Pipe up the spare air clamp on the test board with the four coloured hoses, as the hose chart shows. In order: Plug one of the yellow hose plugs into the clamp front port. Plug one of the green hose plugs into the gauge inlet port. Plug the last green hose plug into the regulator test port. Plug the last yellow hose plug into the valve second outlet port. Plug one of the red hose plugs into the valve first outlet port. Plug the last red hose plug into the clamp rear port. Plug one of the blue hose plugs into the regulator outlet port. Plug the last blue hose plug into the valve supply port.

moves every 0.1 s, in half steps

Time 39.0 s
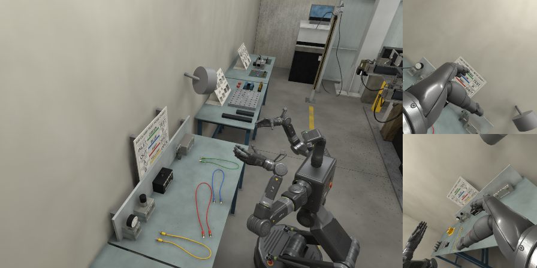C535 R616748631452498412412495548096t515488623i521606624m504606625r487607622l472604602e703817660 L563716529454493588585527546096t515512623i521394624m504394625r487393622l472396602e578781450

R502498501 L502498501
Rm500498500
Ri498500500m500481499r500489501l500498501
Ri496500500m500456485r500458494l502476507
Ri495500500m502446462r502437467l506446496
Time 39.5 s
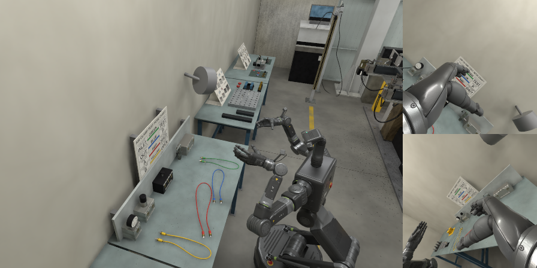C535 R616748631452498412412495548085t515488623i518605624m504571616r487575619l473588608e703817660 L563716529454493588585527546096t515512623i521394624m504394625r487393622l472396602e578781450

Rm502461457r503451448l507440468
Ri498500500m502484470l505463455
Rl501490466
Rm500499494
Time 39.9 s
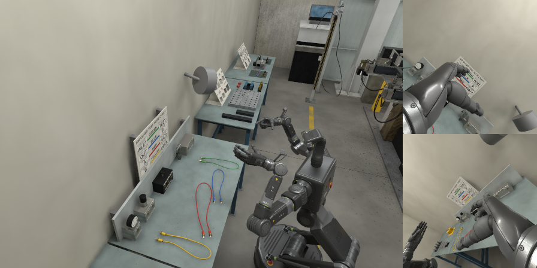C535 R616748631452498412412495548072t515488623i515605624m506544578r490539571l478538564e703817660 L563716529454493588585527546096t515512623i521394624m504394625r487393622l472396602e578781450

Rm500500496r500500498l500502495
R502494499m500500497r500501496l501501497 L504494499
R505484497e508482500 L505484497e492494512
R505468497r500500498l500500499e515464498 L505470497e488486522
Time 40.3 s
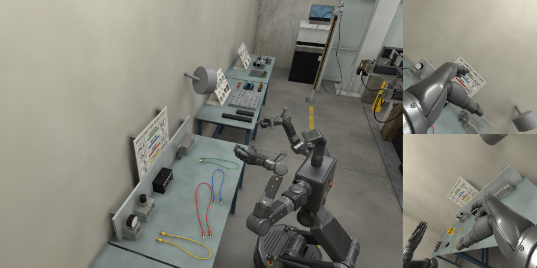C535 R617746631452498412412495548072t515488623i515606624m506544574r490540567l479539560e703816660 L563714529454493589585527546096t515512623i521394624m504394625r487393622l472396602e577781451

R505454497501500502500r500500499e518448495 L505456497501500502500e489474524
R504448499e514442495 L507446498e489464526
R504442499e511438497 L504440499e488458530
R502444501e509438496 L502442501e490456528
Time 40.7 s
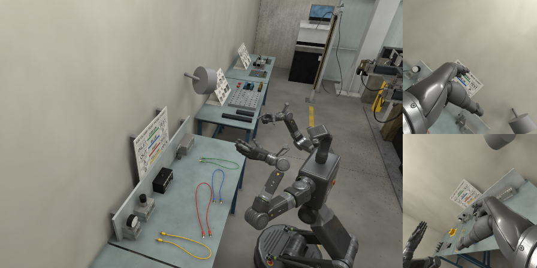C535 R617735630453498412412494547072t515488623i515606624m506544574r490540566l479539560e706805660 L564704528454492588584528546096t515512623i521394624m504394625r487393622l472396602e575775457

R502448501e508442494 L499448502e494460521
R500458500e508450492 L502456501e501464513
R502458501e508452492 L502456501e501464513
R502454501e508448494 L502454501e500462515
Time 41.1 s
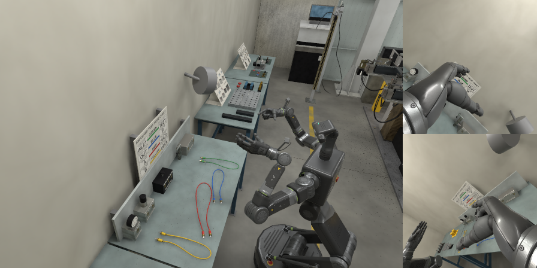C535 R617726631453498412412494547072t515488623i515606624m506544574r490540566l479539560e708795658 L564695528454492589584527546096t515512623i521394624m504394625r487393622l472396602e574767460

R501452502e505448495 L499452502e497462518
R499456502e505450495 L499456502e498464516
R499456502e505452495 L499456502e498464516
R499460502e505454495 L500458500e500466515
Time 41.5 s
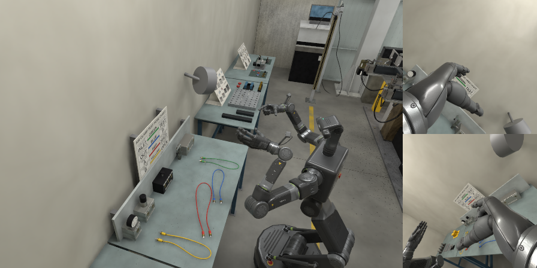C535 R617718631453498412412494547072t515488623i515606624m506544574r490540566l479539560e709785658 L564686528454492588584527546096t515512623i521394624m504394625r487393622l472396602e574760463

R499460502e505456495 L500460500e498466516
R500460500e505456495 L501460502e497468518
R502456501e505452497 L501456502e496464522
R502456501499500498500e505452497 L499456502499500498500e496464524
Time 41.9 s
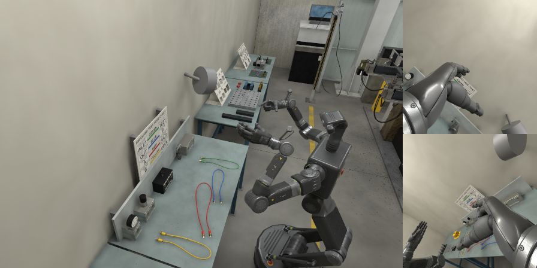C535 R617710631453498412412494548072t515488623i515606624m506544574r490540566l479539560e710776657 L564678529454492588584527546096t515512623i521394624m504394625r487393622l472396602e574754466

R501460502e507454498 L499460502e496468528
R500466500e509458496 L499464502e496476528
R500476500e509468496 L502474501e496488530
Re507482498 Le494496528
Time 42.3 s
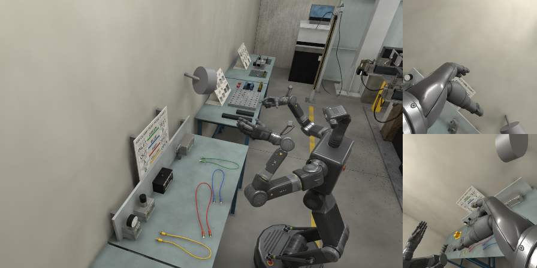C535 R616704631453498412412496548072t515488623i515606624m506544574r490540566l479539560e711768656 L563672529454494589585527546096t515512623i521394624m504394625r487393622l472396602e573749472

R502496501
hold
L502496499
hold
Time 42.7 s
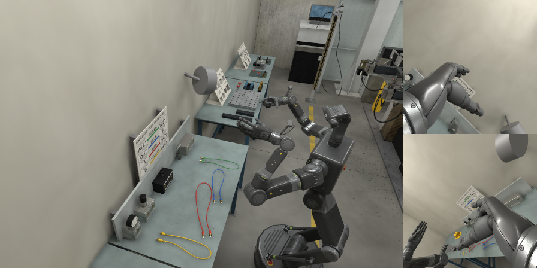C535 R616704631453498412412496547072t515488623i515606624m506544574r490540566l479539560e712768656 L563672529454494589585527546096t515512623i521394624m504394625r487393622l472396602e572749474

hold
B502500501
B508499504
B517498509
B526497515
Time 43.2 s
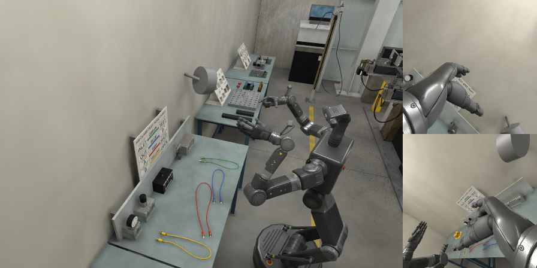C535 R614704631454498411412495547072t515488623i515606624m506544574r490540566l479539560e708767659 L562672528453493588584527547096t515512623i521394624m504394625r487393622l472396602e571749475

B534496519
B542495523
B548495526
B554495530
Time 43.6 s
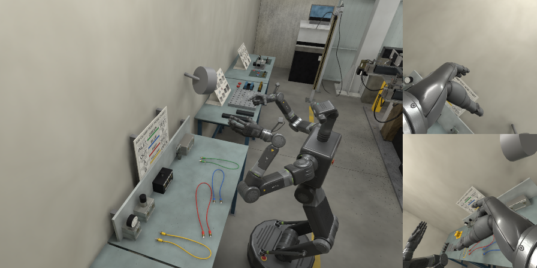C535 R595704639459498409409495541072t515488623i515606624m506544574r490540566l479539560e688767672 L550672533447493585581527552096t515512623i521394624m504394625r487393622l472396602e563749479

B558494532
B562494534
B564494535
B564494535
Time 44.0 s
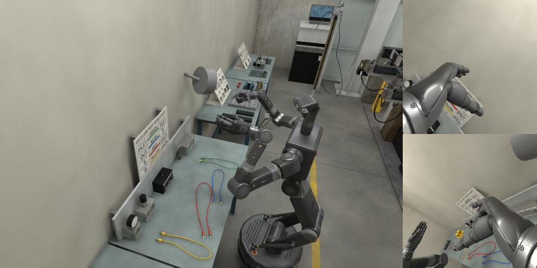C535 R567704647468498405405495532072t515488623i515606624m506544574r490540566l479539560e656767689 L533672537439493579575527560096t515512623i521394624m504394625r487393622l472396602e551749485

B563494535
B560494534
B557495532
B552495528
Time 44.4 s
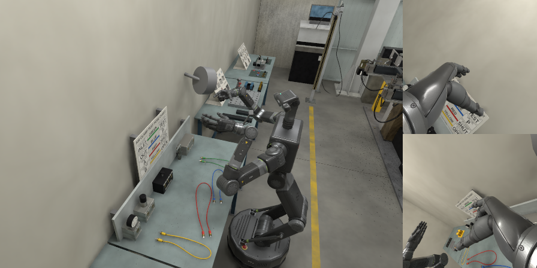C535 R537704653478498402403496522072t515488623i515606624m506544574r490540566l479539560e623767702 L513673540432494573569527567096t515512623i521394624m504394625r487393622l472396602e538749489

B547495525
B539495521
B532496518
B523498513
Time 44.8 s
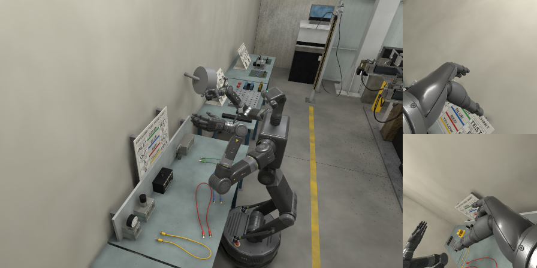C535 R517704655484498401401496516072t515488623i515606624m506544574r490540566l479539560e600767710 L501673541427494568565527571096t515512623i521394624m504394625r487393622l472396602e529749491

B514499508
hold
hold
hold
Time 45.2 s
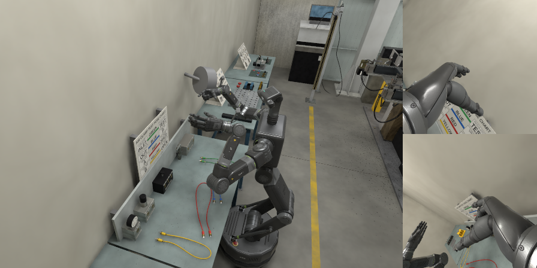C535 R514704654486498401401496514072t515488623i515606624m506544574r490540566l479539560e595767711 L499672540426493567564527572096t515512623i521394624m504394625r487393622l472396602e527749491

hold
hold
R495500503
hold
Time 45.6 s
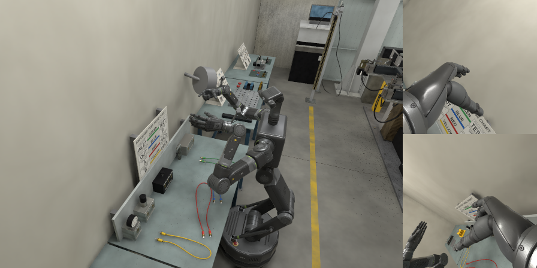C535 R514704655486498401401496514072t515488623i515606624m506544574r490540566l479539560e595767711 L499672540426494567564527572096t515512623i521394624m504394625r487393622l472396602e527749492

hold
hold
hold
hold
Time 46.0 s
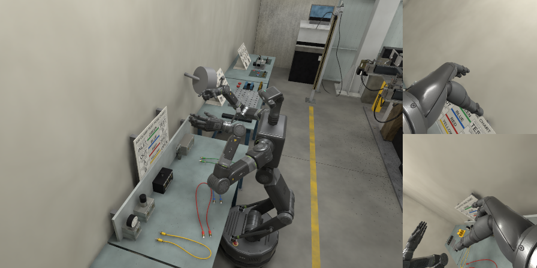C535 R514704654486498401401496514072t515488623i515606624m506544574r490540566l479539560e594767711 L499672540426494567564527572096t515512623i521394624m504394625r487393622l472396602e527749492

hold
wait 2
R504520495499496487500t500503501i500498501
R505542489498490470500t500508502i500492502
R507560483498486454500t500511501i500488501
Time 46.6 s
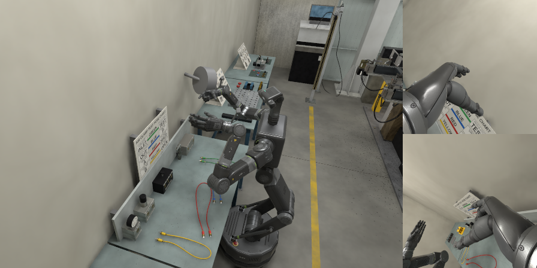C535 R514708654488499401401504512066t515491624i515601625m506544574r490540566l479539560e595767711 L499672540426494567564527572096t515512623i521394624m504394625r487393622l472396602e527749492

R505564481501484444500t500512500i500489500
R505566481504484439500t500509498i500493498
R505568481507486436500t500509493i500492490
R507566481512492435500t500511485i500488482
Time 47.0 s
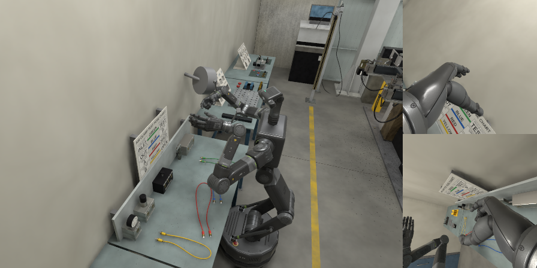C535 R515721650499503400409542502044t515506622i515587623m506544574r490540566l479539560e595763713 L499672540426494567564527572096t515512623i521394624m504394625r487393622l472396602e527749492

R507564481516494436500t501510485i501490485
R507564481521498437500t501510489i501491492
R508562479525502439500t501512495i501490498
R508562479531506440500i502489500
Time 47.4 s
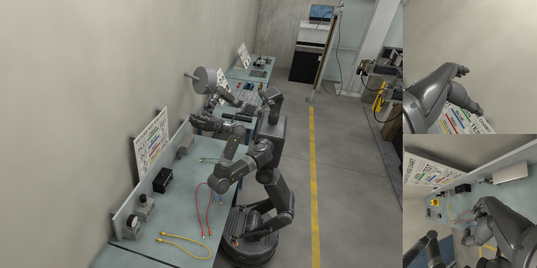C535 R517735646504515401434575509023t517520607i517572608m506544574r490540566l479539560e591756714 L499672540426494567564527572096t515512623i521394624m504394625r487393622l472396602e527749492

R508564479536510444500t501510500i501495500
R508564479541512449500i501495500
R508564477544516454500t500502500i499499500
R509564475549520459500t500499498i501491497m500500499r500500498l500500499
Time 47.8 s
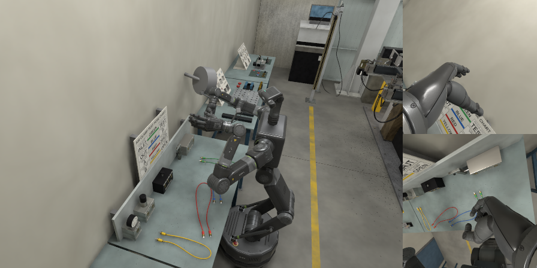C535 R518748642506539408466587535010t517529607i518565608m506544574r490540566l479539560e583748711 L499672540426494567564527572096t515512623i521394624m504394625r487393622l472396602e527749492

R509566474553524465500t500497500i500499500m500499500r500500499l501500500e456450478
R512566472555526474500t500501500i500499500m500500501e460434479
R512568472557526481500t501511496i501492496m500500498r500500499l500500499e459426474
R512572470558528487500t500501500i500501501m500501500r500500501l499500500e455422467
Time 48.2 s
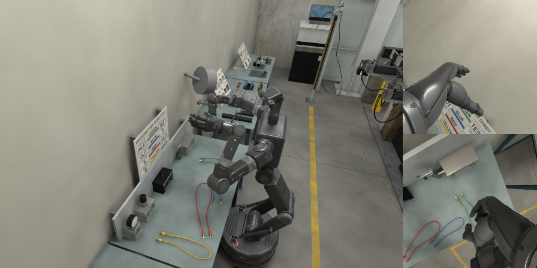C535 R519763638502568427490573568006t518531605i518560606m506543574r490540565l479539559e575737706 L499672540426494567564527572096t515512623i521394624m504394625r487393622l472396602e527749492

R512576470560530494500t500499501l500500501e449422451
R513580468560530502500l500500501e443434436
R515588467560528508500m500500501e435448420
R516598465558528516500e430462402
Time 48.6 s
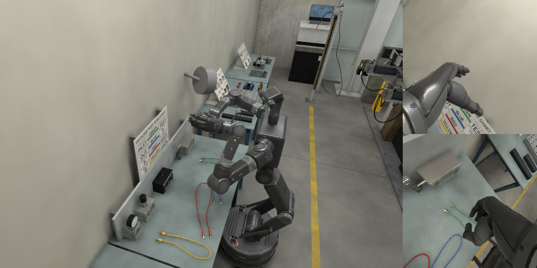C535 R521780633491591460506540591008t517530606i518563608m506544574r490540566l478539560e564724695 L499672540426494567564527572096t515512623i521394624m504394625r487393622l472396602e527749491

R514606464557526520500e427472382
R508614471549522524500e431504375
R500614477543518524500
R491616487532514521500
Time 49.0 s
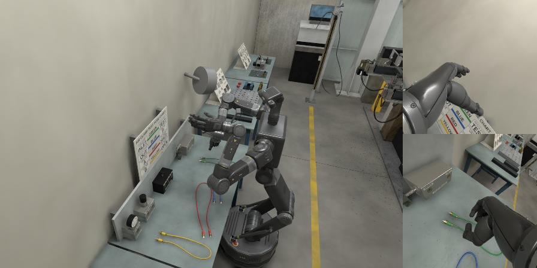C535 R521802628473596496517509598008t517530606i518563608m506544575r490540566l478539560e552724672 L499673540426494567564527572096t515512623i521394624m504394625r487393622l472396602e527749492

R483608493522510517500e473588432
R479590500514506510500e488590461
R482566503e499578487
R491538504e504550501
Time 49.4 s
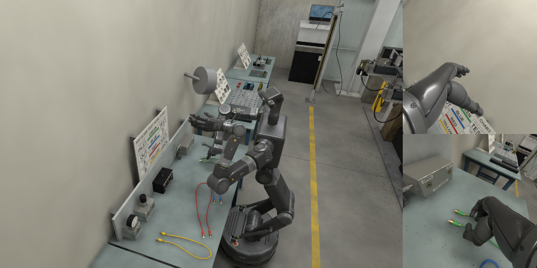C535 R517820628466594508522500598008t517530606i518563608m506544575r490540566l478539560e549741663 L499673540426494567564527572096t515512623i521394624m504394625r487393622l472396602e527749492

R498514501499500502500
hold
hold
hold
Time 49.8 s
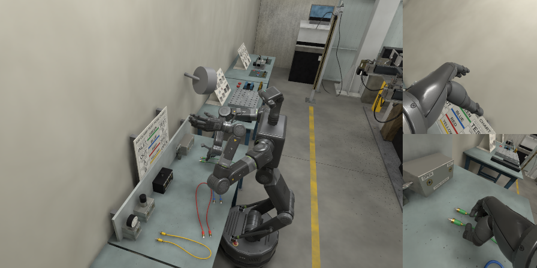C535 R516822628465593508522500598008t517530606i518563608m506544575r490540566l478539560e549743663 L499672540426494567564527572096t515512623i521394624m504394625r487393622l472396602e527749492

hold
R501498502
hold
hold
R503496503
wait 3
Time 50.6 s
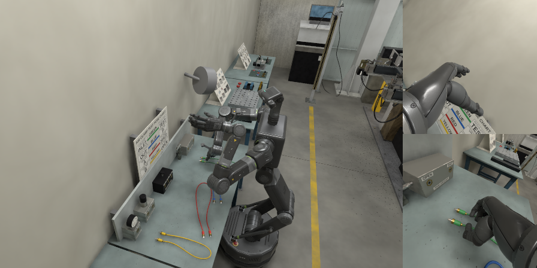C535 R516822628465593508522500598008t517530606i518563608m506544575r490540566l478539560e549743664 L499672540426494567564527572096t515512623i521394624m504394625r487393622l472396602e527749492

R499512504
R494526507500498500500
R490540508e504536495
R490544506e508548500
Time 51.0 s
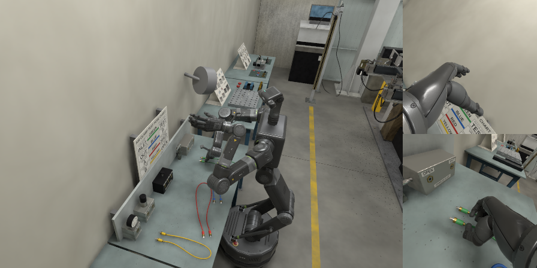C535 R515828629465593508521500598008t517530606i518563608m506544575r490540566l478539560e549746663 L499672540426494567564527572096t515512623i521394624m504394625r487393622l472396602e527749492

R493546504e509548498
R495540505
R497530503
R499522502e506522500
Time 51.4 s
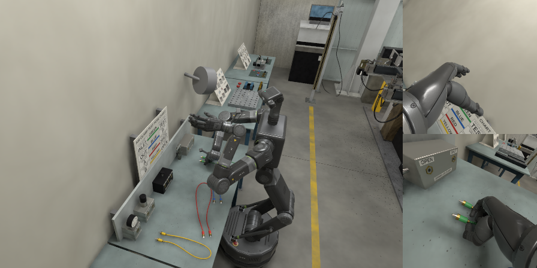C535 R513835629465593508521500598008t518530606i518563608m506544575r490540566l478539560e551753662 L499672540426494567564527572096t515512623i521394624m504394625r487393622l472396602e527749492

R502512501e506520502
hold
Ri499500500
hold
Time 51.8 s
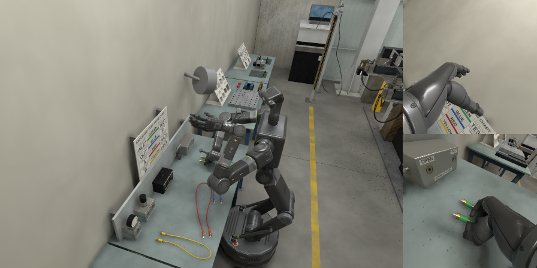C535 R513835629464593508521500598008t518531606i518563607m506544575r490540566l478539560e551755663 L499672540426493567564527572096t515512623i521394624m504394625r487393622l472396602e527749492

hold
Ri499501501
Rt499499502
R502504501
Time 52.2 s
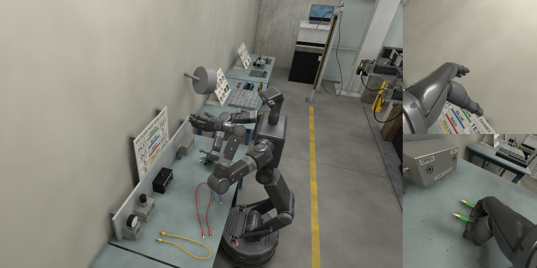C535 R513835629464593508520500598008t518531606i518563607m506544575r490540566l478539560e551755663 L499672540426493567564527572096t515512623i521394624m504394625r487393622l472396602e527749492

R501500498e502508499
R499498496e502510499
R499500498t499498502e502510499
Rt500498501
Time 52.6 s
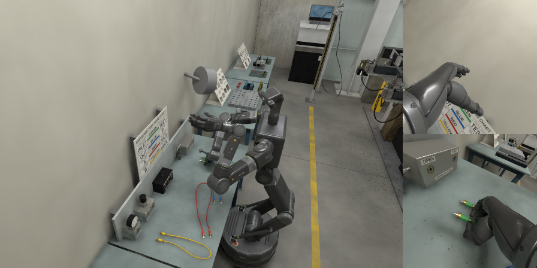C535 R513835629465593508521500598007t517532606i518564608m506544575r490540566l478539560e551757663 L499672540426494567564527572096t515512623i521394624m504394625r487393622l472396602e527749492

R502502501t500497501
hold
Ri500499500
hold
Rt500494502i500503500
R506500508500502500500t499487502i499510500
R510498515500504500500t499484502i498512499
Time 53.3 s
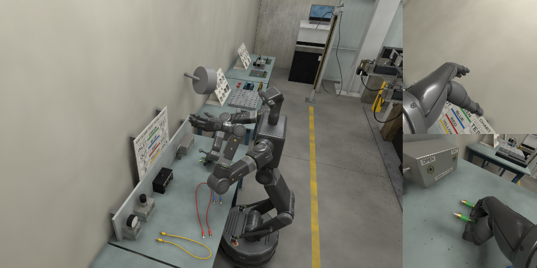C535 R513835629465593508521500598014t518526607i517568608m506544575r490540566l478539560e552757663 L499672540426493567564527572096t515512623i521394624m504394625r487393622l472396602e527749492

R516498525500508500500t498486501i499507499
R518500532500512500500t498492499i500501500
R522500539500514500500
R525500546501516498500t499500498
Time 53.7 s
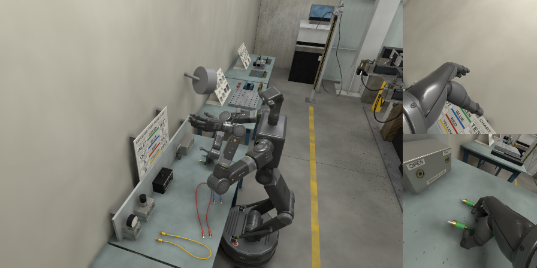C535 R516835634465593510527500596030t517513608i517574608m506544575r490540566l478539560e553757668 L499672540426494567564527572096t515512623i521394624m504394625r487393622l472396602e527749492

R526500549501516498500t499502498
R524500548500516500500t498501499i500498499
R524500548500516500500t499510498i501490497m500500497r500500498l501500498
R525500546500518500500t501517496i503484494r500500497l501500497
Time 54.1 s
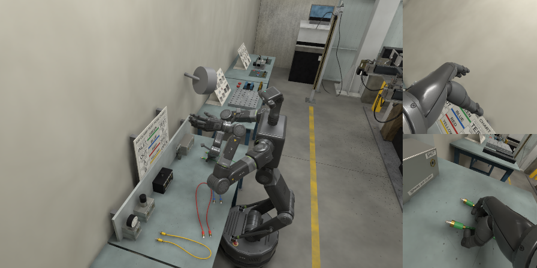C535 R520835643466593513537500593024t516517607i517570606m506544574r490540566l479539560e555756675 L499672540426494567564527572096t515512623i521394624m504394625r487393622l472396602e527749492

R525500546500518500500t502519495i503485494m500500497r500500497
R523498544500516500500t502510498i501493499m500500497r500500497l501500497
R522498541500514500500t500501501i499500503m500500497r500500497
R519498536500512500500t500494503i499505505m500500497r500500497l500500498e509490521
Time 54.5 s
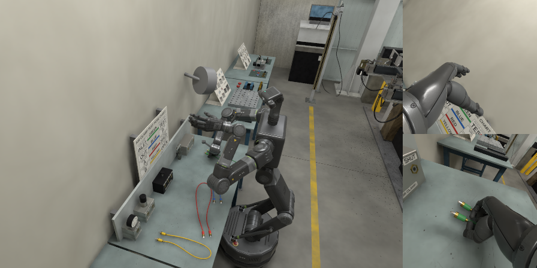C535 R524835652468593517547500588001t518534604i519556603m506544569r490540562l479539556e558756681 L499672540426494567564527572096t515512623i521394624m504394625r487393622l472396602e527749492

R516500531500510500500t500495502i499503504m500500497r500500497l500500498e504484516
R512496524500508500500t500498501i499501502m500500497r500501498e500480508
R507478512500506500500i500499501l500501499e496476505
R501456498t500501500m500500501r499502500l500501500e490458499
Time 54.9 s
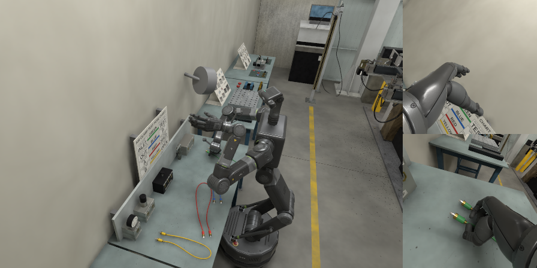C535 R526834657469593519552500585007t517530606i518559607m506544566r491541559l479540554e559753684 L499672540426493567564527572096t515512623i521394624m504394625r487393622l472396602e527749491

R499434496r499501501l500501501e486438498
R499426498t500496501i499509501m500500506r500499504l500499503e488428499
R502434501t499491502i498514501m500500506r500499504l500499503e490430497
R502448501t499491502i498513500m500500506
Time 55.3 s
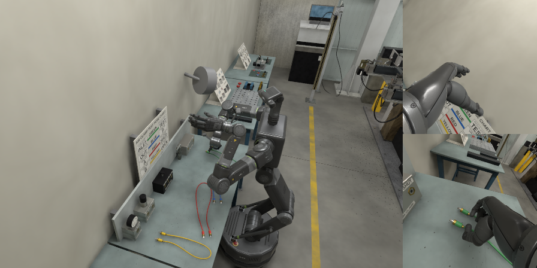C535 R525821656469593519552500585014t517526607i518567608m506544571r490540562l478539556e557740684 L499672540426493567564527572096t515512623i521394624m504394625r487393622l472396602e527749491

R504470501t499494500r500500502l500500502
Rr500500502
Rr500500502l500500502
Rr500500502
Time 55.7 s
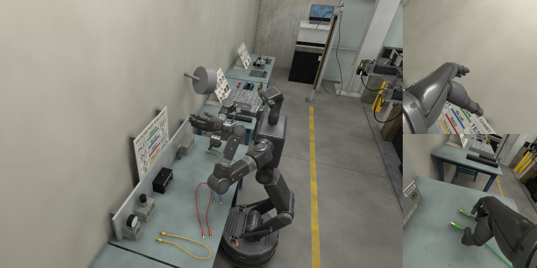C535 R526817656469593519553500585023t516520607i516574608m506544574r490540565l478539559e557737684 L499672540426494567564527572096t515512623i521394624m504394625r487393622l472396602e527749491

Rl501500501
hold
hold
Li499500500m500507500r500502500
Li497500500m500533494r500520501l501508504
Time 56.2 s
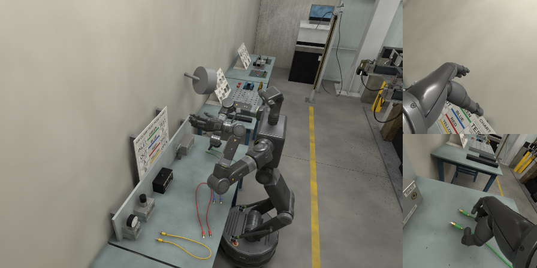C535 R526817656469593519553500585023t516520607i516574608m506544574r490540566l479539560e557737684 L499672540426494567564527572096t515512623i520394624m504399625r487395622l472396602e527749491

Li495500500m501555473r501551487l503537506
Lm502549457r502561457l507561486
Li497500500m502526462r502540448l506552460
Lr502513464l504525456
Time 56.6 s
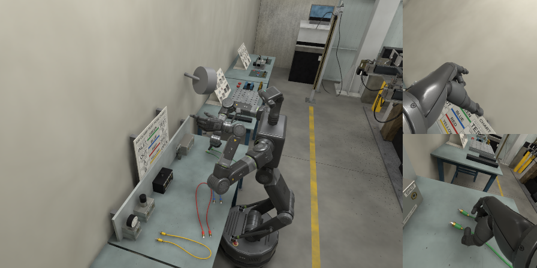C535 R526817656469593519553500585023t516520607i516574608m506544574r490540566l479539560e557737684 L499672540426494567564527572071t515512623i516395624m506456581r490460575l479462578e527749491

Lm500502493r501501488l500503472
Lm500500494r500500498l500500492
R503496505t500503500i500497500 L502500501t500498501i500507502m500500496r500500496l500499496
R504486524t501505500i501492500 L493516488501496498500t500492501i500512501
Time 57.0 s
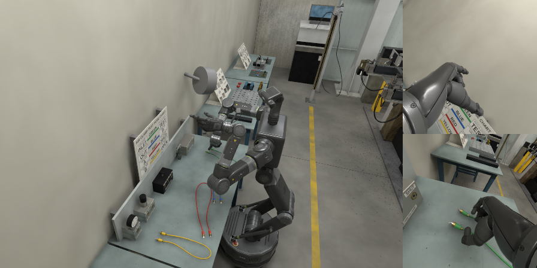C535 R526817656469593519552500585021t516522607i517572608m506544574r490540566l479539560e557737684 L499673540426494567564527572068t515511623i515399625m506456575r490460567l478461561e527749491

R508472546i501495500 L483538472503494497500t500488501i500515498
R513458572i501495500 L470558457504488493500t500487501i500511494
R516450585500498500500t500502500i500496500 L463572446505486489500i500511487
R517446598502488499500t500502500 L458578441504482485500i501511485
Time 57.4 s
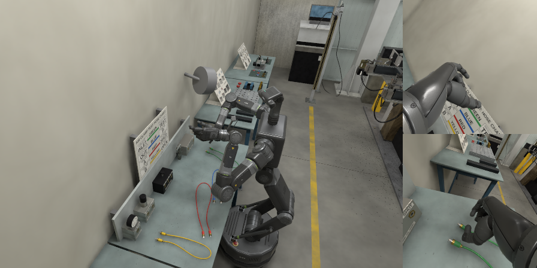C535 R527809670469593518552500586013t517526607i517565608m506544574r490540566l479539560e563730694 L492685530421496561559521578044t515496626i515418615m506456575r490460566l478461560e533761489

R518446600505476495500t500503500i500498500 L456584440503480482500t500499497i501510489
R515452597510458492500t500504500 L456584440500478479500t500495493i501510496
R513458589515442492500t500501499i500497499 L456586440498478477500t500489485i501510499
R511464580517434490500t501506497i502492497m500500497r500500498l500500498 L458588441497478474500t500489484
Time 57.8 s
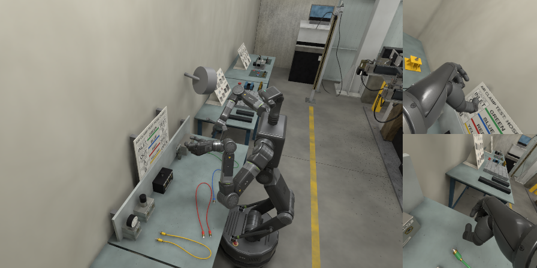C535 R529801688468594515523492597009t517529606i518562607m506544574r490540566l479539559e577721707 L483702518414508550550513585028t516487614i517431608m506456575r490460566l478461560e541775489

R508464575519432493500t500500499i500499500m499500500r499500500l500499500e601480561 L461590446497478474500t501491489i501505500e541540493
R507466571518432495500t500500501i499503501m500500501r500500501l500500501e623510567 L463590446495480472500t501491495i500504500e541532488
R509466567519432497500r500500501l500500501e643536569 L465590447493482471500t501490498i500503500e539526488
R510464563521432500500e658550558 L467592447492482469500t501490499e536522489
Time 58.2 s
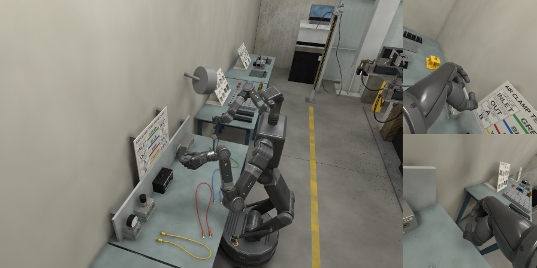C535 R530794701466593512478480595008t517530606i518563608m506544574r490540566l479539560e600721719 L476721507411525538541507591014t517475606i518436608m506457574r490460566l478461560e549783488

R510464561520430503500e671558543 L470596450491484466500t500499500i501504499m500500499e534518491
R511464557519430505500e676558526 L473596449491484466500t500493497i502512494m500500497r500499498l501500498e532514490
R512464553519432507500e667550505 L473598449491486466500t500499500i500499500m500499500r500499500l501500500e530510488
R513466549518432509500e652542490 L475600449489488464500t501497501i499496502m500500501r500500501
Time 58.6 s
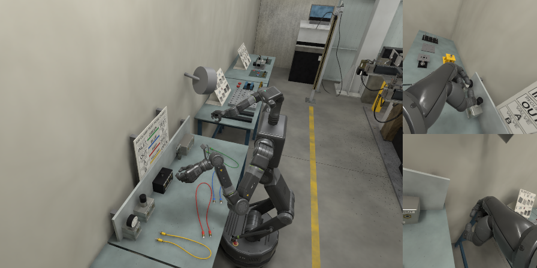C535 R532788712459591506439468572008t517530606i518564608m506544575r490540566l479539560e632731726 L470741496416547528534504594007t517470605i518440606m506456573r490459565l479461559e556786486

R515468544516436511500 L476600450489490464500l500500501
R516472533511446511500 L478602450489492464500
R511478526508458510500 L480604453489492464500
R506486516504476507500 L482604453489494464500e520498487
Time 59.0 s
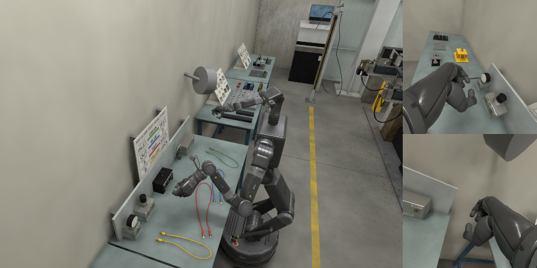C535 R534783717452588498421458545008t517530606i518564608m506544575r490540566l479539560e652736722 L467762486429568520529503596008t518469607i518437608m506457574r490460566l479461560e561787484

R500494506501490502500 L484604452489496464500e519494484
L485600450491498464500e513490483
R498498499 L484594446491498464500
L484592446491500466500
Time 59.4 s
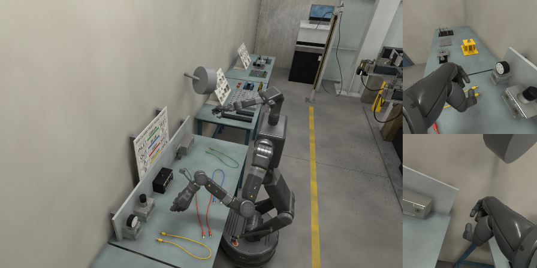C535 R534782718452588497420458544008t517530606i518564608m506544575r490540566l479539560e653737722 L465782476447584514529502596008t518469607i518437608m506457574r490460566l479461560e563786481

L485596448492500469500
L485604458493500473500
L482608468495500480500e498504506
L480610482495502486500e499512512
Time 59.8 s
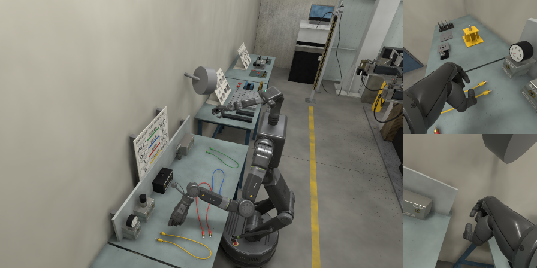C535 R534782718452588497421458544008t517530606i518564608m506544575r490540566l479539560e654737722 L463803468462592512529500596008t518469607i518437608m506457574r490460566l479461560e563785481

L480604490496500491500e495516517
L482586499
L484564504499500498500
L491536504
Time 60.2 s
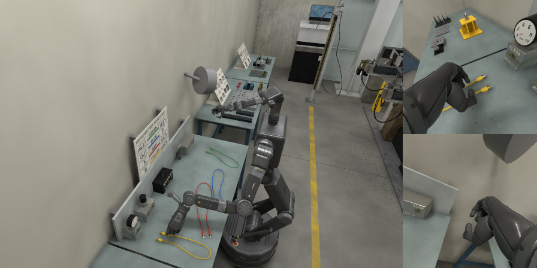C535 R534782718452588497421458544008t517530606i518564608m506544575r490540566l479539560e653737722 L459819467466593510530500595008t518469607i518437608m506457574r490460566l479461560e562788484

L495516503
hold
hold
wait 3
R498500499
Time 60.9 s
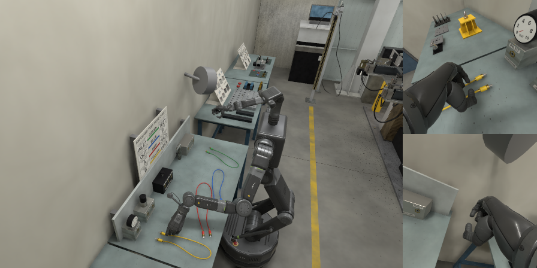C535 R534782718452588497421458544008t517530606i518564608m506544575r490540566l479539560e653737722 L459820467466593510530501595008t518469607i518437608m506457574r490460566l479461560e562789485

hold
hold
hold
L491512502
L484526504502502501500
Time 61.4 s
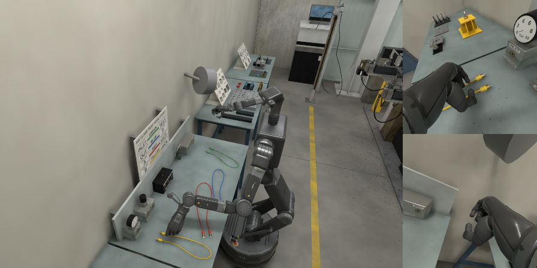C535 R534782717452588497421458544008t517530606i518564608m506544575r490540566l479539560e653737722 L459820467465593510530501595008t518469607i518437608m506457574r490460566l479461560e561789485

L480542505502504499500
L480550505
L484552504500502500500
L491546504
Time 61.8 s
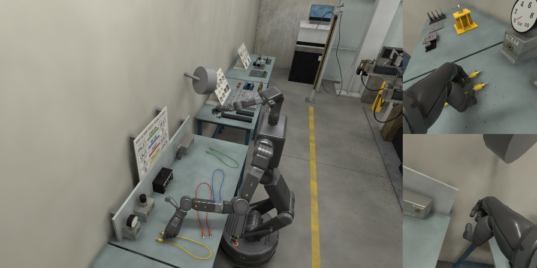C535 R534782717452588497421458544008t517530606i518564608m506544575r490540566l479539560e653737722 L455829468466593512532499595008t518469607i518437608m506457574r490460566l479461560e559791489

R500500500 L495534503
L497524503
L498514501
hold
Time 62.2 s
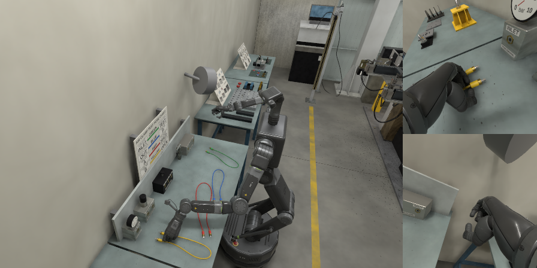C535 R534782717452588497421458544008t517530606i518564608m506544575r490540566l479539560e653737722 L454835469466593512532499595007t518469607i518437608m506457574r490460566l479461560e558792491

hold
hold
Li500499500
Lt499497500i500503500
Lt500495500i501505500
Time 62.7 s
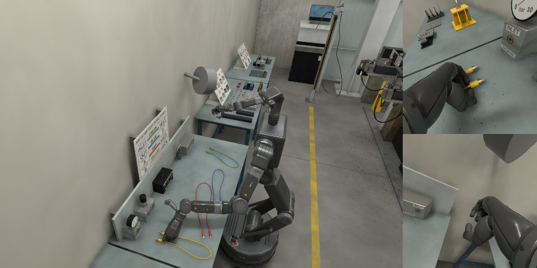C535 R534782717452588497421458544008t517530606i518564608m506544575r490540566l479539560e653737722 L454835469466593512532500595007t518469607i518437608m506457574r490460566l479461560e558792491

hold
Li501505500
Li500505500
Li500503500
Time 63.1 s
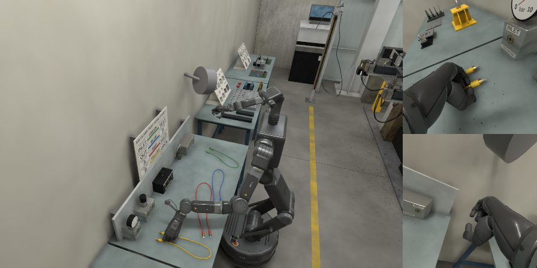C535 R534782717452588497421458544008t517530606i518564608m506544575r490540566l479539560e653737722 L454835469466593512532500595000t518465607i519443608m506457574r490460566l479461560e558792491

Lt500496497i501506497m500500499r500500499l500500499
Lt501489494i502511493m500500497r500500497l500500497
L499498502t501487492i503513491m500500497
L501482504t501490495i502510495m500500497r500500497l501499497
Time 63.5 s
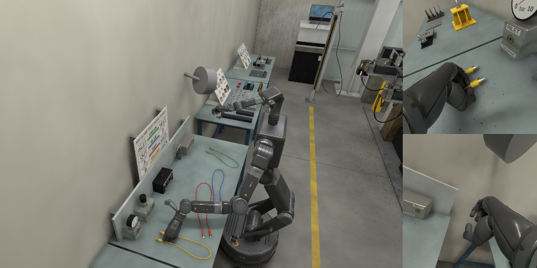C535 R534782717452588497421458544008t517530606i518564608m506544575r490540566l479539560e653737722 L454835469466593512532500595000t518464606i519445607m506457571r490460564l479461557e558792491

L503462511t500493497i501507497m500500497r500500497
L504436516500502500500m500500497r500500497l501499498e503486482
L506418522501504498500m500500497r500500497l500500498e500480479
L508400529502506499500t501491496i502509496m500500497r500500497l500500498e496476478
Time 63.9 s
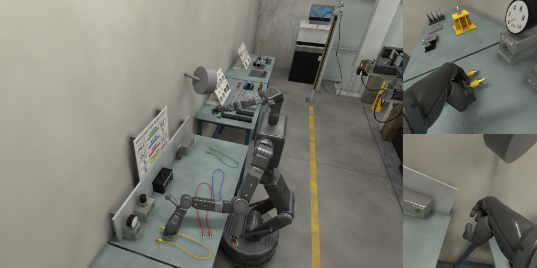C535 R534782717452588497421458544008t517530606i518564608m506544575r490540566l479539560e653737722 L455825471466593512533500594000t518464606i519445608m506457568r490460560l479460554e558790488

L511392536503508497500t501490495i502510495m500500497l500500498e491476481
L517394550503510497500t501488493i502512493m500500497r500499498l500499498e490480485
L527404568504512495500t501486492i502513492m500499498e491486489
L538432587505512495500t502484491i502515491m500499498r499499498l500499499e498498499
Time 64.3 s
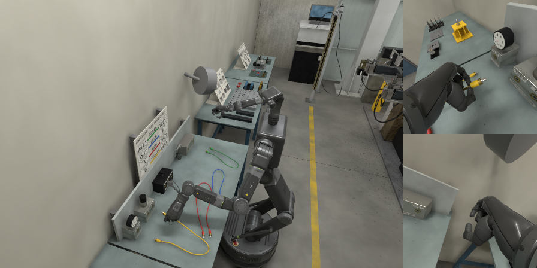C535 R534782717452588497421458544008t517530606i518564608m506544575r490540566l479539560e653737722 L458806481469594516538497592000t518464606i520446608m506456564r491459558l479459552e557786485

L545456600505512495500t502483490i503516490m500499499r499499499l500499499e502508507
L550484605505512495500
L553500608504514495500r500498499
L555508611504514495500
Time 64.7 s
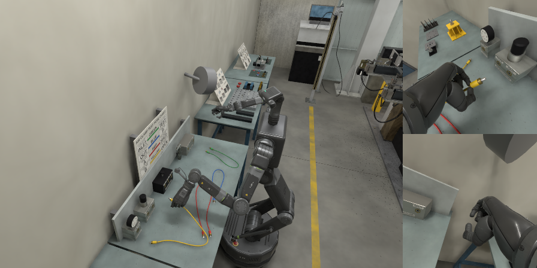C535 R534782717452588497421458544008t517530606i518564608m506544575r490540566l479539560e653737722 L468800501473594520546494589000t518464606i519446608m506455563r490458556l478458551e558789488

L555510611504512495500
L554512612506512493500e500524531
L553510610504514493500
L553508608504514495500
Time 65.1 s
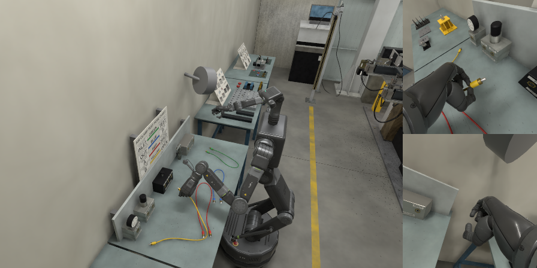C535 R534782718452588497421458544008t517530606i518564608m506544575r490540566l479539560e653737722 L478802522478594525553490584000t518464606i519446608m506455563r490457556l478458551e559794493

L553508610504512495500
L553510610504512495500t502484491i503514491
L550508611504514495500t502483490i503515490e473498522
L552508612504514495500t501487493i502511493m500499499e446452479
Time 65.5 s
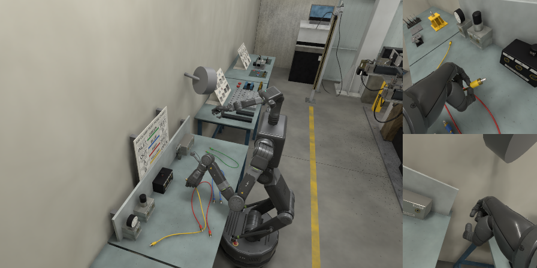C535 R534783718452588497421458544008t517530606i518564608m506544575r490540566l479539560e653737722 L488804544482594528559487580000t518464606i519446608m506455563r490457556l478458551e556798502

L553508608504514493500t501490495i502509495e421420464
L554510604504512493500t502488494i502511493e412416482
L554510604504512493500t502487493i500512492e411426513
L554510604504512493500t503485492i500514491e417438537
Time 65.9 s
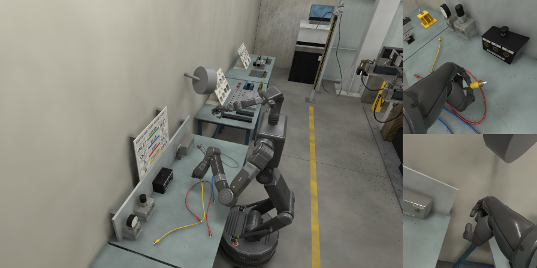C535 R534783717452588497421458544008t517530606i518564608m506544575r490540566l479539560e653737722 L499806566488594531565484574000t516464606i519446608m506454562r490457556l478458551e540784499

L554508606504514493500t504483491i504515490e424448558
L554508606504514493500t504483490i504516489e432458575
L553508608504512493500e440466589
L551508608502512492500e452476599
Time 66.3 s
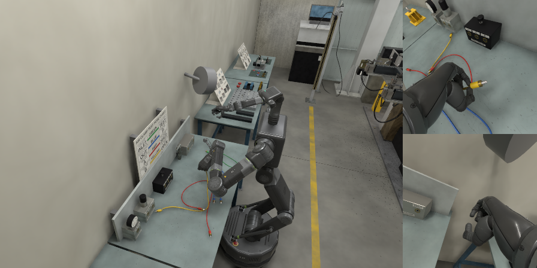C535 R534783718452588497421458544008t517530606i518564608m506544575r490540566l479539560e653737722 L509808587494594533571480568000t516463606i519446608m506454562r490457556l478458551e527776512

L551508608502512492500e463484604
L546510610502512492500e478496610
L540512611504508493500t504485491i503514490e484494610
L522516614505498491500t503489495i502510494e491490614
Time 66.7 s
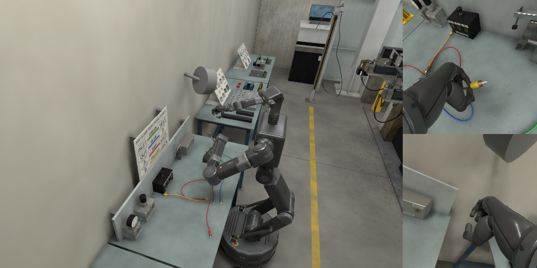C535 R534783718452588497421458544008t517530606i518564608m506544575r490540566l479539560e653737722 L518810609501594535574476563000t516463606i519446608m506454562r490457556l478458551e521774533

L504522613503486488500t503491496i502509495e500492612
L480528611504470485500t503489495i502510494e507486610
L463532604507458483500t503487493i501512492e515490602
L448530589509452484500t503486492i502514491e521494591
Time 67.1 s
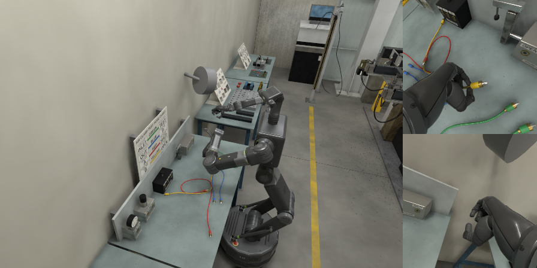C535 R534783718452588497421458544008t517530606i518564608m506544575r490540566l479539560e653737722 L515816631503593537560468573000t516463606i519446608m506454562r490457556l478458551e521771555

L448528577510454486500t504484491i503515490e526500580
L455522558509460490500t504483490i504516489e524496565
L466516540508470494500e515490550
L480508521505482497500e505484528
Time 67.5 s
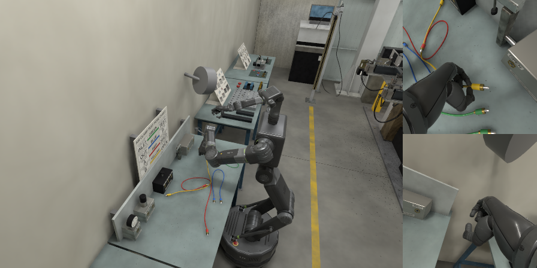C535 R534783718452588497421458544008t517530606i518564608m506544575r490540566l479539560e653736722 L506821644500591542536461585000t516463606i519447608m507454562r490457556l478458551e525770568

L490502508502492499500e498484514
Lt503485491i503514491e496490505
Lt503489494i502510494
Lt502492496i501507496
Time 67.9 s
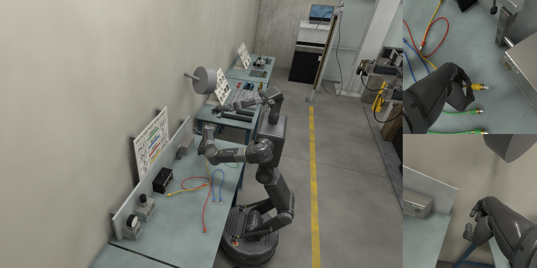C535 R534783718452588497420458544008t517530606i518564608m506544575r490540566l479539560e653737722 L505821645499590543533459585000t516463606i519447608m506454562r490457556l478458551e525768569

hold
L501498498t503492496
hold
L501498498
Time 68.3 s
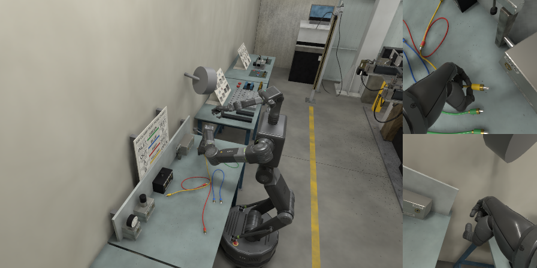C535 R534783718452588497421458544008t517530606i518564608m506544575r490540566l479539560e653737722 L505821645499590543533459585000t515463606i519447608m507454562r490457556l478458551e525768569

L497500497500496500500
L490502497501492498500e500492508
L482506499501486498500e499484512
L473506501501482498500e497474518
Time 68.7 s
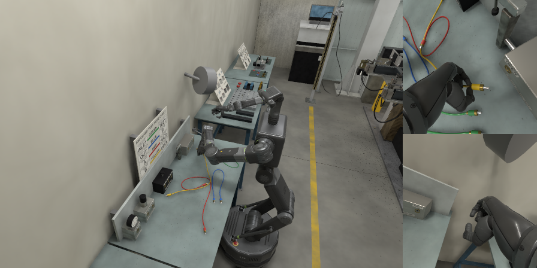C535 R534783718452588497421458544008t517530606i518564608m506544575r490540566l479539560e653737722 L503822645498590543528459587000t515463606i519447608m507454562r490457556l478458551e525767570

L469506500499478498500e498472522
L466504503499478496500e503474528
L468504504499480496500
L470502504501484498500
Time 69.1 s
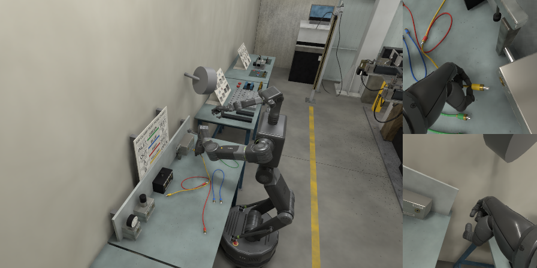C535 R534783718452588497420458544008t517530606i518564608m506544575r490540566l479539560e653737722 L496824646494591542515459590000t515463606i519447608m507454562r490457556l478458551e525762575

L476500504501488498500
L478498504
L484496504
hold
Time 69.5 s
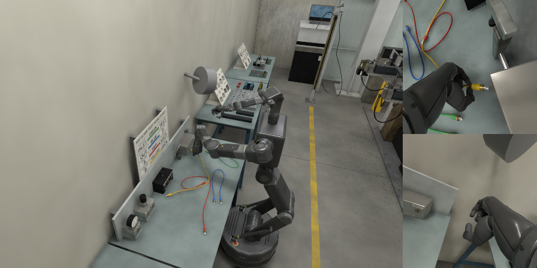C535 R534783718452588497421458544008t517530606i518564608m506544575r490540566l479539560e653737722 L492824647493591542509459591000t515463606i519447608m507454562r490457556l478458551e527761579

L498498499
L501498498
hold
hold
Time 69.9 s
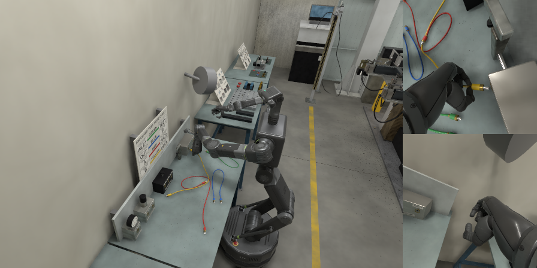C535 R534783718452588497421458544008t517530606i518564608m506544575r490540566l479539560e653737722 L491824647492591542510459591000t516463606i519447608m507454562r490457556l478458551e527761579

hold
hold
L502498494
hold
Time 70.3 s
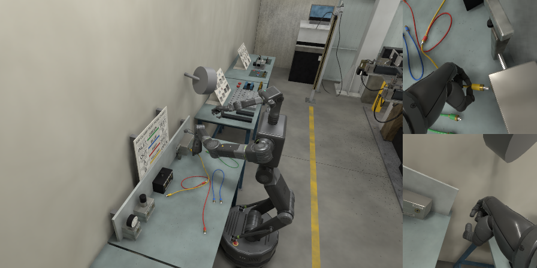C535 R534783718452588497421458544008t517530606i518564608m506544575r490540566l479539560e653737722 L491824647492591542510459591000t515463606i519447608m507454562r490457556l478458551e527761579

hold
hold
hold
L501498498
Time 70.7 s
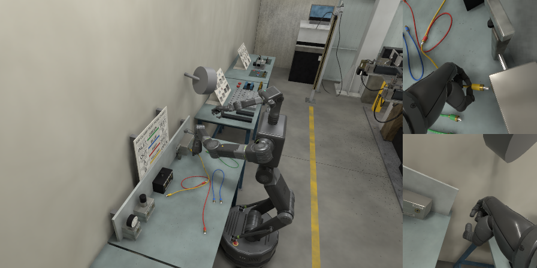C535 R534783718452588497420458544008t517530606i518564608m506544575r490540566l479539560e653737722 L491824647492591542509459591000t515463606i519447608m507454562r490457556l478458551e527761578

L496498499
L494498500
L493498502
L494498500
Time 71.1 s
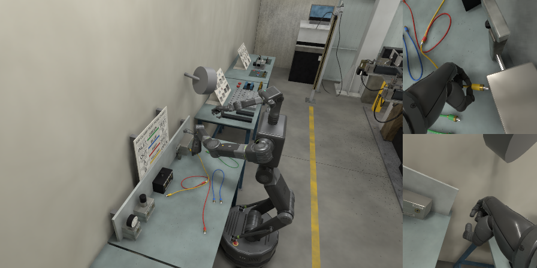C535 R534783718452588497421458544008t517530606i518564608m506544575r490540566l479539560e653737722 L490825647493591542510459591000t515463606i519447608m507454562r490457556l478458551e527761580

L494498500
L498496501
L503494505501500502500
L504492507501502502500
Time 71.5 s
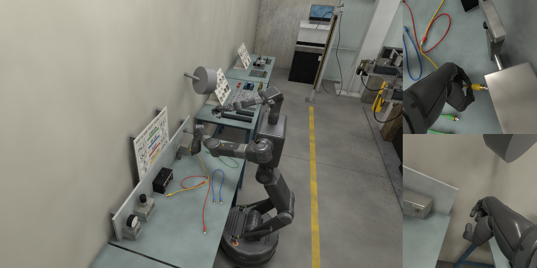C535 R534783718452588497421458544008t517530606i518564608m506544575r490540566l479539560e653737722 L489824648492590542510459591000t515463606i519447608m507454562r490457556l478458551e528760581

L504494507
L504494507499502502500
L504492509t503490495i502510494m500501501
L502492509501502502500t503488494i502512493
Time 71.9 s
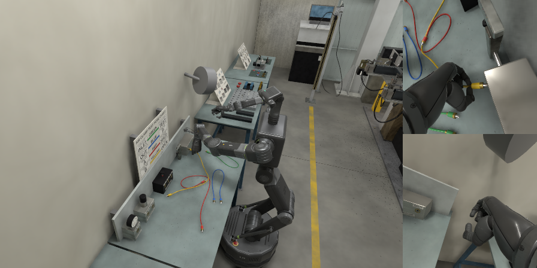C535 R534783718452588497421458544008t517530606i518564608m506544575r490540566l479539560e653737722 L490824650492591542511459591000t516463606i520446608m507455562r490457556l478458551e529760582

L499492510501502504500t504487493i503513492
L496494507501504504500t504485491i502515490
L495494505500506506500t504487493i502513492
L492496500502508507500t504485492i503515491
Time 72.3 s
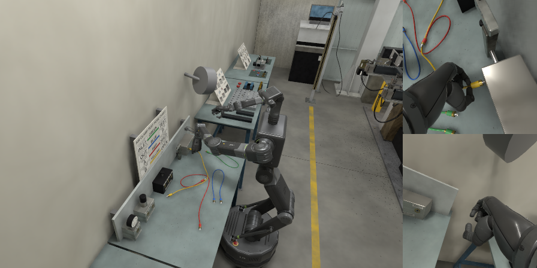C535 R534783718452588497421458544008t517530606i518564608m506544575r490540566l479539560e653737722 L490823652490590542515459590000t515463606i519446608m507455563r490457556l478458551e529759583

L490496499502508509500t505484490i504516489
L485496500t505483490i504517488
L484496500501504504500
L485496502
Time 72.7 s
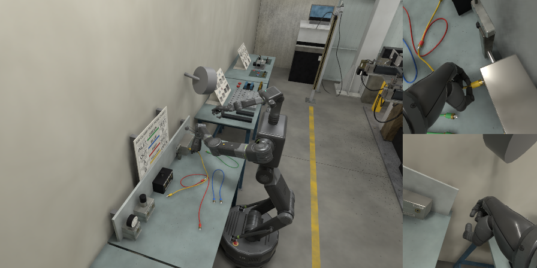C535 R534782718452588497421458544008t517530606i518564608m506544575r490540566l479539560e653737722 L489823652489589543520459589000t515462606i519446609m507455563r490457556l478458551e529760582

L484496500
L483496502
L481496501
L479494502
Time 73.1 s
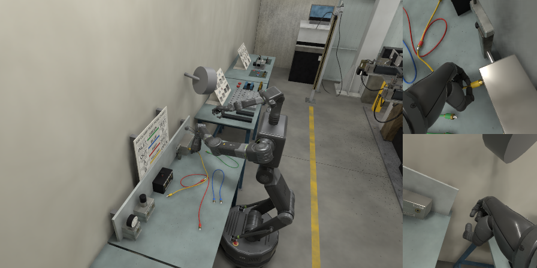C535 R535782718452588497421458544008t517530606i518564608m506544575r490540566l479539560e653737722 L489823652489589543520459589000t515462606i519445609m507455563r490457556l478458551e529759583

hold
L479494500
hold
hold
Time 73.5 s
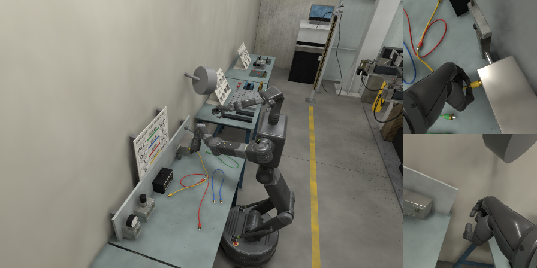C535 R534782718452588497421458544008t517530606i518564608m506544575r490540566l479539560e653737722 L488823652489589543520459589000t515462606i519445609m507455563r490457556l478458551e529759584

hold
L492496498
L501496496
L505496495
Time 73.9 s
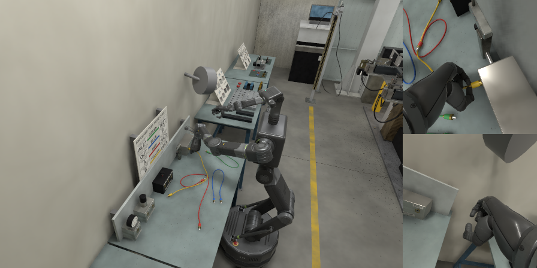C535 R534783718452588497421458544008t517530606i518564608m506544575r490540566l479539560e653737722 L488823652488589544520459589000t515462606i519446609m507455563r490457556l478458551e529759583

L509496496
hold
L507496496t504487493i503514491m500499499
hold
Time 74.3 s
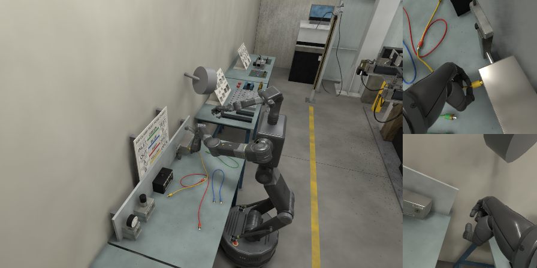C535 R534783718452588497420458544008t517530606i518564608m506544575r490540566l479539560e653737722 L488823652488589543520459589000t516462606i519446609m507455562r490457556l478458551e528760582

Lt504485491i504516489
Lt504483490i504517488
L503496497m500500501
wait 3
Lt504484490i504516489m500501500
Lt503491495i502508494m500502503r500502502l500501501
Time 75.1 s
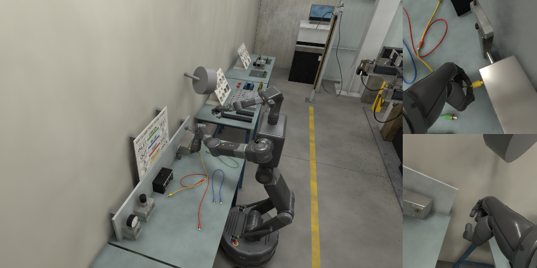C535 R534783718452588497421458544008t517530606i518564608m506544575r490540566l479539560e653737722 L488823652489589543520459589000t516462606i519446609m507455563r490457556l478458551e528760582

Lt502502499i500496498m500503506r500502506l500501504
Lt502507500i499490499m500501509l501502508
L501498496t500508500i498490499m500500508r500501504l501502506
Lr500500502
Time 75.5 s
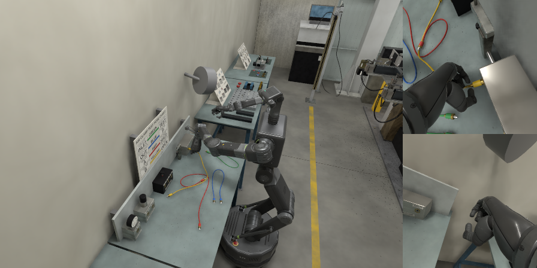C535 R534783718452588497421458544008t517530606i518564608m506544575r490540566l479539560e653737722 L489822652488589543520459589007t518469606i518436607m507457573r490460562l479461558e528760582

Lt500502501i500498501r500500502l500500502
L501498498r500500502l500500501
L505488497i500501500r500500502
L516464494r500500502
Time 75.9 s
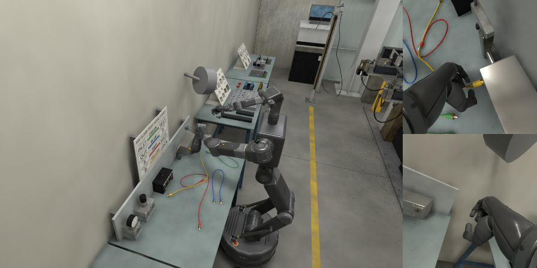C535 R534783718452588497420458544008t517530606i518564608m506544575r490540566l479539560e653737722 L489821652488589543520459589009t518470607i518436608m507457574r490460565l479461559e528760582

L530440488495506505500e478470483
L547422480478520513500e479452492
L560428471464532519500e487450503
L575456463455542519500e495470505
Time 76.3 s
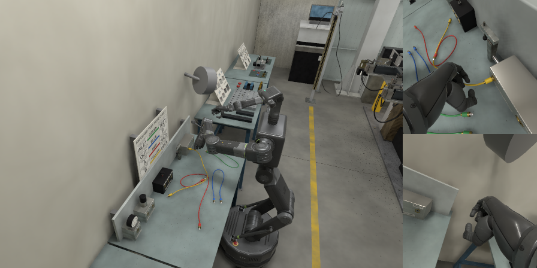C535 R534783718452588497420458544008t517530606i518564608m506544575r490540566l479539560e653737722 L498809648486594531535475590008t518470607i518436608m507457574r490460566l479461559e524753579

L571492460456544517500e501492504
L552522469463538513500e511516513
L528534483473526509500
hold
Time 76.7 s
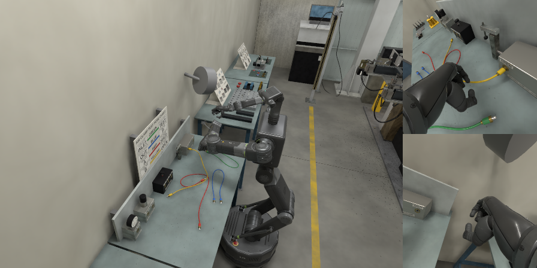C535 R534783718452588497421458544008t517530606i518564608m506544575r490540566l479539560e653737722 L507813642483598513556499583008t518470607i518436608m507457574r490460566l479461559e525754580

L502508499495504503500
hold
hold
L501498496
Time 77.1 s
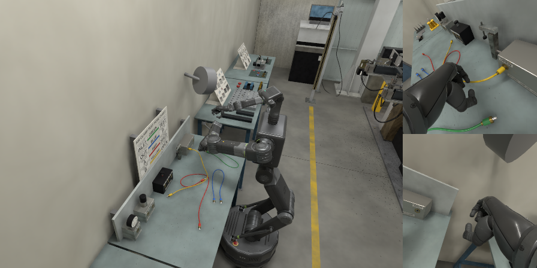C535 R534783718452588497421458544008t517530606i518564608m506544575r490540566l479539560e653737722 L507813642483598512557500582008t518470607i518436608m507457574r490460566l479461559e526754581

B495495500
B485484500
B475473500
B468466500
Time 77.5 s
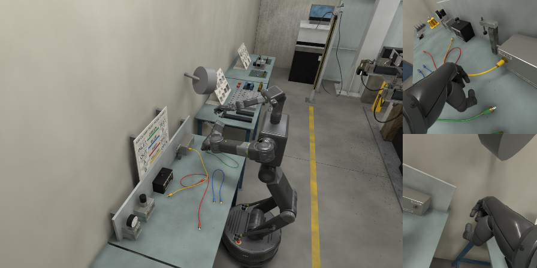C535 R542783722452588497420458544008t517530606i518564608m506544575r490540566l479539560e661737726 L515814646483598512557499582008t518470607i518436608m507457574r490460566l479461559e533754584

B468467500
B476474500
B487486500
hold
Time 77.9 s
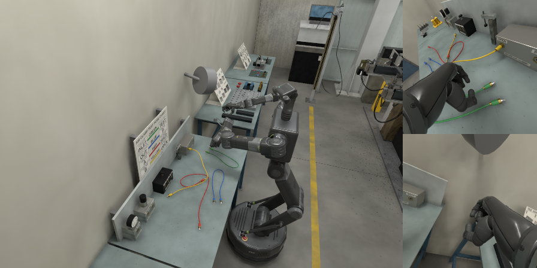C535 R557782730451587497421458544008t517530606i518564608m506544575r490540566l479539560e673737733 L529813654482598512557501582008t518470607i518436608m507457574r490460566l479461559e546754591

hold
hold
hold
hold
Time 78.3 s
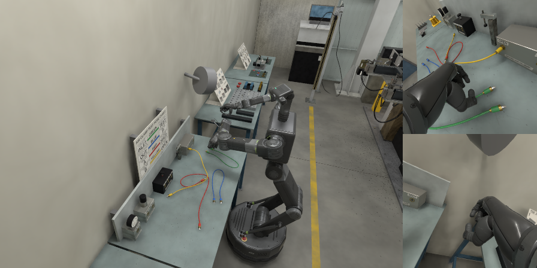C535 R552783727452588497420458544008t517530606i518564608m506544575r490540566l479539560e672737733 L525814652483598512557499582008t518470607i518436608m507457574r490460566l479461559e545754591

hold
hold
hold
hold
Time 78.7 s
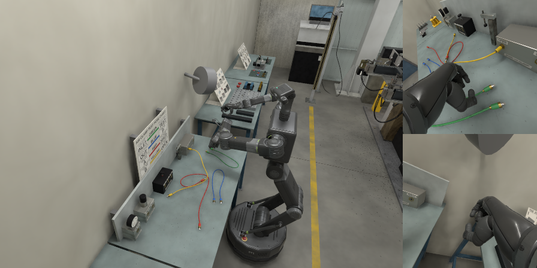C535 R554783728452588497421458544008t517530606i518564608m506544575r490540566l479539560e673737733 L527813653483598512557500582008t518470607i518436608m507457574r490460566l479461559e545754591

hold
hold
hold
hold
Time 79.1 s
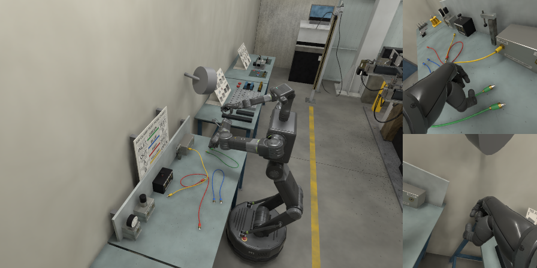C535 R554783729452588497421458544008t517530606i518564608m506544575r490540566l479539560e673737733 L527813653483598512557500582008t518470607i518436608m507457574r490460566l479461559e545754591

hold
hold
L496516501
L491538504e516528511
L485560508500502500500e525546513
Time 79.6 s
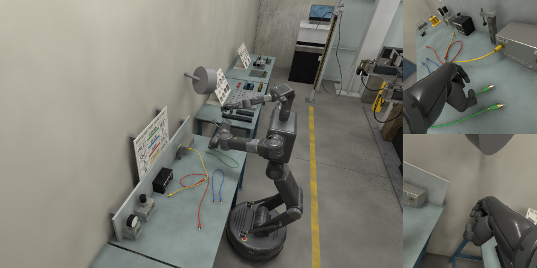C535 R554783728452588497421458544008t517530606i518564608m506544575r490540566l479539560e673737733 L526817653483598512556500583008t518470607i518436608m507457574r490460566l479461559e547756592

L483570510e531554515
L485572508e535554516
L491564504
L496550501
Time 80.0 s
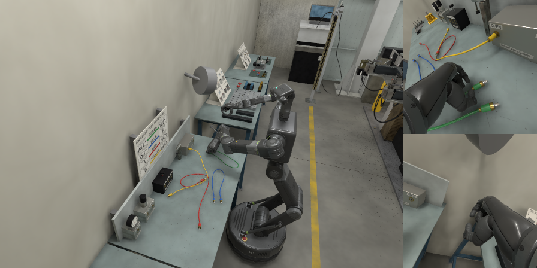C535 R554783728452588497420458544008t517530606i518564608m506544575r490540566l479539560e673737733 L523830655483598512557500582008t518470607i518436608m507457574r490460566l479461559e552766594

L498536499
L500518500
hold
hold
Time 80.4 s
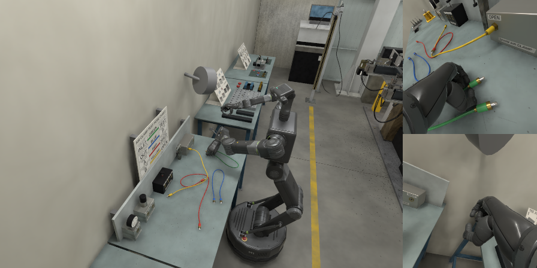C535 R554783728452588497421458544008t517530606i518564608m506544575r490540566l479539560e673737733 L523835656483598512557500582008t518470607i518436608m507457574r490460566l479461559e554768595

Lt500498500i500502500
Lt500496500i501505500
Lt500496500
Lt500497500i501505500
Lt500498500i500505500
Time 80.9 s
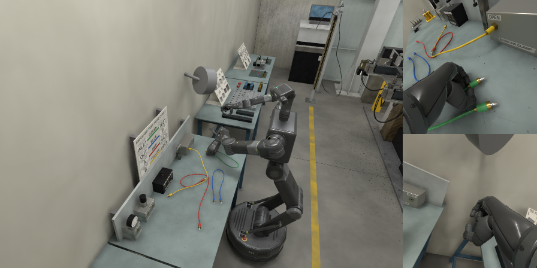C535 R554783728452588497421458544008t517530606i518564608m506544575r490540566l479539560e673737733 L523835656483598512557500582002t518466607i519441608m507457574r490460566l479461559e554768595

Lt500498500i500505500
Lt500501500i499500500
Lt500496497i501505497m500500499r500500499l500500499
Lt501489494i502510493m500500497r500500497l500500497
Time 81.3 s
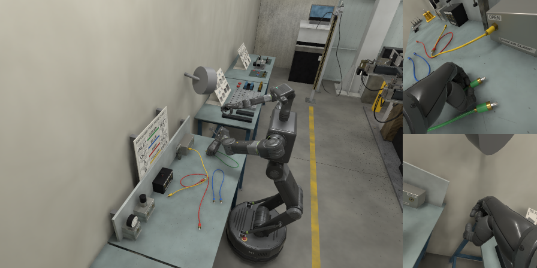C535 R554783728452588497421458544008t517530606i518564608m506544575r490540566l479539560e673737733 L523835656483598512557500582000t518466606i518443608m507457574r490460566l479461559e554768595

Lt501487493i502512492l501500497
L503494497t501491496i502509496m500500497r500500497
L505482495501502502500t500494497i500507497m500500497r500500497l501499498
L507464496503504503500i499507497m500500497l501499498
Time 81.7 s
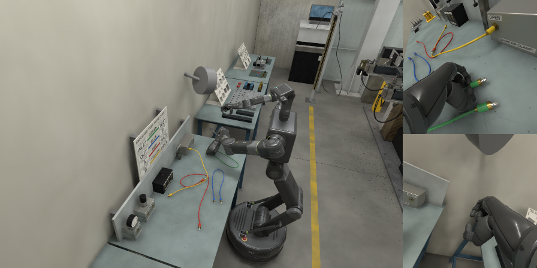C535 R554783728452588497420458544008t517530606i518564608m506544575r490540566l479539560e673737733 L523834655483598512558500582000t518464606i520445607m507457569r490460562l479460556e554768595

L512442495507508504500t501493497m500500497r500500497l500500498
L514426495511510505500m500500497l500500498
L514412494518516509500t501492496i501508496m500500497r500499497l500500498
L514402494524522511500t501490495i501510495m500500497l500499498
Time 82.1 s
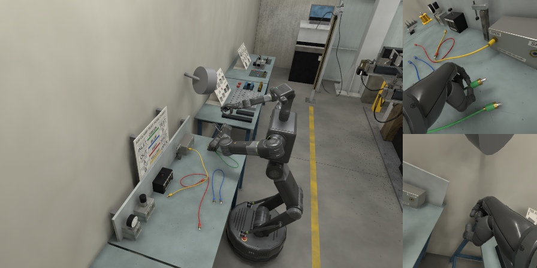C535 R554783728452588497420458544008t517530606i518564608m506544575r490540566l479539560e673737733 L525821655480596521563497577000t517464606i520446608m507457566r490459559l479460553e547764588

L514396494530524512500t502488494i502511493m500499498
L514394494532524511500t502486493i502513492r499499498l500499499
L514392495535524510500t502485491i503514491m500499499l500499499e464464444
L514390495535524508500t502483490i503515490m500499499r500499499e466460443
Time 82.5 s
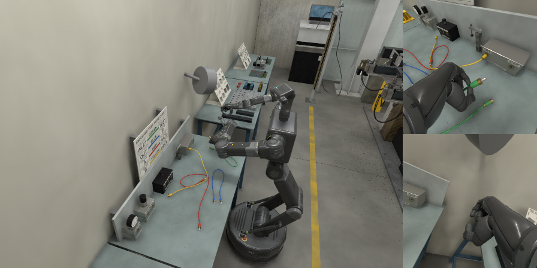C535 R554783728452588497420458544008t517530606i518564608m506544575r490540566l479539560e673737733 L528801655477587544575487564000t517464606i519446608m507456563r490458556l478459551e539759575

L514384495535524510500i503516490r500499499e471462446
L512382493532522513500e477462454
L512378493530518521500e482456468
L515376492527514524500e486452477
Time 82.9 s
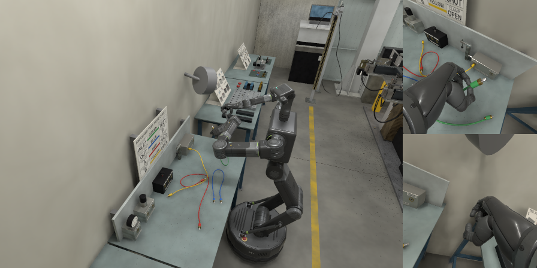C535 R554783728452588497420458544008t517530606i518564608m506544575r490540566l479539560e673737733 L530778655478573564585483549000t517463606i519447608m507455563r490457556l478458551e534751566

L515376492526512526500e488452482
L513378491526512526500e490450483
L513378491528512526500e491454481
L511378491528514526500e492458477
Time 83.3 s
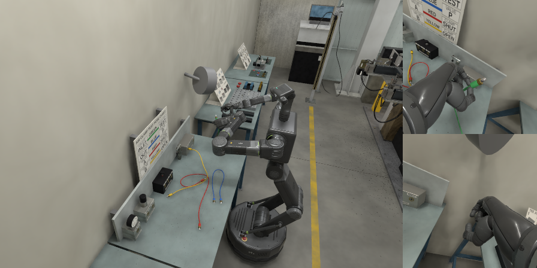C535 R554783728452588497420458544008t517530606i518564608m506544575r490540566l479539560e673737733 L533753655472556578591491540000t517464606i519447608m507455563r490457556l478458551e532741562

L511378491529514524500e494458476
L511380491529516524500e495460472
L510378488529516523500e496458468
L508378488528514520500e498462470
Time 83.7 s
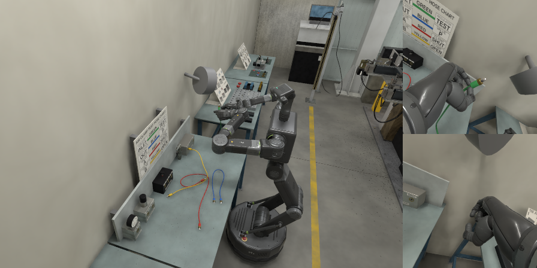C535 R554783728452588497421458544008t517530606i518564608m506544575r490540566l479539560e673737733 L535729654473536589596500529000t517464606i519447608m507455563r490457556l478458551e531733556

L506376487523510515500e500456479
L504376487518508509500e505452491
L502376486513504504500e505446495
L500374484512502501500e510442503
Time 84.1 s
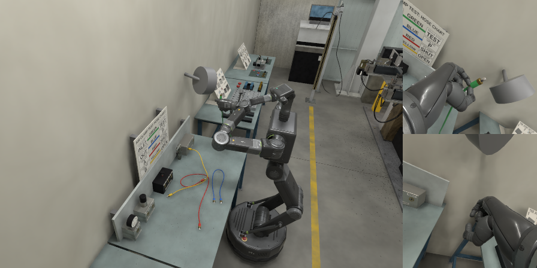C535 R554783728452588497420458544008t517530606i518564608m506544575r490540566l479539560e673737733 L535705652476523594597504524000t517464606i519447608m507455563r490457556l478458551e531724553

L501374482510502501500e510442501
L498374479510500501500e513440499
L493378467510500501500e513444489
L489386451508500500500e511454476
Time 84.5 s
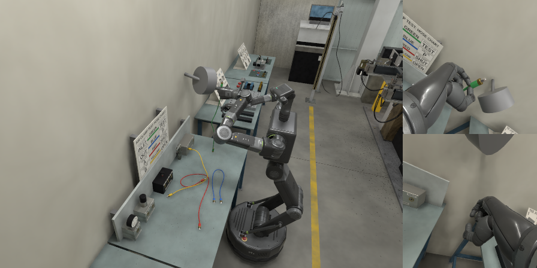C535 R554783728452588497421458544008t517530606i518564608m506544575r490540566l479539560e673737733 L535681649476516596597502524000t517464606i519447608m507455563r490457556l478458551e534713552

L482404429506500502500e508468455
L480426414504500501500e506482441
L479452411e504496435
L481468418502500501500e502506438
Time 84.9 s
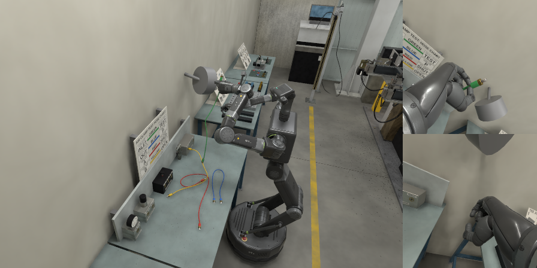C535 R554783728452588497420458544008t517530606i518564608m506544575r490540566l479539560e673737733 L532667636476514596597502524000t517463606i519447608m507455563r490457556l478458551e535709542

L483484433e502512449
L487492451e502512461
L493496473
L497498487
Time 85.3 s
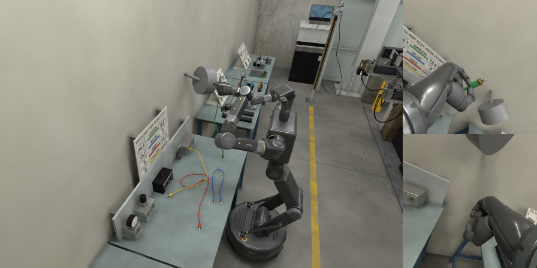C535 R554783728452588497420458544008t517530606i518564608m506544575r490540566l479539560e673737733 L529664624476513596597502524000t517463606i519447608m507455563r490457556l478458551e536711534

hold
hold
hold
hold
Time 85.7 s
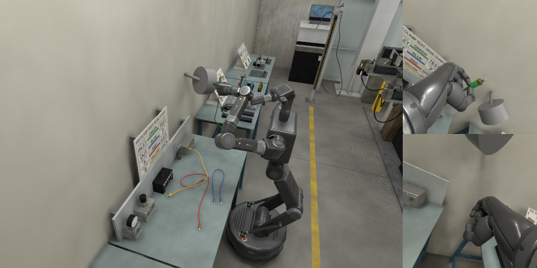C535 R554783729452588497421458544008t517530606i518564608m506544575r490540566l479539560e673737733 L529664624476513596597502524000t517463606i519447608m507455563r490457556l478458551e536711533

hold
L499500498
hold
hold
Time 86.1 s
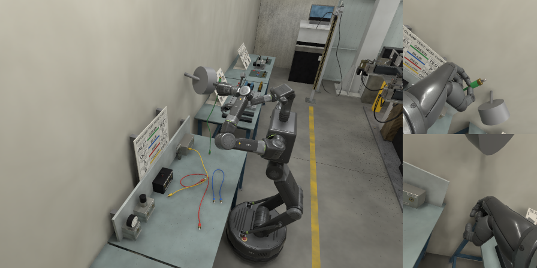C535 R554783728452588497421458544008t517530606i518564608m506544575r490540566l479539560e673737733 L529664624476513596597502524000t517463606i519447608m507455563r490457556l478458551e536711533

hold
hold
hold
hold
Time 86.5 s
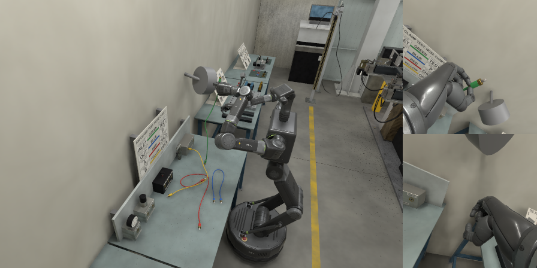C535 R554783728452588497421458544008t517530606i518564608m506544575r490540566l479539560e673737733 L529664624476513596597502524000t517463606i519447608m507455563r490457556l478458551e536711533

hold
hold
hold
hold
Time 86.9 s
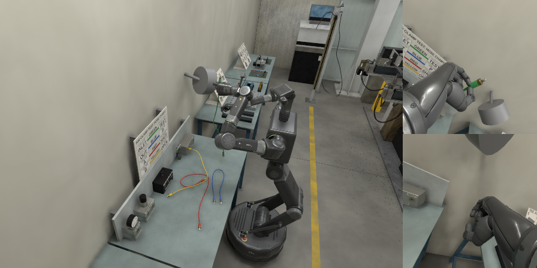C535 R554783728452588497421458544008t517530606i518564608m506544575r490540566l479539560e673737733 L529664624476513596597502524000t517463606i519447608m507455563r490457556l478458551e536711533

L499498496
hold
hold
hold
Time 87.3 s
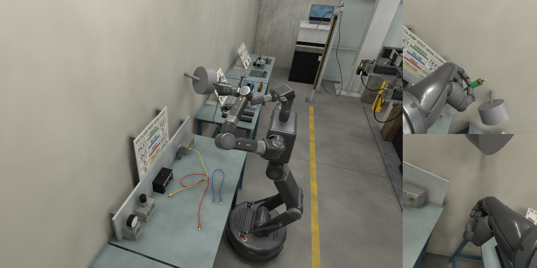C535 R554783728452588497421458544008t517530606i518564608m506544575r490540566l479539560e673737733 L529664624476513596597502524000t517463606i519447608m507455563r490457556l478458551e536711533

hold
hold
hold
hold
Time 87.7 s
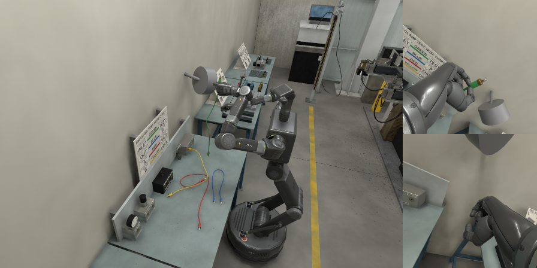C535 R554783728452588497421458544008t517530606i518564608m506544575r490540566l479539560e673737733 L529664624476513596597502524000t517463606i519447608m507455563r490457556l478458551e536711533

hold
hold
hold
hold
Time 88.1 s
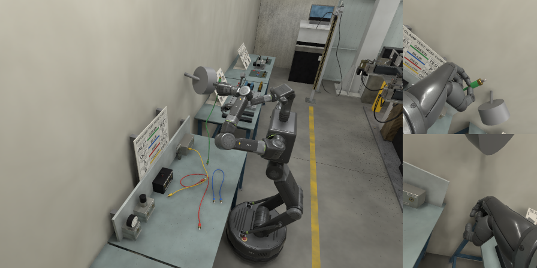C535 R554783728452588497421458544008t517530606i518564608m506544575r490540566l479539560e673737733 L529664624476513596597502524000t517463606i519447608m507455563r490457556l478458551e536711533

hold
hold
hold
hold
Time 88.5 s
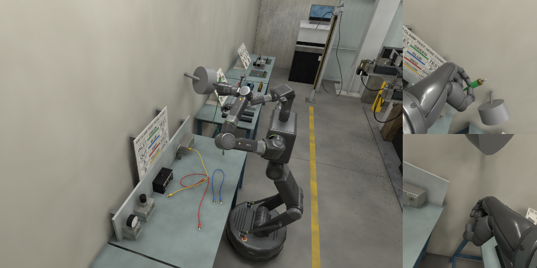C535 R554783728452588497421458544008t517530606i518564608m506544575r490540566l479539560e673737733 L529664624476513596597502524000t517463606i519447608m507455563r490457556l478458551e536711533

hold
hold
hold
hold
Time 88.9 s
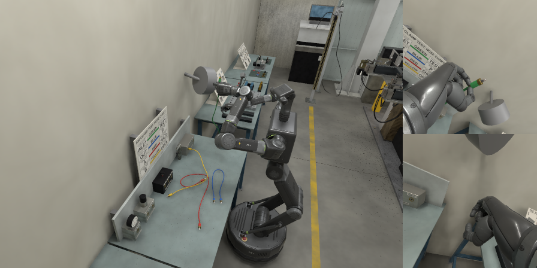C535 R554783728452588497421458544008t517530606i518564608m506544575r490540566l479539560e673737733 L529664624476513596597502524000t517463606i519447608m507455563r490457556l478458551e536711533

hold
hold
hold
hold
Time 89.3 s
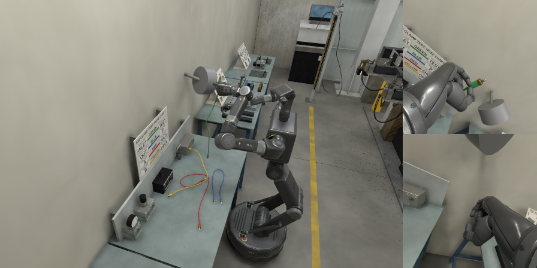C535 R554783728452588497421458544008t517530606i518564608m506544575r490540566l479539560e673737733 L529664624476513596597502524000t517463606i519447608m507455563r490457556l478458551e536711533

hold
hold
hold
hold
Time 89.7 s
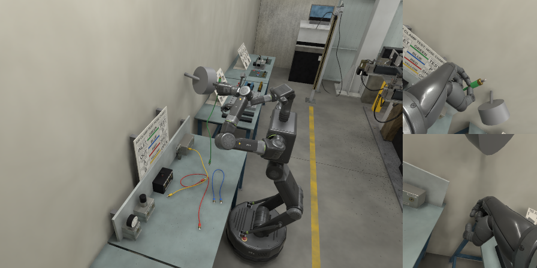C535 R554783728452588497421458544008t517530606i518564608m506544575r490540566l479539560e673737733 L529664624476513596597502524000t517463606i519447608m507455563r490457556l478458551e536711533

hold
hold
hold
hold
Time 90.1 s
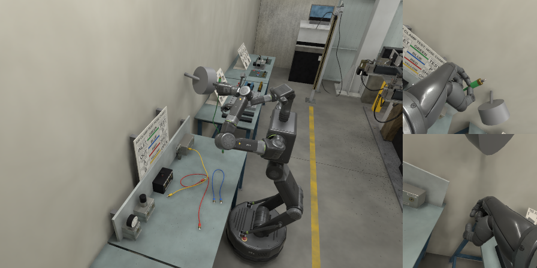C535 R554783728452588497421458544008t517530606i518564608m506544575r490540566l479539560e673737733 L529664624476513596597502524000t517463606i519447608m507455563r490457556l478458551e536711533

hold
hold
hold
hold
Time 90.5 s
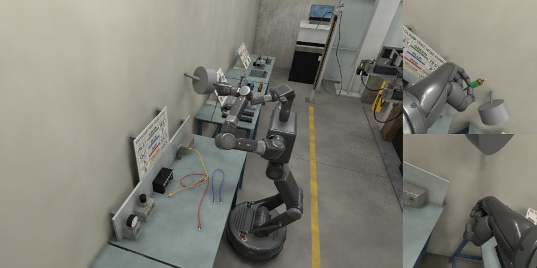C535 R554783728452588497421458544008t517530606i518564608m506544575r490540566l479539560e673737733 L529664624476513596597502524000t517463606i519447608m507455563r490457556l478458551e536711533

hold
hold
hold
hold
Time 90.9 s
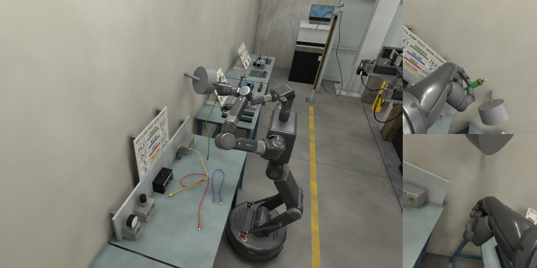C535 R554783728452588497421458544008t517530606i518564608m506544575r490540566l479539560e673737733 L529664624476513596597502524000t517463606i519447608m507455563r490457556l478458551e536711533

hold
hold
hold
hold
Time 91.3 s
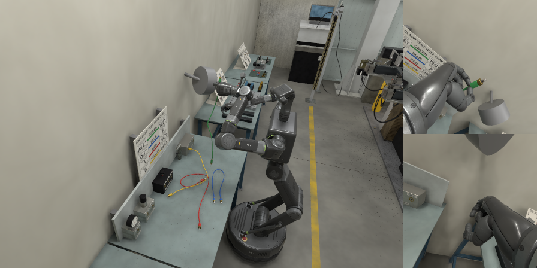C535 R554783728452588497421458544008t517530606i518564608m506544575r490540566l479539560e673737733 L529664624476513596597502524000t517463606i519447608m507455563r490457556l478458551e536711533

hold
hold
hold
hold
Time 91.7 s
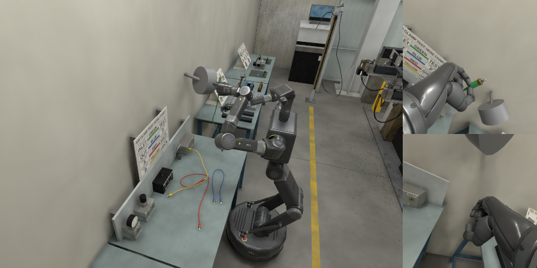C535 R554783728452588497421458544008t517530606i518564608m506544575r490540566l479539560e673737733 L529664624476513596597502524000t517463606i519447608m507455563r490457556l478458551e536711533

hold
hold
hold
hold
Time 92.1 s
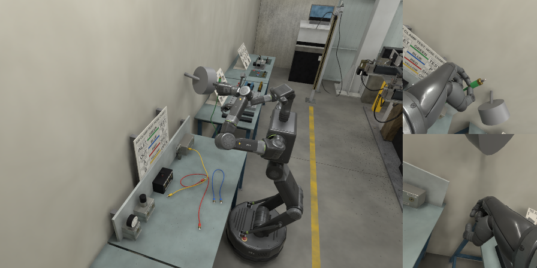C535 R554783728452588497421458544008t517530606i518564608m506544575r490540566l479539560e673737733 L529664624476513596597502524000t517463606i519447608m507455563r490457556l478458551e536711533

hold
hold
hold
hold
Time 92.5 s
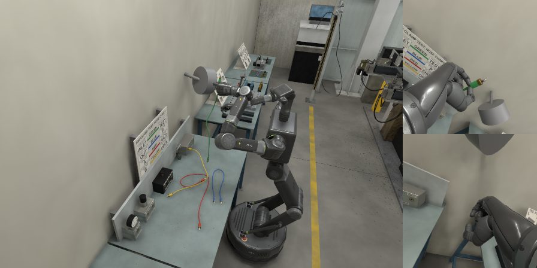C535 R554783728452588497421458544008t517530606i518564608m506544575r490540566l479539560e673737733 L529664624476513596597502524000t517463606i519447608m507455563r490457556l478458551e536711533

hold
hold
hold
hold
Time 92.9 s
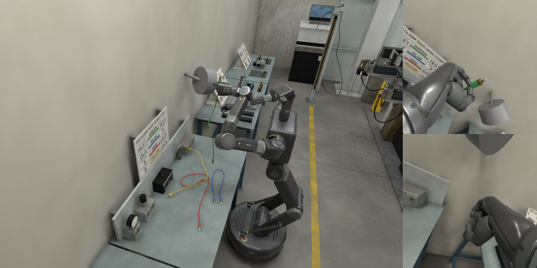C535 R554783728452588497421458544008t517530606i518564608m506544575r490540566l479539560e673737733 L529664624476513596597502524000t517463606i519446608m507455563r490457556l478458551e536711533

hold
hold
hold
hold
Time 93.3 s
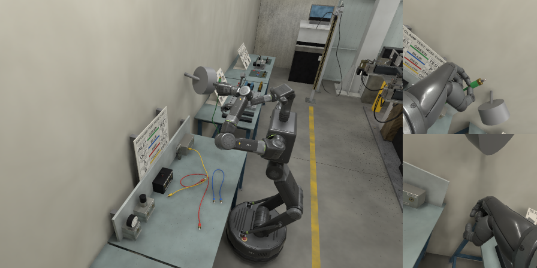C535 R554783728452588497421458544008t517530606i518564608m506544575r490540566l479539560e673737733 L529664624476513596597502524000t517463606i519446608m507455563r490457556l478458551e536711533

hold
hold
hold
hold
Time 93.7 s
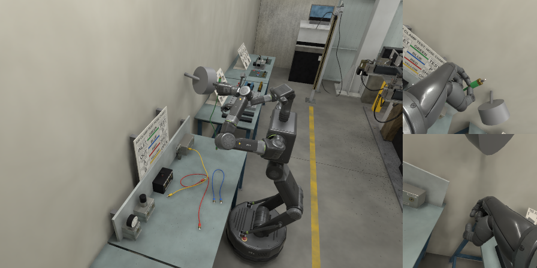C535 R554783728452588497421458544008t517530606i518564608m506544575r490540566l479539560e673737733 L529664624476513596597502524000t517463606i519446608m507455563r490457556l478458551e536711533

hold
hold
hold
hold
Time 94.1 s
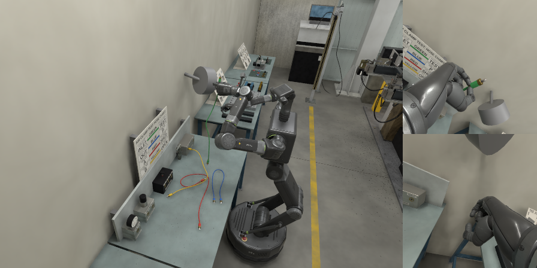C535 R554783728452588497421458544008t517530606i518564608m506544575r490540566l479539560e673737733 L529664624476513596597502524000t517463606i519446608m507455563r490457556l478458551e536711533

hold
hold
hold
hold
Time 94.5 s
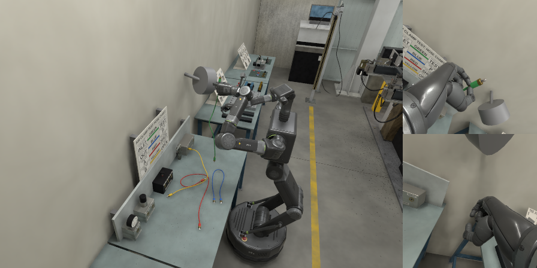C535 R554783728452588497421458544008t517530606i518564608m506544575r490540566l479539560e673737733 L529664624476513596597502524000t517463606i519446608m507455563r490457556l478458551e536711533

hold
hold
hold
hold
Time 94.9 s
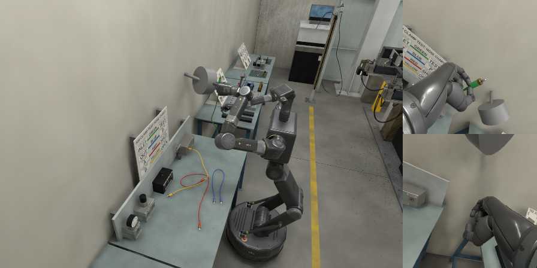C535 R554783728452588497421458544008t517530606i518564608m506544575r490540566l479539560e673737733 L529664624476513596597502524000t517463606i519446608m507455563r490457556l478458551e536711533

hold
hold
hold
hold
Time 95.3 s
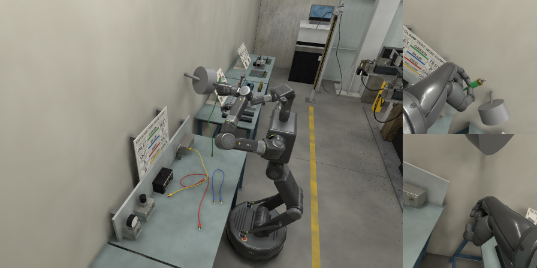C535 R554783728452588497421458544008t517530606i518564608m506544575r490540566l479539560e673737733 L529664624476513596597502524000t517463606i519446608m507455563r490457556l478458551e536711533

hold
hold
hold
hold
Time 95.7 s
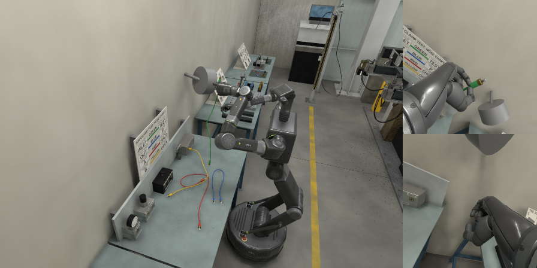C535 R554783728452588497421458544008t517530606i518564608m506544575r490540566l479539560e673737733 L529664624476513596597502524000t517463606i519446608m507455563r490457556l478458551e536711533

hold
hold
hold
hold
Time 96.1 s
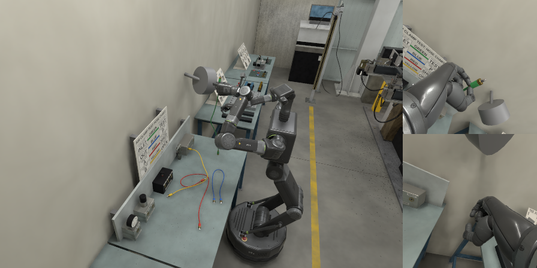C535 R554783728452588497421458544008t517530606i518564608m506544575r490540566l479539560e673737733 L529664624476513596597502524000t517463606i519446608m507455563r490457556l478458551e536711533

hold
hold
hold
hold
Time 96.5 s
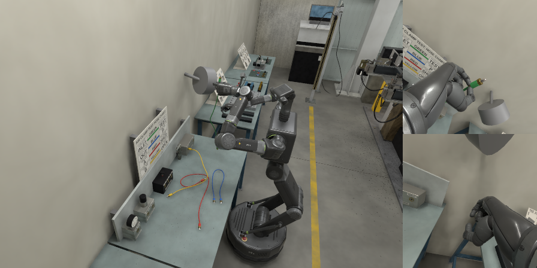C535 R554783728452588497421458544008t517530606i518564608m506544575r490540566l479539560e673737733 L529664624476513596597502524000t517463606i519446608m507455563r490457556l478458551e536711533

hold
hold
hold
hold
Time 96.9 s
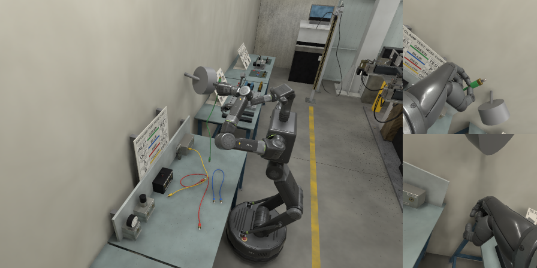C535 R554783728452588497421458544008t517530606i518564608m506544575r490540566l479539560e673737733 L529664624476513596597502524000t517463606i519446608m507455563r490457556l478458551e536711533

B500501500
B501507500
B503517500
B506528500
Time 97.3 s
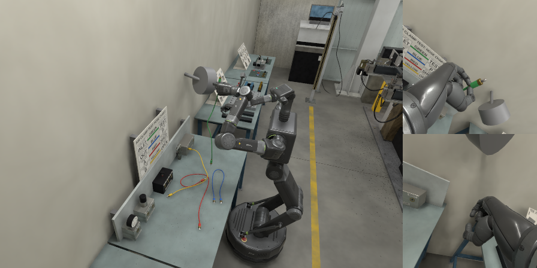C535 R553783727452588497421458544008t517530606i518564608m506544575r490540566l479539560e671737730 L529664623476513596597503524000t517463606i519446608m507455563r490457556l478458551e534711530

B508538500
B509548499
B511555499
B512561499
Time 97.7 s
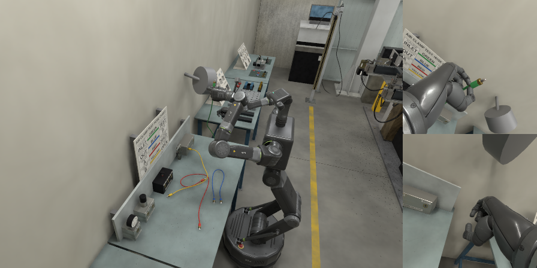C535 R543782709452588497421458544008t517530606i518564608m506544575r490540566l479539560e662737713 L518664604476513596597502524000t517463606i519446608m507455563r490457556l478458551e525711513

B513565500
B513566500
B513566499
B512565499
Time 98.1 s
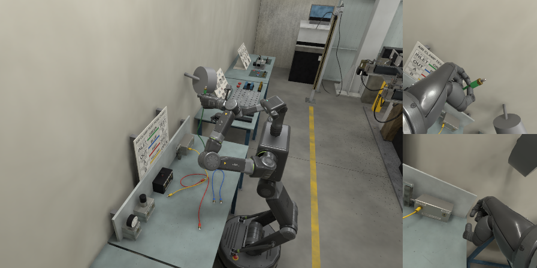C535 R529783685452588497421458544008t517530606i518564608m506544575r490540566l479539560e648737689 L504664580476513596597502524000t517463606i519446608m507455563r490457556l478458551e511711490

B511560499
B511555500
B509547500
B508539500
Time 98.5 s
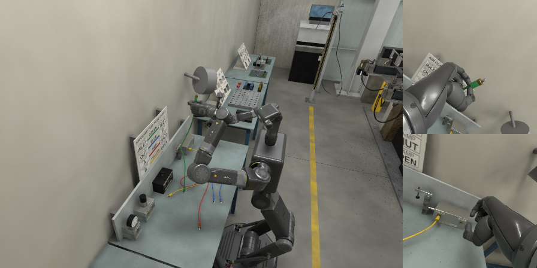C535 R518782663452588497421458544008t517530606i518564608m506544575r490540566l479539560e637737668 L492664559476513596597502524000t517463606i519446608m507455563r490457556l478458551e499711469

B506528500
B504517500
hold
hold
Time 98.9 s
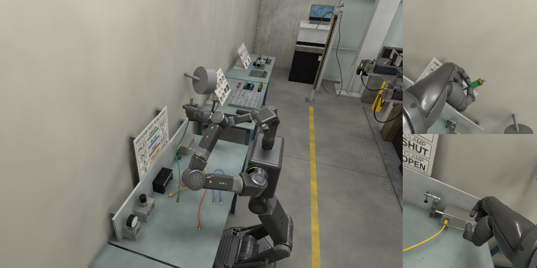C535 R513782656452588497421458544008t517530606i518564608m506544575r490540566l479539560e633737660 L487664551476513596597502523000t517463606i519446608m507455563r490457556l478458551e494711462

hold
hold
hold
hold
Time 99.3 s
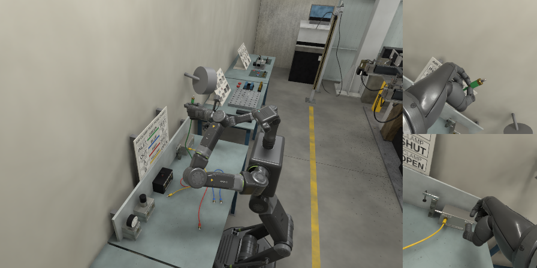C535 R514783658452588497421458544008t517530606i518564608m506544575r490540566l479539560e633737661 L489664553476513596597502524000t517463606i519446608m507455563r490457556l478458551e495711462

hold
hold
hold
hold
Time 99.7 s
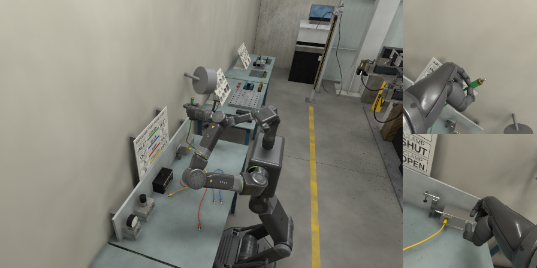C535 R514783657452588497421458544008t517530606i518564608m506544575r490540566l479539560e633737661 L488664553476513596597502524000t517463606i519446608m507455563r490457556l478458551e495711462

hold
hold
hold
hold
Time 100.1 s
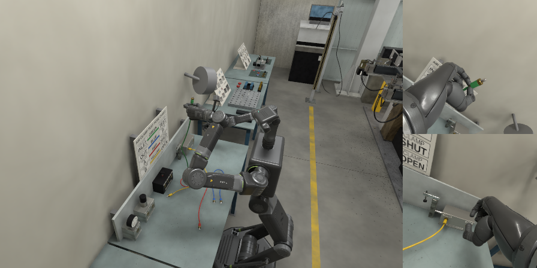C535 R514783657452588497421458544008t517530606i518564608m506544575r490540566l479539560e633737661 L488664553476513596597502524000t517463606i519446608m507455563r490457556l478458551e495711462

hold
hold
hold
hold
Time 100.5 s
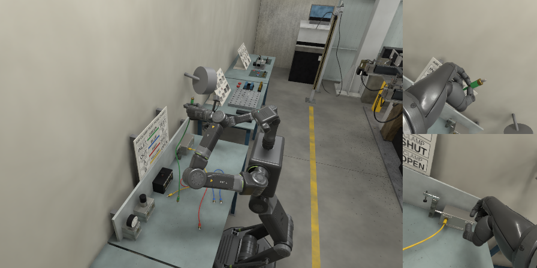C535 R514783657452588497421458544008t517530606i518564608m506544575r490540566l479539560e633737661 L488664553476513596597502524000t517463606i519446608m507455563r490457556l478458551e495711462

hold
hold
hold
hold
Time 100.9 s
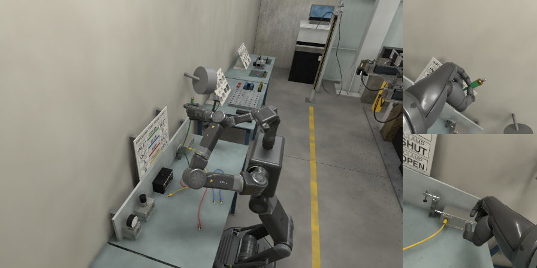C535 R514783657452588497421458544008t517530606i518564608m506544575r490540566l479539560e633737661 L488664553476513596597502524000t517463606i519446608m507455563r490457556l478458551e495711462

hold
hold
hold
hold
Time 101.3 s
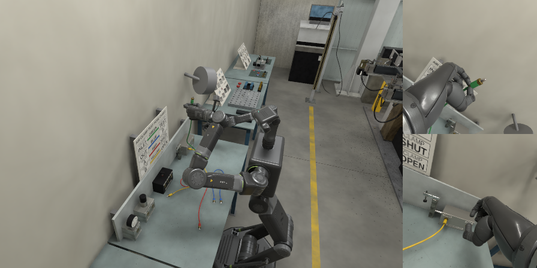C535 R514783657452588497421458544008t517530606i518564608m506544575r490540566l479539560e633737661 L488664553476513596597502524000t517463606i519446608m507455563r490457556l478458551e495711462

hold
hold
hold
hold
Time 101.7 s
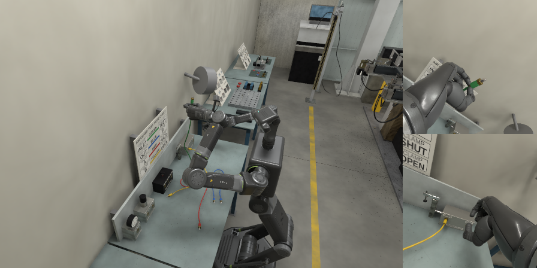C535 R514783657452588497421458544008t517530606i518564608m506544575r490540566l479539560e633737661 L488664553476513596597502524000t517463606i519446608m507455563r490457556l478458551e495711462

hold
hold
hold
hold
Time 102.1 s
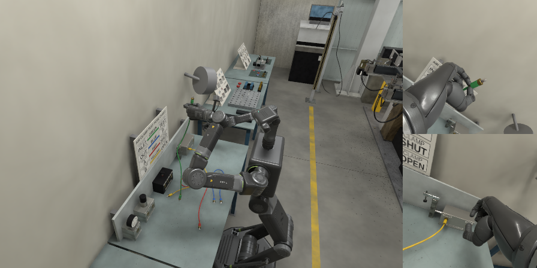C535 R514783657452588497421458544008t517530606i518564608m506544575r490540566l479539560e633737661 L488664553476513596597502524000t517463606i519446608m507455563r490457556l478458551e495711462

hold
hold
hold
hold
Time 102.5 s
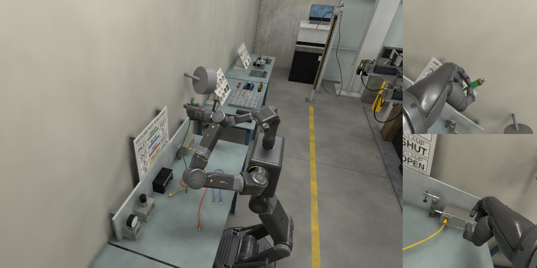C535 R514783657452588497421458544008t517530606i518564608m506544575r490540566l479539560e633737661 L488664553476513596597502524000t517463606i519446608m507455563r490457556l478458551e495711462

hold
hold
hold
hold
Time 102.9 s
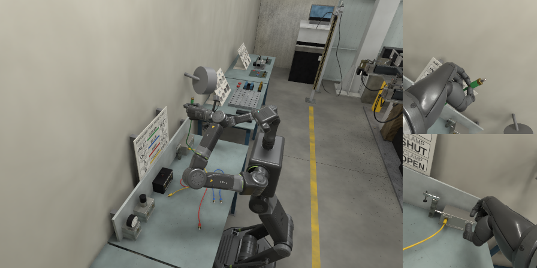C535 R514783657452588497421458544008t517530606i518564608m506544575r490540566l479539560e633737661 L488664553476513596597502524000t517463606i519446608m507455563r490457556l478458551e495711462

hold
hold
hold
hold
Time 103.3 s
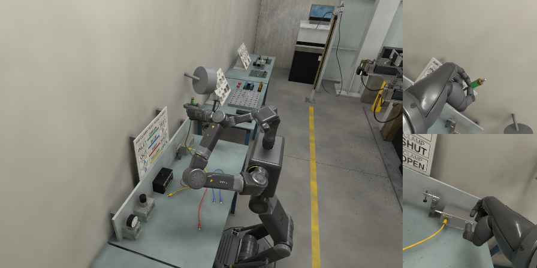C535 R514783657452588497421458544008t517530606i518564608m506544575r490540566l479539560e633737661 L488664553476513596597502524000t517463606i519446608m507455563r490457556l478458551e495711462

hold
hold
hold
hold
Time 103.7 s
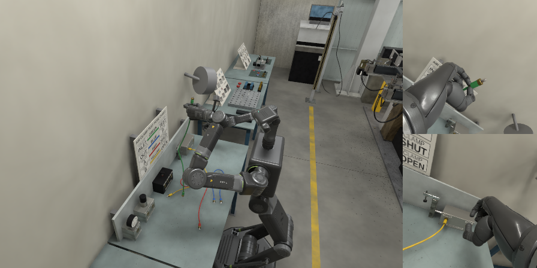C535 R514783657452588497421458544008t517530606i518564608m506544575r490540566l479539560e633737661 L488664553476513596597502524000t517463606i519446608m507455563r490457556l478458551e495711462

hold
hold
hold
hold
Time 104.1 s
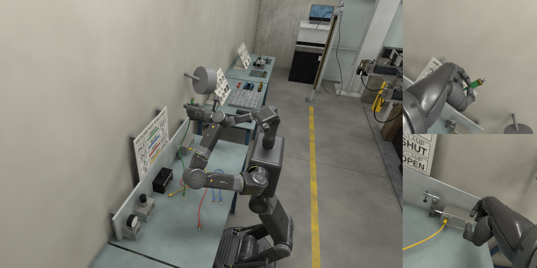C535 R514783657452588497421458544008t517530606i518564608m506544575r490540566l479539560e633737661 L488664553476513596597502524000t517463606i519446608m507455563r490457556l478458551e495711462

hold
hold
hold
hold
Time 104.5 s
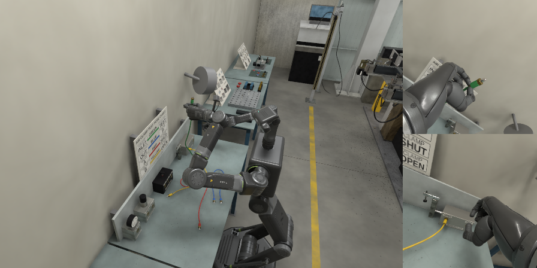C535 R514783657452588497421458544008t517530606i518564608m506544575r490540566l479539560e633737661 L488664553476513596597502524000t517463606i519446608m507455563r490457556l478458551e495711462

hold
hold
hold
hold
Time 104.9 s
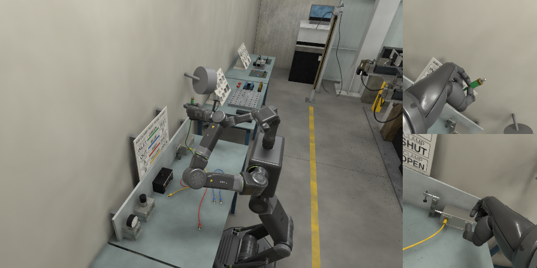C535 R514783657452588497421458544008t517530606i518564608m506544575r490540566l479539560e633737661 L488664553476513596597502524000t517463606i519446608m507455563r490457556l478458551e495711462

hold
hold
hold
hold
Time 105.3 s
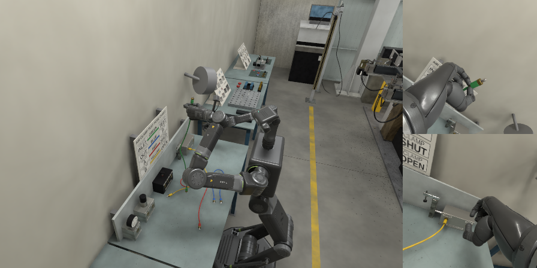C535 R514783657452588497421458544008t517530606i518564608m506544575r490540566l479539560e633737661 L488664553476513596597502524000t517463606i519446608m507455563r490457556l478458551e495711462

hold
hold
hold
hold
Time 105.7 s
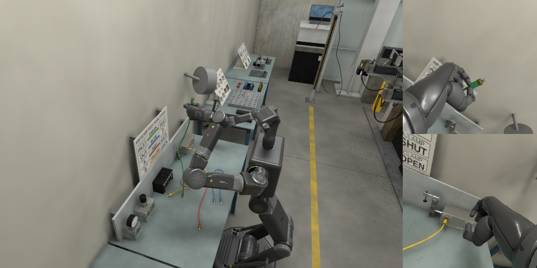C535 R514783657452588497421458544008t517530606i518564608m506544575r490540566l479539560e633737661 L488664553476513596597502524000t517463606i519446608m507455563r490457556l478458551e495711462

hold
hold
hold
hold
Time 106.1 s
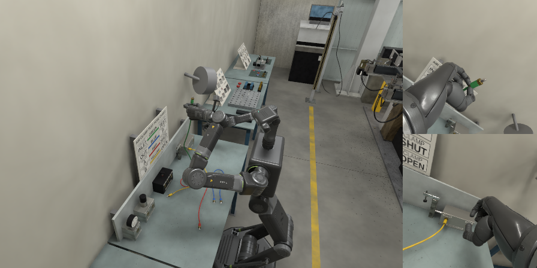C535 R514783657452588497421458544008t517530606i518564608m506544575r490540566l479539560e633737661 L488664553476513596597502524000t517463606i519446608m507455563r490457556l478458551e495711462

hold
hold
hold
hold
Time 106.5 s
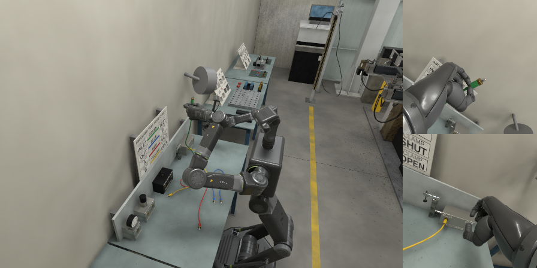C535 R514783657452588497421458544008t517530606i518564608m506544575r490540566l479539560e633737661 L488664553476513596597502524000t517463606i519446608m507455563r490457556l478458551e495711462

hold
hold
hold
hold
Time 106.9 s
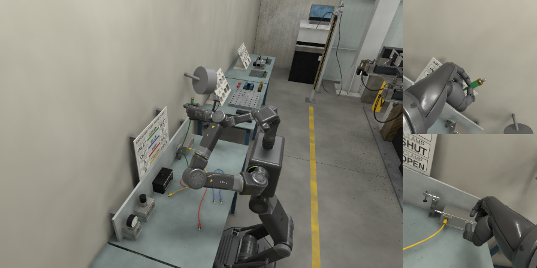C535 R514783657452588497421458544008t517530606i518564608m506544575r490540566l479539560e633737661 L488664553476513596597502524000t517463606i519446608m507455563r490457556l478458551e495711462

hold
hold
hold
hold
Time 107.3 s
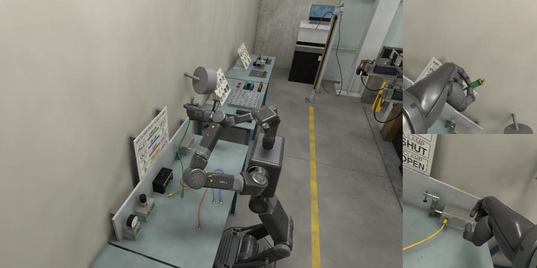C535 R514783657452588497421458544008t517530606i518564608m506544575r490540566l479539560e633737661 L488664553476513596597502524000t517463606i519446608m507455563r490457556l478458551e495711462

hold
hold
hold
hold
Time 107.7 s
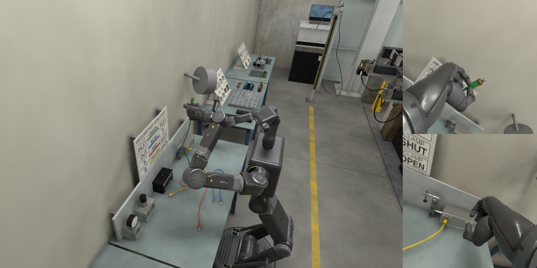C535 R514783657452588497421458544008t517530606i518564608m506544575r490540566l479539560e633737661 L488664553476513596597502524000t517463606i519446608m507455563r490457556l478458551e495711462

hold
hold
hold
hold
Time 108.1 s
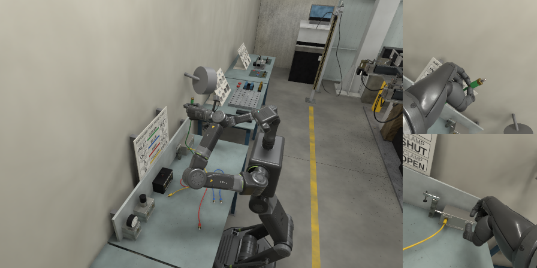C535 R514783657452588497421458544008t517530606i518564608m506544575r490540566l479539560e633737661 L488664553476513596597502524000t517463606i519446608m507455563r490457556l478458551e495711462

hold
hold
hold
hold
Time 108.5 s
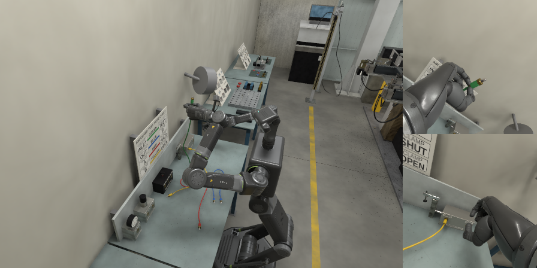C535 R514783657452588497421458544008t517530606i518564608m506544575r490540566l479539560e633737661 L488664553476513596597502524000t517463606i519446608m507455563r490457556l478458551e495711462

hold
hold
hold
hold
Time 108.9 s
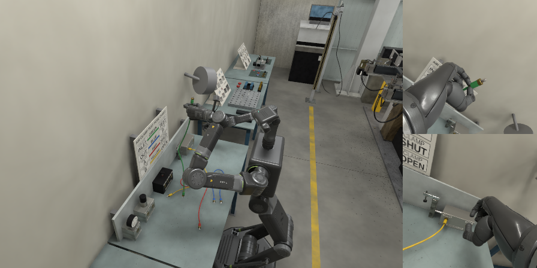C535 R514783657452588497421458544008t517530606i518564608m506544575r490540566l479539560e633737661 L488664553476513596597502524000t517463606i519446608m507455563r490457556l478458551e495711462

hold
hold
hold
hold
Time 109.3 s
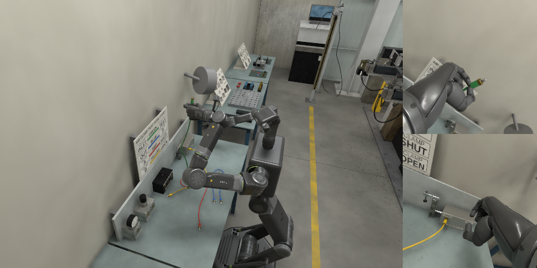C535 R514783657452588497421458544008t517530606i518564608m506544575r490540566l479539560e633737661 L488664553476513596597502524000t517463606i519446608m507455563r490457556l478458551e495711462

hold
hold
hold
hold
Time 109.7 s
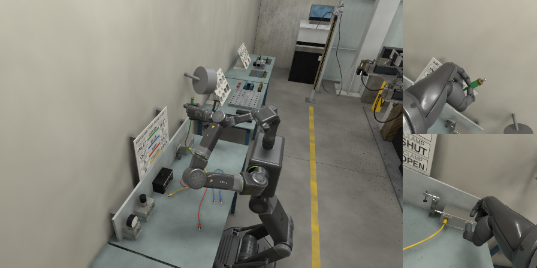C535 R514783657452588497421458544008t517530606i518564608m506544575r490540566l479539560e633737661 L488664553476513596597502524000t517463606i519446608m507455563r490457556l478458551e495711462

hold
hold
hold
hold
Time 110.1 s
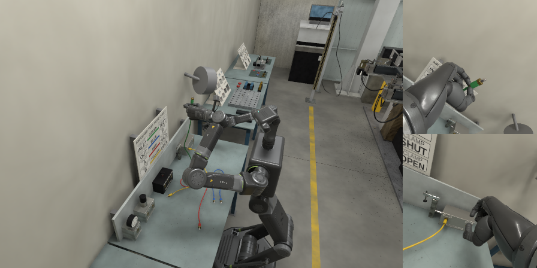C535 R514783657452588497421458544008t517530606i518564608m506544575r490540566l479539560e633737661 L488664553476513596597502524000t517463606i519446608m507455563r490457556l478458551e495711462

hold
hold
hold
hold
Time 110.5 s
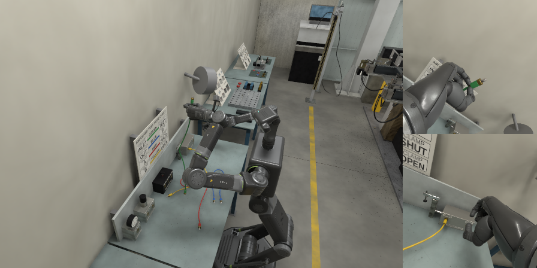C535 R514783657452588497421458544008t517530606i518564608m506544575r490540566l479539560e633737661 L488664553476513596597502524000t517463606i519446608m507455563r490457556l478458551e495711462

hold
hold
hold
hold
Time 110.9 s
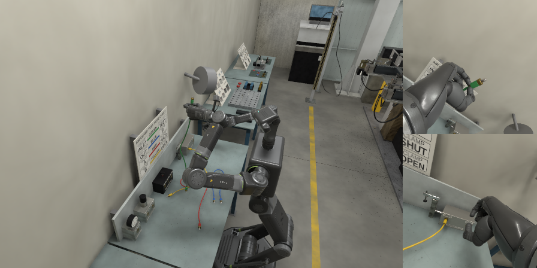C535 R514783657452588497421458544008t517530606i518564608m506544575r490540566l479539560e633737661 L488664553476513596597502524000t517463606i519446608m507455563r490457556l478458551e495711462

hold
hold
hold
hold
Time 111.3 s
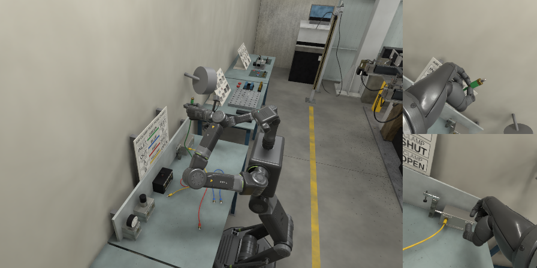C535 R514783657452588497421458544008t517530606i518564608m506544575r490540566l479539560e633737661 L488664553476513596597502524000t517463606i519446608m507455563r490457556l478458551e495711462

hold
hold
L500498494
L493502479
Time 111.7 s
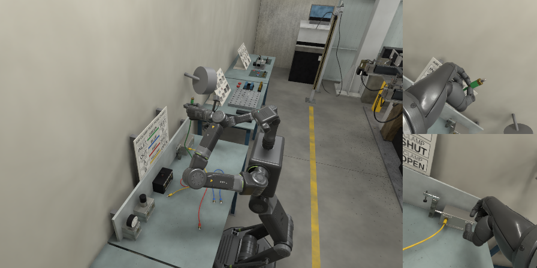C535 R514783657452588497421458544008t517530606i518564608m506544575r490540566l479539560e633737661 L488664553476513596597502524000t517463606i519446608m507455563r490457556l478458551e495711462

L487506463
L479510442
L475510427
L469518410
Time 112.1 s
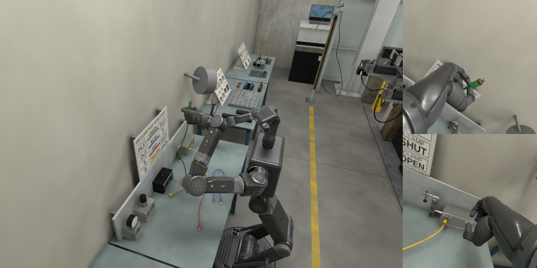C535 R514783657452588497421458544008t517530606i518564608m506544575r490540566l479539560e633737661 L485666543476513596597502524000t517463606i519446608m507455563r490457556l478458551e495716454

L468526400e526548407
L465540395499500498500
L469552396495502495500
L473568401492506490500
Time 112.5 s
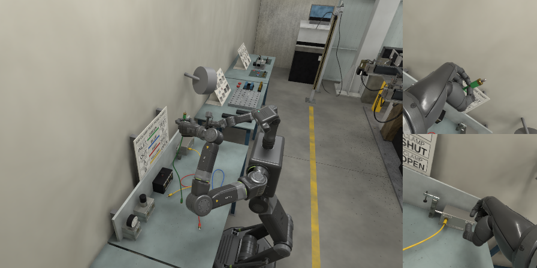C535 R514783657452588497421458544008t517530606i518564608m506544575r490540566l479539560e633737661 L479673524477514596597501523000t517463606i519446608m507455563r490457556l478458551e502727435

L479578411491508487500
L483588420490508485500
L487596428488510484500
L490600431486512484500
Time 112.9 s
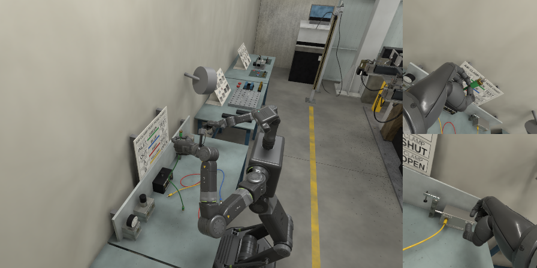C535 R514782657452588497421458544008t517530606i518564608m506544575r490540566l479539560e633737661 L476690508484522596598493518000t517463606i519446608m507455563r490457556l478458551e517738416

L491600433486512484500
L491598435486512484500e659434411
L490600437485510486500e657404434
L487598434485504487500e629410463
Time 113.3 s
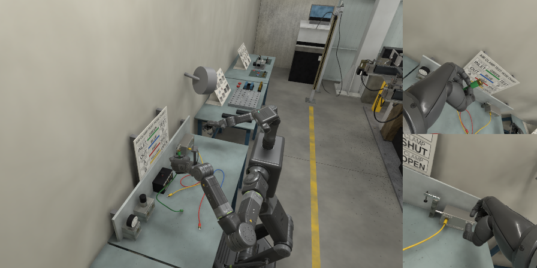C535 R514782657452588497421458544008t517530606i518564608m506544575r490540566l479539560e633737661 L475710496495532594598484511000t517463606i519446608m507455563r490457556l478458551e546728399

L487598436482498491500e590442483
L484598439475488493500
L484598446470480496500
L483592450468474497500
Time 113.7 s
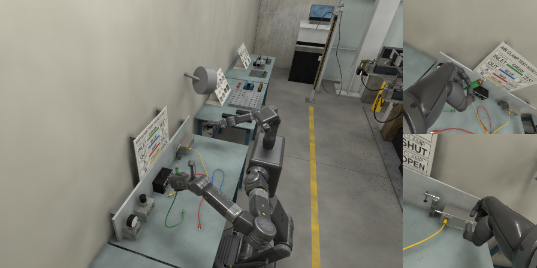C535 R514782657452588497421458544008t517530606i518564608m506544575r490540566l479539560e633737661 L472730483491546588596481520000t517463606i519446608m507455563r490457556l478458551e561718397

L486588455468472497500
L487584457468472497500
L485582458468470495500
L485582458469470493500
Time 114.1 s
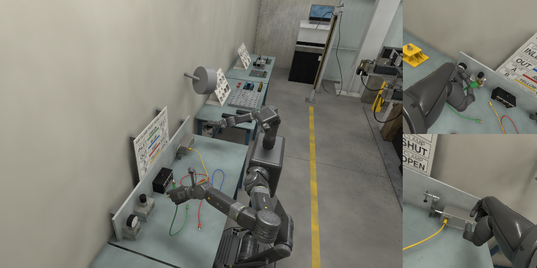C535 R514782657452588497421458544008t517530606i518564608m506544575r490540566l479539560e633737661 L469747474477564574590486541000t517463606i519446608m507455563r490457556l478458551e564710399

L483582458469470491500
L483582458469470491500
L485582458472470490500
L483582462472470488500
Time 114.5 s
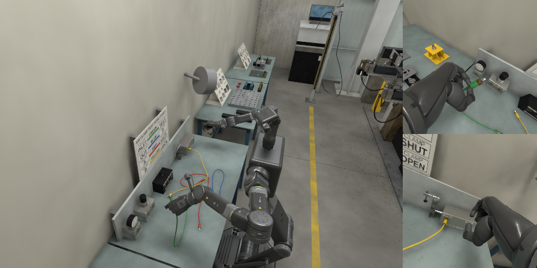C535 R514782657452588497421458544008t517530606i518564608m506544575r490540566l479539560e633737661 L466764465468578554579490560000t517463606i519446608m507455563r490457556l478458551e557713399

L480582466473470484500
L477586471476468481500
L476588475481468478500
L475592479488466476500
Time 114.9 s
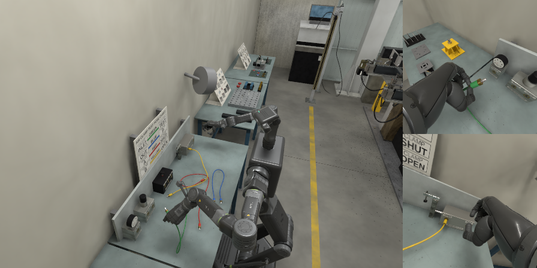C535 R514782657452588497421458544008t517530606i518564608m506544575r490540566l479539560e633737661 L463781458469588535564492576000t517463606i519446608m507455563r490457556l478458551e544729400

L471594484492466475500
L467594491497468474500
L463596498499468473500
L454596502501472473500
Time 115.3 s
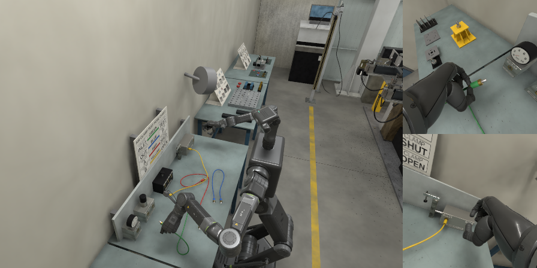C535 R514782657452588497421458544008t517530606i518564608m506544575r490540566l479539560e633737661 L457799455478594527544485589000t517463606i519446608m507455563r490457556l478458551e532753407

L446594508503478474500e448580562
L441584511506488477500
L442568513509498484500
L451550513509504490500
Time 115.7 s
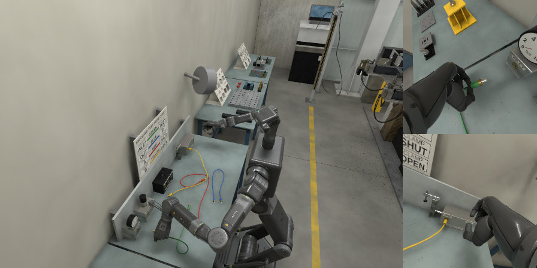C535 R514783657452588497421458544008t517530606i518564608m506544575r490540566l479539560e633737661 L447816457491595529532475592000t517463606i519446609m507455563r490457556l478458551e523766419

L459536512507506496500
L473520507505504497500
hold
hold
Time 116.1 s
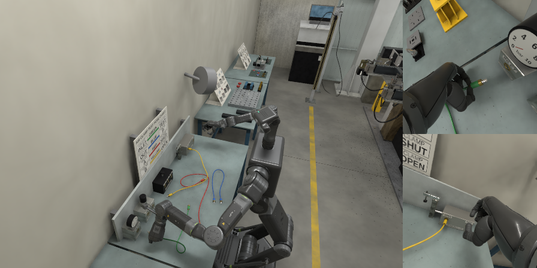C535 R514782657452588497421458544008t517530606i518564608m506544575r490540566l479539560e633737661 L441822459495594533533471590000t517463606i519446609m507455563r490457556l478458551e519769424

hold
hold
hold
hold
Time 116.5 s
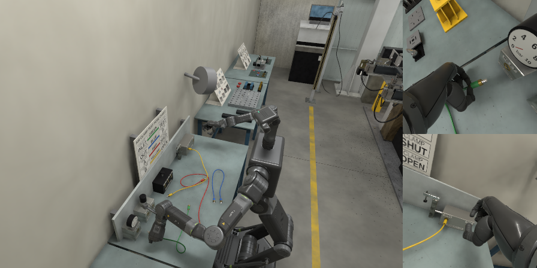C535 R514782657452588497421458544008t517530606i518564608m506544575r490540566l479539560e633737661 L441821458495594533533471590000t517463606i519446609m507455563r490457556l478458551e520769424

L499498502
hold
hold
hold
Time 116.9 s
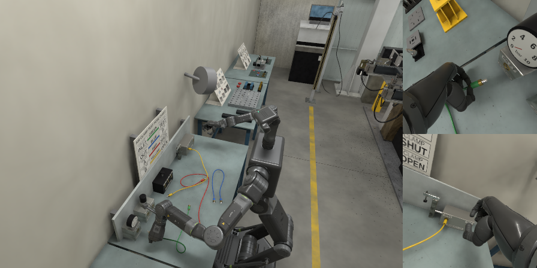C535 R514783657452588497421458544008t517530606i518564608m506544575r490540566l479539560e633737661 L441821459495594533533471590000t517463606i519446609m507455563r490457556l478458551e520769424

L484504506501494498500
L467510514499488496500
L453512518498484493500
L452510518496484493500
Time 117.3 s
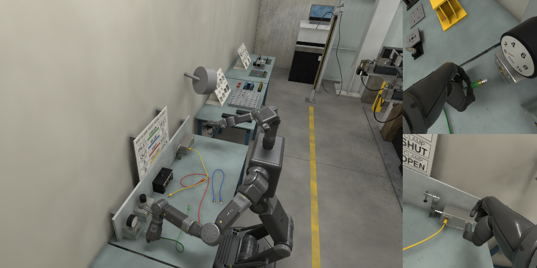C535 R514782657452588497421458544008t517530606i518564608m506544575r490540566l479539560e633737661 L436823461495595532527470592000t517463606i519446609m507455563r490457556l478458551e515771431

L460504516497488495500
L472502513
L484498506
L493498502
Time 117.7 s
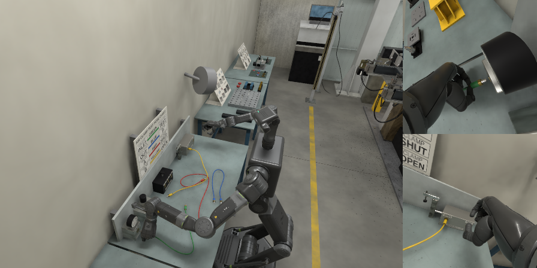C535 R513783657452588497421458544008t517530606i518564608m506544575r490540566l479539560e633737661 L429824463496595531521471593000t517463606i519446608m507455563r490457556l478458551e509771439

hold
hold
hold
hold
L498500499
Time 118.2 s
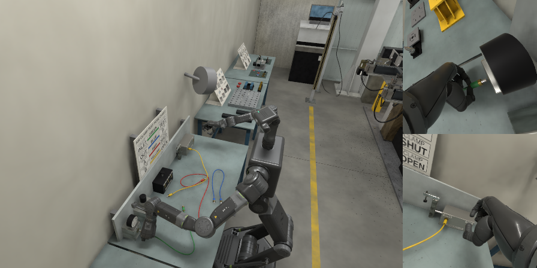C535 R514783657452588497421458544008t517530606i518564608m506544575r490540566l479539560e633737661 L429824463496595531521471593000t517463606i519446608m507455563r490457556l478458551e509771439

L496502499
L496502499
L496502499
L494502500
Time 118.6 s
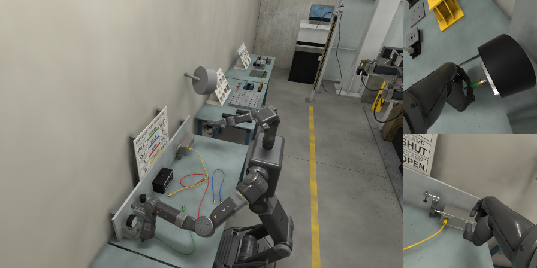C535 R514783657452588497421458544008t517530606i518564608m506544575r490540566l479539560e633737661 L428825463496595531521471593000t517463606i519446608m507455563r490457556l478458551e508771440

L493500502
L493498502
L493498502
L493494502
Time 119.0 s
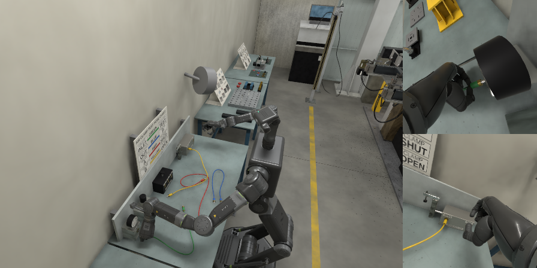C535 R514782657452588497421458544008t517530606i518564608m506544575r490540566l479539560e633737661 L427825463496595531521471593000t516463606i519446608m507455563r490457556l478458551e508771441

L493490504501500502500
L493488504501498504500
L492486506
L490486508502500507500
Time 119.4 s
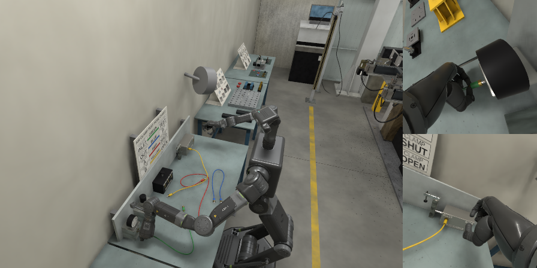C535 R514782657452588497421458544008t517530606i518564608m506544575r490540566l479539560e633737661 L427824463494595531520471594000t515463606i519446609m507455563r490457556l478458551e508771441

L487488509504500509500
L485490510503498511500t505483490i504517487
L482492514504498509500
L479492515504498509500
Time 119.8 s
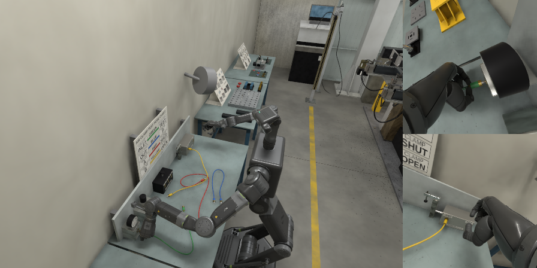C535 R514782656452588497421458544008t517530606i518564608m506544575r490540566l479539560e633737661 L427823464489594532520471594000t514462605i518445609m507455563r490457556l478458551e509772440

L479492517
L476494518
L476494520501502504500
L474494520
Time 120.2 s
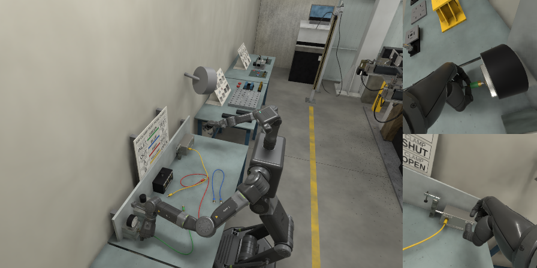C535 R514782656452588497421458544008t517530606i518564608m506544575r490540566l479539560e632737661 L426823464487594531519471594000t513461605i518444609m507455563r490457556l478458551e509772440

L473492524
L471492523
L497502503500502500500 B500500500
L497502503501502502500
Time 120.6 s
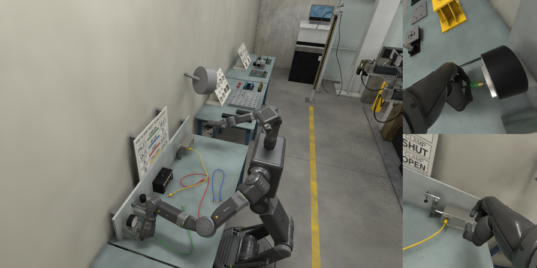C535 R514782656452588497421458544008t517530606i518564608m506544575r490540566l479539560e632737661 L426823463486594531520471594000t514461605i518444609m507455563r490457556l478458551e509772440

hold
hold
hold
hold
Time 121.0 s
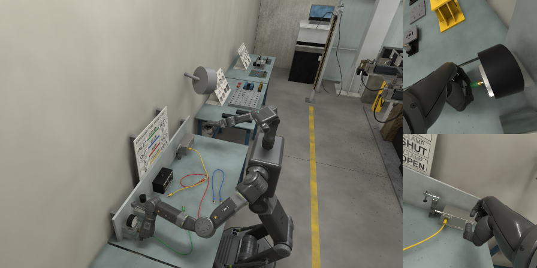C535 R514783657452588497421458544008t517530606i518564608m506544575r490540566l479539560e633737661 L425823464486594532520471594000t514461605i518445609m507455563r490457556l478458551e509772439

hold
hold
L518496497502506501500
L534496489502512501500
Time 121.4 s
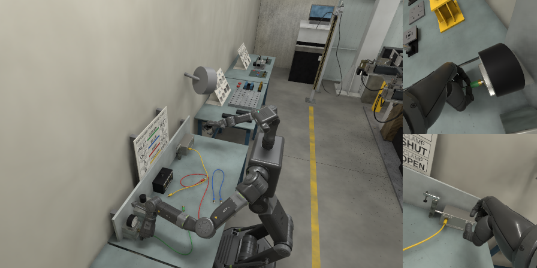C535 R513783657452588497421458544008t517530606i518564608m506544575r490540566l479539560e633737661 L427823464487594532522471593000t515461605i518445609m507455563r490457556l478458551e510772439

L556498478501518498500
L563498474501520496500
L560500477501518496500
L547502482501514496500
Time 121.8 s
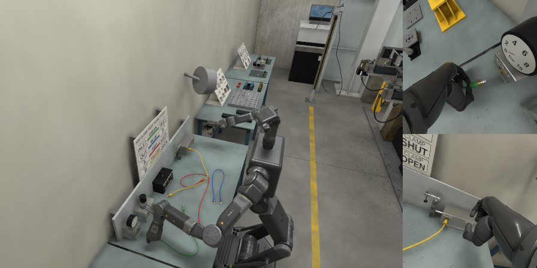C535 R514782657452588497421458544008t517530606i518564608m506544575r490540566l479539560e633737661 L438823460492594534532470590000t515462605i519445609m507455563r490457556l478458551e518772427

L526502489499508498500
L512500495499504498500
hold
hold
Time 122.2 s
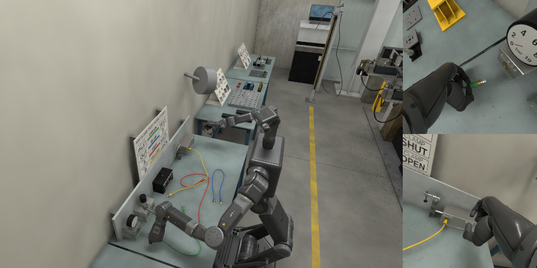C535 R513783657452588497421458544008t517530606i518564608m506544575r490540566l479539560e633737661 L441823459494594534534470589000t515462605i519445609m507455563r490457556l478458551e520771424

hold
L491500504501494498500
L481500507499488496500
L470500512499482496500
L465500515497480495500
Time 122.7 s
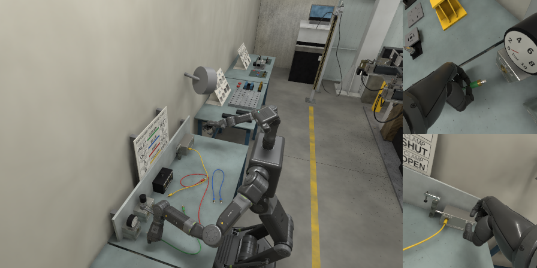C535 R514782657452588497421458544008t517530606i518564608m506544575r490540566l479539560e633737661 L438824460494594533528470591000t515462605i519445609m507455563r490457556l478458551e517772429

L465500515497480495500
L469498514497484495500
L474498511499490498500
L479498509
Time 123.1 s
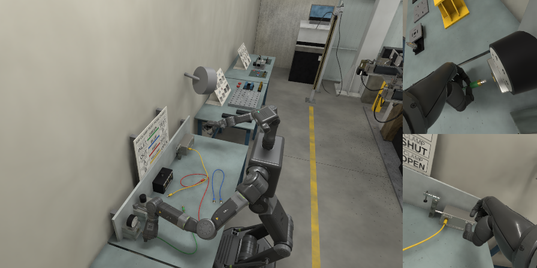C535 R513783657452588497421458544008t517530606i518564608m506544575r490540566l479539560e633737661 L431824463494595531517470594000t515462605i519445609m507455563r490457556l478458551e510773438

L487498503
L494498500
L498498499
hold
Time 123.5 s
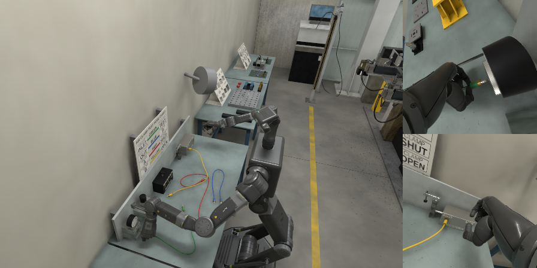C535 R513783657452588497421458544008t517530606i518564608m506544575r490540566l479539560e633737661 L429824464493595531516470594000t515462605i519445609m507455563r490457556l478458551e509773440

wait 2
L498498499
L496500501
L494500500
L494500500
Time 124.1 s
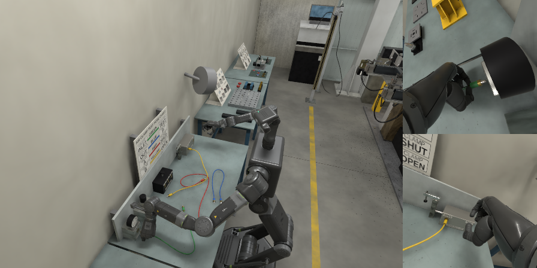C535 R513783657452588497421458544008t517530606i518564608m506544575r490540566l479539560e633737661 L428824464493595531516470594000t515462605i519445609m507455563r490457556l478458551e509773441

L493498502
L493498502
L493498502
L493498502
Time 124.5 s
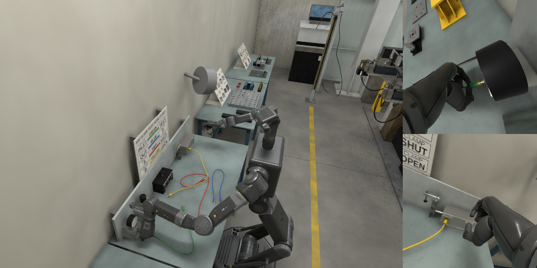C535 R513783657452588497421458544008t517530606i518564608m506544575r490540566l479539560e633737661 L427824464493595531516470594000t515462605i519445609m507455563r490457556l478458551e508772442

L495496503499500502500
L497492503
L497490503501500504500
L495490503501500504500
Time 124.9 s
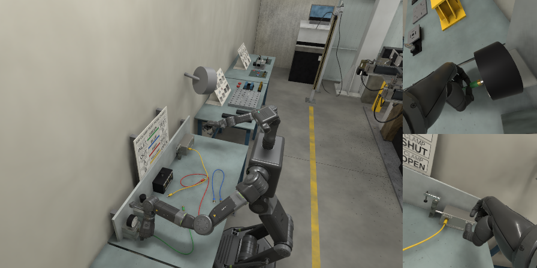C535 R514782657452588497421458544008t517530606i518564608m506544575r490540566l479539560e633737661 L426824464492595531516471594000t515461605i519445609m507455563r490457556l478458551e507772443

L493492504500502506500
L490492508502502509500
L489492509502504509500
L489494509502502509500
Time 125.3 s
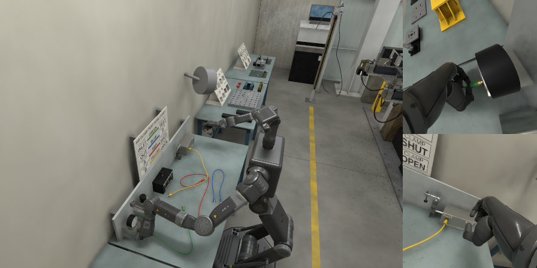C535 R514782656452588497421458544008t517530606i518564608m506544575r490540566l479539560e633737661 L425823465489594531518471594000t515461605i518445609m507455563r490457556l478458551e508773442

L489494509
L487492511502502507500
L486492513
L484492514
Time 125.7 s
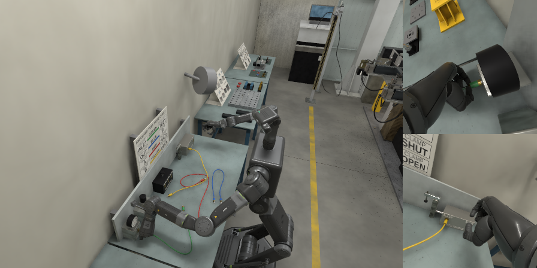C535 R514782656452588497421458544008t517530606i518564608m506544575r490540566l479539560e633737661 L425823465486594532519471594000t514461605i518444609m507455563r490457556l478458551e509773441

L483492516
L481492517
L481492517e489490511
L481494516
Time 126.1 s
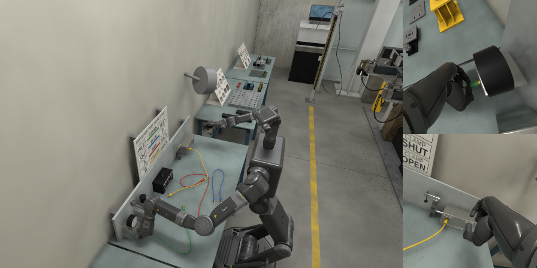C535 R514782656452588497421458544008t517530606i518564608m506544575r490540566l479539560e633737661 L424823466486594532519471594000t514461605i518444609m507455563r490457556l478458551e508773443

hold
hold
hold
hold
L491494510
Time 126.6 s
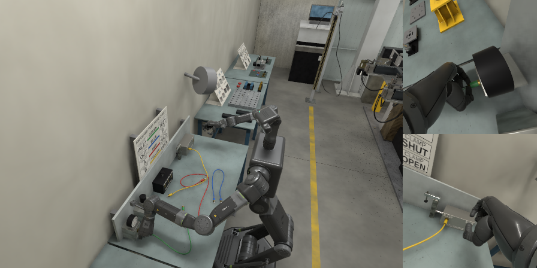C535 R514782656452588497421458544008t517530606i518564608m506544575r490540566l479539560e632737661 L424823465486594532519471594000t514461605i518444609m507455563r490457556l478458551e507772443

L499496504
L504496499
L507498496
hold
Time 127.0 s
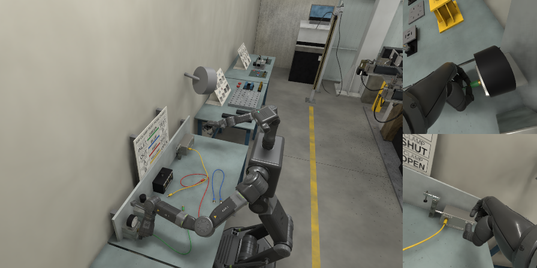C535 R513783657452588497421458544008t517530606i518564608m506544575r490540566l479539560e633737661 L424823465485593532520471593000t515461605i518444609m507455563r490457556l478458551e509772440

hold
hold
hold
L502496499 B500500500
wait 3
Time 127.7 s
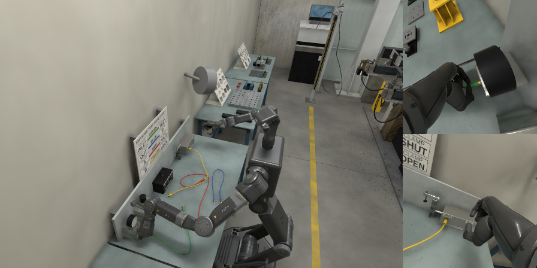C535 R513783657452588497421458544008t517530606i518564608m506544575r490540566l479539560e633737661 L424823465486594532521471593000t515461605i518444609m507455563r490457556l478458551e509772441

hold
L502498499
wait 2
Lt504485492
Lt504491495i503512491m500501503r500501502l500501501
Lt503501499i501500496m500502507r500502506l501502505
Lt502508502i499493498m499499508r500503507l500501505
Lt502509503i499492499m499500508r500501507l500501504
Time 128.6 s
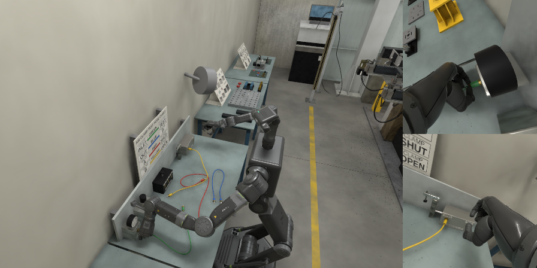C535 R513783657452588497421458544008t517530606i518564608m506544575r490540566l479539560e633737661 L424823465486594532521471593000t516464605i519442607m506456569r490460561l479460555e509772440

Lt502508503i499492501m500500505
Lt501502500i500497500m500501503r500500502l500500502
L500498500r500500502
L502492499i500501500l501500502
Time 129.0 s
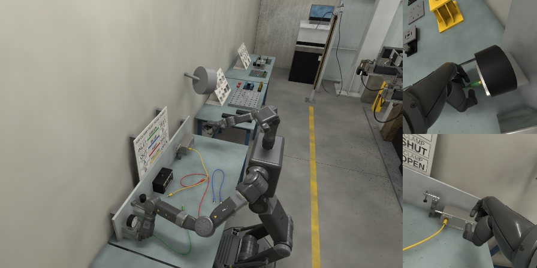C535 R513783657452588497421458544008t517530606i518564608m506544575r490540566l479539560e633737661 L424823465486594532521471593009t518470607i518435607m506457574r490460565l478460558e509772440

L514470494500502500500
L527446491498504501500
L546426498493516504500l500501501
L562422515485528508500
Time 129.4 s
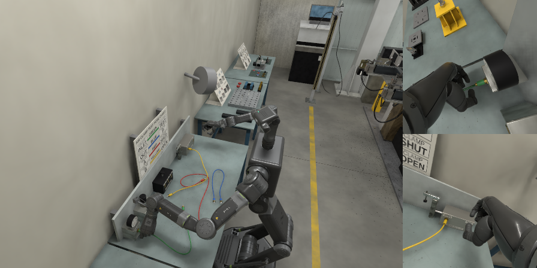C535 R513783657452588497421458544008t517530606i518564608m506544575r490540566l479539560e633737661 L429814465485594531525473593008t518470606i518436608m506457574r490460567l479461559e511770435

L580444541475538516500
L592472567466542526500
L598492581464544532500e525508476
L599496585466546532500e518510486
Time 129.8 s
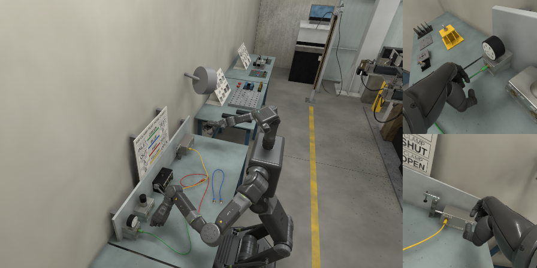C535 R514783657452588497421458544008t517530606i518564608m506544575r490540566l479539560e633737661 L444807475477596516551497586008t518470606i518436608m506457574r490460567l479461560e517770427

L597498583473548524500e512510493
L596500582482552514500e509510496
L590500579490556499500e508502494
L587500576497560487500e507496491
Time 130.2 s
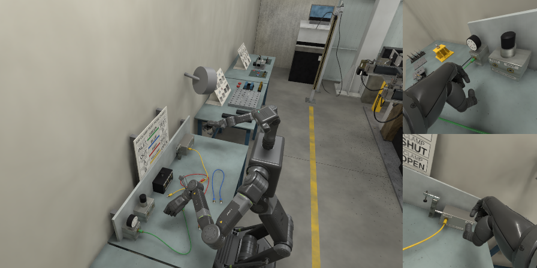C535 R514783657452588497421458544008t517530606i518564608m506544575r490540566l479539560e633737661 L463806491471595511576515563008t518470606i518436608m506457574r490460567l479461560e519771426

L585502575500562477500e502494492
L581512576501562473500e499498498
L570532571502558478500
L555552563502552484500
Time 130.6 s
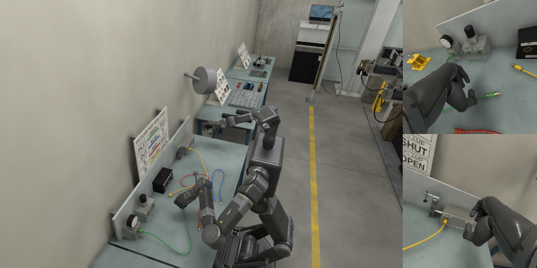C535 R514782657452588497421458544008t517530606i518564608m506544575r490540566l479539560e633737661 L479809506491598519596503528008t518470606i518436608m506457574r490460567l479461560e519771426

L535562545500538492500
L515552527501524498500
L505534512
L501514502502504501500
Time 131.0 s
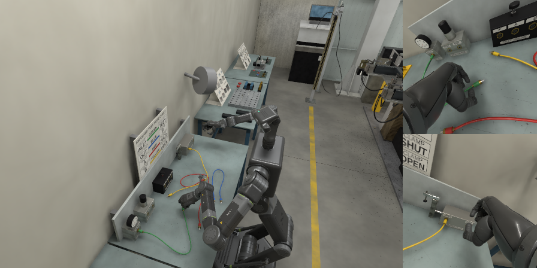C535 R514783657452588497421458544008t517530606i518564608m506544575r490540566l479539560e633737661 L484819513499598520600500509008t518470606i518436608m506457574r490460567l479461560e521775427

hold
hold
L487512494500500500500
L477526492
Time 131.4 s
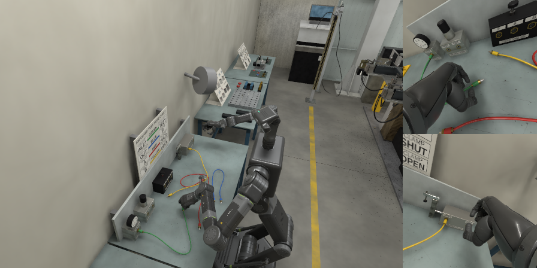C535 R514782657452588497421458544008t517530606i518564608m506544575r490540566l479539560e633737661 L483820513498598521600500509008t518470606i518436608m506457574r490460567l479461560e521775426

L470542488
L470548488
L476552489
L485548496e504508501
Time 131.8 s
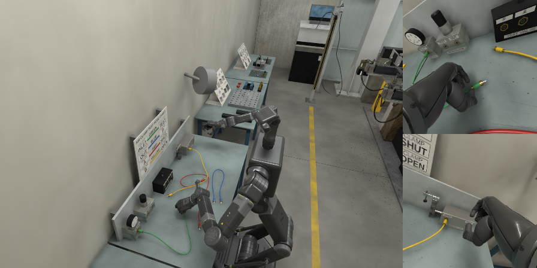C535 R514783657452588497421458544008t517530606i518564608m506544575r490540566l479539560e633737661 L478829511499598520600500509008t518470606i518436608m506457574r490460567l479461560e523776426

L494540498
L498528499
L500516500
hold
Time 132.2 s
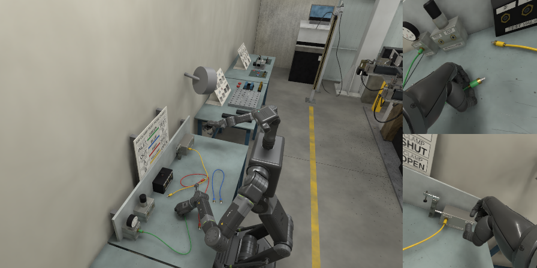C535 R514783657452588497421458544008t517530606i518564608m506544575r490540566l479539560e633737661 L477835511499598520600500509008t518470606i518436608m506457574r490460567l479461560e523778427

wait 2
Lt499500500
Lt499498500i500503500
Lt499495500i500505500
hold
Li500505500
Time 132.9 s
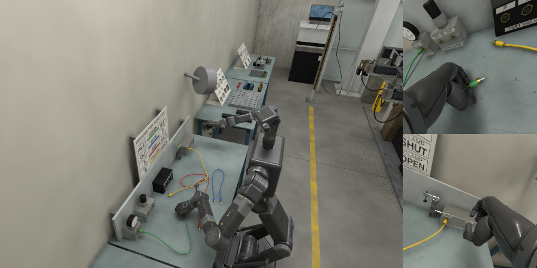C535 R514783657452588497421458544008t517530606i518564608m506544575r490540566l479539560e633737661 L477835511498598520600500509004t517467606i518439608m506457574r490460567l479461560e523778427

Li500505500
Lt500499500
Lt500501500i500501500
Lt501496497i501505497m500500499r500500498l500499499
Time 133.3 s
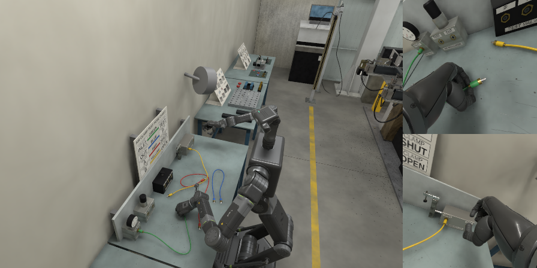C535 R514783657452588497421458544008t517530606i518564608m506544575r490540566l479539560e633737661 L477835511498598520600500509000t517465606i518443608m506457574r490460567l479461560e523778427

Lt502490494i502511493m500500497r500500497l501500497
Lt502485492i503514491m500500497r500500497l501500497
L500496500m500500497r500500497l501499497
L498482499500498500500t501491496i502509496m500500497r500500497l501499497
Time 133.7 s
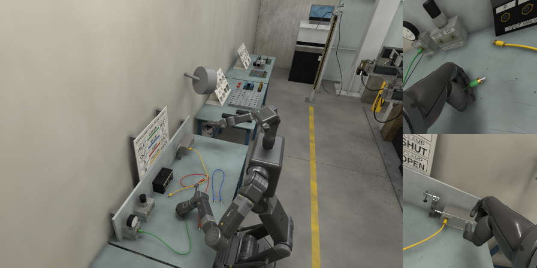C535 R514783657452588497421458544008t517530606i518564608m506544575r490540566l479539560e633737661 L477835511498598520600500509000t518463605i519445606m506457571r490460563l479461556e523778427

L497464497500494500500t501495498i501506498m500500497r500500497
L495444495501482496500t501494498m500500497r500500497l500500498
L495432495500468492500i500507496m500500497r500500497l500500498
L490420491501456488500t501492496i501509495m500500497l500500498
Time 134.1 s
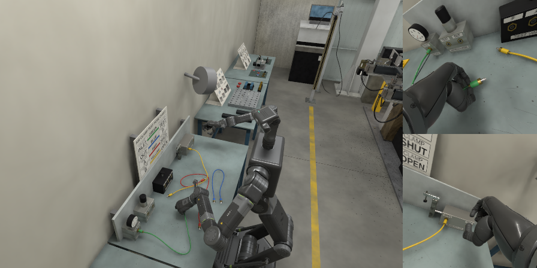C535 R514782657452588497421458544008t517530606i518564608m506544575r490540566l479539560e633737661 L477826510498598521598498520000t517464606i519445608m506457567r490460559l479460553e521777428

L484416483502450486500t502490495i502510494m500500497r500499498l500499498e467490530
L475416470504446485500t502489494i503511493m500499498e468482524
L466428457504446485500t502487493i503513492m500499498e473480515
L453452444506444485500t502485492i503514491m500499499r499499499l500499499
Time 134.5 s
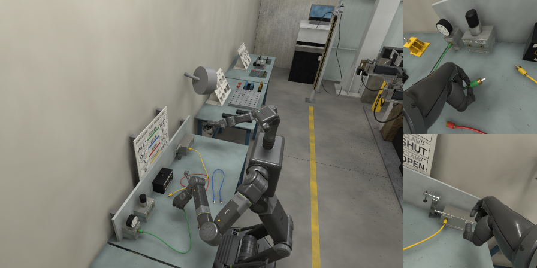C535 R514783657452588497421458544008t517530606i518564608m506544575r490540566l479539560e633737661 L472811505500597523585488552000t517463605i519446607m506456563r491460557l479459552e516774432

L443480435508444486500t502484491i503515490m500499499
L437510435508444488500r500499499
L437532441510444488500r500498499
L442548453509448490500
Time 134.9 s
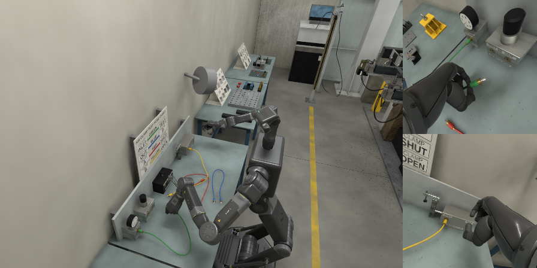C535 R514782657452588497421458544008t517530606i518564608m506544575r490540566l479539560e633737661 L461811493499596529558477578000t517463605i520446607m506455563r490458556l478458551e515774432

L450550463508454492500
L460546472507466496500
L468538481505476497500
L480522488502486501500
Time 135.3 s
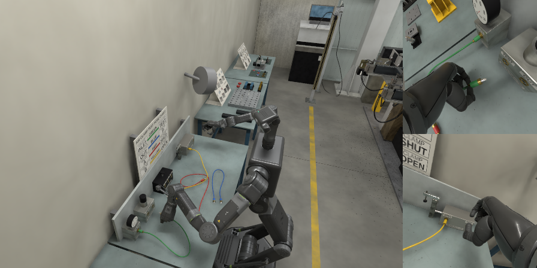C535 R514783657452588497421458544008t517530606i518564608m506544575r490540566l479539560e633737661 L453819488496594533538471588000t517463605i520446607m506455563r490457556l478458551e515777435

L491508495
L499500498
L501500498500500500500
hold
hold
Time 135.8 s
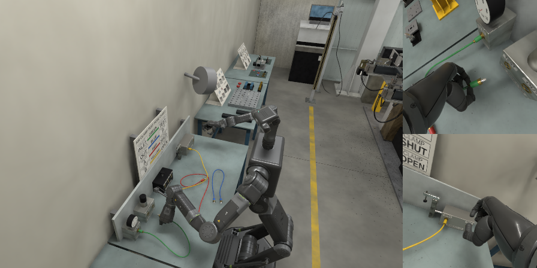C535 R514783657452588497421458544008t517530606i518564608m506544575r490540566l479539560e633737661 L452822487494594533534471589000t517463605i520446607m506455563r490457556l478458551e515778436

hold
L484504506499496498500
L466510511499490496500
L450514515498486493500e467498553
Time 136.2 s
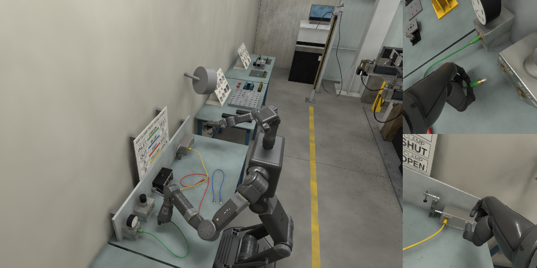C535 R514782657452588497421458544008t517530606i518564608m506544575r490540566l479539560e633737661 L448823488495594532530470591000t517463605i520446607m506455563r490457556l478458551e513778439

L448512517498486493500e466492555
L455506514
L468500510
L484498504
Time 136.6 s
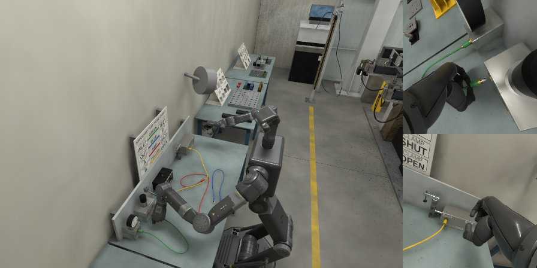C535 R513783657452588497421458544008t517530606i518564608m506544575r490540566l479539560e633737661 L440824491496595531524471592000t517463605i520446607m506455563r490457556l478458551e508777448

L494498500500498500500
hold
hold
L501498498499500502500
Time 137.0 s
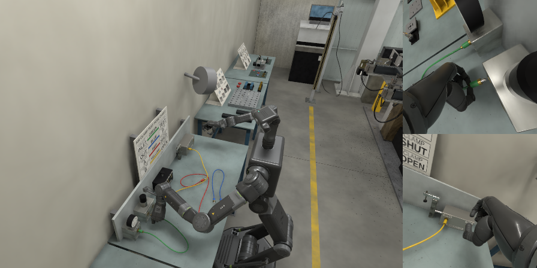C535 R514783657452588497421458544008t517530606i518564608m506544575r490540566l479539560e633737661 L439824491496595531524471593000t517463605i520446607m506455563r490457556l478458551e507777449

hold
hold
hold
L498500499
L494502500
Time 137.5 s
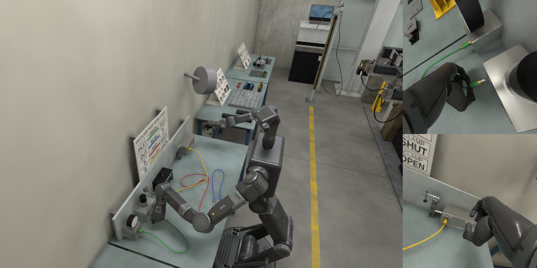C535 R514783657452588497421458544008t517530606i518564608m506544575r490540566l479539560e633737661 L439825491495595531524471593000t517463605i520446607m506455563r490457556l478458551e507777449

L491502502
L491500502
L491498502
L491498502
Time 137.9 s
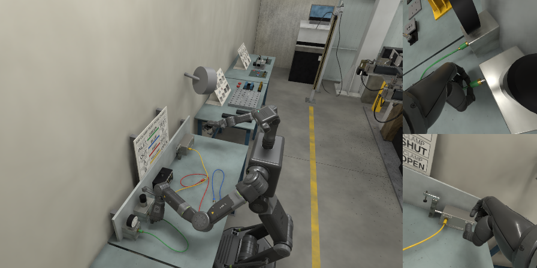C535 R514783657452588497421458544008t517530606i518564608m506544575r490540566l479539560e633737661 L437825492495595531524471593000t517463605i520446607m506455563r490457556l478458551e506777451

L494496500
L498494501501498502500
L497492503
L497492503501498502500
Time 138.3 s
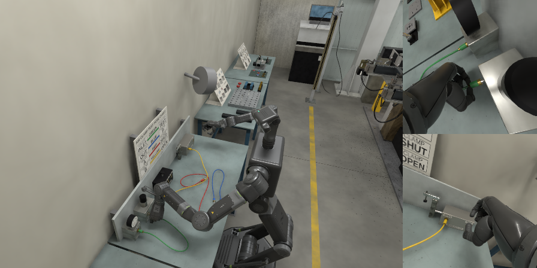C535 R514783657452588497421458544008t517530606i518564608m506544575r490540566l479539560e633737661 L436824492494595531523471593000t517463605i520445607m506455563r490457556l478458551e506776451

L495492505501498504500
L492492506502496507500
L490494506504496509500
L488494507504496509500
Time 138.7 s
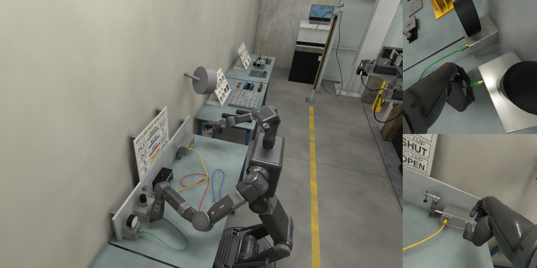C535 R514782657452588497421458544008t517530606i518564608m506544575r490540566l479539560e633737661 L435823493490594532522471593000t516463605i519445607m506455563r490457556l478458551e506777451

L490494508502496507500
L487492509
L487492509
L485492510501500502500
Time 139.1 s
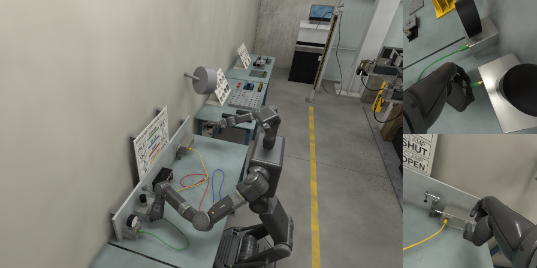C535 R514782657452588497421458544008t517530606i518564608m506544575r490540566l479539560e633737661 L435823493488594532521471593000t515462605i519445608m506455563r490457556l478458551e506777452

L485492510
L482492512
L480492511
L480492513
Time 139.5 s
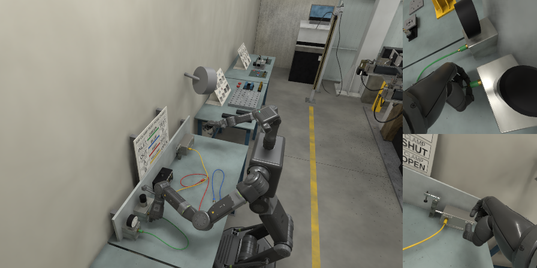C535 R514782656452588497421458544008t517530606i518564608m506544575r490540566l479539560e633737661 L434823494487594532520471593000t515462605i519445608m506455563r490457556l478458551e506777453

hold
hold
hold
hold
L493494504
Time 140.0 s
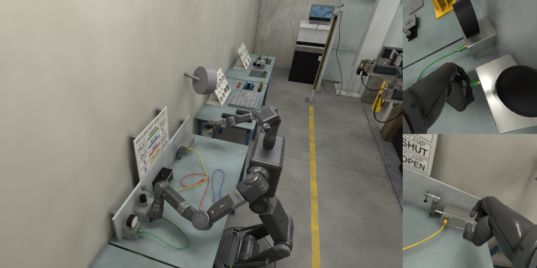C535 R514782657452588497421458544008t517530606i518564608m506544575r490540566l479539560e633737661 L433823494487594532520471593000t515462605i519445608m506455563r490457556l478458551e506777453

L499496502
L505498497
L507500496
hold
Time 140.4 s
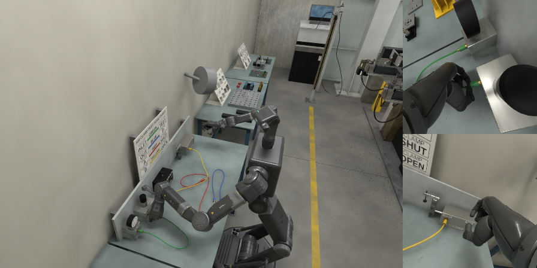C535 R513783657452588497421458544008t517530606i518564608m506544575r490540566l479539560e633737661 L434823494487594533521470593000t515462605i519445608m506455563r490457556l478458551e506777451

hold
hold
L502496499
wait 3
Li503516489
Lt504488494i502513492m500500502r500500501l500500501
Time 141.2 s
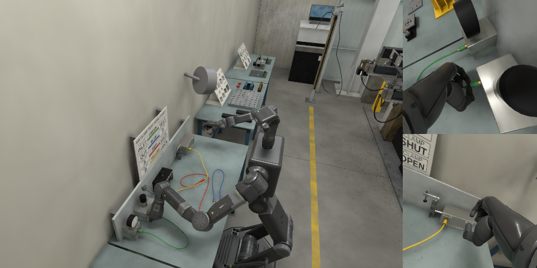C535 R513783657452588497421458544008t517530606i518564608m506544575r490540566l479539560e633737661 L434823493487594533521470593000t515462605i519445608m506455563r490457556l478458551e507777451

L505498497t503498499i500502497m500501507r500501504l501503503
Lt502506501i499493500m500501507r500502508l501502507
Lt502507501i499492500r500501505l501502507
Lt501507501i499492500m500500502
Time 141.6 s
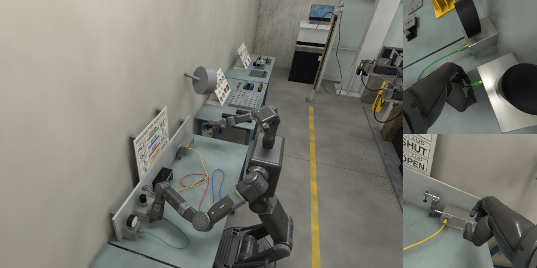C535 R514783657452588497421458544008t517530606i518564608m506544575r490540566l479539560e633737661 L434823493487594533521470593004t517467606i518439608m506456570r490459563l479461557e507777451

Lt500504501i499497500m500500502r500500502l500500502
Lt500501500m500500502l500500501
R499498496 L501498498i500501500m500500502r500500502
R491502479499502498500 L510480494m500500502
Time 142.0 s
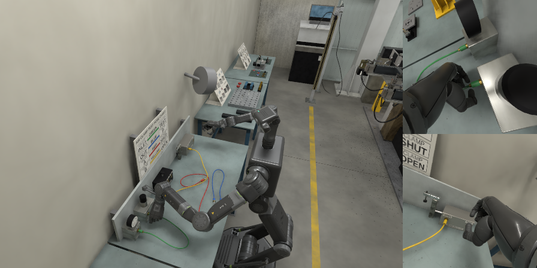C535 R513783657452588497421458544008t517530606i518564608m506544575r490540566l479539560e633737661 L434823493487594533521471593009t518470606i518436608m506456572r490459565l479461559e507777451

R480508453497504497500 L519458491m500500502r500501501
R465514424495508495500 L527440487495514505500m500500502r500501501
R455518407494510492500 L527432485486532506500
R450520395492512492500 L527436487478548511500
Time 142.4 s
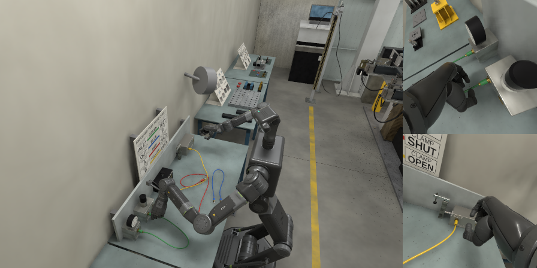C535 R507786642456590496421463550008t517530606i518564608m506544575r490540566l479539560e620734664 L439812491488595529534477591008t518470606i518436608m506456574r490460566l479461559e508775445

R449522392490512491500e359476507 L523442486475556514500
R449524391489512493500e352478496 L521452483477560516500
R449524391491512493500 L520452479478562519500
R451524391491512493500 L521456475480562521500
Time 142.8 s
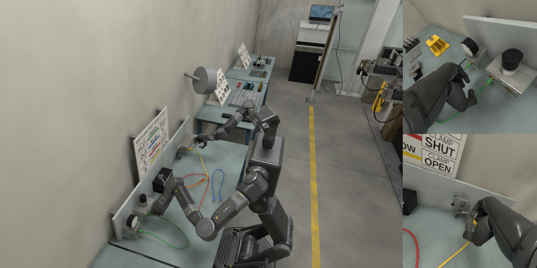C535 R497791621460591494424471558008t517530606i518564608m506544575r490540566l479539560e593730663 L443802487486597518569497572008t518470606i518436608m506456574r490460566l479461559e511769434

R449522391490512491500 L524456473480562526500e542452414
R451522391490512491500 L524456471484562527500
R451522391489512493500 L524456471488562528500
R453524394489512493500 L523456469492562529500
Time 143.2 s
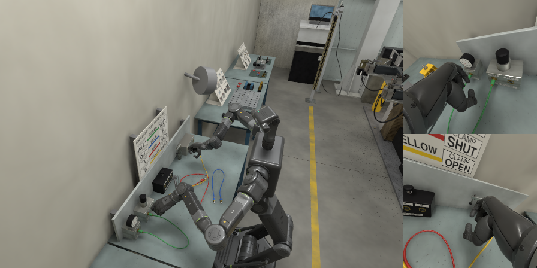C535 R488796600464593491428479566008t517530606i518564608m506544575r490540566l479539560e566732653 L447794482475596515591518537008t518470606i518436608m506456574r490460566l479461559e521759418

R451522393489512493500e387518419 L525456470496562530500
R453522394489512495500e399522414 L523456471498560529500
R451522393489512495500e407522408 L522458473501558527500
R453524394489514495500e417532402 L520460474501552525500
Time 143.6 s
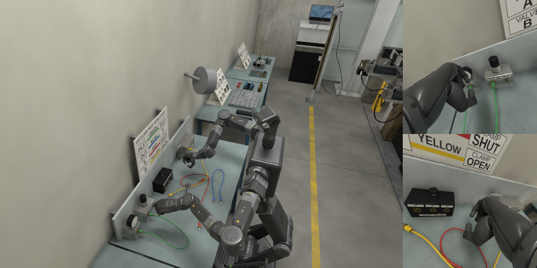C535 R478801578468594487433487573008t517530606i518564608m506544575r490540566l479539560e546736637 L451787477466591525593536499008t518470606i518436608m506456574r490460566l479461559e536742403

R452524395489514495500e428534401 L519464476505542520500
R452526395488512497500 L513472483505526512500
R451534401488512497500
R452548412490512497500
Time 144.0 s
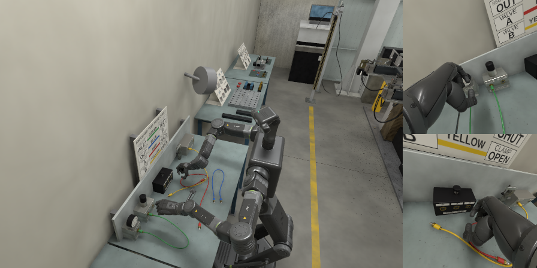C535 R469807558469594483440495580008t517530606i518564608m506544575r490540566l479539560e533743617 L453783474464587532589542486008t518470606i518436608m506456574r490460566l479461559e544731400

R454560425490510497500 L501496502500500500500
R466564449492508498500 L501496502
R476556468e495550449
R487536486498502499500e502542471
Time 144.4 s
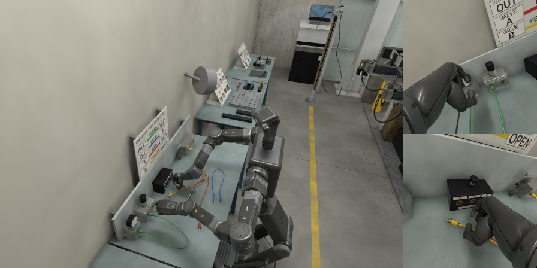C535 R462819548470594481444499583008t517530606i518564608m506544575r490540566l479539560e530752603 L452782474464588532589542486008t518470606i518436608m506456574r490460566l479461559e544731400

R497516497e505532489
hold
R501498502499500502500
hold
hold
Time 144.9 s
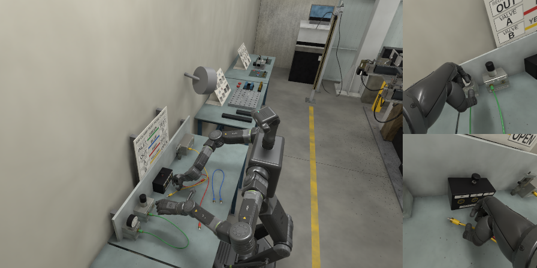C535 R462820548470593480444500583008t517530606i518564608m506544575r490540566l479539560e530756602 L453782474464587532589542486008t518470606i518436608m506456574r490460566l479461559e544731400

hold
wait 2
R503498505 L503496505
R505496505
L503496505
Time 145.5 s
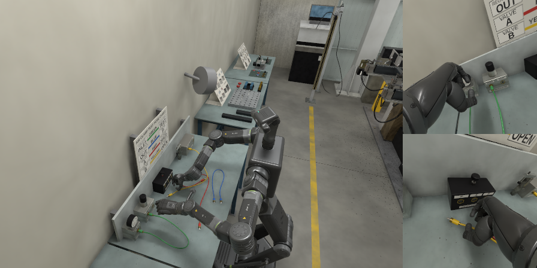C535 R462820548470593480444500583008t517530606i518564608m506544575r490540566l479539560e531756602 L453782474464588532589542486008t518470606i518436608m506456574r490460566l479461559e544731400

hold
hold
R495512496500502500500e502520486
R487526494e506540477
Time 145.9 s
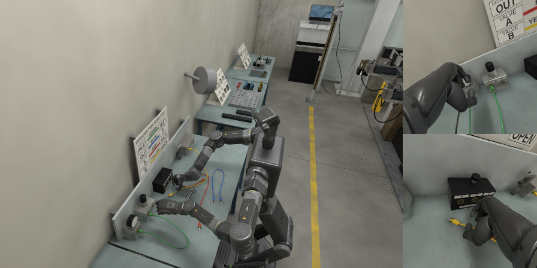C535 R461822548470593480444500583008t517530606i518564608m506544575r490540566l479539560e531757602 L453782475464587532589542486008t518470606i518436608m506456574r490460566l479461559e544731400

R482542491498502499500e511554468
R482548491498502499500e512552464
R486550492e510544463
R491544495
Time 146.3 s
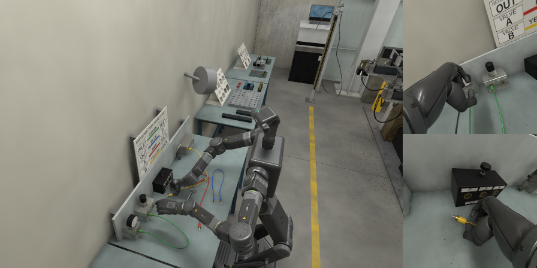C535 R458831546471594480445501584008t517530606i518564608m506544575r490540566l479539560e533766596 L453782475464587532589542486008t518470606i518436608m506456574r490460566l479461559e544731400

R497534497
R501526498
R502512501
hold
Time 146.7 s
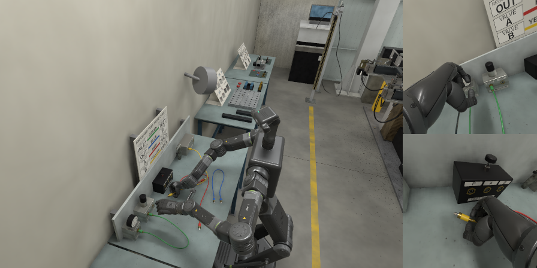C535 R457835545470593480445500584008t518530606i518564608m506544575r490540566l479539560e534769593 L453782475464587532589542486008t518470606i518436608m506456574r490460566l479461559e544731400

hold
L501498502
hold
hold
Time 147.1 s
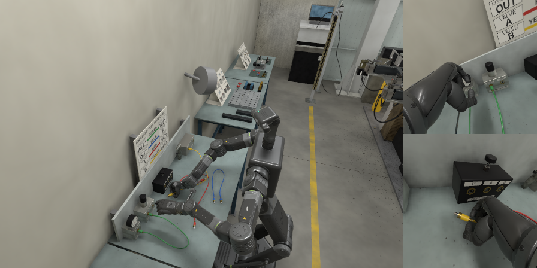C535 R457835545470593480445500584008t518530606i518564608m506544575r490540566l479539560e534769593 L453782475464587532589542486008t518470606i518436608m506456574r490460566l479461559e544731400

hold
hold
Rt500502500i500499500
Rt500505500i501495500
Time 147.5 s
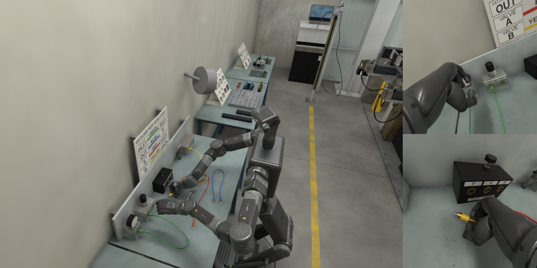C535 R457835545470593480445500584007t518531606i518563608m506544575r490540566l479539560e534769593 L453782475464587532589542486008t518470606i518436608m506456574r490460566l479461559e544731400

hold
Ri501495500
Ri500495500
hold
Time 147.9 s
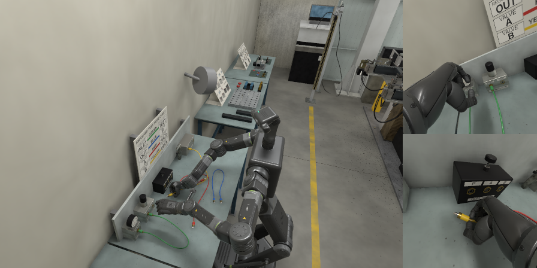C535 R457835545470593480445500584001t518535606i519557608m506544575r490540566l479539560e534769593 L453782475464587532589542486008t518470606i518436608m506456574r490460566l479461559e544731400

Rt500499500i500499500
Rt500507496i501493496m500500498r500500498l500500498
Rt501513493i503488492m500500497r500500497l501500497
Rt501516491i503485491m500500497r500500497
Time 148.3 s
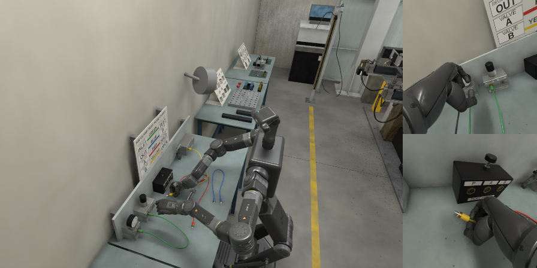C535 R457835545470593480445500584000t518536605i519555606m507544572r490540564l479539557e534769593 L453782475464587532589542486008t518470606i518436608m506456574r490460566l479461559e544731400

Rt501513494i502488494m500500497r500500497l501501497
R501486502500502500500t500507497i501493497m500500497r500500497
R503470503501506498500m500500497r500500497l500500498
R503448503497516495500m500500497r500500497l500500498
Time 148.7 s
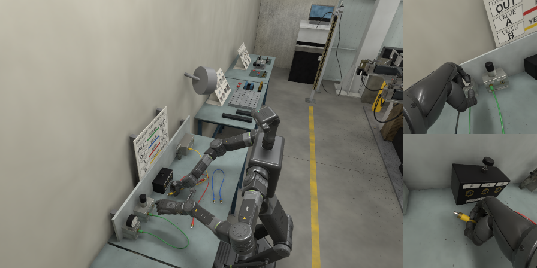C535 R457832546471594481447501585000t518536606i519555607m507544568r490540560l479540555e533768593 L453782475464588532589542486008t518470606i518436608m506456574r490460566l479461559e544731400

R507432504494526492500m500500497l500500498
R514418510491538487500t501508496m500500497r500501497l500501498
R524412517490546485500m500500497l500501498e481452495
R540418530488550484500t501510495i502491495e484446512
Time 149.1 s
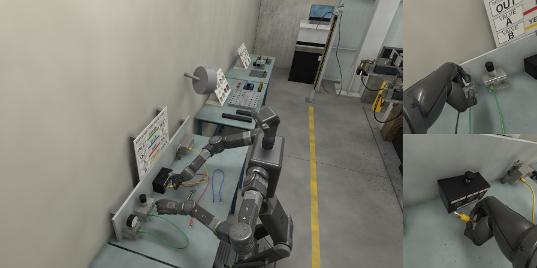C535 R460817548474595482471510595000t518536606i519555607m507544564r490541557l478541552e531761593 L453782475464588532589542486008t518470606i518436608m506456574r490460566l479461559e544731400

R557434541485550486500t501512494i502489494m500501498r500501499l500501499e488446534
R570464555483552485500t502513493i503488493e500464552
R576498564483552485500t502515492i502486492r499501499e512484563
R567526564483550487500t502517490i502485490r499501499e516496561
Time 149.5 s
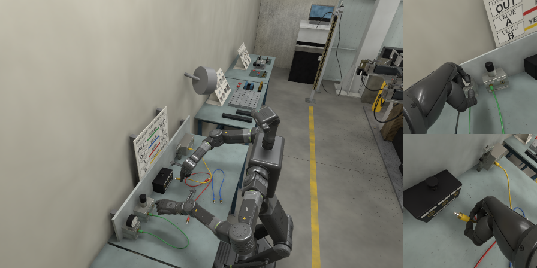C535 R473812558476595481506521598000t517536606i519554607m507545563r490542556l478542551e530754602 L453782475464587532589542486008t518470606i518436608m506456574r490460566l479461559e544731400

R552544558484544491500r500502499e519512551
R535548547485536494500i503485490
R523544536491524495500t502516491i502485491
R513528520495514496500t502511494i502489494m500501499l500500499
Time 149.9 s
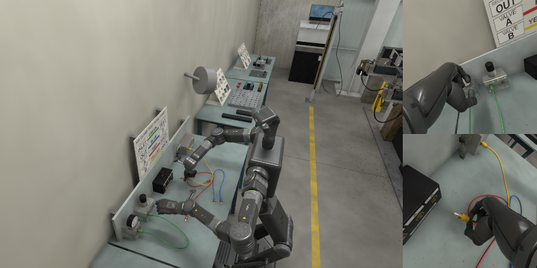C535 R479821566475594478527529592000t517537606i519554608m507545563r490543556l478542551e534757611 L453782475464587532589542486008t518470606i518436608m506456574r490460566l479461559e544731400

R508514510t501508496i501493496
hold
hold
R503498503i501492496
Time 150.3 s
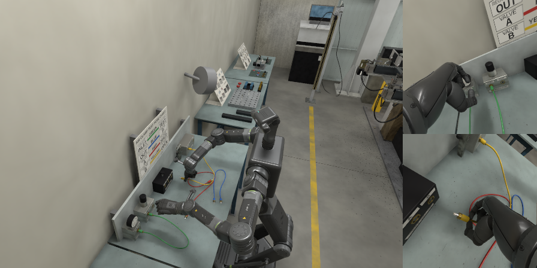C535 R479822567476594478529529591000t517536606i520554608m507546562r490544555l478542550e534759611 L453782475464587532589542486008t518470606i518436608m506456574r490460566l479461559e544731400

hold
hold
R486502506498504499500
R465506513497508497500
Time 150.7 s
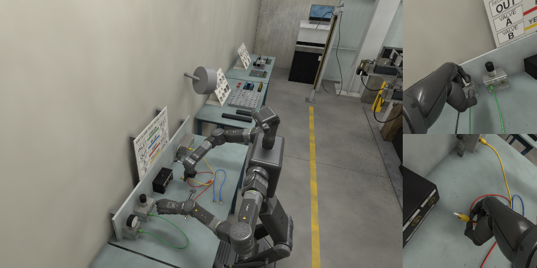C535 R478822567476594478530529591000t517536606i519554608m507546562r490544555l478542550e534759611 L453782475464587532589542486008t518470606i518436608m506456574r490460566l479461559e544731400

R452508518497510497500
R447506519497510497500t502510495i502491495m500499501l501500501
R458502517499508498500t502511494i502490494
R470498512t502513493i502488493
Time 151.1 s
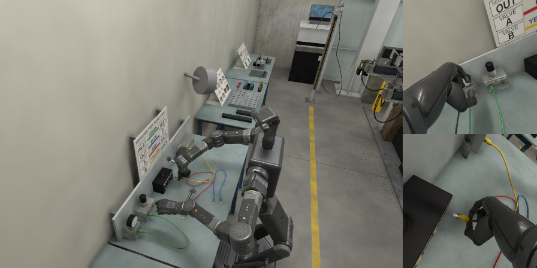C535 R468824571477595478537530588000t517536606i521554608m507545563r490544556l478542551e532758605 L452782475464588532589542486008t518470606i518436608m506456574r490460566l479461559e544731400

R486498506t502514492i501487491
R495498505t502510495i501490495m500501499
Rt502508496i501492496
hold
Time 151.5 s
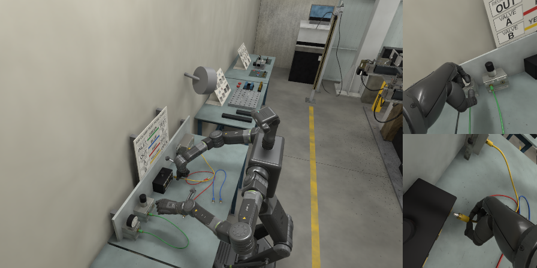C535 R466824571477595478537530588000t517536606i519554608m507546562r490544556l478542551e531757603 L453782475464587532589542486008t518470606i518436608m506456574r490460566l479461559e544731400

hold
hold
hold
hold
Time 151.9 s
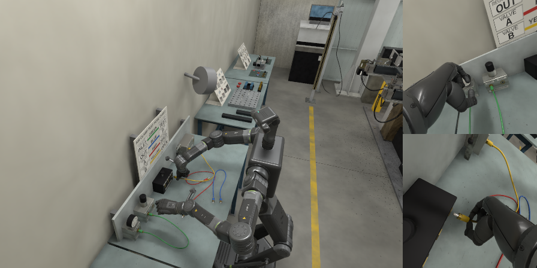C535 R466824571477595478537530588000t517536606i519554608m507546562r490544556l478542551e531757603 L453782475464587532589542486008t518470606i518436608m506456574r490460566l479461559e544731400

hold
hold
hold
hold
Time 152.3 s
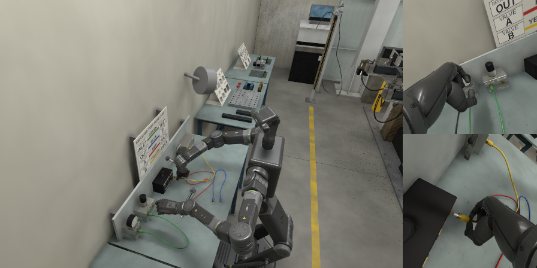C535 R466824571477595478537530588000t517536606i519554608m507546562r490544556l478542551e531757603 L453782475464588532589542486008t518470606i518436608m506456574r490460566l479461559e544731400

hold
hold
hold
hold
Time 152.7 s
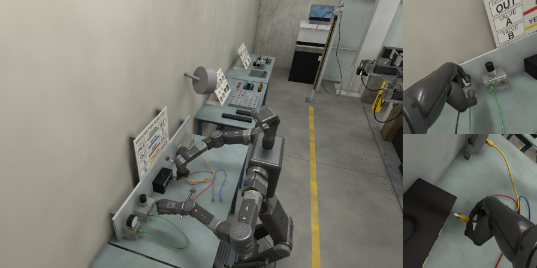C535 R466824571477595478537530588000t517536606i519554608m507546562r490544556l478542551e531757603 L453782475464588532589542486008t518470606i518436608m506456574r490460566l479461559e544731400

hold
hold
hold
hold
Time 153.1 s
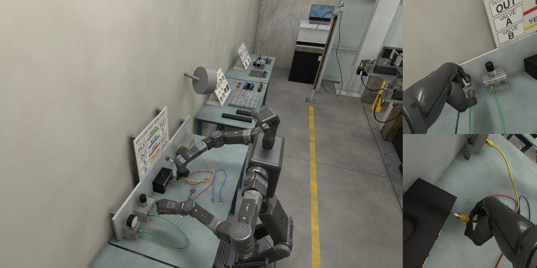C535 R466824571477595478537530588000t517536606i519554608m507546562r490544556l478542551e531757603 L453782475464588532589542486008t518470606i518436608m506456574r490460566l479461559e544731400

R499498502
R497498503
R496498505
R496498505
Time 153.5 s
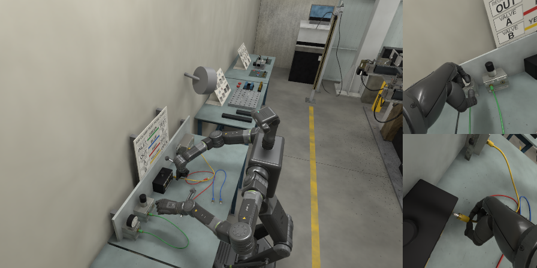C535 R465824572477595478537530588000t517536606i519554608m507546562r490544556l478542551e531757603 L453782475464588532589542486008t518470606i518436608m506456574r490460566l479461559e544731400

R496500505
R495498505
R495498505
R495496505
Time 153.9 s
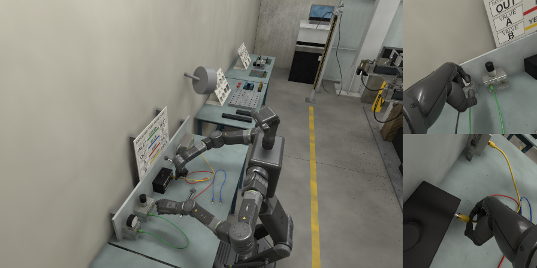C535 R464824572477595478537530588000t517536606i519554608m507546562r490544556l478542551e531757602 L453782475464588532589542486008t518470606i518436608m506456574r490460566l479461559e544731400

R497496503
R498492501501502502500
R496490501501504504500t502510495i502491494m500499501
R496490501501504504500t502512494i502489493
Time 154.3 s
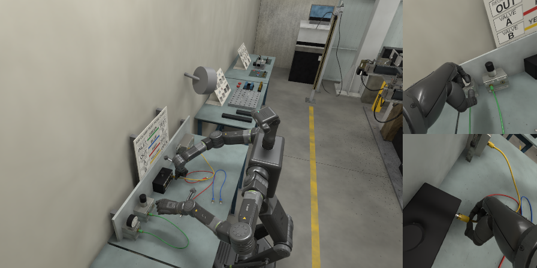C535 R463824572475594479538530588000t516536606i519554608m507545562r490544556l478542551e531757601 L453782475464587532589542486008t518470606i518436608m506456574r490460566l479461559e544731400

R493492502503504505500t503514493i503488492
R491492504503504505500t503515491i502486490
R488492505504504507500t504517490i503484489
R488494507504506507500t504517489i504483488
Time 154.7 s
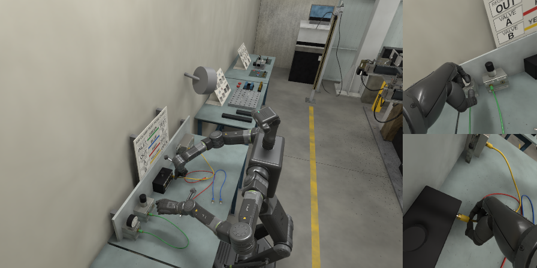C535 R462823573472594481539529587000t515537606i519555608m507545563r490544556l478542551e530757600 L453782475464587532589542486008t518470606i518436608m506456574r490460566l479461559e544731400

R488494505502506507500
R486494506
R485492510501502504500
R482492512
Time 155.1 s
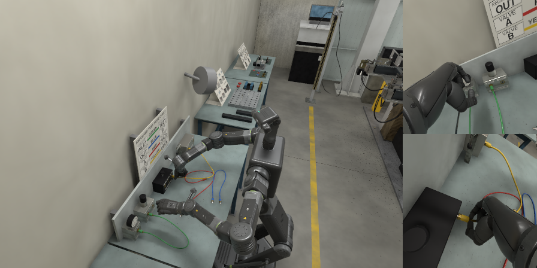C535 R462823573470594483541529587000t515538605i519555609m507545563r490544556l478542551e530757600 L453782474464587532589543486008t518470606i518436608m506456574r490460566l479461559e544731400

R480492511
R481492509
R480494511
R478494511
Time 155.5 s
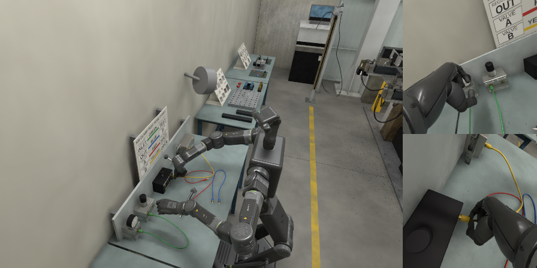C535 R460823573469594483541529587000t514539605i518555609m507545563r490544556l478542551e530756599 L453782474463587532589543486008t518470606i518436608m506456574r490460566l479461559e544731400

hold
hold
R485494510
hold
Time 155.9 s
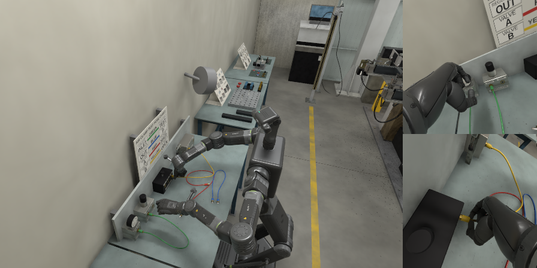C535 R460823573469594483541529586000t514539605i518555609m507545563r490544556l478542551e530756598 L453782474463587532589543486008t518470606i518436608m506456574r490460566l479461559e544731400

hold
R492496506
R499496504
R503498503
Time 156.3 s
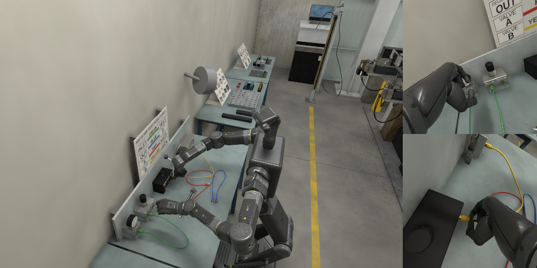C535 R460823573469593483541529587000t514538605i518555609m507545563r490544556l478542551e530756599 L453782475464587532589542486008t518470606i518436608m506456574r490460566l479461559e544731400

R508498500
hold
hold
Rt505514492i504484489
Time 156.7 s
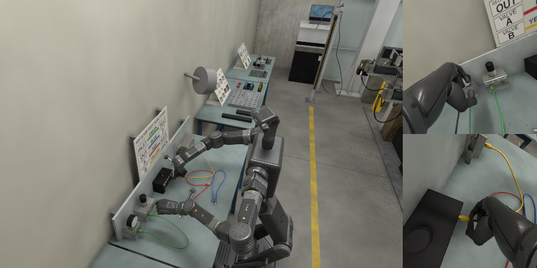C535 R461823573469593483541529587000t515538605i519555609m507545563r490544556l478542551e530756600 L452782475464588532589542486008t518470606i518436608m506456574r490460566l479461559e544731400

Rt505516491i504482487
R504498501i504483488
hold
hold
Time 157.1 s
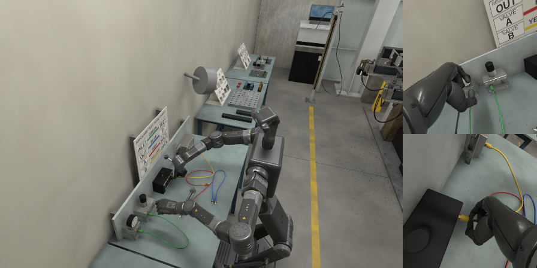C535 R461823573469593483540529587000t516538605i519555609m507545563r490544556l478542551e530756600 L452782475464588532589542486008t518470606i518436608m506456574r490460566l479461559e544731400

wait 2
Rt504514492i504485489m500500501r500499501
Rt503506496i502494494m500499505r500498503l501498502
Rt502496500i500505498m500500507r500499505l501498505
Rt502492502i499509499m500499509r500498505l501498507
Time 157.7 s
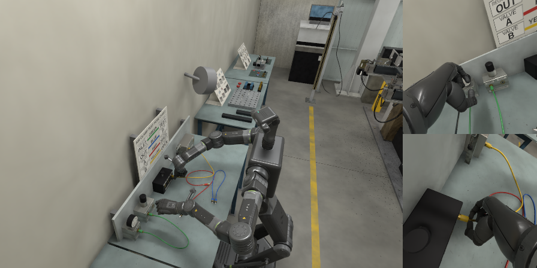C535 R461823573469593483540529587000t517536605i519557607m507544569r490542560l479540555e530757600 L453782475464587532589542486008t518470606i518436608m506456574r490460566l479461559e544731400

Rt501492503i498509500m499500506l500499506
Rt501494502m499500504r500500502
R502498501t500499500i499501501r500500502
Rt500501499i500499500m500500501
R509484498r500500502
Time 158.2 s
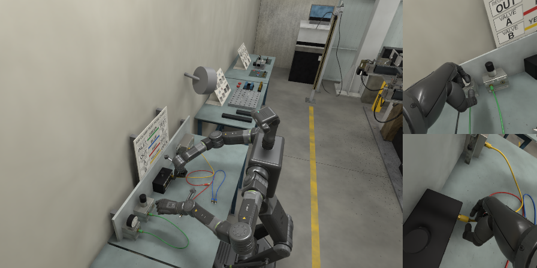C535 R461823573469593483540529587009t518530607i518564608m506544574r490541564l479539559e530757600 L453782475464588532589542486008t518470606i518436608m506456574r490460566l479461559e544731400

R518460495500502500500r500500502
R527440493502518501500
R532436490506542500500
R537446487506562500500e485468473
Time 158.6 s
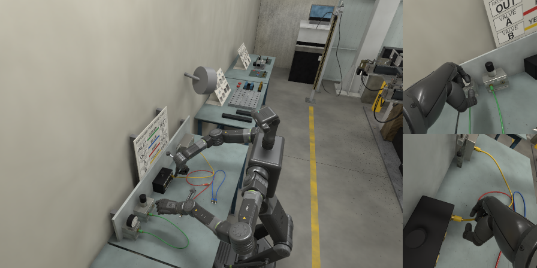C535 R465814572467594488551528582008t518530606i518564608m506544574r490541565l479539559e530753602 L453782475464587532589542486008t518470606i518436608m506456574r490460566l479461559e544731400

R539458486506572500500e484464469
R543472487502576499500e489468478
R548482491498578499500e494482492
R550490491492576500500e501492511
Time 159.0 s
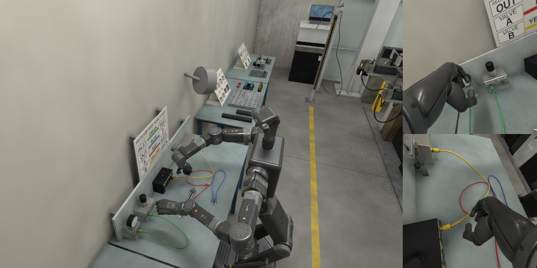C535 R473808570466594507583527549008t518530606i518564608m506544574r490541565l479539559e528747599 L452783474464588532589542486008t518470606i518436608m506456574r490460566l479461559e544731400

R552494494488576499500e505486526
R552498494484574498500e508488538
R552500494484574498500e512500545
R550500493485576496500
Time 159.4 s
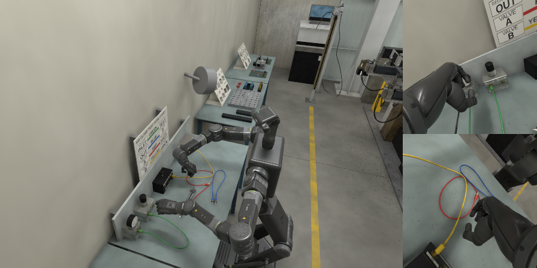C535 R483808569472595515596528500008t518530606i518564608m506544574r490541565l479539559e529746606 L453782475464588532589542486008t518470606i518436608m506456574r490460566l479461559e544731400

R547502494488576490500
R543504495491574487500
R541508495495574482500
R537510494498574479500
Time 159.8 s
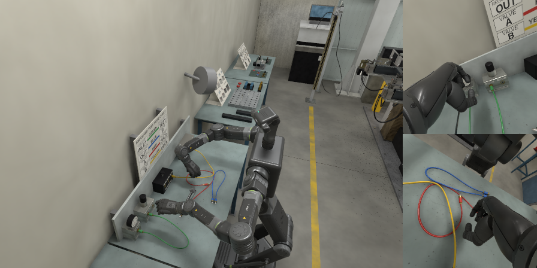C535 R491809567489597520586520452008t518530606i518564608m506544574r490541565l479539559e533750614 L453782475464587532589542486008t518470606i518436608m506456574r490460566l479461559e544731400

R535514495501572475500
R534518499501572473500
R531522500502570471500
R529526502499570473500
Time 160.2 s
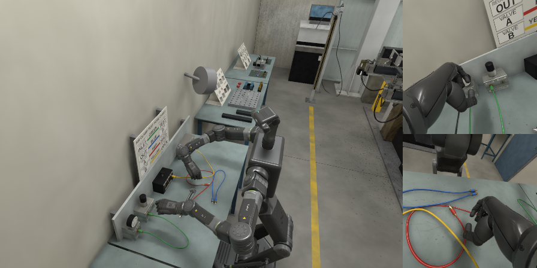C535 R499812567516597520556508417008t518530606i518564608m506544574r490541565l479539559e537756619 L453782475464587532589542486008t518470606i518436608m506456574r490460566l479461559e544731400

R527528501498568477500
R526530505497560482500
R521532506495548488500
R515526504495534495500
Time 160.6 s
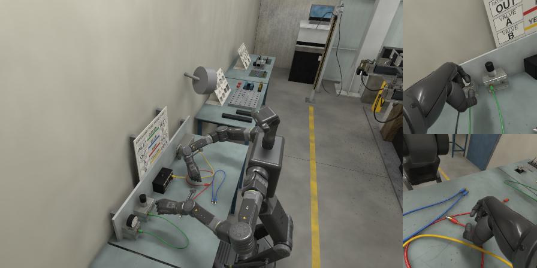C535 R504818567535593508519501402008t518530606i518564608m506544574r490541565l479539559e544763626 L453782475464587532589542486008t518470606i518436608m506456574r490460566l479461559e544731400

R510514501498518499500
R506504502
hold
hold
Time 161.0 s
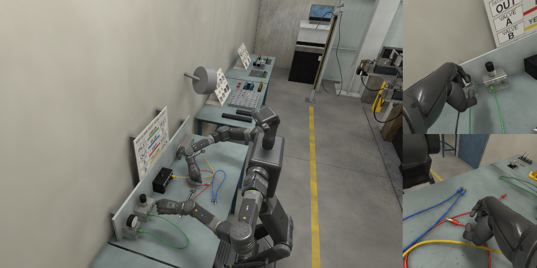C535 R505820567536593504511500401008t518530606i518564608m506544574r490541565l479539559e546764629 L453782475464587532589542486008t518470606i518436608m506456574r490460566l479461559e544731400

hold
hold
R510512503
R518526503
R524542503498498499500
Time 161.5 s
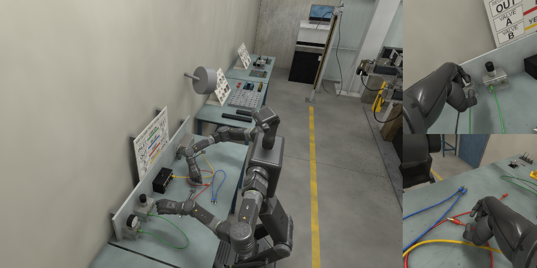C535 R506823567536593504511500401008t518530606i518564608m506544574r490541565l479539559e547765629 L453782475464588532589542486008t518470606i518436608m506456574r490460566l479461559e544731400

R523548500498496499500
R518548501
R514544502
R510534503
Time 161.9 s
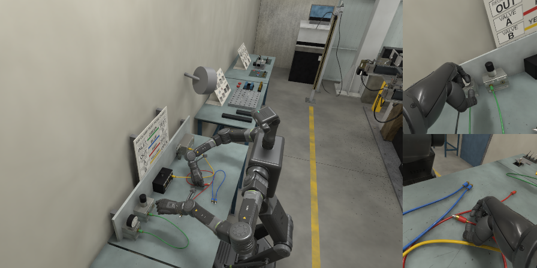C535 R510832567536593504513500401008t518530606i518564608m506544574r490541565l479539559e549770628 L453782475464587532589542486008t518470606i518436608m506456574r490460566l479461559e544731400

R506524500
R502512501
hold
hold
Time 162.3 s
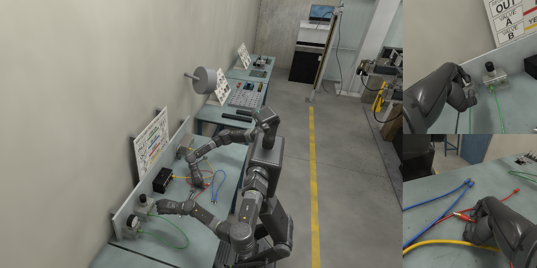C535 R510835567536593504513500401008t518530606i518564608m506544574r490541565l479539559e549771628 L453782475464587532589542486008t518470606i518436608m506456574r490460566l479461559e544731400

hold
hold
Rt499502500i500497500
Rt499504500i500495500
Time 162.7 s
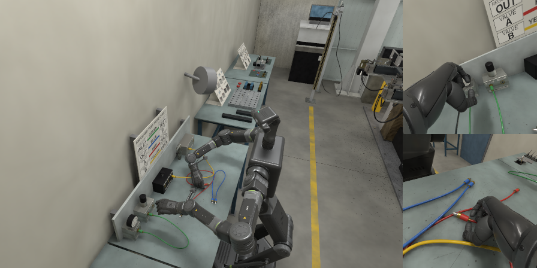C535 R510835567536593504513500401008t518530606i518563608m506544574r490541565l479539559e549771628 L453782475464587532589542486008t518470606i518436608m506456574r490460566l479461559e544731400

hold
Rt500503500i501495500
Ri501495500
Rt500502500
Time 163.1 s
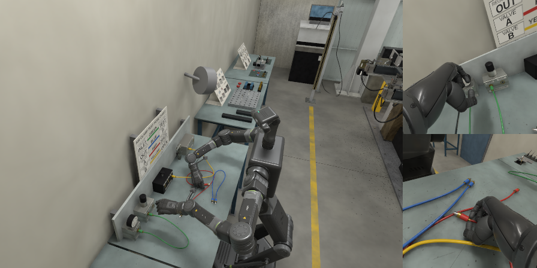C535 R510835567536593504513500401001t518534606i519557608m506544574r490541565l479539559e549771628 L453782475464587532589542486008t518470606i518436608m506456574r490460566l479461559e544731400

Rt499502500i500495500
Rt500501499i500497499
Rt501508496i502491495m500500497r500500498l500501498
Rt502515492i503486491r500500497l501500497
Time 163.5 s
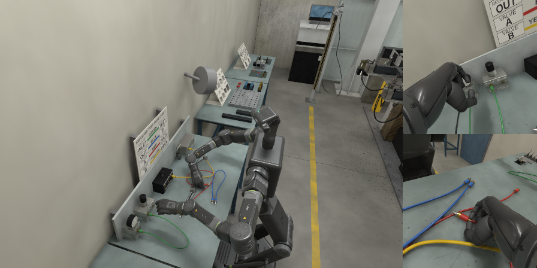C535 R510835567536593504513500401000t518535605i519555607m506544573r490541565l479539559e549771628 L453782475464587532589542486008t518470606i518436608m506456574r490460566l479461559e544731400

R503498503t502517491i503485490m500500497l501500497
R502482501502494501500t501512494i501489493m500500497r499500497l501500498
R500464500501488502500t501509496i501491495m500500497r499500497l500500498
R499448498503474503500t501506498i501493497m500500497l500500498
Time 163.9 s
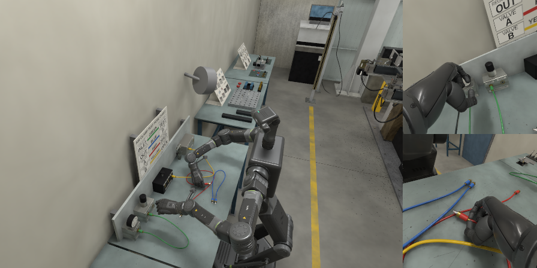C535 R510833567535593506516500401000t518537605i522554607m506544569r490541561l479539555e548770628 L453782475464587532589542486008t518470606i518436608m506456574r490460566l479461559e544731400

R499444498503462505500m500500497r500501497l500500498
R500442494505450505500t501508496m500500497l500501498
R501444496507444506500t502510495i501490494m500500497r500501497l500501498
R501442496506438508500t502509496i502491495m500500497l500501498
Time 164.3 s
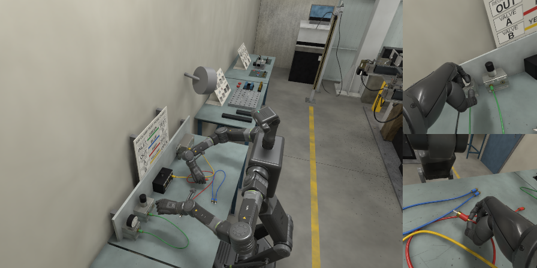C535 R509822567528594518545504411000t516537606i519554608m506544565r490541558l478540553e542763623 L453782475464587532589542486008t518470606i518436608m506456574r490460566l479461559e544731400

R501442496504438507500t502508497i502492496m500501498r500501498
R499442496504438507500t502509495i501491494m500501498l500501499
R497444495504438507500t501508496i498492495r500501499l500501499e468450466
R493446494502438509500t501509495i499491494e468440466
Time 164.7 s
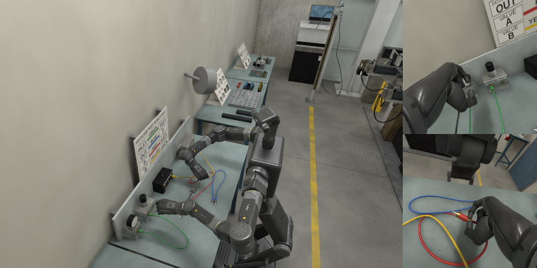C535 R508811566512595530577510437000t517537606i521553608m506545563r490542556l478541551e536755617 L453782475464588532589542486008t518470606i518436608m506456574r490460566l479461559e544731400

R489448493500440508500t501508496i499492495e470432467
R484450491500440508500e473426463
R477456487500438508500e472424453
R469464483497438510500e479440455
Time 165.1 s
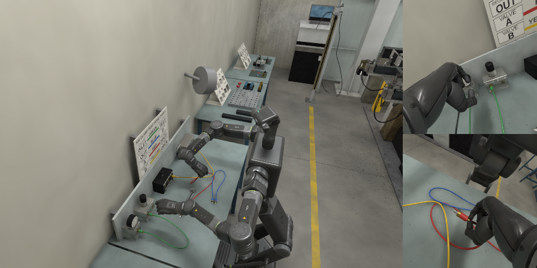C535 R504802564494595531595515473000t516537606i519553608m506545562r490543556l478542551e530741610 L453782475464587532589542486008t518470606i518436608m506456574r490460566l479461559e544731400

R463476484497438510500e480466451
R459486484496440507500e487490457
R459500484496440507500
R458510486496440507500
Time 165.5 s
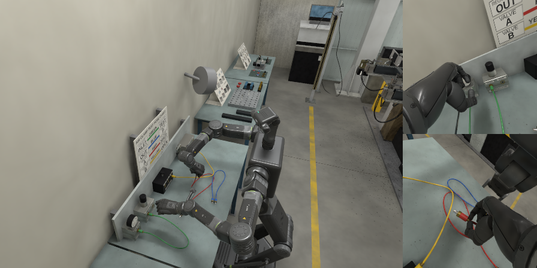C535 R495799560478595522597520512000t516537606i519553608m506545562r490543556l478542551e528737602 L453782475464587532589542486008t518470606i518436608m506456574r490460566l479461559e544731400

R460520489493438509500
R463526492494438507500t502509496i502491495e498520485
R465530492492438506500t502511495i502489494e500528494
R468536495493438504500t503512493i503488492e502534499
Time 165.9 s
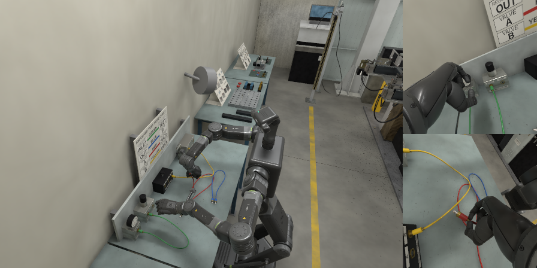C535 R487805557468595507583525549000t517537606i520553608m506545562r490543556l478542551e527739599 L453782475464587532589542486008t518470606i518436608m506456574r490460566l479461559e544731400

R468538497490438506500t503514492i502486491e503534505
R471540498491438504500t503516491i503485490e506534510
R471544500491440504500t504517489i504484488e507538512
R473542501493442502500e509534513
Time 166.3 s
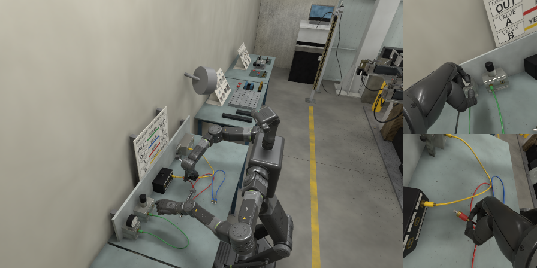C535 R481813556467594487556530577000t516537606i519553608m506545562r490543556l478542551e528746601 L453782475464588532589542486008t518470606i518436608m506456574r490460566l479461559e544731400

R475540501493448502500
R479536500494458500500t503517490
R481530501496470501500
R487520501498482499500t503516491i503485490
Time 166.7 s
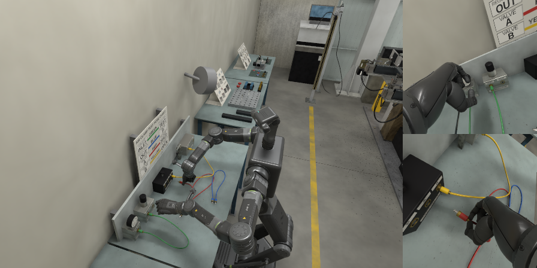C535 R476820555473593475532533589000t517537606i519553608m506545562r490543556l478542551e529750602 L453782475464587532589542486008t518470606i518436608m506456574r490460566l479461559e544731400

R494510500498490501500t502511494i502489493r500501499
Rt502508496i502492495
hold
hold
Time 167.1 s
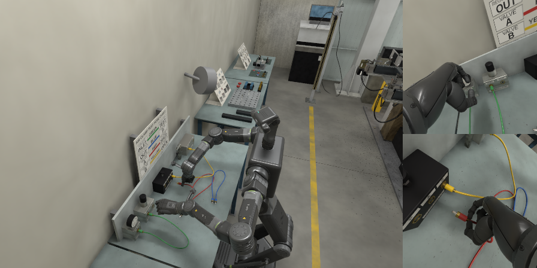C535 R475822555474592473528534590000t518537607i522553608m506545562r490543555l478542551e529750603 L453782475464587532589542486008t518470606i518436608m506456574r490460566l479461559e544731400

Rr499500500
hold
R499498502
R487500509
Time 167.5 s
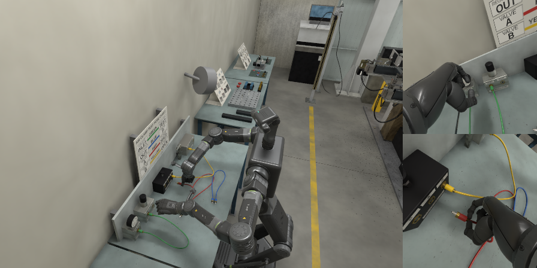C535 R475822555474592473528534590000t518537607i523553608m506545562r489543555l478542551e529750603 L453782475464587532589542486008t518470606i518436608m506456574r490460566l479461559e544731400

R471502515501500502500e498512485
R458504517503500505500e500522479
R455504519e499526475
R462502517t501510495i498491495e501520480
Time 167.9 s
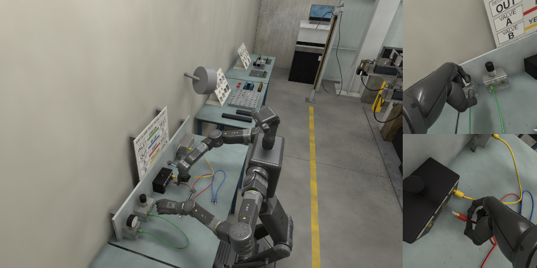C535 R466823558472592474527534590000t518537607i523553608m506545562r489543555l478542551e529754599 L453782475464588532589542486008t518470606i518436608m506456574r490460566l479461559e544731400

R473500513t501511494i498490493e500514484
R486498506t501513493i498488492e499508487
Rt501512493
Rt501509496i499492495
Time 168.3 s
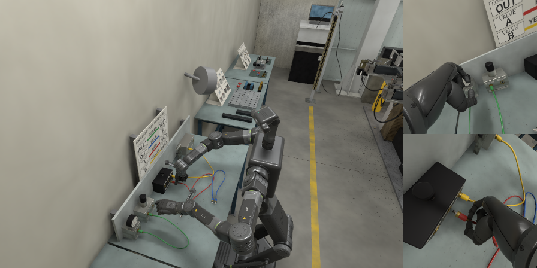C535 R463823559472592474527534590000t517537607i521553608m506545562r489543555l478542551e529756597 L453782475464588532589542486008t518470606i518436608m506456574r490460566l479461559e544731400

R501498502
hold
Ri502491495
hold
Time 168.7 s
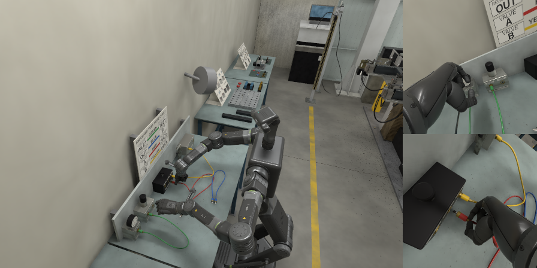C535 R463823559472592474527534590000t517537607i520553609m506545562r489543555l478542551e529756597 L453782475464587532589542486008t518470606i518436608m506456574r490460566l479461559e544731400

hold
hold
R502496501500498506500
R502494499501496511500
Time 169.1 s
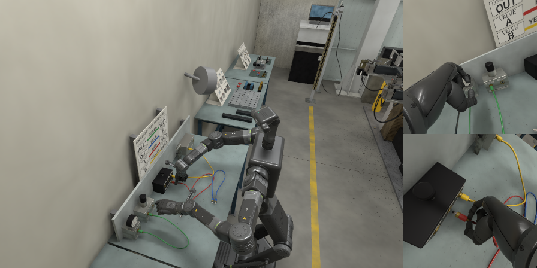C535 R463823559470592474526534590000t517537607i521553609m506545562r489543555l478542551e529756598 L453782475464587532589542486008t518470606i518436608m506456574r490460566l479461559e544731400

R502494501503496513500
R502494499503496511500
R502494501502496509500
R500494500500496506500
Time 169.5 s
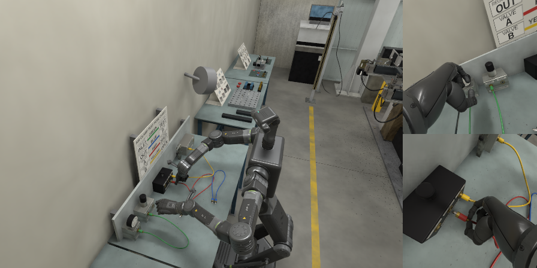C535 R463822559465590474521534592000t517537607i521553609m506545562r489543555l478542551e530755600 L453782475464587532589542486008t518470606i518436608m506456574r490460566l479461559e544731400

R499496502501498504500
hold
hold
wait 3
R501500504
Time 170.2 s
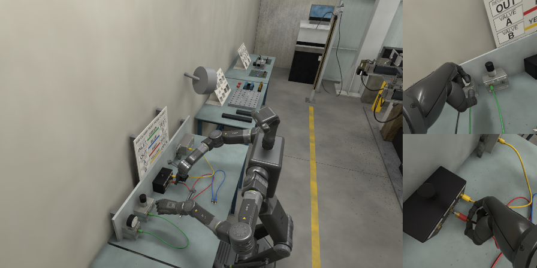C535 R462822559464590474520534592000t517537607i521553609m506545562r489543555l478542551e530755601 L453782475464588532589542486008t518470606i518436608m506456574r490460566l479461559e544731400

R500502506
R498504508e504510499
R498502506e503512497
R496500505
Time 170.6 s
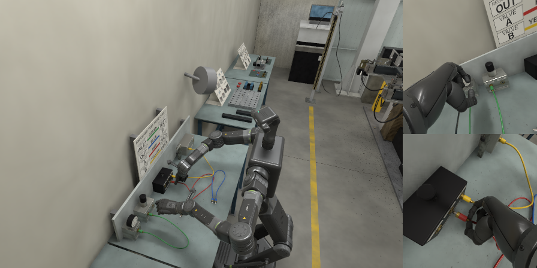C535 R462823560464590474520534592000t517537607i521553609m506545562r489543555l478542551e531757601 L453782475464587532589542486008t518470606i518436608m506456574r490460566l479461559e544731400

R495498505
R493498504t501511494i500489493
R493498504500502500500t502513493i501488492
R491498504499508498500t502514491i501486490
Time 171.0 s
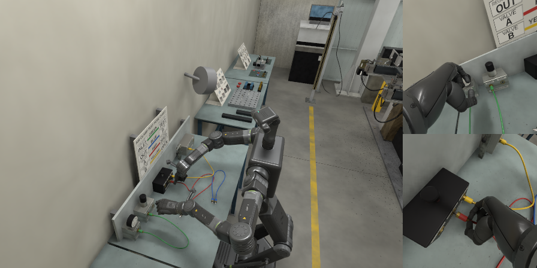C535 R460823560464590475521534592000t516537607i519553609m506545562r489543555l478542551e530757600 L453782475464587532589542486008t518470606i518436608m506456574r490460566l479461559e544731400

R491498502497514495500t503516490i503485489
R491498502496518493500t503517489i504484488
R491496504496518493500t504518489i504483488
R490496508496518493500
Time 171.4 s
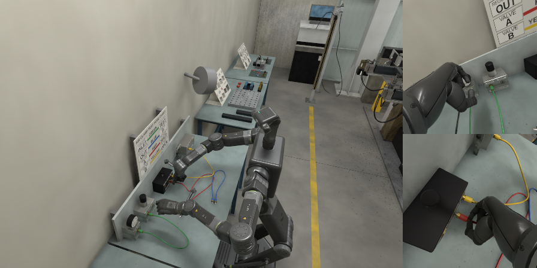C535 R459822560465591477532535588000t516537607i519553608m506545562r489543555l478542551e529756595 L453782474464587532589542486008t518470606i518436608m506456574r490460566l479461559e544731400

R489496509498516493500
R489498509497512495500
R489496511499508498500
R486496515
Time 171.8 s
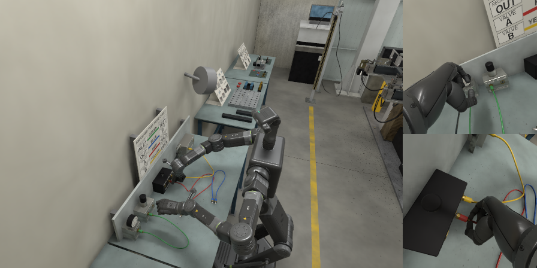C535 R458822560467592478539535585000t516537607i519553608m506545562r489543555l478542551e529756591 L453782474464587532589543486008t518470606i518436608m506456574r490460566l479461559e544731400

R484496514
R483498516
R483498516
R481498517
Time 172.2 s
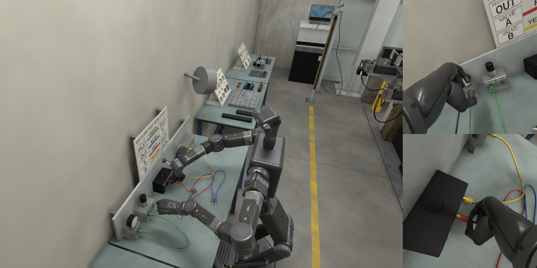C535 R458822560467592478539535585000t516537607i519554609m506545562r489543555l478542551e528756589 L453782474463587532589543486008t518470606i518436608m506456574r490460566l479461559e544731400

hold
hold
hold
hold
hold
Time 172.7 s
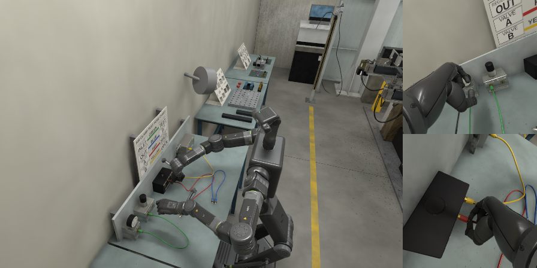C535 R457822561467592478539535585000t516537607i519554609m506545562r489543555l478542551e528756589 L453782474464587532589543486008t518470606i518436608m506456574r490460566l479461559e544731400

R493496509
R501498504
R506498500
R509498498
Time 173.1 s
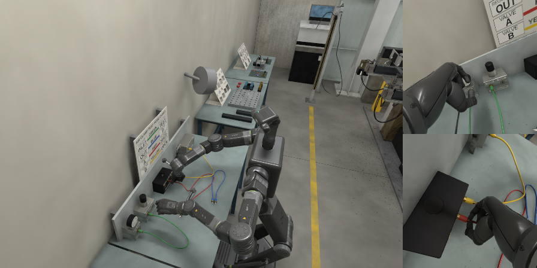C535 R457822561466592478539535585000t516537607i519553609m506545562r489543555l478542551e528756590 L453782475464587532589542486008t518470606i518436608m506456574r490460566l479461559e544731400

R509498498
Rt503517490i503484489
Rt503512493i503488492
hold
Rt503514492i503486491
R504496501t503515491i503486490
hold
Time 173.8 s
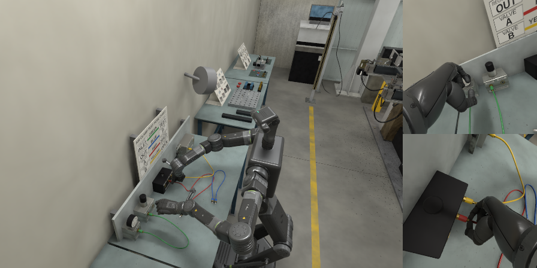C535 R458822561467592478540535585000t516537607i519553609m506545562r489543555l478542551e529756591 L452782475464588532589542486008t518470606i518436608m506456574r490460566l479461559e544731400

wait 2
Rt503514492i503487491m500500501r500500501l500500501
Rt502508495i501494495m500499504r501498503
Rt502498499i500505498m500499508r500499505l501498505
Rt501494499i499510499r500498509l501498507
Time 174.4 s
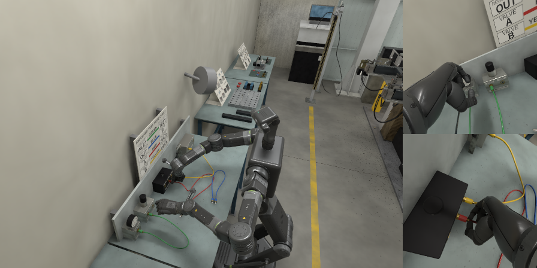C535 R458822561467592478540535585000t517537606i519555608m506544567r490542558l478541553e529756591 L452782475464588532589542486008t518470606i518436608m506456574r490460566l479461559e544731400

Rt501493500i499510500m500500504
Rm500500502l501499504
Ri499504500m500500502r500500502l500500502
Rm500500502l500500501
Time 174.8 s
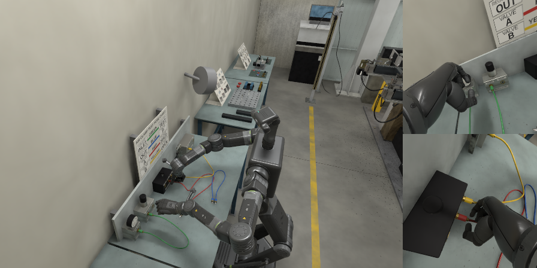C535 R458822560467592478540535585009t518530606i518564607m506543572r490540566l478539559e529756591 L453782475464587532589542486008t518470606i518436608m506456574r490460566l479461559e544731400

R506490500m500500502
R518466497m500500502
R528442489504490501500
R537424477510470501500i500499500
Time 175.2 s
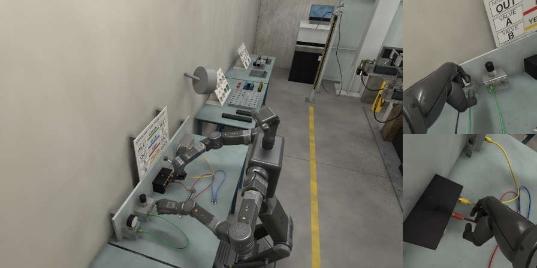C535 R461815559467592478536533587010t518530606i517566608m506543574r490541566l478539559e528753594 L453782475464587532589542486008t518470606i518436608m506456574r490460566l479461559e544731400

R543430458518452503500i500498500
R544450438525442509500
R543476421527436514500t500501500
R543492412527432516500e496502476
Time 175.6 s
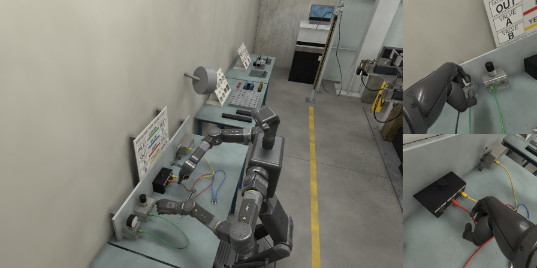C535 R469807547469593481497519598009t518530606i518564608m506543574r490541566l478539559e527747596 L453782475464587532589542486008t518470606i518436608m506456574r490460566l479461559e544731400

R541498412525430515500e499522473
R540502414520430512500e503532480
R537504417514430508500e503526482
R533512420510428503500e505530489
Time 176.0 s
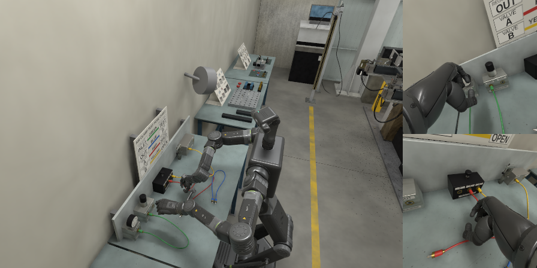C535 R477808530472594478451506587008t518530606i518564608m506543574r490541566l478539559e528751592 L453782475464587532589542486008t518470606i518436608m506456574r490460566l479461559e544731400

R525524424508428502500e510544494
R517538430503430503500e518562501
R509546444501438504500e521562506
R502550461500450506500e521556506
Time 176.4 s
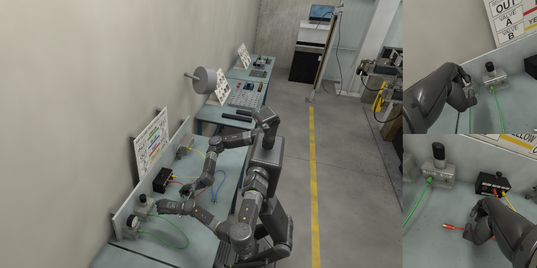C535 R480815516482594471418502558008t518530606i518564608m506543574r490541566l478539559e530761592 L453782475464587532589542486008t518470606i518436608m506456574r490460566l479461559e544731400

R498544477500468506500e518544503
R499528489499484504500e511528499
R499510498e504512499
hold
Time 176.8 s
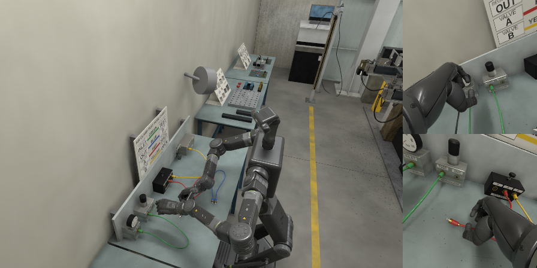C535 R480820514483594469412500548008t518530606i518564608m506543574r490541566l478539559e533767593 L453782475464588532589542486008t518470606i518436608m506456574r490460566l479461559e544731400

R501498502500500500500
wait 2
R498512493
R494526486
R493540479498502501500
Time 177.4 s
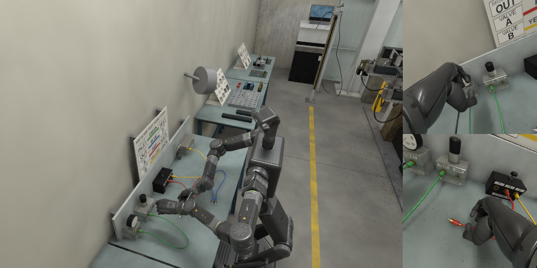C535 R479823513483594469412500548008t518530606i518564608m506543574r490541566l478539559e533768591 L453782475464587532589542486008t518470606i518436608m506456574r490460566l479461559e544731400

R491546479e514536464
R494548484e522548467
R497544489e520540472
R499534498
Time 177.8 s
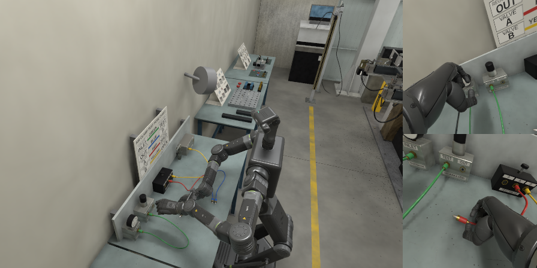C535 R478832509483593469413500549008t518530606i518564608m506543574r490541566l478539559e536775586 L453782474464587532589542486008t518470606i518436608m506456574r490460566l479461559e544731400

R500526500
R500514500
hold
hold
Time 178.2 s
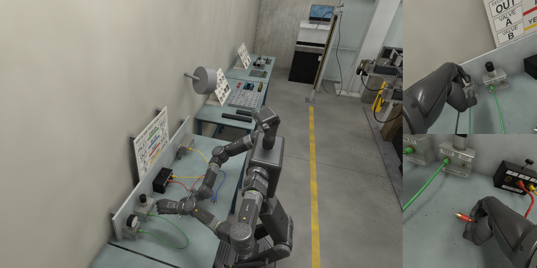C535 R478835509482593468413500549008t518531606i518564608m506543574r490541566l478539559e537777585 L453782475464587532589542486008t518470606i518436608m506456574r490460566l479461559e544731400

hold
Rt500504500i501495500
hold
hold
Ri500495500
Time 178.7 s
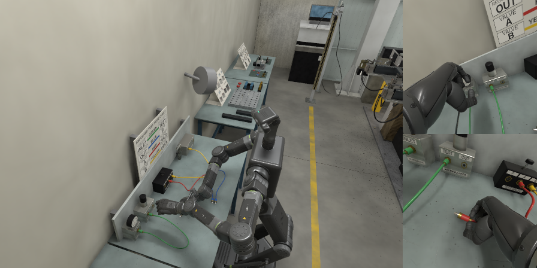C535 R478835508482593468413500549002t518534606i519559607m506543574r490541566l478539559e537777585 L453782475464587532589542486008t518470606i518436608m506456574r490460566l479461559e544731400

Rt499502500
Ri500495500
Rt500501499i500498499
Rt501507496i502493496m500500498r500500497l501500498
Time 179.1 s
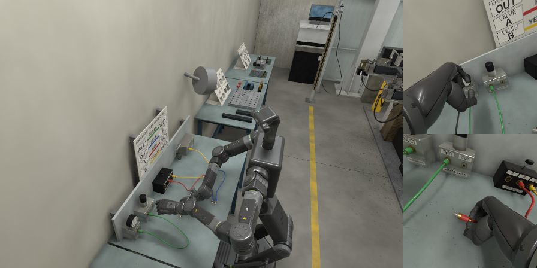C535 R477835509482593468413500549000t518535606i519556608m506543574r490541566l478539559e537777585 L453782475464587532589542486008t518470606i518436608m506456574r490460566l479461559e544731400

Rt502514492i503488491m500500497
Rt502515491i503486491m500500497r500500497l501501497
R503490505500502500500t501514493i502487493m500500497r500500497
R504472509t501509496i502491496m500500497l501500498
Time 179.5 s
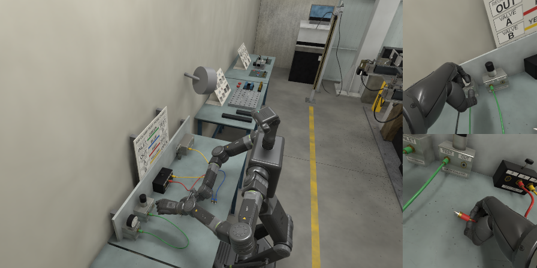C535 R478835509482593469413500550000t518536605i520555607m506543570r490541562l479540556e537777585 L453782475464587532589542486008t518470606i518436608m506456574r490460566l479461559e544731400

R504446516500506500500t500506498i501494498m500500497r500500497l500500498
R505426520500512500500t500507497i500493497m500500497l500500498
R510408525501522498500t501508496i500492496m500500497r500501497l500500498
R512394532499536498500t501510495i501490495m500500497l500501498
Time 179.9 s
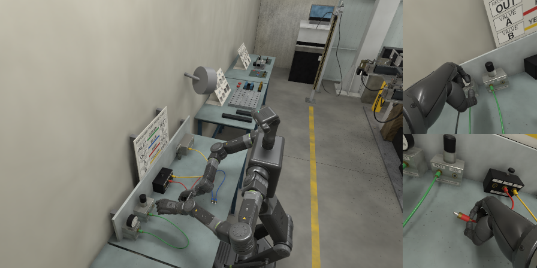C535 R479820513480593471419501558000t518536606i519555607m506544566r490541559l479540553e535772588 L453782475464587532589542486008t518470606i518436608m506456574r490460566l479461559e544731400

R517388544499548496500t501512494i502489494m500500497r500501497l500501498e469434498
R526398557499556496500t502514493i503487493m500501498l500501498e465414505
R535418576499560496500t502515491i503486491r500501498e469406516
R544446595499562496500t502517490i503485490m500501499l500501499e481422532
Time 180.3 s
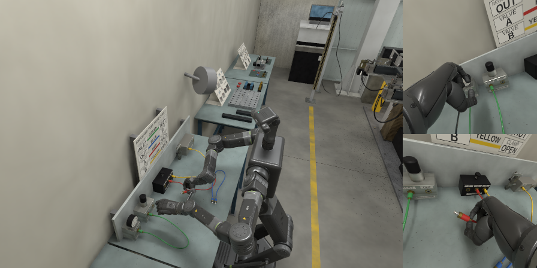C535 R483802525472594478445503584000t518537606i519554607m506544563r490542556l478541551e529758590 L453782474464587532589542486008t518470606i518436608m506456574r490460566l479461559e544731400

R549474607499562496500r500501499e494452544
R552494612499562496500e505482551
R553506610497562495500e506478552
R553510610497562495500e506462554
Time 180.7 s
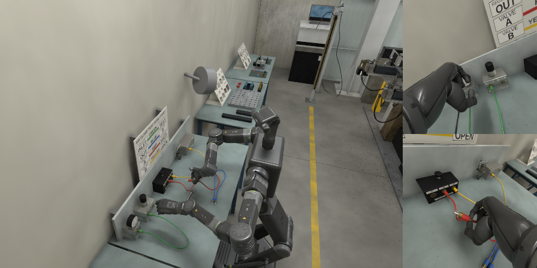C535 R492801546467594489483506598000t518537606i519554607m506545563r490543556l478542551e529751600 L453782475464587532589542486008t518470606i518436608m506456574r490460566l479461559e544731400

R553510610497564495500e509454558
R554510612497564495500e515464560
R554510612497562497500e521460568
R554510612497558497500e525448569
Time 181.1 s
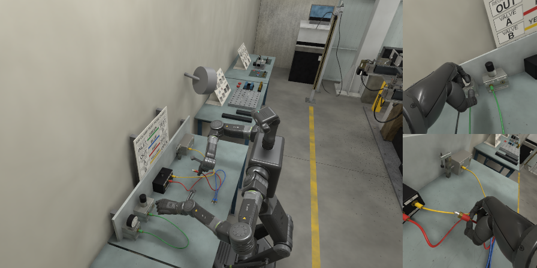C535 R502803568467594500523508597000t518537606i519554607m506545563r490543556l478542551e532743613 L453782475464587532589542486008t518470606i518436608m506456574r490460566l479461559e544731400

R553510614497552497500e530436571
R553510614497544497500e539444575
R554510612494536498500e555468588
R556510613494530498500
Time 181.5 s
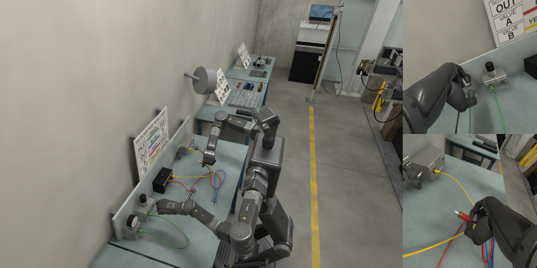C535 R511806590468595506549511586000t518537606i519554607m506545563r490543556l478542551e539733628 L453782475464587532589542486008t518470606i518436608m506456574r490460566l479461559e544731400

R555510615494526498500t502515492i503486491
R553508614496524499500t501510495i501490495r499501499
R553510614496524501500t501507496i501493496
R554510612496524501500t501508496
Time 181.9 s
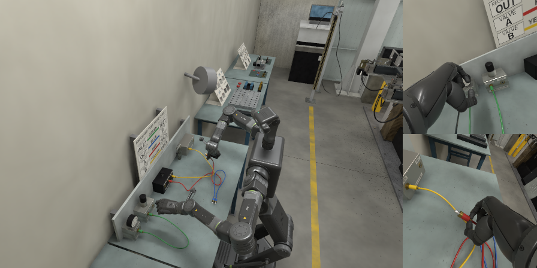C535 R521808612470595508563514577000t518536606i519555608m506545563r490543555l478542551e555733646 L453782475464587532589542486008t518470606i518436608m506456574r490460566l479461559e544731400

R554510612496524501500i502492496
R552508614496524501500e606492558
R545510616496520501500
R535514620496514501500
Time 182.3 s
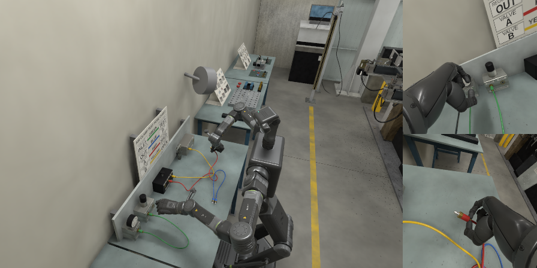C535 R530810634470595509573517566000t518536606i521555608m506545563r489543555l478542551e576732658 L453782475464587532589542486008t518470606i518436608m506456574r490460566l479461559e544731400

R519522619494502500500
R497524622491484502500
R476528618487466503500t501510495i500490494
R457530611487452503500t501512494i500489493
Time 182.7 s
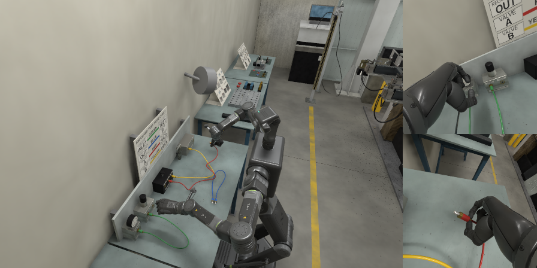C535 R528815657469595498564522573000t518536606i520554608m506545563r489543555l478542551e592734663 L453782475464587532589542486008t518470606i518436608m506456574r490460566l479461559e544731400

R449530594487446501500t501514493i501488492
R445526578490446499500t502515492i501486491e500502500
R452522561492452500500t502516491i501485490e486500498
R461516545494462498500t503517490i503484489
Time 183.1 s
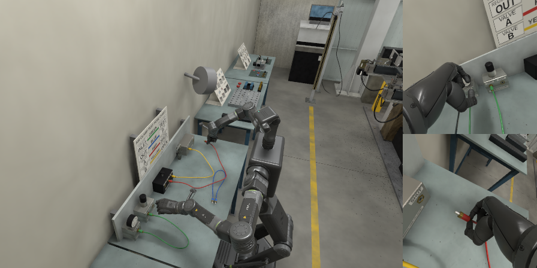C535 R519820671473595481537528589000t517537606i519554608m506545563r489543555l478542551e594734664 L453782475464587532589542486008t518470606i518436608m506456574r490460566l479461559e544731400

R474510528496474499500
R486504513498486499500
R495500505t502515492i503486491
Rt502510495i502490494
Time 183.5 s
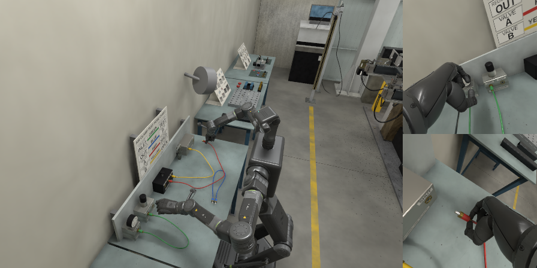C535 R516822673476594478529529591000t517537606i519554608m506545563r489543555l478542551e592735663 L453782475464587532589542486008t518470606i518436608m506456574r490460566l479461559e544731400

Rt501507497i501492496
hold
hold
Rt502509496
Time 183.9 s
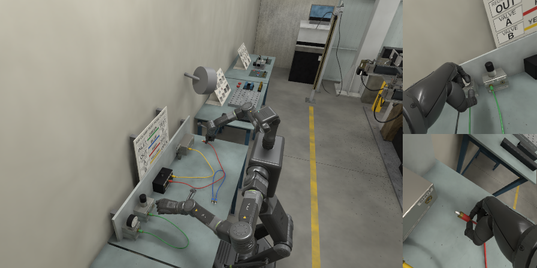C535 R516822673476594478529529591000t517536606i519555608m506545563r489543555l478542551e592735663 L453782475464587532589542486008t518470606i518436608m506456574r490460566l479461559e544731400

hold
R499498498
R499498496
hold
hold
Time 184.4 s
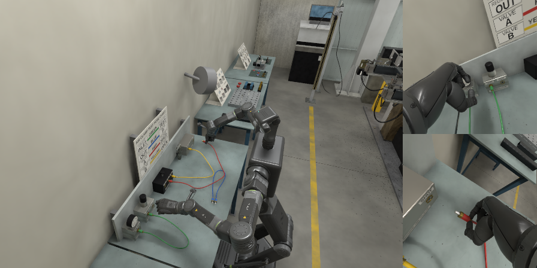C535 R516822673476594478529529591000t517536606i519555608m506545563r489543555l478542551e592735663 L453782475464587532589542486008t518470606i518436608m506456574r490460566l479461559e544731400

hold
hold
hold
hold
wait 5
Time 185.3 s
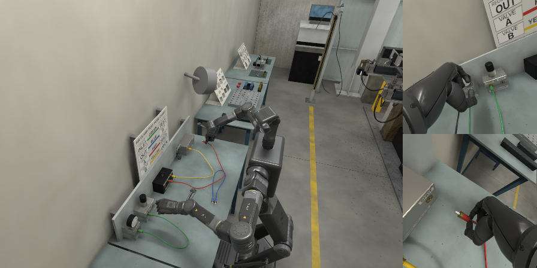C535 R516822673476594478529529591000t517536606i519555608m506545563r489543555l478542551e592735663 L453782475464587532589542486008t518470606i518436608m506456574r490460566l479461559e544731400

hold
hold
hold
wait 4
R488506505498498499500
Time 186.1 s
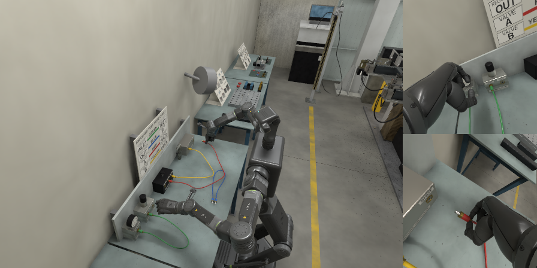C535 R516822673476594478529529591000t517536606i519555608m506545563r489543555l478542551e592735663 L453782475464587532589542486008t518470606i518436608m506456574r490460566l479461559e544731400

R474512511499498498500
R460516516497496495500
R456514517498496493500
R454510516t502509495i502491494
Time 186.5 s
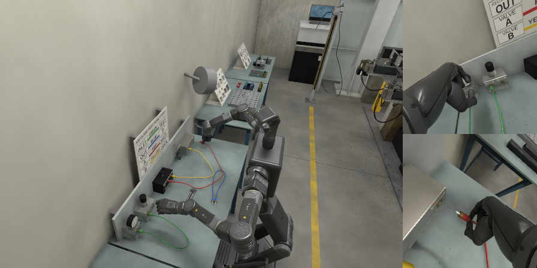C535 R509825676480595476528530591000t517536606i519555608m506545563r489543555l478542551e584736661 L453782475464588532589542486008t518470606i518436608m506456574r490460566l479461559e544731400

R458506515499498496500
R470502512t502509496i502492495
R479500509
R488498505
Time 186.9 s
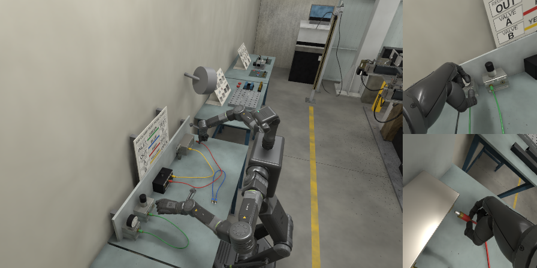C535 R503826678481595475528530591000t517536606i520555608m506545563r489543555l478542551e576738659 L453782475464588532589542486008t518470606i518436608m506456574r490460566l479461559e544731400

hold
hold
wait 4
R499500502
R497500503
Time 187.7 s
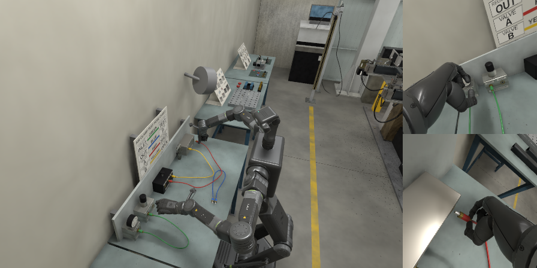C535 R502826678481595475528529591000t517536606i520555608m506545563r489543555l478542551e575738658 L453782475464588532589542486008t518470606i518436608m506456574r490460566l479461559e544731400

R496500505
R496500505
R495500505
R493500504
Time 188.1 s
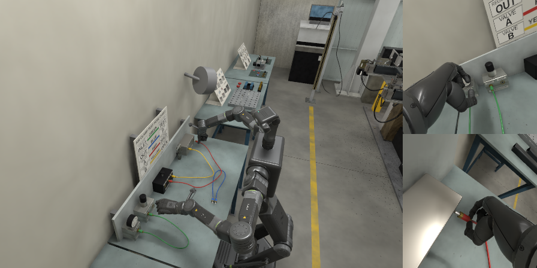C535 R501826679481595475528529591000t517536606i520555608m506545563r489543555l478542551e574739658 L453782475464588532589542486008t518470606i518436608m506456574r490460566l479461559e544731400

R493498502
R493496502
R496494501499502502500
R498490499501504502500
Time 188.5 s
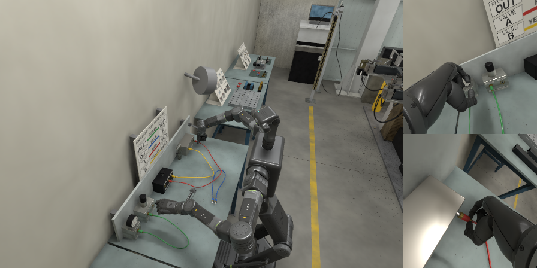C535 R500826679481595475528530591000t517536606i520555608m506545563r489543555l478542551e573739657 L453782475464588532589542486008t518470606i518436608m506456574r490460566l479461559e544731400

R499488498501504502500t502510495i501490494
R497486497501504502500t502512494i501488493
R494486498501504504500t502513493i501487492
R492484498501506504500t502515491i500486490
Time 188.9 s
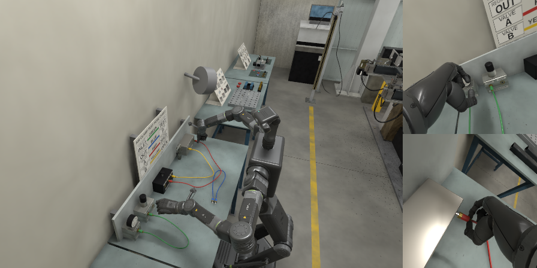C535 R500824679478595476531529590000t517537606i519555608m506545563r489543555l478542551e574739657 L453782475464587532589542486008t518470606i518436608m506456574r490460566l479461559e544731400

R492488498503508505500t503516490i503484489
R490492499504512507500t503517490
R487494501504514509500
R485494500504514509500
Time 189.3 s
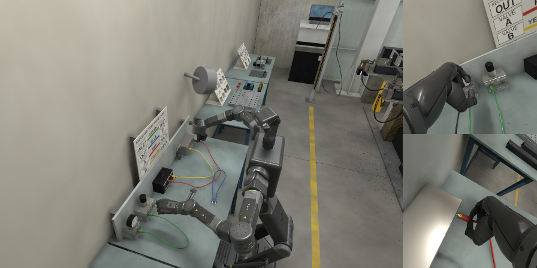C535 R499823679473594480536529589000t516537606i519555608m506545563r489543555l478542551e574738658 L453782475464587532589542486008t518470606i518436608m506456574r490460566l479461559e544731400

R484494500502510507500
R484494500503508505500
R481492501
R481492501
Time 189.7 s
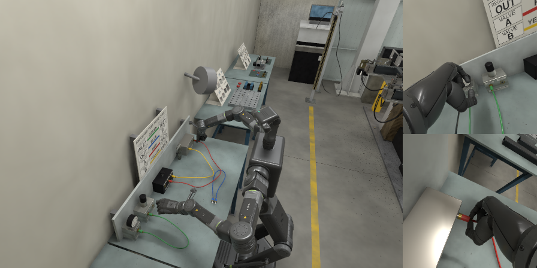C535 R497823679469594483541529587000t515538606i519555608m506545563r489543555l478542551e573738657 L453782475464587532589543486008t518470606i518436608m506456574r490460566l479461559e544731400

R479492502
R477492502
R475490501
R475490501
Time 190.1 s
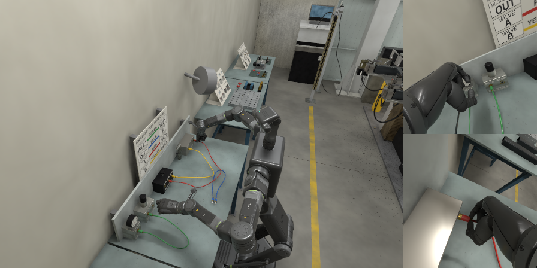C535 R497823679470594483541529586000t515538606i519555608m506545563r489543555l478542551e572739657 L453782475463587532589543486008t518470606i518436608m506456574r490460566l479461559e544731400

hold
R479492500
hold
hold
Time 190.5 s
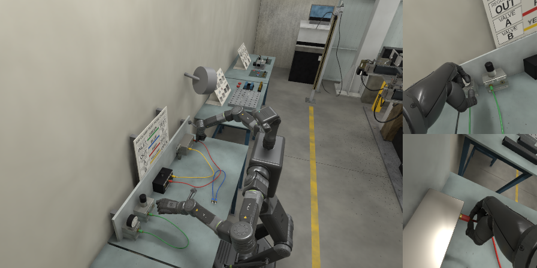C535 R496823679469594483541529586000t515538606i519556608m506545563r489543555l478542551e572739656 L453782475463587532589543486008t518470606i518436608m506456574r490460566l479461559e544731400

R490494499
R498496499
R502498499
R506500500
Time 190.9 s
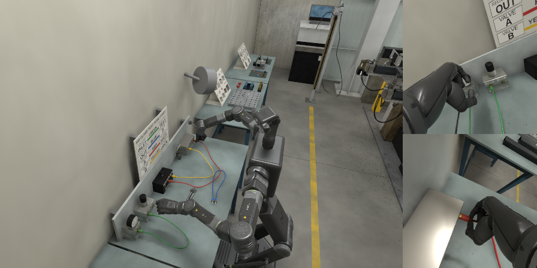C535 R496823679469593483540529587000t515538606i519555608m506545563r489543555l478542551e573739657 L453782475464588532589542486008t518470606i518436608m506456574r490460566l479461559e544731400

R506500500
hold
R504498499t503512493i503486492
Rt503510495i502489494
Rt503512493i503487492
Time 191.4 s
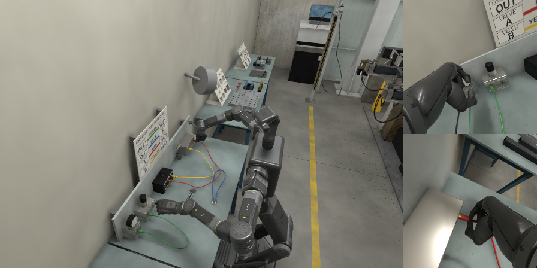C535 R497823679469594483540529587000t516537606i520555609m506545563r489543555l478542551e573738657 L453782475464588532589542486008t518470606i518436608m506456574r490460566l479461559e544731400

Rt502510495i501489493m500500501r500500501
Rt501504497i499496495m500499505r500498504l501498502
Rt501496500i498505498m500499509r501497508l501499505
Rt500493502i498508499m500501508r500498505l501498505
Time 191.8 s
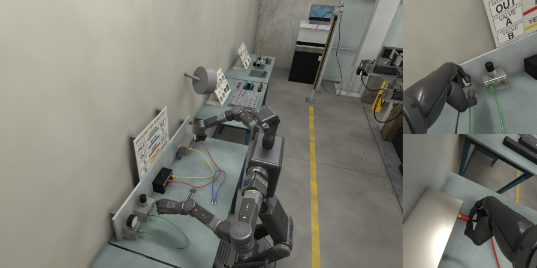C535 R497823679469594483540529587000t517536606i519557608m506544568r490541560l478541553e574738657 L453782475464588532589542486008t518470606i518436608m506456574r490460566l479461559e544731400

Rt500492502i498508500m500500506
Rt500496500i499504500r500500502
Ri499501500m500499502l500500502
Rr500500502l500500502
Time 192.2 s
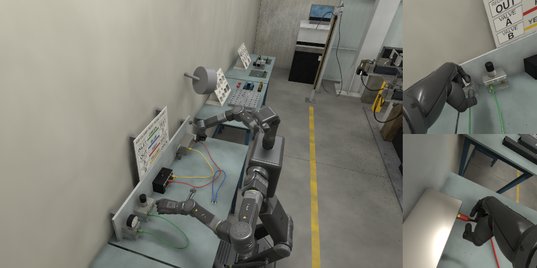C535 R497823679469594483540529587009t517530607i518564607m506544574r490540563l479539557e574738657 L453782475464587532589542486008t518470606i518436608m506456574r490460566l479461559e544731400

R507484498r500500502
R516462496500496500500r500500502l500500502
R525436484502490501500e539460517
R532420465504482499500
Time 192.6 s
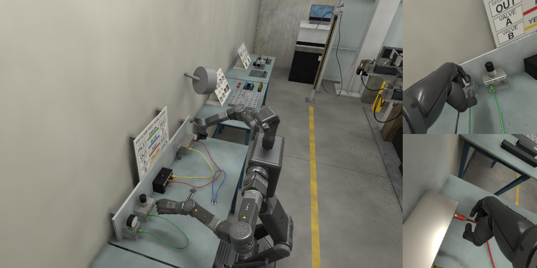C535 R500817678469594483538529588009t517530606i518564608m506543574r490540566l478539559e578735659 L453782475464588532589542486008t518470606i518436608m506456574r490460566l479461559e544731400

R532426436509476498500
R523452409515468498500
R513476385521464500500
R506488375527462501500
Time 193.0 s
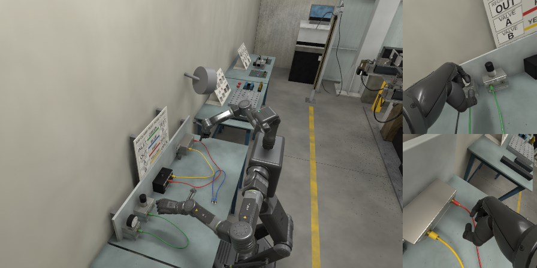C535 R505807662473595486520520596009t517530606i518564608m506543574r490540566l478539559e585729661 L453782475464587532589542486008t518470606i518436608m506456574r490460566l479461559e544731400

R506492375530464504500
R506494375531464507500
R510494374533466509500e436496476
R510494374533464509500
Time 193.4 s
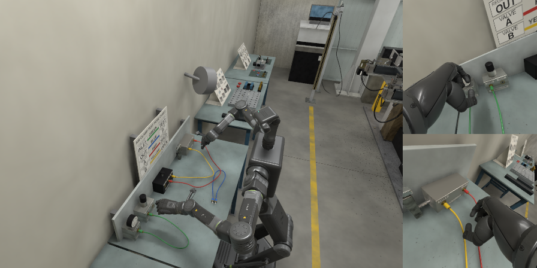C535 R506805638470596500496499600009t517530606i518564608m506543574r490540566l478539559e577728659 L453782475464587532589542486008t518470606i518436608m506456574r490460566l479461559e544731400

R509494376528464510500
R509494378525462509500
R508494380520462510500
R510494380517460507500
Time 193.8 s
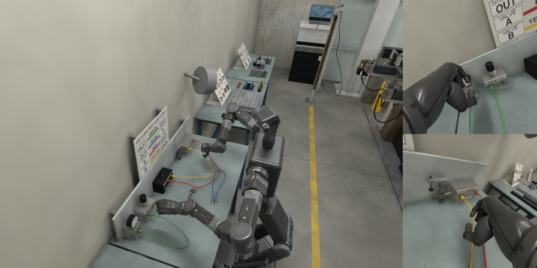C535 R508804615463592509472480594009t517530606i518564608m506543574r490540566l478539559e561730650 L453782475464588532589542486008t518470606i518436608m506456574r490460566l479461559e544731400

R510494380509458505500
R510494382504456499500e434502445
R507492384499454496500e445492445
R505492383498452491500
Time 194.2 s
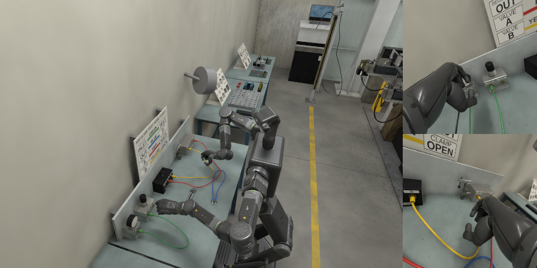C535 R510803591461592502446476581009t517530606i518564608m506543574r490540566l478539559e548731639 L453782475464588532589542486008t518470606i518436608m506456574r490460566l479461559e544731400

R505492385495452488500
R505492383494450484500
R505490383493450479500
R505490383494450478500
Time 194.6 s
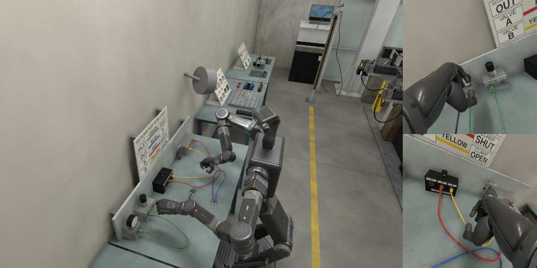C535 R511802567472595488421484559009t517530606i518564608m506543574r490540566l478539559e540728629 L453782475464587532589542486008t518470606i518436608m506456574r490460566l479461559e544731400

R503490385495450480500
R503492383497450481500
R504494381498452483500
R504498381497452487500
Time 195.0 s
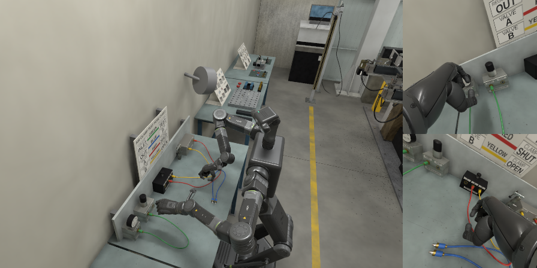C535 R513801544490598480405497531009t517530606i518564608m506543574r490540566l478539559e534725618 L453782475464587532589542486008t518470606i518436608m506456574r490460566l479461559e544731400

R504514387498456491500
R504538402499462496500
R504554424500470500500
R503558451499478502500
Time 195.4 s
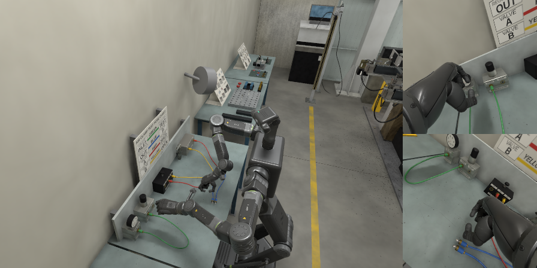C535 R514807524500598479400501505009t517530606i518564608m506543574r490540566l478539559e529729605 L453782474464587532589542486008t518470606i518436608m506456574r490460566l479461559e544731400

R502544478499488502500e493544479
R502524494
hold
hold
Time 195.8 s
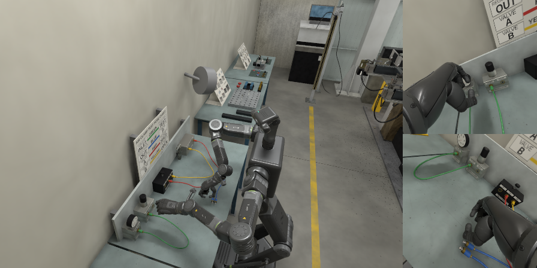C535 R514813521500598479400500499009t517530606i518564608m506543574r490540566l478539559e528734603 L453782475464587532589542486008t518470606i518436608m506456574r490460566l479461559e544731400

hold
hold
hold
R501498504
hold
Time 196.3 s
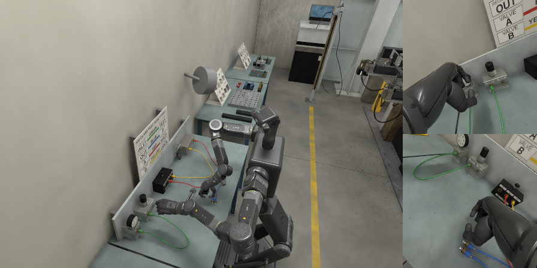C535 R514813521500598479400500500009t517530606i518564608m506543574r490540566l478539559e528734603 L453782475464587532589542486008t518470606i518436608m506456574r490460566l479461559e544731400

hold
hold
B500499500
B496492500
B488480500
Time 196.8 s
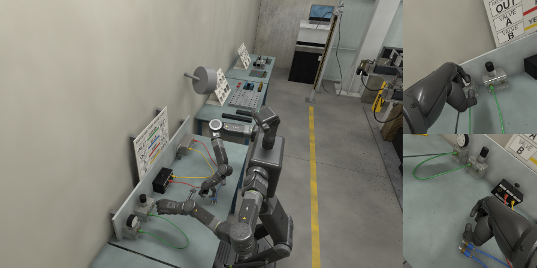C535 R514813521500598479400500500009t517530606i518564608m506543574r490540566l478539559e529734604 L453782475464587532589542486008t518470606i518436608m506456574r490460566l479461559e545731401

B479466500
B473457500
B472454500
B474457500
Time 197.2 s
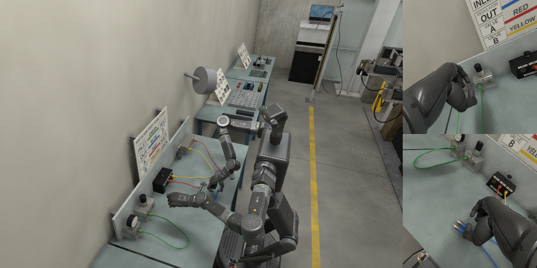C535 R531812535500598479400500500009t517530606i518564608m506543574r490540566l478539559e544734617 L469782488463587532589543485008t518470606i518436608m506456574r490460566l479461559e559731413

B480467500
B489482500
hold
hold
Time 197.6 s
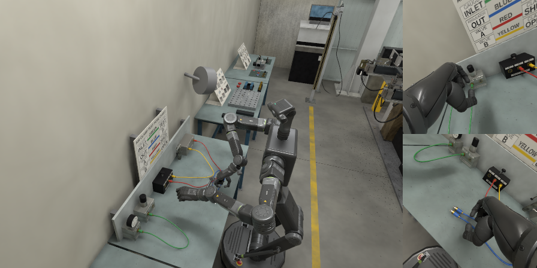C535 R539812542500598479400500500009t517530606i518564608m506543574r490540566l478539559e552734623 L478782495463587532589543486008t518470606i518436608m506456574r490460566l479461559e568731420

hold
hold
hold
hold
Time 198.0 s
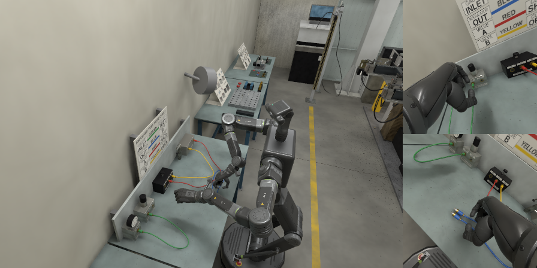C535 R538813541500598479400500500009t517530606i518564608m506543574r490540566l478539559e551734623 L476782494464587532589542486008t518470606i518436608m506456574r490460566l479461559e567731420

R503498503
hold
hold
hold
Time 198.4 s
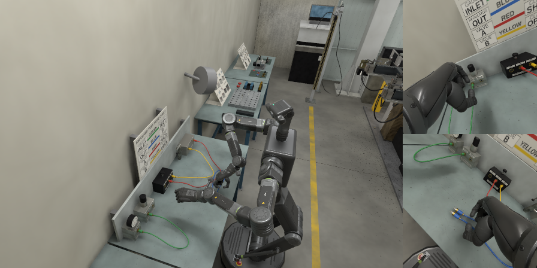C535 R538813541500598479400500500009t517530606i518564608m506543574r490540566l478539559e551734623 L476782494464587532589542486008t518470606i518436608m506456574r490460566l479461559e567731420

hold
hold
hold
hold
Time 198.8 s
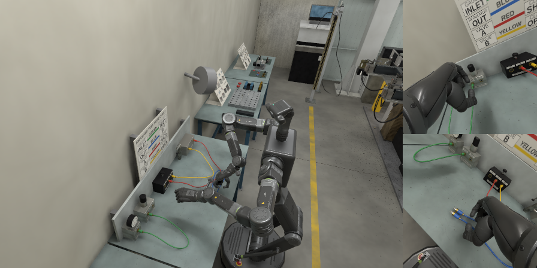C535 R538813541500598479400500500009t517530606i518564608m506543574r490540566l478539559e551734623 L476782494464587532589542486008t518470606i518436608m506456574r490460566l479461559e567731420

hold
hold
R495510488500506500500t500498500i500502500e497526482
R489522474502514501500e495562472
R480534459504522501500i500501500e497592451
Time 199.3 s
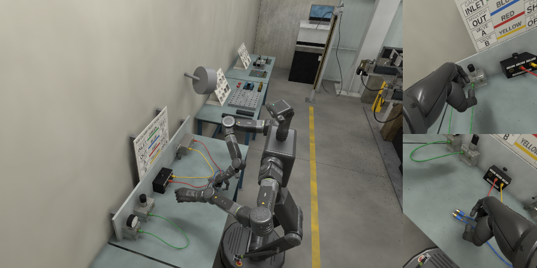C535 R536816538499598480400500505011t517528606i518566608m506543574r490540566l478539559e551739621 L476782494464587532589542486008t518470606i518436608m506456574r490460566l479461559e567731420

R475542449504526501500e502604438
R468548441504528501500e511610428
R469554440502526499500e521608425
R475556449502516501500e528600437
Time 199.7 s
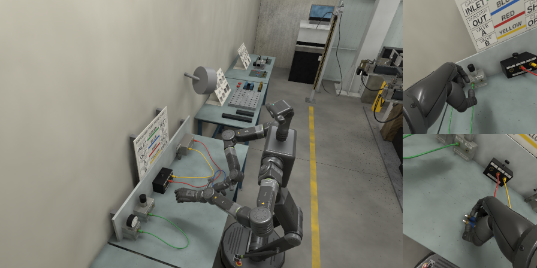C535 R530825526497598483403501523011t517528606i518566608m506543574r490540566l478539559e553760609 L476782494464587532589542486008t518470606i518436608m506456574r490460566l479461559e567731420

R481556464e533588457
R490548483e533574478
R497536497e529558492
R502520509e522540504
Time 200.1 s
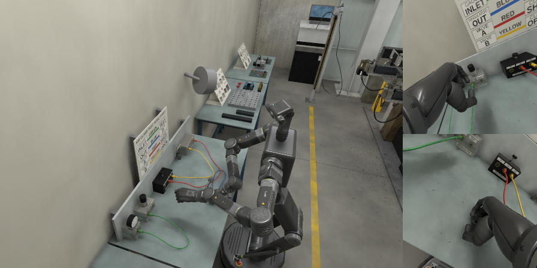C535 R528834523496599483403500524011t517528606i518566608m506543574r490540566l478539559e559774604 L476782494464587532589542486008t518470606i518436608m506456574r490460566l479461559e567731420

R502508515e515526513
R502500521e512518516
R504500524e514518518
R503500526e513518520
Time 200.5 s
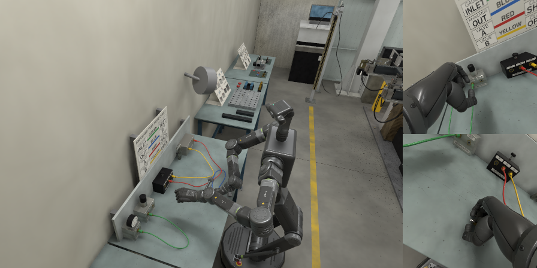C535 R529835526496598483403500523011t517528606i518565608m506543574r490540566l478539559e562779607 L476782494464587532589542486008t518470606i518436608m506456574r490460566l479461559e567731420

R504498524e513516520
R503498526e505504518
R506498524m499500500e497492518
R506500524
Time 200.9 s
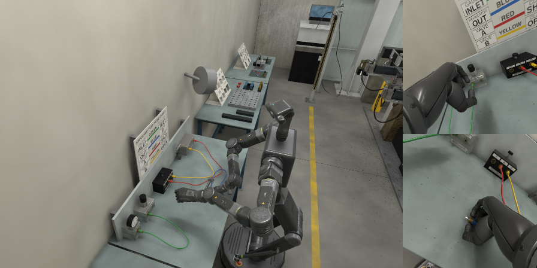C535 R529835531495598483403500523011t517528606i518565608m506543574r490540566l478539559e563780612 L476782494464587532589542486008t518470606i518436608m506456574r490460566l479461559e567731420

R506500522
R506500524
R506500524m501500500
R506500522
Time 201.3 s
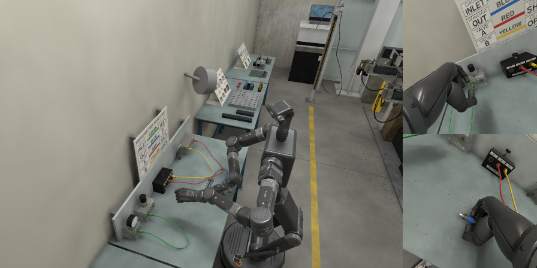C535 R530835535495598483403500523011t517528606i518565608m506543574r490540566l478539559e563779616 L476782494464587532589542486008t518470606i518436608m506456574r490460566l479461559e567731420

R505500518
R505500512
R502500507m500501501
hold
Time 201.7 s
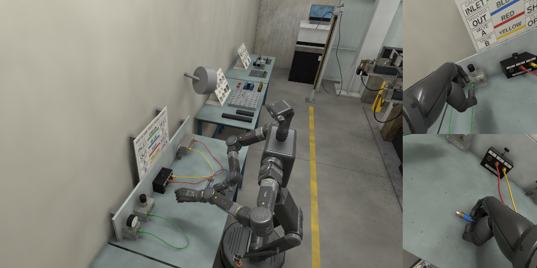C535 R531835537495598483403500523011t517528606i518565608m507544574r490540566l478539559e564779618 L476782494464587532589542486008t518470606i518436608m506456574r490460566l479461559e567731420

hold
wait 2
Rt500505500i500495500
hold
Ri501495500
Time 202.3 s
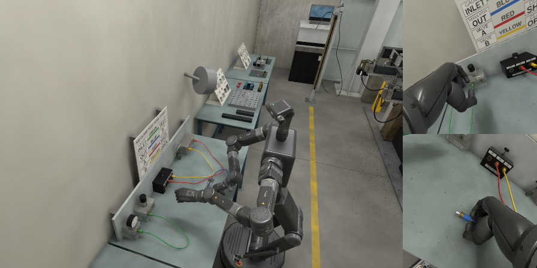C535 R531835537496598483403500523006t517532606i518562608m507544574r490540566l478539559e564779618 L476782494464587532589542486008t518470606i518436608m506456574r490460566l479461559e567731420

Rt500502500i501495500
Ri501495500
Rt500502500i500499500
Rt500503500i499502500
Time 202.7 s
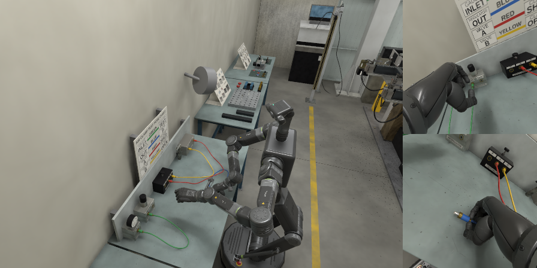C535 R531835537496598483403500523002t517534607i519557608m507544574r490540566l478539559e564779618 L476782494464587532589542486008t518470606i518436608m506456574r490460566l479461559e567731420

Rt500504500
Ri500501500
Rt500503500
Rt501501498i501497498m500499499
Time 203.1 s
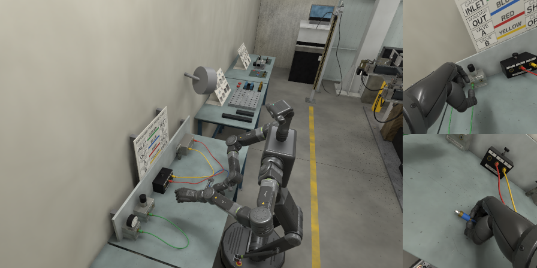C535 R531835537496598483403500523000t517537607i518560608m507544575r490540566l478539559e564779618 L476782494464587532589542486008t518470606i518436608m506456574r490460566l479461559e567731420

Rt501507495i502490495m500499497r500500498l501500498
Rt502512492i503486492r500500497
Rt501510494i502490494m500500497r500500497l501500497
R501490502501502498500i502490495m500500497r500500497
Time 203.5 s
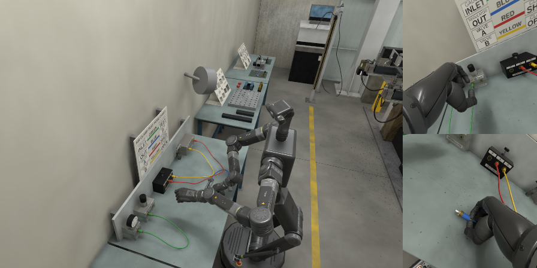C535 R531835537496598483403500523000t518538605i519556607m507543571r490540563l479540557e564779619 L476782494464587532589542486008t518470606i518436608m506456574r490460566l479461559e567731420

R499472502499506498500m500500497r500500497l500500498
R498452501497516495500t501508496i501492496m500500497r500500497l500500498e497500489
R496438505498530493500t500506497i501494497m500500497r500500497l500500498e498504477
R496430507496542491500m500500497r500501497l500501498
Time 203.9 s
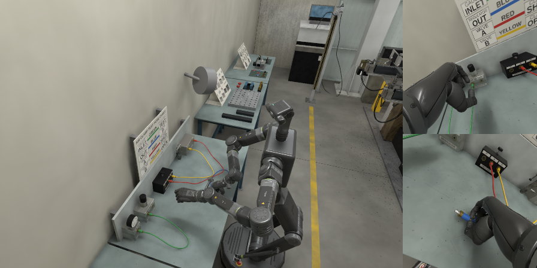C535 R530828538497598483406503533000t518538605i519557607m507543567r490540560l479540554e563779617 L476782494464587532589542486008t518470606i518436608m506456574r490460566l479461559e567731420

R495424509495552488500t501508496i502492496m500500497l500501498e482482462
R490424514493558488500t501510495i502490495m500500497r500501498l500501498e470460465
R486424519491558487500t502512494i502489494m500501498l500501498e466446474
R477428529491558489500t502513492i502487492r500501499e468442487
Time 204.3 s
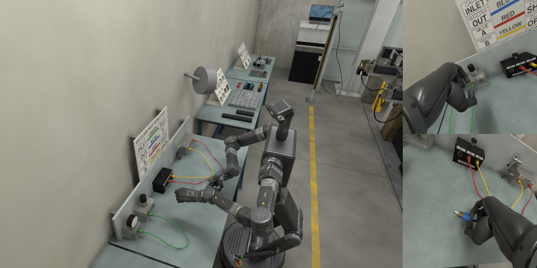C535 R528813540498598479424512564000t518538606i520556607m507544564r490541557l478541552e559773611 L476782494464587532589542486008t518470606i518436608m506456574r490460566l479461559e567731420

R470438540489558489500t502515491i502485491m500501499r499501499l500501499e473442501
R463454550488560490500t502513492i501487492m500501499r499501499e477444514
R457470559488560490500t502509495i502491495r500501499e483448524
R454488562488560492500t501506497i501493497r500501499e490456530
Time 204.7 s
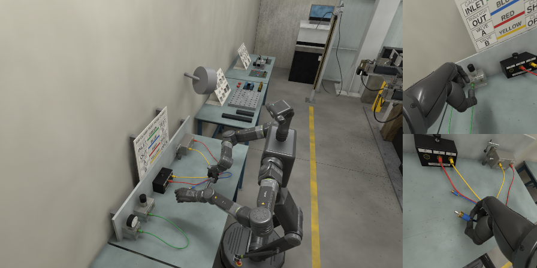C535 R521804548495596473456522587000t517539605i519556607m507545563r490542556l478542551e555762614 L476782494464587532589542486008t518470606i518436608m506456574r490460566l479461559e567731420

R451502563487558494500e493462531
R452516561487558496500e496466530
R453524558484558498500t502508496e497470526
R455526552485556500500e499474520
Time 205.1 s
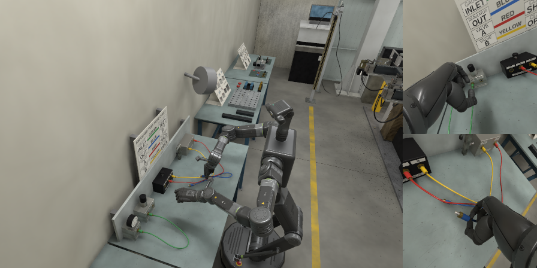C535 R511807559486594468494532595000t517538606i519556608m507545563r490543556l478542551e554755620 L476782494464587532589542486008t518470606i518436608m506456574r490460566l479461559e567731420

R458530547487552501500t502509495i502491495e500482515
R462530541489546503500t502511494i502489494e502496509
R467530537491536502500t502510495i502490495
R476524527493524502500t502508496i502492496
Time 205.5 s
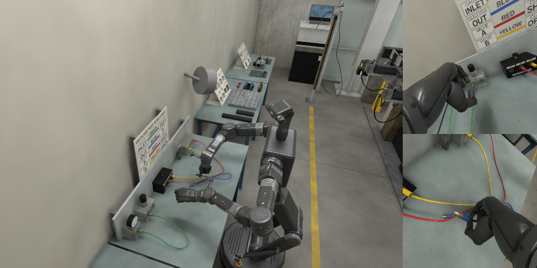C535 R502813567475591467523539589000t517538606i519556608m507545563r490543556l478542551e554754623 L476782494464587532589542486008t518470606i518436608m506456574r490460566l479461559e567731420

hold
hold
hold
hold
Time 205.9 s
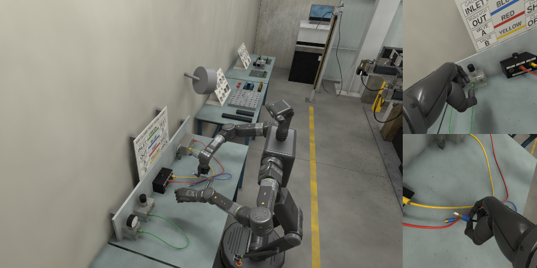C535 R501814568473590466527541587000t517538606i520556608m507545563r490543556l478542551e554755623 L476782494464587532589542486008t518470606i518436608m506456574r490460566l479461559e567731420

hold
hold
R504496501
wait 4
B501504500
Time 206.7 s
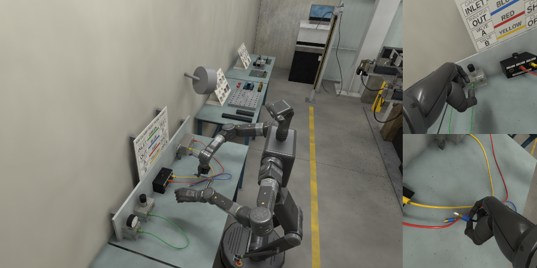C535 R501814568473590466527541587000t517538606i520556608m507545563r490543556l478542551e554755623 L476782494464587532589542486008t518470606i518436608m506456574r490460566l479461559e567731420

B502512500
B504521500
B506529500
B509536500
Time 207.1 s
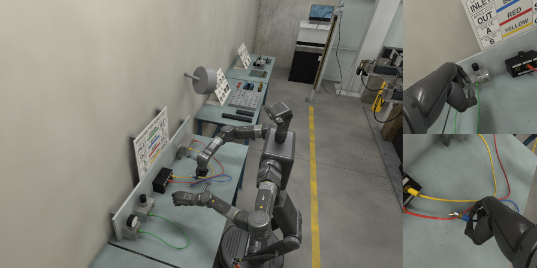C535 R496814560473590466527541587000t517538606i520556608m507545563r490543556l478542551e550755616 L472782486464587532589542486008t518470606i518436608m506456574r490460566l479461559e563731413

R499500496 B510542500
B511548500
B511552500
B512555501
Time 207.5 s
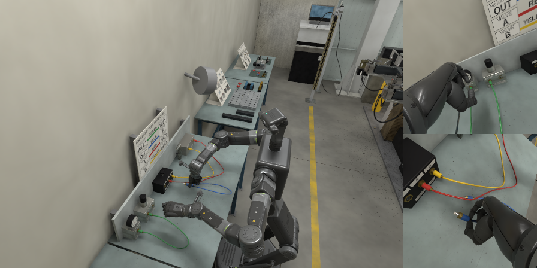C535 R485814542473590466527541587000t517538606i520556608m507545563r490543556l478542551e540755599 L460782468464588532589542486008t518470606i518436608m506456574r490460566l479461559e553731396

B512557501
B513558500
B513556500
B512553500
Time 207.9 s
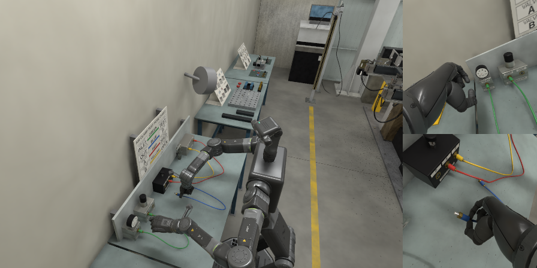C535 R474814523473590467527540588000t517538606i520556608m507545563r490543556l478542551e527755578 L449783449464587532589542486008t518470606i518436608m506456574r490460566l479461559e541731375

B511550500
B510545500
B509539500
B507531500
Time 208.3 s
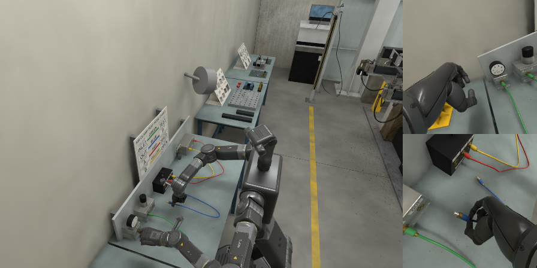C535 R463814505473590467527540587000t517538606i520556608m507545563r490543556l478542551e517755562 L438783431464587532589542486008t518470606i518436608m506456574r490460566l479461559e530731358

B505524500
B503515500
B501507500
hold
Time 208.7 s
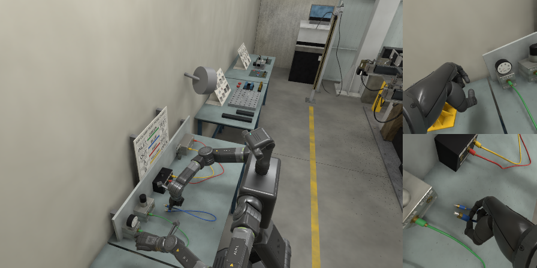C535 R460814500473590466527541587000t517538606i520556608m507545563r490543556l478542551e513755556 L435782426464587532589542486008t518470606i518436608m506456574r490460566l479461559e526731352

hold
hold
hold
hold
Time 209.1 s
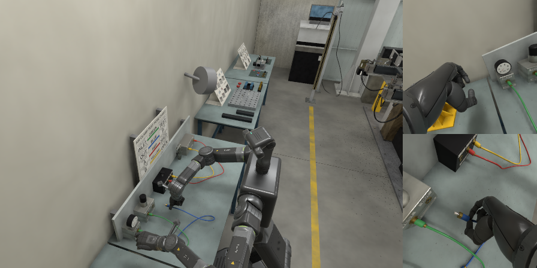C535 R460814500473590466527541587000t517538606i520556608m507545563r490543556l478542551e513755555 L435782426464587532589542486008t518470606i518436608m506456574r490460566l479461559e527731352

hold
hold
hold
hold
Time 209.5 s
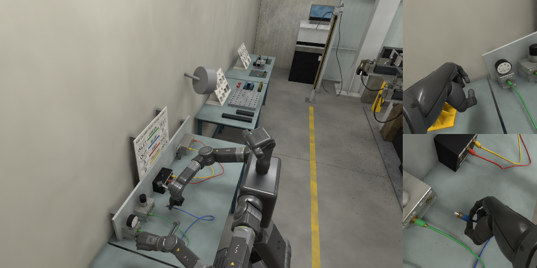C535 R460814500473590466527541587000t517538606i520556608m507545563r490543556l478542551e513755555 L435782426464588532589542486008t518470606i518436608m506456574r490460566l479461559e527731352

hold
hold
hold
hold
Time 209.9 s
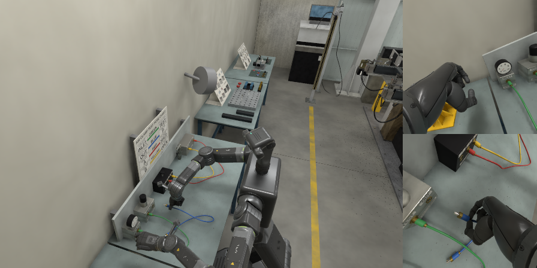C535 R460814500473590466527541587000t517538606i520556608m507545563r490543556l478542551e513755555 L435782426464587532589542486008t518470606i518436608m506456574r490460566l479461559e527731352

hold
hold
hold
hold
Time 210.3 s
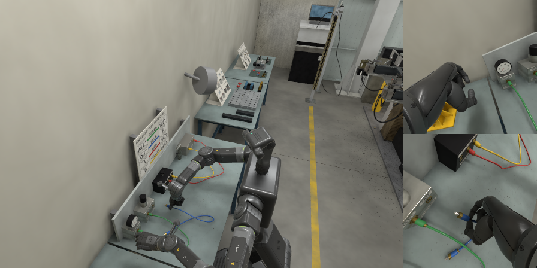C535 R460814500473590466527541587000t517538606i520556608m507545563r490543556l478542551e513755555 L435782426464587532589542486008t518470606i518436608m506456574r490460566l479461559e527731352

hold
hold
hold
hold
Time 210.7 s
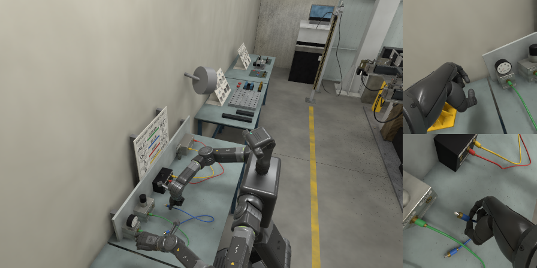C535 R460814500473590466527541587000t517538606i520556608m507545563r490543556l478542551e513755555 L435782426464587532589542486008t518470606i518436608m506456574r490460566l479461559e527731352

hold
hold
hold
hold
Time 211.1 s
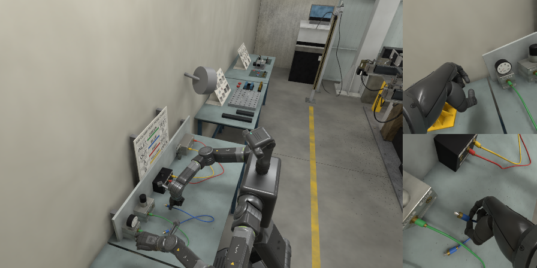C535 R460814500473590466527541587000t517538606i520556608m507545563r490543556l478542551e513755555 L435782426464587532589542486008t518470606i518436608m506456574r490460566l479461559e527731352

hold
hold
hold
hold
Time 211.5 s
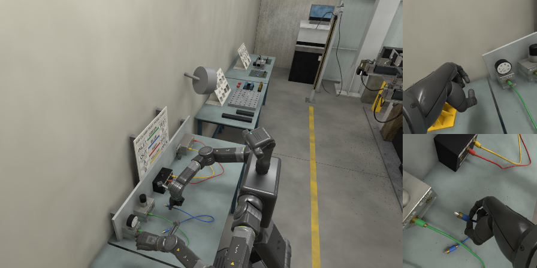C535 R460814500473590466527541587000t517538606i520556608m507545563r490543556l478542551e513755555 L435782426464587532589542486008t518470606i518436608m506456574r490460566l479461559e527731352

hold
hold
hold
hold
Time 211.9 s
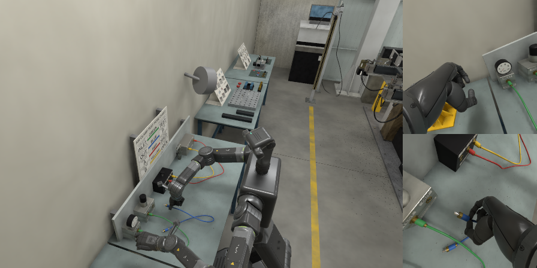C535 R460814500473590466527541587000t517538606i520556608m507545563r490543556l478542551e513755555 L435782426464587532589542486008t518470606i518436608m506456574r490460566l479461559e527731352

hold
R499500502
R490512506
R477526508499502498500
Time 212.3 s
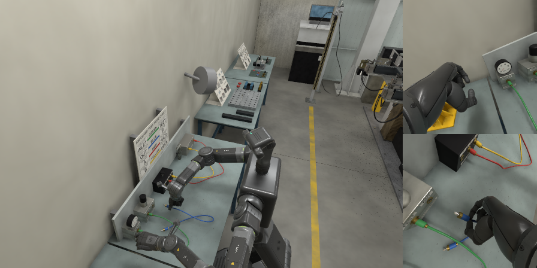C535 R459816500473590466527541587000t517538606i520556608m507545563r490543556l478542551e513755555 L435782426464587532589542486008t518470606i518436608m506456574r490460566l479461559e527731352

R464540511497504495500
R453544514498504493500
R450536517t501510495i500491494
R450522517499502498500t502511494i501489493
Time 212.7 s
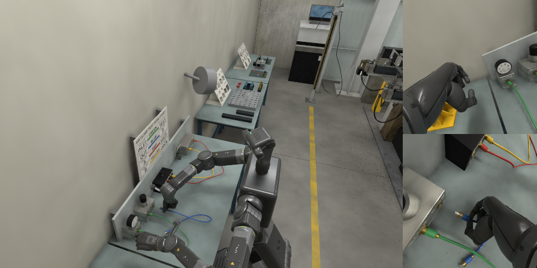C535 R449824503476591466530541586000t517538606i518556608m507545563r490543556l478542551e512758548 L435782426464588532589542486008t518470606i518436608m506456574r490460566l479461559e527731352

R460510516t502513493i502488493
R472502511t503514492i503487492
R485498508t503516491i502485490
R495496505t502512494i500489493
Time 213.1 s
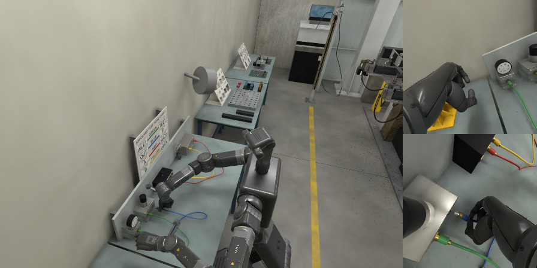C535 R444825505476591465531541586000t516539606i519556608m507545563r490543556l478542551e512757542 L435782426464588532589542486008t518470606i518436608m506456574r490460566l479461559e527731352

R499496502t502507497i501493496
hold
hold
hold
R501498502
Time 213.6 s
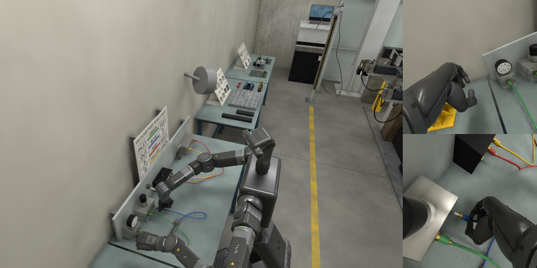C535 R444825504476591466531541586000t516538606i518556608m507545563r490543556l478542551e511757542 L435782426464587532589542486008t518470606i518436608m506456574r490460566l479461559e527731352

R496498505
R494496507
R492496506
R493496504
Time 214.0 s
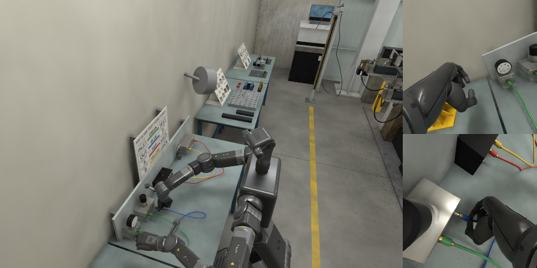C535 R442825505476591466531541586000t516538606i518556608m507545563r490543556l478542551e511757541 L435782426464588532589542486008t518470606i518436608m506456574r490460566l479461559e527731352

R495498505
R495496503
R495492503501504502500t502509495i502490494
R493488502t503511494i502489493
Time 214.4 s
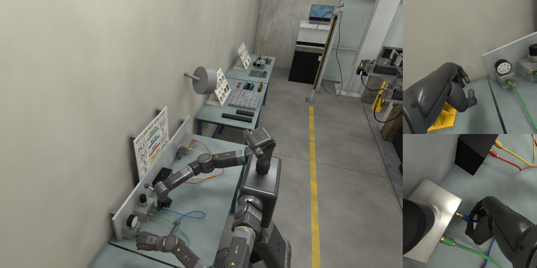C535 R441824505475591466532541586000t516539606i518556608m507545563r490543556l478542551e511756540 L436782426464587532589542486008t518470606i518436608m506456574r490460566l479461559e527731352

R493486502503506505500t504513493i503487492
R491488504503508505500t504514492i503486491
R488492507504510507500t504515491i504484490
R485494508504510507500t504516490i504483489
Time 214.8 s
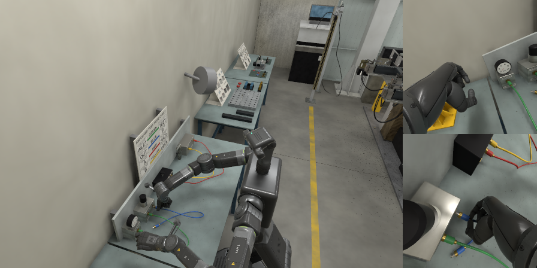C535 R441823504471591469535540585000t516540605i518557609m507545563r490543556l478542551e511756539 L436782426464587532589543486008t518470606i518436608m506456574r490460566l479461559e527731352

R482494512504512509500
R479494515502510509500
R477494516502508507500
R476496518503504505500
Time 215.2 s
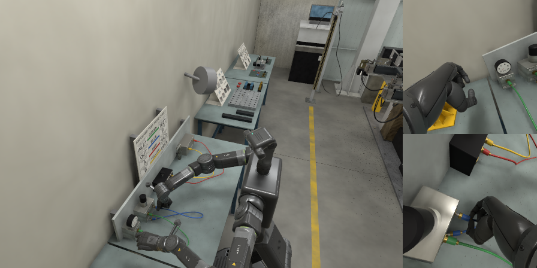C535 R440823505466590472539540583000t514541605i518558609m507545563r490543556l478542551e511756538 L436782426463587532589543486008t518470606i518436608m506456574r490460566l479461559e527731352

R474496518
R472496519
R469496521
R496502505500500500500
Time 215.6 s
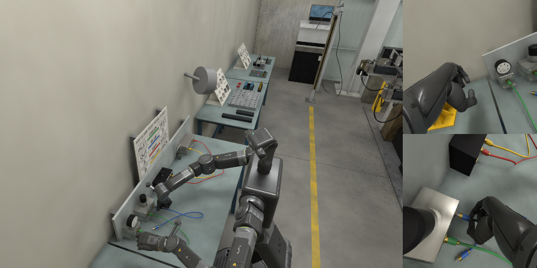C535 R440823505466590472539540583000t513541604i518558609m507545563r490543556l478542551e511756537 L437782426463587532589543486008t518470606i518436608m506456574r490460566l479461559e526731352

R496500505499500502500
hold
hold
hold
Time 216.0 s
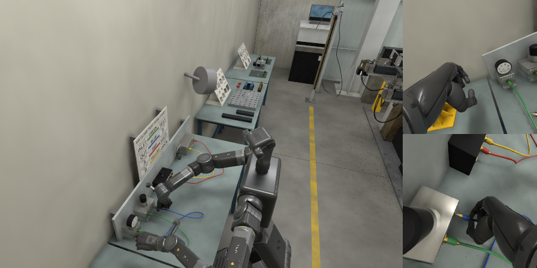C535 R440823505466590472539541583000t514541605i518558609m507545563r490543556l478542551e511756539 L435782426464587532589542486008t518470606i518436608m506456574r490460566l479461559e526731352

hold
hold
hold
hold
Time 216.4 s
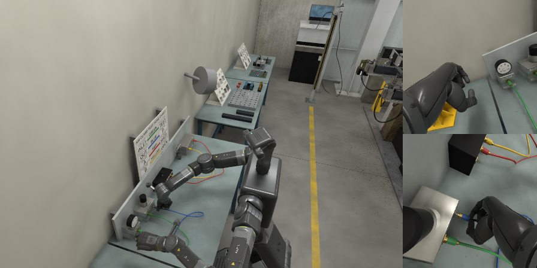C535 R440823504466590472539541583000t514541605i518558609m507545563r490543556l478542551e511756539 L436782426464587532589542486008t518470606i518436608m506456574r490460566l479461559e527731352

R508496502501496502500
R523496498501490502500
R546500492501484498500
R561502488499480496500t504511494i503486491
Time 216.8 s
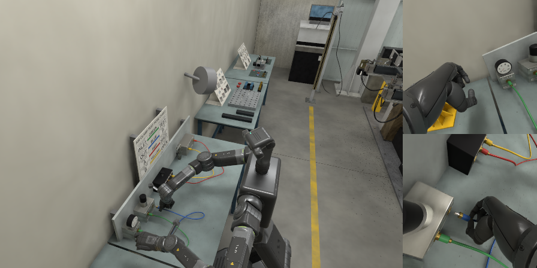C535 R446823504467590470533540586000t515540605i518557609m507545563r490543556l478542551e511756544 L435782426464588532590542486008t518470606i518436608m506456574r490460566l479461559e527731352

R560502487499482498500t503507497i502490494
R548500491499486498500t503508496i502489493
R529500493499492498500t504510495i503488492
R513500497t503507497i502491494
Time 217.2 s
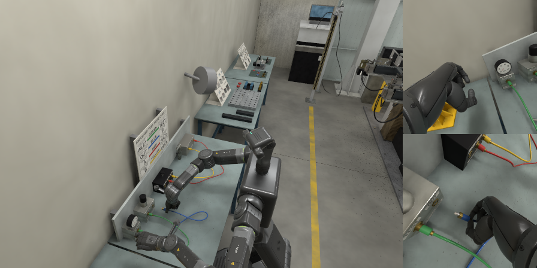C535 R454824502471590467526540588000t516540605i518557609m507545563r490543556l478542551e513758551 L435782426464587532589542486008t518470606i518436608m506456574r490460566l479461559e527731352

hold
R503498503
hold
hold
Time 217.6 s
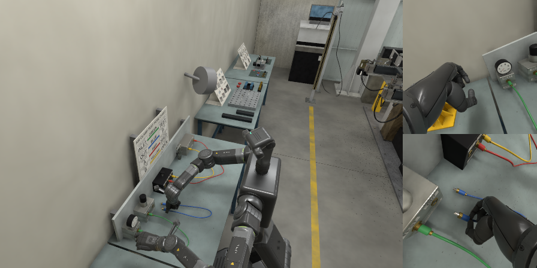C535 R454824502472590467526540588000t516539605i518557609m507545563r490543556l478542551e513758551 L435782426464588532589542486008t518470606i518436608m506456574r490460566l479461559e527731352

hold
hold
hold
hold
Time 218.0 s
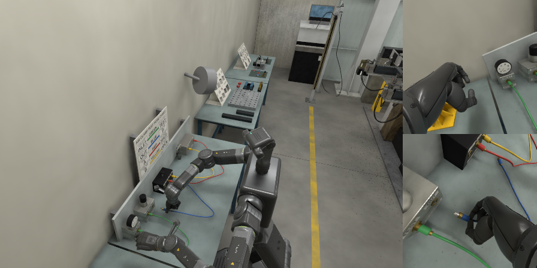C535 R454824502472590467526540588000t516539606i518557609m507545563r490543556l478542551e513758551 L435782426464587532589542486008t518470606i518436608m506456574r490460566l479461559e527731352

hold
hold
hold
hold
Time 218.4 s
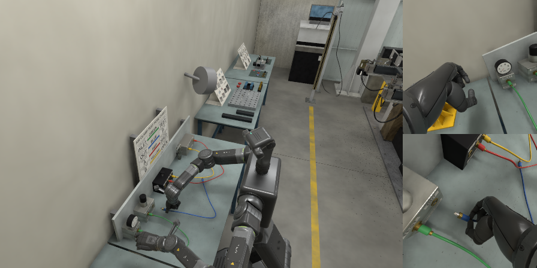C535 R454824502472590467526540588000t516539606i518557609m507545563r490543556l478542551e513758551 L435782426464587532589542486008t518470606i518436608m506456574r490460566l479461559e527731352

R502498501
hold
hold
hold
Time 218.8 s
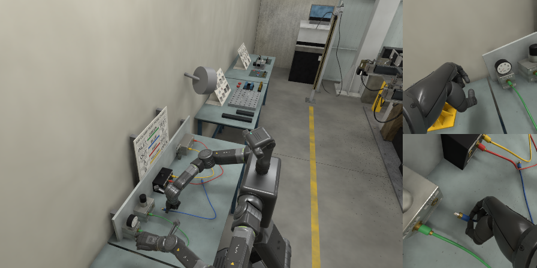C535 R454824502472590467526540588000t516539606i518557609m507545563r490543556l478542551e513758551 L435782426464587532589542486008t518470606i518436608m506456574r490460566l479461559e527731352

R488498505499502498500
R471498508497504495500
R459498512496508493500
R458498511496508493500
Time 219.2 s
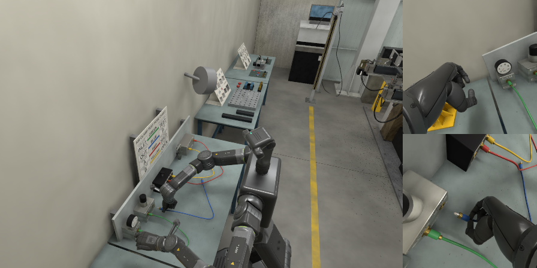C535 R448824503474591466531541586000t516539606i518557609m507545563r490543556l478542551e512757547 L435782426464588532589542486008t518470606i518436608m506456574r490460566l479461559e527731352

R466498509
R477496508501502498500
R490496508
R497496503
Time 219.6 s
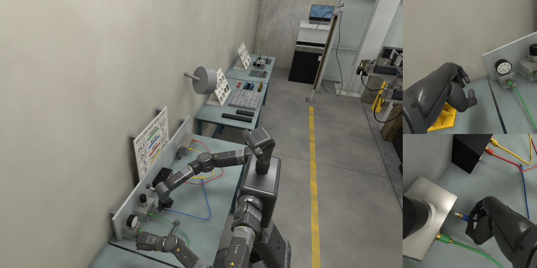C535 R443824504475591467533540585000t516539606i518557609m507545563r490543556l478542551e511756541 L435782426464588532589542486008t518470606i518436608m506456574r490460566l479461559e527731352

hold
R501498502
R501498502
hold
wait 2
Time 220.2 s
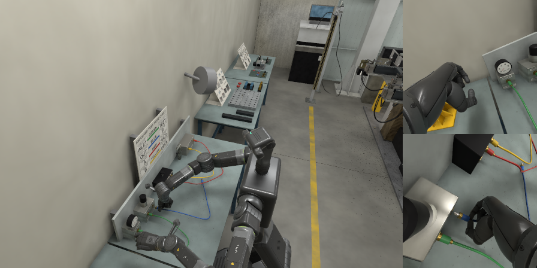C535 R443824504475591467533540585000t516539606i518557609m507545563r490543556l478542551e511756541 L435782426464587532589542486008t518470606i518436608m506456574r490460566l479461559e527731352

R499498504
R496498505
R494498507
R495498505
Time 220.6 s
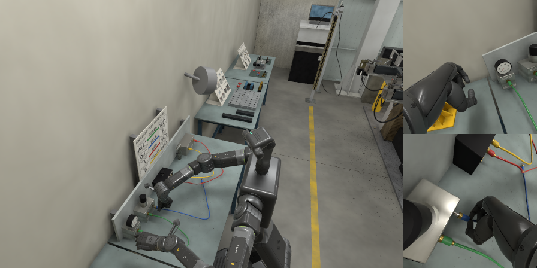C535 R442824505475591467533540585000t516539606i518557609m507545563r490543556l478542551e511756540 L435782426464588532589542486008t518470606i518436608m506456574r490460566l479461559e527731352

R495498505
R495498503
R495494503499502502500
R495492503501504504500t503509496i502489494
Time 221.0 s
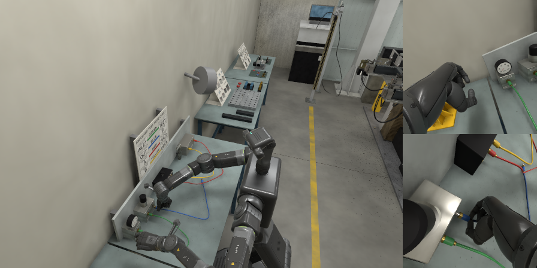C535 R441824505475591467533540585000t515539605i518557609m507545563r490543556l478542551e511756539 L436782426464587532589542486008t518470606i518436608m506456574r490460566l479461559e527731352

R493490502501506504500t504511494i503488492
R493490504501506504500t504512493i503486491
R493492502501506504500t503511494i503487492
R492492506502508507500t504512493i503486491
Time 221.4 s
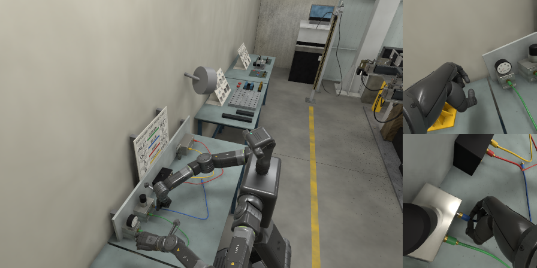C535 R440823505471590468536541584000t516540605i518557609m507545563r490543556l478542551e511755538 L435782426464587532589542486008t518470606i518436608m506456574r490460566l479461559e527731352

R490494508504508509500t504514492i503485490
R489494509504510509500t504515491i504483489
R489496509502508507500t504516491i504483488
R487494511503506505500
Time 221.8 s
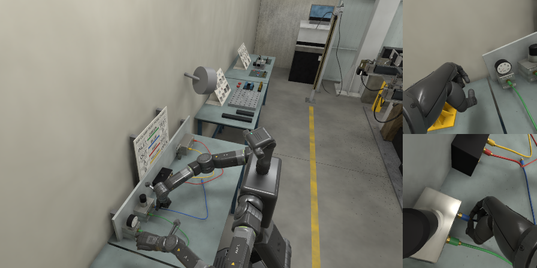C535 R439823505466589471538541583000t515540605i518557609m507545563r490543556l478542551e511755538 L436782426464587532589542486008t518470606i518436608m506456574r490460566l479461559e527731352

R484494512
R484492514
R484492514
R481494516
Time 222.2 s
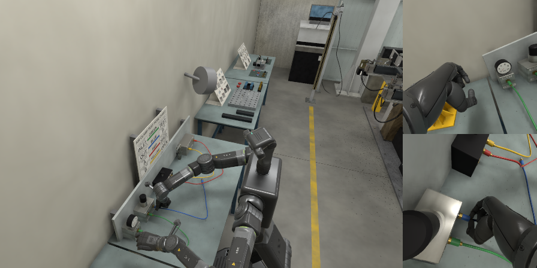C535 R438823505465589472539541583000t514541605i518558609m507545563r490543556l478542551e511755537 L436782426463587532589543486008t518470606i518436608m506456574r490460566l479461559e527731352

R479494515
hold
hold
R486494513
hold
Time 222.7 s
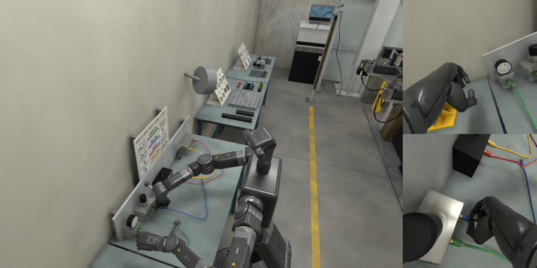C535 R437822506465590472539541583000t514541605i518558609m507545563r490543556l478542551e511755536 L436782426463587532589543486008t518470606i518436608m506456574r490460566l479461559e527731352

hold
R493496509
R501498504
R506500502
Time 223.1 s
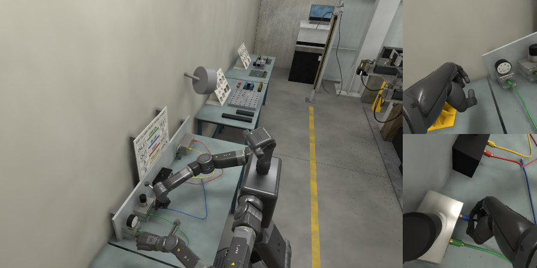C535 R438822506464589473539541583000t514541605i518558609m507545563r490543556l478542551e511755537 L436782426464587532589542486008t518470606i518436608m506456574r490460566l479461559e527731352

R511500499
hold
R509498498t504511494i503485491
Rt504512493i503485491
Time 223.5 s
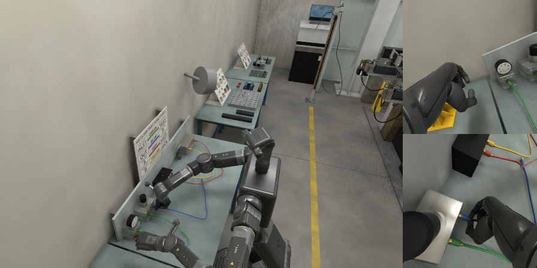C535 R438823506464589473539541583000t516540606i519557609m507545563r490543556l478542551e511755538 L435782427464588532589542486008t518470606i518436608m506456574r490460566l479461559e527731352

Rt504514491i504484489
R506498500t503516490i503482488
Rt503514491i503484489m500500501r500500501
Rt503505496i502493494m500499505r500499504l501498502
Rt501494500i499503498m500501507r500498508l501499505
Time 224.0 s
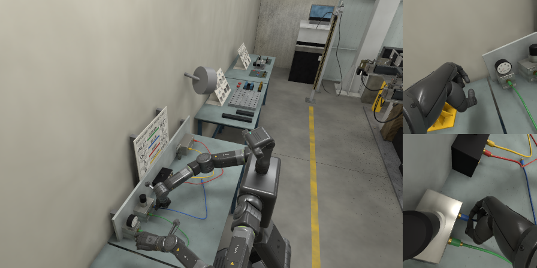C535 R438823506464589473539541583000t517539606i519557609m507545564r490542557l478541551e511755538 L435782426464588532589542486008t518470606i518436608m506456574r490460566l479461559e527731352

Rt501491501i499507499m500499509r500499505l501498505
Rt500490502i498507500m499499507l500499503
Rt500495501r500500502l500500502
Ri500501500l500500502
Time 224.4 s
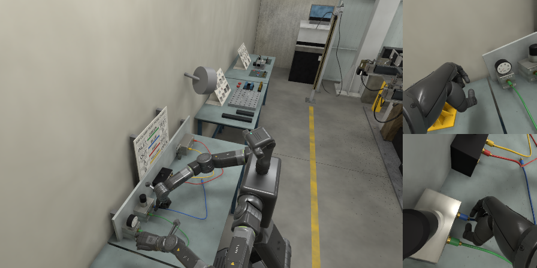C535 R439823505464589473539541583009t517530607i518564608m506544574r490541563l478540556e511755539 L435782426464587532589542486008t518470606i518436608m506456574r490460566l479461559e527731352

Rr500500502
R508484500r500500502l500500502
R518460497
R537434496502508499500r500499501l500500501
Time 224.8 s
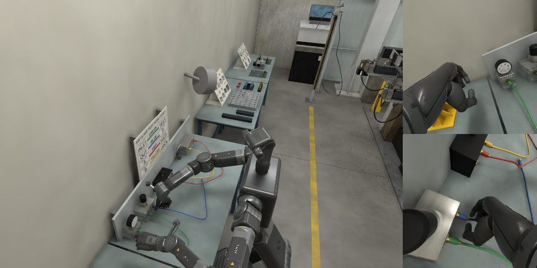C535 R440820505464589473539541583009t517530607i518564608m506544574r490541565l478540559e510754541 L435782426464588532589542486008t518470606i518436608m506456574r490460566l479461559e527731352

R559422498505520495500
R580436510508532492500l501499501
R601468526511540491500e504484547
R612498539512544487500e508488552
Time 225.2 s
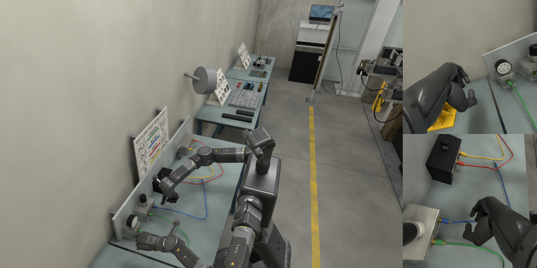C535 R453809507464592484554535576009t517530607i518564608m506544574r490540566l479539560e511749550 L435782426464587532589542486008t518470606i518436608m506456574r490460566l479461559e527731352

R616510545513548485500e510480553
R616514547511548484500e509470550
R614514546509548484500e509462548
R615516548507548481500e515470552
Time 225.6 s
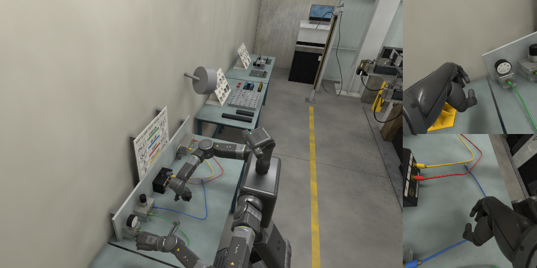C535 R475811516470595501578524558009t517530607i518564608m506544574r490540566l479539560e513744561 L435783426464588532590542486008t518470606i518436608m506456574r490460566l479461559e527731352

R615514548506550479500
R615516548506550479500
R615516548503548480500e532502563
R613516548503548480500e536492566
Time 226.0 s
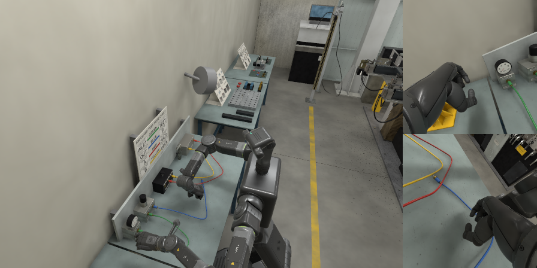C535 R497814526484598513594512531009t517530607i518564608m506544574r490540566l479539560e518744573 L435782426464587532589542486008t518470606i518436608m506456574r490460566l479461559e527731352

R608514546501546482500e543502568
R597514539498538483500e546516565
R580510533497528487500
R554508523500516492500
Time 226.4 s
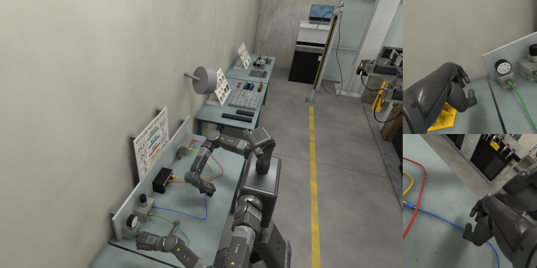C535 R516817534497599515600502506009t517530607i518564608m506544574r490540566l479539560e526744585 L435782426464587532589542486008t518470606i518436608m506456574r490460566l479461559e527731352

R528502512501508496500
hold
hold
hold
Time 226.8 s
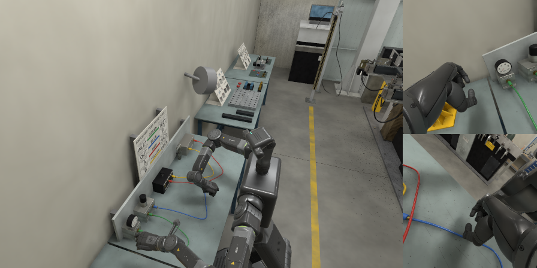C535 R520817536499599516600500502009t517530607i518564608m506544574r490540566l479539560e528745587 L435782426464587532589542486008t518470606i518436608m506456574r490460566l479461559e527731352

hold
R501500502
R501502504
hold
hold
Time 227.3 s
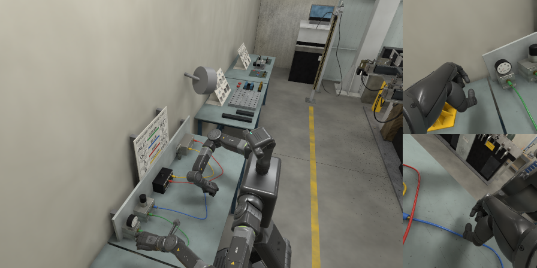C535 R520818536500599516600500502009t517530607i518564608m506544574r490540566l479539560e528745587 L435782426464587532589542486008t518470606i518436608m506456574r490460566l479461559e527731352

hold
R491514504
R481528507
R472546511498498499500
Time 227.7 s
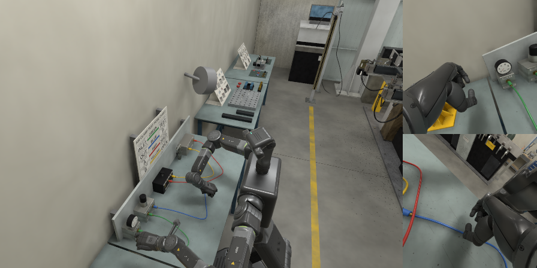C535 R517821537500599516600500502009t517530607i518564608m506544574r490540566l479539560e527746586 L435782426464587532589542486008t518470606i518436608m506456574r490460566l479461559e527731352

R468552510
R475556510
R484554506
R495544505
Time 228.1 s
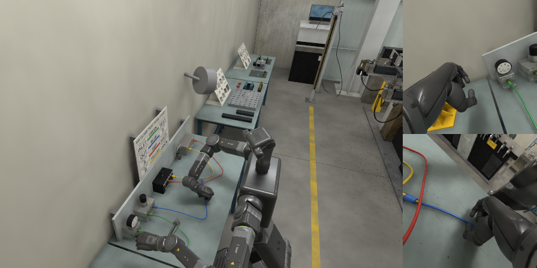C535 R512832538500599515600499503009t517530607i518564608m506544574r490540566l479539560e526752583 L435782426464588532589542486008t518470606i518436608m506456574r490460566l479461559e527731352

R500532500
R502516501
hold
hold
Rt500502500i500497500
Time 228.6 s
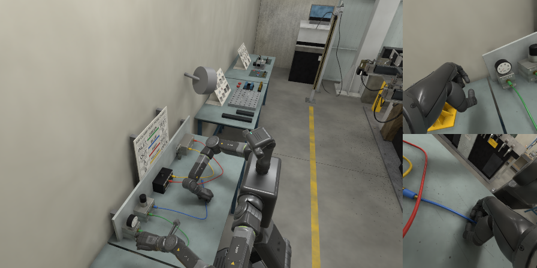C535 R512835538500599515600500503008t518530606i518564608m506544574r490540566l479539560e526754582 L435782426464587532589542486008t518470606i518436608m506456574r490460566l479461559e527731352

Rt500505500i500495500
hold
Ri501495500
Ri501495500
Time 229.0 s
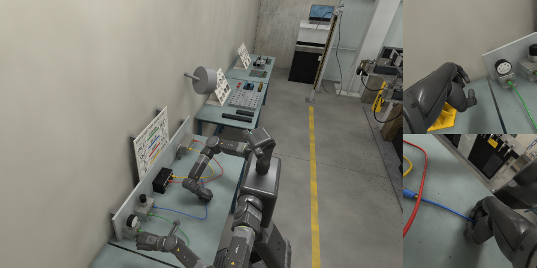C535 R512835538500599515600500503001t518535606i519558608m506543574r490540566l479539560e526754582 L435782426464587532589542486008t518470606i518436608m506456574r490460566l479461559e527731352

Rt500501500
Rt500502500i500495500
Rt500503500i500496500
Ri500496500
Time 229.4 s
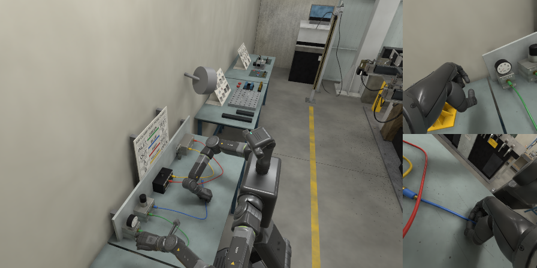C535 R512835538500599515600500503000t518536606i519554608m506543574r490540566l479539560e526754582 L435782426464587532589542486008t518470606i518436608m506456574r490460566l479461559e527731352

Rt500504500i501495499
hold
Rt500503498i500497498
Rt501510495i502490494m500500498r500501498l500500498
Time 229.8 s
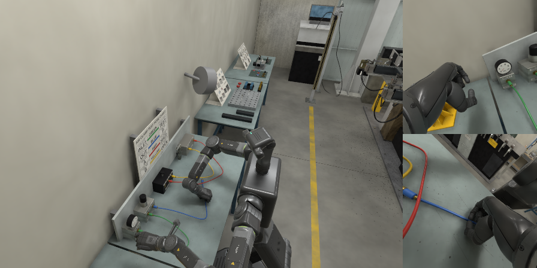C535 R512835538500599515600500503000t518537607i519554608m506543574r490540566l479539560e526754582 L435782426464587532589542486008t518470606i518436608m506456574r490460566l479461559e527731352

Rt502516491i503485490m501500497r500500497l500500497
Rt502518489i504484488m500500497r500500497l501500497
Ri504484489m500500497r500500497l501501497
R502498501m500500497r500500497
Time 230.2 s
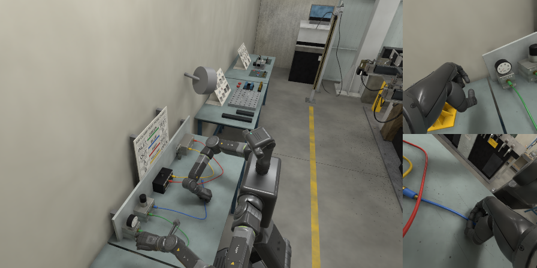C535 R512835538500599515600500503000t518538606i519552608m506544570r490540562l479540556e526754582 L435782426464587532589542486008t518470606i518436608m506456574r490460566l479461559e527731352

R502488499502498501500m500500497r500500497l500500498
R501474496m500500497r500500497l500500498
R496458493m500500497l500500498
R492444490t502513492i503488492m500500497r500501497l500501498
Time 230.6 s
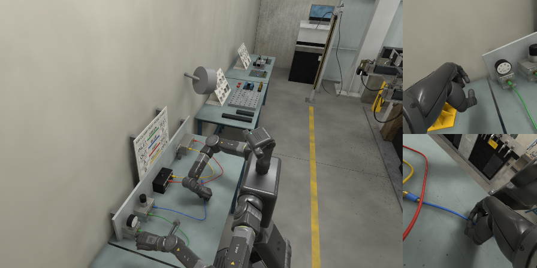C535 R512830537499599516600500504000t518537606i519552608m506544566r490540559l479540553e525752582 L435782426464587532589542486008t518470606i518436608m506456574r490460566l479461559e527731352

R490430485t501509495i502492495m500500497l500501498
R488418482498500499500t501508496
R483410479i501492495m500501498r499501499l500501499
R481408478496500499500l500501499
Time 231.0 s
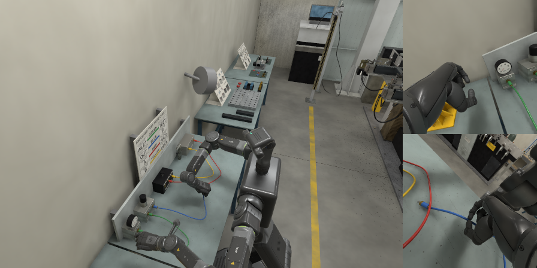C535 R509814533499599515600500504000t518537607i519553608m506544563r490541557l478541551e524745582 L435782426464587532589542486008t518470606i518436608m506456574r490460566l479461559e527731352

R479408478r500501499e483446485
R479408478496500501500r500502499e483428481
R477410477e483426479
R479414478496500501500t501510494i502490494e486428475
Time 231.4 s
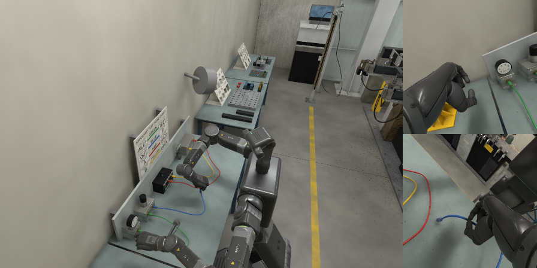C535 R504797528499599513600501504000t518537607i519553608m506545562r490543556l478542551e521732579 L435782426464587532589542486008t518470606i518436608m506456574r490460566l479461559e527731352

R483426481t501509495i502491495e490438476
R485436486498500499500i502492495e492446477
R491452489498500499500e496466484
R494462492e497472487
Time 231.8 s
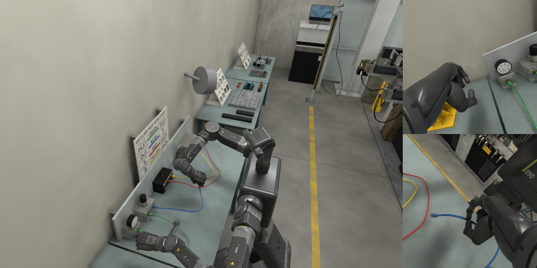C535 R501785525499599511600500504000t520537607i525552608m506545562r490543556l478542551e520722575 L435782426464587532589542486008t518470606i518436608m506456574r490460566l479461559e527731352

R497478495e499476489
Ri495494496e498484491
hold
Ri498493495
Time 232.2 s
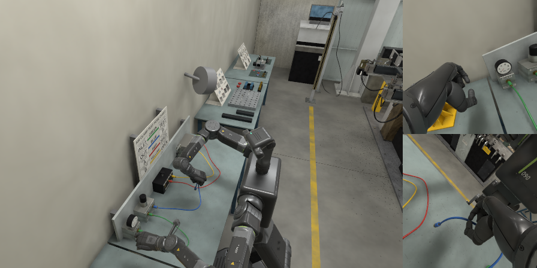C535 R501784524499599511600500504000t518537607i519553608m506545562r490543556l478542551e520719574 L435782426464587532589542486008t518470606i518436608m506456574r490460566l479461559e527731352

R501498502i502492495
hold
hold
R504496501
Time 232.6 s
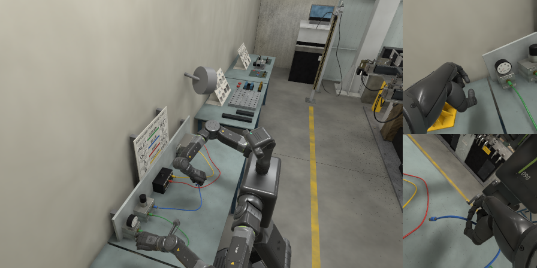C535 R501784524499599511600500504000t519537607i521553608m506545562r490543556l478542551e520719574 L435782426464587532589542486008t518470606i518436608m506456574r490460566l479461559e527731352

hold
hold
hold
hold
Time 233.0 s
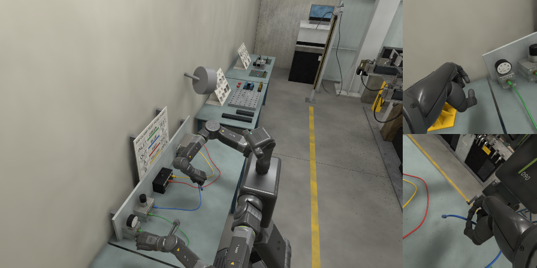C535 R501783524499599511600500504000t519537607i521553608m506545562r490543556l478542551e520719574 L435782426464587532589542486008t518470606i518436608m506456574r490460566l479461559e527731352

hold
hold
hold
hold
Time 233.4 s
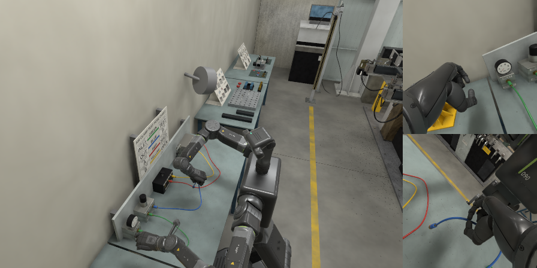C535 R501783524499599511600500504000t519537607i521553608m506545562r490543556l478542551e520719574 L435782426464587532589542486008t518470606i518436608m506456574r490460566l479461559e527731352

hold
hold
hold
hold
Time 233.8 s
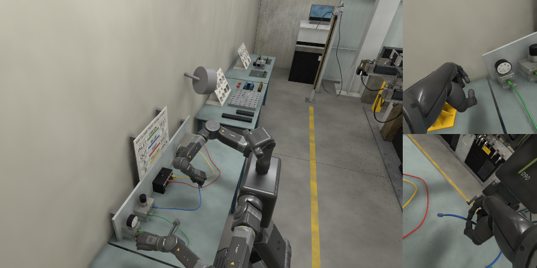C535 R501783524499599511600500504000t519537607i521553608m506545562r490543556l478542551e520719574 L435782426464587532589542486008t518470606i518436608m506456574r490460566l479461559e527731352

hold
hold
hold
hold
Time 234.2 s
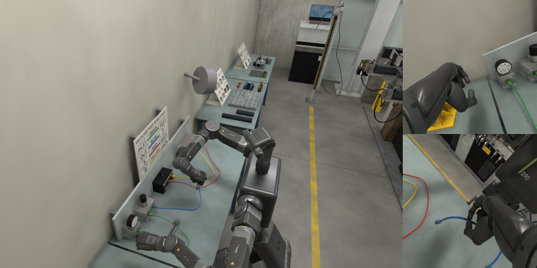C535 R501783524499599511600500504000t519537607i521553608m506545562r490543556l478542551e520719574 L435782426464587532589542486008t518470606i518436608m506456574r490460566l479461559e527731352

hold
hold
hold
hold
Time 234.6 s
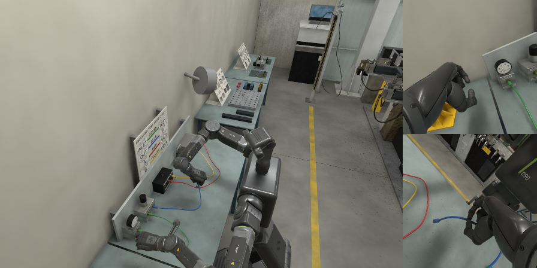C535 R501783524499599511600500504000t519537607i521553608m506545562r490543556l478542551e520719574 L435782426464587532589542486008t518470606i518436608m506456574r490460566l479461559e527731352

hold
hold
hold
hold
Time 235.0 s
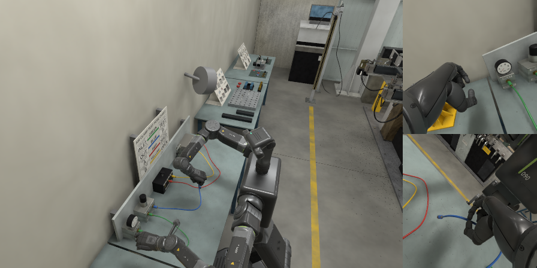C535 R501783524499599511600500504000t519537607i521553608m506545562r490543556l478542551e520719574 L435782426464587532589542486008t518470606i518436608m506456574r490460566l479461559e527731352

hold
hold
hold
hold
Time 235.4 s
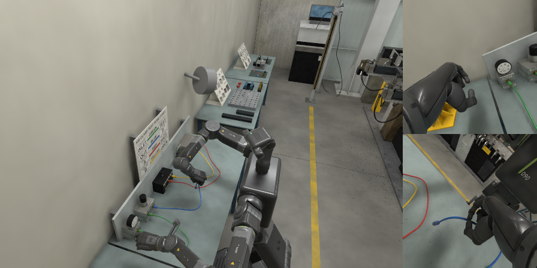C535 R501783524499599511600500504000t519537607i521553608m506545562r490543556l478542551e520719574 L435782426464587532589542486008t518470606i518436608m506456574r490460566l479461559e527731352

hold
hold
hold
hold
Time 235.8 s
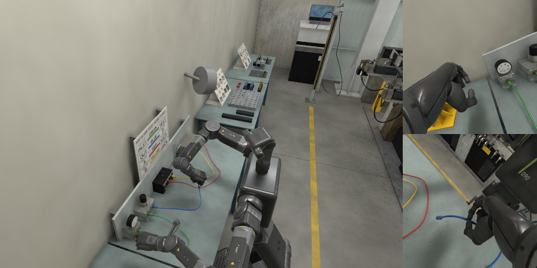C535 R501783524499599511600500504000t519537607i521553608m506545562r490543556l478542551e520719574 L435782426464587532589542486008t518470606i518436608m506456574r490460566l479461559e527731352

hold
hold
hold
hold
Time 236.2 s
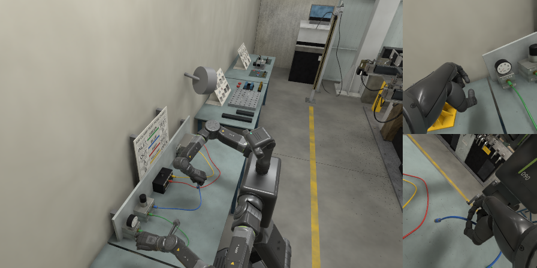C535 R501783524499599511600500504000t519537607i521553608m506545562r490543556l478542551e520719574 L435782426464587532589542486008t518470606i518436608m506456574r490460566l479461559e527731352

hold
R499512498
R496526493
R493544488502500501500
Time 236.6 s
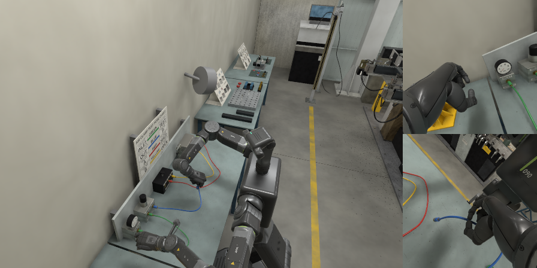C535 R500787523499599511600500504000t519537607i521553608m506545562r490543556l478542551e519720573 L435782426464587532589542486008t518470606i518436608m506456574r490460566l479461559e527731352

R490554483
R487568480502500501500
R486576475502498501500
R486582475504498501500
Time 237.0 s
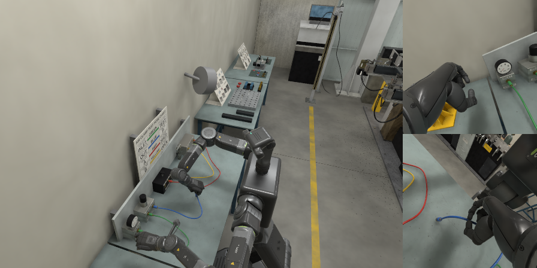C535 R497801519499599513600500505000t519537607i521553608m506545562r490543556l478542551e515728568 L435782426464588532589542486008t518470606i518436608m506456574r490460566l479461559e527731352

R487584473t500511494i500490494
R487584473502500501500t500512493i500489493
R487584473t501514492i501487492
R489580474502500501500t502516491i503486491
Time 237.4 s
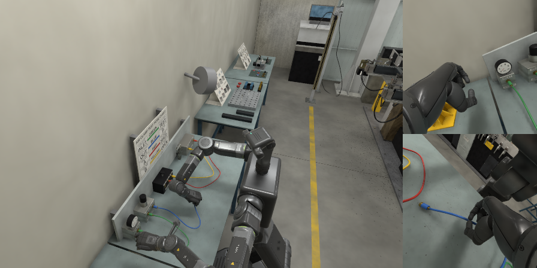C535 R495817513500599514600499505000t518537607i519552608m506545562r490543556l478542551e512739559 L435782426464588532589542486008t518470606i518436608m506456574r490460566l479461559e527731352

R490578475t502517489i503485489e494562455
R494568478t502516490i503485490e501566465
R495558482t502517489i503484489e506564472
R495544486501500502500t502516490i503485490e505550474
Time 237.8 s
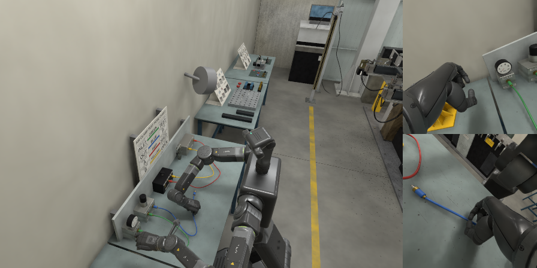C535 R493830509500599515600499505000t518537607i519552608m506545562r490543556l478542551e511751551 L435782426464588532589542486008t518470606i518436608m506456574r490460566l479461559e527731352

R498532491t501512493i502489493m500501500e502536478
R499516496t501509495i502492495e503520488
hold
hold
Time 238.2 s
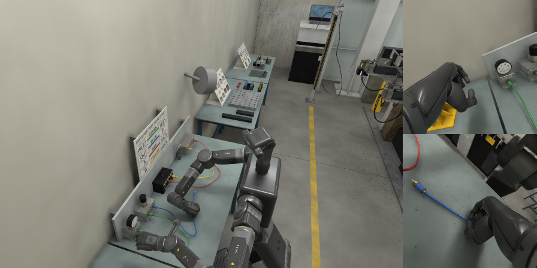C535 R492834508499599516600500505000t518537607i519553608m506546562r490543556l478542551e512756549 L435782426464587532589542486008t518470606i518436608m506456574r490460566l479461559e527731352

hold
hold
Rt500505497i500497497m500499503r500499502l500499501
Rt500497500i499506499m500499506r500499504l501499503
Rt500492500i499512499m500498507r500496507l501498507
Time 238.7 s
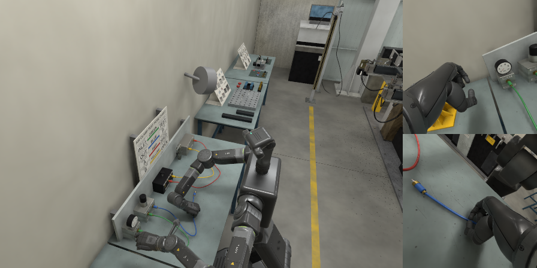C535 R492834508499599516600500505000t518537607i519555608m506544565r490542558l478541552e512756549 L435782426464587532589542486008t518470606i518436608m506456574r490460566l479461559e527731352

Rt500490501i499512500m500499504r500498508l500499505
Rt500493501m500500502r500499505
Rt499498499i499502500m500500505r500500502l500500502
Rt500500499r500500501
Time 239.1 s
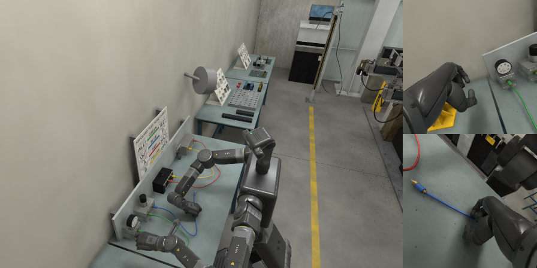C535 R492834508499599516600500505012t518528607i518566608m506544571r490540565l478540558e512756549 L435782426464587532589542486008t518470606i518436608m506456574r490460566l479461559e527731352

Rr500500501
Rl501500501
R502496501
R502478501e501500504
R503456505e502492517
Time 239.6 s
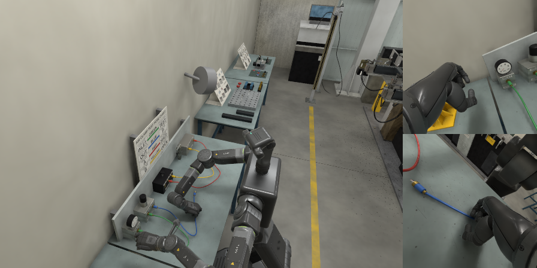C535 R492833508499599516600500505011t518528606i517566608m506543574r490540566l479540559e512756550 L435782426464587532589542486008t518470606i518436608m506456574r490460566l479461559e527731352

R500436521e500470531
R500426537
R499432549
R501450550
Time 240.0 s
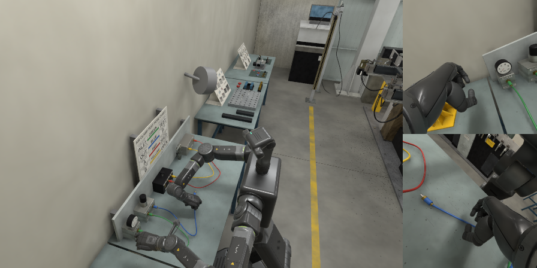C535 R492820514499599516600501505011t518528606i517566608m506543574r490540566l479540559e513749558 L435782426464587532589542486008t518470606i518436608m506456574r490460566l479461559e527731352

R501474535
hold
hold
hold
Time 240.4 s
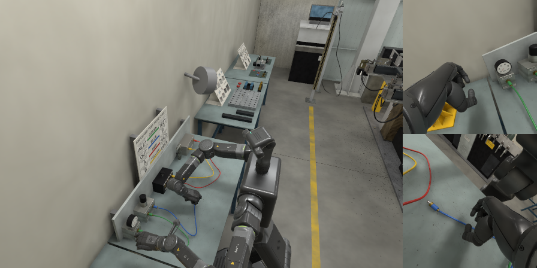C535 R492817518499599515600500505011t518528606i517566608m506543574r490540566l479540559e513747561 L435782426464587532589542486008t518470606i518436608m506456574r490460566l479461559e527731352

hold
R504496524505508505500t500502500i500498500
R505496549510516509500t500504499i501496499m500500499
R505500572517526505500t500502500i500498500m499500500
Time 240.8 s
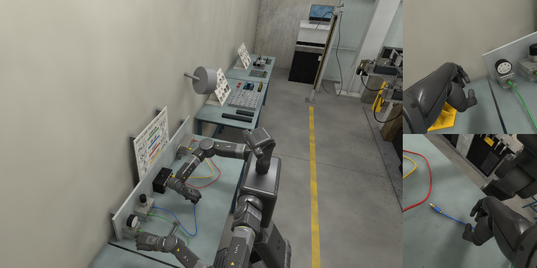C535 R492817522497598519600503500009t518530606i518564607m506543574r490540566l479540559e515746565 L435782426464587532589542486008t518470606i518436608m506456574r490460566l479461559e527731352

R504506574524530496500t500504498i501496498m500500499r500500499
R504514561524528490500t500499501i500501501m500500501r500501500
R503520542520522489500t500499501i500501501r500500501
R502516521512512493500t500498501r500500501
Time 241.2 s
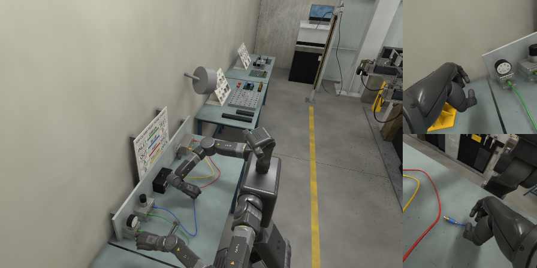C535 R492819534506594532598500482007t518531606i518563608m506543574r490540566l479540559e516747568 L435782427464587532589542486008t518470606i518436608m506456574r490460566l479461559e527731352

R504508509
hold
R503500503
hold
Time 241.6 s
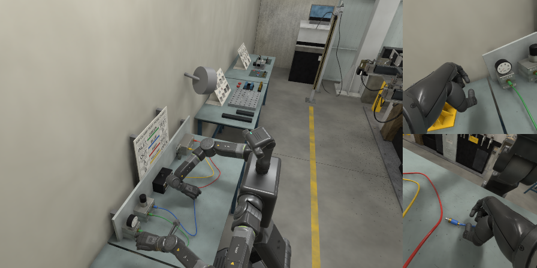C535 R493820536507593535598499481008t518531606i518564608m506543575r490540566l479540559e516748567 L435782426464588532589542486008t518470606i518436608m506456574r490460566l479461559e527731352

hold
hold
R504510509
R505524518
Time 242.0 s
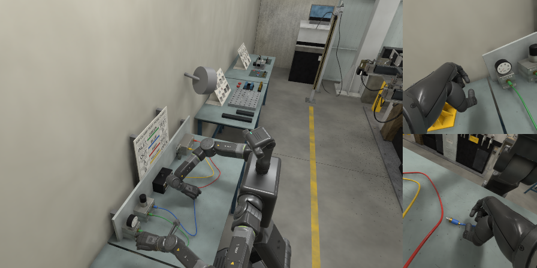C535 R493822536507593535598500481008t518530606i518564608m506543575r490540566l479540559e516748567 L435782426464587532589542486008t518470606i518436608m506456574r490460566l479461559e527731352

R507540527
R507546527
R507548521501500502500
R505546514
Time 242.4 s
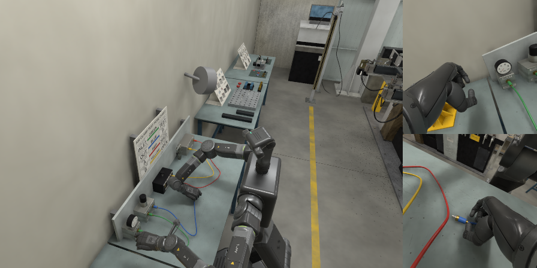C535 R493831541507593535598500481008t518530606i518564608m506543575r490540566l479540559e517753568 L435782427464588532589542486008t518470606i518436608m506456574r490460566l479461559e527731352

R502536507
R503524505500500500500
R503512503
hold
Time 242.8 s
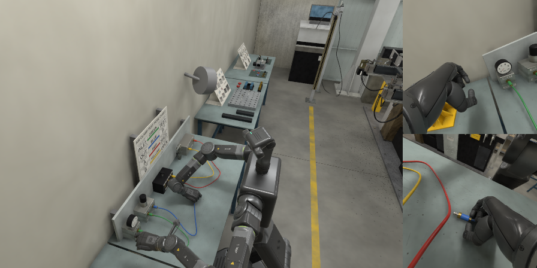C535 R493835542507593536598500480008t518530606i518564608m506543575r490540566l479540559e518756567 L435782426464587532589542486008t518470606i518436608m506456574r490460566l479461559e527731352

hold
Rt500503500i500497500
Rt500505500i500495500
hold
Ri500495500
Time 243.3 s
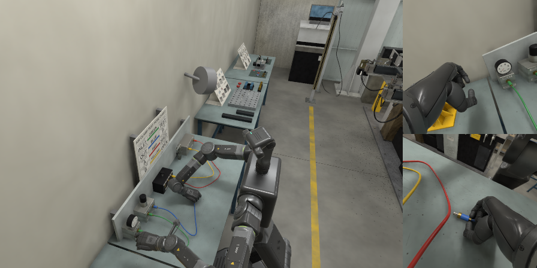C535 R494835542507593536598500481002t518534606i518560608m506543574r490540566l479540559e518756567 L435782426464587532589542486008t518470606i518436608m506456574r490460566l479461559e527731352

Ri501495500
Rt500501500i501495500
Rt500501499i501497499m500500499r500500499
Rt500509495i501491495m500500497r500500497l500500498
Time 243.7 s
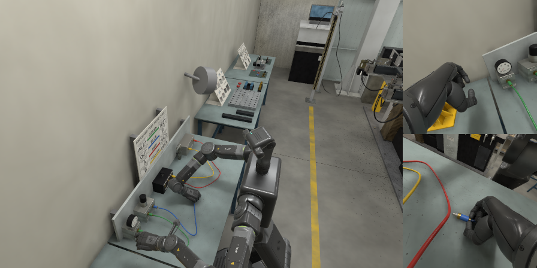C535 R494835541507593535598500481000t518535606i519556608m506543574r490540566l479540559e518756567 L435782426464587532589542486008t518470606i518436608m506456574r490460566l479461559e527731352

Rt501515491i503486490
Rt501513493i503488493m500500497r500500497l500500497
R501496502t500507497i501493497m500500497r500500497
R502482501499494502500m500500497r500500497l501501498
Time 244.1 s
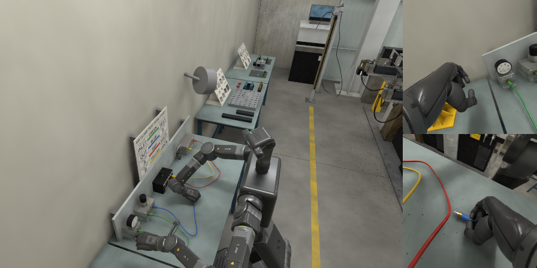C535 R494835542507593536598500481000t518536606i519555607m506543570r490540562l479540556e518756567 L435782426464587532589542486008t518470606i518436608m506456574r490460566l479461559e527731352

R501464502498486501500m500500497r500500497l501501498
R501452502496474505500m500500497r500500497l500501498
R501446502494462507500
R501442502494452507500t501508496m500500497r500501497l500500498
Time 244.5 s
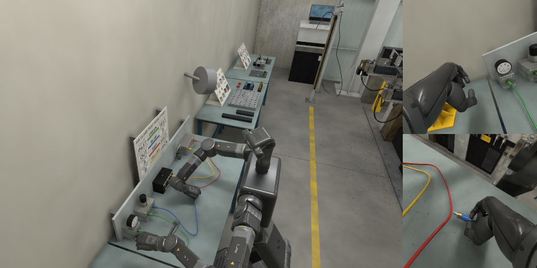C535 R493828542499594534600503496000t518536606i519555607m507543567r490540559l479541554e518750570 L435782426464587532589542486008t518470606i518436608m506456574r490460566l479461559e527731352

R499438502492446506500
R495436505492442506500m500501497l500501498
R490436506490440508500t501509496i502492496r499501499e502428515
R482440505488440505500t500508496l500501499e502422509
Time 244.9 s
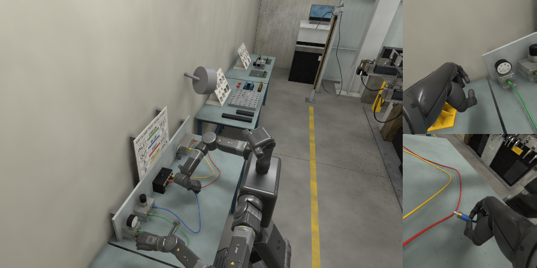C535 R491816542483595525594508533000t518536606i519555607m507544563r490541557l478542552e518739574 L435782426464587532589542486008t518470606i518436608m506456574r490460566l479461559e527731352

R474448505489440503500t501509496m500501499r500502499e503430503
R461472506489440501500t501510494i501490494
R450498507489440501500t501508496i500492496
R447520510487440501500
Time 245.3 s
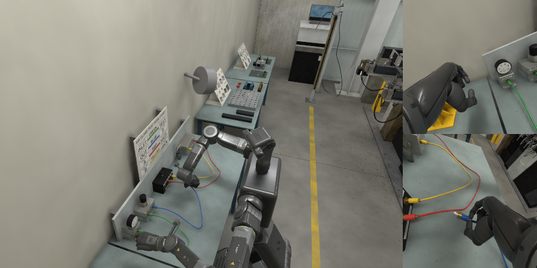C535 R484810542475596508573513567000t518536606i520555607m507545562r490543556l478542551e519729575 L435782426464587532589542486008t518470606i518436608m506456574r490460566l479461559e527731352

R451534511487442501500t501509496
R459540512490444499500t501511494i502490494e508524515
R466538509490448499500t501512493i502488493
R473534509492458498500t502514492i503487492
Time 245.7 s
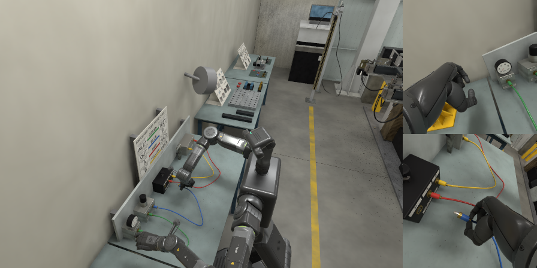C535 R475817543476597491544519588000t518536606i519554608m507545562r490543556l478542551e520733577 L435782426464588532589542486008t518470606i518436608m506456574r490460566l479461559e527731352

R477528508494470498500t502516491i503486491
R486520505498482499500t502517490i503485490
R493510502t502515491i503486491
R500502500499498502500t501511494i502490494r499501499l500500499
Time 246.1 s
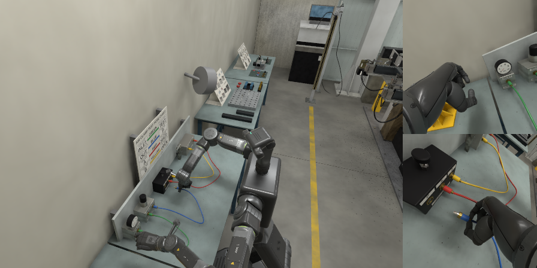C535 R471822544479597486530520593000t518537606i519554607m507545562r490543556l478542551e520735578 L435782426464587532589542486008t518470606i518436608m506456574r490460566l479461559e527731352

R502498501t501508496i501493496
hold
hold
R483502508
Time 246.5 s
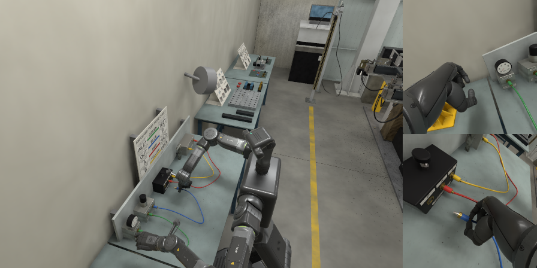C535 R471822544478596485530521593000t518536606i519555608m507545562r490544555l478542550e520735578 L435782426464587532589542486008t518470606i518436608m506456574r490460566l479461559e527731352

R465506513500502500500
R452508518
R450506517500504500500i502491495r500500501l500500501
R458504515i502492496
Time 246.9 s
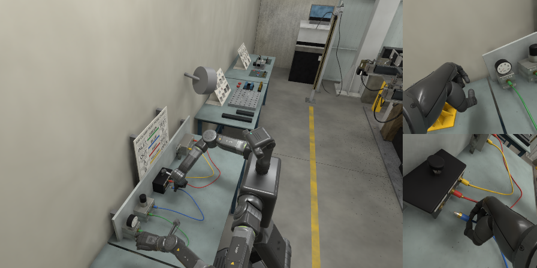C535 R463823546478597486532521593000t518536606i519555608m507545562r490544555l478542550e518737575 L435782426464588532589542486008t518470606i518436608m506456574r490460566l479461559e527731352

R470502512t501510495i502491495
R485498508t501512494i501489494l501500500
R495498505t501513493i500488493
Rt502515491i501486491
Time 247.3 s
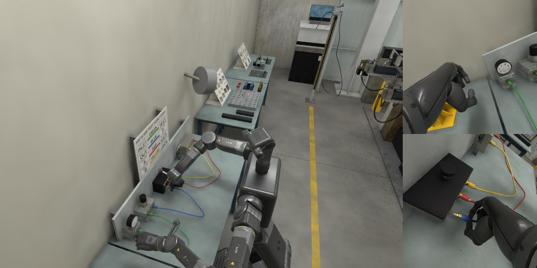C535 R458824548478597486532521592000t517536606i520554608m507545562r490544556l478542551e517739573 L435782426464588532589542486008t518470606i518436608m506456574r490460566l479461559e527731352

R501498502t501511494i501490494r500500499
Rt501508496i501492496
hold
hold
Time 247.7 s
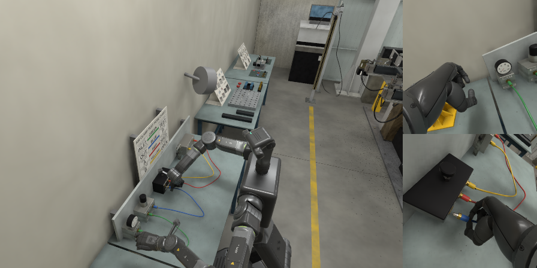C535 R458824548478597486532521592000t517536606i519554608m507545562r490543556l478542551e517739573 L435782426464587532589542486008t518470606i518436608m506456574r490460566l479461559e527731352

hold
R502498501498504499500
R502498501498510499500
R502498501499514498500
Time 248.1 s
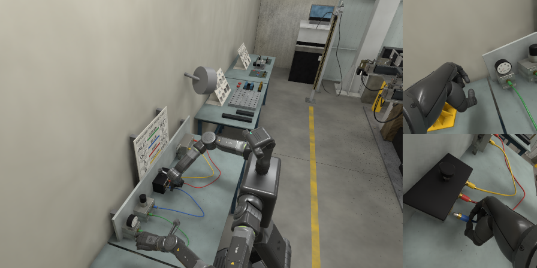C535 R458824548478596486535521591000t517536606i519554608m507545562r490543556l478542551e517739572 L435782426464588532589542486008t518470606i518436608m506456574r490460566l479461559e527731352

R502500501499516498500
R504500501501514498500
R504500501500510500500
hold
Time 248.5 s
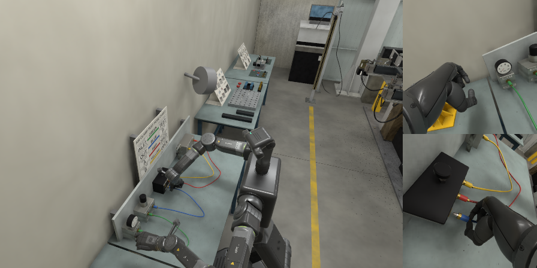C535 R458824548478597488543521588000t517536606i519554608m507545562r490543556l478542551e516740571 L435782426464588532589542486008t518470606i518436608m506456574r490460566l479461559e527731352

R502496501
hold
hold
R502498501
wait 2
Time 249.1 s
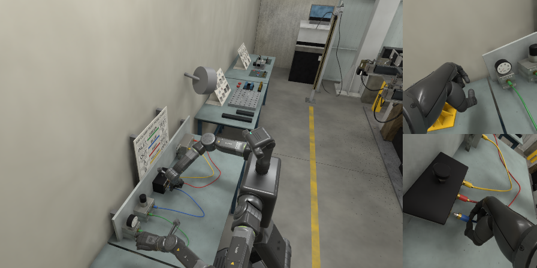C535 R458824548478597488544521587000t517536606i519554608m507545562r490543556l478542551e516740571 L435782426464588532589542486008t518470606i518436608m506456574r490460566l479461559e527731352

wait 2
R502496501
R498496501
R496494501
R496494501
R496496501
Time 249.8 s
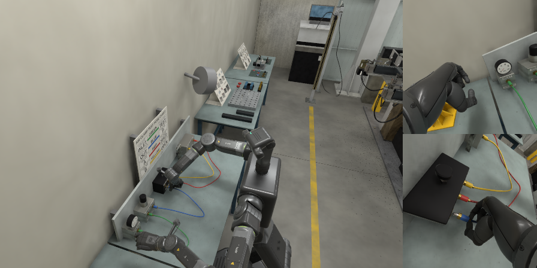C535 R457824547478597488544521587000t517536606i519554608m507545562r490543556l478542551e516740570 L435782426464588532589542486008t518470606i518436608m506456574r490460566l479461559e527731352

R495496505
R495498505
R495498505
R496498505
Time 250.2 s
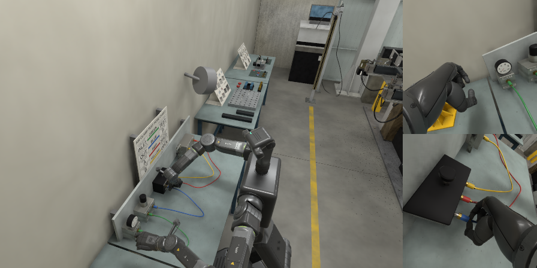C535 R456823548478597488544521587000t517536606i519554608m507545562r490543556l478542551e516740569 L435782426464588532589542486008t518470606i518436608m506456574r490460566l479461559e527731352

R496496507501500502500
R494496507503498505500
R492496506504498507500t502510495i502490495
R490496506t503512493i503489493
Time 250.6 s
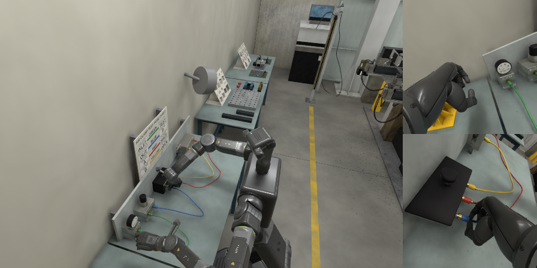C535 R455823548476596489543521588000t516536606i519554608m507545562r490543556l478542551e516740569 L436782426464587532589542486008t518470606i518436608m506456574r490460566l479461559e527731352

R488496507503500505500t503514493i503487492
R486496506503498505500t503515492i503486491
R488496507t504517490i504484490
R488494507t504517490i503484489
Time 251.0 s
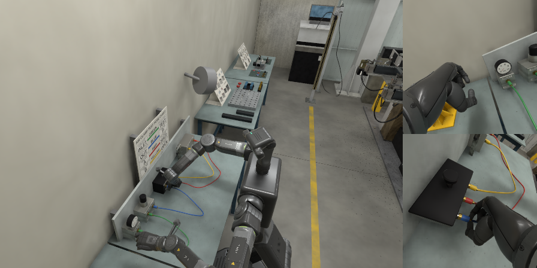C535 R454823549474596490541520589000t515537606i519555608m507545562r490543556l478542551e516740569 L436782426464587532589542486008t518470606i518436608m506456574r490460566l479461559e527731352

R485494508i504483489
R483494508499500502500
R481494507
R479494507
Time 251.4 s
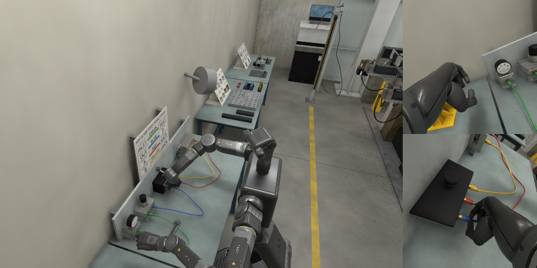C535 R453823549474596490542521589000t514537606i519555608m507545562r490543556l478542551e515740568 L436782426463587532589543486008t518470606i518436608m506456574r490460566l479461559e527731352

R479494507
hold
R486496506
hold
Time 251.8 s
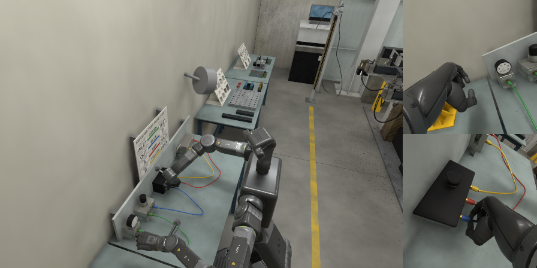C535 R452823549473596490542521589000t515537606i519555608m507545562r490543556l478542551e515741568 L436782426464587532589543486008t518470606i518436608m506456574r490460566l479461559e527731352

hold
R495496505
R501496502
R506498502
R509500498
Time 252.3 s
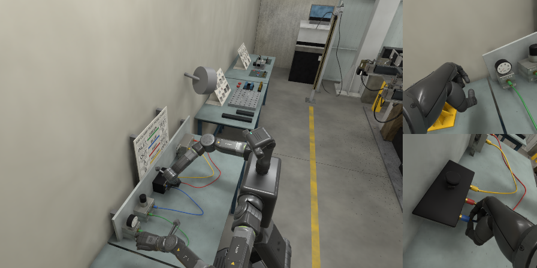C535 R453823549473596490542521589000t515537606i519554608m507545562r490543556l478542551e515740569 L435782426464587532589542486008t518470606i518436608m506456574r490460566l479461559e527731352

R509498498
R508498500
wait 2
R504496501
hold
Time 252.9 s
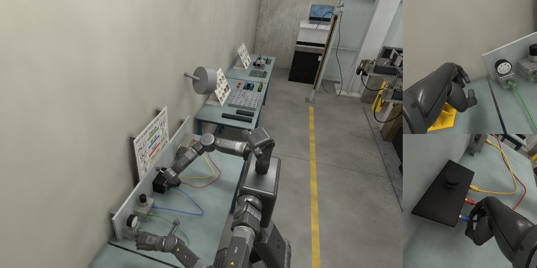C535 R453823549473596490541521589000t516537606i519554608m507545562r490543556l478542551e516740569 L435782426464588532589542486008t518470606i518436608m506456574r490460566l479461559e527731352

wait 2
Rt504516491i503485490m500500501r500500501
Rt502505498i501497495m500499504r500498504l501498502
Rt501488501i498514499m500499506r500496505l501498506
Rt500481501i497522500m500498508r500498508
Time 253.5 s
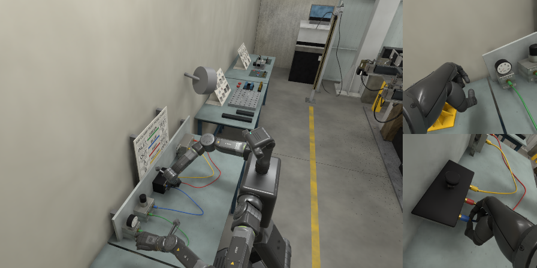C535 R453823549473596490541521589001t516535606i519557607m507544566r490541559l479540553e516740569 L435782426464588532589542486008t518470606i518436608m506456574r490460566l479461559e527731352

R504498501t499480500i497522500m500500505l500499503
Rt499489500i498514500m500500506r500500504l500500502
Rt500497499i499510499r500500502l500500502
Ri499508500
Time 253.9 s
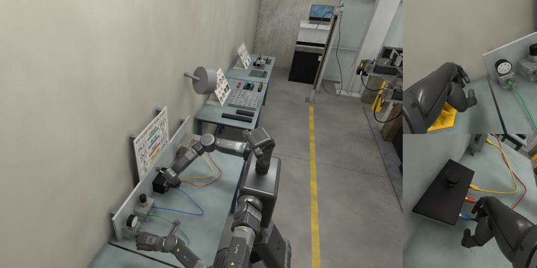C535 R453823548473596490541521589028t516516607i516576607m507544574r490540565l478540558e516740569 L435782426464588532590542486008t518470606i518436608m506456574r490460566l479461559e527731352

R509490505
R520470501l500500501
R532446498502500501500
R542424491506494502500i499503501l500499501
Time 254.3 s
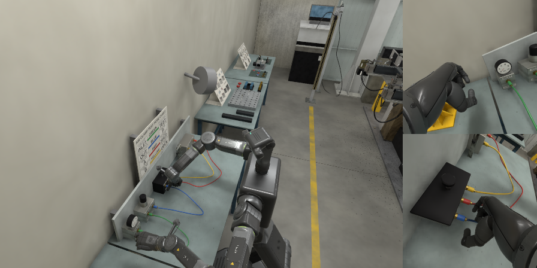C535 R456818549473596490541521589030t516517606i516582607m507544575r490540566l478540559e517736572 L435782427464587532589542486008t518470606i518436608m506456574r490460566l479461559e527731352

R553416481510486503500i500498501
R568420473515480504500i501495500
R581428469517476505500l501500500
R590436467519474505500
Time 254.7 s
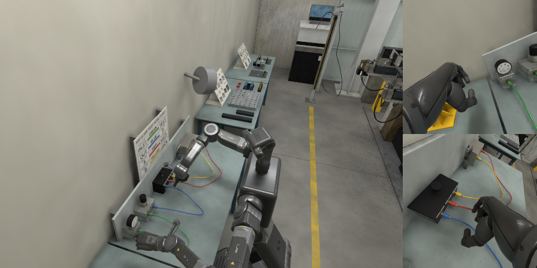C535 R468803544471595496530513595028t516517606i516578607m507544575r490540566l478539560e520725576 L435782426464587532589542486008t518470606i518436608m506456574r490460566l479461559e527731352

R590442469519474505500i500499500
R587446470519476505500
R578452474515478506500
R562462478511484505500e503460488
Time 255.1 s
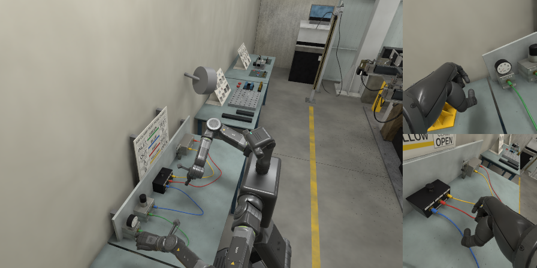C535 R484793539466594502513503599028t516517606i516577607m507544575r490540566l479539560e522715577 L435782426464587532589542486008t518470606i518436608m506456574r490460566l479461559e527731352

R544474485506490502500e501464482
R523486492e500474485
hold
R501500502500500500500
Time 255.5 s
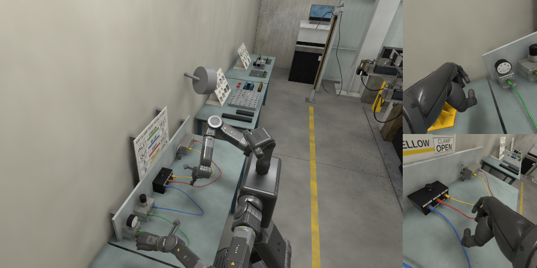C535 R489789537465594503509500600028t516517606i516577607m507544575r490540566l479539560e523710575 L435782426464587532589542486008t518470606i518436608m506456574r490460566l479461559e527731352

R501500502
hold
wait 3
R500498500
hold
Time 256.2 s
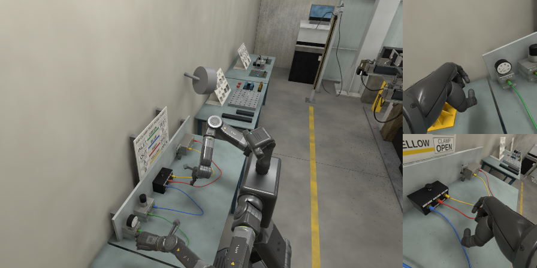C535 R489790537465594503509500600028t516517606i516577607m507544575r490540566l479539560e523710575 L435782426464587532589542486008t518470606i518436608m506456574r490460566l479461559e527731352

hold
hold
hold
hold
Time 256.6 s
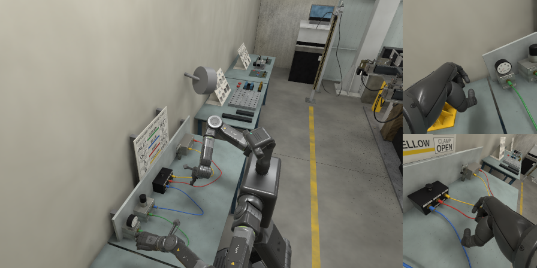C535 R489790537465594503509500600028t516517606i516577607m507544575r490540566l479539560e523710575 L435782426464587532589542486008t518470606i518436608m506456574r490460566l479461559e527731352

hold
hold
hold
hold
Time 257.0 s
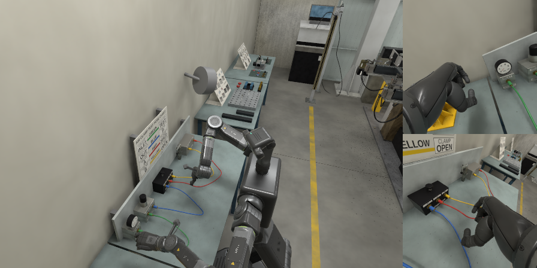C535 R489790537465594503509500600028t516517606i516577607m507544575r490540566l479539560e523710575 L435782426464587532589542486008t518470606i518436608m506456574r490460566l479461559e527731352

done
